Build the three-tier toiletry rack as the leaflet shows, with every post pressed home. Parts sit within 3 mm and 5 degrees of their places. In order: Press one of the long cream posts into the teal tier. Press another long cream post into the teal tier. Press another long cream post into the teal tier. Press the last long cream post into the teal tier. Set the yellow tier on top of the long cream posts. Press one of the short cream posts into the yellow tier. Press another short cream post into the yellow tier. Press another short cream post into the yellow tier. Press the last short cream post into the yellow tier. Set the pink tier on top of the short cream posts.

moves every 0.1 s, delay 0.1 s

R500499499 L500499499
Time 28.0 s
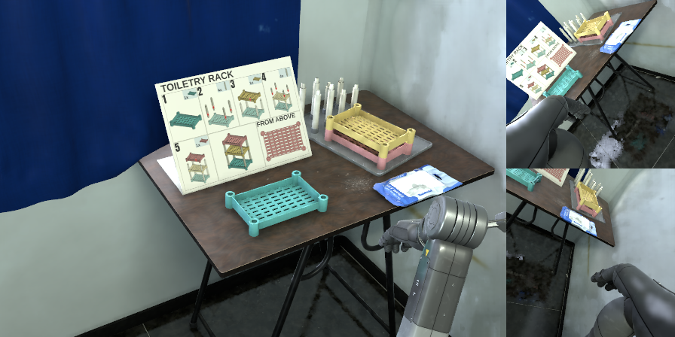C534 R671676449500600500483500598096t515488623i521606624m504606625r487607622l472604602e723684402 L579683440500600500517500402096t515512623i521394624m504394625r487393622l472396602e562694371

hold
B501500501
B503499502
B505499503
B506499504
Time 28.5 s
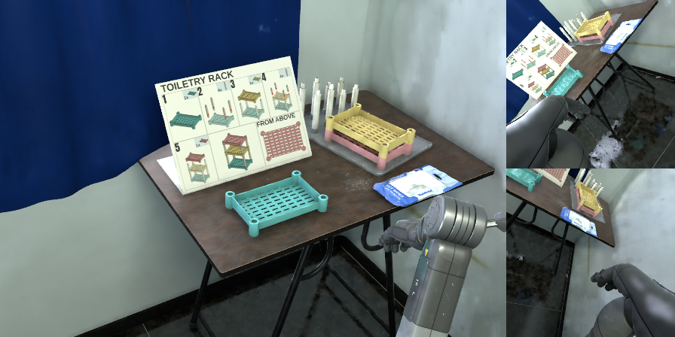C534 R670675450500600500482500598096t515488623i521606624m504606625r487607622l472604602e723684403 L578682441500600500518500402096t515512623i521394624m504394625r487393622l472396602e562694372

B507499504
B508498505
B509498505
B510498506
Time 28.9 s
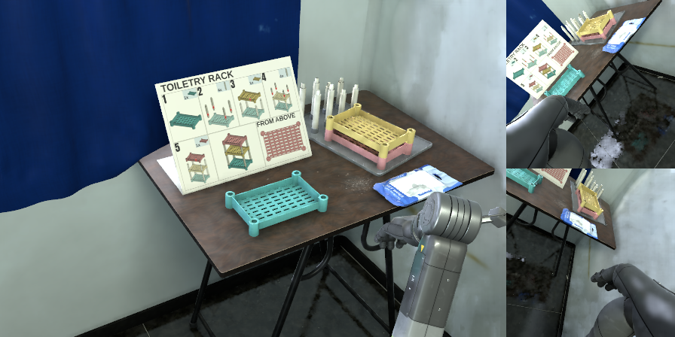C534 R668676454500600500481500598096t515488623i521606624m504606625r487607622l472604602e722684407 L577683443500600500519500402096t515512623i521394624m504394625r487393622l472396602e561694374

B510498506
B510498507
B510498507
B510499506
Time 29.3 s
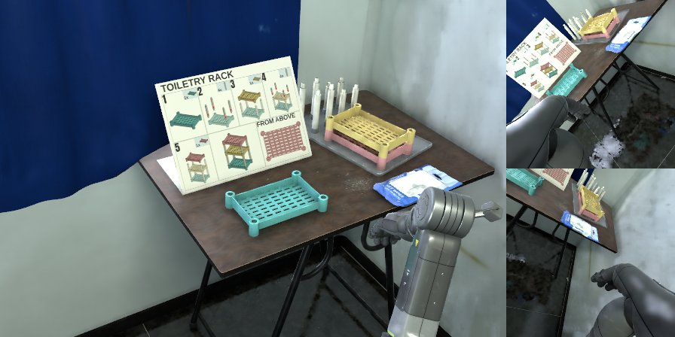C534 R666676459500600500479500598096t515488623i521606624m504606625r487607622l472604602e721684412 L575683446500600500521500402096t515512623i521394624m504394625r487393622l472396602e561694376

B510499506
B509498506
B508498505
B507499504
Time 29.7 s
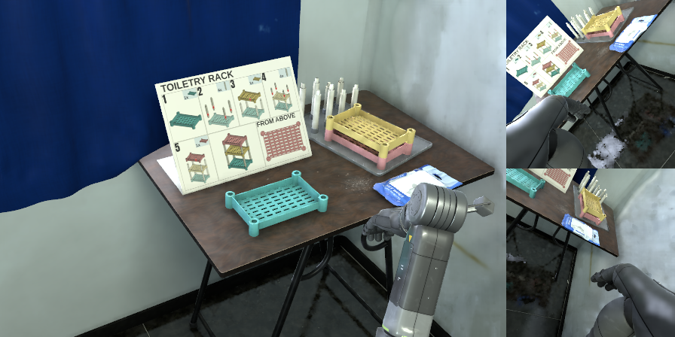C534 R664676464500600500477500597096t515488623i521606624m504606625r487607622l472604602e719684419 L572683449500600500523500403096t515512623i521394624m504394625r487393622l472396602e560694380

B506499504
B505499503
B504499502
hold
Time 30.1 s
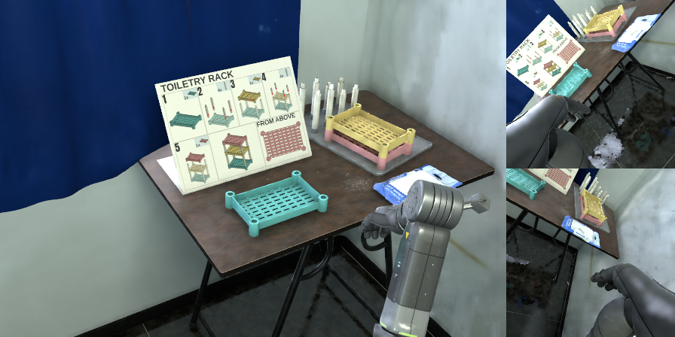C534 R662676466500600500476500597096t515488623i521606624m504606625r487607622l472604602e718684422 L571683451500600500524500403096t515512623i521394624m504394625r487393622l472396602e559694381

hold
hold
hold
hold
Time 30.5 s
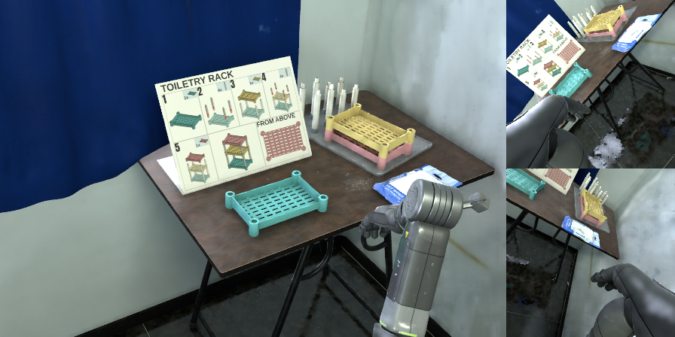C534 R662675466500600500476500597096t515488623i521606624m504606625r487607622l472604602e718684422 L571682451500600500524500403096t515512623i521394624m504394625r487393622l472396602e559694381

hold
hold
hold
hold
hold
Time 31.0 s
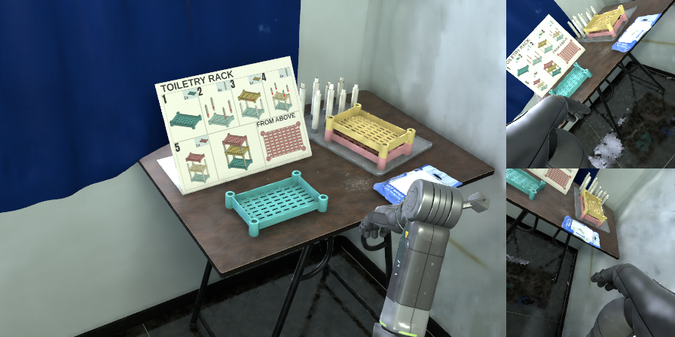C534 R662676466500600500476500597096t515488623i521606624m504606625r487607622l472604602e718684422 L571682451500600500524500403096t515512623i521394624m504394625r487393622l472396602e559694381

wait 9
Re513490504
Re526478507
R501498499
R500499499
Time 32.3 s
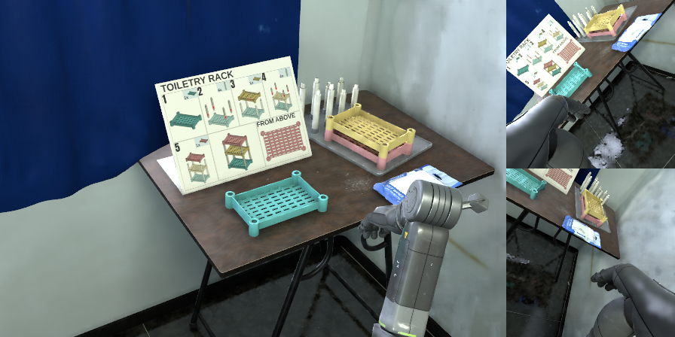C534 R662676466500600500476500597096t515488623i521606624m504606625r487607622l472604602e719683422 L571683451500600500524500403096t515512623i521394624m504394625r487393622l472396602e559694381

hold
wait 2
R500499499
R498502498
R496504496
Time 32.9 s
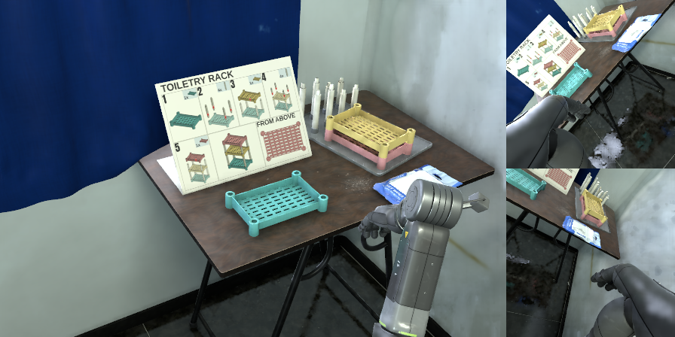C534 R662676466500600500476500597096t515488623i521606624m504606625r487607622l472604602e719683422 L571682451500600500524500403096t515512623i521394624m504394625r487393622l472396602e559694381

R495506495
hold
hold
hold
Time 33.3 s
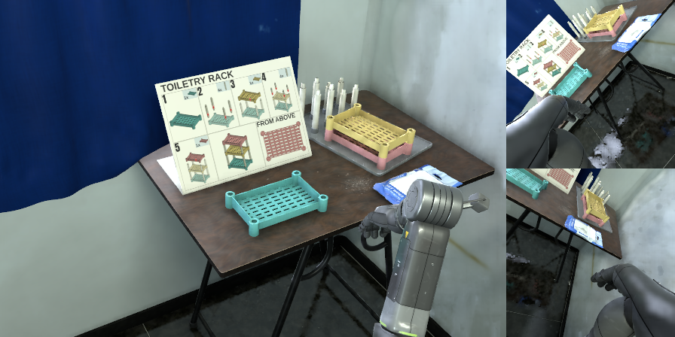C534 R660678465500600500476500597096t515488623i521606624m504606625r487607622l472604602e718685422 L571683451500600500524500403096t515512623i521394624m504394625r487393622l472396602e559694381

L500499499
R500499499
hold
Ri501500500r500487501l500497502
Ri502500500m501500500r500460494l502476507
Ri502500500m502500500r502439468l506444494
Rm502500500r503450451l507440465
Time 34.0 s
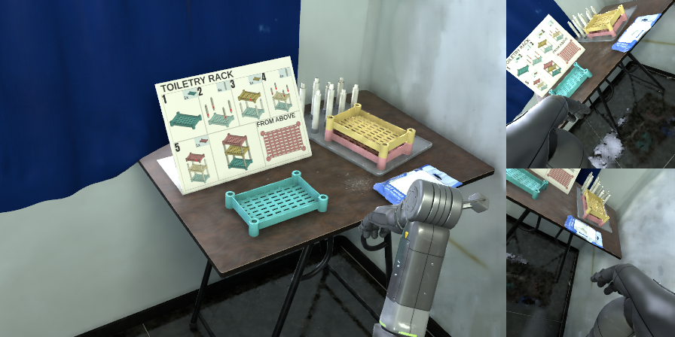C534 R660678465500600500476500597096t515488623i522605624m505606625r487577620l473588608e718685421 L571683451500600500524500403096t515512623i521394624m504394625r487393622l472396602e559694381

Rr502476457l504463454
Rr501495479l501492467
Rl500501486
Rr500500495l501501495
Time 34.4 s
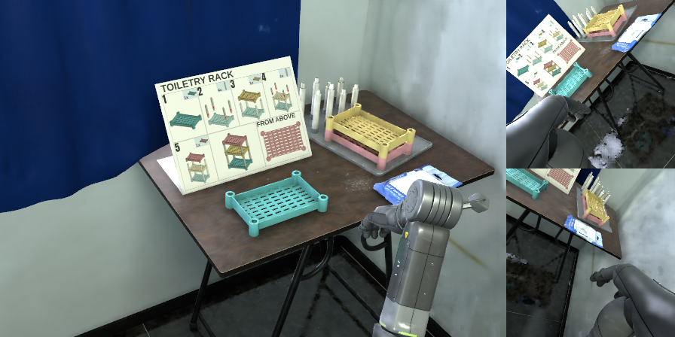C534 R660678465500600500476500597096t515488623i523606624m506606625r490539571l478539564e718685421 L571683451500600500524500403096t515512623i521394624m504394625r487393622l472396602e559694381

Rr500501495 B500505503
Rr500500498 B500517510
Rr500501499 B500532519
B500544527
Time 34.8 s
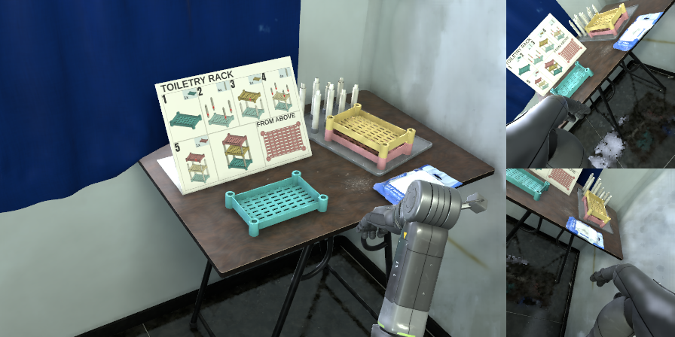C534 R655679464499600500474500597096t515488623i523606624m506606625r490540567l479539560e709685422 L566682449499600500525500403096t515512623i521394624m504394625r487393622l472396602e551694377

B499552532
B499555534
B499552532
B499545527
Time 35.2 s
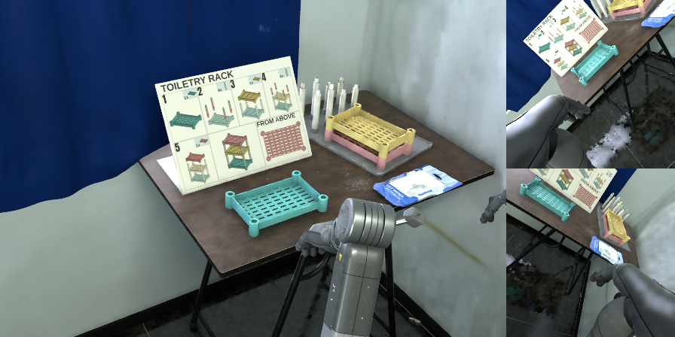C534 R624678459500600500466500594096t515488623i523606624m506606625r490540567l479539560e686685422 L537683436500600500534500406096t515512623i521394624m504394625r487393622l472396602e532694365

B499533520
B500519512
B502505505
B506496503
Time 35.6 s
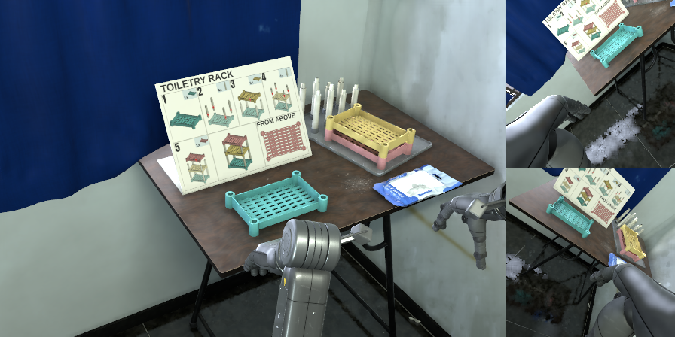C534 R602678453500600500461500592096t515488623i523606624m506606625r490540567l479539560e668685420 L517683425500600500539500408096t515512623i521394624m504394625r487393622l472396602e517694355

B512491506
B519488510
B526485514
B533481518
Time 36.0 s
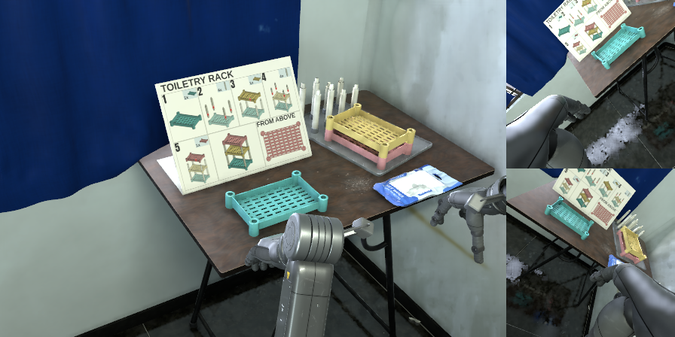C534 R602678458500600500459500591096t515488623i523606624m506606625r490540567l479539560e667685427 L517682429500600500541500409096t515512623i521394624m504394625r487393622l472396602e518694359

B539478521
B543475524
B548472526
B553470529
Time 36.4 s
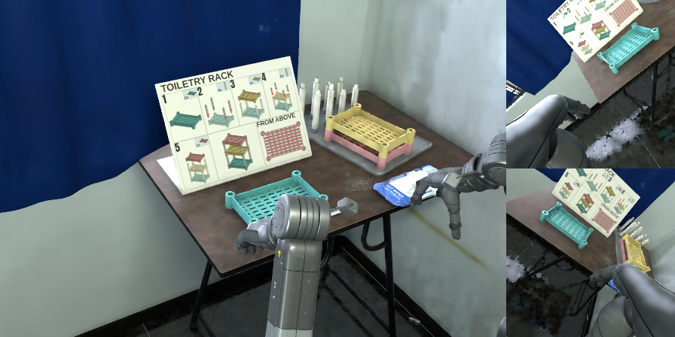C534 R595678479500600500453500588096t515488623i523606624m506606625r490540567l479539560e661685456 L512683444500600500547500412096t515512623i521394624m504394625r487393622l472396602e518694375

B556469530
B559467532
B562465534
B563464534
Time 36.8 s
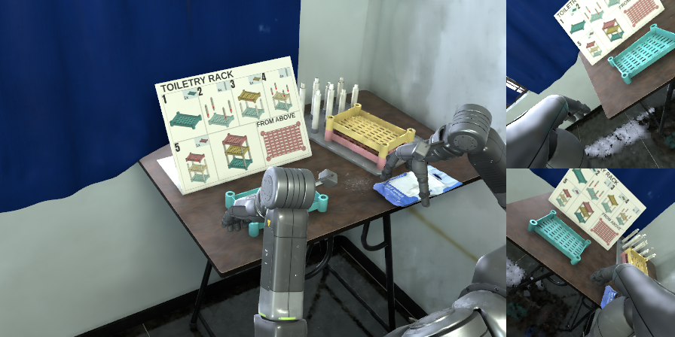C534 R585678502500600500446500584096t515488623i523606624m506606625r490540567l479539560e654685480 L506682460500600500554500416096t515512623i521394624m504394625r487393622l472396602e517694390

B563464534
B563465534
B561466534
B560466533
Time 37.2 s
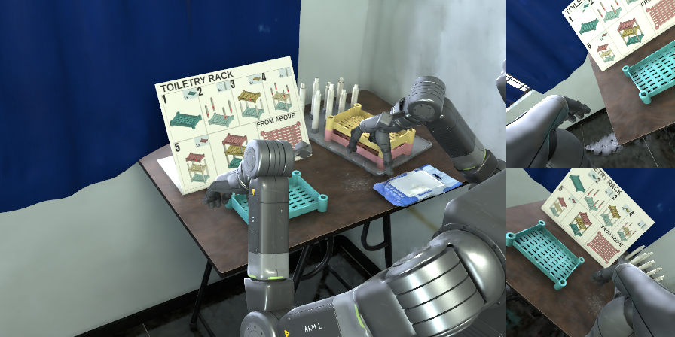C534 R571678530500600500437500578096t515488623i523606624m506606625r490540567l479539560e641685515 L496683480500600500563500422096t515512623i521394624m504394625r487393622l472396602e514694411

B558467532
B555469529
B551471528
B547473526
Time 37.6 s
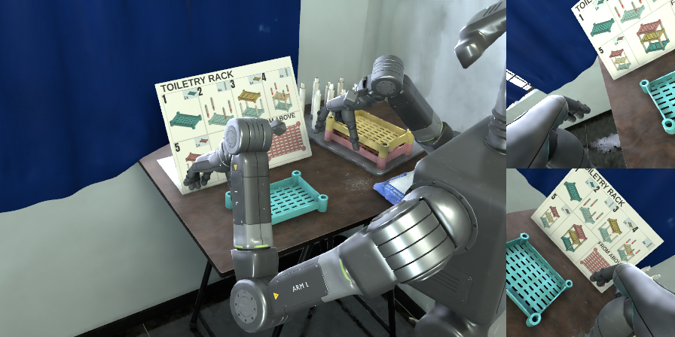C534 R554678554500600500430500572096t515488623i523606624m506606625r490540567l479539560e626685546 L485683497500600500570500428096t515512623i521394624m504394625r487393622l472396602e509694430

B542476523
B536479519
B530482517
B523486513
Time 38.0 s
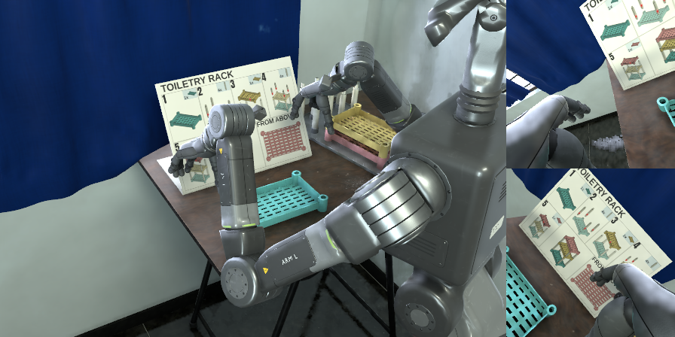C534 R541678571500600500426500567096t515488623i523606624m506606625r490540567l479539560e613685568 L475683509500600500574500433096t515512623i521394624m504394625r487393622l472396602e505694444

B517490509
B511494505
hold
hold
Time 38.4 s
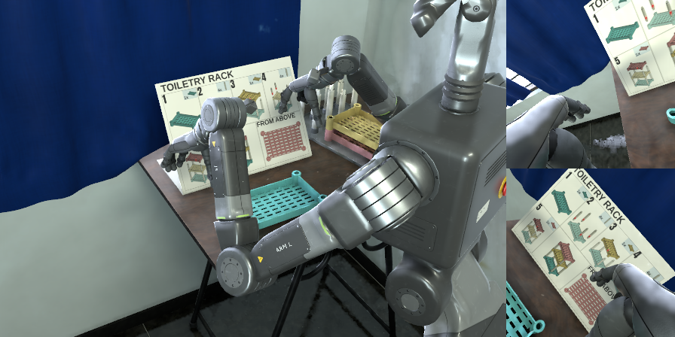C534 R535678577500600500424500564096t515488623i523606624m506606625r490540567l479539560e607685577 L471683514500600500576500435096t515512623i521394624m504394625r487393622l472396602e502694450

hold
hold
hold
hold
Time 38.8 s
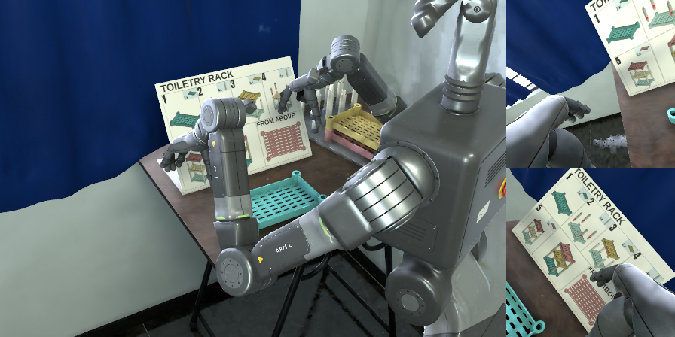C534 R535678577500600500424500564096t515488623i523606624m506606625r490540567l479539560e607685577 L471682514500600500576500436096t515512623i521394624m504394625r487393622l472396602e502694450

hold
hold
hold
Re505493507
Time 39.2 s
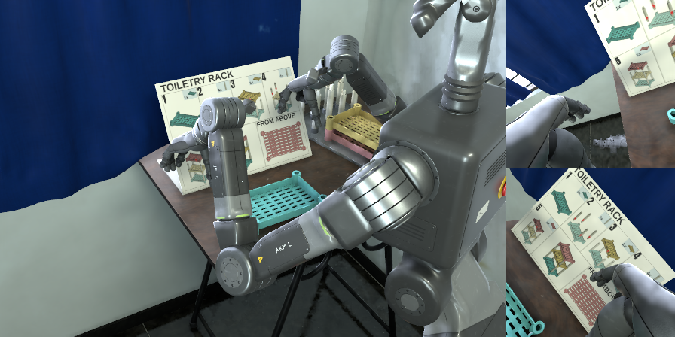C534 R535678577500600500424500564096t515488623i523606624m506606625r490540567l479539560e607685577 L471683514500600500576500435096t515512623i521394624m504394625r487393622l472396602e502694450

Re513481518
Re518472525
Re519468525
Re517467522
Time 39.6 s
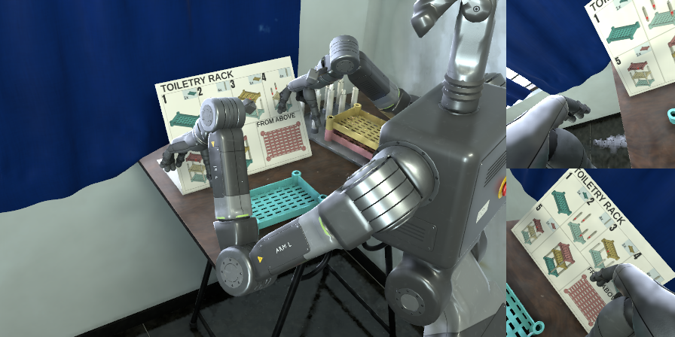C534 R535678577500600500424500565096t515488623i523606624m506606625r490540567l479539560e612678583 L471683514500600500576500435096t515512623i521394624m504394625r487393622l472396602e502694450

Re516465520
Re515464518
Re513464515
Re511465513
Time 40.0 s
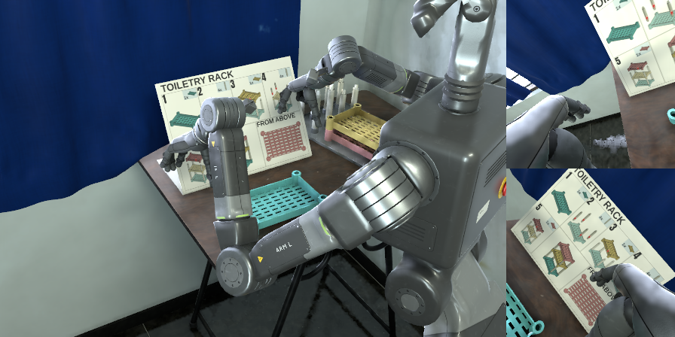C534 R535678577500600500424500565096t515488623i523606624m506606625r490540567l479539560e620660593 L471683514500600500576500436096t515512623i521394624m504394625r487393622l472396602e502694450

Re510465511
Re508468508
hold
hold
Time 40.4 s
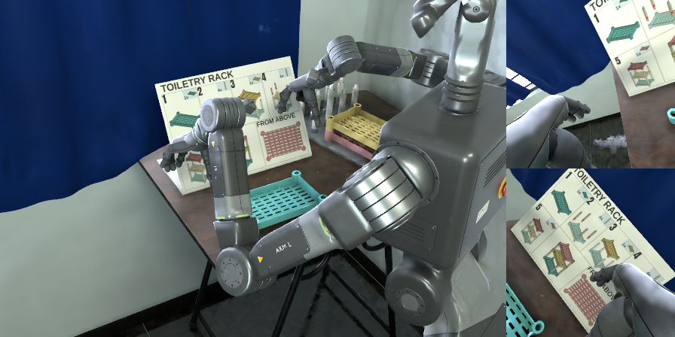C534 R535678577500600500424500565096t515488623i523606624m506606625r490540567l479539560e623649596 L471683514500600500576500436096t515512623i521394624m504394625r487393622l472396602e502694450

hold
hold
R508499507t500502501i500499501m500498500 L492498491
R516499516500501500500i500495501m500497500 L483498482
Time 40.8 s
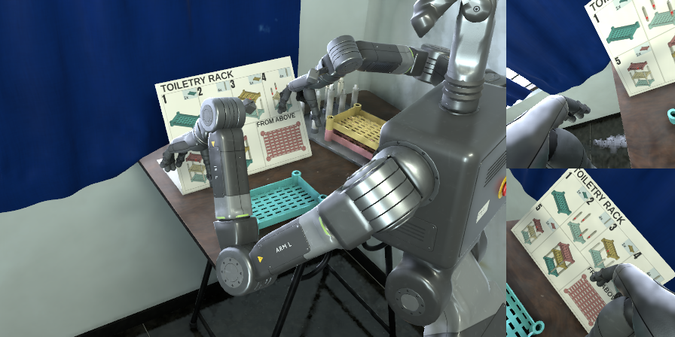C534 R535678578500600500424500564096t515488623i523606624m506606625r490540567l479539560e623648596 L471683514500600500576500435096t515512623i521394624m504394625r487393622l472396602e502694450

R524498526t500504501m500495500e536492501 L473499471
R529498534500501500500t500506501i501496500m500495500e543490499 L467500464
R531497541500502500500t500507501i501501499m500495500e546490496 L463499460
R529497544t500506500i501500498m500493500e542491494 L462499459
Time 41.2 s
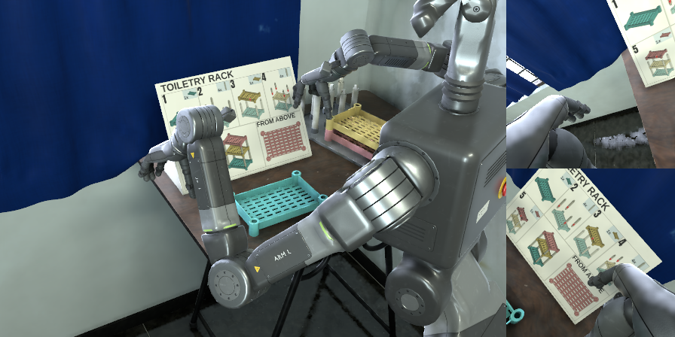C534 R545678590500600500425500566089t515494624i523596627m506600625r490540567l479539560e636646596 L459683502500600500576500435096t515512623i521394624m504394625r487393622l472396602e499693443

R526496545500502500500t500504500i500497498m500495500 L461498459
R523497545500502500500t500506500m500493500 L463501459
R517496549501502500500t500510500i500492499m500490500 L463500459
R510497550501502500500t500503500i500499500m500498500r500500499l500500499 L465500462
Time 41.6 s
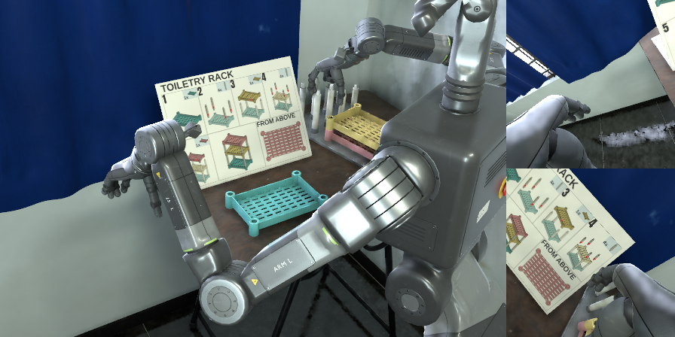C534 R557677612500600499427500568073t515503625i523591625m506591625r490540567l479539560e653642593 L440683483500600500576500435096t515512623i521394624m504394625r487393622l472396602e495690428

R501497552500503500500t500513500i500494500m500494499r500500498l500500498 L471499470
R494499552t500502500m500496500r500500499l500500499 L479498480
R490505549501502500500t500507500i500490500m500490500 L488498490
R491512543501502500500t500508500i500488500m500488501r500500501l500500501 L496499496
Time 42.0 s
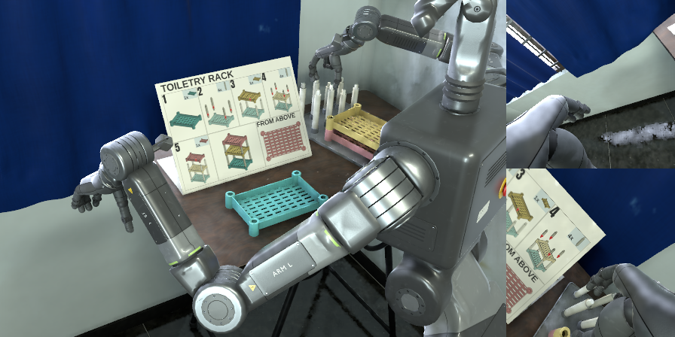C534 R556677631500600499428501570060t515510625i523585625m506585625r490540565l479539559e650642594 L431682475500600500576500435096t515512623i521394624m504394625r487393622l472396602e493687424

R494516529501502501500t500510500i500489500m500490500
R496516515t500506499i500497499m500497499r500500499l501500500
R498510504t501516497i499492499m500492498r500500497l500500498
Rt500501500i500499500m500499500r500500501l500499500
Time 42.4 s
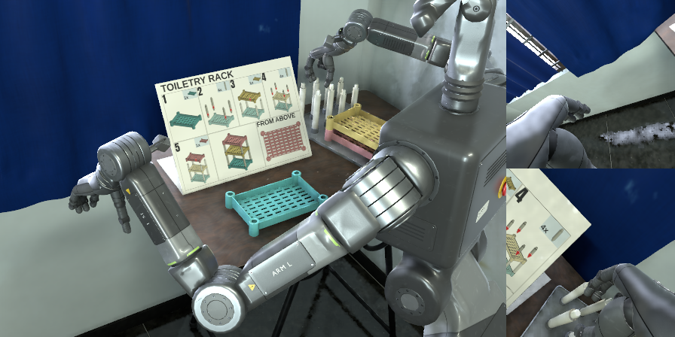C534 R554683642500600499430500571040t516519624i523575625m506575625r490540565l479539559e644645595 L431682475500600500576500435096t515512623i521394624m504394625r487393622l472396602e492687423

Rt500505499i500496500m500497500r500500501l500499500
Rt499494501i501502500m500502501l500500501
hold
hold
L501498499
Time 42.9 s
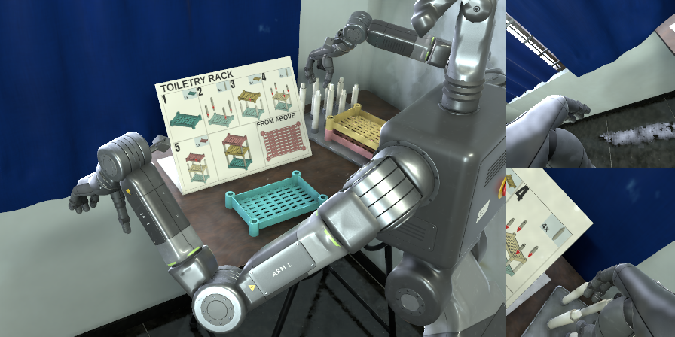C534 R554684642500600500430500571037t515521624i524573625m506573625r490540566l478539559e644646595 L431683474500600500576500436096t515512623i521394624m504394625r487393622l472396602e492687423

R501498498
hold
R501498499
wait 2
R501506498
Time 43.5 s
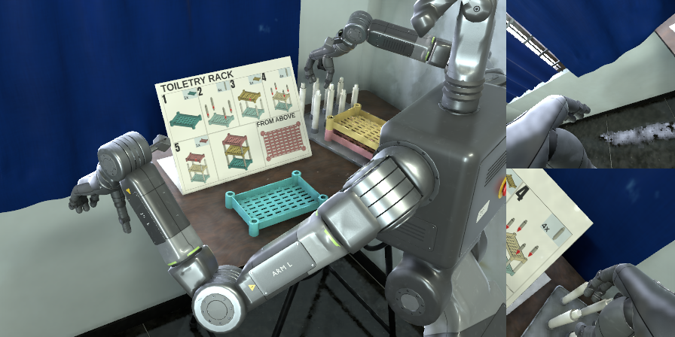C534 R554684642500600500430500571038t515520624i524573625m506573625r490540566l478539559e644646595 L431682474500600500576500436096t515512623i521394624m504394625r487393622l472396602e492687423

R502515498t500502500i500499500m500499500e503501499
R502525498t500505500e503504499
R502529499t500502500m500498500e502507499
R501528498t500503500
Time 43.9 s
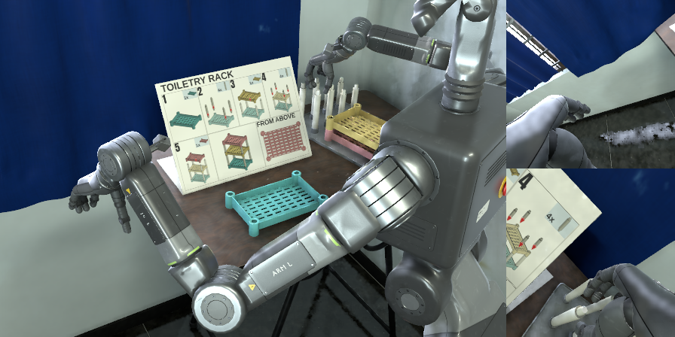C534 R554691641500600500430500571034t515523624i524572625m506572625r490540566l478539559e645648594 L431682474500600500576500436096t515512623i521394624m504394625r487393622l472396602e492687423

R500520499t500506499i499497500m500496499r500500498l501500499
R500510499t500499500i500501500m501500500r500500501l501500500
Ri500499500m500501500r500500501
Rr500500501l500500501
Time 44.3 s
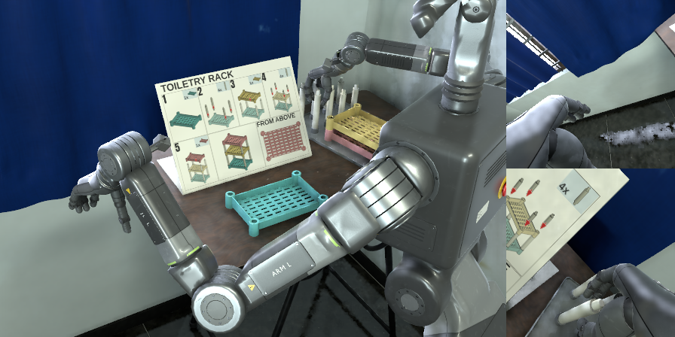C534 R554699641500600500430500571028t515527624i523571625m506569625r490540565l479539559e645649594 L431682475500600500576500435096t515512623i521394624m504394625r487393622l472396602e492687424

Rt500502500m500498500
Rt500504500i500497500m500496500
Rt500505500m500496500
R500498500t500504500i500497500m500496500
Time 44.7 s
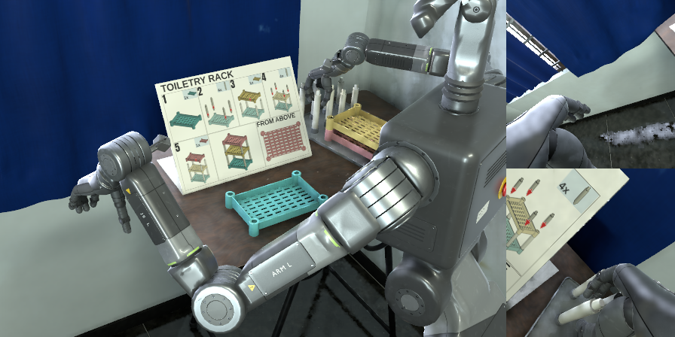C534 R554699641500600500430500571029t515526624i524570625m506569625r490540566l479539560e645649594 L431682474500600500576500436096t515512623i521394624m504394625r487393622l472396602e492687423

Rt500503500i500497500m500496500
Rt500503500i500497500m500496500
R501499499t500503500i500497500m500496500
Rt500503500i500497500m500496500
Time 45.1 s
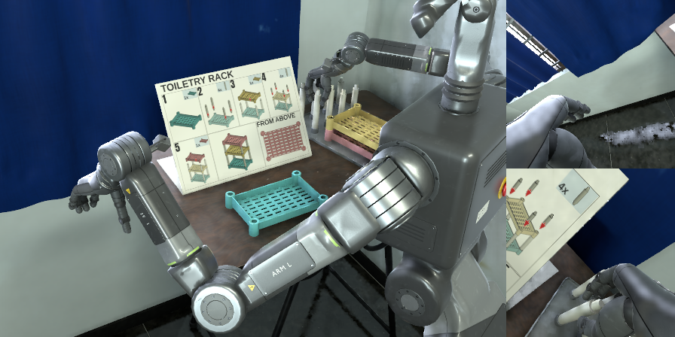C534 R554699642500600500430500571020t515530624i524566625m506564625r490540566l479539560e645649594 L431682474500600500576500436096t515512623i521394624m504394625r487393622l472396602e492687423

Rt500503500i500497500m500496500
Rt500504500i500497500m500496500
Rt500499500i500497500m500501500
Rt500501500i500501501m500499500
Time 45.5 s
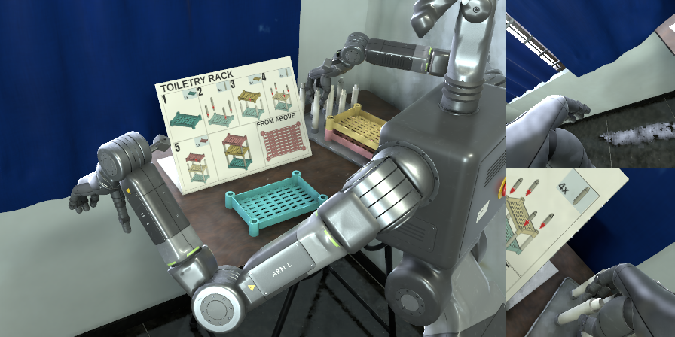C534 R554699642499600500430500571014t515532625i524563625m506560625r490540566l479539560e645649594 L431682474500600500576500436096t515512623i521394624m504394625r487393622l472396602e492687423

Rt500508498i499498500m500496499r500500499l500500499
Rt501515495i499495498m500493497r500500497l500500497
R501497499l501500497
R502486499t501513496i499493498m500493497r500500497
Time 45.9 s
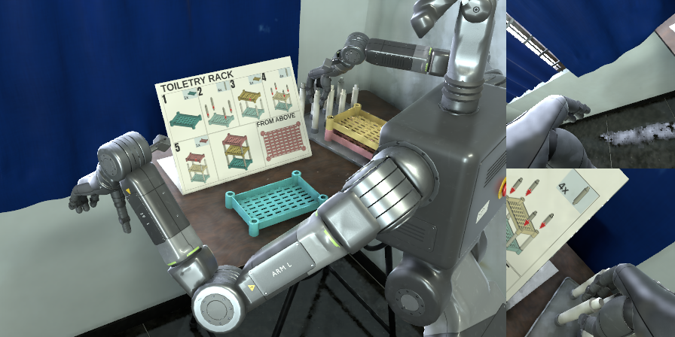C534 R554699642500600500430500571012t515534624i523563625m506559625r490540565l479539558e645649594 L431682474500600500576500436096t515512623i521394624m504394625r487393622l472396602e492687423

R503473497500499500500r500500497l501501498
R501461489500496500500l501500498
R498458478500493499500r500500497l500500498
R496468463500493500500m499493497r500500497l500500498
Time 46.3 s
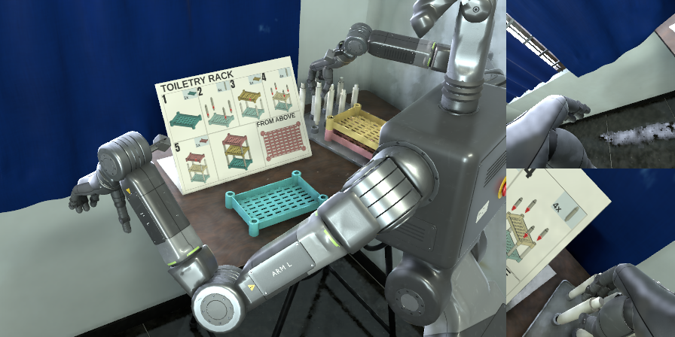C534 R555690640500600500428500570012t516534624i524562625m507559625r490540561l479540555e646647594 L431682475500600500576500435096t515512623i521394624m504394625r487393622l472396602e492687423

R495484449500493500500t501515496i499493498m499492497l500500498
R494494442500494500500t501516494i499492497r500501497l500501498
R493497442500495500500t501518494i499491497m500491496l500501498e502497500
R493498443500495500500
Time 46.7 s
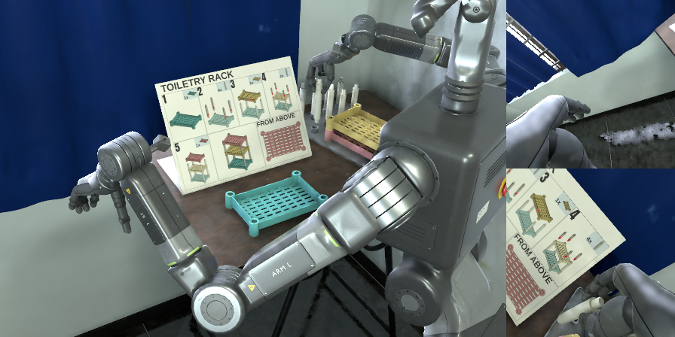C534 R552681618500600500421499562011t516535624i524562625m506559625r490540558l479540552e649644594 L431682474500600500576500436096t515512623i521394624m504394625r487393622l472396602e492687424

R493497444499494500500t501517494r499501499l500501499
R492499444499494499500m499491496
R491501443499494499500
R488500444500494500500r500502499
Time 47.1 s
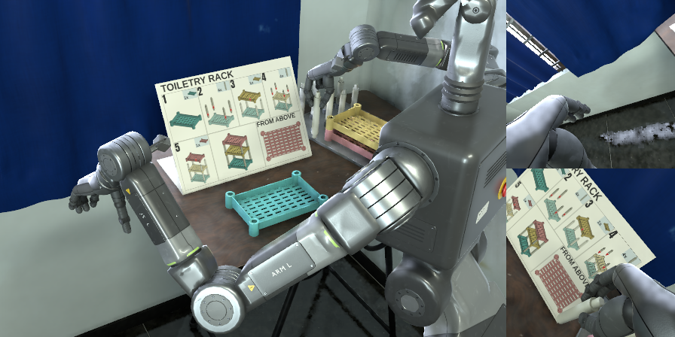C534 R549680598500600500417500556011t516535624i524562625m507559625r490541557l478541551e647645594 L431682474500600500576500436096t515512623i521394624m504394625r487393622l472396602e492687424

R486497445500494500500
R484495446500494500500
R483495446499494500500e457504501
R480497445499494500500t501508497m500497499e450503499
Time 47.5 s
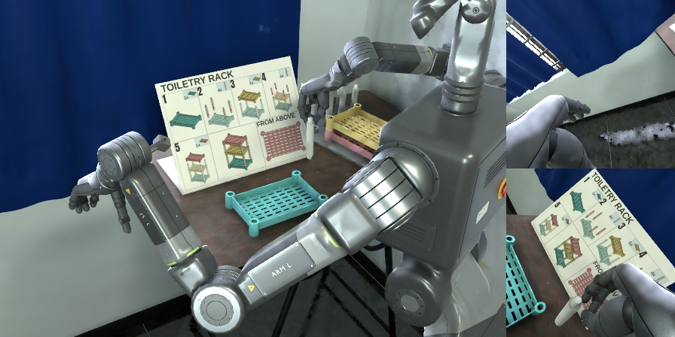C534 R542680575500600501413500549000t516545621i523557624m506552622r490543556l478541551e635648596 L431682474500600500576500436096t515512623i521394624m504394625r487393622l472396602e492687424

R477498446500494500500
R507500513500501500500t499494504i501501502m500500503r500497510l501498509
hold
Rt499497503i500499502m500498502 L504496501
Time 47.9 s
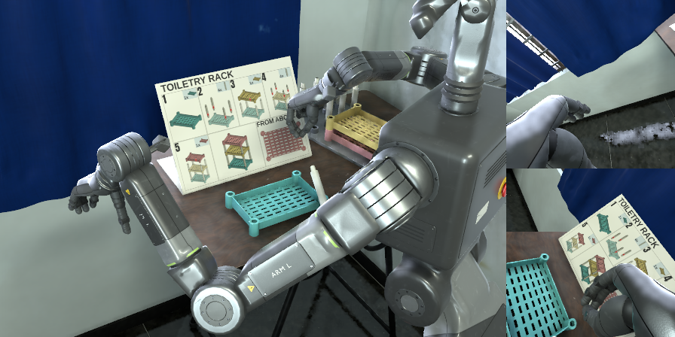C534 R538679566501600501411500546000t516543623i524556625m506552625r490541561l479540556e628649596 L430683474500600500576500436096t515512623i521394624m504394625r487393622l472396602e492687424

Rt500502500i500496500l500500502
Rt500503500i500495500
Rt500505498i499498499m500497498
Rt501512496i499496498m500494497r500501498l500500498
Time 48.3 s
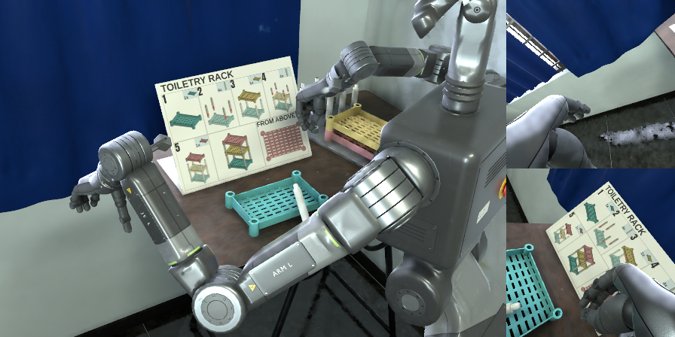C534 R540680567500600500411500546000t515542625i524553626m506551626r490540566l479539560e628649596 L431682474500600500576500436096t515512623i521394624m504394625r487393622l472396602e492687423

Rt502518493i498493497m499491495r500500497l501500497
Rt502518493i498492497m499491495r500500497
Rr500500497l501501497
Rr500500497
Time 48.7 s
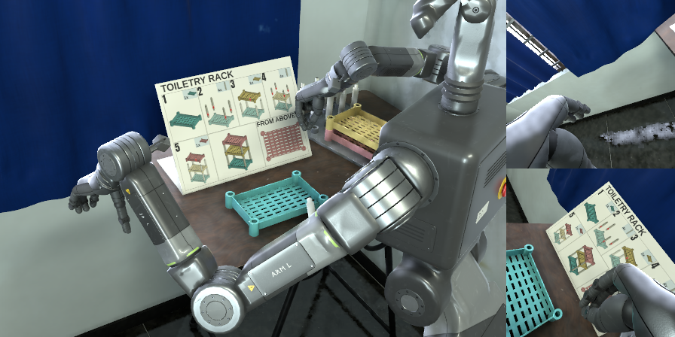C534 R540680567500600500411500546000t516546624i523553625m506550625r490540563l479539557e628649596 L431682474500600500576500436096t515512623i521394624m504394625r487393622l472396602e492687424

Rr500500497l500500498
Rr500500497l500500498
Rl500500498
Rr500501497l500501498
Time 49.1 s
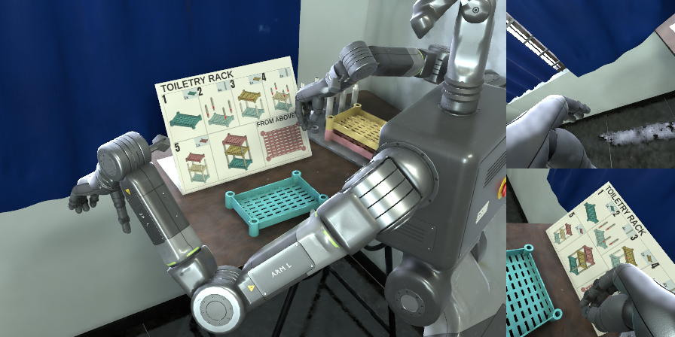C534 R540680567500600500411500546000t516546624i523553625m506550625r490540560l479540554e628649596 L431682474500600500576500436096t515512623i521394624m504394625r487393622l472396602e492687424

hold
R499501495501499500500t501513494i499493497m499493496r500501500l500500499
R496505488503496499500t500506497i499496498m500497498r500499502l501499502
R493512478506492499500t500493500i500504500m500506500r500499506l500499504
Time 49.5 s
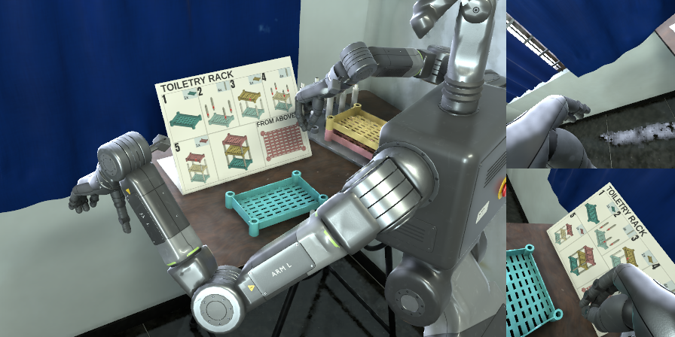C534 R539680566500600501411500545000t516545623i524552625m506550625r490541558l478541552e627649596 L431682474500600500576500436096t515512623i521394624m504394625r487393622l472396602e492687424

R491518469508488499500t500491501i501505501m501507501
R490521464509486499500t500491501i500505501m500507501
R489521463510486498500t499492501i500505501m500506501r500500502l500500502
R488522462510486498500t500494500i500505500m500506500r500500502e461511489
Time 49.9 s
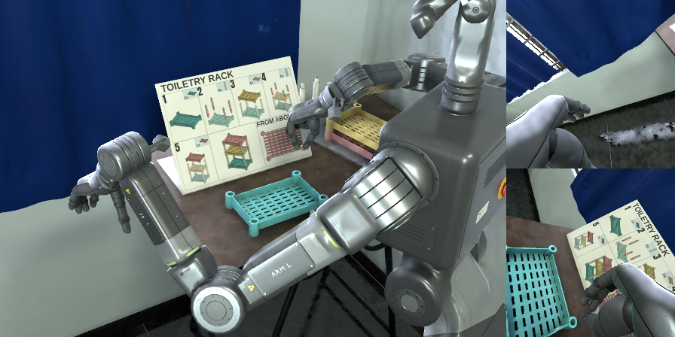C534 R535688554501599513404498529006t515536624i524558626m506557626r490540563l478540556e617653595 L431682474500600500576500436096t515512623i521394624m504394625r487393622l472396602e492687424

R486522461510486499500t500495500i500506500m500505500r500500502
R486523461509487499500m500504500r500500502l501500502
R488527460509486499500t500496500i500505500m500504500
R491527465509486499500t500495500i500504500m500504500
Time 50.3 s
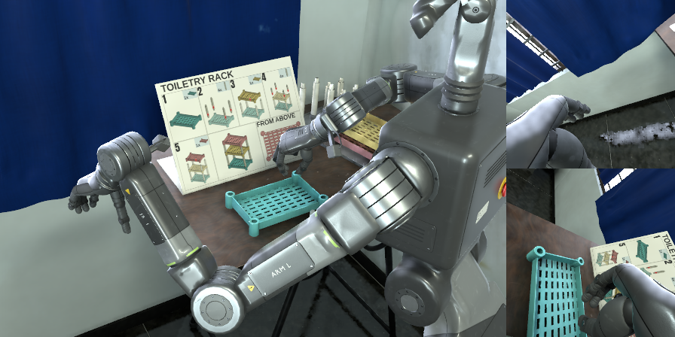C534 R528698538500596527400498509018t515531624i524564626m506564626r490540566l479539559e600659589 L430682474500600500576500436096t515512623i521394624m504394625r487393622l472396602e492687423

R493526473509486499500t500490500i500508500m500509500
R495523482507490499500i500507500e484507488
R498522489504495499500
R499515494
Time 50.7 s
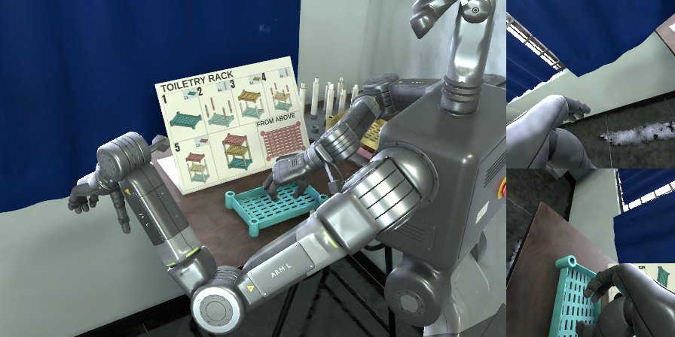C534 R525709528497593538400500492036t515521624i524572626m506572626r490540566l479540559e590664582 L430682474500600500576500436096t515512623i521394624m504394625r487393622l472396602e492687423

R501507498
hold
R501499500
hold
B495500500
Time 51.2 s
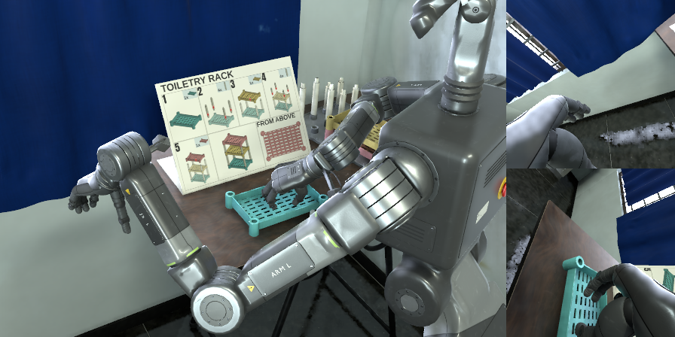C534 R524712527497592538400500492038t515520624i524573626m506573626r490540566l479540559e589666581 L431682474500600500576500435096t515512623i521394624m504394625r487393622l472396602e492687423

B482501499
B466502498
B454503498
B449504498
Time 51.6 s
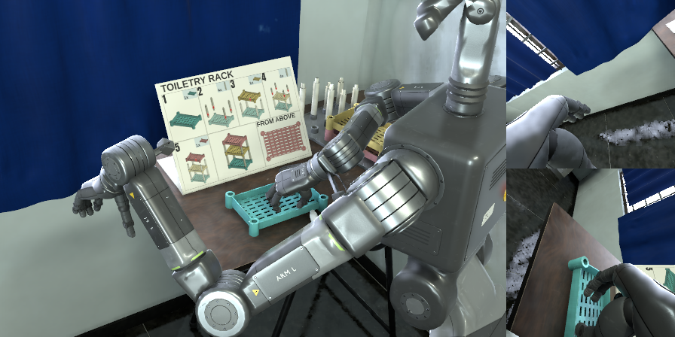C534 R531712522497593538400500492038t515520624i524573626m506573626r490540566l479540559e598666572 L437683469500600500576500435096t515512623i521394624m504394625r487393622l472396602e501687415

B451504498
B462503498
B477501499
hold
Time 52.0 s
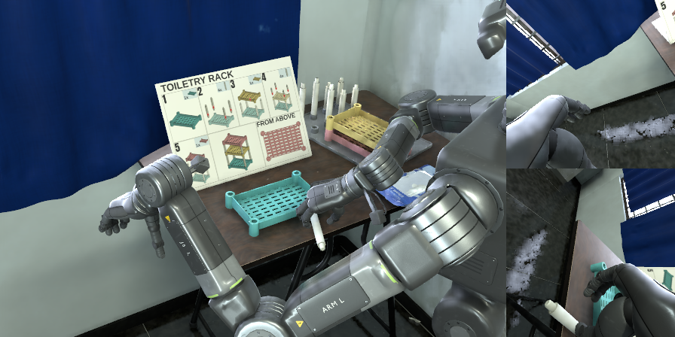C534 R546711507497592538400500493038t515520624i524573626m506573626r490540566l479540559e611666561 L452681454500600500576501435096t515512623i521394624m504394625r487393622l472396602e513687404

hold
hold
hold
hold
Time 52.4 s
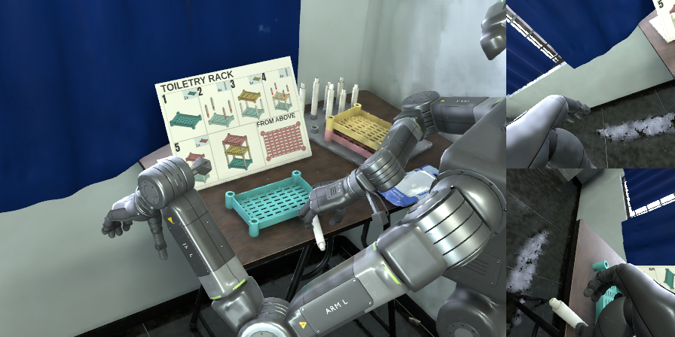C534 R545712508498593538400500493038t515520624i524573626m506573626r490540566l479540559e611666561 L451683456500600500576500435096t515512623i521394624m504394625r487393622l472396602e512687404

hold
hold
hold
hold
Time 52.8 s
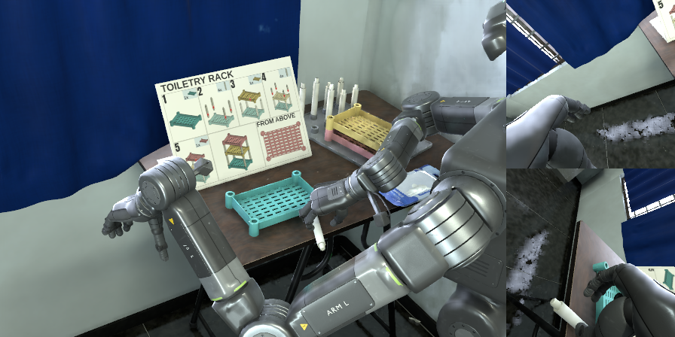C534 R546712507497592538400500493038t515520624i524573626m506573626r490540566l479540559e611666561 L452682455500600500576500435096t515512623i521394624m504394625r487393622l472396602e513687404

hold
R502509500
R503519500500499500500
R502523501
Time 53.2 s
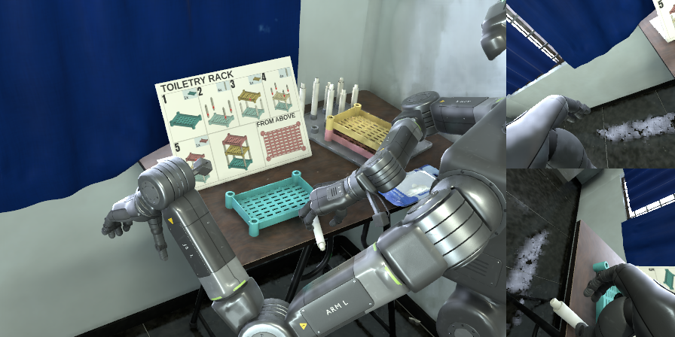C534 R546713508497592538400500493038t515520624i524573626m506573626r490540566l479540559e611667560 L451682455500600500576500435096t515512623i521394624m504394625r487393622l472396602e513687404

R501521501499499501500
R501519501
R501515501
R501508500500500500500
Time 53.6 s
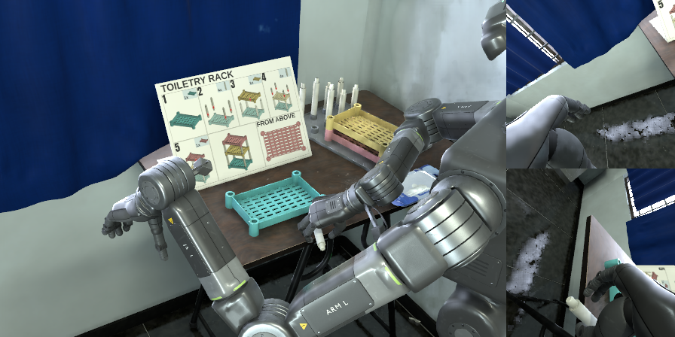C534 R546723508497593537400500491038t515520624i524573626m506573626r490540566l479540559e615672559 L452682455500600500576500435096t515512623i521394624m504394625r487393622l472396602e513687404

R501502500
hold
Rt500503500i500496500m500496500
Rt500505500i500494500m500494500
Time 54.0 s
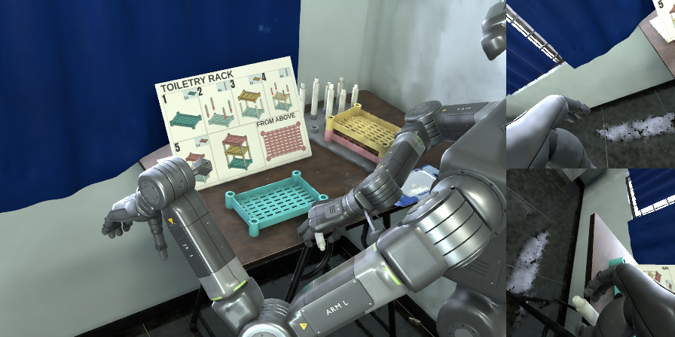C534 R546725508497593537400500491038t515520624i524573626m506573626r490540566l479540559e615673559 L451682455500600500576500435096t515512623i521394624m504394625r487393622l472396602e513687404

Rt500505500i500494500m500494500
Rt500504500i500494500m500494500
Rt500504500i500494500m500494500
Rt500504500i500494499m500494499
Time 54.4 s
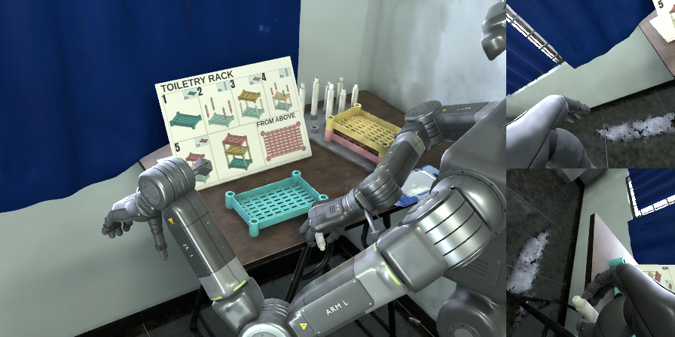C534 R546725508497593537400500491023t515526624i524564626m506564626r490540566l479540559e615673559 L451682455500600500576500435096t515512623i521394624m504394625r487393622l472396602e513687404

Rt500504500i500494499m500494499
Rt500504500i500495500m500494500
Rt500499500i500498500m500500501
Rt500507498i499499499m500498498r500500499
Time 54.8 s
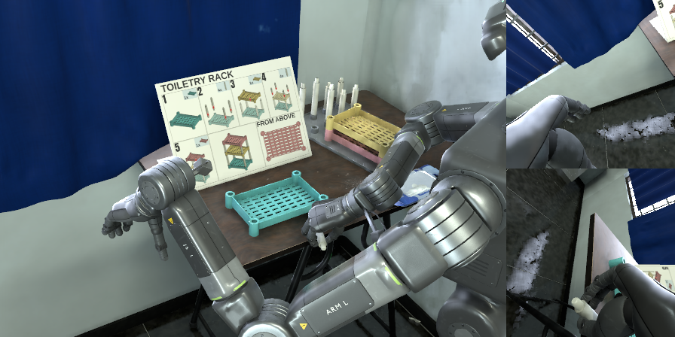C534 R546725508497593537400500491016t515528625i524559626m506559626r490540566l479540559e615672559 L451682455500600500576500435096t515512623i521394624m504394625r487393622l472396602e513687404

Rt501515496i499496498m500495497r500500497l500500497
Rt502520494i499493497m499492496
Rt502517494r500500497
Rt502517494i498491497m499491496r500500497l501500498
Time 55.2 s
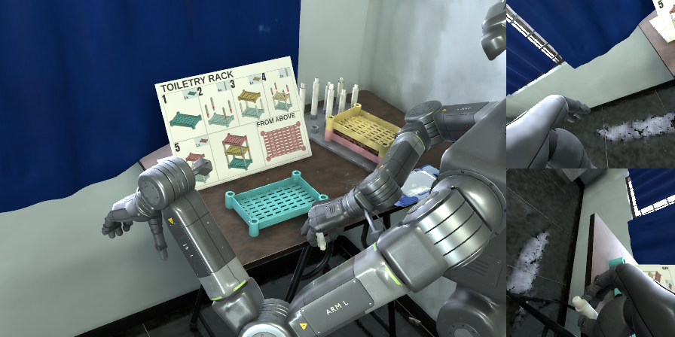C534 R546725508497593537400500491014t515531624i524560625m506560625r491540563l479540557e615672559 L451682455500600500576500435096t515512623i521394624m504394625r487393622l472396602e513687404

R501498500t501517495m500490496l501501498
R501490500r500500497l501501498e496493502
R502480500m500491496r500500497l500500498
R501475500496502502500
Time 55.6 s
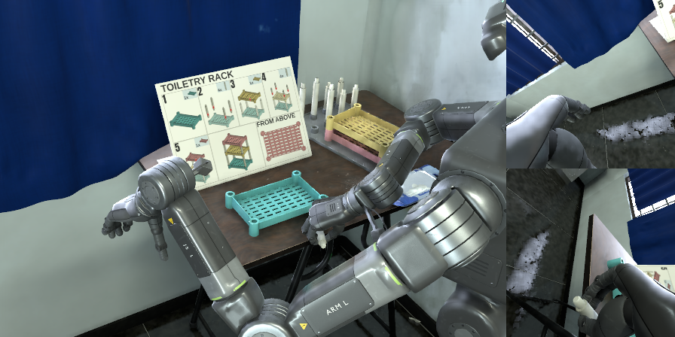C534 R546722508497593537400500491014t515531624i523559625m507559625r491540560l479540554e614672560 L452682455500600500576500435096t515512623i521394624m504394625r487393622l472396602e513687404

R501474501490504503500r499501498l500500498
R501473504486506505500
R502472506485507506500
R502473504484508506500r500501499l500501499
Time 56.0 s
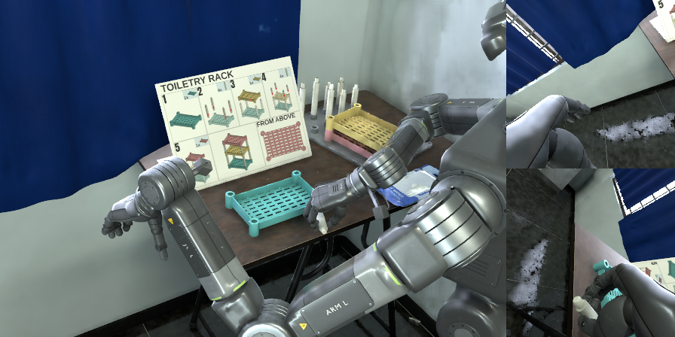C534 R546712508493597524400493498014t515531624i523559625m507559625r490540558l479540552e617668563 L451682455500600500576500435096t515512623i521394624m504394625r487393622l472396602e513687404

R501474503483508505500e518494510
R500477503483507505500
R498479504483507506500r500501499l500501499
R496482504483508506500
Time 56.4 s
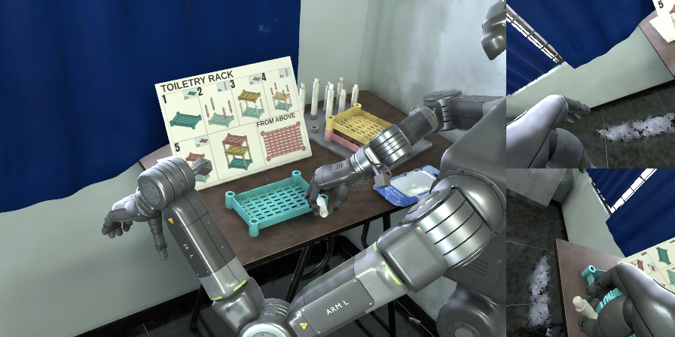C534 R545701509485599498402486513014t515531624i523559625m507559625r490541557l478542551e628667567 L451682455500600500576500435096t515512623i521394624m504394625r487393622l472396602e513687404

R495483504484508506500
R492483504484507506500r499501499
R490484504483507506500
R486484505483508506500
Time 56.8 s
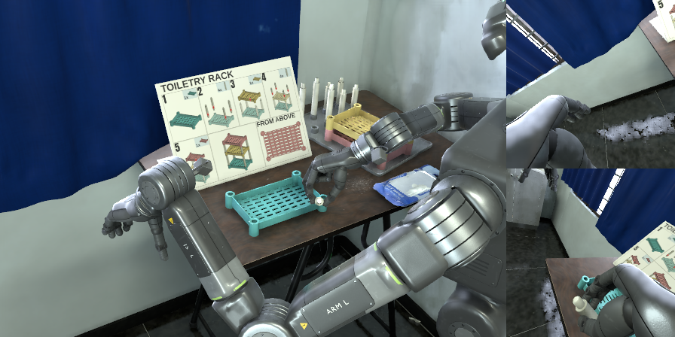C534 R542695510477595480405482526014t515531624i523559625m507559625r490542556l478542551e632668568 L452682455500600500576500435096t515512623i521394624m504394625r487393622l472396602e513687404

R484486505484508506500
R482486505484507506500e503505498
R481488506484507506500e502506498
R478487508483508507500e499508496
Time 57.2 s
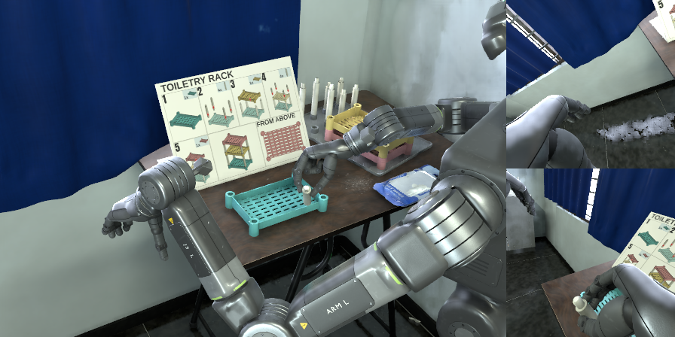C534 R534689511466586461410482540014t515531624i523559625m507559625r489542556l478542551e635670567 L452682455500600500576500435096t515512623i521394624m504394625r487393622l472396602e513687404

R476488509483508506500
R474488509483508506500
R473489508484508506500
R475492507484508506500
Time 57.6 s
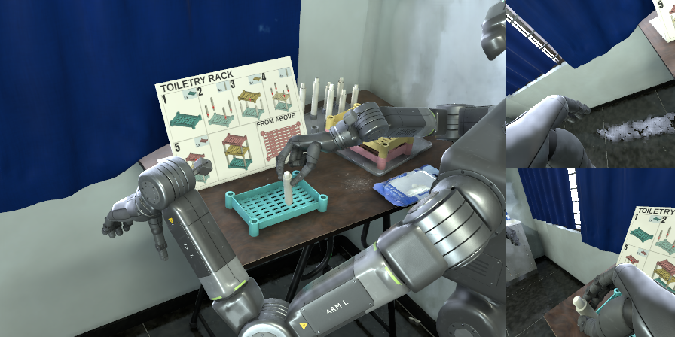C534 R521683515452568445418487556014t515531624i523559625m507559625r489542556l478542551e632675564 L452682455500600500576500435096t515512623i521394624m504394625r487393622l472396602e513687404

R479495506484507506500
R482498506483508507500
R483500505484508507500
R486504503484508506500
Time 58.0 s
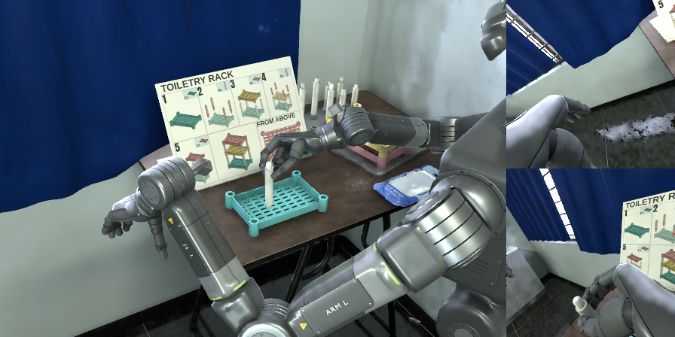C534 R512681517440549437425494566014t515530624i523559625m507559625r489542556l478542551e630684558 L452682455500600500576500435096t515512623i521394624m504394625r487393622l472396602e513687404

R490506502486507505500
R492511502491504503500
R493513502
R497509502499501501500
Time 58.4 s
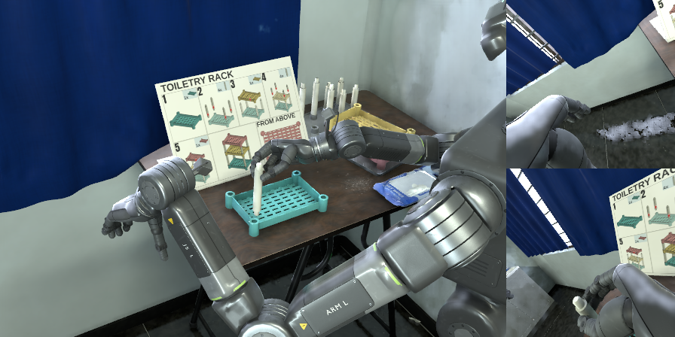C534 R507685518434538435430500571014t515530624i523559625m507559625r489542556l478542551e629690552 L452682455500600500576500435096t515512623i521394624m504394625r487393622l472396602e513687404

R500503501
hold
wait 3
R502499500
hold
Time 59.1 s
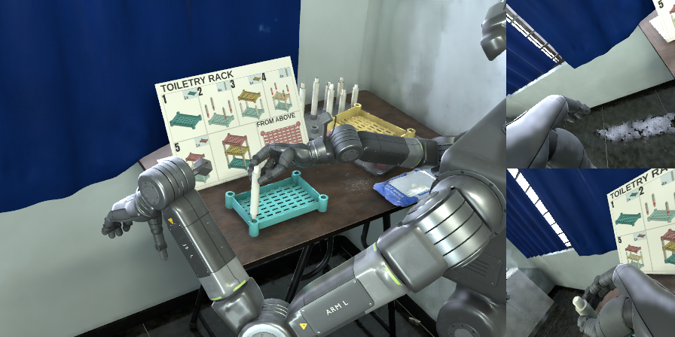C534 R507686518434537435430500572014t515530624i523559625m507559625r489542556l478542551e630691551 L451682455500600500576500435096t515512623i521394624m504394625r487393622l472396602e513687404

R502499501
hold
hold
hold
R502499499501500500500i499492497m499491496r500501500
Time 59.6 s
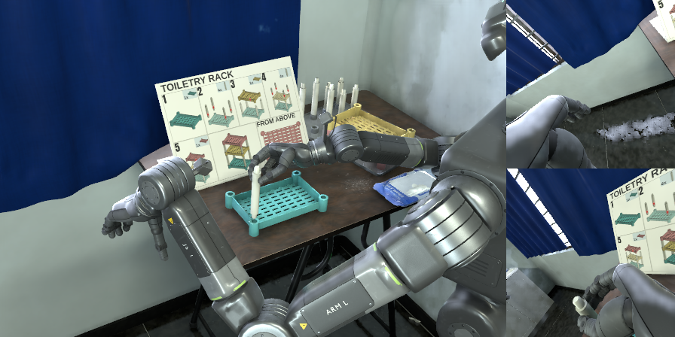C534 R507686519434537435430500572014t515530624i523559625m507559625r489542556l478542551e630691551 L451682455500600500576500435096t515512623i521394624m504394625r487393622l472396602e513687404

R501501499502500499500e499496503
R501504498503500498500
R501505499503500498500
R501505499
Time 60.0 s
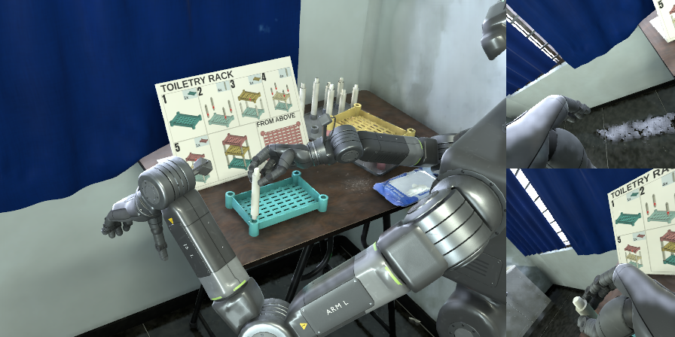C534 R507688518434540436430499572014t515530624i523559625m506559625r490543556l478542551e629690552 L451682455500600500576500435096t515512623i521394624m504394625r487393622l472396602e513687404

R501504500
R502504500
R502505500
R502505500
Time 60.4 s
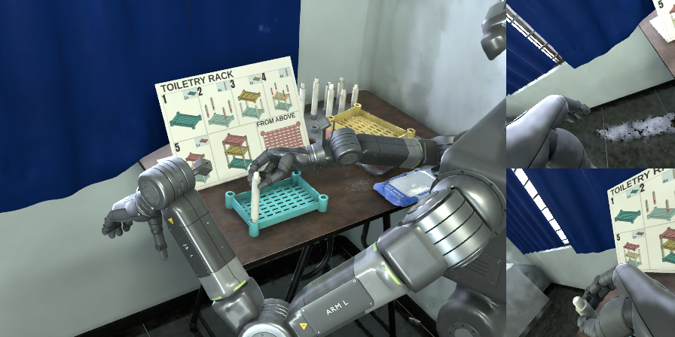C534 R507690518435541437430499572014t515530624i523559625m506559625r490543556l478542551e629690552 L451682455500600500576500435096t515512623i521394624m504394625r487393622l472396602e513687404

R501505500
R501504500
R501505500
R501505500
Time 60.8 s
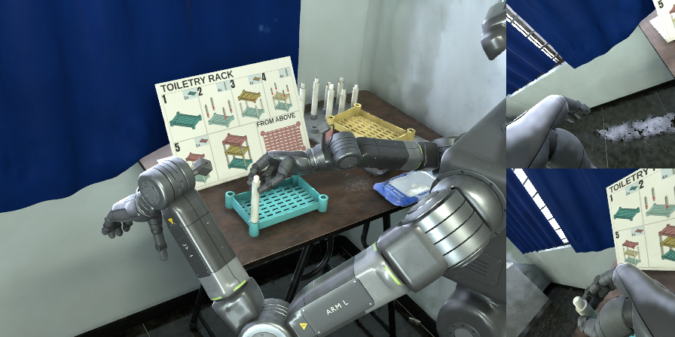C534 R507693518435541437430499572014t515530624i523559625m506559625r490543556l478542551e630691551 L451682455500600500576500435096t515512623i521394624m504394625r487393622l472396602e513687404

R502505500
R502507501
R502508501
R501499500500500500500
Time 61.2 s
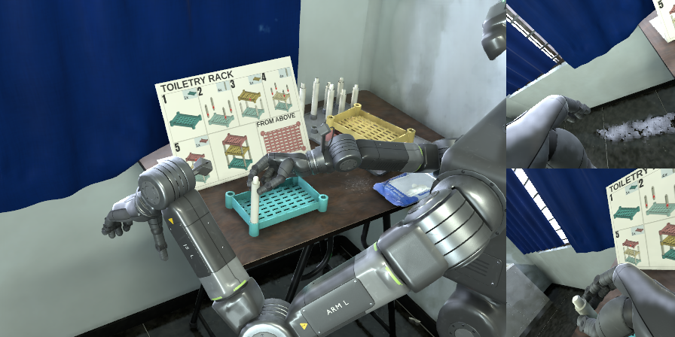C534 R507694518434540436430498571014t516531624i524560625m506559625r490543556l478542551e630692550 L452682455500600500576500435096t515512623i521394624m504394625r487393622l472396602e513687404

R502498500500500499500t498517494i499492498
hold
hold
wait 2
Rt500513496i499494498m499493497
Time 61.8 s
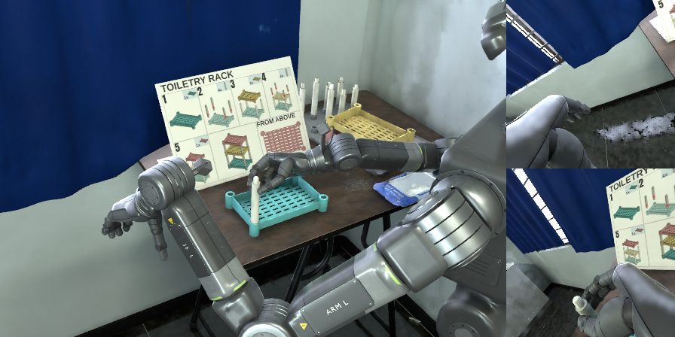C534 R507693518435541436430499571015t516530624i525560625m506560625r490543556l478542551e630692550 L451682455500600500576500435096t515512623i521394624m504394625r487393622l472396602e513687404

Rt500504499i500498499m500498499
Rt500499500i500501500m500501500
Rt500499500i500501500m500501500
Rt500499500i500502500m500502500
Rt500498500i500502500m500502500
Rt499494500i500507500m500507500r500499501l500499501
R501499500500500500500t499490500i499511500m500511500r500499502l501498504
Rt500493500r500498506l500499503
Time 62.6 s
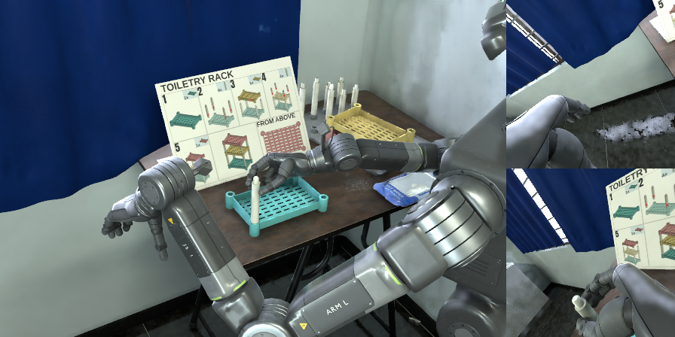C534 R507694518435541436430499571030t515523624i524568625m506568625r490542557l478541552e630692550 L451682455500600500576500435096t515512623i521394624m504394625r487393622l472396602e513687404

Rt500497500r500499504l501498505
Ri500502500m500502500r500499506l500500503
Rr500499505l500500503
Rr500499503l500500502
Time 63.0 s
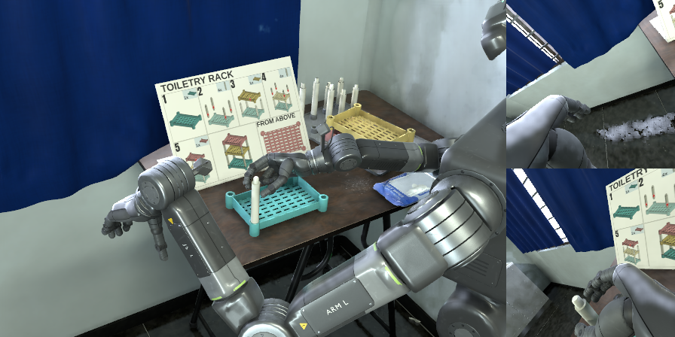C534 R507694518435541436430499571038t515520624i524573625m506573625r490540564l478540557e630692550 L451682455500600500576500435096t515512623i521394624m504394625r487393622l472396602e513687404

R501498500r500500502
R501495500l501500501
R501483500l501500501
R501470501501500499500
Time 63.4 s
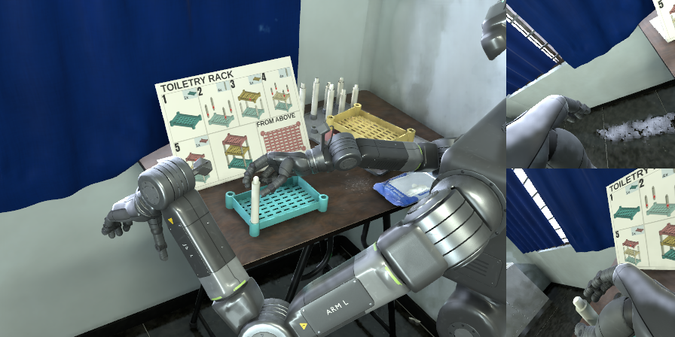C534 R507693518435541436430499571038t515520624i524573625m506573625r490540566l478540558e630692550 L451682455500600500576500435096t515512623i521394624m504394625r487393622l472396602e513687404

R503462505505500495500l500499501
R507461513510500491500
R516472528512500489500e500460531
R523485544511500489500
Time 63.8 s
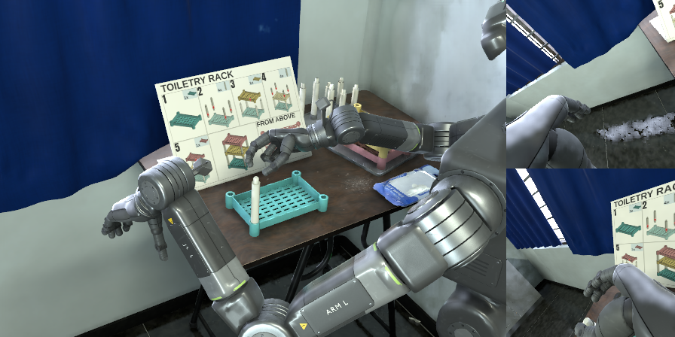C534 R508678522439552441430499571038t515520624i524573625m506573625r490540566l478539559e626684556 L451682455500600500576500435096t515512623i521394624m504394625r487393622l472396602e513687404

R526493554509500491500
R526495556508499492500
R525496553509499491500
R524496552510500490500
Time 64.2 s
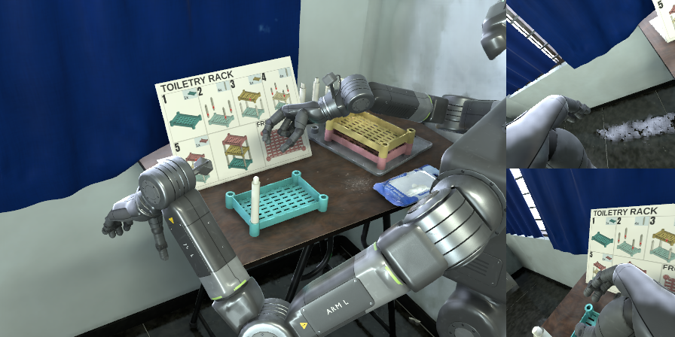C534 R519677544447568449430499571038t515520624i524573625m506573625r490540566l478539559e635670568 L452682456500600500576500435096t515512623i521394624m504394625r487393622l472396602e513687404

R523497550510500490500
R524498551510500490500e518477510
R525498552510500490500e517477509
R527498552510500490500
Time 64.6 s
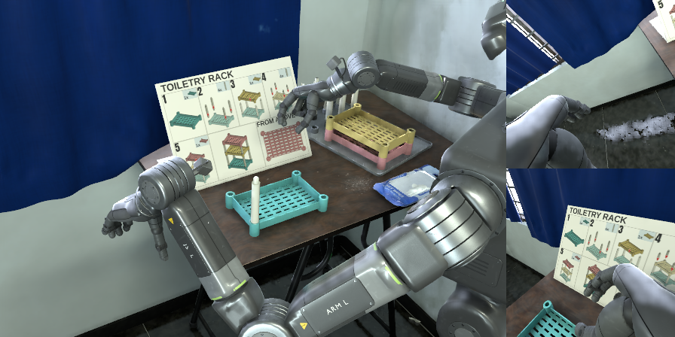C534 R530676565458581459430499571038t515520624i524573625m506573625r490540566l478539559e643660573 L452682455500600500576500435096t515512623i521394624m504394625r487393622l472396602e513687404

R526498550510500490500
R525497550510500490500
R523497548510500490500
R523497548510500490500
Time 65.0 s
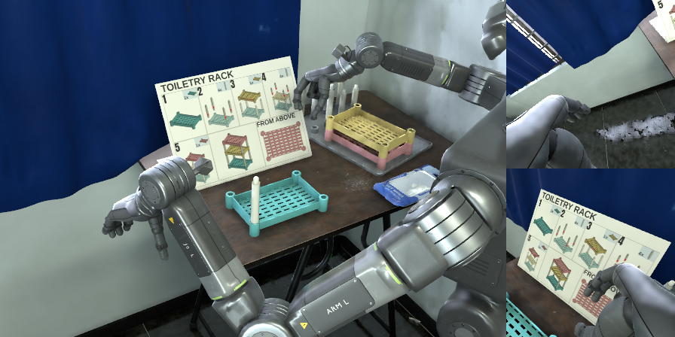C534 R542676589473592473429500571038t515520624i524573625m506573625r490540566l478539559e649652575 L452682456500600500576500435096t515512623i521394624m504394625r487393622l472396602e513687404

R524499548510500490500
R523501548510500491500
R523501548510500491500e500490502
R523501549510500491500e499489502
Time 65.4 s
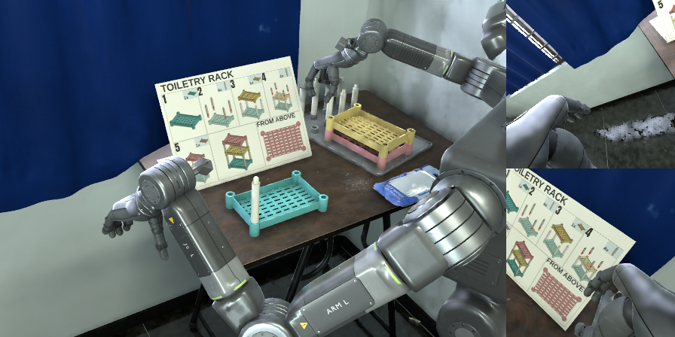C534 R551677608484597484429500571038t515520624i524573625m506573625r490540566l478539559e650649576 L452682456500600500576500435096t515512623i521394624m504394625r487393622l472396602e513687404

R523505549510501491500
R522510547510501490500
R516515534508500493500
R510517519505500496500
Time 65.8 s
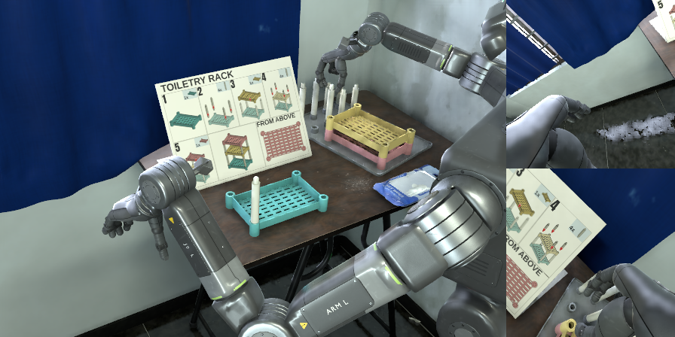C534 R562680628498600497430501571038t515520624i524573625m506573625r490540566l478539559e648646576 L452682456500600500576500435096t515512623i521394624m504394625r487393622l472396602e512687404

R505512507
hold
R500498499501500500500
R500498499
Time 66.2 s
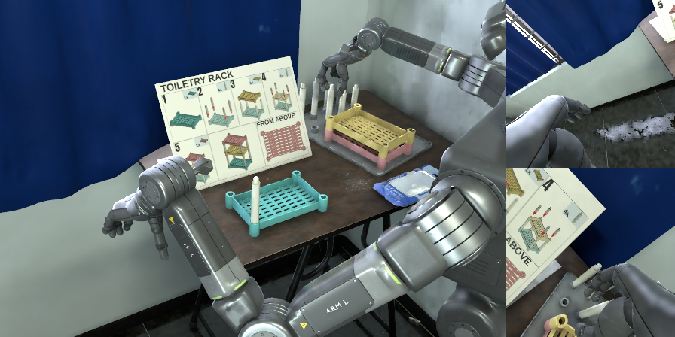C534 R563684632500600499430501571038t515520624i524573625m506573625r490540566l478539559e648647576 L452682456500600500576500435096t515512623i521394624m504394625r487393622l472396602e512687404

B501500500
B508499500
B521497500
B535495500
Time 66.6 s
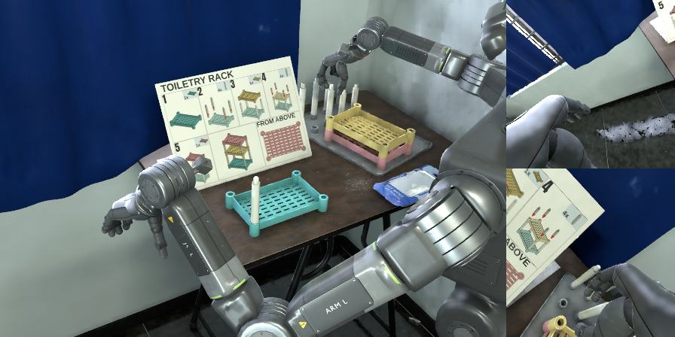C534 R562684632500600500430500571038t515520624i524573625m506573625r490540566l478539559e647647577 L451682456500600500576500435096t515512623i521394624m504394625r487393622l472396602e512687405

B544494500
B548493499
B544493499
B536495500
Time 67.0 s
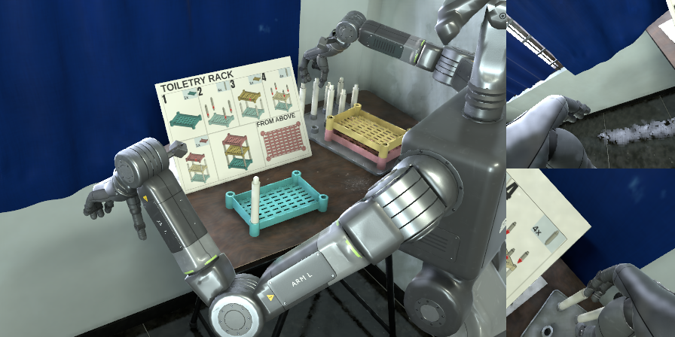C534 R549685648501600500430501571038t515520624i524573625m506573625r490540566l478539559e636647590 L437683472500600500576500435096t515512623i521394624m504394625r487393622l472396602e500687418

B522497500
hold
hold
hold
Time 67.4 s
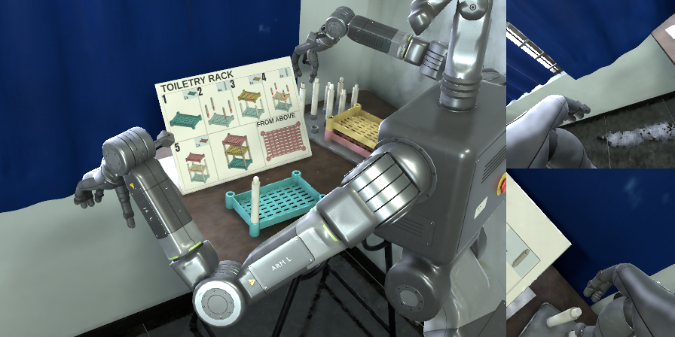C534 R545684653500600500430500571038t515520624i524573625m506573625r490540566l478539559e630647598 L433682478500600500576500435096t515512623i521394624m504394625r487393622l472396602e493687426

hold
hold
hold
hold
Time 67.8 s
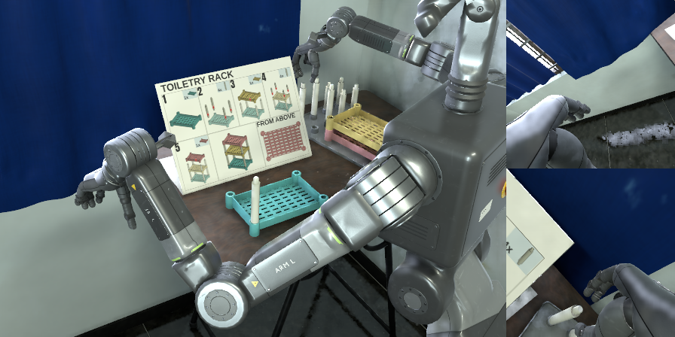C534 R544685653501600500430501571038t515520624i524573625m506573625r490540566l478539559e629647598 L433682478500600500576500435096t515512623i521394624m504394625r487393622l472396602e493687426

hold
hold
hold
R498507500
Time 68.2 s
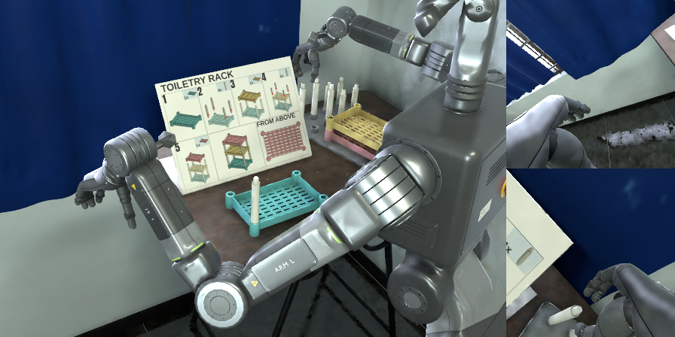C534 R545684653500600500430500571038t515520624i524573625m506573625r490540566l478539559e629647598 L433682478500600500576500435096t515512623i521394624m504394625r487393622l472396602e493687426

R497516501t500502500i500498500m500498500
R498524501t500504500
R500526500t500502500
R501523499500500501500t500503500i500498500m500499500
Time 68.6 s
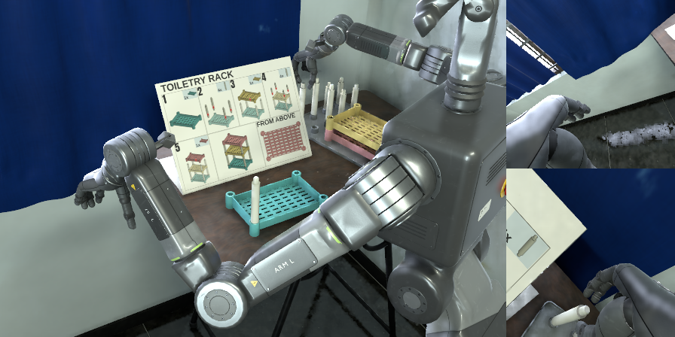C534 R544692654501600500430501571034t515523624i524572625m506572625r490540566l478539559e628649597 L433682478500600500576500435096t515512623i521394624m504394625r487393622l472396602e493687426

R500518498t499500500i500499500
R500510499t500499500
Rt500499500
hold
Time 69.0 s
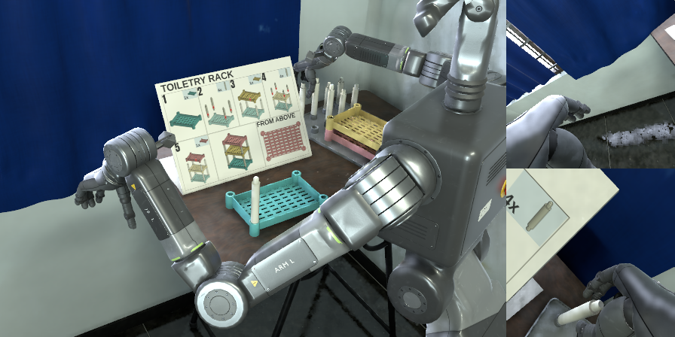C534 R543699654500600500430500571033t515523624i524570625m506571625r490540566l478539559e628653597 L433682478500600500576500435096t515512623i521394624m504394625r487393622l472396602e493687426

Rt500503500i500497500m500498500
Rt500505500i500495500m500495500
hold
Rt500504500i500495500m500495500
Rt500504500i500495500m500495500
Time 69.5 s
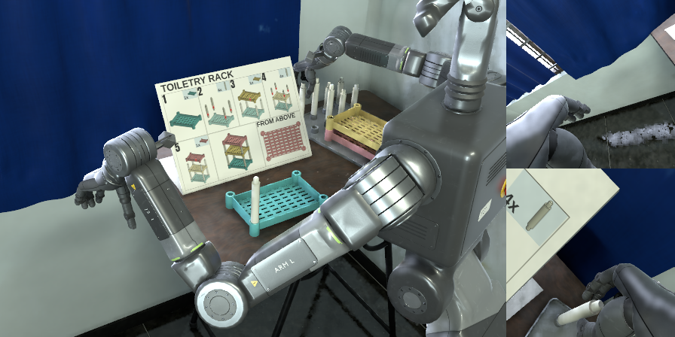C534 R543699654500600500430500571025t515527624i524566625m506567625r490540566l478539559e628653597 L433682478500600500576500435096t515512623i521394624m504394625r487393622l472396602e493687426

Rt500504500i500495500m500495500
Rt500504500i500495500m500495500
Rt500504500i500495500m500495500
Rt500499500i500499500m500495500
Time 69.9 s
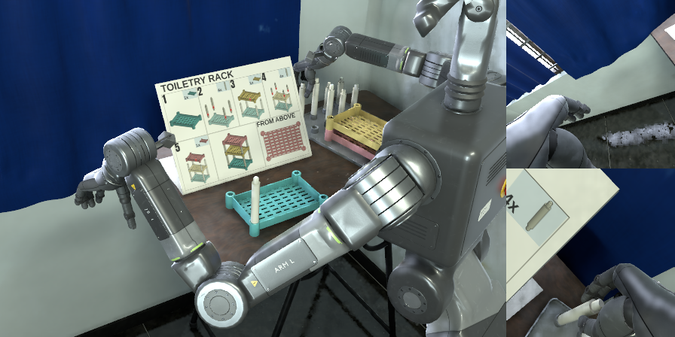C534 R543699654500600500430500571015t515531625i524561626m506560625r490540566l478539559e628653597 L433682478500600500576500435096t515512623i521394624m504394625r487393622l472396602e493687426

Rm500497500
Rt501509498i499496499m500498499r500500499
Rt501516496i499493498m500497498r500500497l501500497
R501497499t501514496
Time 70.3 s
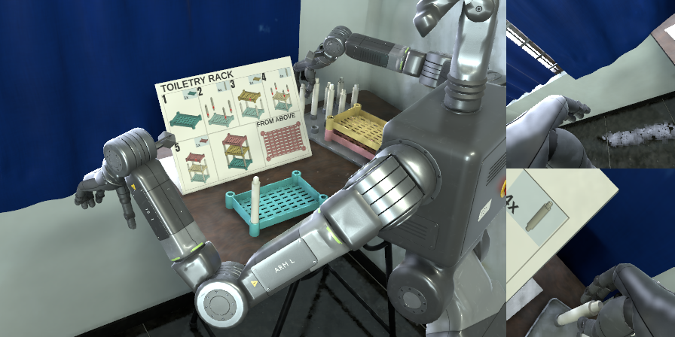C534 R543699654500600500430500571014t515530625i524560626m506558626r490540566l478539559e628653597 L433682478500600500576500435096t515512623i521394624m504394625r487393622l472396602e493687426

R501488499t501514496i498492497m500495497r500500497
R500476499500499500500t501513496r500500497l501501497
R500461500500498500500m500494497
R500451500500496500500r500500497l501501498
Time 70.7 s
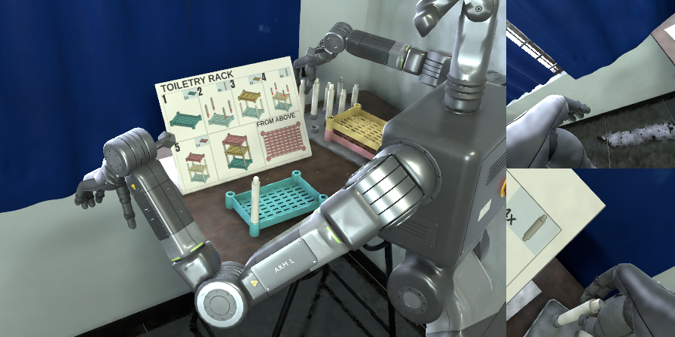C534 R543694654500600500430500571012t515532624i524559626m506558625r490540562l479539556e629651597 L433682478500600500576500435096t515512623i521394624m504394625r487393622l472396602e493687426

R502447493500495500500t501514495i499491497r500501497l500500498e500478503
R504451483500494500500e506480503
R506462467500493500500r500501497l500500498
R507476454500494500500l500501498
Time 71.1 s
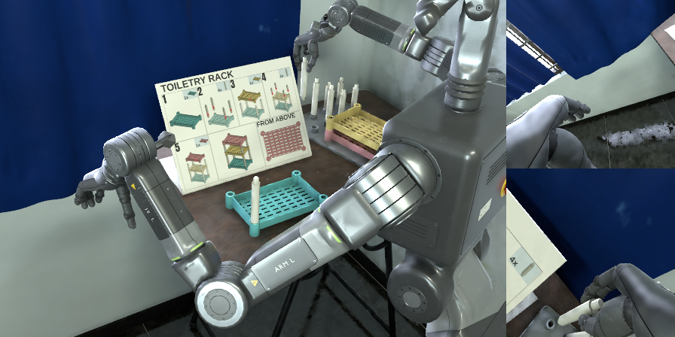C534 R544674651500600500425500566011t515533624i524559626m507558625r490541559l479540553e629643598 L433682478500600500576500435096t515512623i521394624m504394625r487393622l472396602e494687426

R509489448500495500500t502516495i498490497m499493497r500501498
R510499445500495499500t502518494i497490496m499492496l500501499
R511504444499495499500r499501499
R511506444499495500500r499501499l500501500
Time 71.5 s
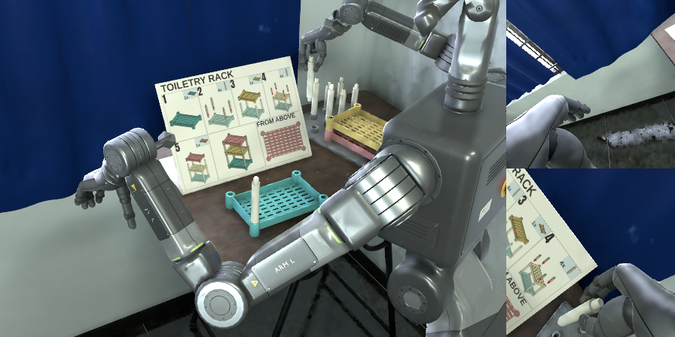C534 R547668631500600501420499560011t515533624i524559626m506558625r490542556l478541551e640643598 L433682478500600500576500435096t515512623i521394624m504394625r487393622l472396602e493687426

R510506443499495500500
R507506443499495500500
R502505444499495500500e503499500
R497505445499495500500
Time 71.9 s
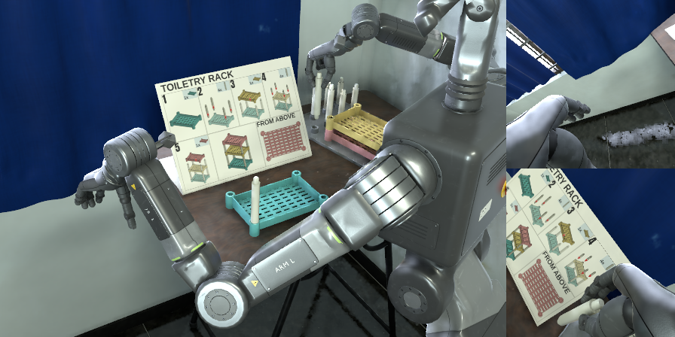C534 R550671605500600501415499553011t515533624i524559625m506558625r490543556l478542551e647644596 L433682478500600500576500435096t515512623i521394624m504394625r487393622l472396602e493687426

R489503446499495500500
R481502447499494500500
R476503450499494499500
R473504454500494499500
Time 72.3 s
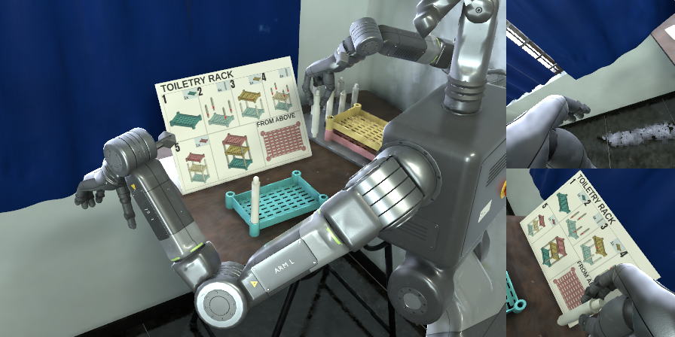C534 R544673583500600500411500546011t515533624i524559625m506558625r490543556l478542551e636646598 L433682478500600500576500435096t515512623i521394624m504394625r487393622l472396602e493687426

R467505458500494500500
R462505462500495500500e449505495
R459504467499495500500e448503491
R456503468500495501500e448502488
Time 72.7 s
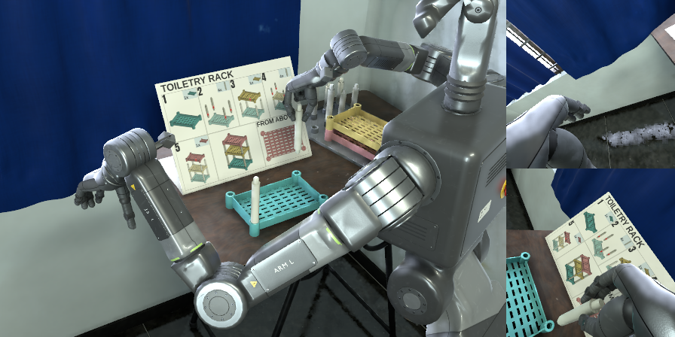C534 R532675568501600500408501540011t515533624i524559625m506558625r490543556l478542551e620648597 L433682478500600500576500435096t515512623i521394624m504394625r487393622l472396602e493687426

R457504470500495501500
R457503471500495501500
R458504473500496501500
R458506474500496501500
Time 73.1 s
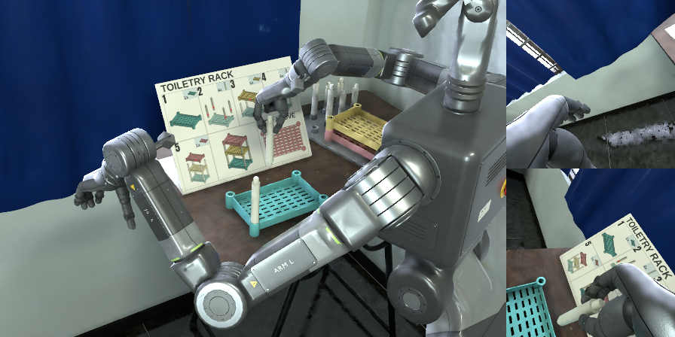C534 R510677554501600500405501533011t515533624i524559625m506558625r490543556l478542551e594649589 L432682478500600500576500435096t515512623i521394624m504394625r487393622l472396602e493687426

R458514477500496501500
R461521480500496501500
R473523486500497501500i498489496m500493497e481508484
R487521492
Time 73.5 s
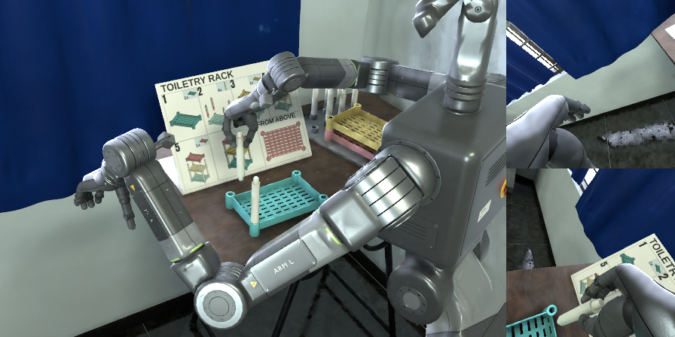C534 R494682546501600500404501528011t515533624i524559625m506558625r490543556l478542551e583652582 L432682477500600500576500435096t515512623i521394624m504394625r487393622l472396602e493687426

R497512498
hold
hold
hold
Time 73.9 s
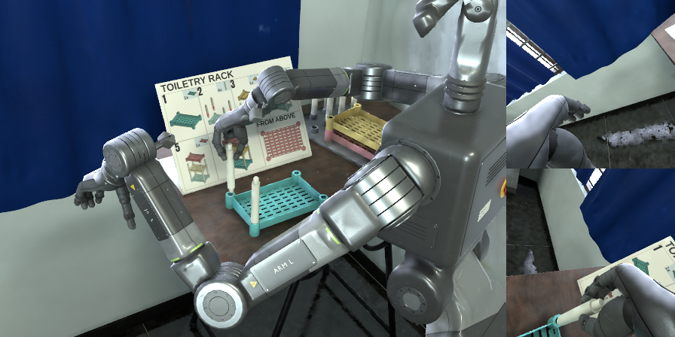C534 R490688544500600500404500527011t515533624i524559625m506558625r490543556l478542551e580654580 L433682478500600500576500435096t515512623i521394624m504394625r487393622l472396602e493687426

R501500500
R502501500501500502500
R503503499501500503500
R503504499
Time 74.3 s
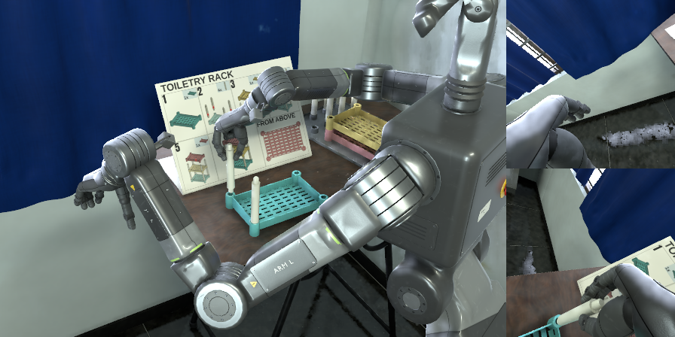C534 R490689544499600500404499527011t515533624i524559625m506558625r490543556l478542551e581654580 L432682477500600500576500435096t515512623i521394624m504394625r487393622l472396602e493687426

R501505500
R501505501
R501506500
R501506500
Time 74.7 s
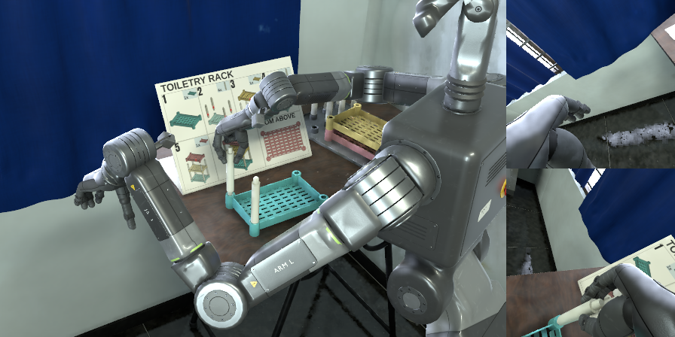C534 R490691544497600501404497527011t515533624i524559625m506558625r490543556l478542551e582656580 L432682477500600500576500435096t515512623i521394624m504394625r487393622l472396602e493687426

R501505500
R501504501
R501504501
R501505501
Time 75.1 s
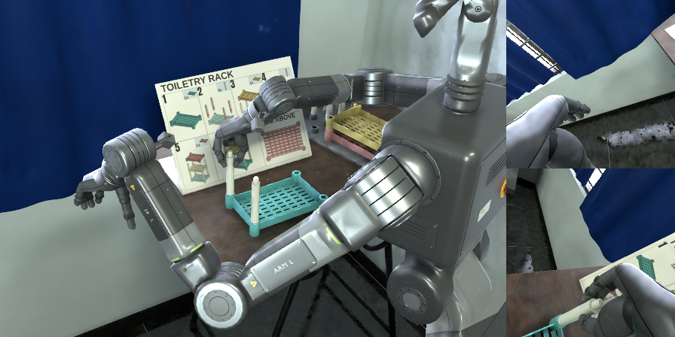C534 R490694544497600501404497527011t515533624i524559625m506558625r490543556l478542551e582657580 L432682477500600500576500435096t515512623i521394624m504394625r487393622l472396602e493687426

R502506500
R501508500
R501499500500500500500
hold
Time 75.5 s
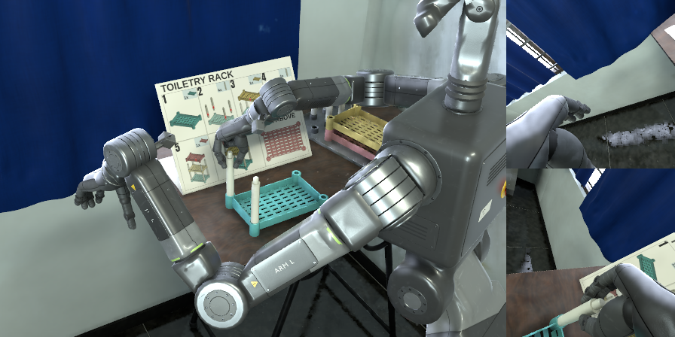C534 R490695544497600501404496527011t515533624i524559625m506558624r490543556l478542551e582658580 L433682477500600500576500435096t515512623i521394624m504394625r487393622l472396602e493687426

hold
hold
hold
hold
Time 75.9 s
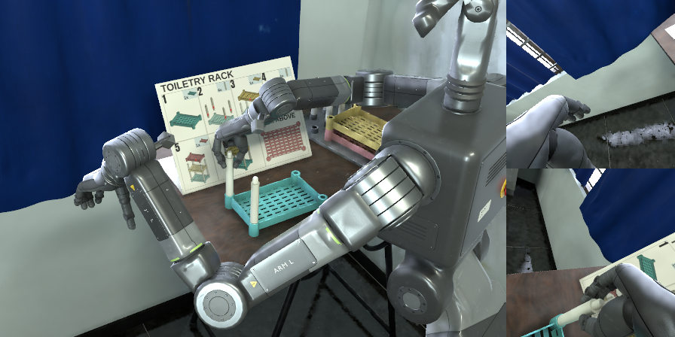C534 R490694544497600501404497527011t515532624i524559625m506558625r490543556l478542551e582658580 L432682477500600500576500435096t515512623i521394624m504394625r487393622l472396602e493687426

Rt502513496i499492497m500495498
Rt501504499i500498499m500499499
Rt500499500i500501500m500501500
Rt500498500i499501500m500501500
Rt500498500i499502500m500502500
Rt500498500i500502500m500503500
Rt500494500i500507500m500509500r500499502l500499501
Rt500490500i500512500m500514500r500499504l501498503
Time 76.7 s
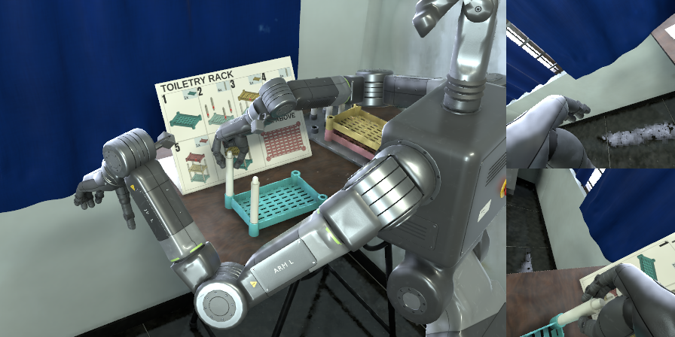C534 R490695544497600501404497527018t515529624i524563625m506562625r490543556l478542551e582658580 L432682477500600500576500435096t515512623i521394624m504394625r487393622l472396602e493687426

Ri500510500m500510500l501498506
Rr500499506l500500504
Rl500500502
Rr500501503l500500502
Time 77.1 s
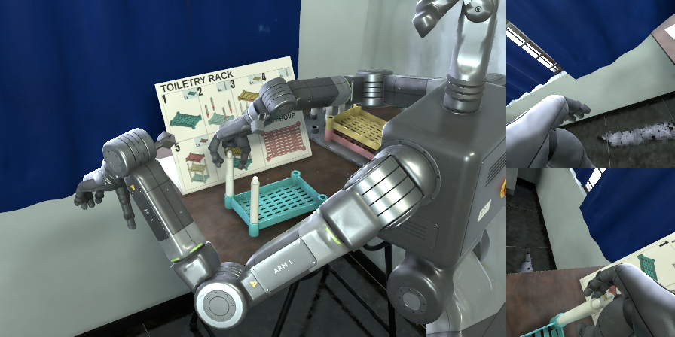C534 R490695544497600501404497527038t514520624i524573625m506573625r490541562l478540556e582658580 L432682477500600500576500435096t515512623i521394624m504394625r487393622l472396602e493687426

Rm500500501r500500502
Rr500500502
R502496501l501500501
R501484501
R502471502500501500500r500499501l501500501
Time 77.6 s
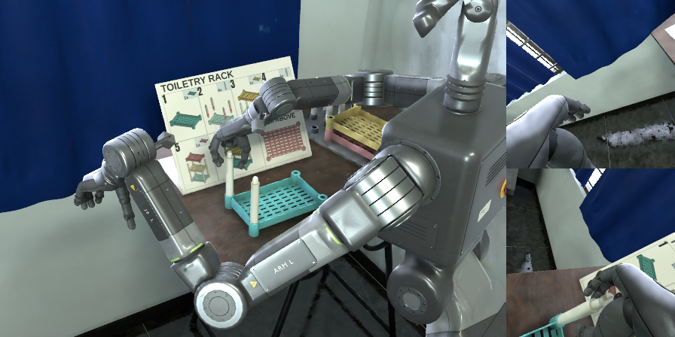C534 R490692544497600501404497527039t514520624i524574625m506573626r490541565l479540558e582657580 L432682477500600500576500435096t515512623i521394624m504394625r487393622l472396602e493687426

R507461506500506500500l500499501
R515460513500510499500
R524472526500510499500
R531486538499509500500e529492522
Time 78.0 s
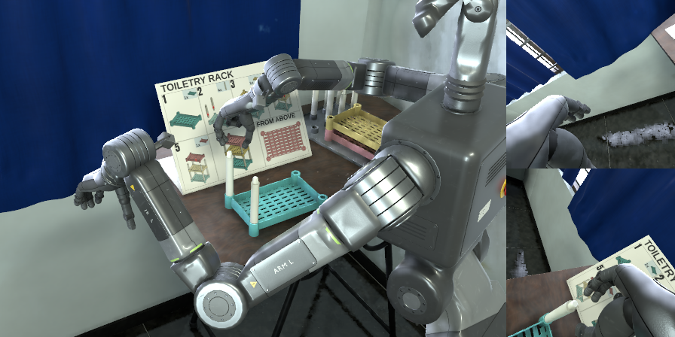C534 R495678549498600501407497537039t514520624i524574625m506573626r490540566l478539559e584650583 L432682477500600500576500435096t515512623i521394624m504394625r487393622l472396602e493687426

R536495545499508500500
R539497544500507499500
R539498541500508499500
R538500540500509500500
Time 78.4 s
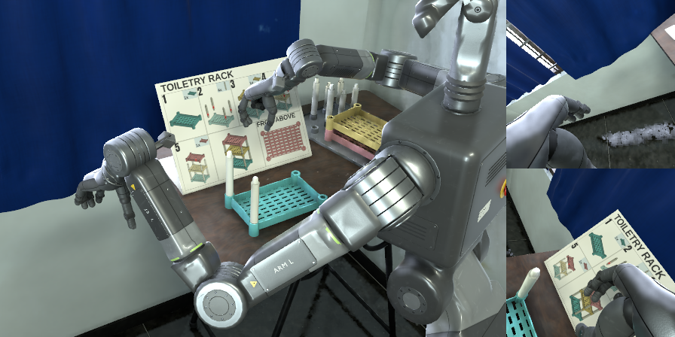C534 R511677567498600501412498547039t514520624i524574625m506573626r490540566l478539559e601650592 L433682478500600500576500435096t515512623i521394624m504394625r487393622l472396602e493687426

R536501540500509500500
R533500541500508499500e540496510
R532499542500508499500e538494508
R532498542500509499500e538494506
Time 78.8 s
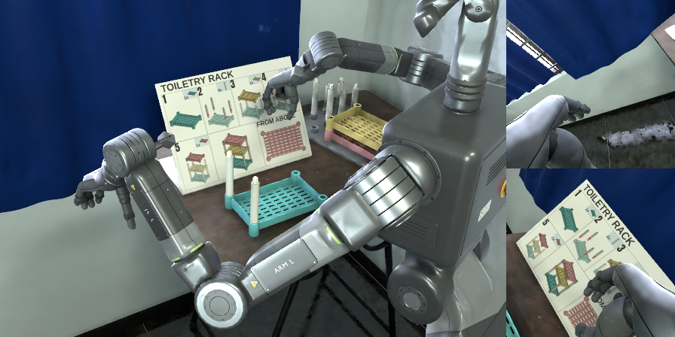C534 R523677582498600501418498557039t514520624i524574625m506573626r490540566l478539559e614650596 L433682477500600500576500435096t515512623i521394624m504394625r487393622l472396602e493687426

R533499542500509499500e538496504
R534498544500509500500e538495503
R533501545500509500500e536496501
R530500546500509500500
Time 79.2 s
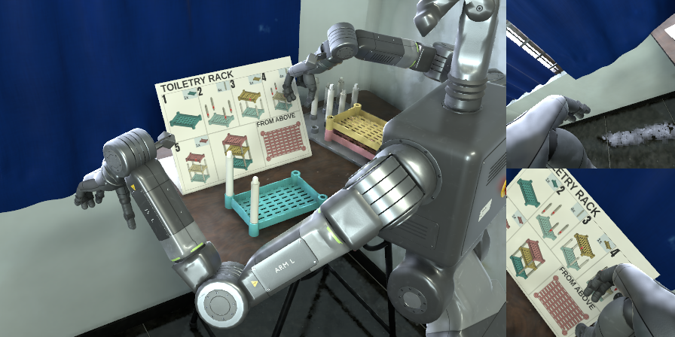C534 R539677602499600501427499568039t514520624i524574625m506573626r490540566l478539559e634647598 L433683478500600500576500435096t515512623i521394624m504394625r487393622l472396602e493687426

R528500548500509500500
R527500548500508499500
R526497548500508499500
R526496548500509500500
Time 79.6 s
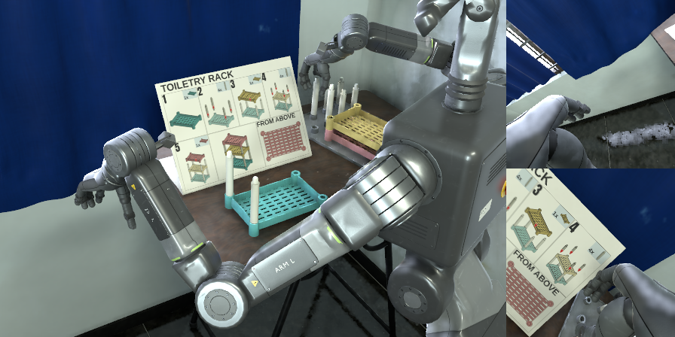C534 R549677620500600500434499576039t514520624i524574625m506573626r490540566l478539559e642646597 L433682478500600500576500435096t515512623i521394624m504394625r487393622l472396602e493687426

R525498550500508500500
R524502550500508500500
R523508547500508500500e506497499
R522512542501509500500
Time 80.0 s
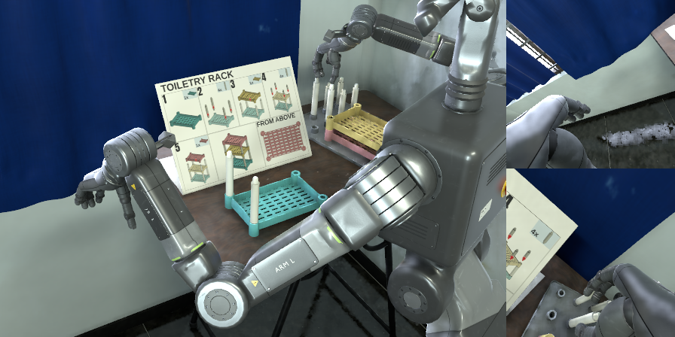C534 R560678641500600499444500583039t514520624i524574625m506573626r490540566l478539559e647645596 L433682478500600500576500435096t515512623i521394624m504394625r487393622l472396602e493687426

R515515529501506500500
R508516515501503500500
R502509505
hold
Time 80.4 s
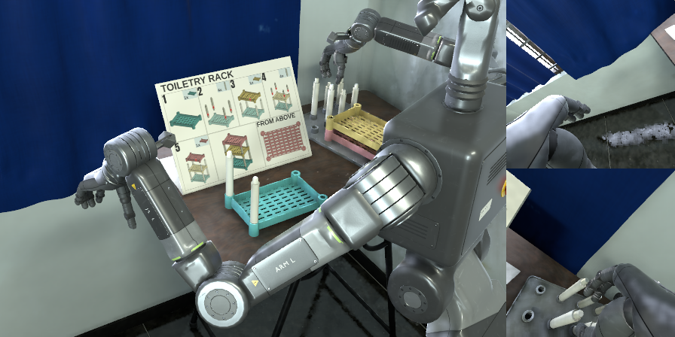C534 R565684652500600500450500587039t514520624i524574625m506573626r490540566l478539559e648646596 L433682478500600500576500435096t515512623i521394624m504394625r487393622l472396602e494687426

hold
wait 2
R501499499
R500499498
hold
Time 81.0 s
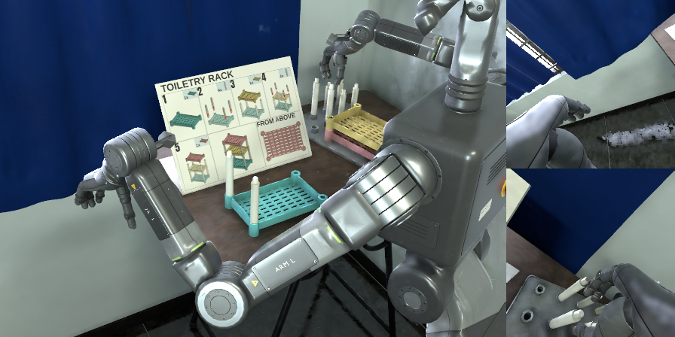C534 R565685652500600500450500587039t514520624i524574625m506573626r490540566l478539559e648646596 L433682478500600500576500435096t515512623i521394624m504394625r487393622l472396602e494687426

hold
hold
R501505499t501501500i500499500
R501513500t501502501i500498500m500499500
R501522500t501503500m500497499
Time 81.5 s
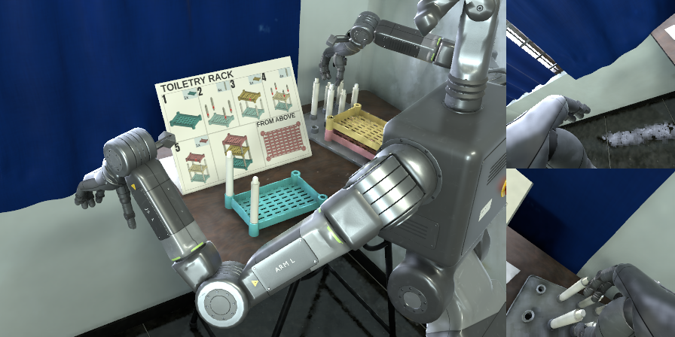C534 R565687652500600500450500587038t515520624i524573625m506573626r490540566l478539559e648646595 L433682478500600500576500435096t515512623i521394624m504394625r487393622l472396602e494687426

R501527500t500501500i500498500m500498500
R501524500500501500500t500503500m500498500
R502517499t500501500m500500501
R501508499500500500500m500500499
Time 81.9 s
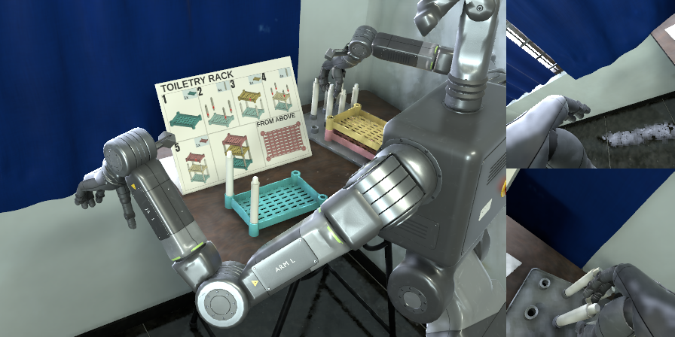C534 R565698652500600500451500587032t515523624i524571625m506570626r490540566l478539559e648650595 L433682478500600500576500435096t515512623i521394624m504394625r487393622l472396602e494687426

Rm500501500
hold
Rt500502500i500497500m500497500
Rt500504500i500495500m500495500
Rt500504500i500495500m500495500
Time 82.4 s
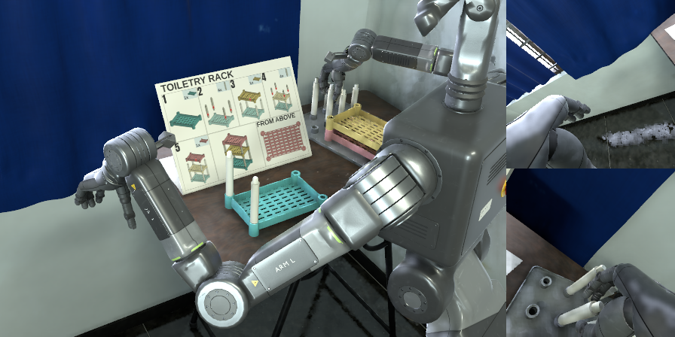C534 R565698652500600500451500587030t515524624i524569625m506570625r490540566l478539559e648650595 L433682478500600500576500435096t515512623i521394624m504394625r487393622l472396602e494687426

Rt500504500i500495500m500495500
Rt499504500i500495500m500495500
Rt499504500i500495500m500495500
Rt500504500i500495500m500495500
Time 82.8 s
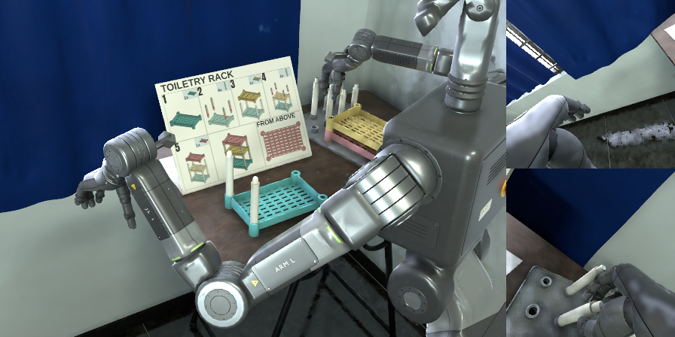C534 R565698652500600500451500587018t515529624i524563625m506563625r490540566l478539559e648650595 L433682478500600500576500435096t515512623i521394624m504394625r487393622l472396602e494687426

Rt500504500i500495500m500495500
Rt500499500i500494500m500499500
Rt500502499i499499499m500498499
Rt501510497i499497498m500496498r500501499l501500499
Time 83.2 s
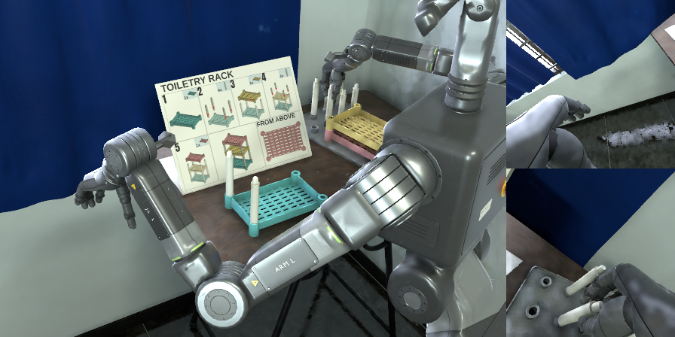C534 R565698652500600500451500587014t515529625i524558626m506560626r490540566l478539559e648650595 L433682478500600500576500435096t515512623i521394624m504394625r487393622l472396602e494687426

Rt502517495i499495498m500493497r500500497l501500497
R501496499t502515496
R502486499500499500500t501513496r500500497l501501497
R502473499500496500500t501513496i498493498m499493497r500500497l501501498
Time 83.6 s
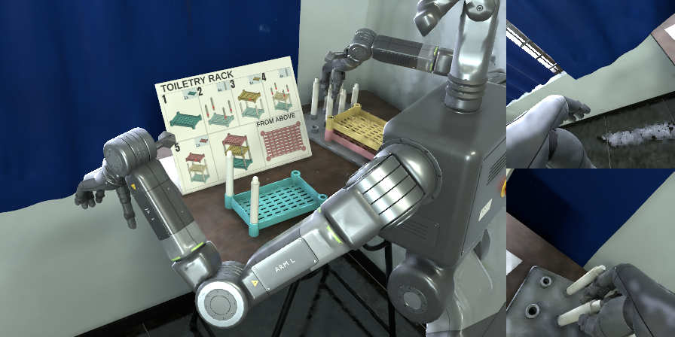C534 R565698652500600500451500587012t515532624i524558626m507559625r490540563l479539557e648650595 L433682478500600500576500435096t515512623i521394624m504394625r487393622l472396602e494687426

R500459498500490500500l501501498
R499451496500484500500t501514496i498493497r500500497l500500498
R498454490500481500500m500492497l500500498
R498465481500480500500r500501497l500500498
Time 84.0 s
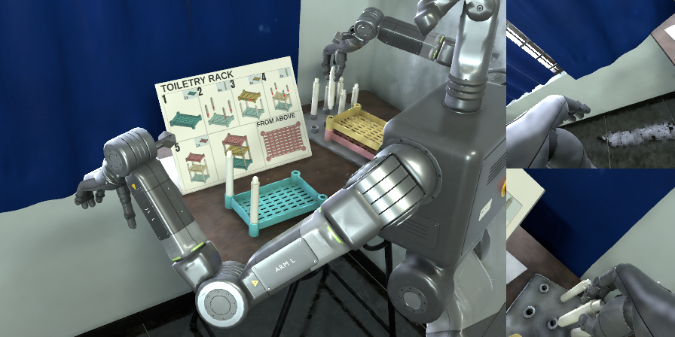C534 R565681651500600500437500578011t515532624i524558625m506559625r490540560l479540554e649646595 L433682478500600500576500435096t515512623i521394624m504394625r487393622l472396602e494687426

R496477469500480500500l500501498e510491499
R495485458500481500500t501515495r500501498e513492498
R494494449499482500500t501517495m499492496r500501498l500501499
R493499443499482500500t502518494i498492497m499491496l500501499
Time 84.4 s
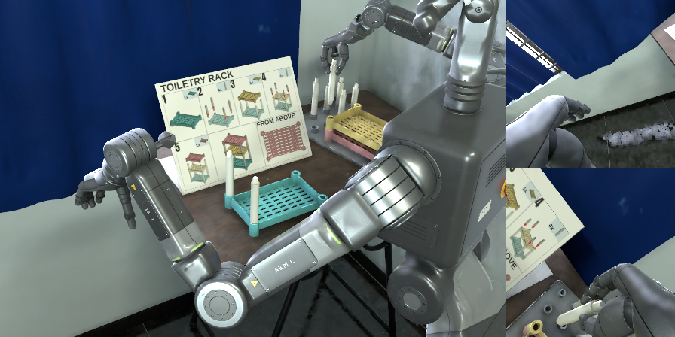C534 R563672637500600500418500557011t515532624i524558625m506559626r490541557l478541552e653642595 L433682478500600500576500435096t515512623i521394624m504394625r487393622l472396602e493687426

R493503442499482500500r500501499
R493504441499481500500r499502499
R493505441499480500500t501517494
R492505441499480500500
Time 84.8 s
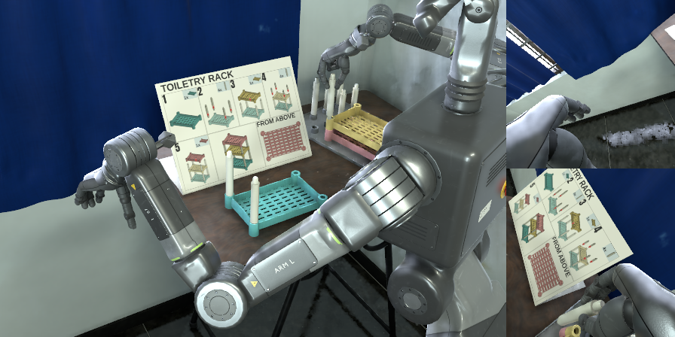C534 R560674613501600500406500533011t515533624i523558625m505559625r490543556l478542551e657642593 L433682478500600500576500435096t515512623i521394624m504394625r487393622l472396602e493687426

R493506442500480500500
R494507442500480500500
R495505442499481500500
R495504441499480500500e489503503
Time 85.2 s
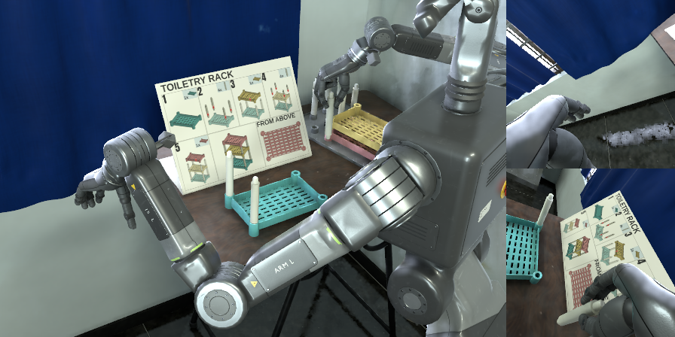C534 R556677586500600501400500501011t515533624i523558625m505559625r489543556l478542551e656644594 L433682478500600500576500435096t515512623i521394624m504394625r487393622l472396602e493687426

R495503441499480500500e485503504
R494503440499481500500
R493506441499483500500
R491508444500483500500
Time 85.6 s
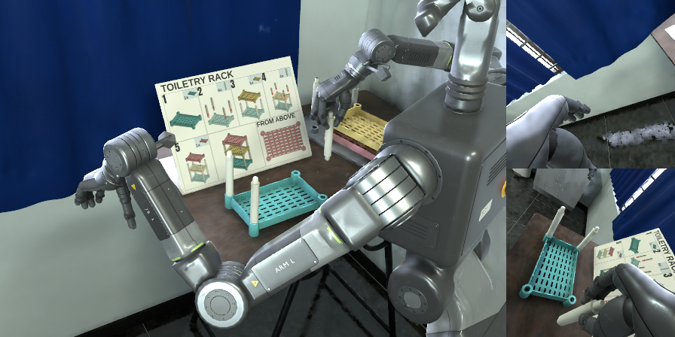C534 R553679562500600500403501474011t515533624i523558625m505559625r489543556l478542551e647647596 L433682478500600500576500435096t515512623i521394624m504394625r487393622l472396602e493687426

R492511451500483500500
R495515458499483500500
R498518471499487500500
R500518483500493501500
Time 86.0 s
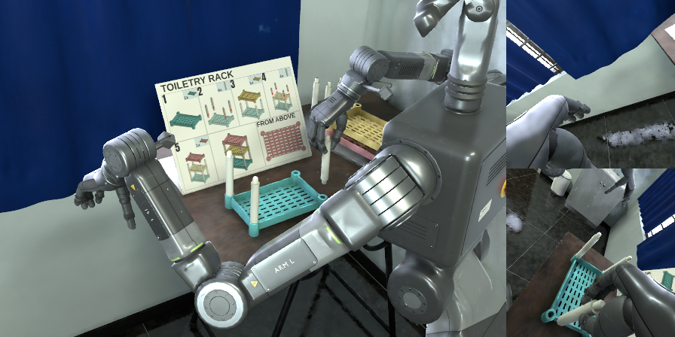C534 R550684545501600500411501454011t515533624i523558625m505559625r489543556l478542551e637651596 L433682478500600500576500435096t515512623i521394624m504394625r487393622l472396602e493687426

R501512493500498501500
R501504498
Rt500517494
hold
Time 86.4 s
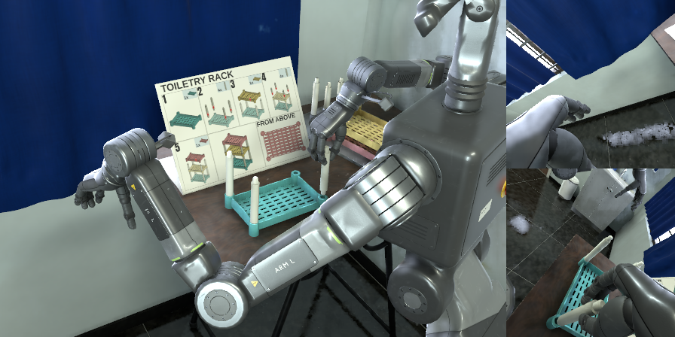C534 R550688543500600500413500451011t515533624i523558625m505559625r489543556l478542551e635655596 L433682478500600500576500435096t515512623i521394624m504394625r487393622l472396602e493687426

hold
hold
hold
R502499501
hold
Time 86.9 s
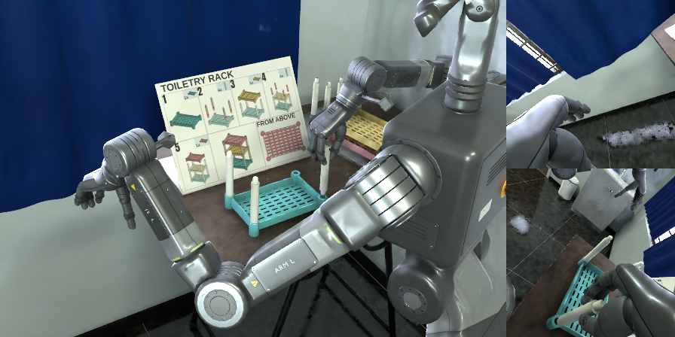C534 R550688543500600500413500451011t515533624i523558625m505559625r489543556l478542551e635655596 L433682478500600500576500435096t515512623i521394624m504394625r487393622l472396602e493687426

hold
hold
R501501499500500501500
R503502498499500503500
R503504497499500503500
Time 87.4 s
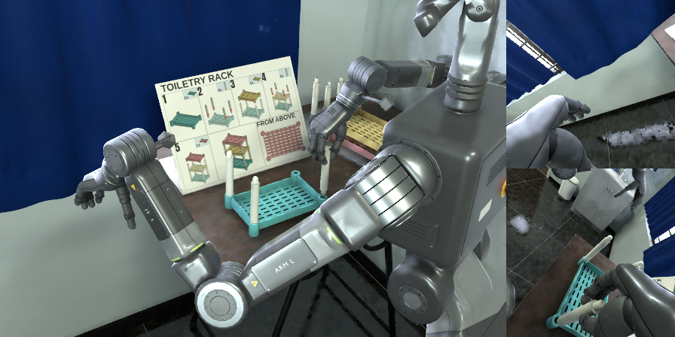C534 R550689543500600500413500451011t515533624i523558625m505559625r489543556l478542551e636655596 L433682478500600500576500435096t515512623i521394624m504394625r487393622l472396602e493687426

R502504499
R501505499
R501505500
R501504500
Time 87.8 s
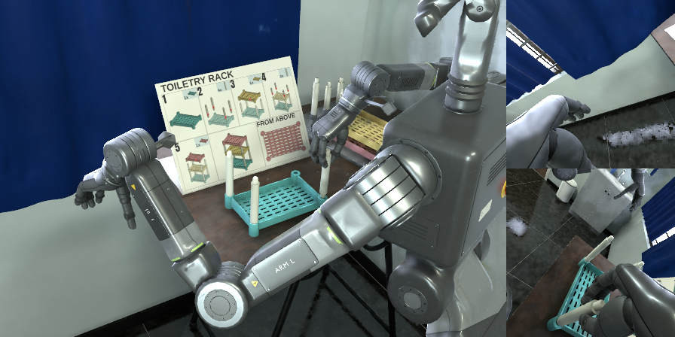C534 R550691542497600499413497451011t515533624i523558625m505559625r489543556l478542551e638656595 L433682478500600500576500435096t515512623i521394624m504394625r487393622l472396602e493687426

R500504500
R500505500
R501505500
R501505500t499516494i499492497m500490495
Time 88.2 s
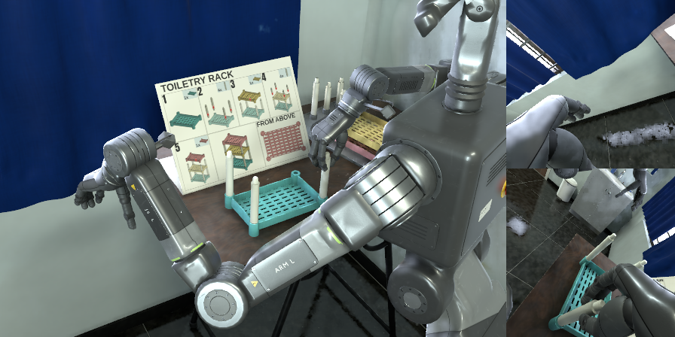C534 R550693542497600499413497451011t515533624i523558625m505559626r489543556l478542551e638657595 L433682478500600500576500435096t515512623i521394624m504394625r487393622l472396602e493687426

R501505499
R501506499
R501508500
R500499500
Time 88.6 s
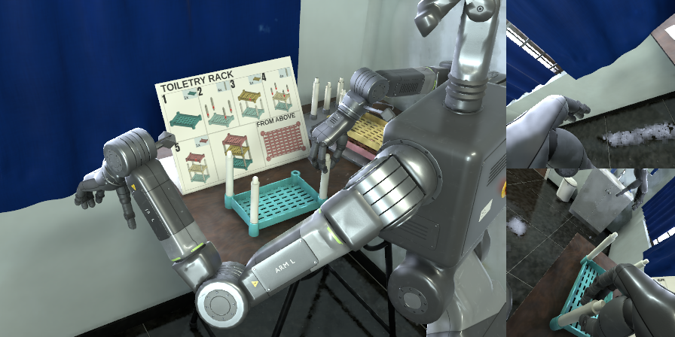C534 R550694542496600499413497452010t514532624i524557625m505558625r489543556l478542551e639658595 L433682477500600500576500435096t515512623i521394624m504394625r487393622l472396602e493687426

hold
hold
hold
hold
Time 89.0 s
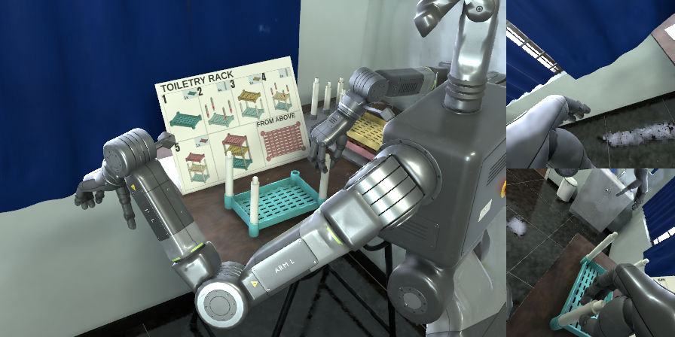C534 R550694542497600499413497452010t514532624i524557625m506559625r489543556l478542551e638658595 L433682478500600500576500435096t515512623i521394624m504394625r487393622l472396602e493687426

hold
Rt500510497i499497499m500495498
Rt500501500i500499500m500499500
Rt500499500i500501500m500501500
Rt500499500i500501500m500502500
R501500500t500498500i500502500m500502500
Rt500498500i500503500m500503500
Rt500492500i501511500m500510500r500499502l500499501
Rt500490500i500513500m500512500r500498506l501498505
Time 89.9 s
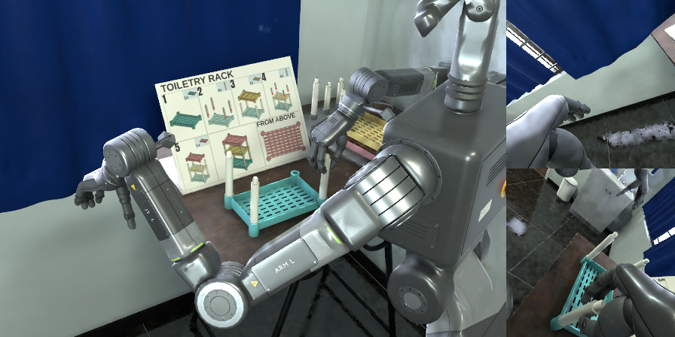C534 R550694542497600499413497451018t514529624i524561625m505562625r490543556l478542551e638658595 L433682478500600500576500435096t515512623i521394624m504394625r487393622l472396602e493687426

Rt501493500m501509500r500499504l500499504
Rr501497504l501498504
Ri499502500r501498504l501498503
Rl501499503
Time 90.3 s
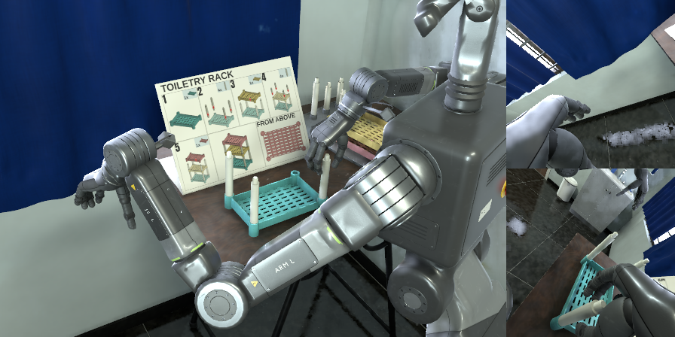C534 R550694542497600499413497451038t515521624i524573625m506573625r490539562l479539556e639658595 L433682478500600500576500435096t515512623i521394624m504394625r487393622l472396602e493687426

Rr500500502
R501498500r499500502l500500501
R502491500r499501501l500500501
R502479499r500501501l500500501
R502470500500503500500r500501501
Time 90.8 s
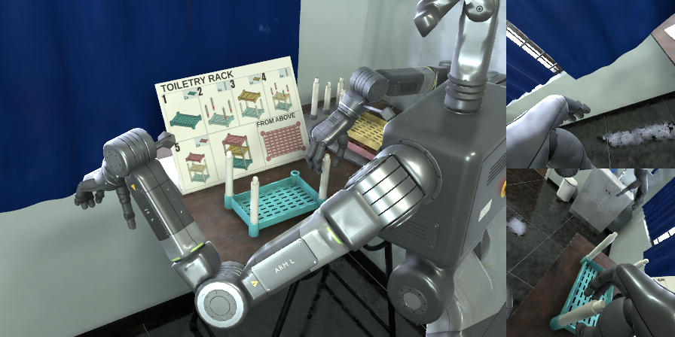C534 R551692542497600499413497451038t515520624i523573625m506573625r490540565l479539559e638656595 L433682478500600500576500435096t515512623i521394624m504394625r487393622l472396602e493687426

R501466502500510500500
R501469510500516500500
R501479523500518500500
R502488537500518500500
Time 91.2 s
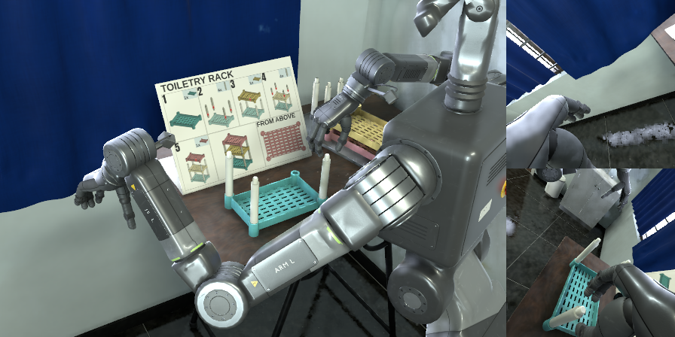C534 R551681544497600500407497463038t515520624i523573625m506573625r490540566l479539559e637652596 L433682477500600500576500435096t515512623i521394624m504394625r487393622l472396602e493687426

R503493548499516500500
R502496555499516500500
R501499556500516499500
R500501556500517499500
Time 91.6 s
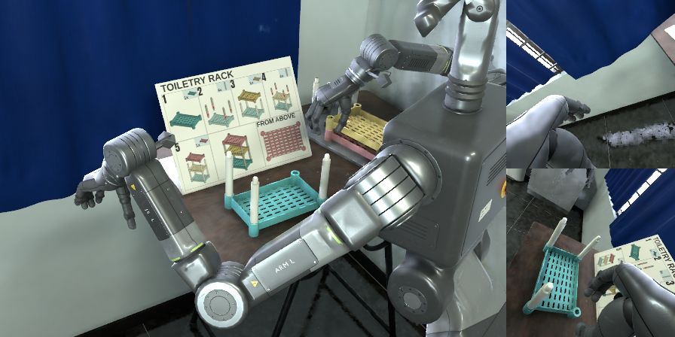C534 R552677565497600499401497490038t515520624i523573625m506573625r490540566l479539559e649647595 L433682478500600500576500435096t515512623i521394624m504394625r487393622l472396602e493687426

R501500552500517500500
R502499553501518500500
R502498554501519500500
R501499555500519500500e502495500
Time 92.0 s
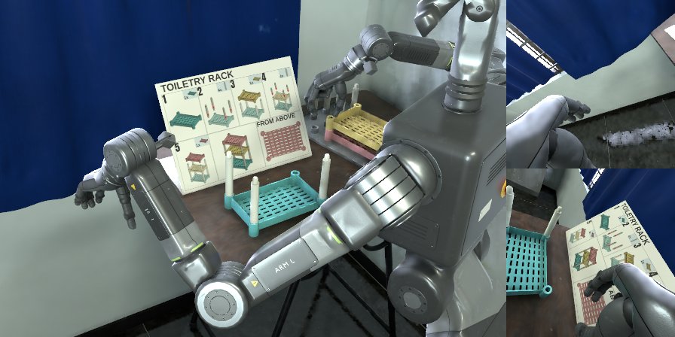C534 R552677588498600500401498515038t515520624i523573625m506573625r490540566l479539559e654646594 L433682478500600500576500435096t515512623i521394624m504394625r487393622l472396602e493687426

R500500553500519500500
R501500553500519499500
R501500552500518499500
R501498552501518500500
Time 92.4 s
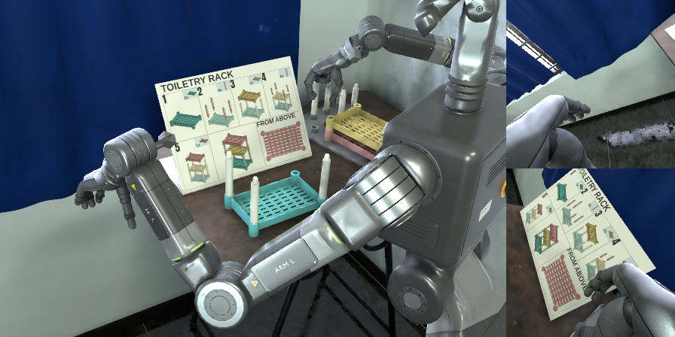C534 R553678608498600499408499538038t515520624i523573625m506573625r490540566l479539559e653645594 L433682478500600500576500435096t515512623i521394624m504394625r487393622l472396602e493687426

R502498552501519500500
R503497552501519500500
R503496552500518500500
R503496553501517499500
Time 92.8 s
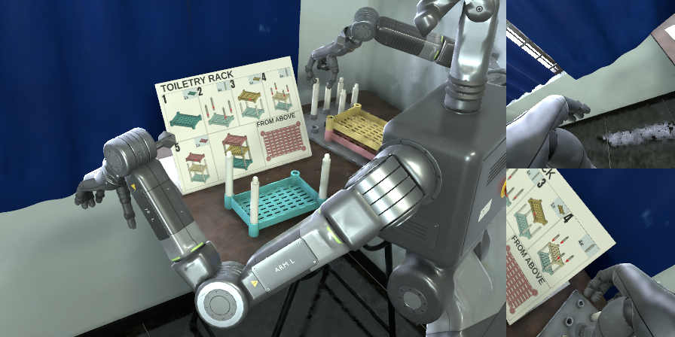C534 R554677631499600500421499561038t515520624i523573625m506573625r490540566l479539559e648646596 L433682478500600500576500435096t515512623i521394624m504394625r487393622l472396602e493687426

R503499554501516499500
R502502551501516500500e475497503
R501507545501517500500e475497502
R500510535501515500500
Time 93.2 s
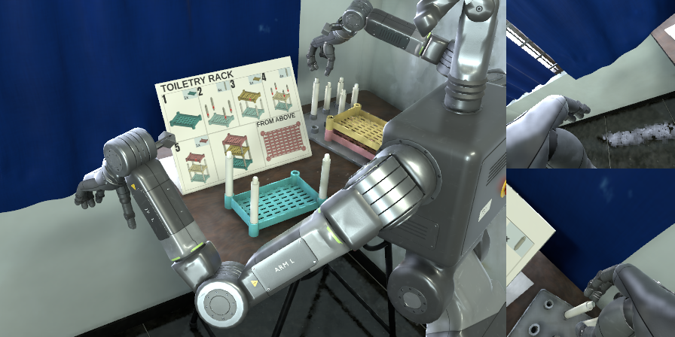C534 R556678656499600499440500580038t515520624i523573625m506573625r490540566l479539559e636645597 L433682478500600500576500435096t515512623i521394624m504394625r487393622l472396602e494686426

R500516522501509500500
R499513511501504500500
R500507503
hold
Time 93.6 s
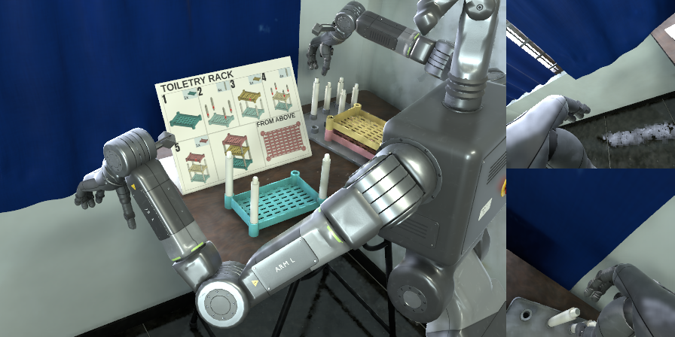C534 R555684664500600499450500587038t515520624i523573625m506573625r490540566l479539559e631647598 L433682478500600500576500435096t515512623i521394624m504394625r487393622l472396602e494686426

R501499499
hold
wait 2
R500498499
R500498498
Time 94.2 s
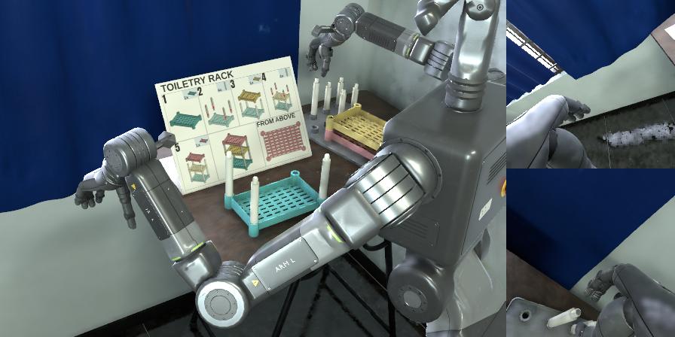C534 R556684664500600500450500587038t515520624i523573625m506573625r490540566l479539559e632647598 L433682478500600500576500435096t515512623i521394624m504394625r487393622l472396602e494686426

hold
hold
hold
R500507499t500502500m500499500
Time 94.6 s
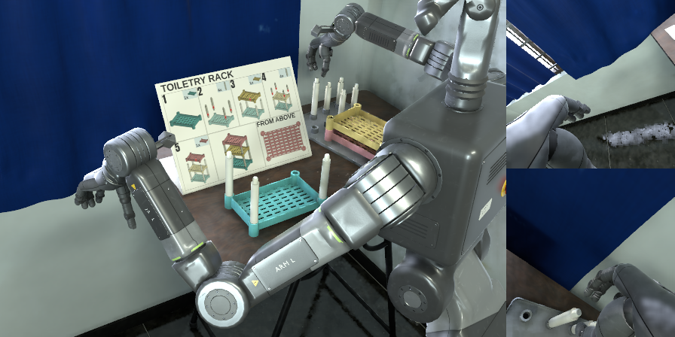C534 R555684664500600500450500587038t515520624i523573625m506573625r490540566l479539559e632647598 L433682478500600500576500435096t515512623i521394624m504394625r487393622l472396602e494686426

R499517499t500506499i500498500m500497499r500500498l500501499
R500526498t500501500i500500501m500499500r500499500l501500500
R500528498t500505500i500497500m500497500r500500499l501500500
R500526499t500499501i500499500m500500501r500500501l500500501
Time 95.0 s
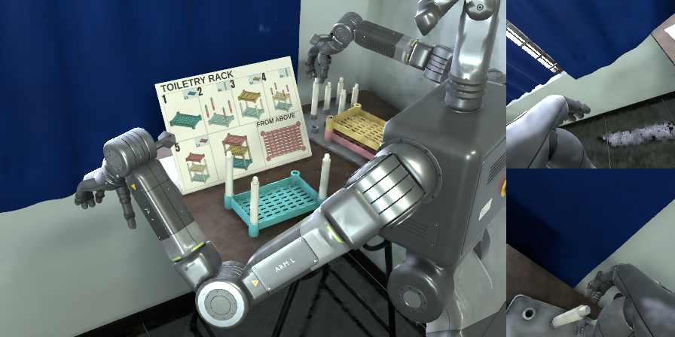C534 R555692664500600500450500587034t515524624i523573626m506572625r490540565l479539559e632649597 L433682478500600500576500435096t515512623i521394624m504394625r487393622l472396602e494686426

R500520499t500502500i500498500m500499500
R500510499t500498500
R500503499t500498500
hold
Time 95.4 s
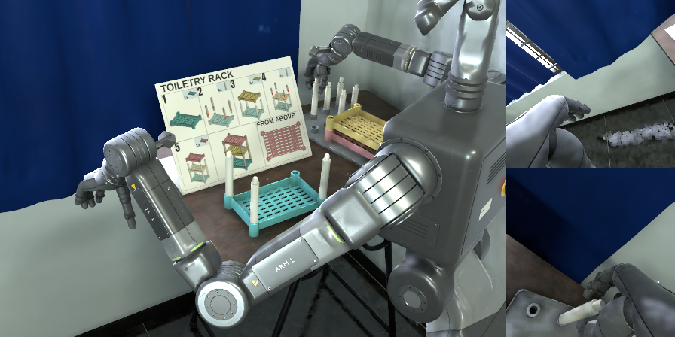C534 R555699664500600500450500587031t515524624i523571626m506570625r490540566l478539560e631653596 L433682478500600500576500435096t515512623i521394624m504394625r487393622l472396602e494686426

Rt500502501i500497500m500498501
Rt500504500i500494500m500496500
Rt500505500m500495500
Rt500505500i500494500m500494500
Rt500504500i500494500m500495500
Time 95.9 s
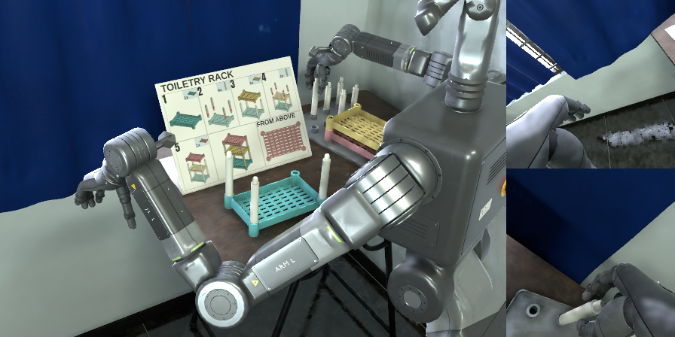C534 R555699664500600500450500587025t515526624i523565626m506567625r490540566l478539560e631653596 L433682478500600500576500435096t515512623i521394624m504394625r487393622l472396602e494686426

Rt500504500i500494500m500495500
Rt500504500i500494500m500495500
Rt500505500i500494500m500495500
Rt500499500i500499500m500495500
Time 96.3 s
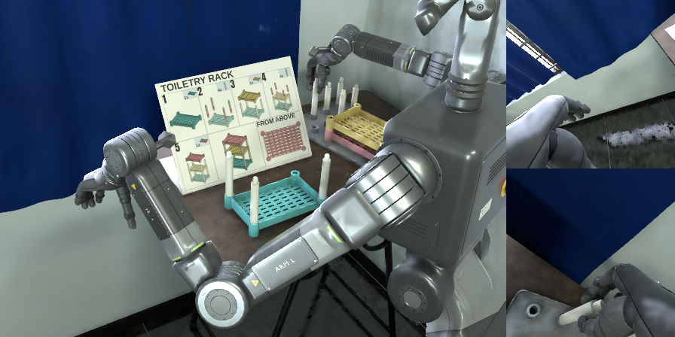C534 R555699664500600500450500587014t515530625i524559626m506560626r490540566l478539560e631653596 L433682478500600500576500435096t515512623i521394624m504394625r487393622l472396602e494686426

Rt500506498i499496498m500498498
Rt501514496i499494497m500496497r500500498l501500498
Rt502520494i499492497m499495497r500500497
R501497499t502518494m499494497l501501497
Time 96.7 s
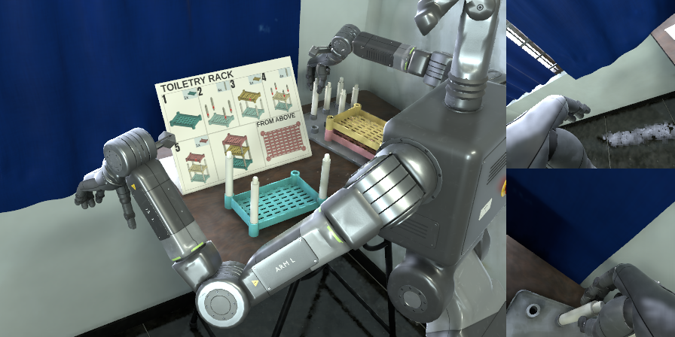C534 R555699664500600500450500587013t515531624i524557625m507559625r490540566l478539559e631653596 L433682478500600500576500435096t515512623i521394624m504394625r487393622l472396602e494686426

R501487499i498491497m499493497r500500497
R500475497501499500500m500492497r500500497l501500498
R500463488501495500500i498490497r500500497l500500498
R500459478500491500500
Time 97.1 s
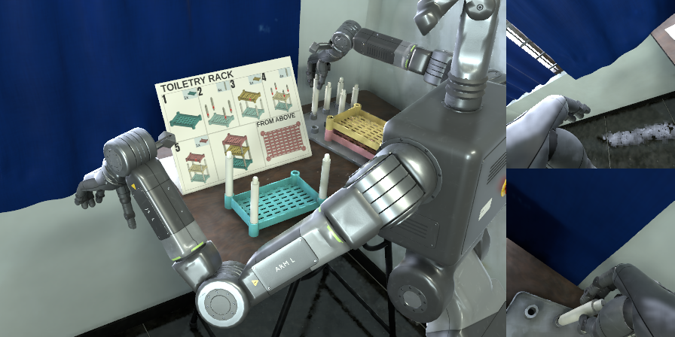C534 R555695664500600500450500587011t515533624i524558626m506559625r490540562l479540556e632651597 L433682478500600500576500435096t515512623i521394624m504394625r487393622l472396602e494686426

R500467464500491500500t503518494i497489496m499491496r500500497l500500498e519488502
R499481452499492500500l500501498e523492500
R499491445499493499500r500501497l500501498
R499494444499493500500l500501498
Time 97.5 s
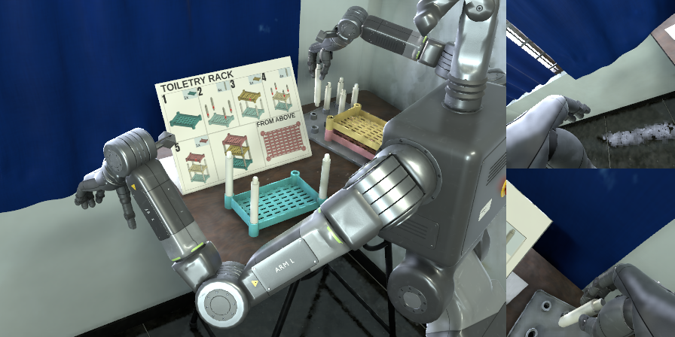C534 R554682650500600501440499580011t515532624i524558626m506558625r490540559l479540553e640647597 L433682478500600500576500435096t515512623i521394624m504394625r487393622l472396602e494687426

R499497443499493500500
R498498445499492500500r500501499l500501499
R494498445499492500500
R491497444499492500500
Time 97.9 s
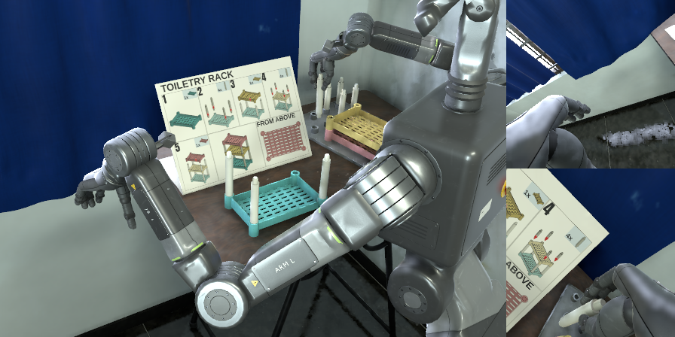C534 R553680624500600501431499572011t515532624i523558626m505558625r490541557l478542551e647647596 L433682478500600500576500435096t515512623i521394624m504394625r487393622l472396602e493687426

R487497445500492500500r499502499
R486497446500493499500e485501502
R485497447499493499500e480502503
R484497446499492500500e476504503
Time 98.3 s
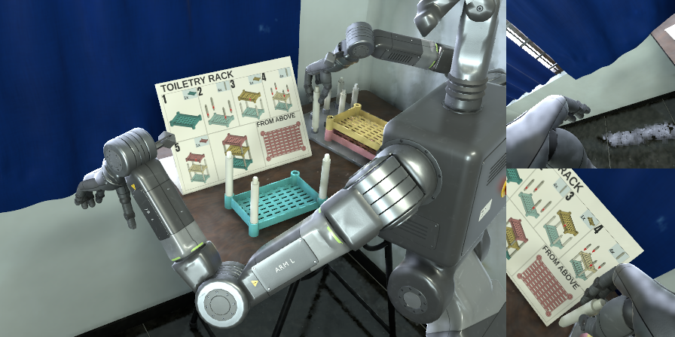C534 R547679602500600501424500565011t515532624i523558626m505558625r490543556l478542551e642648596 L433682478500600500576500435096t515512623i521394624m504394625r487393622l472396602e494686426

R481500447499493500500e469507502
R479502447500493500500
R479508451500492500500
R482515455500492500500
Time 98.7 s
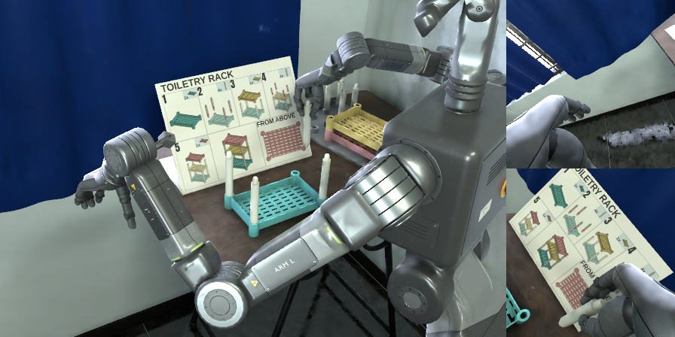C534 R538680580500600501417500556011t515532624i523558626m505558625r490543556l478542551e628652597 L433682478500600500576500435096t515512623i521394624m504394625r487393622l472396602e493687426

R489520469499495500500
R497521484
R501513494
R502504498
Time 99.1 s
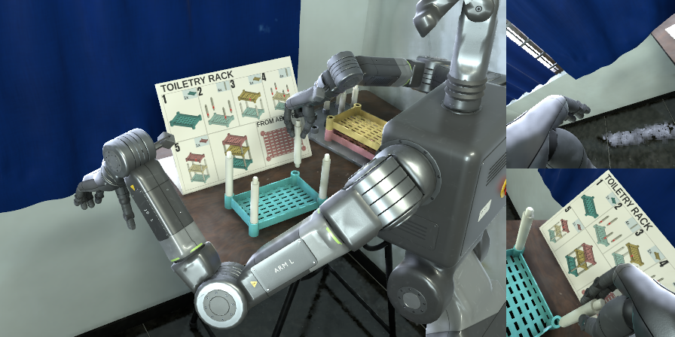C534 R534688569500600500414500551011t515532624i523558626m505558625r490543556l478542551e623656595 L432682477500600500576500435096t515512623i521394624m504394625r487393622l472396602e493687426

hold
hold
hold
hold
R501499501
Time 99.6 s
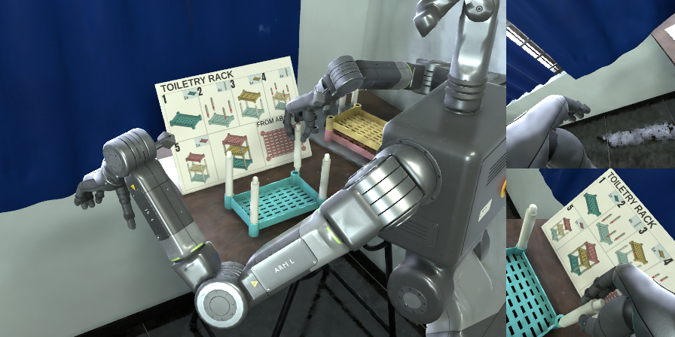C534 R534689569500600500414500551011t515532624i523558626m505558625r490543556l478542551e623657595 L433682478500600500576500435096t515512623i521394624m504394625r487393622l472396602e493687426

R502499501
R502499501
hold
hold
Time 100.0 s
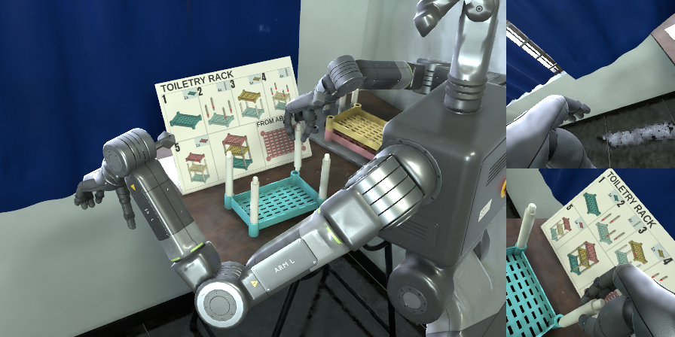C534 R534689569500600500414500551011t515532624i523558626m505558625r490543556l478542551e623657595 L433682478500600500576500435096t515512623i521394624m504394625r487393622l472396602e493687426

R501500500500500502500
R501502500500500504500
R501504501500500505500t502518494
R501505500
R501505500
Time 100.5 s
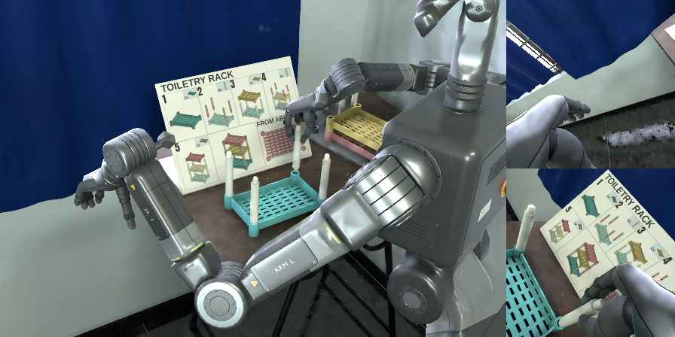C534 R534690569496600500414497551011t515532624i523558626m505558625r490543556l478542551e626658595 L433682478500600500576500435096t515512623i521394624m504394625r487393622l472396602e493687426

R501505500
R501505500
R501505500
R501505499
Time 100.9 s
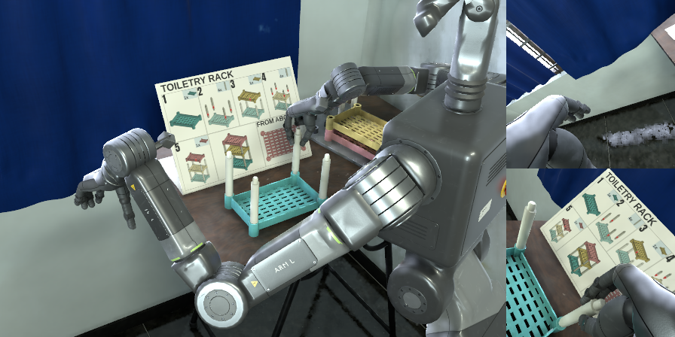C534 R534693569495600500414496551011t515532624i523558626m505558625r490543556l478542551e626659595 L433682478500600500576500435096t515512623i521394624m504394625r487393622l472396602e493687426

R501505499
R501504499
R501504499
R501506500
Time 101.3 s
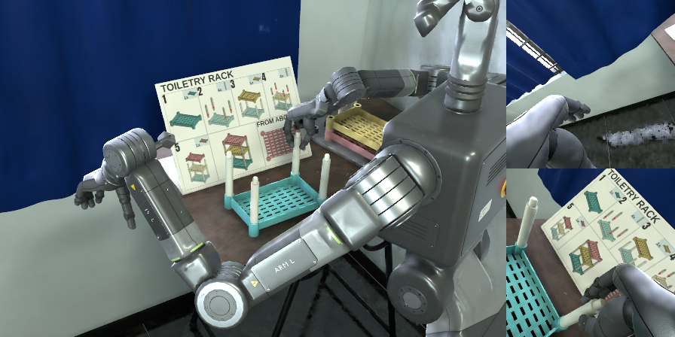C534 R534695569495600500414496551011t515532624i523558626m505558625r490543556l478542551e627660594 L433682478500600500576500435096t515512623i521394624m504394625r487393622l472396602e493687426

R501508500
R501499500
hold
hold
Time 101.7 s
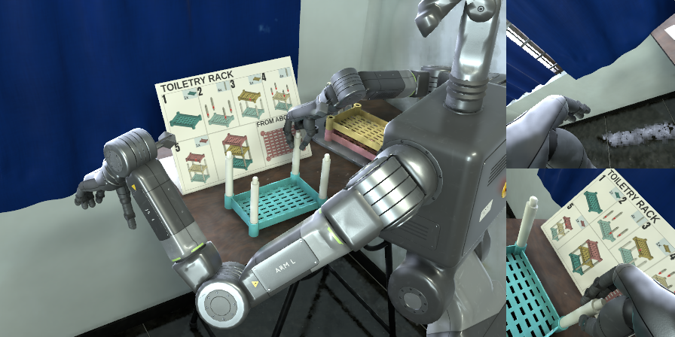C534 R534695569495600500414496551011t514532624i523557626m505558625r490543556l478542551e627661594 L433682477500600500576500435096t515512623i521394624m504394625r487393622l472396602e493687426

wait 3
Rt501512496i499492497m500495498
Rt500503499i500498499m500499499
Rt500499500i500501500m500501500
Rt500499500i499502500m500502500
Rt500498500i499502500m500502500
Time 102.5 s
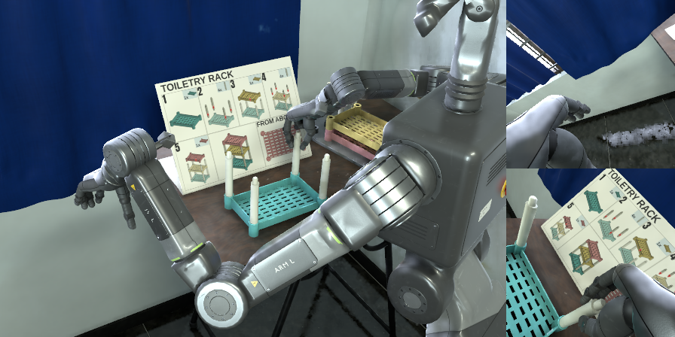C534 R534695569495600500414496551014t514530624i524559626m505560625r490543556l478542551e627661594 L433682478500600500576500435096t515512623i521394624m504394625r487393622l472396602e493687426

Rt500498500i500502500m500502500
Rt500494500i500509500m500507500r500499502l500499501
Rt501489500i500514500m500512500r501497503l501498505
Rt501492500m501511500r500499505l500499503
Rr500499503l501499505
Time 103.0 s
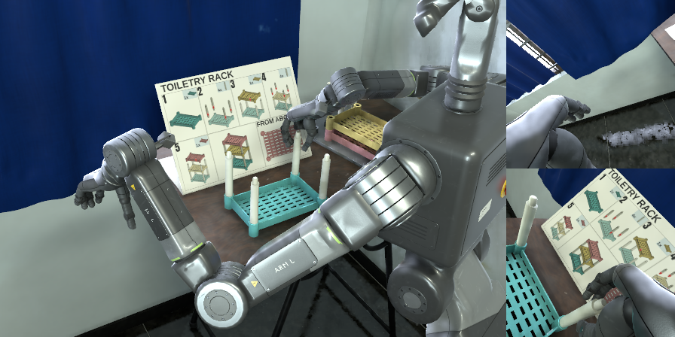C534 R534695569495600500414496551033t515522624i523570626m505569625r490541558l478540554e627661594 L433682478500600500576500435096t515512623i521394624m504394625r487393622l472396602e493687426

Ri500501499r500501505l501499504
hold
Rl500500502
R502498500i501500500r500500502l500500501
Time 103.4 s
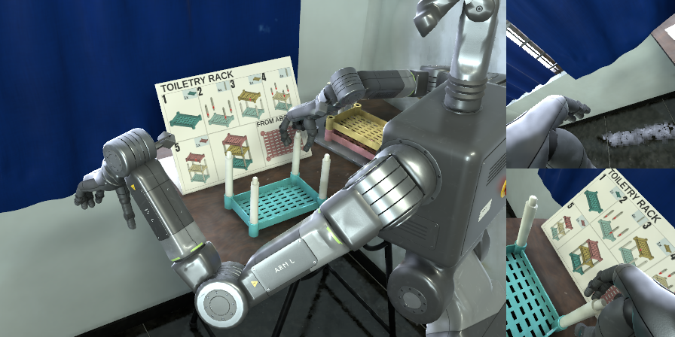C534 R534695569495600500414496551039t515520624i523573625m506573625r490542564l479539559e627661594 L433682478500600500576500435096t515512623i521394624m504394625r487393622l472396602e493687426

R502494500t500498500i501503500m500502500
R501482500r500499501
R501471499500503500500t500496500i500504500m500504500r500499501
R501469499500510500500
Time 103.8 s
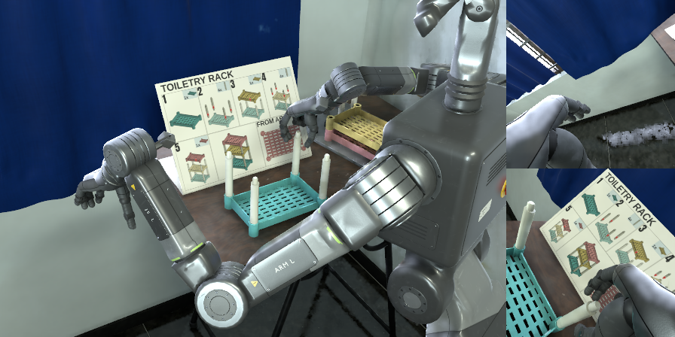C534 R534689570495600500415496552044t515518624i524576625m506576625r490541565l479539559e625658595 L433682478500600500576500435096t515512623i521394624m504394625r487393622l472396602e493687426

R503473500500516500500t500496500i500503500m500504500
R505481503499519499500t500497500i500503500m500503500
R509489507499520499500t500497500i500503500m500503500
R513494511500520499500t500496500i500504500m500504500
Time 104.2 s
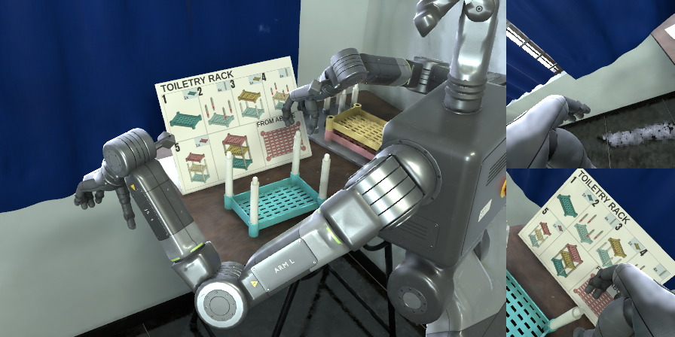C534 R535681571495600500431497572051t515514624i524580625m506580625r490540566l479539559e619656595 L432682477500600500576500435096t515512623i521394624m504394625r487393622l472396602e493687426

R518496515500519499500e503496502
R523499519500519500500t500496500i500504500m500504500e512495503
R528503523500520500500e520490505
R532505526500520499500t500496500i500504500m500504500e527484506
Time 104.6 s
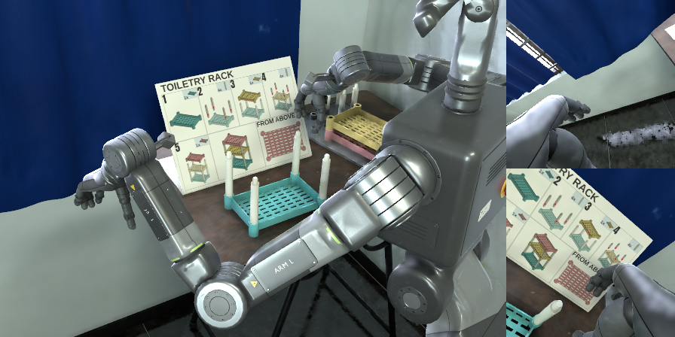C534 R543680577496600501451497587059t515510624i524584625m506584625r490540566l479539559e621655596 L433682478500600500576500435096t515512623i521394624m504394625r487393622l472396602e493687426

R533506527500519499500m500502500e528487504
R529506525499519499500t500495500i500505500m500504500e523494501
R525506523499519499500t500498500i500502500m500502500e517493501
R522504523500520499500t500495500i500505500m500505500e515486502
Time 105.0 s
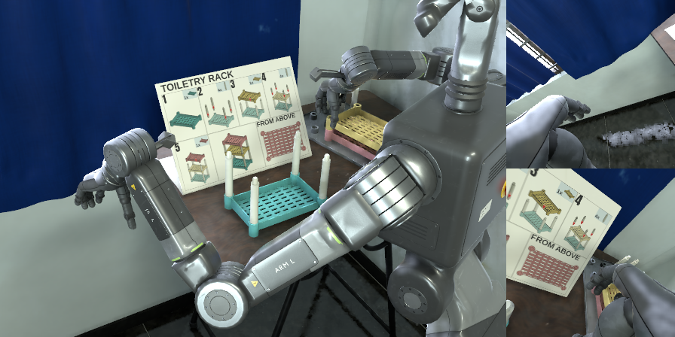C534 R555683588497600501477499597068t515505624i524588625m506588625r490540566l479539559e632650597 L433682478500600500576500435096t515512623i521394624m504394625r487393622l472396602e493687426

R522506522500520499500t500498500i500502500m500503500e514489501
R523506522500520500500t500495500i500505500m500505500e514495500
R525508521500519500500t500497500i500502500m500502500e515497499
R526506522500519499500t500495500i500505500m500505500e515497499
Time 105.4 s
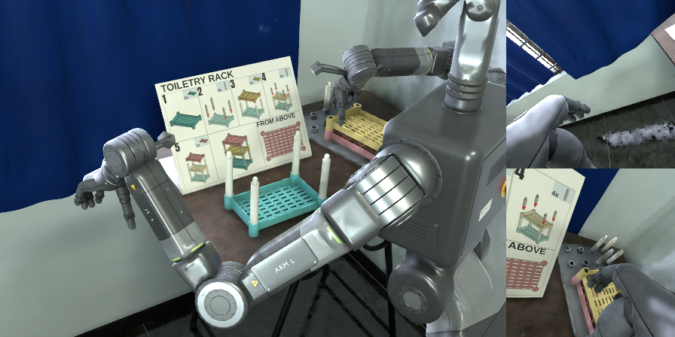C534 R566687598498600501509499600078t514501624i524593625m506593625r490540566l479539559e640646597 L433683478500600500576500435096t515512623i521394624m504394625r487393622l472396602e493687426

R526504523499520499500t501497500i500502500m500503500e515497498
R526506523499520499500t501495500i500505500m500505500e514500498
R526506523500520500500t500498500i500503500m500503500e515499498
R527507525500519500500t500495500i499504500m500505500
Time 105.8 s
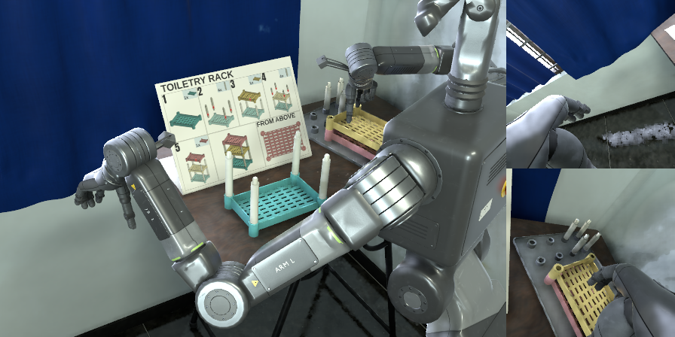C534 R577689608499600501537500593088t515495624i524598625m507598625r490540566l479539559e646645596 L433682478500600500576500435096t515512623i521394624m504394625r487393622l472396602e493687426

R527507526500519499500t500498500m500503500
R525509523500519499500t500496499i500504500m500505500
R522511520500520499500m500503500
R517512516500519499500t500495499i500503500m500504500
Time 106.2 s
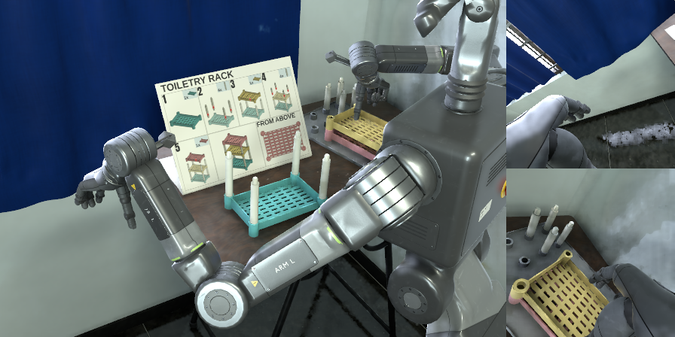C534 R588693618500600500562500579096t515491624i524603625m507603625r490540566l479539559e651646595 L433682478500600500576500435096t515512623i521394624m504394625r487393622l472396602e493687426

R513513513500517500500t500498500m500501500e498500500
R509516509500511500500t500498499i500502499m500503500e499499500
R507515506500506500500t500499500
R504510502
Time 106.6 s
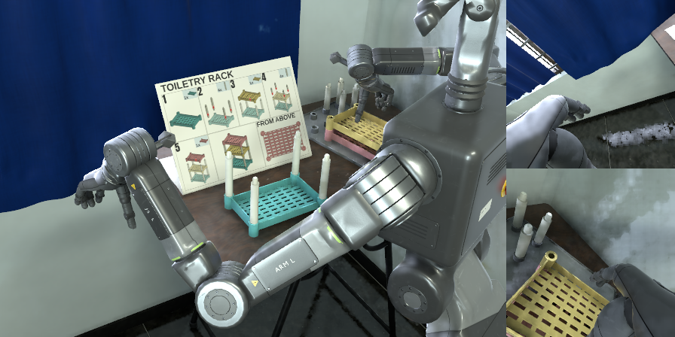C534 R592699622500600500574500567096t515489623i524605625m507606625r490540566l479539559e650646595 L433682478500600500576500435096t515512623i521394624m504394625r487393622l472396602e493687426

Ri500501500
R500499499
hold
hold
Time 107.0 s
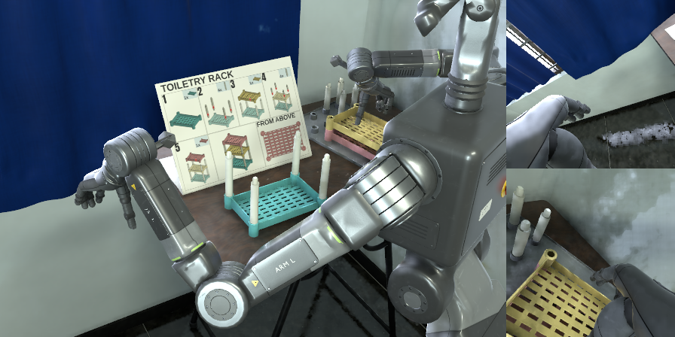C534 R592701622500600500575500566096t515488623i524606624m507607625r490540566l479539559e651647595 L433682478500600500576500435096t515512623i521394624m504394625r487393622l472396602e494687426

hold
R500499498
hold
hold
R500498499
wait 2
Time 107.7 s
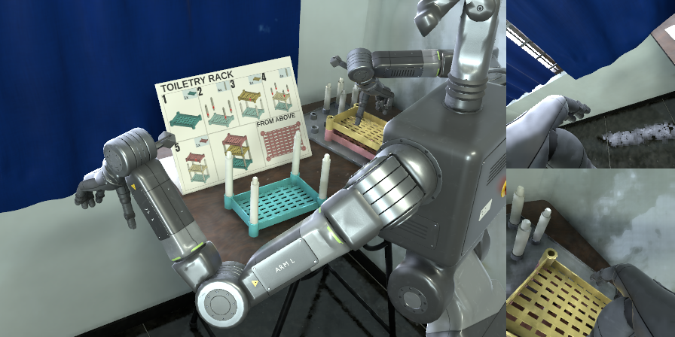C534 R592701622500600500575500566096t515488623i524606624m507607625r490540566l479539559e650647595 L433682478500600500576500435096t515512623i521394624m504394625r487393622l472396602e494687426

Rt500499500i500502499
Rt500492496i499510495m499506497r499500508l501499503
Rt499485492i498517490m498510494r498512533l501500519
Rt501481487i498521486m498518487r496552548l496527543
Rt501484487i499518485m498518486r498585529l489567535
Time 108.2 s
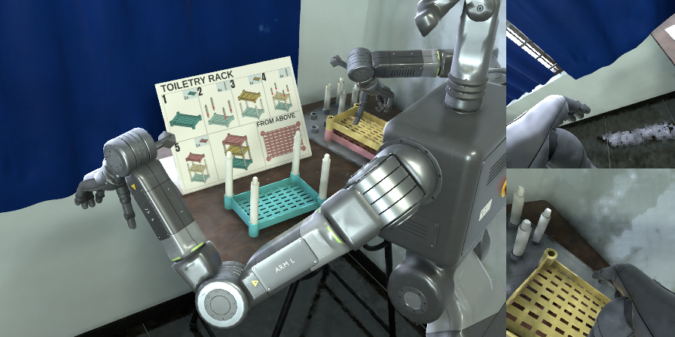C534 R592701622500600500575500566096t514476617i522616620m505614621r489544589l480538572e650647595 L433682478500600500576500435096t515512623i521394624m504394625r487393622l472396602e494687426

Rt503490491r500571507l491579506
Rt500496496r501537492l493555485
Rm500502498r500515492l500523484
Rl501508492
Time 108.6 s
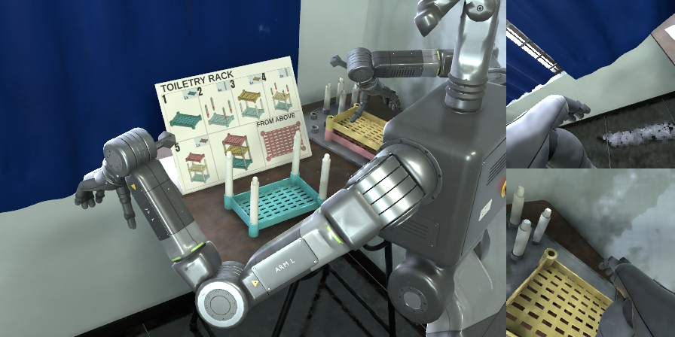C534 R592701622500600500575500566096t516464607i522630607m504630609r488624609l468618591e650647595 L433682478500600500576500435096t515512623i521394624m504394625r487393622l472396602e494687426

R501504499t499500499l501505495
R501510499501500500500t500501500i499499501m500499501r500500501
R501517498t500502501r500499501l500501499
R501522498t500500501m500500501
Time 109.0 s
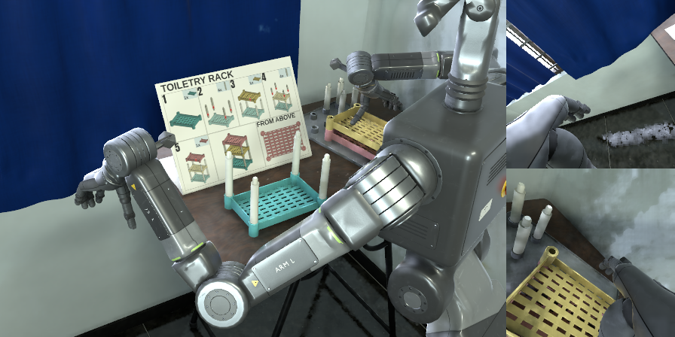C534 R592704622500600501575499566096t515464606i521629607m504630608r487630605l469624584e650647595 L433682478500600500576500435096t515512623i521394624m504394625r487393622l472396602e494687426

R500522499t500501501r500499501l501499501
R501517500t500504503i500497502m500499501r500499501
R501509500t500500499i501500500m500499500
Rt500502502i500498501m500498501
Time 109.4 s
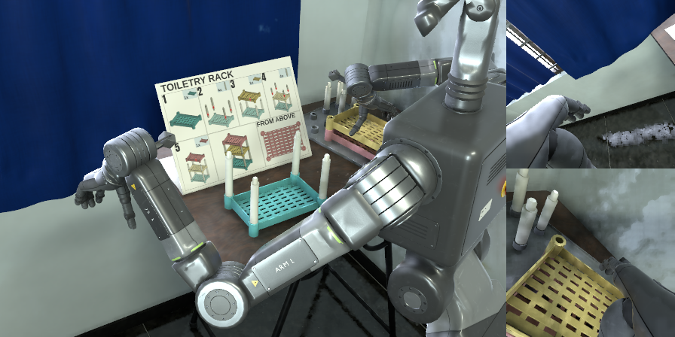C534 R593712622501600501575499566096t515467609i521628609m504629609r487629606l470623585e650650594 L433682478500600500576500435096t515512623i521394624m504394625r487393622l472396602e494687426

Rt500504503i500497502m500498501
Rt500498499i500501500m500500501r500499501
Rt500502503i500496504m500495505r500493505l501497504
Rt500507506i500491508m500490509r500488509l502492508
Rt500511508i500488509m500487509r500488509l502491509
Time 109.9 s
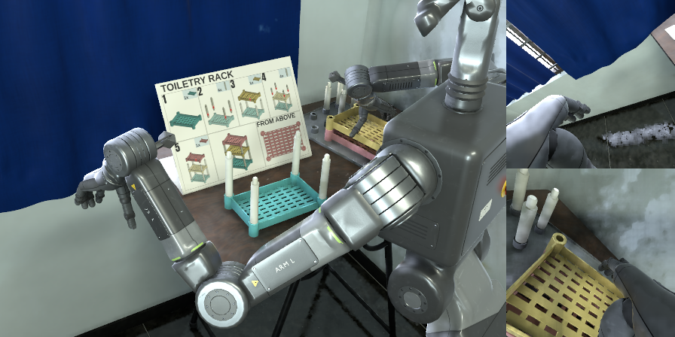C534 R592713622500600501575499566096t515467610i521627610m504627611r487627608l470623586e650651594 L433682478500600500576500435096t515512623i521394624m504394625r487393622l472396602e494687426

Ri500488509m500488508r500490507l501490509
Rt500501501i500498500m500501498r500499500l500496504
R500501499t500504501i500495501m500498499r500497501l500497502
Rt500508503i500494501m500497500l500496503
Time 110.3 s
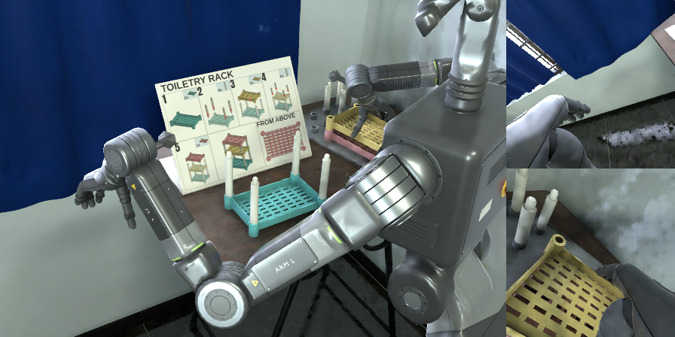C534 R593712622500600501575499566096t515474616i521617619m504616620r488616617l472612597e650650594 L433682478500600500576500435096t515512623i521394624m504394625r487393622l472396602e494687426

Rt500509504i500494503r500499500
Rt500508503i500494503r500499500
R500499499t500509503i500493503m500495502l500498501
R501492499500499500500t500511504i500491504r500499500l500498501
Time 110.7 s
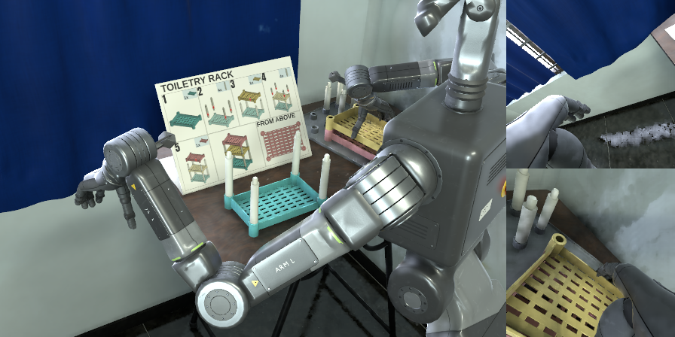C534 R592713622500600501575499566096t515479618i521615619m504615620r487616616l472608600e650651594 L433682478500600500576500435096t515512623i521394624m504394625r487393622l472396602e494687426

R501481499500497500500m500494503
R501465500500493501500m500494502
R501453500500489501500t498510504r500499500
R500446498500485500500
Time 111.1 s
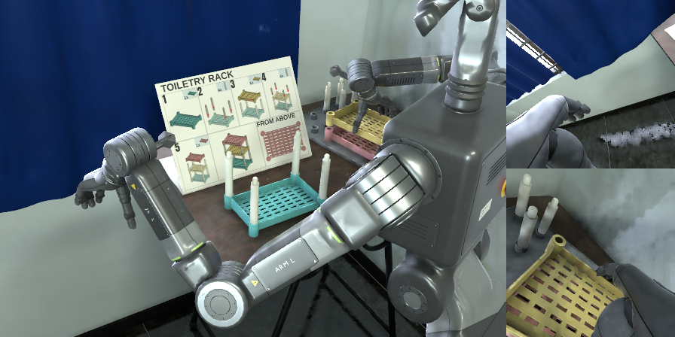C534 R592706622500600500571500570096t516478618i521616618m504616620r487616615l472606600e652648594 L433682478500600500576500435096t515512623i521394624m504394625r487393622l472396602e493687426

R497445494500482500500e512480499
R490451486500481500500m500494501r501500500e505483500
R481460477500481500500e495489503
R471472467500481500500e483492506
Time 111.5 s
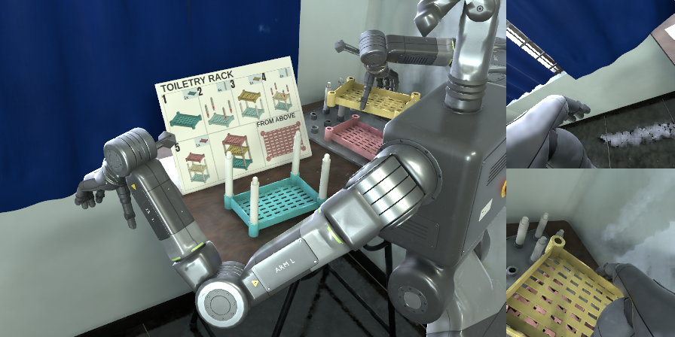C534 R591684619499600501552500585096t516476617i521617618m504616620r488617615l472606601e656641594 L433682478500600500576500435096t515512623i521394624m504394625r487393622l472396602e494687426

R465483460500482500500e474490508
R461490457500483501500e467487508
R460494457500484501500e462489507
R460494457500484500500e458489506
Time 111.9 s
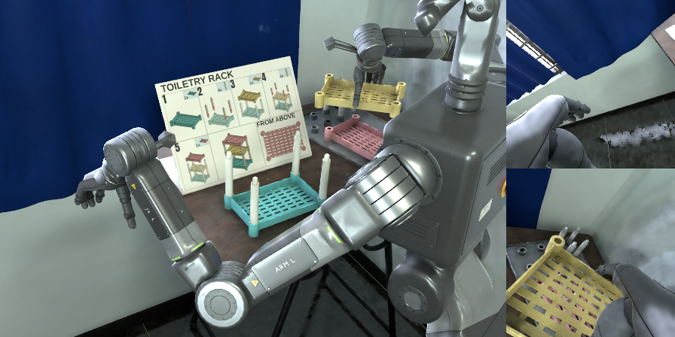C534 R576676604499600501528500596096t516476617i521618617m504617620r488618615l472606601e646636597 L433682478500600500576500435096t515512623i521394624m504394625r487393622l472396602e493687426

R460494456499484500500e455481503
R461496456499483501500e457474500
R462495457500483501500m501494502r499498501e457468496
R464494457500484501500e457466492
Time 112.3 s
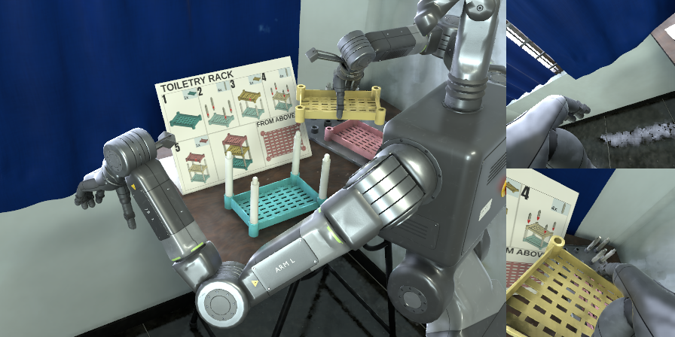C534 R557674584498600500501500600096t515476617i521618617m504617620r488618615l472606601e623625598 L433682478500600500576500435096t515512623i521394624m504394625r487393622l472396602e493687426

R463492457499484501500e456463486
R464493457499484500500e458464483
R464495458500483500500e457476481
R463495458500484501500e458488481
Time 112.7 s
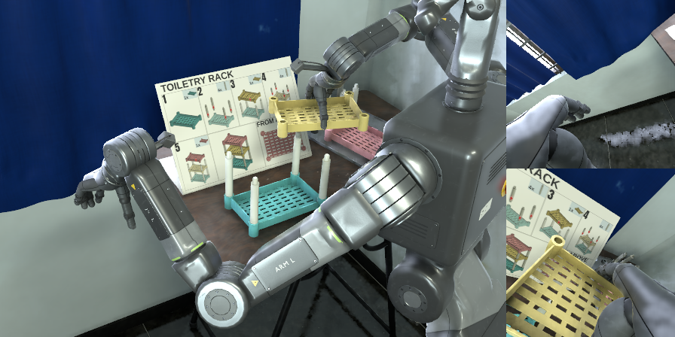C534 R543672569498600500481500598096t515476617i521618617m504617620r487617615l472606601e609614594 L433682477500600500576500435096t515512623i521394624m504394625r487393622l472396602e494687426

R462495456500485501500e456494479
R465501458499486501500e460500480
R468506463499485501500e466505482
R478511473500488501500e476508488
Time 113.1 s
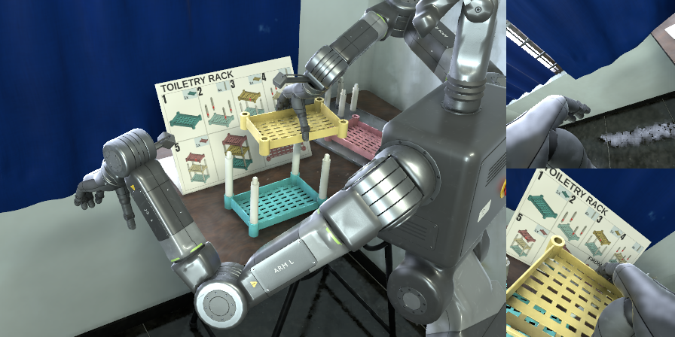C534 R525672549498600499458500591096t515476617i521618617m504617620r487617615l472606601e588611584 L432682477500600500576500435096t515512623i521394624m504394625r487393622l472396602e494686426

R489515484500493501500t498512504i499487505m501495501r500497501e484510492
R497512493e493506497
R500504498e498503500
hold
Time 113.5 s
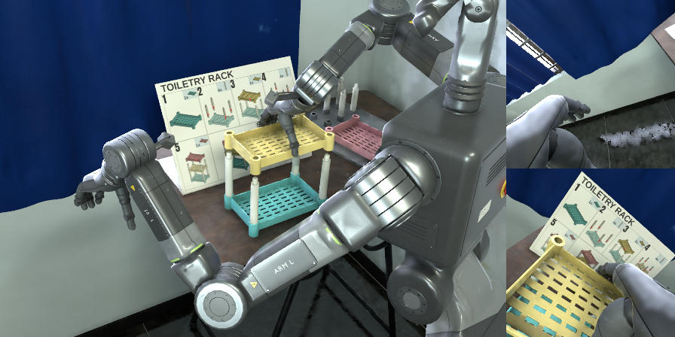C534 R520677543498600499449500586096t515477617i521618617m504617620r487617615l472606601e583614582 L433683477500600500576500435096t515512623i521394624m504394625r487393622l472396602e493687426

hold
hold
R502499500500499500500
R502501500
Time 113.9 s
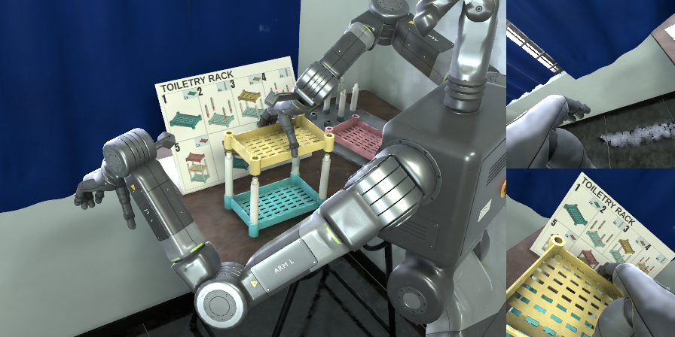C534 R519677543497600499449500586096t515477617i521618617m504617620r487617615l472606601e583614582 L433682477500600500576500435096t515512623i521394624m504394625r487393622l472396602e493687426

R502505500499499501500
R502509500
R502509500
R501507499i499486506r501497502
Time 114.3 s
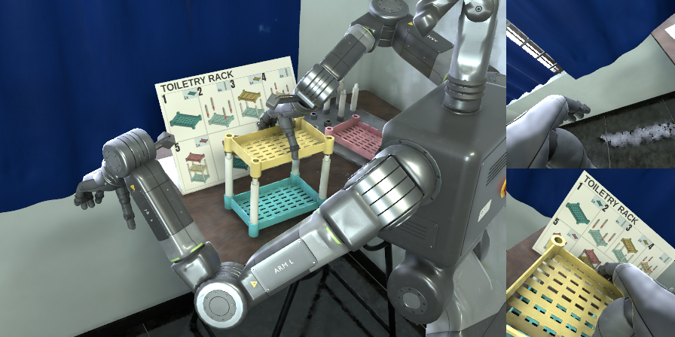C534 R520680543497600498448500586096t515477617i521618617m504617620r487617615l472606601e584615582 L432682477500600500576500435096t515512623i521394624m504394625r487393622l472396602e493687426

R501506499
R501506499
R501506500i499485506r500495502
R501506500
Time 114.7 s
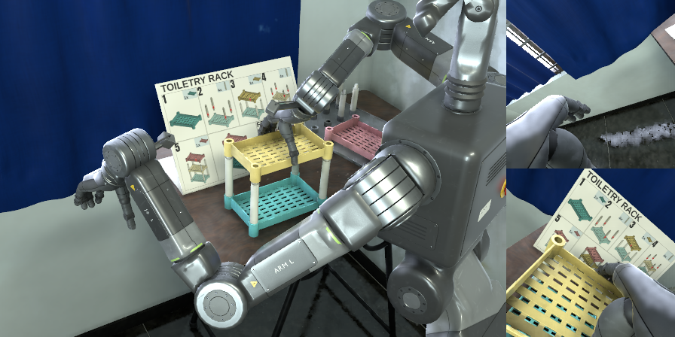C534 R519683542497600498448500586096t515477617i521619617m504617620r488618615l472606601e583617582 L432682477500600500576500435096t515512623i521394624m504394625r487393622l472396602e493687426

R501505500
R501504500
R502504500
hold
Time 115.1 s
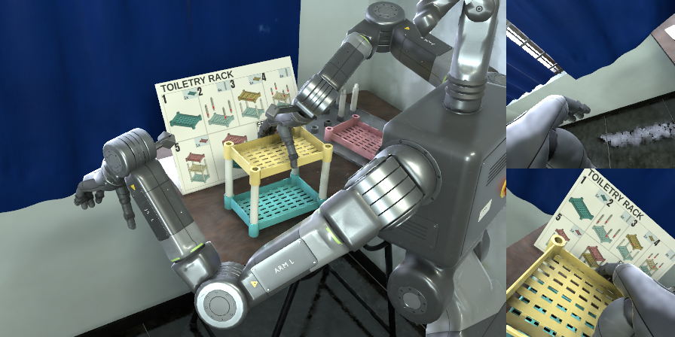C534 R519685542496600498448499586096t515477617i521619617m504617620r488617615l472606601e582619582 L433682477500600500576500435096t515512623i521394624m504394625r487393622l472396602e493687426

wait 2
R502501500t501507503i499490504m500497501r500497501
R502499500t500502501i500498501m500499500r500499500
R502498500t499499500i500501500m500501500r500501500l500501500
R502495500t501498499i500501499m500501499r500502499l500502499
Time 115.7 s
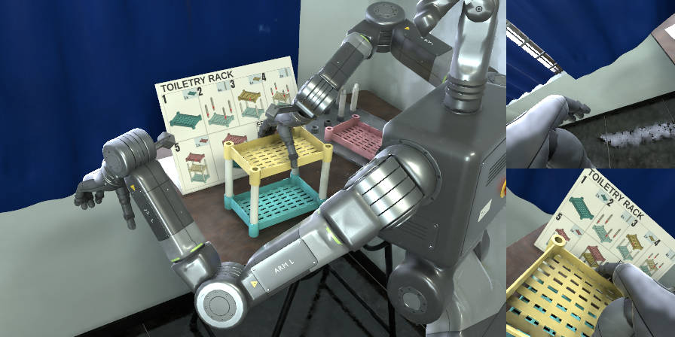C534 R519685542497600498448500586096t516476617i521621616m504619619r488618615l472607600e582619582 L432682478500600500576500435096t515512623i521394624m504394625r487393622l472396602e493687426

R501484501t500498498i500501499m500502498r500502498l500502498e503489499 Le500500501
R502472504t500498498i500502498m500502498r500502498l500503497e508482501
R508468516500502500500t498494496i500506495m500506495r500506495l500509493e518482507
R516472529500504500500t499491492i500509491m500509492r500508494l497517484e529486514
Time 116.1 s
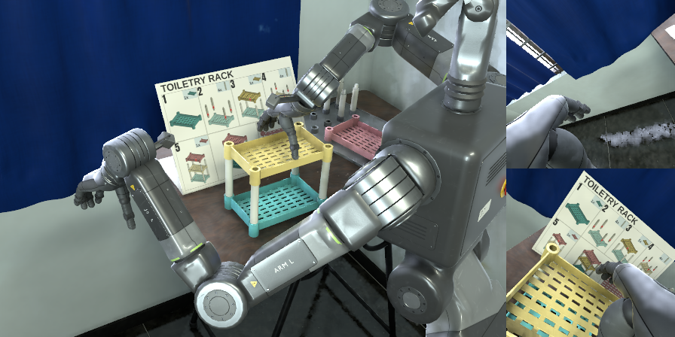C534 R520675545497600498449500586096t516472614i521623614m504622617r488622612l472609599e586613583 L432682477500600500576500435096t515512623i521394624m504394625r487393622l472396602e494687426

R523483541500504500500m500508492r500508494l497515485
R526492547500503500500m500506494r500506495
R528499550500502499500t500498498i500501499l499505494
R528502550501502499500m500501499l499503496e549506518
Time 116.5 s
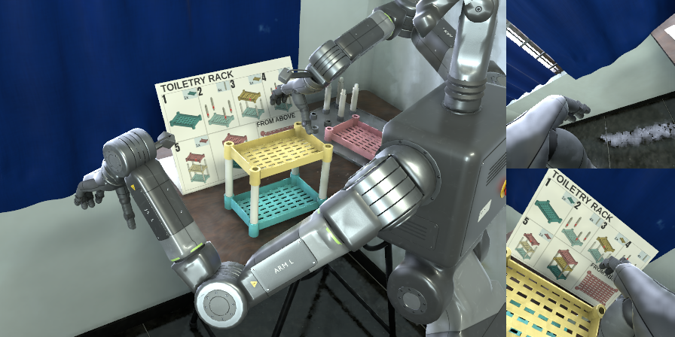C534 R529671561497600498453500588096t515465607i521630607m504630608r487630606l470622587e599612590 L433682478500600500576500435096t515512623i521394624m504394625r487393622l472396602e493687426

R529504550501503499500t500499499l499503497e550507515
R529504550500503500500e551509511
R529505550500503500500e549512508
R528505549500503500500e547513505
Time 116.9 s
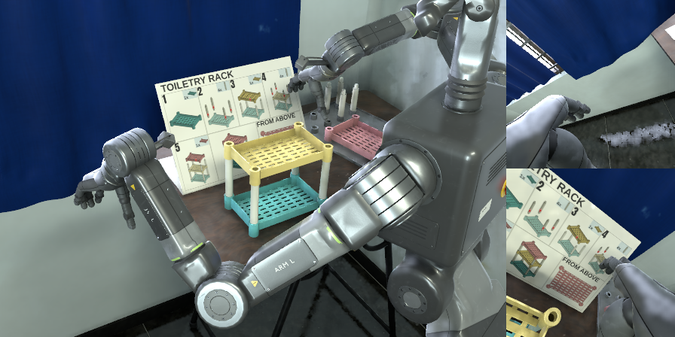C534 R542674584498600498457501590096t515463606i521630607m504630608r487631605l469625584e626617597 L433683477500600500576500435096t515512623i521394624m504394625r487393622l472396602e493687426

R526503551501503500500e543510502
R525505550501503499500
R522503551501503500500
R522504553500503500500
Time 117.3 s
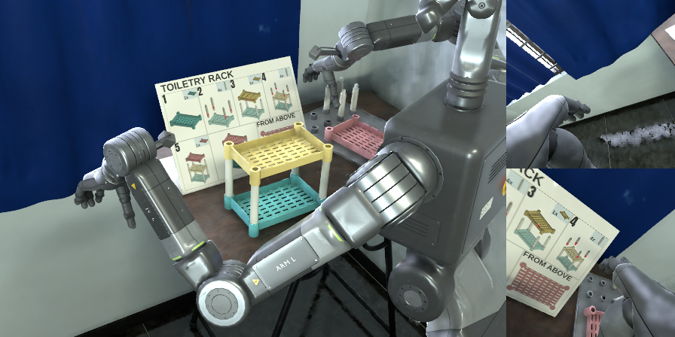C534 R552675602498600499460500592096t515463606i521630607m504630608r487631605l469625583e639620597 L433682478500600500576500435096t515512623i521394624m504394625r487393622l472396602e494686426

R521503555501503500500
R520503555501504500500
R519503553501504500500
R518502551501503500500e508501498 Le499500500
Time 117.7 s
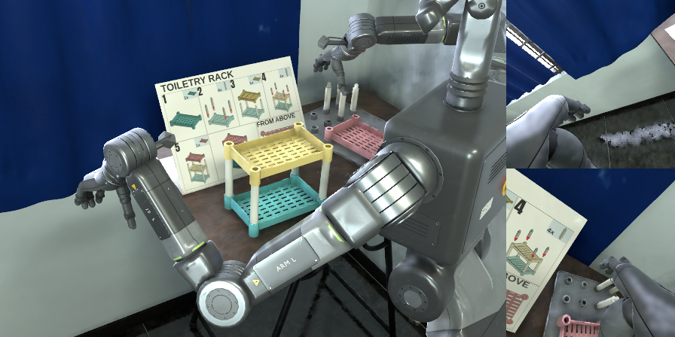C534 R561677628498600499465500594096t515463606i521630607m504630608r487631605l469625583e650625595 L433682478500600500576500435096t515512623i521394624m504394625r487393622l472396602e494686426

R517502552501503500500
R516501553501503500500
R516501555501503500500
R516502556501503500500
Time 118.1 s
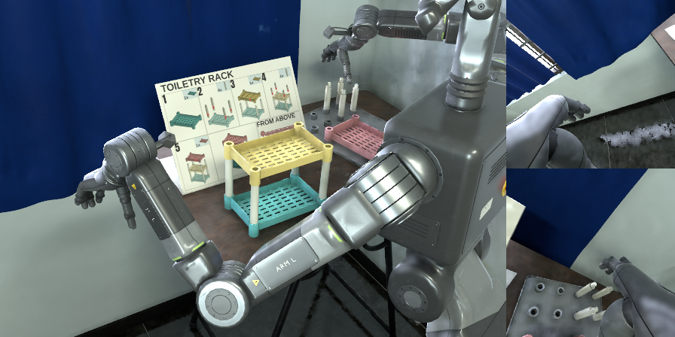C534 R568678648499600499468500595096t515463606i521630607m504630608r487631605l469625583e651625595 L433682478500600500576500435096t515512623i521394624m504394625r487393622l472396602e494686426

R516503555501503500500
R515505553501503500500e481501504
R514510552501503500500
R513514551501503500500
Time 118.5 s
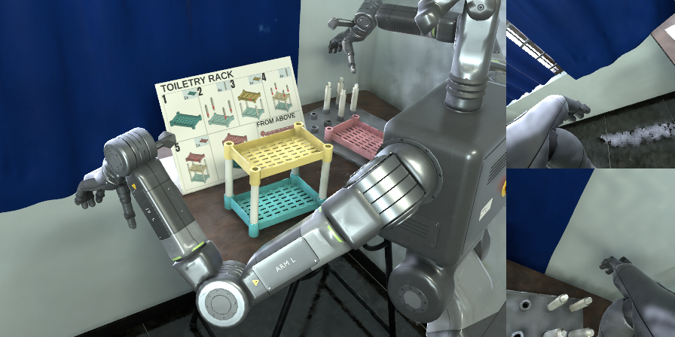C534 R576682674499600499472500596096t515463606i521630607m504630608r487631605l469625583e642627597 L433682478500600500576500435096t515512623i521394624m504394625r487393622l472396602e493687426

R508518537
R504518519501501500500
R501511506
hold
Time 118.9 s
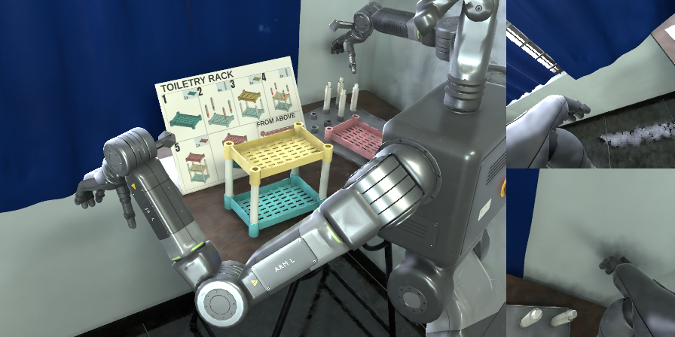C534 R579689685500600499474501597096t515463606i521630607m504630608r487631605l469625583e633632599 L433682478500600500576500435096t515512623i521394624m504394625r487393622l472396602e493687426

hold
hold
hold
Rt500502502i500497503m500499501r500498501
Rt501509508i501493507m501493506r500476509l501493508
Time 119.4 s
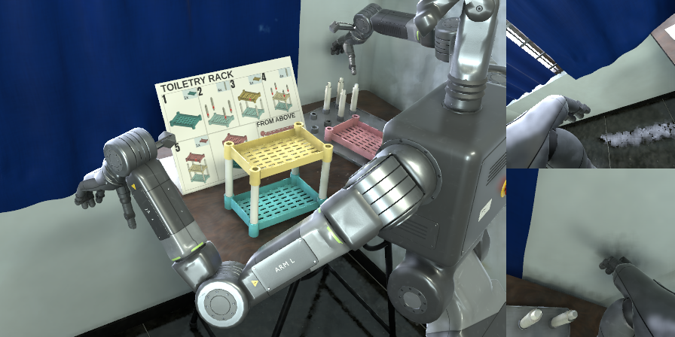C534 R579689685500600500474500597096t515463606i521630607m504630608r487631605l469625583e633632599 L433682478500600500576500435096t515512623i521394624m504394625r487393622l472396602e493687426

Rt500515512i502482514m501487511r500433502l504460522
Rt500519513i502480514m502485513r501420476l508425507
Rt500516509i502487508m501484511r503440453l509425470
Rt501510505i500491504m501487507l505458457
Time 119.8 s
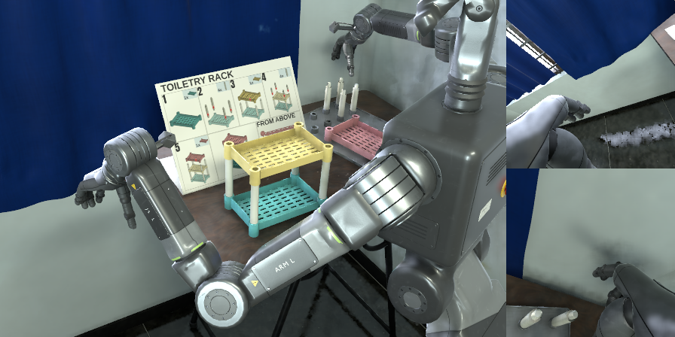C534 R578689684500600500474500597096t515481620i524612622m506617620r488553596l475564601e633632599 L433682478500600500576500435096t515512623i521394624m504394625r487393622l472396602e493687426

Rt500505502i500495502l502489472
Rm500497501
Rt499503501i500499500m500497500r500500498l501500495
R500500500t500503501m500498500
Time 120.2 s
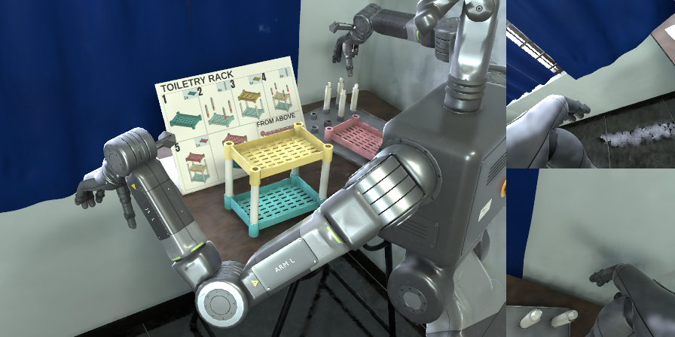C534 R578689684500600500474500597096t515488623i524605625m506606625r490540567l479538563e633632599 L433682478500600500576500435096t515512623i521394624m504394625r487393622l472396602e493687426

R500501500t500508502i500496501m500496500r500500497
R501503499t500504501i500499499m500496500r500500499
R501504499t500506500i501498499m500493500r500500501
R501505499t500509499i501496498m500489500r500500501
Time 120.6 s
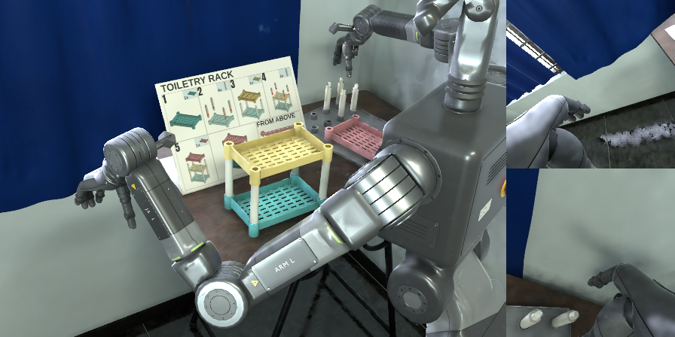C534 R578690685500600500474500597090t515494625i523596627m506601625r490540565l479539559e633632599 L433682478500600500576500435096t515512623i521394624m504394625r487393622l472396602e493687426

R500505498t500510499m500488500
R500505498t500511500i500493499m500488500
R500505499t500512500i500489500m500488500
R500505499t500513500i500487500m500488500
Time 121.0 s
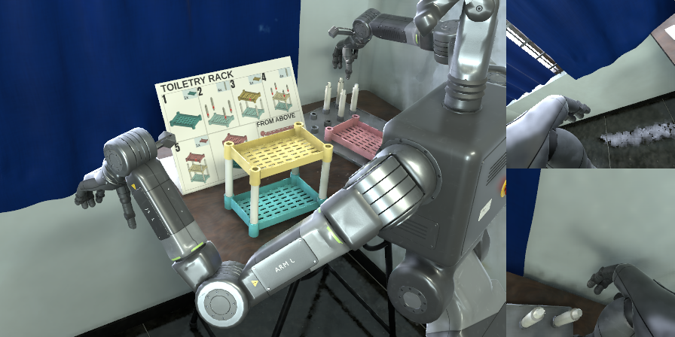C534 R578693685500600500474500597062t515509624i524587625m506585625r490540566l479539559e632634599 L433682478500600500576500435096t515512623i521394624m504394625r487393622l472396602e493687426

R500507499t500511500i500488500m500488500
R499515499t500509500i500490500m500495500
R499524499t500502500i500495500m500495500
R500528500t500502500i500495500m500496500
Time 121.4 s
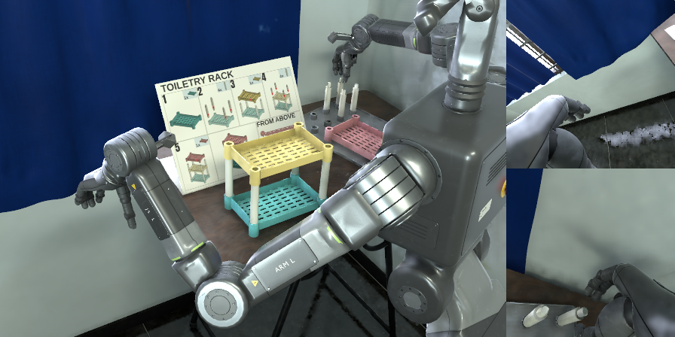C534 R578700685500600500474500597039t515520624i524574625m506575625r490540566l479539559e631637599 L433682478500600500576500435096t515512623i521394624m504394625r487393622l472396602e493687426

R501525500t500499500i500499500m500499500
R501515499t500505499i500497499m500498499r500500499e495504500
Rt500501500i500499500m500499500r500500501e498499500
Rt500503500i500498500m500498500r499500500
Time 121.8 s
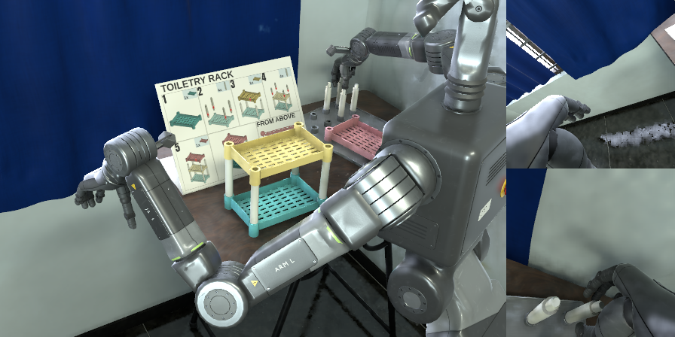C534 R578708685500600500474500597034t515522624i524571625m506572625r490540566l479539559e629640599 L433682478500600500576500435096t515512623i521394624m504394625r487393622l472396602e493687426

Rt500507499i499496500m500496499r500500498l500500498
Rt500503500i500497500m500496500r500501500l500500501
Rt500503500i500496500m500496500r500500501l500500501
Rt500502501i500496500m500497501
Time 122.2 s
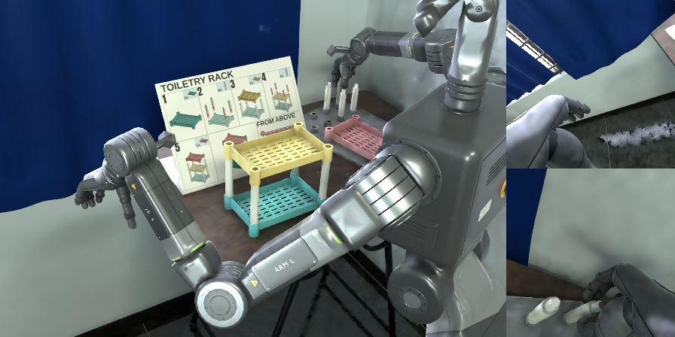C534 R578707685500600500474500597027t515526624i524568625m506568625r490540565l479539559e629640599 L433682478500600500576500435096t515512623i521394624m504394625r487393622l472396602e493687426

Ri500496500m500496500
Rt500503500i500496500m500496500
Rt500505500i500496500m500495500
Ri500496500m500496500
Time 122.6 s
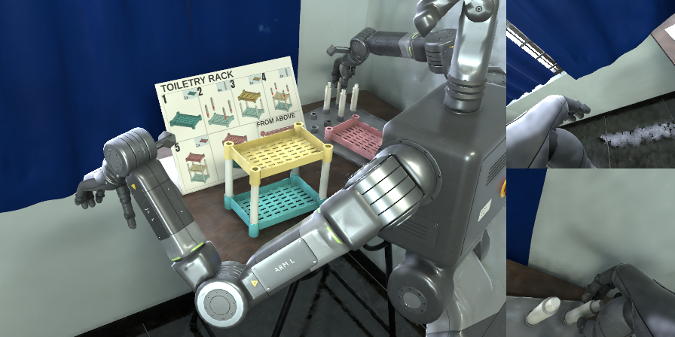C534 R578707685500600500474500597019t515529624i524563625m506563625r490540566l479539560e629640599 L433682478500600500576500435096t515512623i521394624m504394625r487393622l472396602e493687426

Rt500504500i500496500m500495500
Rt500499500i500501500m500495500
Rt500506498i500498499m500498499r500500499
Rt501514496i499495499m500497498r500500497l500500498
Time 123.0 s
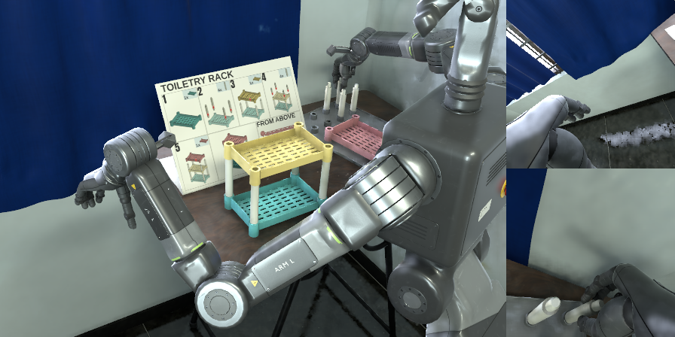C534 R578707685500600500474500597015t515530625i524561625m506559626r490540566l479539560e629640599 L433682478500600500576500435096t515512623i521394624m504394625r487393622l472396602e493687426

Rt501516495i499494498m500497497l501500497
Rt500513496m500495497r500500497
Ri499493497m500493497r500500497l501501497
Rr500500497
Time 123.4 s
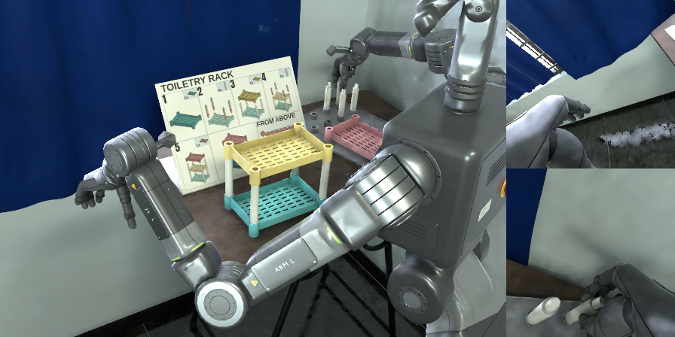C534 R578707685500600500474500597012t515534624i524561625m506560625r490540563l479539557e629640599 L433682478500600500576500435096t515512623i521394624m504394625r487393622l472396602e493687426

R501496499i499493498r500500497l500500498
R500486499t501512497r500501497l500500498
R500472499501498500500
R500458499501495500500r500501497l500501498
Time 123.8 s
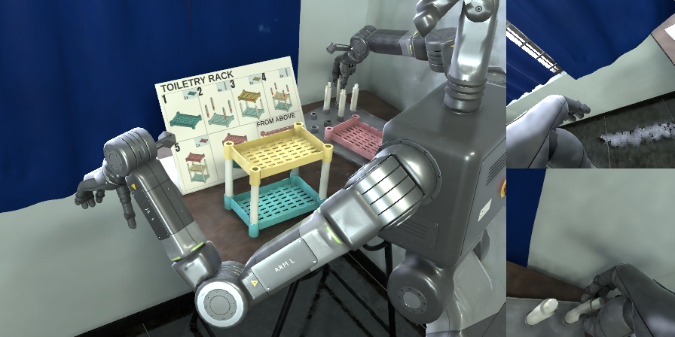C534 R578702685499600500473499596012t515533624i524560625m506559625r490541559l479540554e631637599 L433682478500600500576500435096t515512623i521394624m504394625r487393622l472396602e493687426

R501450497500492500500
R496445491499489500500
R492447484500487499500m500494498r500501499l500501498e513478498
R485455472500487500500
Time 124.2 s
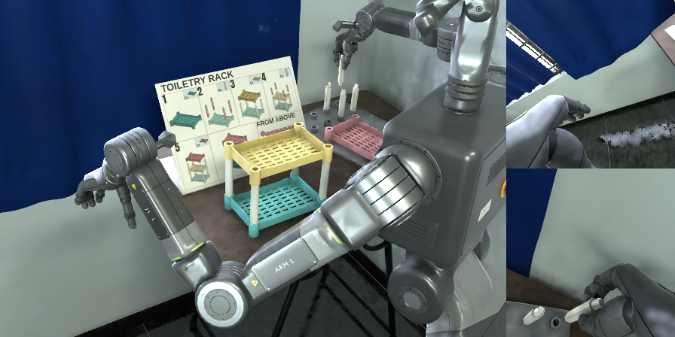C534 R576681682500600501459499591012t515533624i524560625m506559625r490541557l478541552e636629598 L433682478500600500576500435096t515512623i521394624m504394625r487393622l472396602e493687426

R481467461500488500500t501513496i498493498r500501499
R477475454500489500500t502515495i498492498m499493497r500501499
R476482451499490500500t502517494i498491497m499492496
R475488448499490500500t502518494e510493497
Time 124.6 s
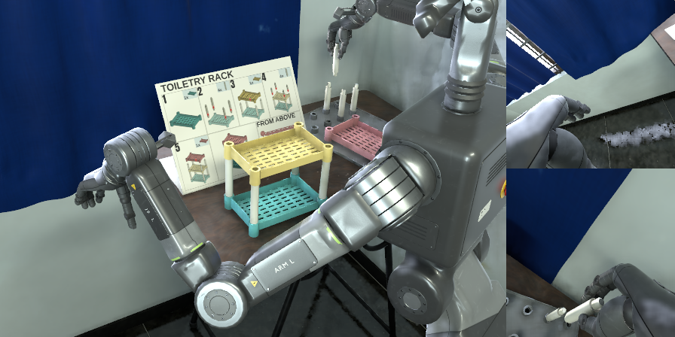C534 R568671667500600501447499585011t516533624i524560625m506559625r490542556l478542551e643625597 L433682478500600500576500435096t515512623i521394624m504394625r487393622l472396602e493687426

R474490448499490500500
R473491448499490500500
R472490449499490500500
R473490448500490500500
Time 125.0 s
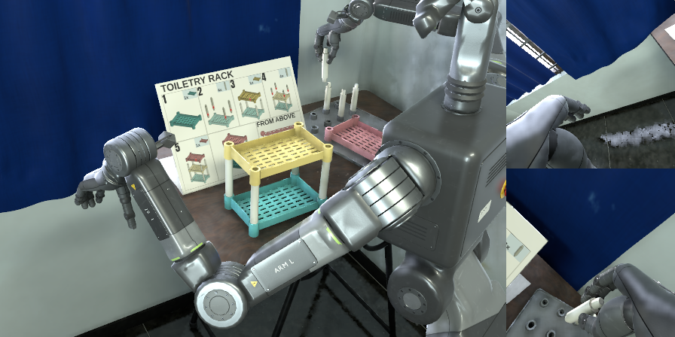C534 R557667646500600500435500576011t516533624i524560625m506559625r490543556l478542551e646623596 L433682478500600500576500435096t515512623i521394624m504394625r487393622l472396602e493687426

R475490446500490500500e494492500
R477492445499490500500e493491500
R477493446499490500500e490491500
R477494445499489500500
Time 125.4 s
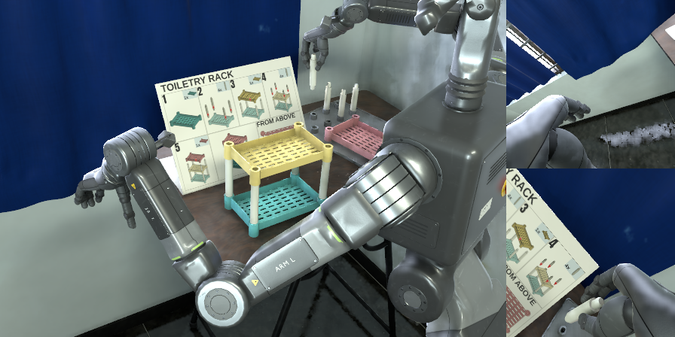C534 R546664624500600500425500566011t516533624i524560625m506559625r490543556l478542551e643620596 L433682478500600500576500435096t515512623i521394624m504394625r487393622l472396602e494686426

R476492446500489500500
R476489446500490500500
R478490447499490500500
R479489446499490500500e476488498
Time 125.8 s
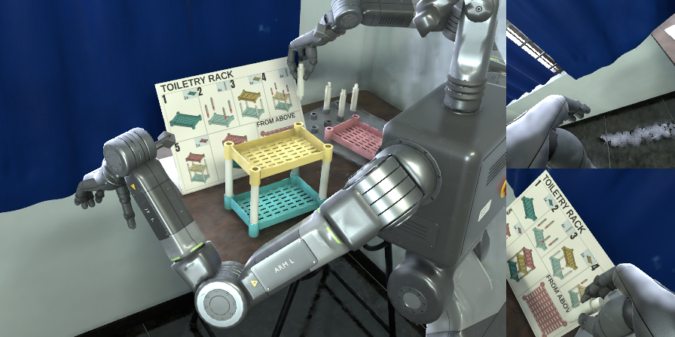C534 R534660599500600501415500552011t516534624i524560625m506559625r490543556l478542551e634617597 L433682478500600500576500435096t515512623i521394624m504394625r487393622l472396602e493687426

R480489446500490500500e474486497
R481490445500490501500e473487496
R482491444499490501500e473487495
R483493445499490500500
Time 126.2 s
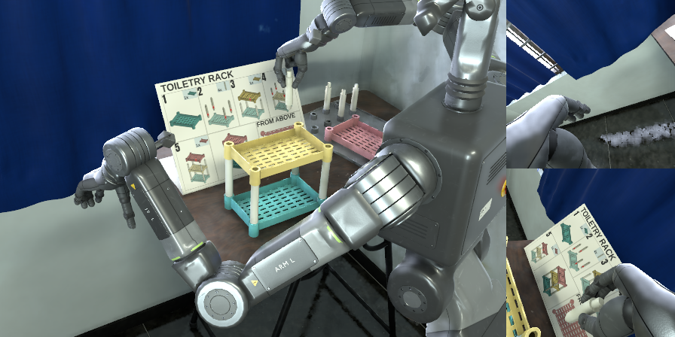C534 R526657580500600500409499541011t516534624i524560625m506559625r490543556l478542551e626612596 L433682478500600500576500435096t515512623i521394624m504394625r487393622l472396602e494686426

R482491445500490500500
R483492445500490500500
R484493446500490500500i498490496m500493497e466488487
R485493446500490500500e467487485
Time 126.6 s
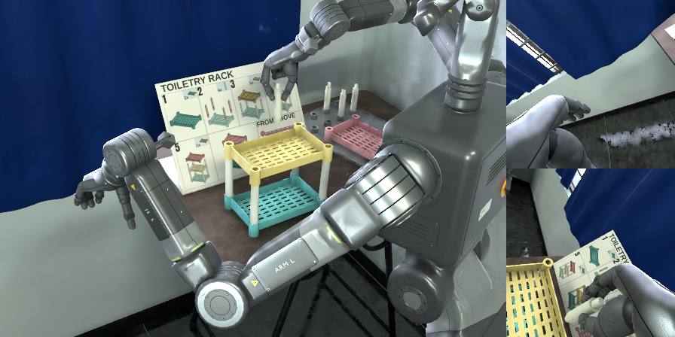C534 R518654557500600500404500528011t516534624i524560625m506559625r490543556l478542551e612608592 L432682478500600500576500435096t515512623i521394624m504394625r487393622l472396602e494687426

R486493446500490500500e466488482
R486492445499490500500e465490481
R486494446499490501500e465492479
R486500445499489501500e464495477
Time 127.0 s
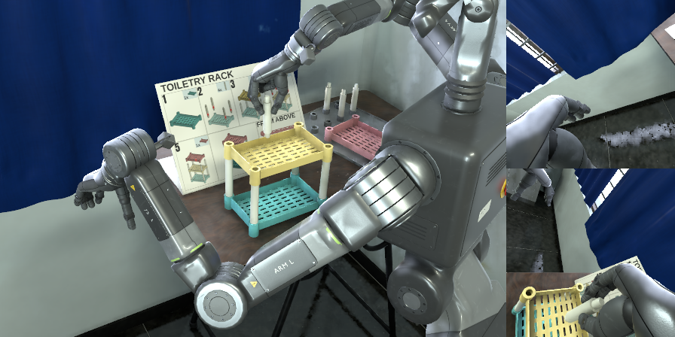C534 R511651534500600500401500513011t516534624i524560625m506559625r490543556l478542551e597603585 L432682477500600500576500435096t515512623i521394624m504394625r487393622l472396602e493687426

R488510449500489500500
R491515465500493500500
R495519483
R499513495
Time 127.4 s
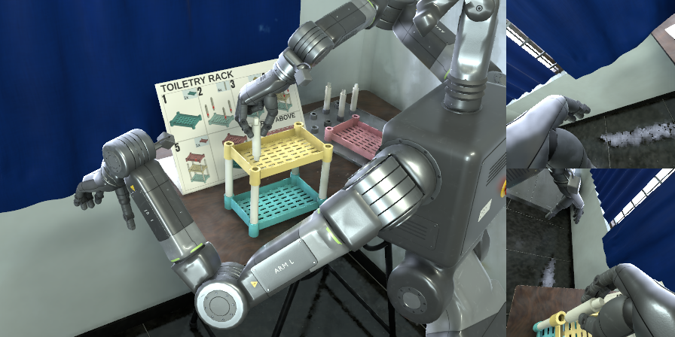C534 R505656516501600500400501501011t516534624i524560625m506559625r490543556l478542551e583602577 L432682477500600500576500435096t515512623i521394624m504394625r487393622l472396602e494687426

hold
R502499500500500501500
hold
R501499500
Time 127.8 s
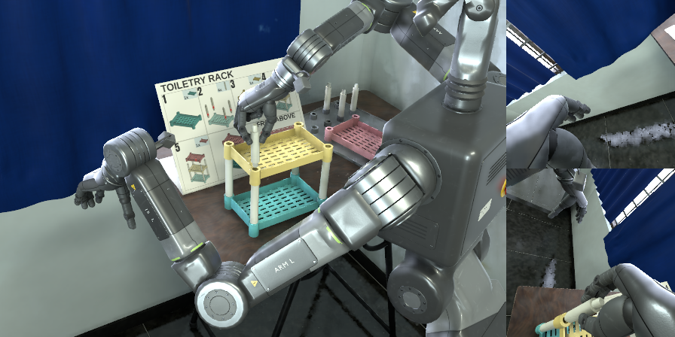C534 R505659515500600500400500501011t516534624i524560625m506559625r490543556l478542551e581604576 L433682478500600500576500435096t515512623i521394624m504394625r487393622l472396602e494687426

hold
hold
R502499501
R503499502
hold
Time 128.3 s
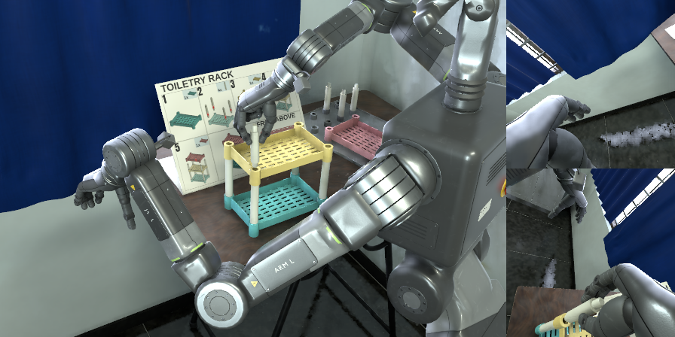C534 R505659515500600500400500501011t516534624i524560625m506559625r490543556l478542551e581604576 L432682477500600500576500435096t515512623i521394624m504394625r487393622l472396602e494687426

hold
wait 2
R502501502499500502500
R503503503498500504500
R504504503498500503500
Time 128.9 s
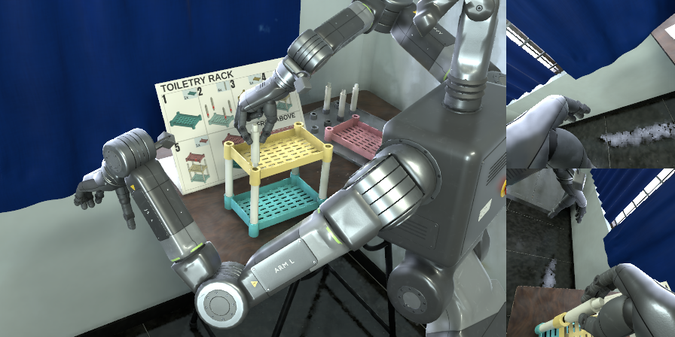C534 R505659516499600500400499501011t516534624i524560625m506559625r490543556l478542551e582605577 L432682477500600500576500435096t515512623i521394624m504394625r487393622l472396602e494687426

R503504501
R502504500
R501504500
R502504500
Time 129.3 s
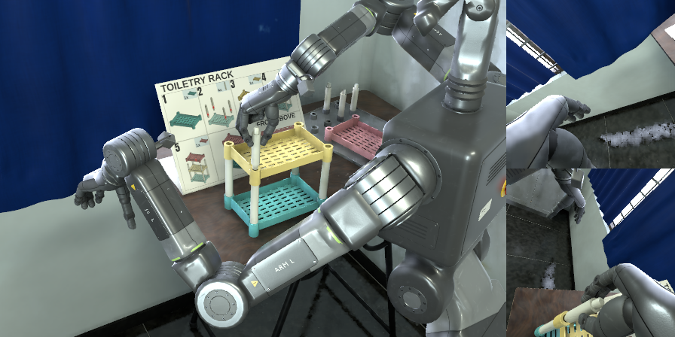C534 R506661516496600498400496501011t516534624i524560625m506559625r490543556l478542551e583606579 L433682478500600500576500435096t515512623i521394624m504394625r487393622l472396602e494687426

R502505500
R502505500
R501505500
R501504499
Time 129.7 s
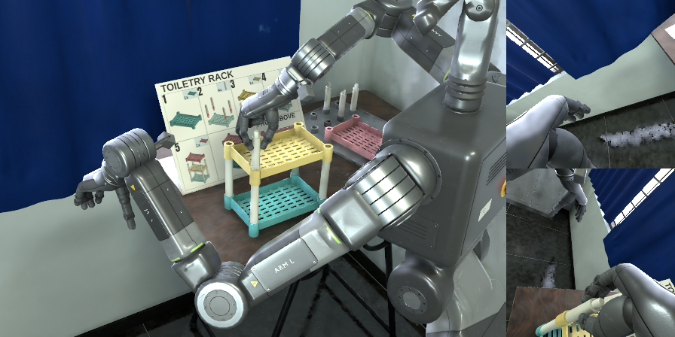C534 R506663516496600498400496501011t516534624i524560625m506559625r490543556l478542551e583608579 L432682477500600500576500435096t515512623i521394624m504394625r487393622l472396602e494687426

R502505499
R502506500e499500499
R502508501
R501499500
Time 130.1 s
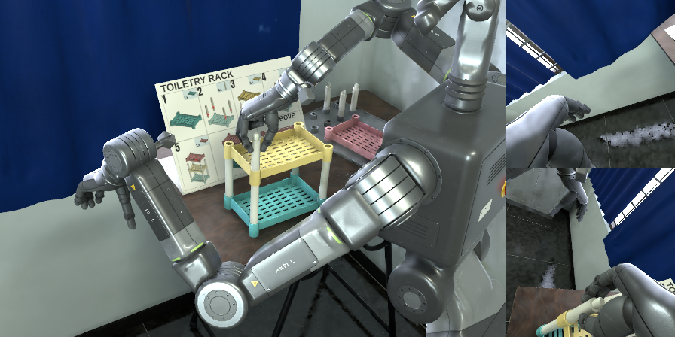C534 R506665516496600498400496501011t516534624i524560625m506559625r490543556l478542551e582608579 L433682477500600500576500435096t515512623i521394624m504394625r487393622l472396602e494687426

hold
hold
hold
hold
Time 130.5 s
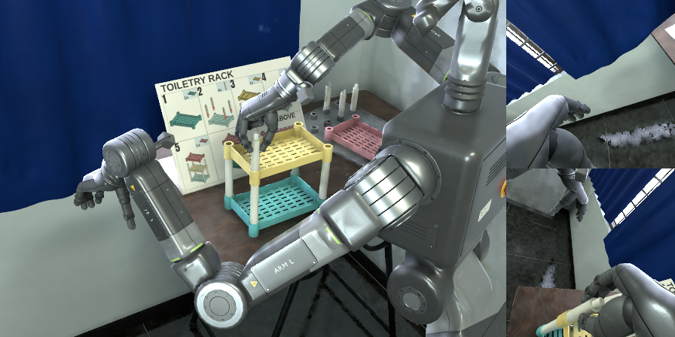C534 R506664516496600498400496501011t516534624i524560625m506559625r490543556l478542551e582608579 L432682477500600500576500435096t515512623i521394624m504394625r487393622l472396602e493687426

hold
Rt501509498i499495499m500497499
Rt500499500i500499500m500499500
Ri500501500m500501500
Rt500499500i500502500m500502500
Rt500499500i500502500m500503500
R502499500t500498500i500503500m500503500
Rt500491500i500509500m500510500r500500503l500499503
Rt500489500i500510500m500511500r500499504
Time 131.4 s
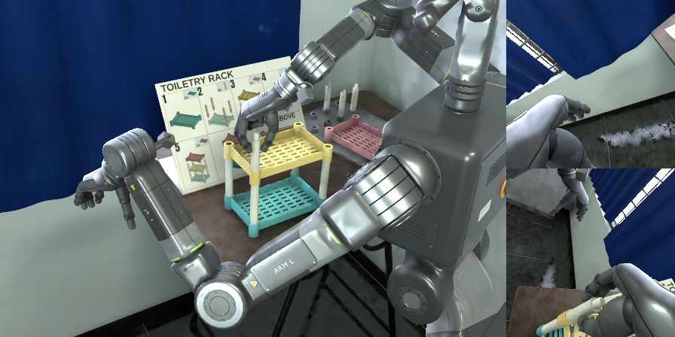C534 R506665516496600498400496501018t515530624i524564625m506563625r490543556l478542551e582608579 L432682477500600500576500435096t515512623i521394624m504394625r487393622l472396602e493687426

Rt500492500r500498507l501498506
Rl501499503
Rr500500504
Rr500500502l500500502
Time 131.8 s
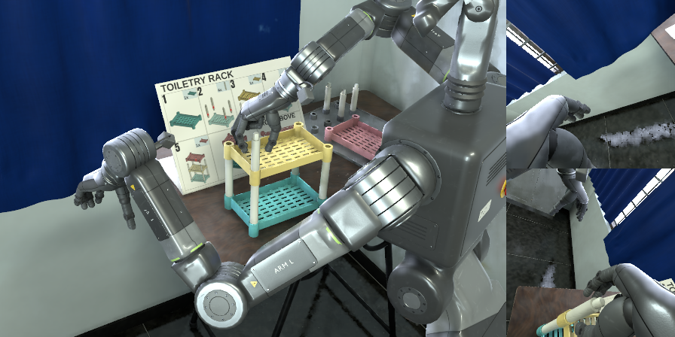C534 R506665516496600498400496501037t515520624i524573625m506573625r490541564l479540556e582608579 L432682477500600500576500435096t515512623i521394624m504394625r487393622l472396602e493687426

Rr500500502
hold
R502491500r500500502l500500502
R503479501
R505468506500503500500
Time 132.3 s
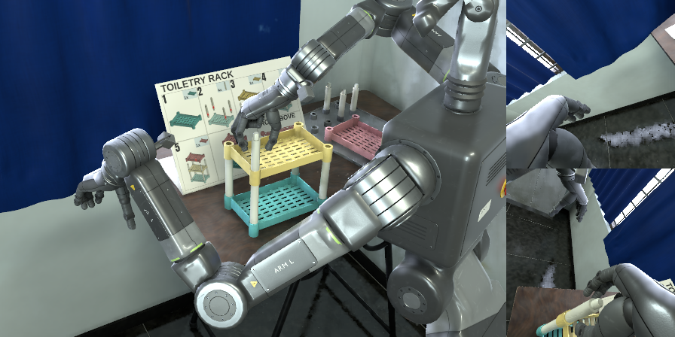C534 R506662516496600498400496501038t515520625i524573625m506573625r490541566l478539559e582607579 L432682477500600500576500435096t515512623i521394624m504394625r487393622l472396602e493687426

R508462514500507500500
R514468525500510500500
R521487538500510500500
R525503545500508499500
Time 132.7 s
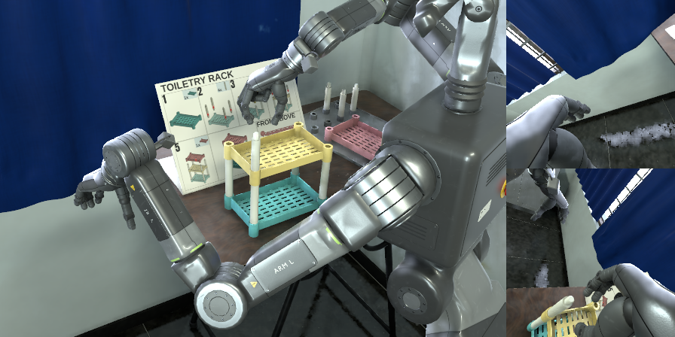C534 R510650523496600498401496511038t515520625i524573625m506573625r490541566l478539559e589601580 L432682477500600500576500435096t515512623i521394624m504394625r487393622l472396602e493687426

R526509548500508499500e538509523
R526511547500509499500e539509520
R526511547500509500500e541512519
R526512548500509500500e541515517
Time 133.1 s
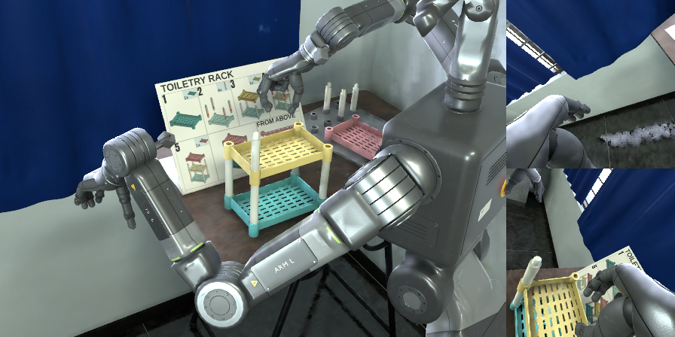C534 R521654543497600498403497524038t515520625i524573625m506573625r490541566l478539559e605604589 L433682478500600500576500435096t515512623i521394624m504394625r487393622l472396602e494687426

R525512548500509499500e541515514
R524513548500508499500e539515510
R525513549501508499500
R525510549501509500500
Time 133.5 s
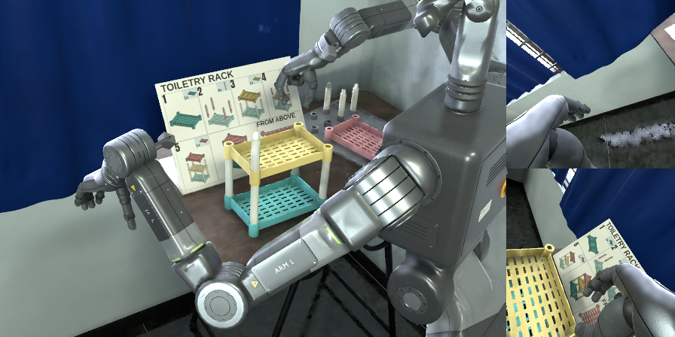C534 R531659563497600499407498535038t515520625i524573625m506573625r490541566l478539559e622611595 L433682478500600500576500435096t515512623i521394624m504394625r487393622l472396602e494687426

R527511548500509499500
R526509548500509500500
R525511549500509500500e535512498
R524512550500509499500e532510497
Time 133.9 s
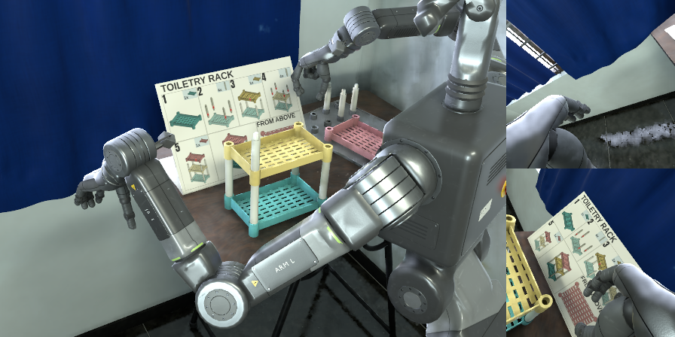C534 R543665586497600499413498549038t515520625i524573625m506573625r490541566l478539559e643619596 L433682478500600500576500435096t515512623i521394624m504394625r487393622l472396602e493687426

R525512551501508499500e529511496
R525512551501508500500
R525513549500509500500
R525512547500509500500
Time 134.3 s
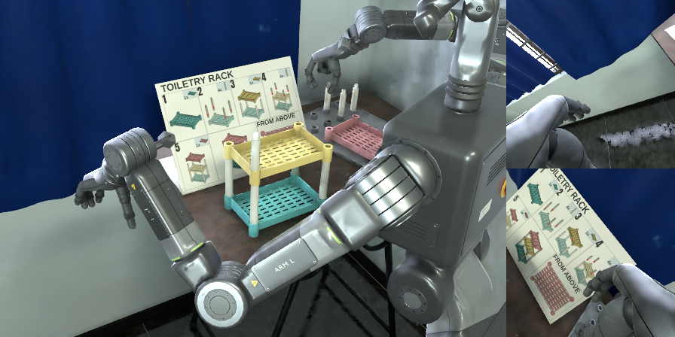C534 R554670607498600499419499559038t515520625i524573625m506573625r490541566l478539559e654624594 L433682478500600500576500435096t515512623i521394624m504394625r487393622l472396602e493687426

R525511546501509499500
R526512545501509499500
R526511545500509500500e513504496
R526512545500509500500
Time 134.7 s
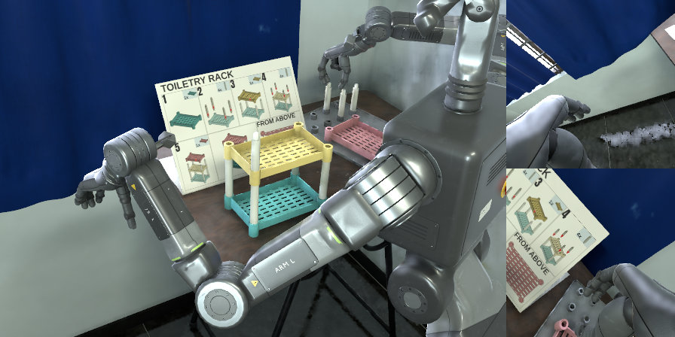C534 R563675624499600499426499568038t515520625i524573625m506573625r490541566l478539559e659627593 L433682478500600500576500435096t515512623i521394624m504394625r487393622l472396602e493687426

R524512545501509500500
R525514546501509499500
R524512548501509499500
R524510547501508500500
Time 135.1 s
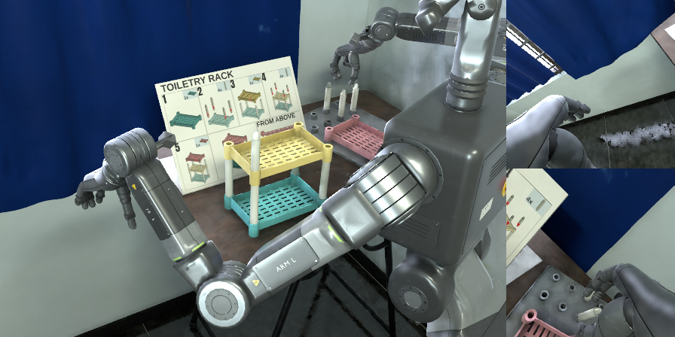C534 R574681644499600500436500577038t515520625i524573625m506573625r490541566l478539559e662629592 L433682478500600500576500435096t515512623i521394624m504394625r487393622l472396602e494686426

R524510546500508500500
R524512547500509500500e490500504
R522515545501509500500e486500505
R518516537501507500500
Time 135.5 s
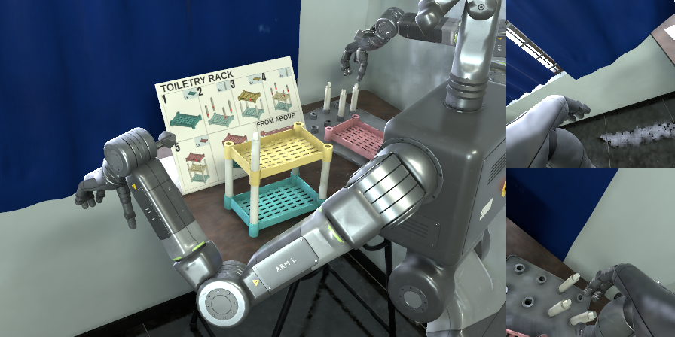C534 R584686663499600499446500584038t515520625i524573625m506573625r490541566l478539559e659630593 L433682478500600500576500435096t515512623i521394624m504394625r487393622l472396602e494686426

R512518524501505499500
R505514511
R502506503501501500500
hold
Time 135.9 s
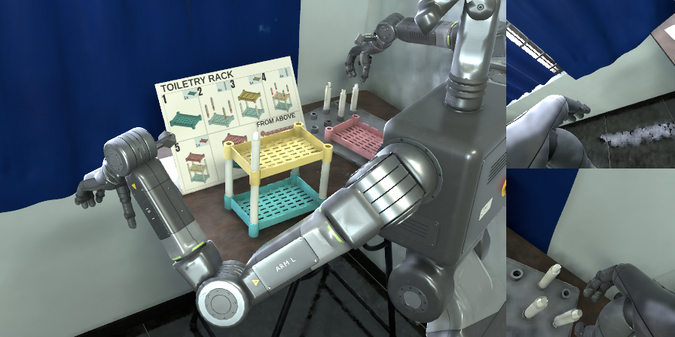C534 R589693673500600500451500587038t515520625i524573625m506573625r490541566l478539559e654632595 L433682478500600500576500435096t515512623i521394624m504394625r487393622l472396602e494686426

hold
hold
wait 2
R499498497
hold
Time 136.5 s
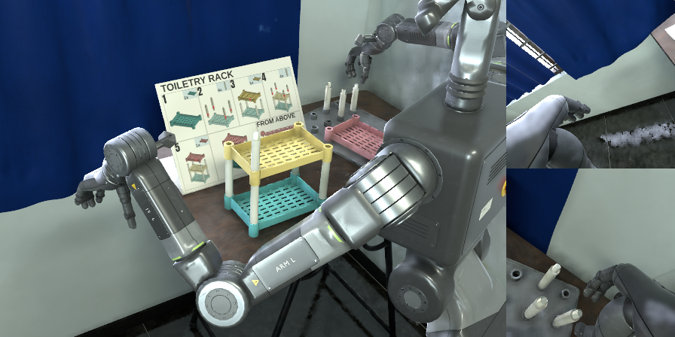C534 R589693673500600500451500587038t515520625i524573625m506573625r490541566l478539559e654632595 L433682478500600500576500435096t515512623i521394624m504394625r487393622l472396602e494686426

hold
hold
R501506499
R501514499t500502500i499499500m500499500
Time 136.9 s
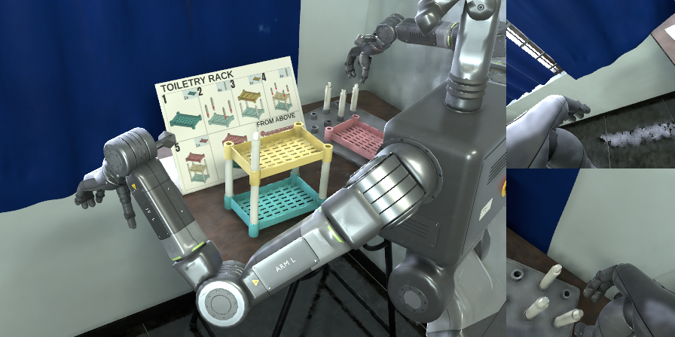C534 R589694672500600500451500587038t515520625i524573625m506573625r490541566l478539559e654632595 L433682478500600500576500435096t515512623i521394624m504394625r487393622l472396602e494686426

R500523498t500505499i499498500r500500499l501500500
R499526499t500502500
R500524500t500503500m500499500
R501517500t500506499i500497499m500497499r500500498l500500498
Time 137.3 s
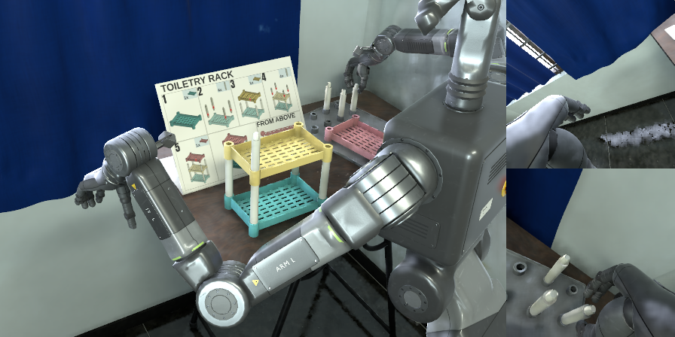C534 R588703672500600500451500587033t515524624i523571625m506572625r490541566l479540559e653635595 L433682478500600500576500435096t515512623i521394624m504394625r487393622l472396602e494686426

R501509500t500499500i501500500m500499500r500500501l500499500
hold
Ri500501501l500500501
Rt500502500i500498500m500498500
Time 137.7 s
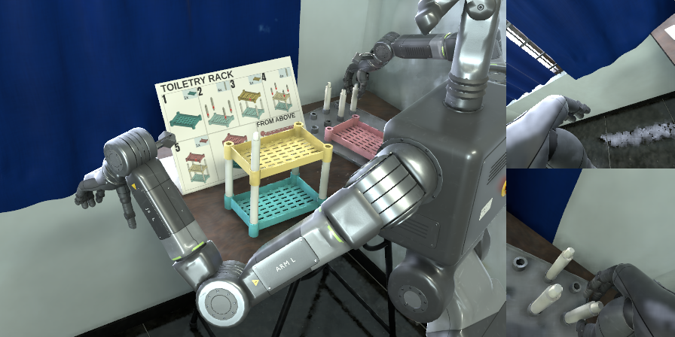C534 R589707673500600500451500587033t515523624i524571625m506571625r490541566l479539559e651636596 L433682478500600500576500435096t515512623i521394624m504394625r487393622l472396602e494686426

Rt500504500i500495500m500496500
Rt500505500i500494500
Rt500504500i500495500m500496500
Rt500504500i500495500m500496500
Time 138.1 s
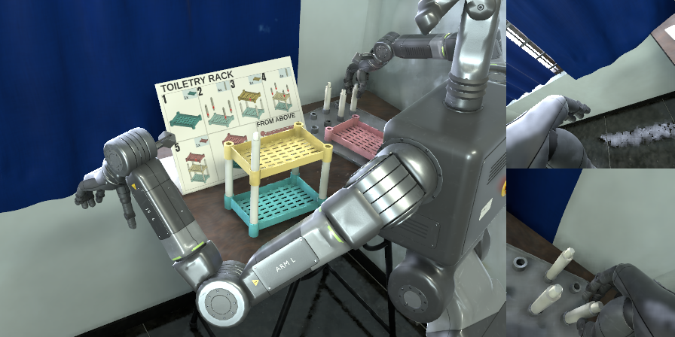C534 R589707673500600500451500587024t515528624i524566625m506567625r490541567l479539559e651636596 L433682478500600500576500435096t515512623i521394624m504394625r487393622l472396602e494686426

Rt500503500i500495500m500496500
Rt500503500i500495500m500496500
Rt499503500i500494500m500496500
Rt500501500i500494500m500496500
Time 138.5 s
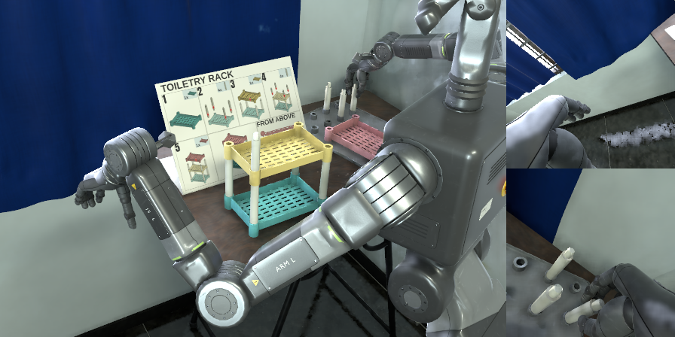C534 R589707673500600500451500587015t515531624i524560626m506562625r490541567l479539559e651636596 L433682478500600500576500435096t515512623i521394624m504394625r487393622l472396602e494686426

Rt500499500i499500499m500496500
Ri499501499m500496500
Rm500495500
R500497498t501509498i499494499m500499499r500500499
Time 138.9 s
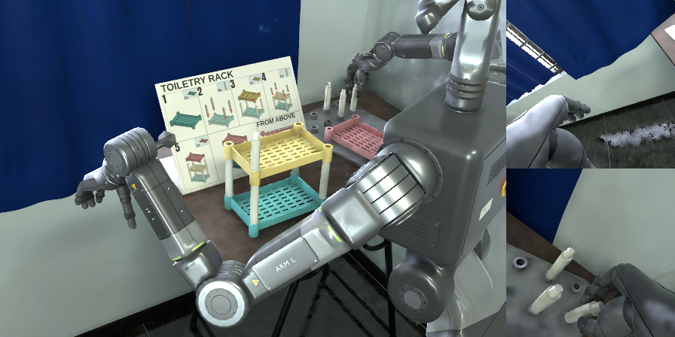C534 R589707673500600500451500587015t515529625i524559625m506558625r490541567l479539559e651636596 L433682478500600500576500435096t515512623i521394624m504394625r487393622l472396602e494686426

R500488498t501515496i499491498m500497498r500500497l500500497
R501476499500499500500t500511497i499494499m500499498l501500497
R501461500500497500500t501511497i499494498m500496498r500500497e507487498
R502452499500495500500t501512497i499493498m500495498r499500497l501501498e507485498
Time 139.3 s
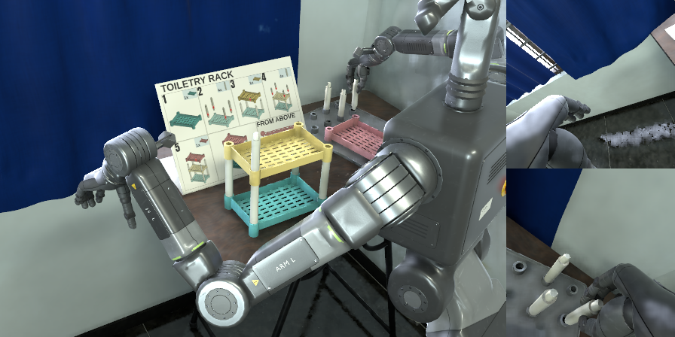C534 R589701673500600500450500586012t514531624i524558626m506559625r491541564l479539557e652635595 L433682478500600500576500435096t515512623i521394624m504394625r487393622l472396602e494686426

R498446494500493500500t502514496i498491497m500494497l500500498
R493446487500492500500r500500497l500500498
R486456477500491500500t502515496m499493497r500500497l500500498
R479464468500492500500t503517495i498490497m499493497l500501498
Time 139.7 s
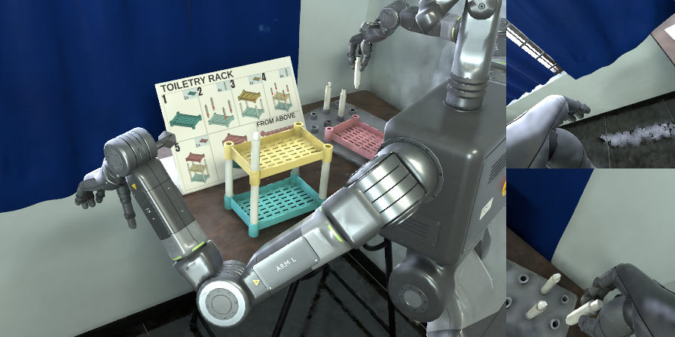C534 R587680670500600500441500581012t514531624i524557626m507558625r490540560l479540554e656630594 L433682478500600500576500435096t515512623i521394624m504394625r487393622l472396602e494686426

R473475459499493500500t503519494i498490496m499492497r500501497l500501498
R469481455500493500500t503518494i498489496l500501498
R467487454500493500500r500501498e497493500 Le499500500
R466490454500494500500e494492501
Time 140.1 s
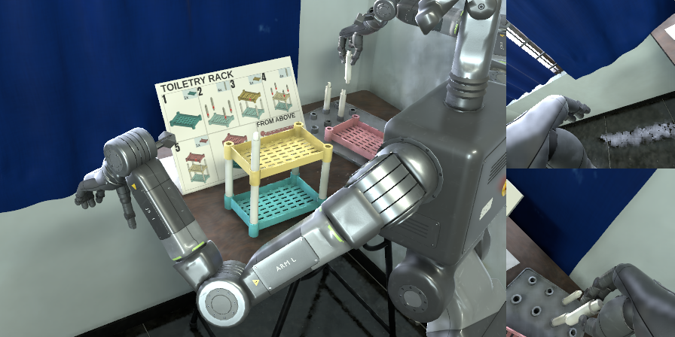C534 R575670653499600501433499574011t515532624i523557626m506558625r490541557l478541552e658627593 L433682478500600500576500435096t515512623i521394624m504394625r487393622l472396602e494686426

R467490454499494500500e491493502
R468490453499493500500r500501499l500501499e489494503
R468490455500493500500e484492504
R467490456500494500500
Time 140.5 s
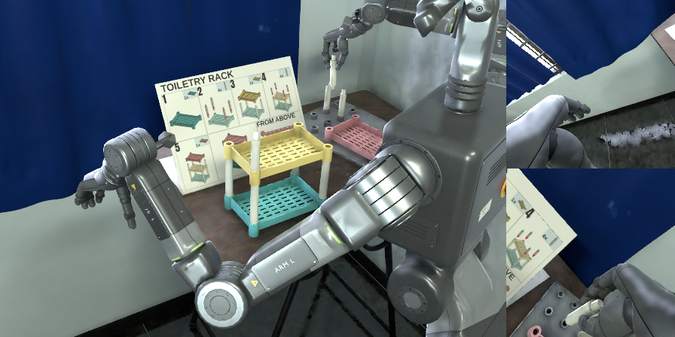C534 R561667635500600500426500568011t515532624i524557626m506558625r490542556l478542551e655625594 L433682478500600500576500435096t515512623i521394624m504394625r487393622l472396602e493687426

R466490456499494500500
R467491456499493500500
R468491457500493500500
R470491456500493500500e474488502
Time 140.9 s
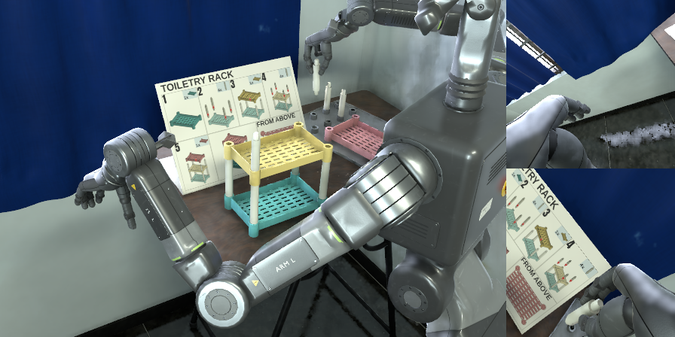C534 R545663615500600500420500560011t515532624i524557626m506558625r490542556l478542551e644620596 L433682478500600500576500435096t515512623i521394624m504394625r487393622l472396602e494686426

R470491456500494500500e472487501
R469490455500494501500e469488500
R468491455499493500500e466487498
R468489456499493500500
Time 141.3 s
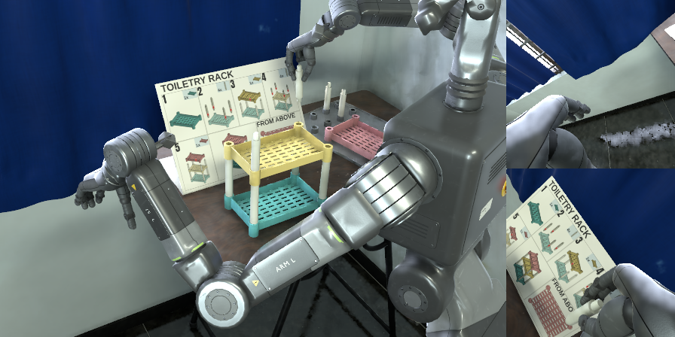C534 R531660597500600500415500552011t515532624i524557626m506558625r490542556l478542551e631615596 L433682478500600500576500435096t515512623i521394624m504394625r487393622l472396602e494686426

R468490456500494500500
R468490456500494501500
R469492457500493501500
R468493457500493500500e460489488
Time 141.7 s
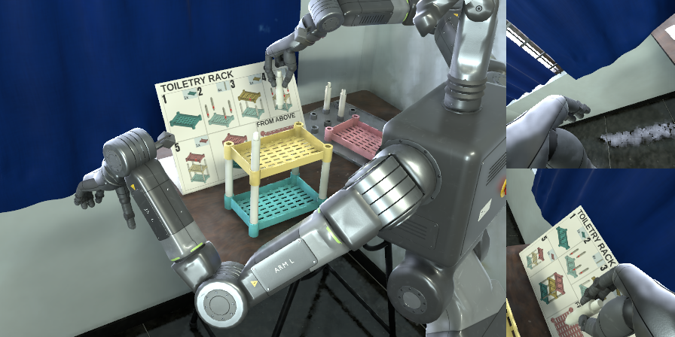C534 R517656579500600500410500544011t515532624i524557626m506558625r490542556l478542551e615611594 L433682478500600500576500435096t515512623i521394624m504394625r487393622l472396602e493687426

R468493456500494500500e459488485
R468492454500494501500e458490482
R468493455500494501500e460493481
R469494456500494500500i498488495r499501500e460494478
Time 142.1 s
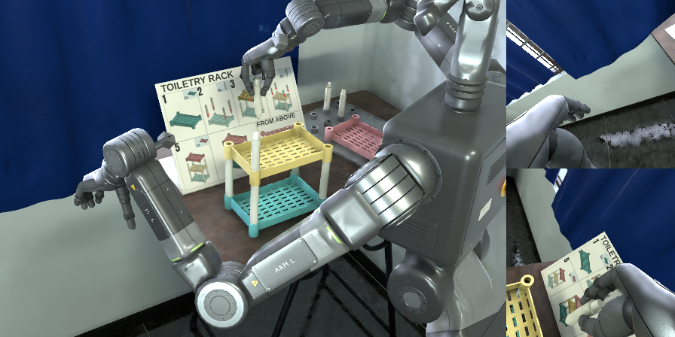C534 R504654563500600500407500536011t515532624i524557626m506558625r490542556l478542551e601607589 L433682477500600500576500435096t515512623i521394624m504394625r487393622l472396602e494686426

R470499457500494500500e462497477
R473506459500493501500e464503478
R481511471e475506485
R490514483499497501500e485507492
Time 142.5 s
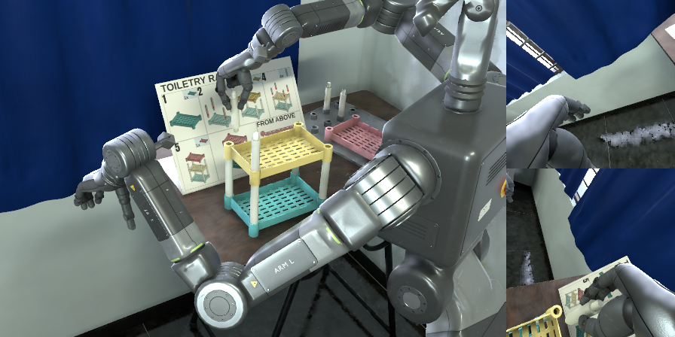C534 R491655545500600500404500528011t515532624i524556625m506558625r490543556l478542550e585606580 L432682477500600500576500435096t515512623i521394624m504394625r487393622l472396602e494687426

R497511493e492506496
hold
hold
hold
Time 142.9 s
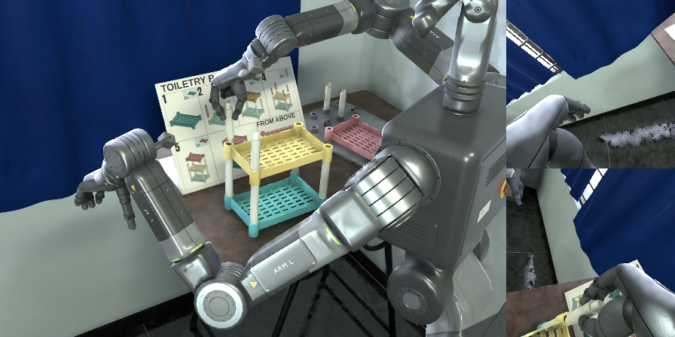C534 R489659542500600499404500526011t515532624i524556625m506558625r490543556l478542550e581608578 L433682478500600500576500435096t515512623i521394624m504394625r487393622l472396602e493687426

hold
hold
R502500501
R503500502
hold
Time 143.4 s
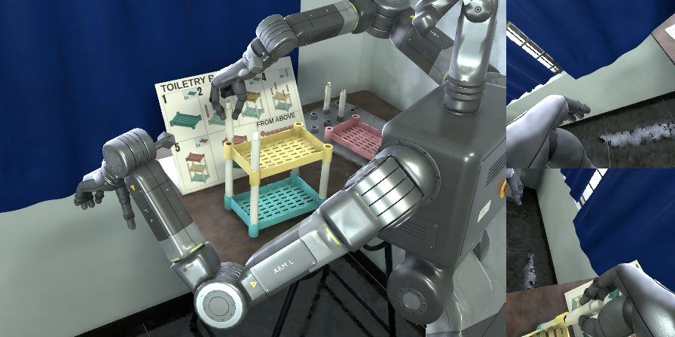C534 R489659543500600499404500526011t515532624i524556625m506558625r490543556l478542550e582608578 L432682477500600500576500435096t515512623i521394624m504394625r487393622l472396602e493687426

hold
R502499500501500500500
hold
R501499501500500501500
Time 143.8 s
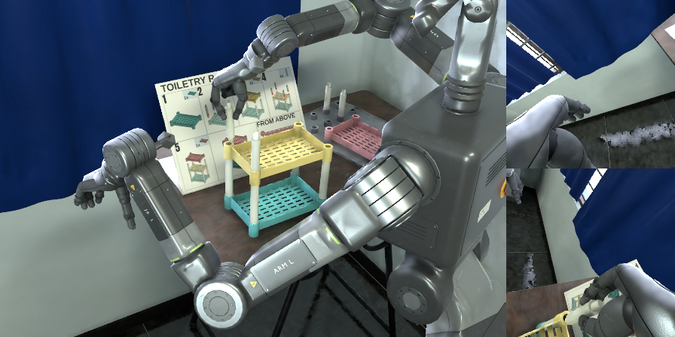C534 R490659543500600500404500526011t515532624i524556625m506558625r490543556l478542550e582608578 L432682477500600500576500435096t515512623i521394624m504394625r487393622l472396602e493687426

R501499502497500503500
R501500502496500504500
R501503501
R501505499
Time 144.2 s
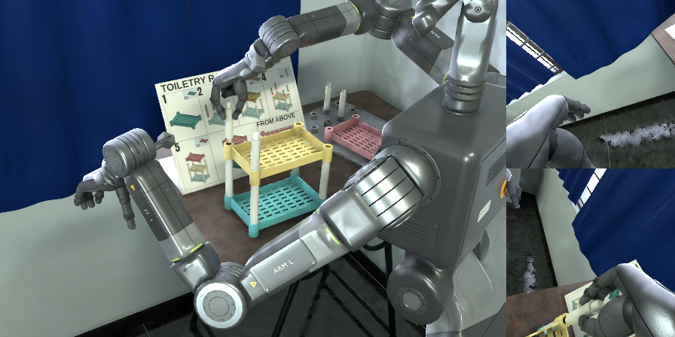C534 R489659543496600497404497526011t515532624i524556625m506558625r490543556l478542550e583609580 L433682477500600500576500435096t515512623i521394624m504394625r487393622l472396602e493687426

R501505499
R501505499
R502505500i497488495m500494497
R502505500
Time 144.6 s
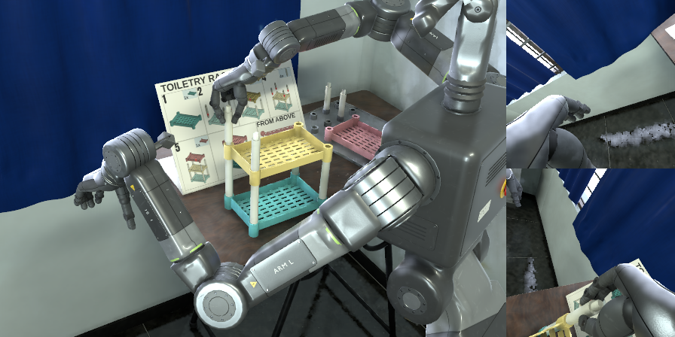C534 R489662543496600496404497526011t515532624i524556625m506558625r490543556l478542550e583611580 L432682477500600500576500435096t515512623i521394624m504394625r487393622l472396602e493687426

R502505501
R502505500
R502504500
R502506500
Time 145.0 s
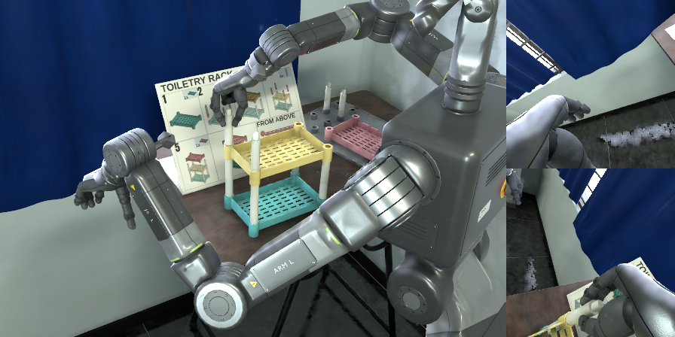C534 R489664543496600496404497526011t514532624i524556625m506558625r490543556l478542550e583612581 L433682477500600500576500435096t515512623i521394624m504394625r487393622l472396602e493687426

R502508501
R501499500500500500500
hold
hold
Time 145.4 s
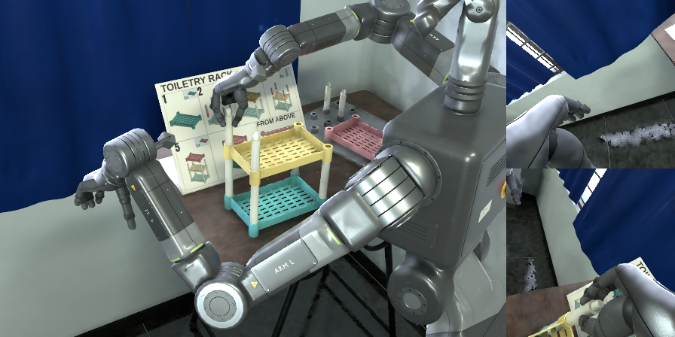C534 R489664543496600496404497526011t514531624i524556625m506558625r490543556l478542550e583612581 L432682477500600500576500435096t515512623i521394624m504394625r487393622l472396602e493687426

R502499500
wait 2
Rt503514496i497490496m500495498
R502500501t501505499i499496499m500498500
Rt500499500i500501500m500501500
Rt500499500m500501500
R502500500t500499500i500502500m500502500
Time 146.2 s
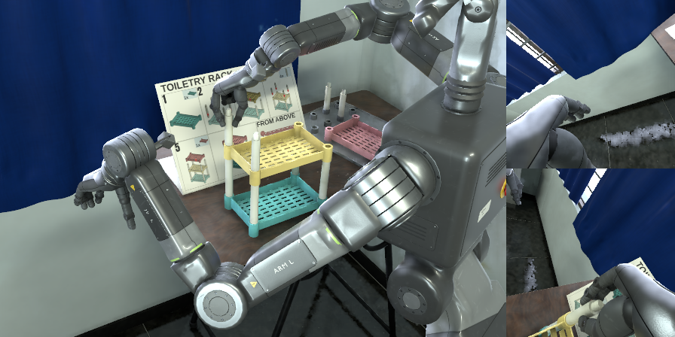C534 R489664543496600497404497526014t514529624i524558626m506559625r490543556l478542550e583612581 L432682477500600500576500435096t515512623i521394624m504394625r487393622l472396602e493687426

Rt500498500i500502500m500503500
Rt500495500i500506500m500506500r500500501l500500501
Rt500490500i500514499m500511500r500498503l500498504
Rt501492500i500513500m500511500r500499503l501498506
Rr500498506l501499503
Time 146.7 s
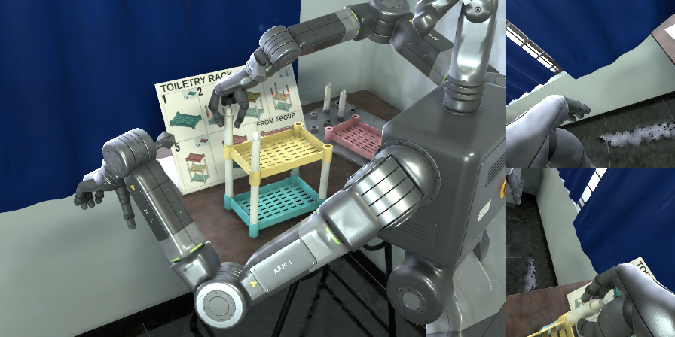C534 R489664543496600497404497526026t514525624i524565625m506566625r490542557l478541552e583612581 L432682477500600500576500435096t515512623i521394624m504394625r487393622l472396602e493687426

Rl501498503
Rr500500504l501499503
Rr500500502l501499504
R502498500r500500502l500500502
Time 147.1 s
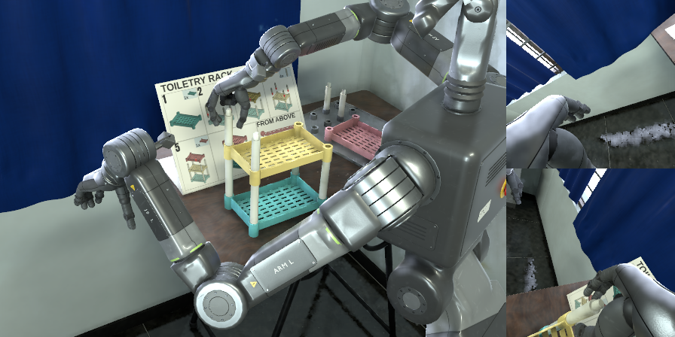C534 R489664543496600497404497526039t515520624i524573626m506573625r490540563l479539557e583612581 L432682477500600500576500435096t515512623i521394624m504394625r487393622l472396602e493687426

R502495500t500501500r500500502l500500501
R502484500
R502472501500501500500r500500501
R507464507500504500500
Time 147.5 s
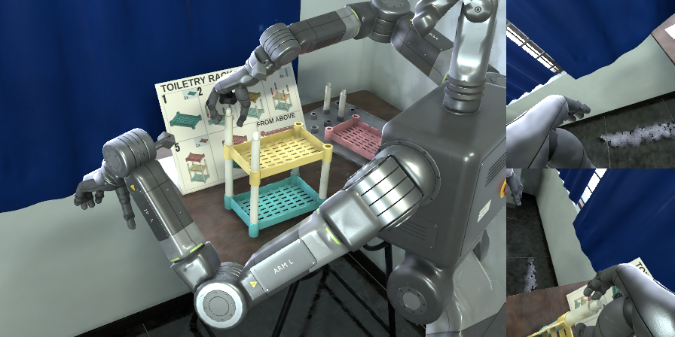C534 R489662543496600496404497526038t515520624i524573626m506573625r490541566l478539559e583611581 L432682477500600500576500435096t515512623i521394624m504394625r487393622l472396602e493687426

R514463515500508499500e513479500
R525477527500509499500e524486510
R533497535500508499500e532498519
R538510540500507499500e537506523
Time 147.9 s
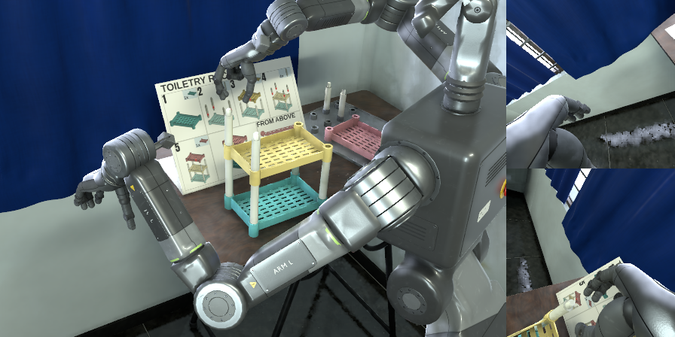C534 R495649549496600497406497535038t515520624i524574626m506573625r490541566l478539559e589604582 L432682477500600500576500435096t515512623i521394624m504394625r487393622l472396602e493687426

R538513539500507499500e539508521
R538514539500507499500e540510519
R536513541501507499500e540511517
R535513543501507500500e540512515
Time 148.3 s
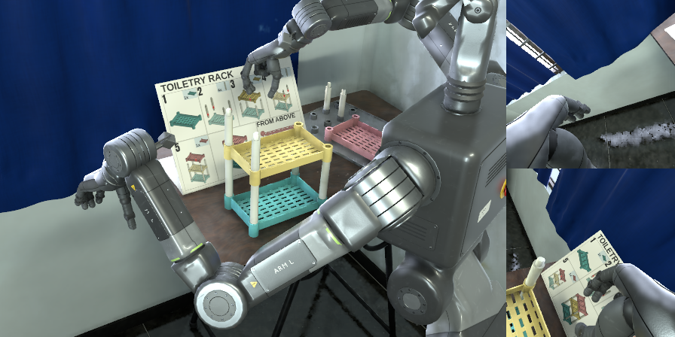C534 R512655567497600497411498546038t515520624i524574626m506573625r490541566l478539559e610609592 L433682478500600500576500435096t515512623i521394624m504394625r487393622l472396602e493687426

R534516542500507499500e538514512
R534515543500508499500e538514509
R534513544500508499500e538514507
R533510545501508500500e538513505
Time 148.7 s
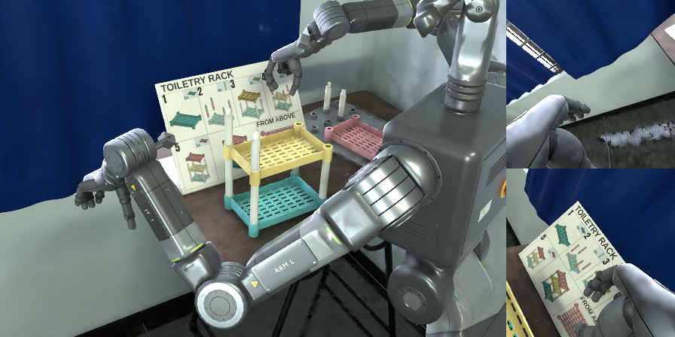C534 R525661583497600498416499554038t515520624i524574626m506573625r490541566l478539559e623613596 L433683477500600500576500435096t515512623i521394624m504394625r487393622l472396602e493687426

R532512543501507499500e534510502
R530514544500507499500
R527512546500508499500
R526513548501508499500
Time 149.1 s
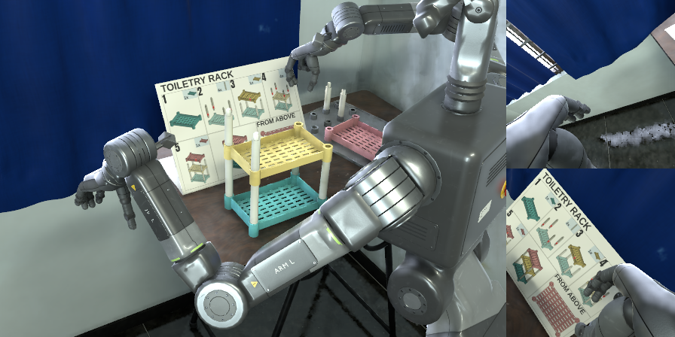C534 R539667603498600498423499564038t515520624i524574626m506573625r490541566l478539559e640620597 L433682478500600500576500435096t515512623i521394624m504394625r487393622l472396602e493687426

R526515549501508499500
R525514549501507500500e517508498
R523514549501507500500e512506499
R520513548501508500500e507506499
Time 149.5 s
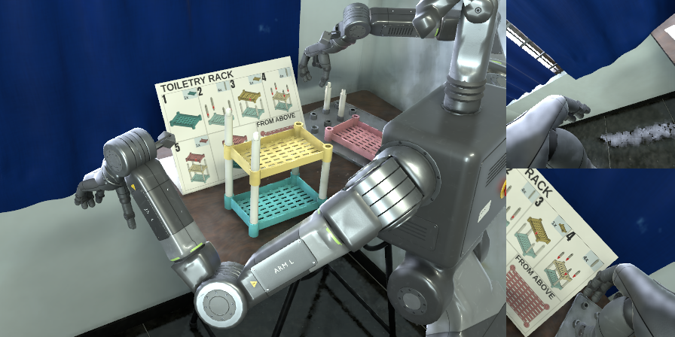C534 R549672622499600499430500571038t515520624i524574626m506573625r490541566l478539559e646624596 L433682478500600500576500435096t515512623i521394624m504394625r487393622l472396602e493687426

R519514548500508499500e502506500
R518514549500508499500e497506502
R516511551501507500500e493505501
R516512551501507500500e490505502
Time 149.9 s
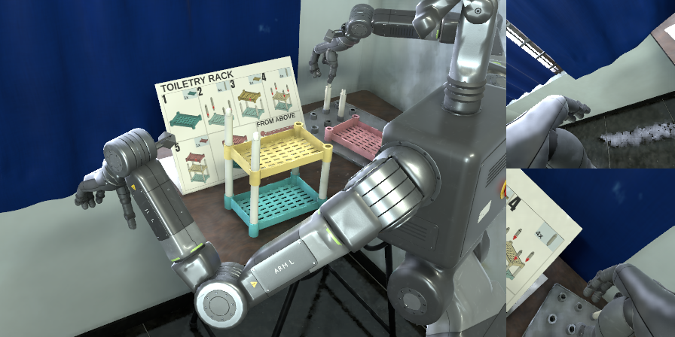C534 R558679645500600499439501579038t515520624i524574626m506573625r490541566l478539559e646626596 L433682478500600500576500435096t515512623i521394624m504394625r487393622l472396602e493687426

R516513551501507500500e486506503
R516516549501508500500e483508503
R514517546501507499500e479511503
R510517534501505500500e481509502
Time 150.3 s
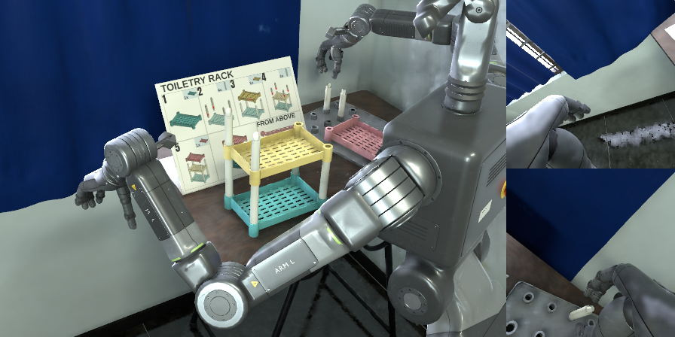C534 R564685664500600499446501584038t515520624i524574626m506573625r490541566l478539559e641629598 L433683478500600500576500435096t515512623i521394624m504394625r487393622l472396602e493688426

R507520521501503500500
R504512509
R502505502501501500500
hold
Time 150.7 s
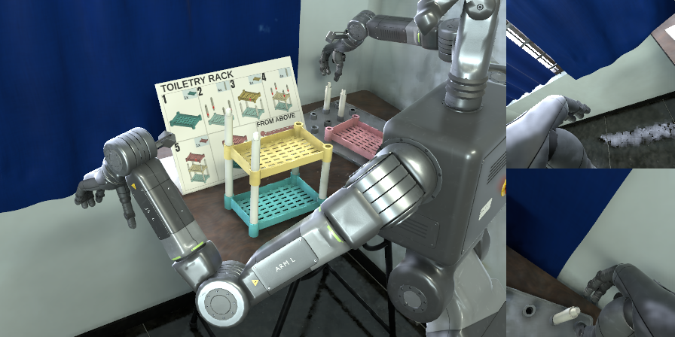C534 R568692674500600499450501587038t515520624i524574626m506573625r490541566l478539559e635632598 L433682478500600500576500435096t515512623i521394624m504394625r487393622l472396602e494687426

hold
hold
hold
R500498498
R499498497
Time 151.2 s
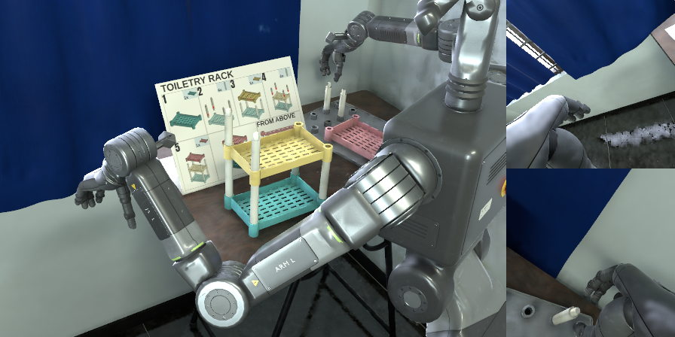C534 R568692674500600500451500587038t515520624i524574626m506573625r490541566l478539559e635632598 L433682478500600500576500435096t515512623i521394624m504394625r487393622l472396602e494687426

hold
hold
hold
R499507500
R499516501t500502500i500498500m500498500
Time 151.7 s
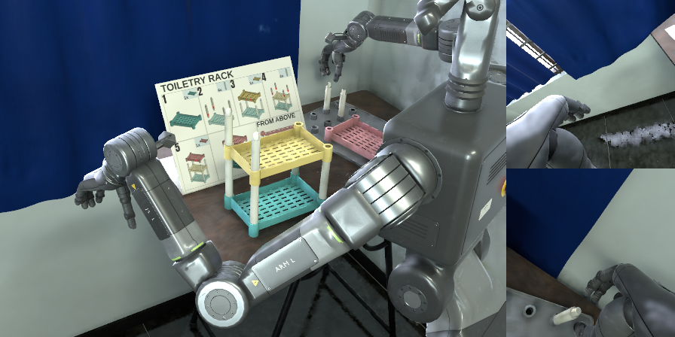C534 R567692674500600500451500587038t515520624i524574626m506573625r490541566l478539559e636632598 L433682478500600500576500435096t515512623i521394624m504394625r487393622l472396602e494687426

R499525501t500505500i499497500m500499500
R499528501t500502500i500498500m500499500
R499526500t500503500i500498500m500499500
R500518500t500499500i500499500
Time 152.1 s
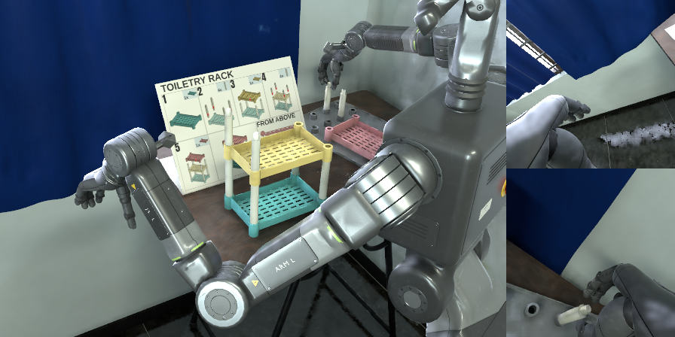C534 R567702675500600500451500587033t515524624i524571626m506572625r490541566l478539559e633637598 L433682478500600500576500435096t515512623i521394624m504394625r487393622l472396602e494687426

R501509499
hold
Ri500501500
Rt500503500i500497500m500498500
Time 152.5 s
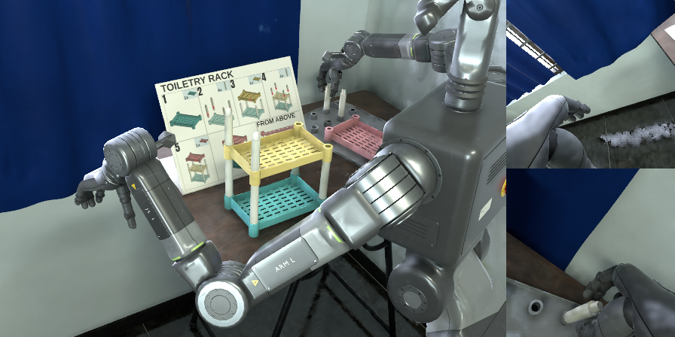C534 R567707675500600500451500587033t515523624i524570626m506571625r490541566l478539559e632639598 L433682478500600500576500435096t515512623i521394624m504394625r487393622l472396602e494687426

Rt500505500i500494500m500496500
Rt500505500m500496500
Rt500505500i500494500m500496500
Rt500504500i500494500m500496500
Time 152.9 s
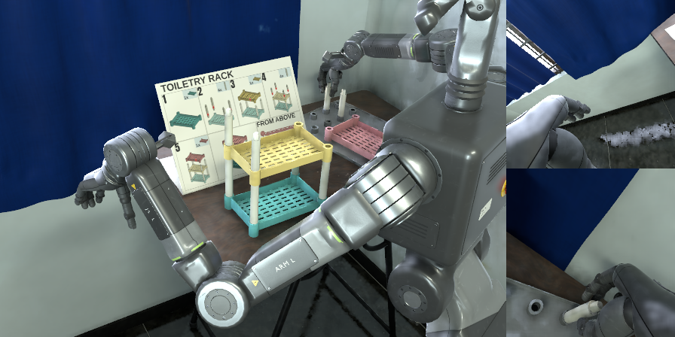C534 R567707675500600500451500587022t515528624i524564626m506567625r490541566l478539559e632639598 L433682478500600500576500435096t515512623i521394624m504394625r487393622l472396602e494687426

Rt500504500i500494500m500496500
Rt500504500i500494500m500496500
Rt499500500i500499500m500496501
R500499499m500496500
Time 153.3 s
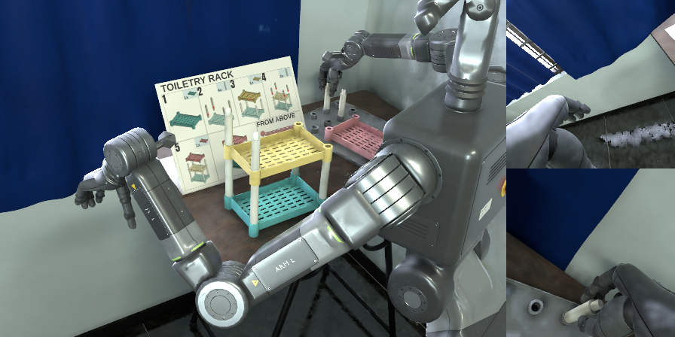C534 R567707675500600500451500587016t515530625i524560626m506562625r490541566l478539559e632639598 L433682478500600500576500435096t515512623i521394624m504394625r487393622l472396602e494687426

Rm500495500
Rt501500500m500495500
Rm500495500
R500497499t501506499i500496499m500499499
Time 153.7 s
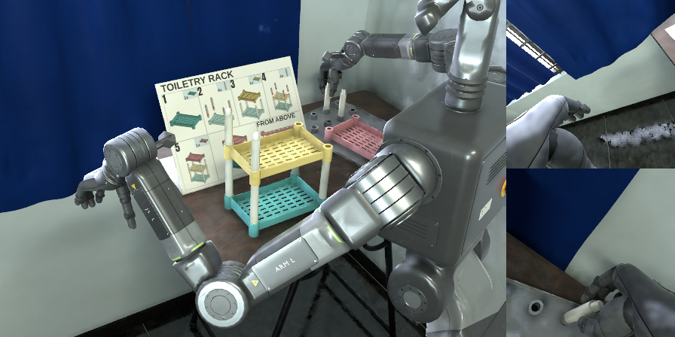C534 R567707675500600500451500587015t515529625i524560626m506557626r490541566l478539559e631639598 L433682478500600500576500435096t515512623i521394624m504394625r487393622l472396602e494687426

R500488498500499500500t500512497i499494498m500498498r500500498l501501499
R500477497500497500500t501517495i499492497m500496497r500500497l501500497
R500468494500492500500t501515495m500494497l501500497e510486501
R500466489500486500500t502514496r500500497l501500497e514486500
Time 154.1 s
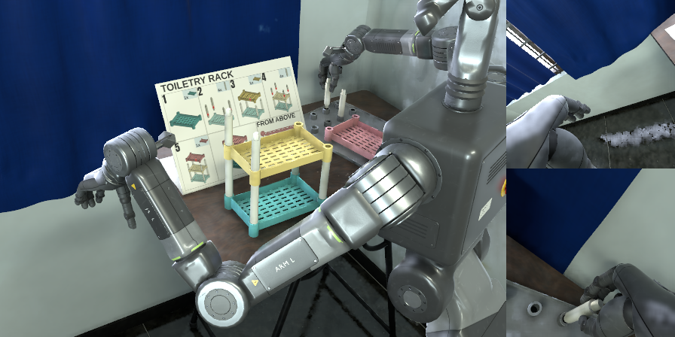C534 R566701674500600500448500586011t514532624i524559625m506557625r490541564l479539557e633638598 L433682478500600500576500435096t515512623i521394624m504394625r487393622l472396602e494687426

R499468475500483500500r500500497e523488498
R498470462500483500500i498492497m500493497l500500498e530488496
R498477453500485500500t502514496r500500497l500500498
R497483449499487500500t502516495i498491497l500500498
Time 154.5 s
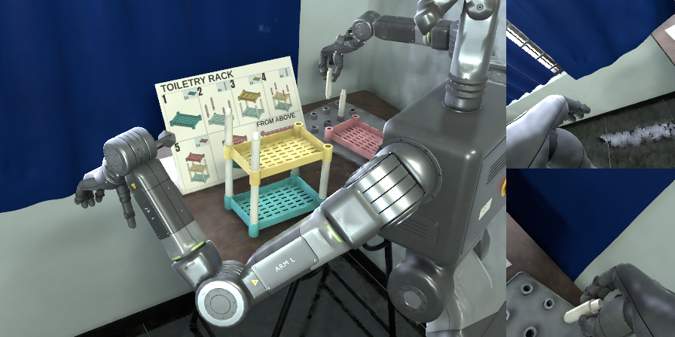C534 R565689663500600501430500571011t514532624i525558625m506557625r490540561l479539555e642632597 L433682478500600500576500435096t515512623i521394624m504394625r487393622l472396602e494686426

R495483448499486500500t502518494i497490497m499492496r500501497l500501498
R495482448499484500500t502519494m499491496
R495482446499483500500r500501498l500501499
R496484445499483500500r500501498l500501499
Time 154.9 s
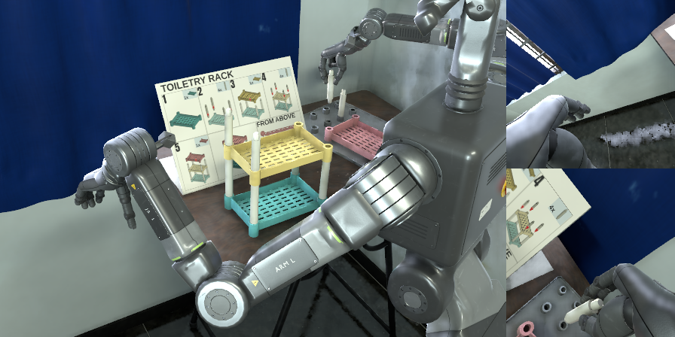C534 R563682642500600501416500555011t514532624i524559626m506557625r490541558l478540552e653630595 L433682478500600500576500435096t515512623i521394624m504394625r487393622l472396602e494687426

R494482445499483500500
R492480446499483500500e507494498
R491480447499483500500t503518494i498489496r499501499l500501499
R492482447499483500500
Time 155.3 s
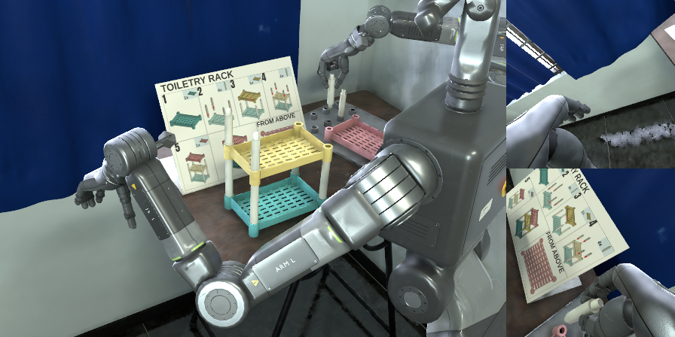C534 R560675619500600501406500533011t514532624i524559626m506557625r490542556l478541551e659629593 L433682478500600500576500435096t515512623i521394624m504394625r487393622l472396602e494687426

R493483446499484500500
R493481445499484500500
R495481445500483500500
R497481446500483500500e493491501 Le499500500
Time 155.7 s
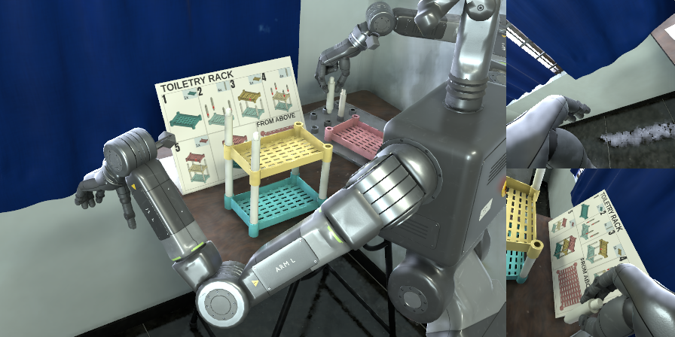C534 R556667594500600501400500506011t515532624i524559626m506557625r489543556l478542551e658627593 L433682478500600500576500435096t515512623i521394624m504394625r487393622l472396602e494687426

R497482448499483500500e491490502
R496483447499483500500e487491503
R495484448499484499500e482489504
R494483449499484499500e478487504
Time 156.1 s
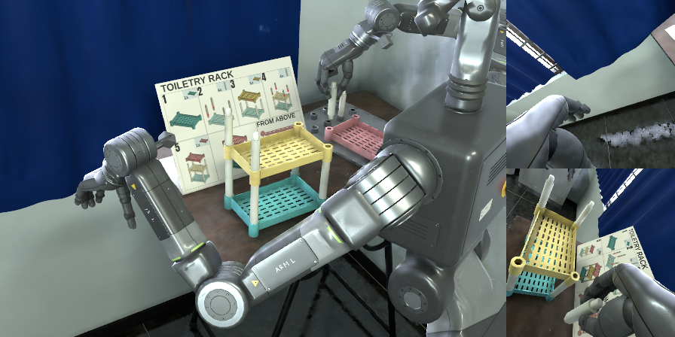C534 R554660573500600501402500482011t515532624i524559626m506557625r489543556l478542551e653623594 L433682478500600500576500435096t515512623i521394624m504394625r487393622l472396602e493687426

R493483449499484500500
R494486449499485500500t502517495m500493497
R495491451500485500500t502515496i498491497r500501500
R495498456500484500500t502514496m500494497
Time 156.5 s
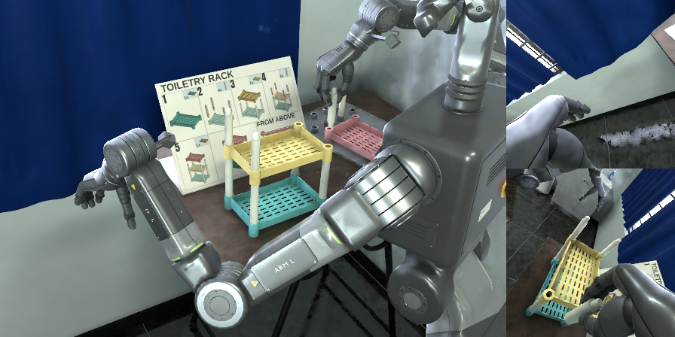C534 R552654554500600500407501464011t514532624i524559626m506557625r489543556l478542551e645619596 L433682478500600500576500435096t515512623i521394624m504394625r487393622l472396602e493687426

R496507469499488501500t502513496i498492497
R497513482499494501500e489500501
R500510493
R501503498
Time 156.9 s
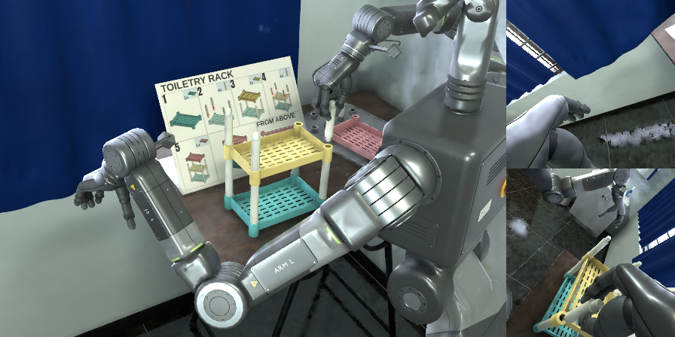C534 R549658543500600500413500451011t515532624i524559626m506557625r490543556l478542551e636617597 L433682478500600500576500435096t515512623i521394624m504394625r487393622l472396602e493687426

hold
hold
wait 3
R502500501
hold
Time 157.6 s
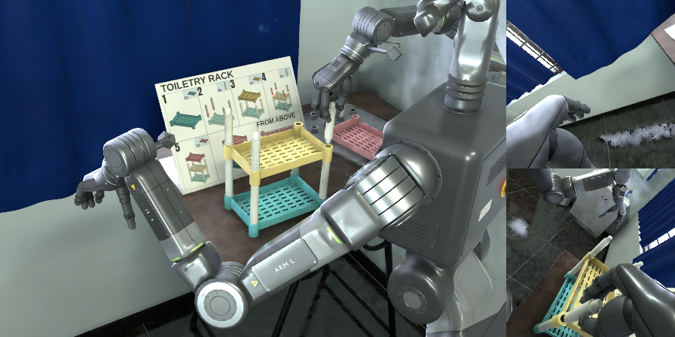C534 R549658543500600500413500451011t515532624i524559626m506557625r490543556l478542551e636617597 L433682478500600500576500435096t515512623i521394624m504394625r487393622l472396602e493687426

hold
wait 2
R501501500498500500500
R501502500497500500500
R501504500
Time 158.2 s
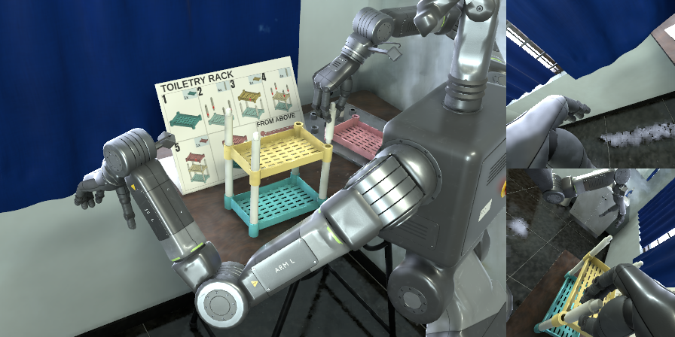C534 R550659543500600499413499451011t515532624i524559626m506557625r490543556l478542551e636617597 L433682478500600500576500435096t515512623i521394624m504394625r487393622l472396602e493687426

R501505500499500501500
R501505500
R501505500
R501505499
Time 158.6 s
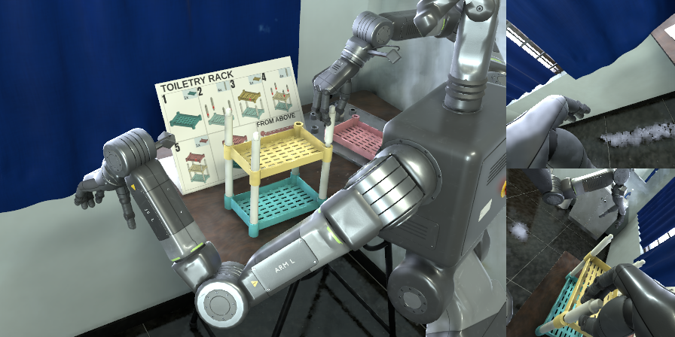C534 R550661543499600497413497451011t515532624i524559626m506557625r490543556l478542551e637619597 L433682478500600500576500435096t515512623i521394624m504394625r487393622l472396602e493687426

R501505499
R501504500
R501504500
R501504500
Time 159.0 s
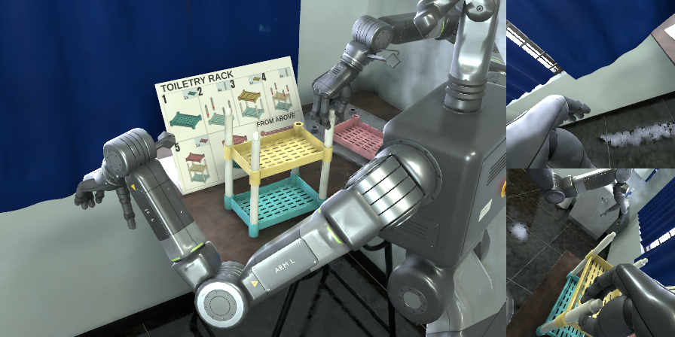C534 R550663543499600497413498451011t515532624i524559626m506557625r490543556l478542551e637620597 L433682478500600500576500435096t515512623i521394624m504394625r487393622l472396602e493687426

R500505500
R501506500t501515496
R501508500t501516495i499491497
R501499501t502519493i498490496m499493497
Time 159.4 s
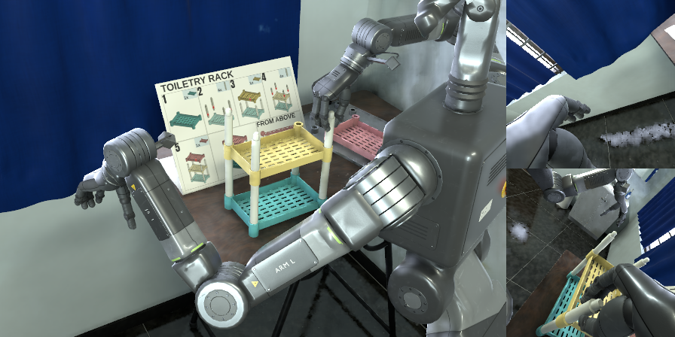C534 R549664542498600497413497451011t515532624i524558625m506557624r490543556l478542551e637621597 L433682477500600500576500435096t515512623i521394624m504394625r487393622l472396602e493687426

hold
Rt502519494
Rt502518494
hold
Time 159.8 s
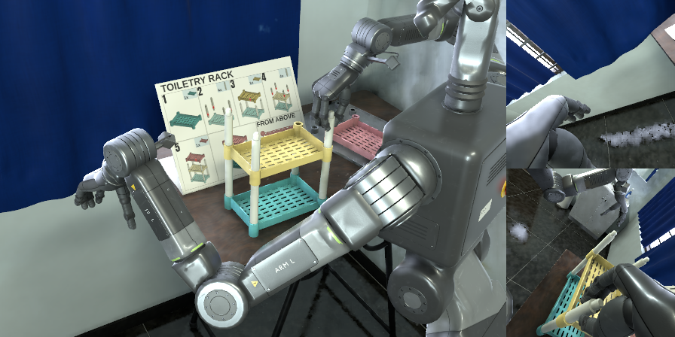C534 R550664543499600497413497451010t514532624i524559625m505556625r490543556l478542551e637621597 L433682478500600500576500435096t515512623i521394624m504394625r487393622l472396602e493687426

hold
Rt501510497i499494498m500496498
Rt500501500i500499500m500499500
Rt500499500i500501500m500501500
Rt500499500i500502500m500502500
Rt500499500i500502500m500503500
Rt500498500i500503500m500503500
Rt500492500i500508500m500510500r500499502l500499501
Rt501489500i500512500m500513500r500498506l501498505
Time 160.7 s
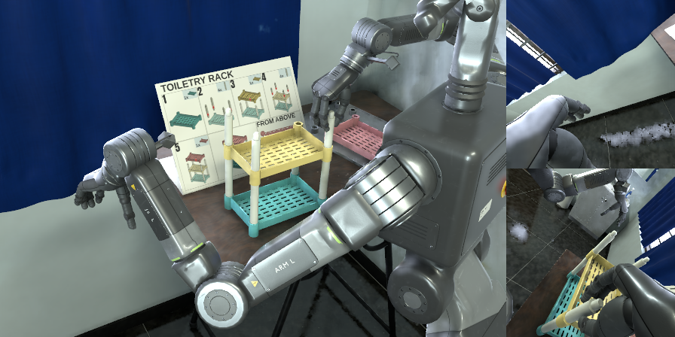C534 R549664543499600497413498451016t514529624i524562626m505560625r490543556l478542551e637621597 L433682478500600500576500435096t515512623i521394624m504394625r487393622l472396602e493687426

Rt501493500r500499504l501499504
Rm501506501r501497504l501498504
Rr500498504l501499504
Rl500499504
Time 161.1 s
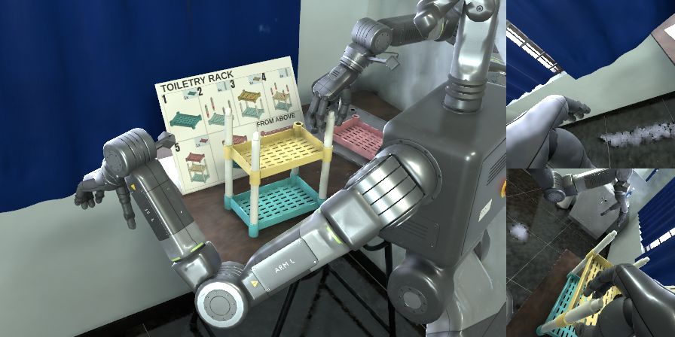C534 R549664543499600497413498451037t515520624i524573626m506572625r490541561l478540555e637621597 L433682478500600500576500435096t515512623i521394624m504394625r487393622l472396602e493687426

Rr500500502
Rr500500502l500500502
R501492499
R501478499r500501501
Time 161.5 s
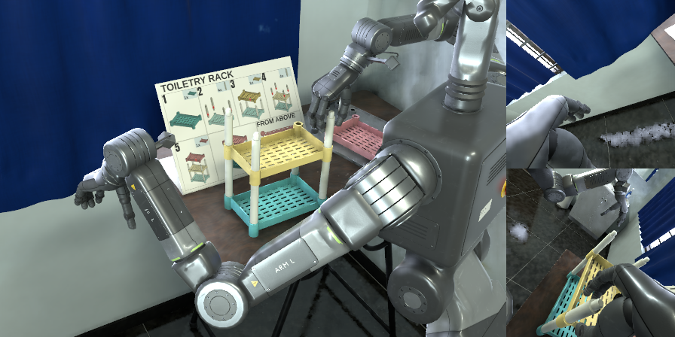C534 R549664543499600497413498451038t515520624i524574626m506573626r490540565l478539559e637621597 L433682478500600500576500435096t515512623i521394624m504394625r487393622l472396602e493687426

R501465500500504500500r500501501
R502458501500511499500
R504462508500517499500
R506475521500519500500e517488495
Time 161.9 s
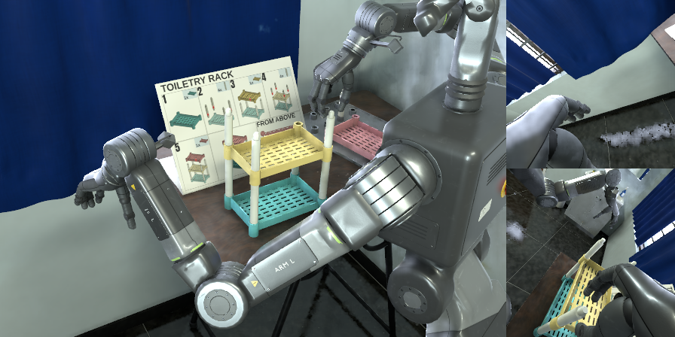C534 R550652543499600497410498457038t515520624i524574626m506573626r490540566l478539560e637616596 L433682478500600500576500435096t515512623i521394624m504394625r487393622l472396602e493687426

R509491535500519500500
R512505547500517499500
R513515553500516499500
R513518556501517500500
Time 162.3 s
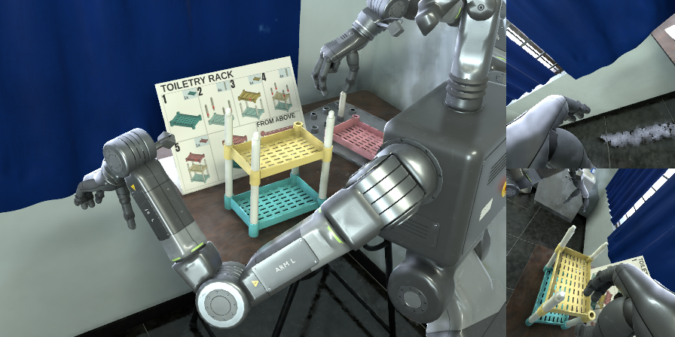C534 R553647556499600497402498482038t515520624i524574626m506573626r490540566l478539560e647615595 L433682477500600500576500435096t515512623i521394624m504394625r487393622l472396602e494686426

R512519554501518500500
R512519552501517499500
R512519551501517499500
R511518551501518500500
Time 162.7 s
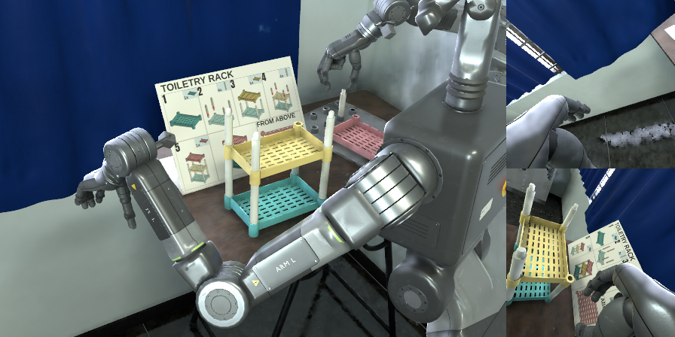C534 R559656582499600498401499510038t515520624i524574626m506573626r490540566l478539560e660624592 L433682478500600500576500435096t515512623i521394624m504394625r487393622l472396602e494686426

R510518551501518500500
R511519553501518499500
R512519553501518499500
R512518553501518500500e505502498 Le499500500
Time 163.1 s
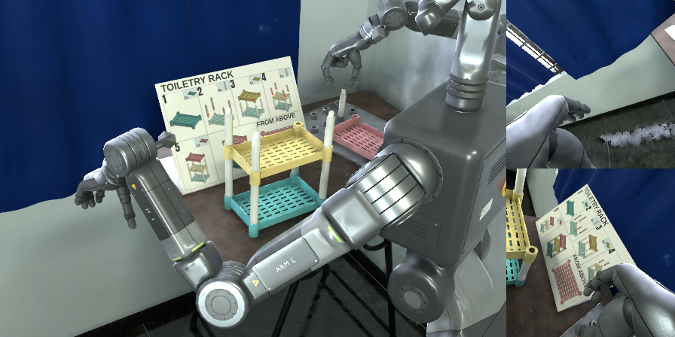C534 R563663601499600498405500532038t515520624i524574626m506573626r490540566l478539560e664627591 L433682478500600500576500435096t515512623i521394624m504394625r487393622l472396602e494686426

R512518553501519500500
R512518554501519500500
R511520553501518500500
R510519553501518500500
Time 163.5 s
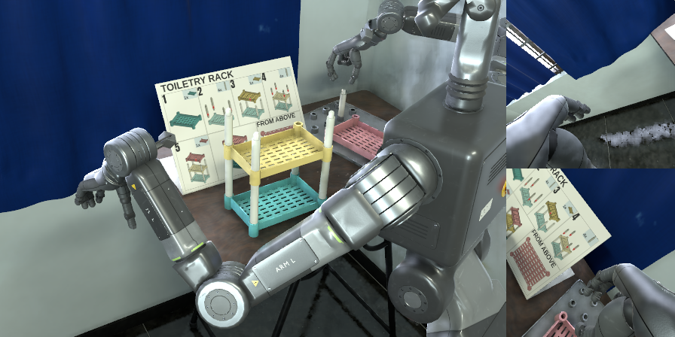C534 R569671623499600498418500557038t515520624i524574626m506573626r490540566l478539560e665629590 L433682478500600500576500435096t515512623i521394624m504394625r487393622l472396602e494686426

R510519553501517499500
R510519552501515499500
R511521549501515500500e483500507
R510524547501517500500
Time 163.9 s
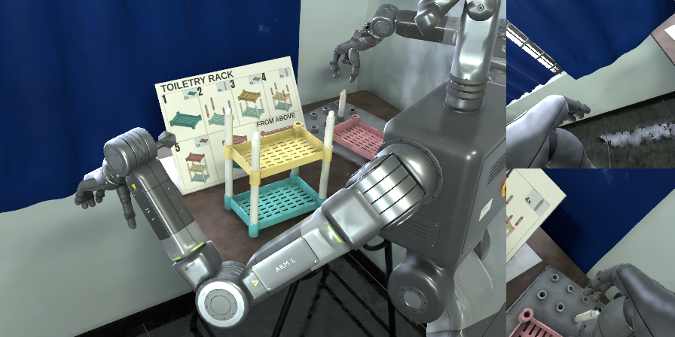C534 R574681649500600499435501576038t515520624i524574626m506573626r490540566l478539560e658630593 L433682478500600500576500435096t515512623i521394624m504394625r487393622l472396602e494686426

R508524537501515500500
R505524522501510500500
R502517509
R500508502
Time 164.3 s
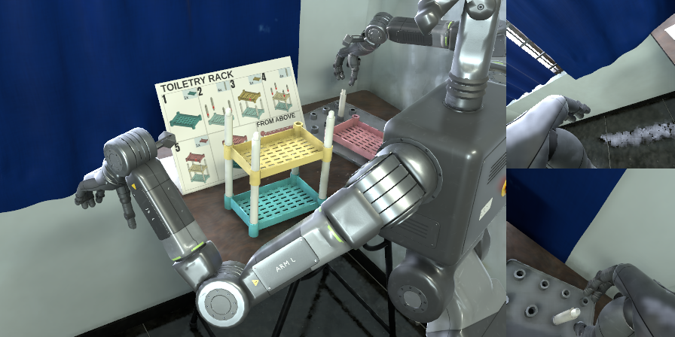C534 R578691662500600499450501586038t515520624i524574626m506573626r490540566l478539560e653631595 L433682478500600500576500435096t515512623i521394624m504394625r487393622l472396602e494686426

hold
hold
hold
hold
hold
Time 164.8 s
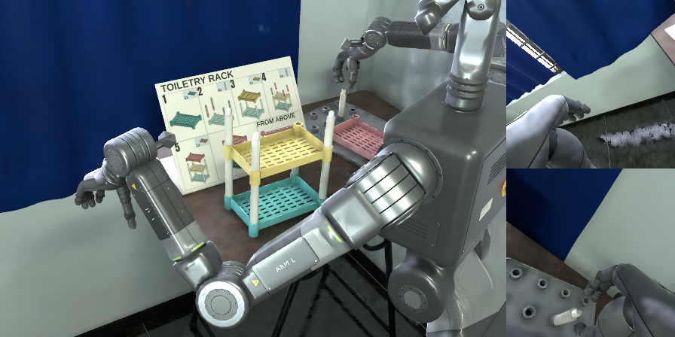C534 R578693663500600499450500587038t515520624i524574626m506573626r490540566l478539560e653632595 L433682478500600500576500435096t515512623i521394624m504394625r487393622l472396602e494686426

R499498498
hold
hold
hold
R501506498501501500500i499499500
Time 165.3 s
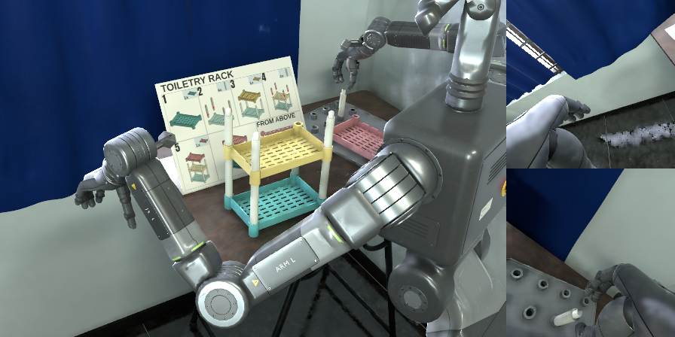C534 R577693662500600499450501587038t515520624i524574626m506573626r490540566l478539560e652632595 L433682478500600500576500435096t515512623i521394624m504394625r487393622l472396602e494686426

R501515498t500501500m500499500
R502524499t500505499i499497499m500497499r500500499l501500499
R501527499t500502500i500498500r500499500l501500500
R501524499t500503500i500498500r500500499
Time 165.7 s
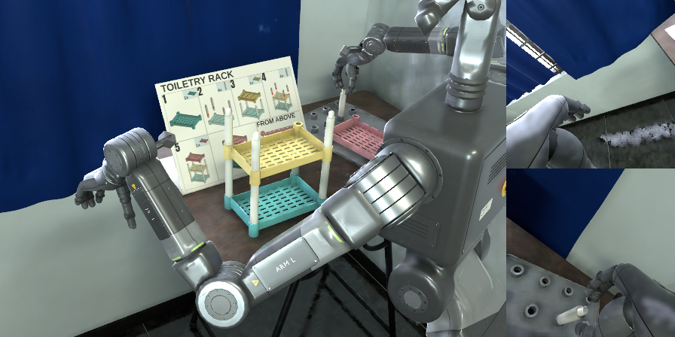C534 R578699662500600500451500587036t515522624i523572625m506572626r490540566l479539560e652634595 L433682478500600500576500435096t515512623i521394624m504394625r487393622l472396602e494686426

R501518499t500506499i500496499m500497499r500500498l500500498
R501509499t500499500i501500500m500500501r500500501l500501500
Ri500501500r500500501l500500501
Rl500500501
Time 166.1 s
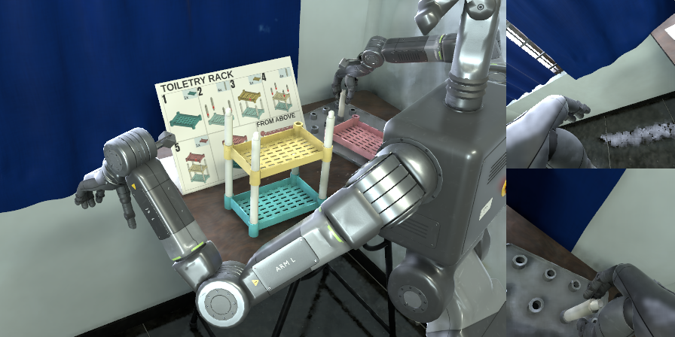C534 R578708662500600500451500587028t515526624i523569625m506569625r490540565l479539558e651636596 L433682478500600500576500435096t515512623i521394624m504394625r487393622l472396602e494686426

Rt500502500i500498500m500497499
Rt500504500i500496500m500494499
R500499499t500505500i500496500
Rt500504500i500496500m500496500
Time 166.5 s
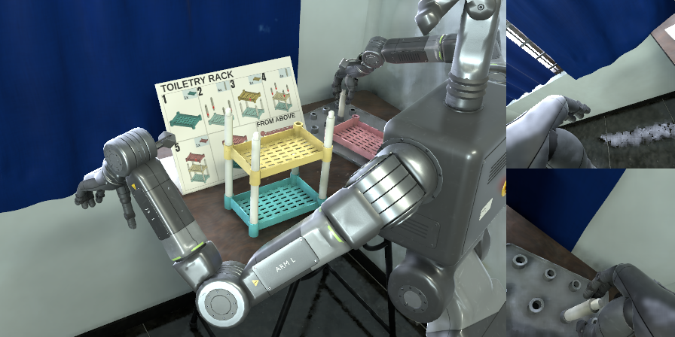C534 R578707662500600500451500587028t515525624i524569625m506568625r490540566l479539560e651636596 L433682478500600500576500435096t515512623i521394624m504394625r487393622l472396602e494686426

Rt500503500i500496500m500496500
Rt500503500i500496500m500496500
Rt500503500i500496500m500496500
Rt500504500i500496500m500496500
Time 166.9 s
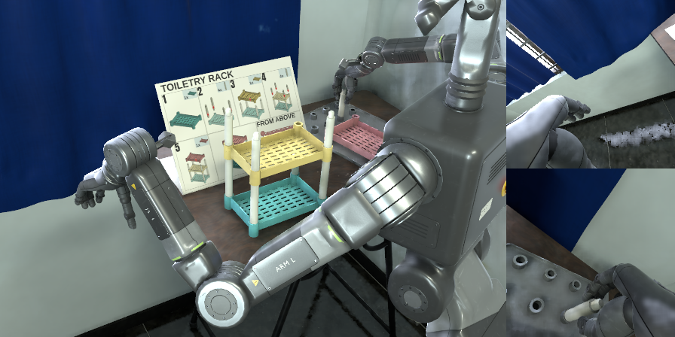C534 R578708662500600500451500587018t515530624i524563625m506561625r490540566l479539560e651636596 L433682478500600500576500435096t515512623i521394624m504394625r487393622l472396602e494686426

Rt500504500i500496500m500496500
Rt500499500i500501500m500496500
Rt500504499i500498499m500499499
Rt501511497i499495498m500497498r500500498l500500498
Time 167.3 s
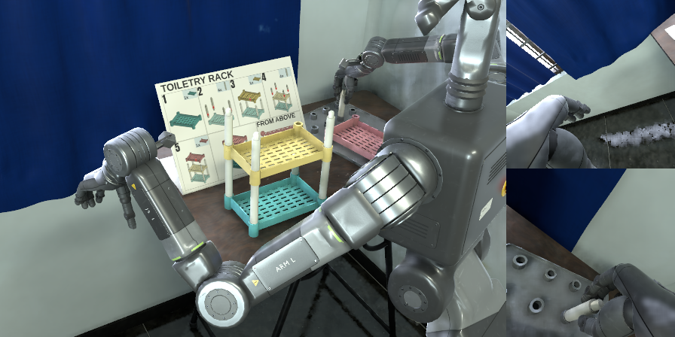C534 R578708662500600500451500587015t515530625i524561625m506558625r490540566l479539560e651636596 L433682478500600500576500435096t515512623i521394624m504394625r487393622l472396602e494686426

Rt501515496i499493498m499496498r500500497l501500497
Rt501513496r500500497
Ri499493498m500494498r500500497l501501497
Rt501512496r500500497
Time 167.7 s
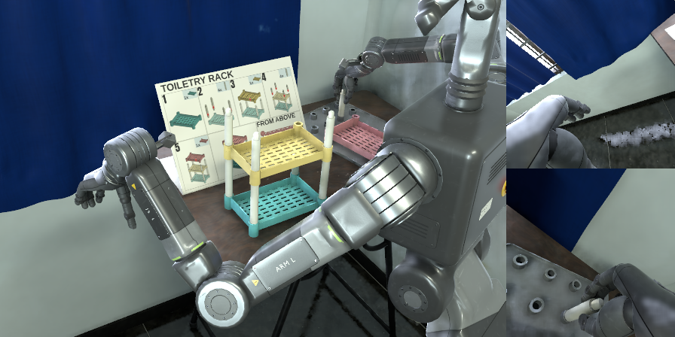C534 R578708662500600500451500587012t515533624i524561625m506558625r490540563l479539557e651636596 L433682478500600500576500435096t515512623i521394624m504394625r487393622l472396602e494686426

Ri498492497r500500497l500500498
Rt501513496r500500497l500500498
R501496499m499494497l500500498
R500487500500499501500t502513496i499492498r500501497l500501498e502493500
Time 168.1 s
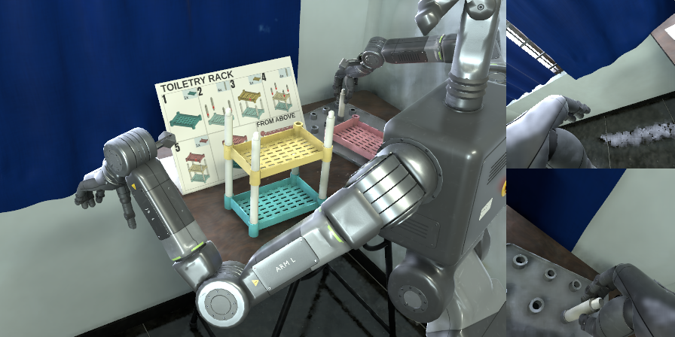C534 R578708662500600500451500587011t515533624i524561625m507558625r490540560l479540554e651636596 L433682478500600500576500435096t515512623i521394624m504394625r487393622l472396602e494686426

R499475499t502514496l500501498
R496464491500496500500
R492458481500492500500i498491497r499501499l500501499
R487461469500491500500t502514495m500494497l500501499
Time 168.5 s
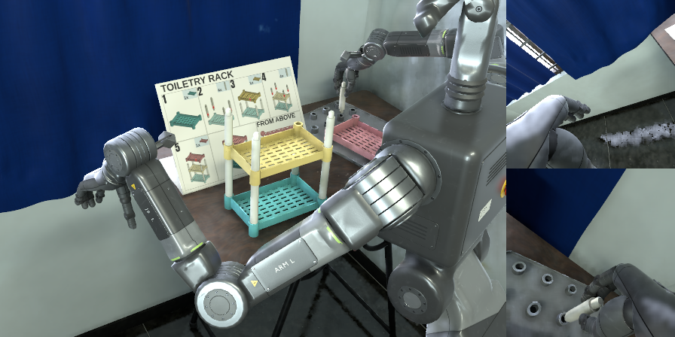C534 R576697660499600500447500585011t515534624i524561625m506558625r490541557l478541552e654632595 L433682478500600500576500435096t515512623i521394624m504394625r487393622l472396602e493687426

R482467460500493500500t502516495i498490497m500493497r500501499
R479473455500494500500t502516494i498489496r500502499
R478476452500494500500e501491500
R478479451500494499500
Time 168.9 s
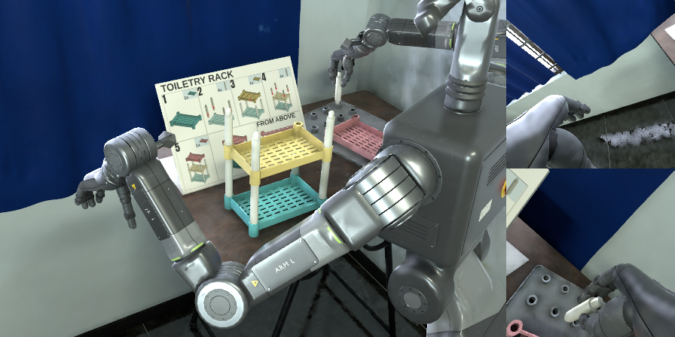C534 R570685646499600501440499580010t515534624i524561625m506557625r490542556l478542551e657630594 L433682478500600500576500435096t515512623i521394624m504394625r487393622l472396602e493687426

R478479451499494500500
R480481453499494500500
R482480454499493500500
R481477454500493500500
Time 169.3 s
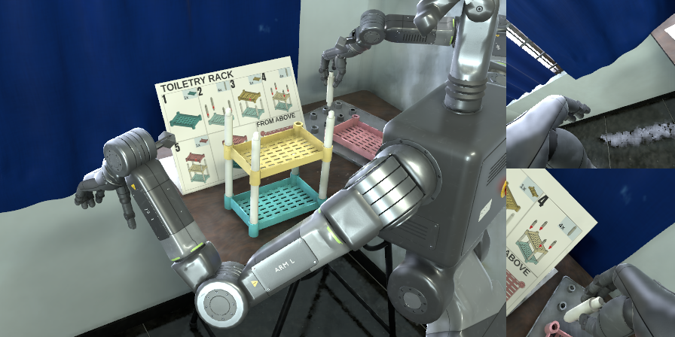C534 R561677627499600501433499574010t515534624i524560625m506557625r490543556l478542551e655627594 L433682478500600500576500435096t515512623i521394624m504394625r487393622l472396602e493687426

R481476454500493500500
R481476452500493500500e483485502
R481477450499493500500
R481477453499493499500
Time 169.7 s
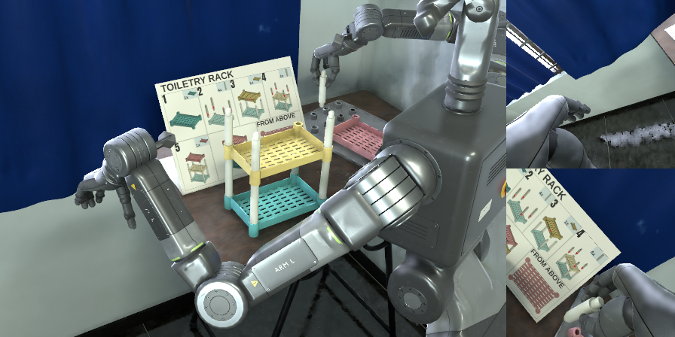C534 R552668608499600501426499567010t515534624i524560625m506557625r490543556l478542551e650623595 L433682478500600500576500435096t515512623i521394624m504394625r487393622l472396602e493687426

R481476455500493500500
R481479454500494500500
R481481453499494500500
R479486453499493500500t503516495e467482498
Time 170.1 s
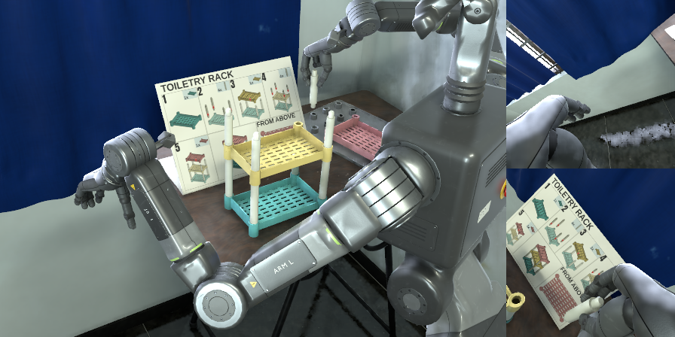C534 R544659589499600501420499560010t515534624i524560625m506557624r490543556l478542551e640617596 L433682478500600500576500435096t515512623i521394624m504394625r487393622l472396602e493687426

R480492457500493500500
R485502468500494500500
R491511481
R496510492
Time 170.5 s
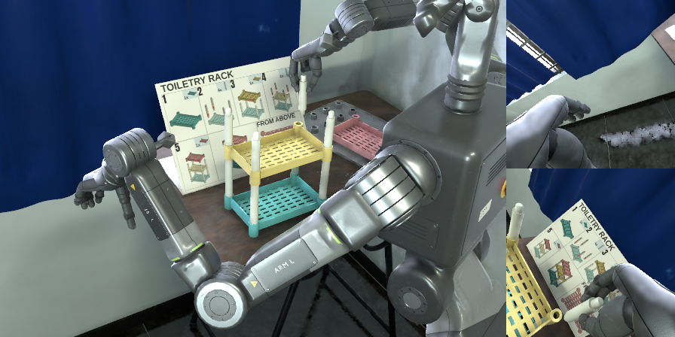C534 R535656571500600501415500552010t515534624i524560625m506557624r490543556l478542551e627611595 L432682477500600500576500435096t515512623i521394624m504394625r487393622l472396602e493687426

hold
hold
hold
hold
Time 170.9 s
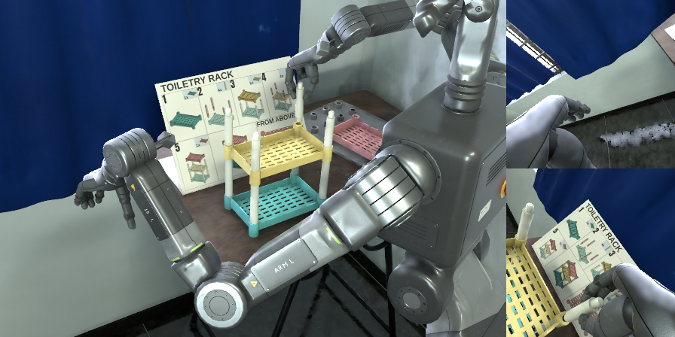C534 R534659569500600500414500552010t515534624i524560625m506557624r490543556l478542551e625612596 L433682478500600500576500435096t515512623i521394624m504394625r487393622l472396602e493687426

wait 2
R502499501
hold
R502499500
Rt504516495i497488496
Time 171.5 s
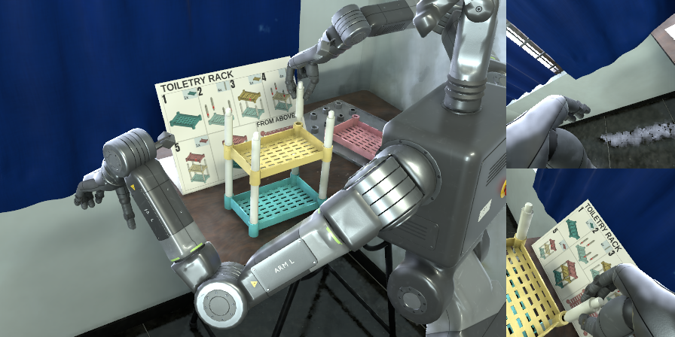C534 R534659570500600500414500552010t515534624i524560625m506557624r490543556l478542551e625612596 L433682478500600500576500435096t515512623i521394624m504394625r487393622l472396602e493687426

hold
R502500500500499501500
R503502501499499503500
R503504501499500504500m500495498
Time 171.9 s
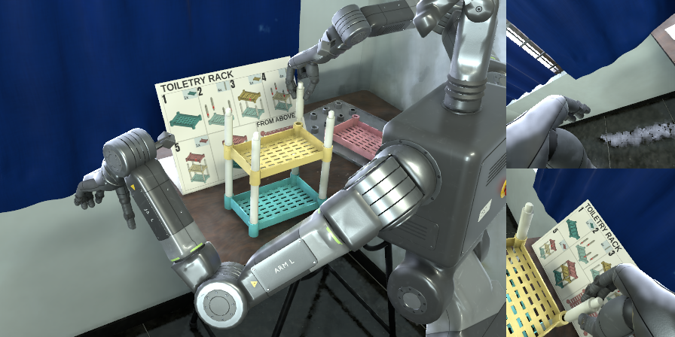C534 R534659570499600500414499551010t516533624i524560625m506556624r490543556l478542551e626613596 L432682478500600500576500435096t515512623i521394624m504394625r487393622l472396602e493687426

R502504500
R501504499
R500505499
R500506499
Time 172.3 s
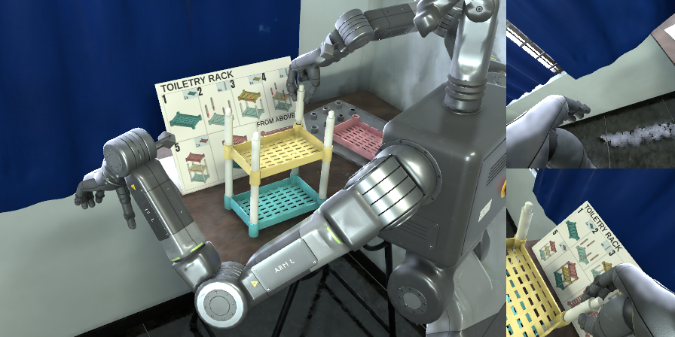C534 R534661570496600499414497551010t516533624i524561625m506556625r490543556l478542551e627615596 L433682478500600500576500435096t515512623i521394624m504394625r487393622l472396602e493687426

R501505499t502517495
R501505499
R501505500
R501505500
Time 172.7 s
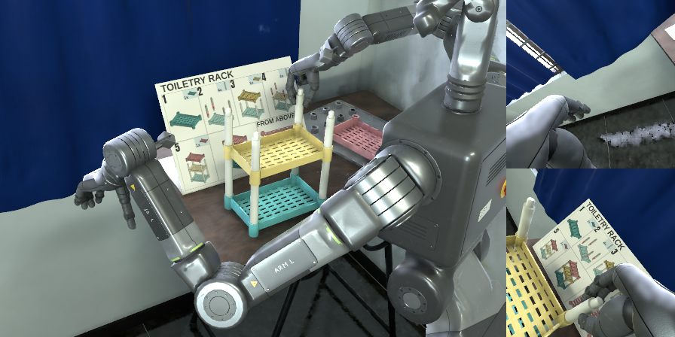C534 R534664570496600499414497551010t516533624i524561626m506557625r490543556l478542551e627616597 L433682478500600500576500435096t515512623i521394624m504394625r487393622l472396602e493687426

R501505500
R502507500
R502508499
R501499500t501516494m500496498
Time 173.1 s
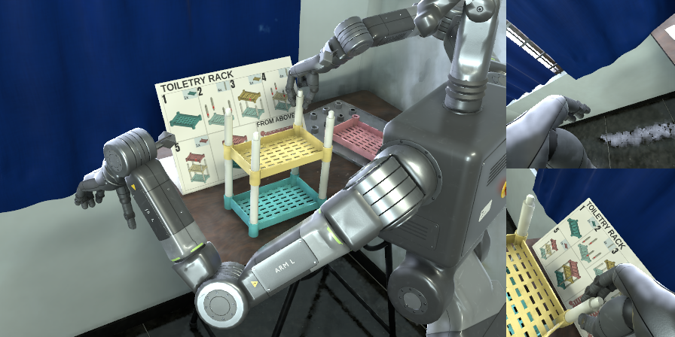C534 R534665570495600500414496551010t516533624i524560625m506556624r490543556l478542551e627617597 L433682477500600500576500435096t515512623i521394624m504394625r487393622l472396602e493687426

hold
R500500500500500500500
hold
hold
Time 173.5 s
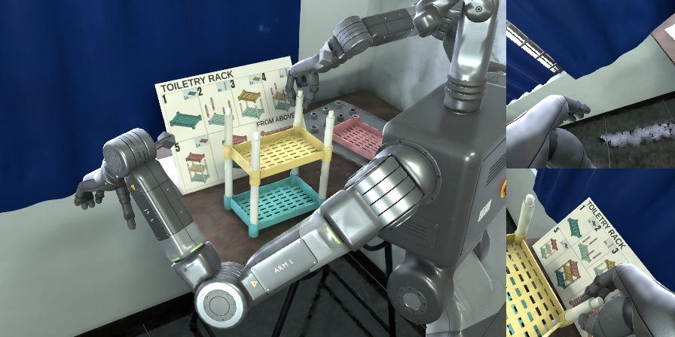C534 R534664570496600499414497551010t516533624i524560626m506557624r490543556l478542551e627617597 L433682478500600500576500435096t515512623i521394624m504394625r487393622l472396602e493687426

hold
Rt501508498i499494498m500498499
Rt500499500i500499500m500499500
R502499499i500501500m500501500
Rt500499500i500502500m500502500
Rt500498500i500502500m500503500
Rt500497500i500502500m500503500
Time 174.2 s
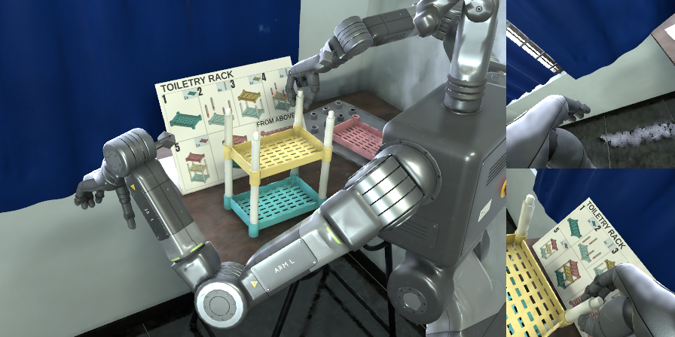C534 R534664570496600499414497551014t516531624i524563626m506558624r490543556l478542551e627617597 L433682478500600500576500435096t515512623i521394624m504394625r487393622l472396602e493687426

Rt500492500i500508499m500512500r500498504l500499503
Rt500490500i499510499m500515500r500499503
Rm500511501r500498507l501498506
Ri500504500l500499503
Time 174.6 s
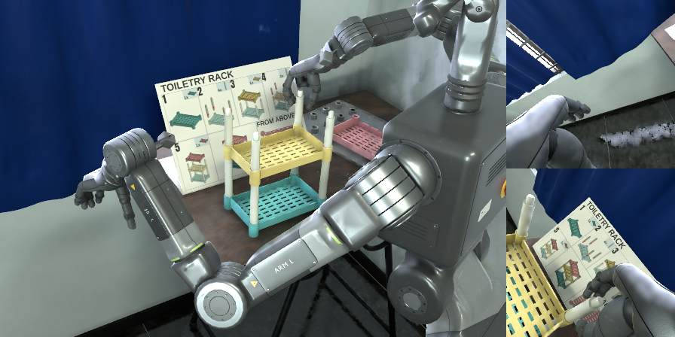C534 R534664570496600499414497551036t515522624i523572625m506573625r490541560l478540554e627617597 L433682478500600500576500435096t515512623i521394624m504394625r487393622l472396602e493687426

R501499500r500500504l500500503
Rr500500502l500500502
Rr500500502
R501499499
R501491499t500498500i500502500m500502500r500500502l501500501
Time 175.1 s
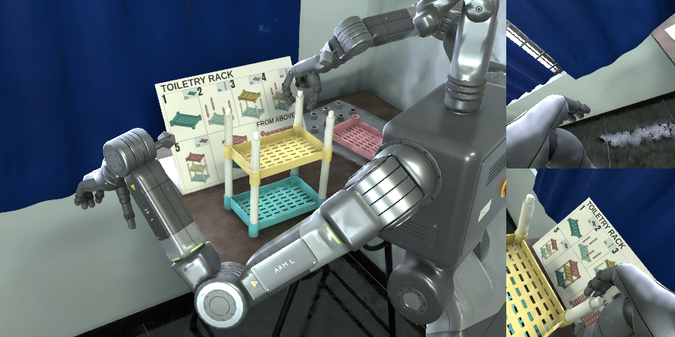C534 R534664570496600499414497551039t515520624i524573625m506574626r490541565l478540558e627617597 L433682478500600500576500435096t515512623i521394624m504394625r487393622l472396602e493687426

R500478498
R500469499500504500500t500496500i500504500m500504500
R501468499500511500500l500499501
R504476501500516500500t500496500i500504500m500504499
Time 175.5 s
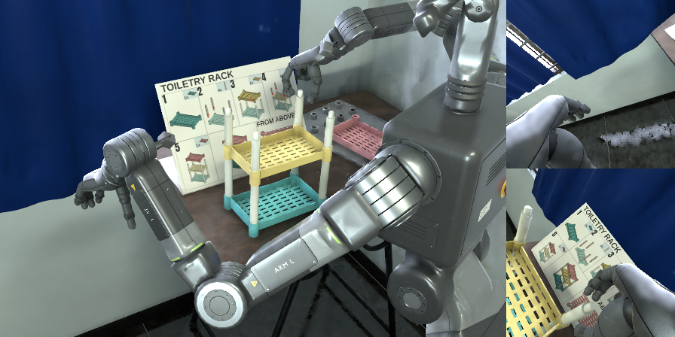C534 R534656570496600499416497555044t515517624i524577625m506577626r490541566l479540559e625612595 L433682478500600500576500435096t515512623i521394624m504394625r487393622l472396602e493687426

R506485504500519499500t500497500e492484495
R510495509500519499500t500495500i500504500m500504500e497489496
R514501513500519500500e502495498
R519507517500519500500t500495500i500504500m500504500e508502502
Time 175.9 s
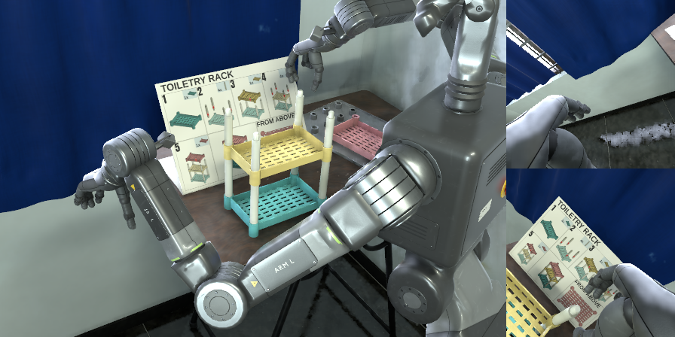C534 R536651572496600500431497573052t515514624i524580625m506580625r490541566l478539560e623607594 L432682477500600500576500435096t515512623i521394624m504394625r487393622l472396602e493687426

R524511521500519500500t500497500e513505503
R528516523499518499500t500496500i500504500m500504500e517508503
R530518524499518499500
R527515524500518500500t500496500i500504500m500504500
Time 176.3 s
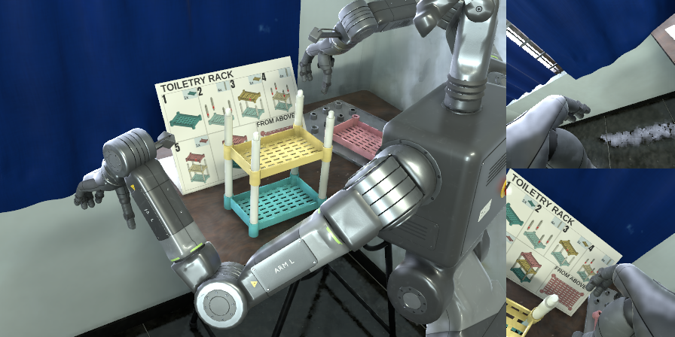C534 R545656580497600500453498588061t515509624i524584625m506584625r490541566l478539560e629610595 L433682477500600500576500435096t515512623i521394624m504394625r487393622l472396602e493687426

R524515522500519499500i500503500m500503500
R522515521500519499500t500496500i500504500m500504500
R522515520500519499500t500497500i500503500m500503500
R522516520500518500500t500496500i500504500m500504500
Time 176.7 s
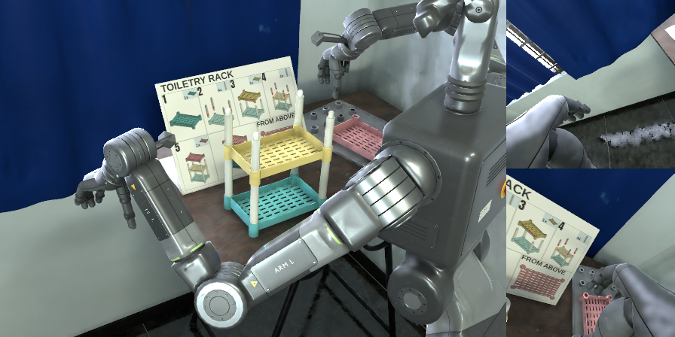C534 R555662589497600501479499598069t515505624i524589625m506589625r490541566l478539560e635614596 L433682478500600500576500435096t515512623i521394624m504394625r487393622l472396602e493687426

R522516521500518500500t500496500i500503500m500504500e511507501
R523517521500519499500t500496500i500504500m500504500e510506501
R524516519500519499500t500497500i500503500m500503500
R524516518500518499500t500496500i500504500m500504500
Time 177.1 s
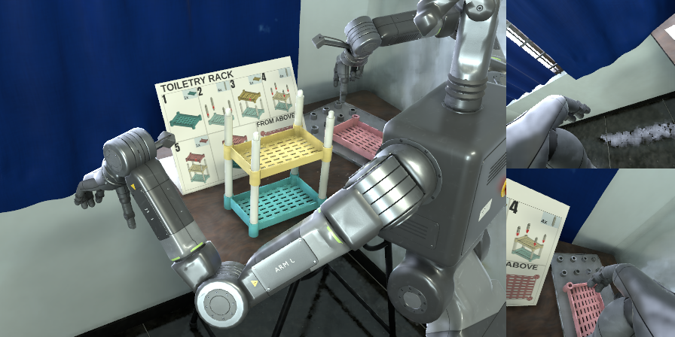C534 R565669598498600501506499600078t515500624i524593625m506594625r490541566l478539560e640617596 L433682478500600500576500435096t515512623i521394624m504394625r487393622l472396602e494686426

R522514519500518500500i500503500
R522513520500519500500t500496500i500504500m500504500
R521514520500519500500t500497500i500503500m500503500
R521515520500519499500t500496500i500504500m500504500
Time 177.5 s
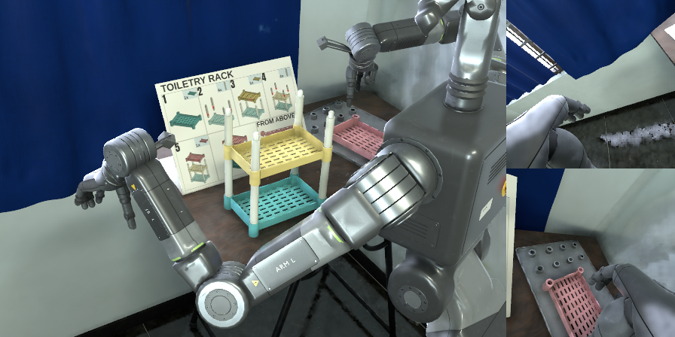C534 R574676606498600501532500595087t515496624i524598625m506598625r490541566l478539560e644622596 L433682478500600500576500435096t515512623i521394624m504394625r487393622l472396602e494686426

R521517519500519499500m500503500
R520519518500519499500t500497499i499502500m500504500
R519520516500518500500t500498499i499503500m500503500e503505501
R518523513500518500500t500496499i500504499m500504500
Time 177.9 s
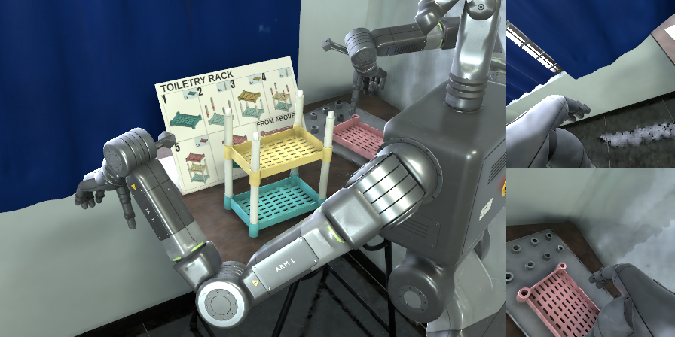C534 R583684614500600501557500582096t515492624i524602625m506602625r490541566l478539560e646625596 L433682478500600500576500435096t515512623i521394624m504394625r487393622l472396602e494686426

R516526511500517500500
R515533509500512500500
R515542508
R513542505
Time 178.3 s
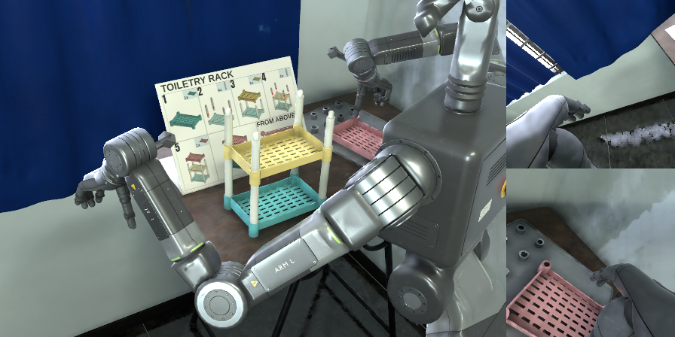C534 R590695619500600500574500567096t515488623i524606624m506606625r490541566l478539560e647629597 L433682478500600500576500435096t515512623i521394624m504394625r487393622l472396602e493687426

R508532503500500500500
R503519502e496503501
R501508501
hold
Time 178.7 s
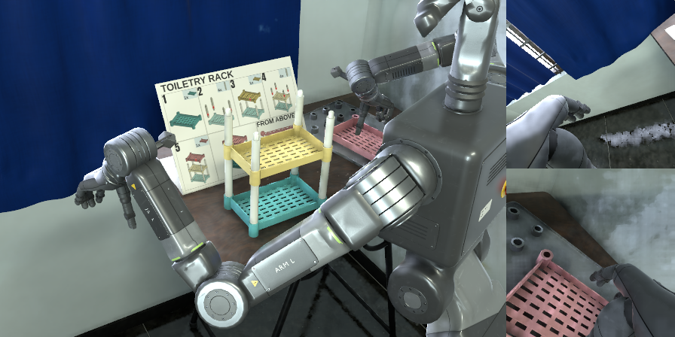C534 R593710621500600500575500566096t515488623i524606624m506606625r490541566l478539560e647633597 L433682478500600500576500435096t515512623i521394624m504394625r487393622l472396602e493687426

R500498499
hold
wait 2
R499499498
hold
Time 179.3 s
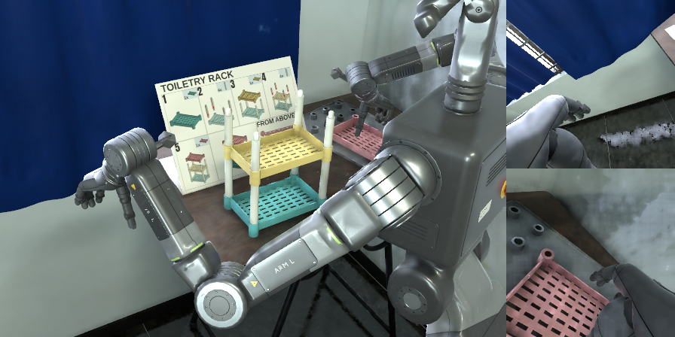C534 R593710621500600500575500566096t515488623i524606624m506606625r490541566l478539560e647633597 L433682478500600500576500435096t515512623i521394624m504394625r487393622l472396602e493687426

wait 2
Rt500499500i500501500m500501500
Rt501494497i499508496m500505498r500499505l501500501
Rt500486493i498514492m499511494r498509528l501500515
Rt502481488i498520486m498519487r496543547l497521540
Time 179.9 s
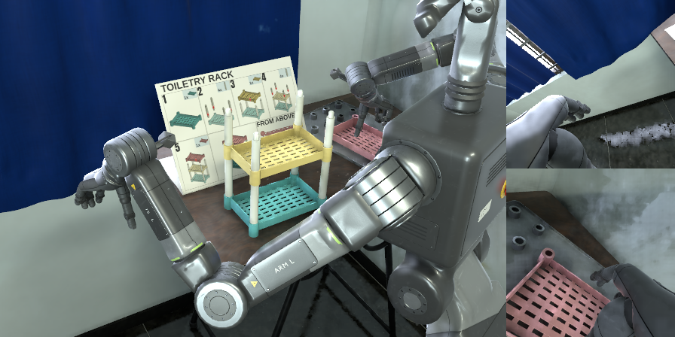C534 R593710621500600500575500566096t515485622i524608623m506607625r490540568l479539560e646633597 L433682478500600500576500435096t515512623i521394624m504394625r487393622l472396602e493687426

Rt504483487i498519485m498519486r494580534l492563538
Rt500489490m499512490r496573511l489583507
Rt501495494m499506494r502548491l491563484
Rt497498498m500502498r503518492l498528480
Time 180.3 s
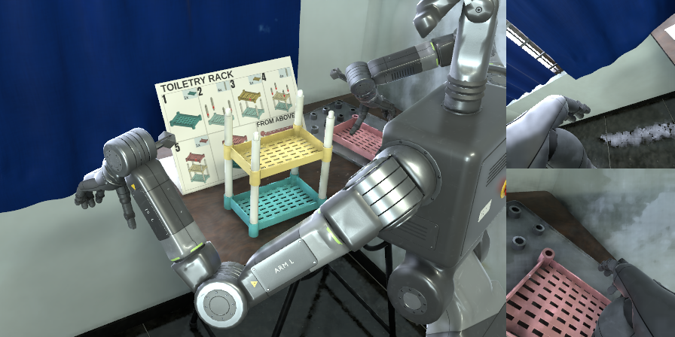C534 R593710621500600500575500566096t517464608i521629608m504629610r484617611l470610597e646633597 L433682478500600500576500435096t515512623i521394624m504394625r487393622l472396602e493687426

Rr503509495
R501503500t498500500l502502497
R500510500
R500517500t500502501i500498501r500499501l500501499
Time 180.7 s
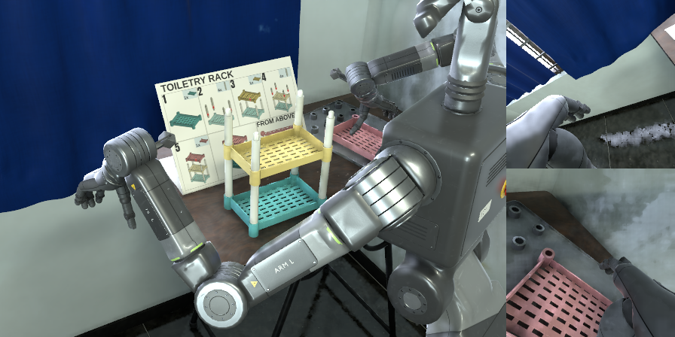C534 R593711621500600500575500566096t515463607i521630607m504630608r488630605l470623586e646633597 L433682478500600500576500435096t515512623i521394624m504394625r487393622l472396602e493687426

R500523500t500504503i500496502m500498501
R500523500t500501500i500499501m500499500r500498502
R500519500t500503502i500498501m500499500
R500512500t500505504i500497502m500498501
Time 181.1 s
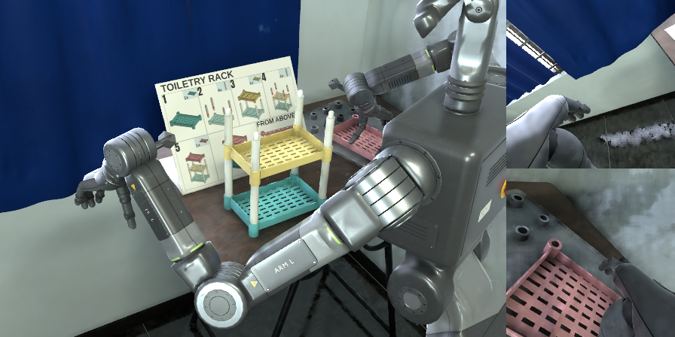C534 R593719621500600500575500566096t515466608i521627609m504629609r488629606l470624585e643637597 L433682478500600500576500435096t515512623i521394624m504394625r487393622l472396602e493687426

Rt500507506i500496503
Rt500506504i500497502
Rt500496497i500503499m500500501
Ri500498502m500497504r500494505l502495506
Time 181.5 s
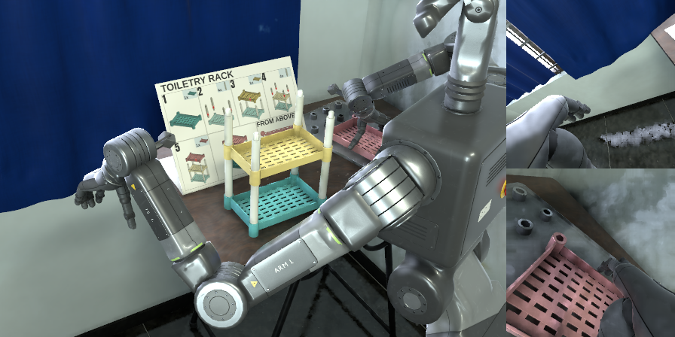C534 R592723621500600500575500566096t515471612i521624611m504627610r488629607l470624585e642638598 L433682478500600500576500435096t515512623i521394624m504394625r487393622l472396602e493687426

Rt500496497i500492507m500491508r500488509l502490510
Ri500488509m500489509r500487509l502489510
Ri500489508m500488509r500489507l501490508
Rt500501501i500500499m500502498r500498501l500499501
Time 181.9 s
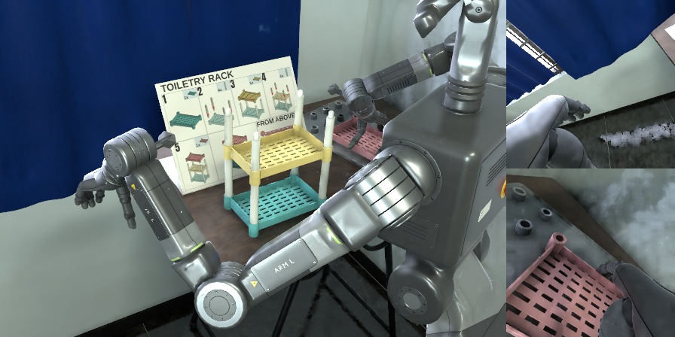C534 R593723622500600500575500566096t515466608i521619616m504620617r488618615l472615594e642638598 L433682478500600500576500435096t515512623i521394624m504394625r487393622l472396602e493687426

Rt500505503i500500498m500504496
Rt500508506i500498499m500503496
Rt500505503i500499500m500501499
Rt500503502m500500501r500499501l500499501
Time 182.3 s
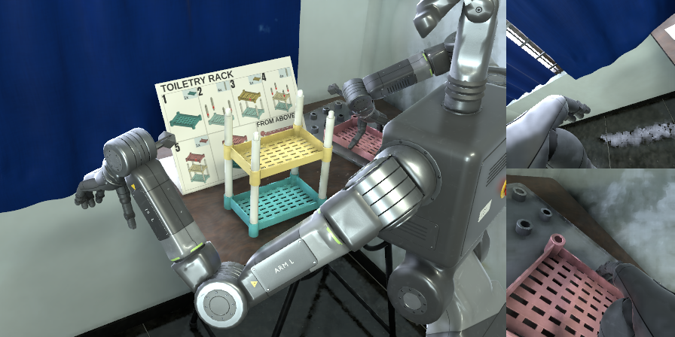C534 R592723621500600500575500566096t515469611i521616617m504620616r488616616l472613596e642638598 L433682478500600500576500435096t515512623i521394624m504394625r487393622l472396602e493687426

Rt500502501i500496503m500498502r500499500l500497503
Rt501500500i500493504m500497502r500497501
Rt501503502i500491505m500496502l500497502
R501494500t501504503i500490505m500496502l500497502
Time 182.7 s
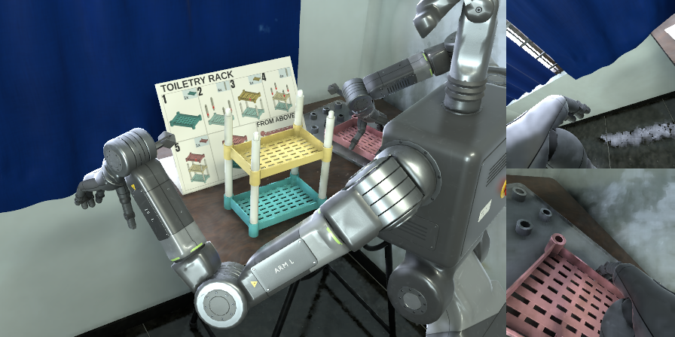C534 R592723621500600500575500566096t515474614i521617617m504618618r488617616l472610598e642638598 L433682478500600500576500435096t515512623i521394624m504394625r487393622l472396602e493687426

R501485500500499500500t500505503i500489505
R500470500500495500500r500497501
R498455500500491500500t497505501i499488504m500496501e515482497
R498445500500489500500t497503501i499489504e518480496
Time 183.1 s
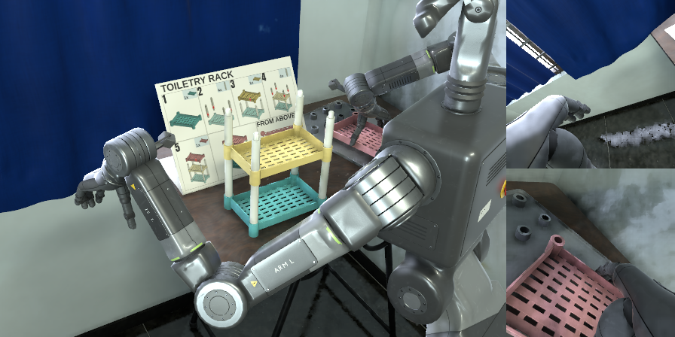C534 R593717622500600500573500569096t517476617i521618618m504617619r488616616l472606601e645636597 L433682478500600500576500435096t515512623i521394624m504394625r487393622l472396602e493687426

R500443499500488500500e522483494
R502444499500488500500e522487494
R501441500500487501500t496502500i500488505r500496502e520486493
R500442498500488500500
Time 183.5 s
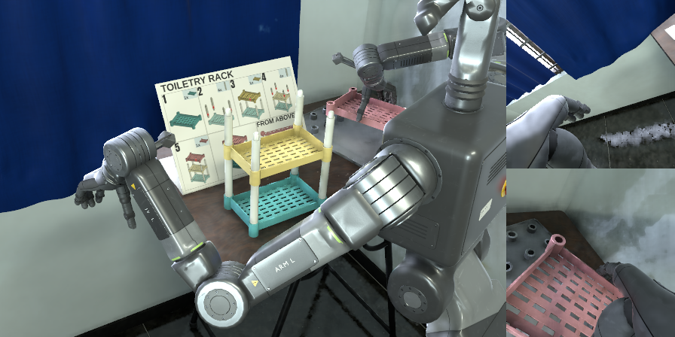C534 R592691622499600500558500581096t517476617i521618617m504617619r488617615l472606601e656628594 L433682478500600500576500435096t515512623i521394624m504394625r487393622l472396602e494687426

R497439497500488500500
R494441495500488500500r501494502
R491443493500487500500
R487448488500486500500e496484499
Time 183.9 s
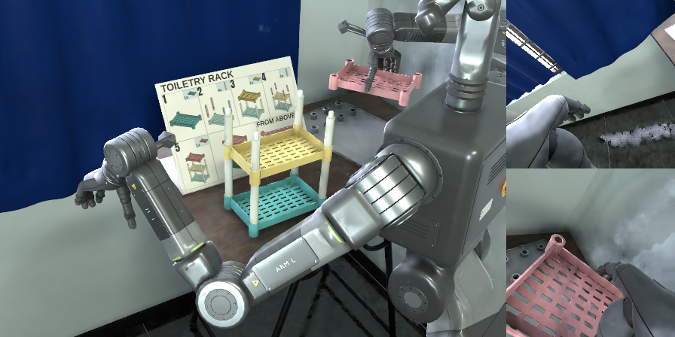C534 R590666621499600500543500590096t516476616i521618617m504617619r488616616l472606601e659623592 L433682478500600500576500435096t515512623i521394624m504394625r487393622l472396602e494686426

R482453479500484500500e492480499
R476461470500483500500
R471469463500482500500i500487505
R467479460500483501500
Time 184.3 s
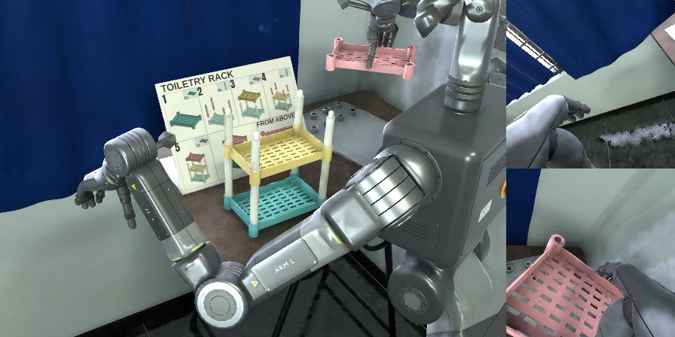C534 R583650613499600500524500597096t516476616i521617617m504617619r488616616l472606601e655617592 L433682478500600500576500435096t515512623i521394624m504394625r487393622l472396602e493687426

R465488458500485501500e473475500
R463494457500487500500e470468496
R462496456500488500500e466467493
R461497455499487501500e462474494
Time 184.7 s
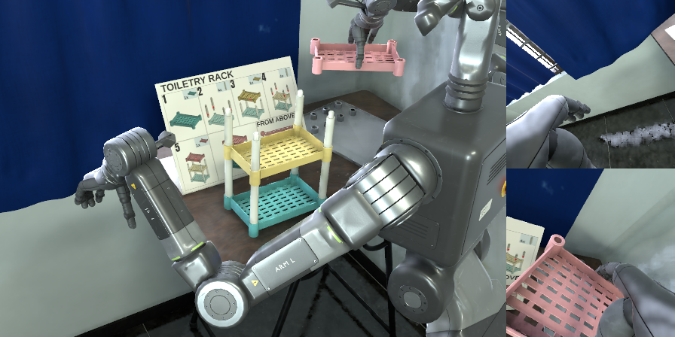C534 R568644596498600500501500600096t516476616i521617617m504617619r488616616l472606601e644606592 L433682478500600500576500435096t515512623i521394624m504394625r487393622l472396602e493686426

R461494456500487501500e460478493
R463496457500487501500e459483492
R463497457499487501500e458486490
R463494457499487501500e459486487
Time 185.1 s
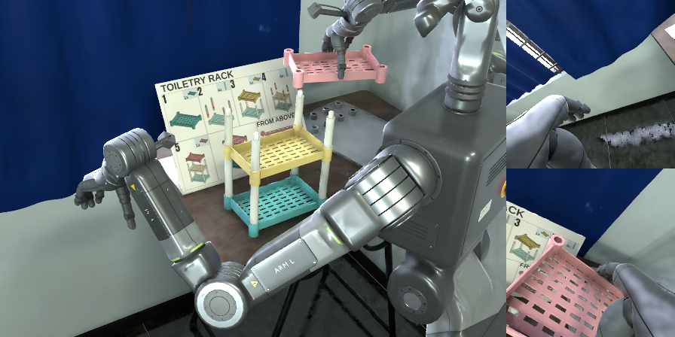C534 R550643576498600500481500598096t516476616i521617617m504617619r488616616l472606601e623595589 L433682478500600500576500435096t515512623i521394624m504394625r487393622l472396602e493687426

R463493456500487501500e457486484
R464494457500488501500t498503501m501495502e458489482
R463494458500489501500e458490480
R465501460499489500500e460496481
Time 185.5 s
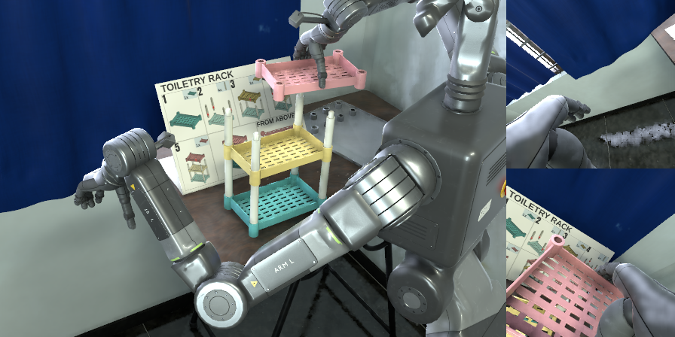C534 R535641560498600500465500594096t516476616i521617617m504617619r488616616l472606601e609591583 L432682478500600500576500435096t515512623i521394624m504394625r487393622l472396602e493687426

R466505461499487501500e463499482
R474511469500489501500e471503486
R484514481500493501500
R494513492
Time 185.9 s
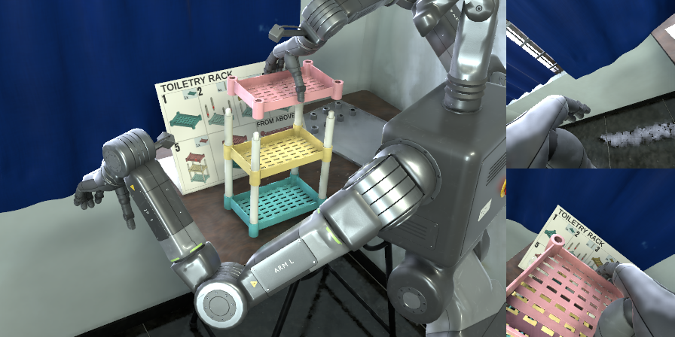C534 R520643545498600499450500587096t517476617i521617617m505617619r488616616l472607601e594590576 L432682477500600500576500435096t515512623i521394624m504394625r487393622l472396602e493687426

R500505498
hold
hold
hold
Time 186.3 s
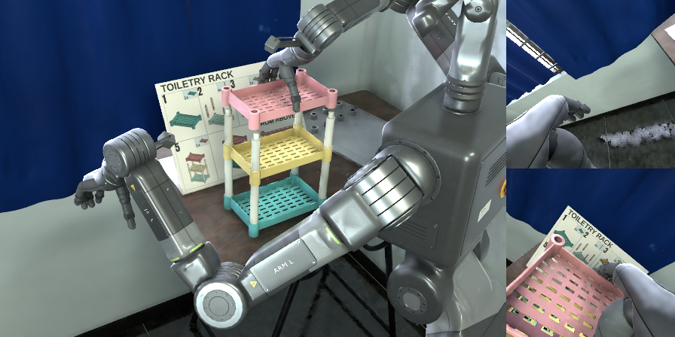C534 R518647543498600499448500586096t517476617i521617617m505617619r488616616l472607601e591592576 L433682478500600500576500435096t515512623i521394624m504394625r487393622l472396602e493687426

R501499500
hold
R502500501
hold
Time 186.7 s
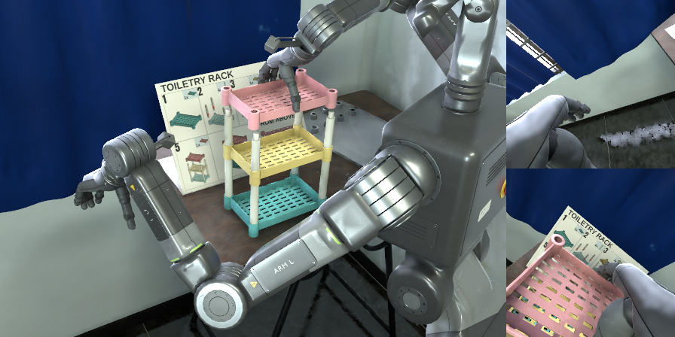C534 R518647543498600499448500586096t517476617i521617617m505617619r488616616l472607601e591592575 L432682477500600500576500435096t515512623i521394624m504394625r487393622l472396602e493687426

hold
hold
R503501501500499500500
R504504501499498501500
R504505501
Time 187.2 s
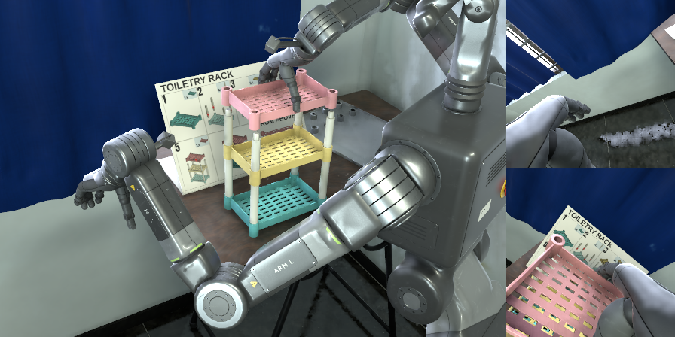C534 R519648543498600499448500585096t517476617i521617617m505617619r488616616l472607601e592592577 L432682477500600500576500435096t515512623i521394624m504394625r487393622l472396602e493687426

R503504500
R502504500
R502506500
R502507501
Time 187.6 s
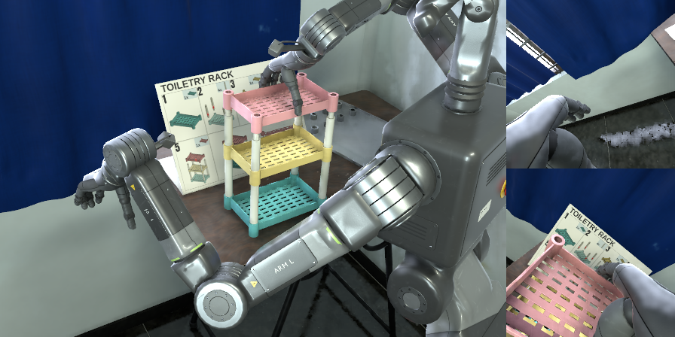C534 R519650543497600498447500585096t517476617i521617617m505617619r488616616l472607601e592593577 L433682478500600500576500435096t515512623i521394624m504394625r487393622l472396602e493687426

R502507501
R502506500
R502505500
R502505500
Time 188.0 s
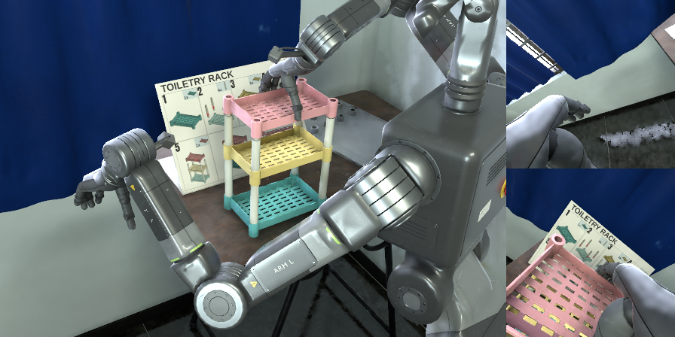C534 R520653543497600498447500585096t517476617i521617617m505617619r488616616l472607601e591595578 L432682477500600500576500435096t515512623i521394624m504394625r487393622l472396602e493687426

R501505500
hold
hold
R502504500500500499500
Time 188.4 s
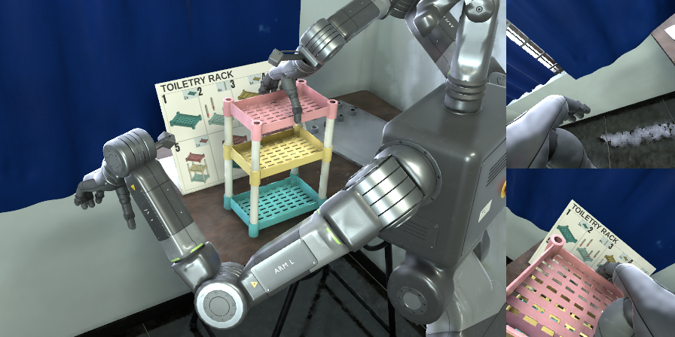C534 R519655543497600498447500585096t517476617i521617617m505617619r488616616l472607601e591596578 L433682477500600500576500435096t515512623i521394624m504394625r487393622l472396602e493687426

hold
Rt498503501i500490504m501496501r500497502
R502501501t499501500i500497501m500499500r500499501l500501500
R502499501t499499500i500501500m500501500r500500499
R501498501t501498498i500501499m500501499r500501499l500501499
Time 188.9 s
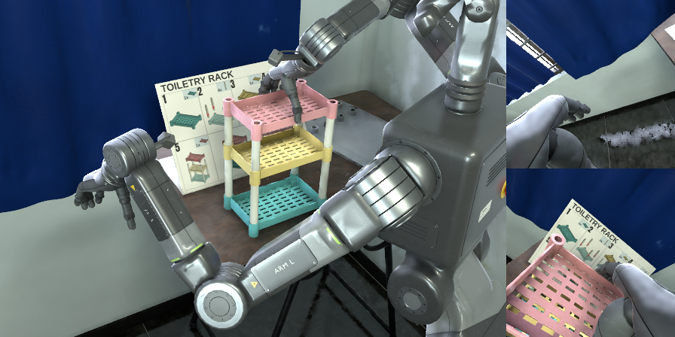C534 R520655543497600498447500585096t517476617i522619617m505618619r488617616l472607601e591595578 L433682477500600500576500435096t515512623i521394624m504394625r487393622l472396602e493687426

R501495500t502497498i500501499m500502499r500501498l500502498
R502486499t501497498i500501498m500502498r500502498l500503498
R503474500t498495496i500505496m500506495r500506496l500507495e507487496
R510466506t497492493i500510492m499509492r500509494l499512489e517484500
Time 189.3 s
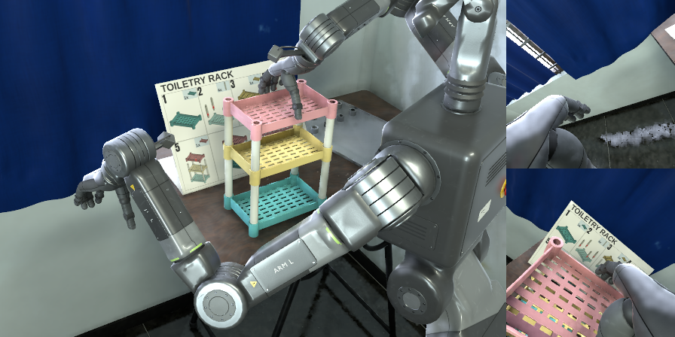C534 R520651543498600498447500585096t519472614i522620615m505620617r488619613l472610598e591595578 L432682478500600500576500435096t515512623i521394624m504394625r487393622l472396602e493687426

R520464513t497492492i499509493m499509492r500509494l498514486
R532473521t499495495m499506495r499507494
R541483526
R545491528m500501499
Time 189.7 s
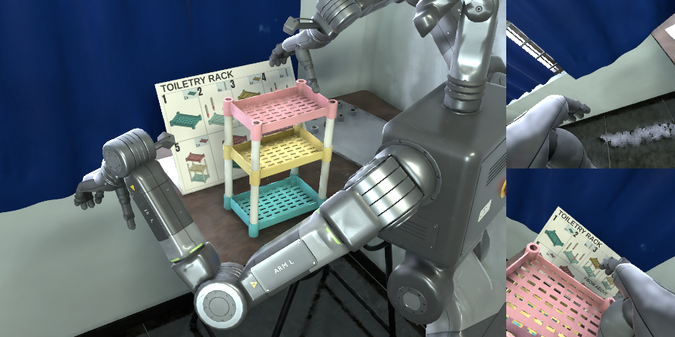C534 R531638550497600498447500585096t516463606i521630607m504630609r487630605l469625584e606590582 L433682477500600500576500435096t515512623i521394624m504394625r487393622l472396602e493687426

R546494527r500501499e550508518
R545496527e552510515
R543495527
R543494527t499500500
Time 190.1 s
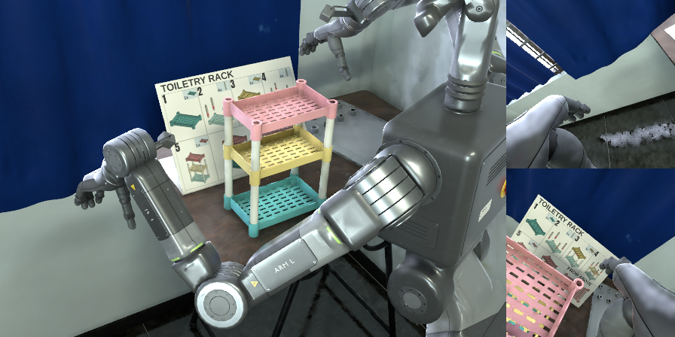C534 R550636562497600498447500585096t516463606i521630607m504630608r487631604l469625583e628595589 L433682477500600500576500435096t515512623i521394624m504394625r487393622l472396602e493687426

R540493526
R532494521
R524495516
R513497508
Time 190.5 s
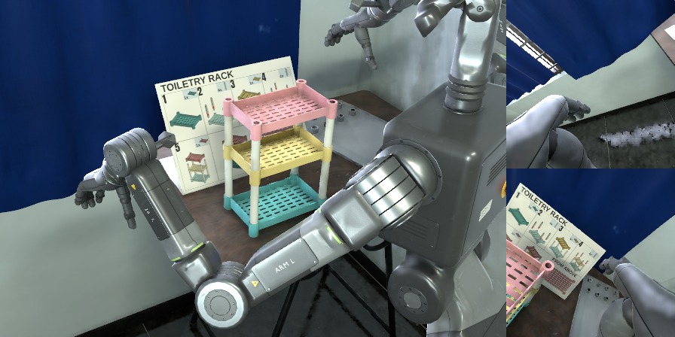C534 R563634570497600498447500585096t515463606i521630607m504630608r487631604l469625583e642601591 L433682478500600500576500435096t515512623i521394624m504394625r487393622l472396602e493687426

R505498502
hold
hold
hold
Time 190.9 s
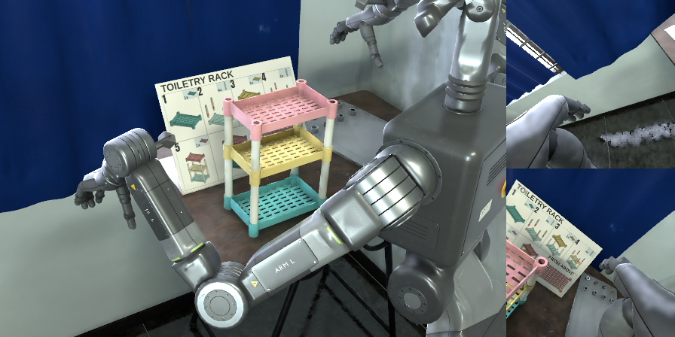C534 R565634571497600498447500585096t515463606i521630607m504630608r487631604l469625583e646603591 L433682478500600500576500435096t515512623i521394624m504394625r487393622l472396602e493687426

hold
hold
hold
hold
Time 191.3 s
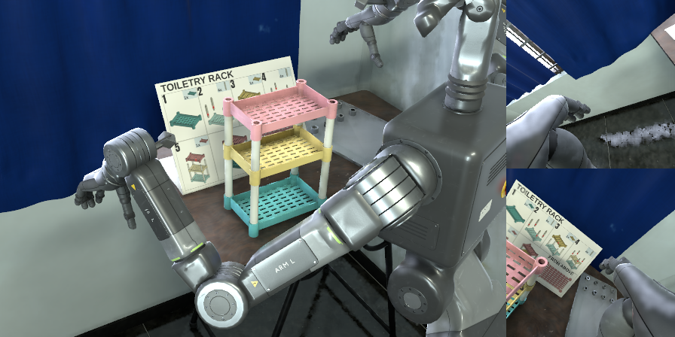C534 R565634571498600498447500585096t515463606i521630607m504630608r487631604l469625583e646603591 L433682478500600500576500435096t515512623i521394624m504394625r487393622l472396602e493687426

hold
hold
hold
hold
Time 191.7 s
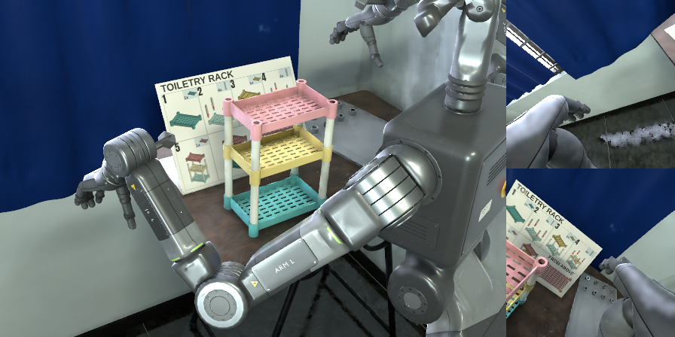C534 R565634571498600498447500585096t515463606i521630607m504630608r487631604l469625583e646603591 L433682478500600500576500435096t515512623i521394624m504394625r487393622l472396602e493687426

done
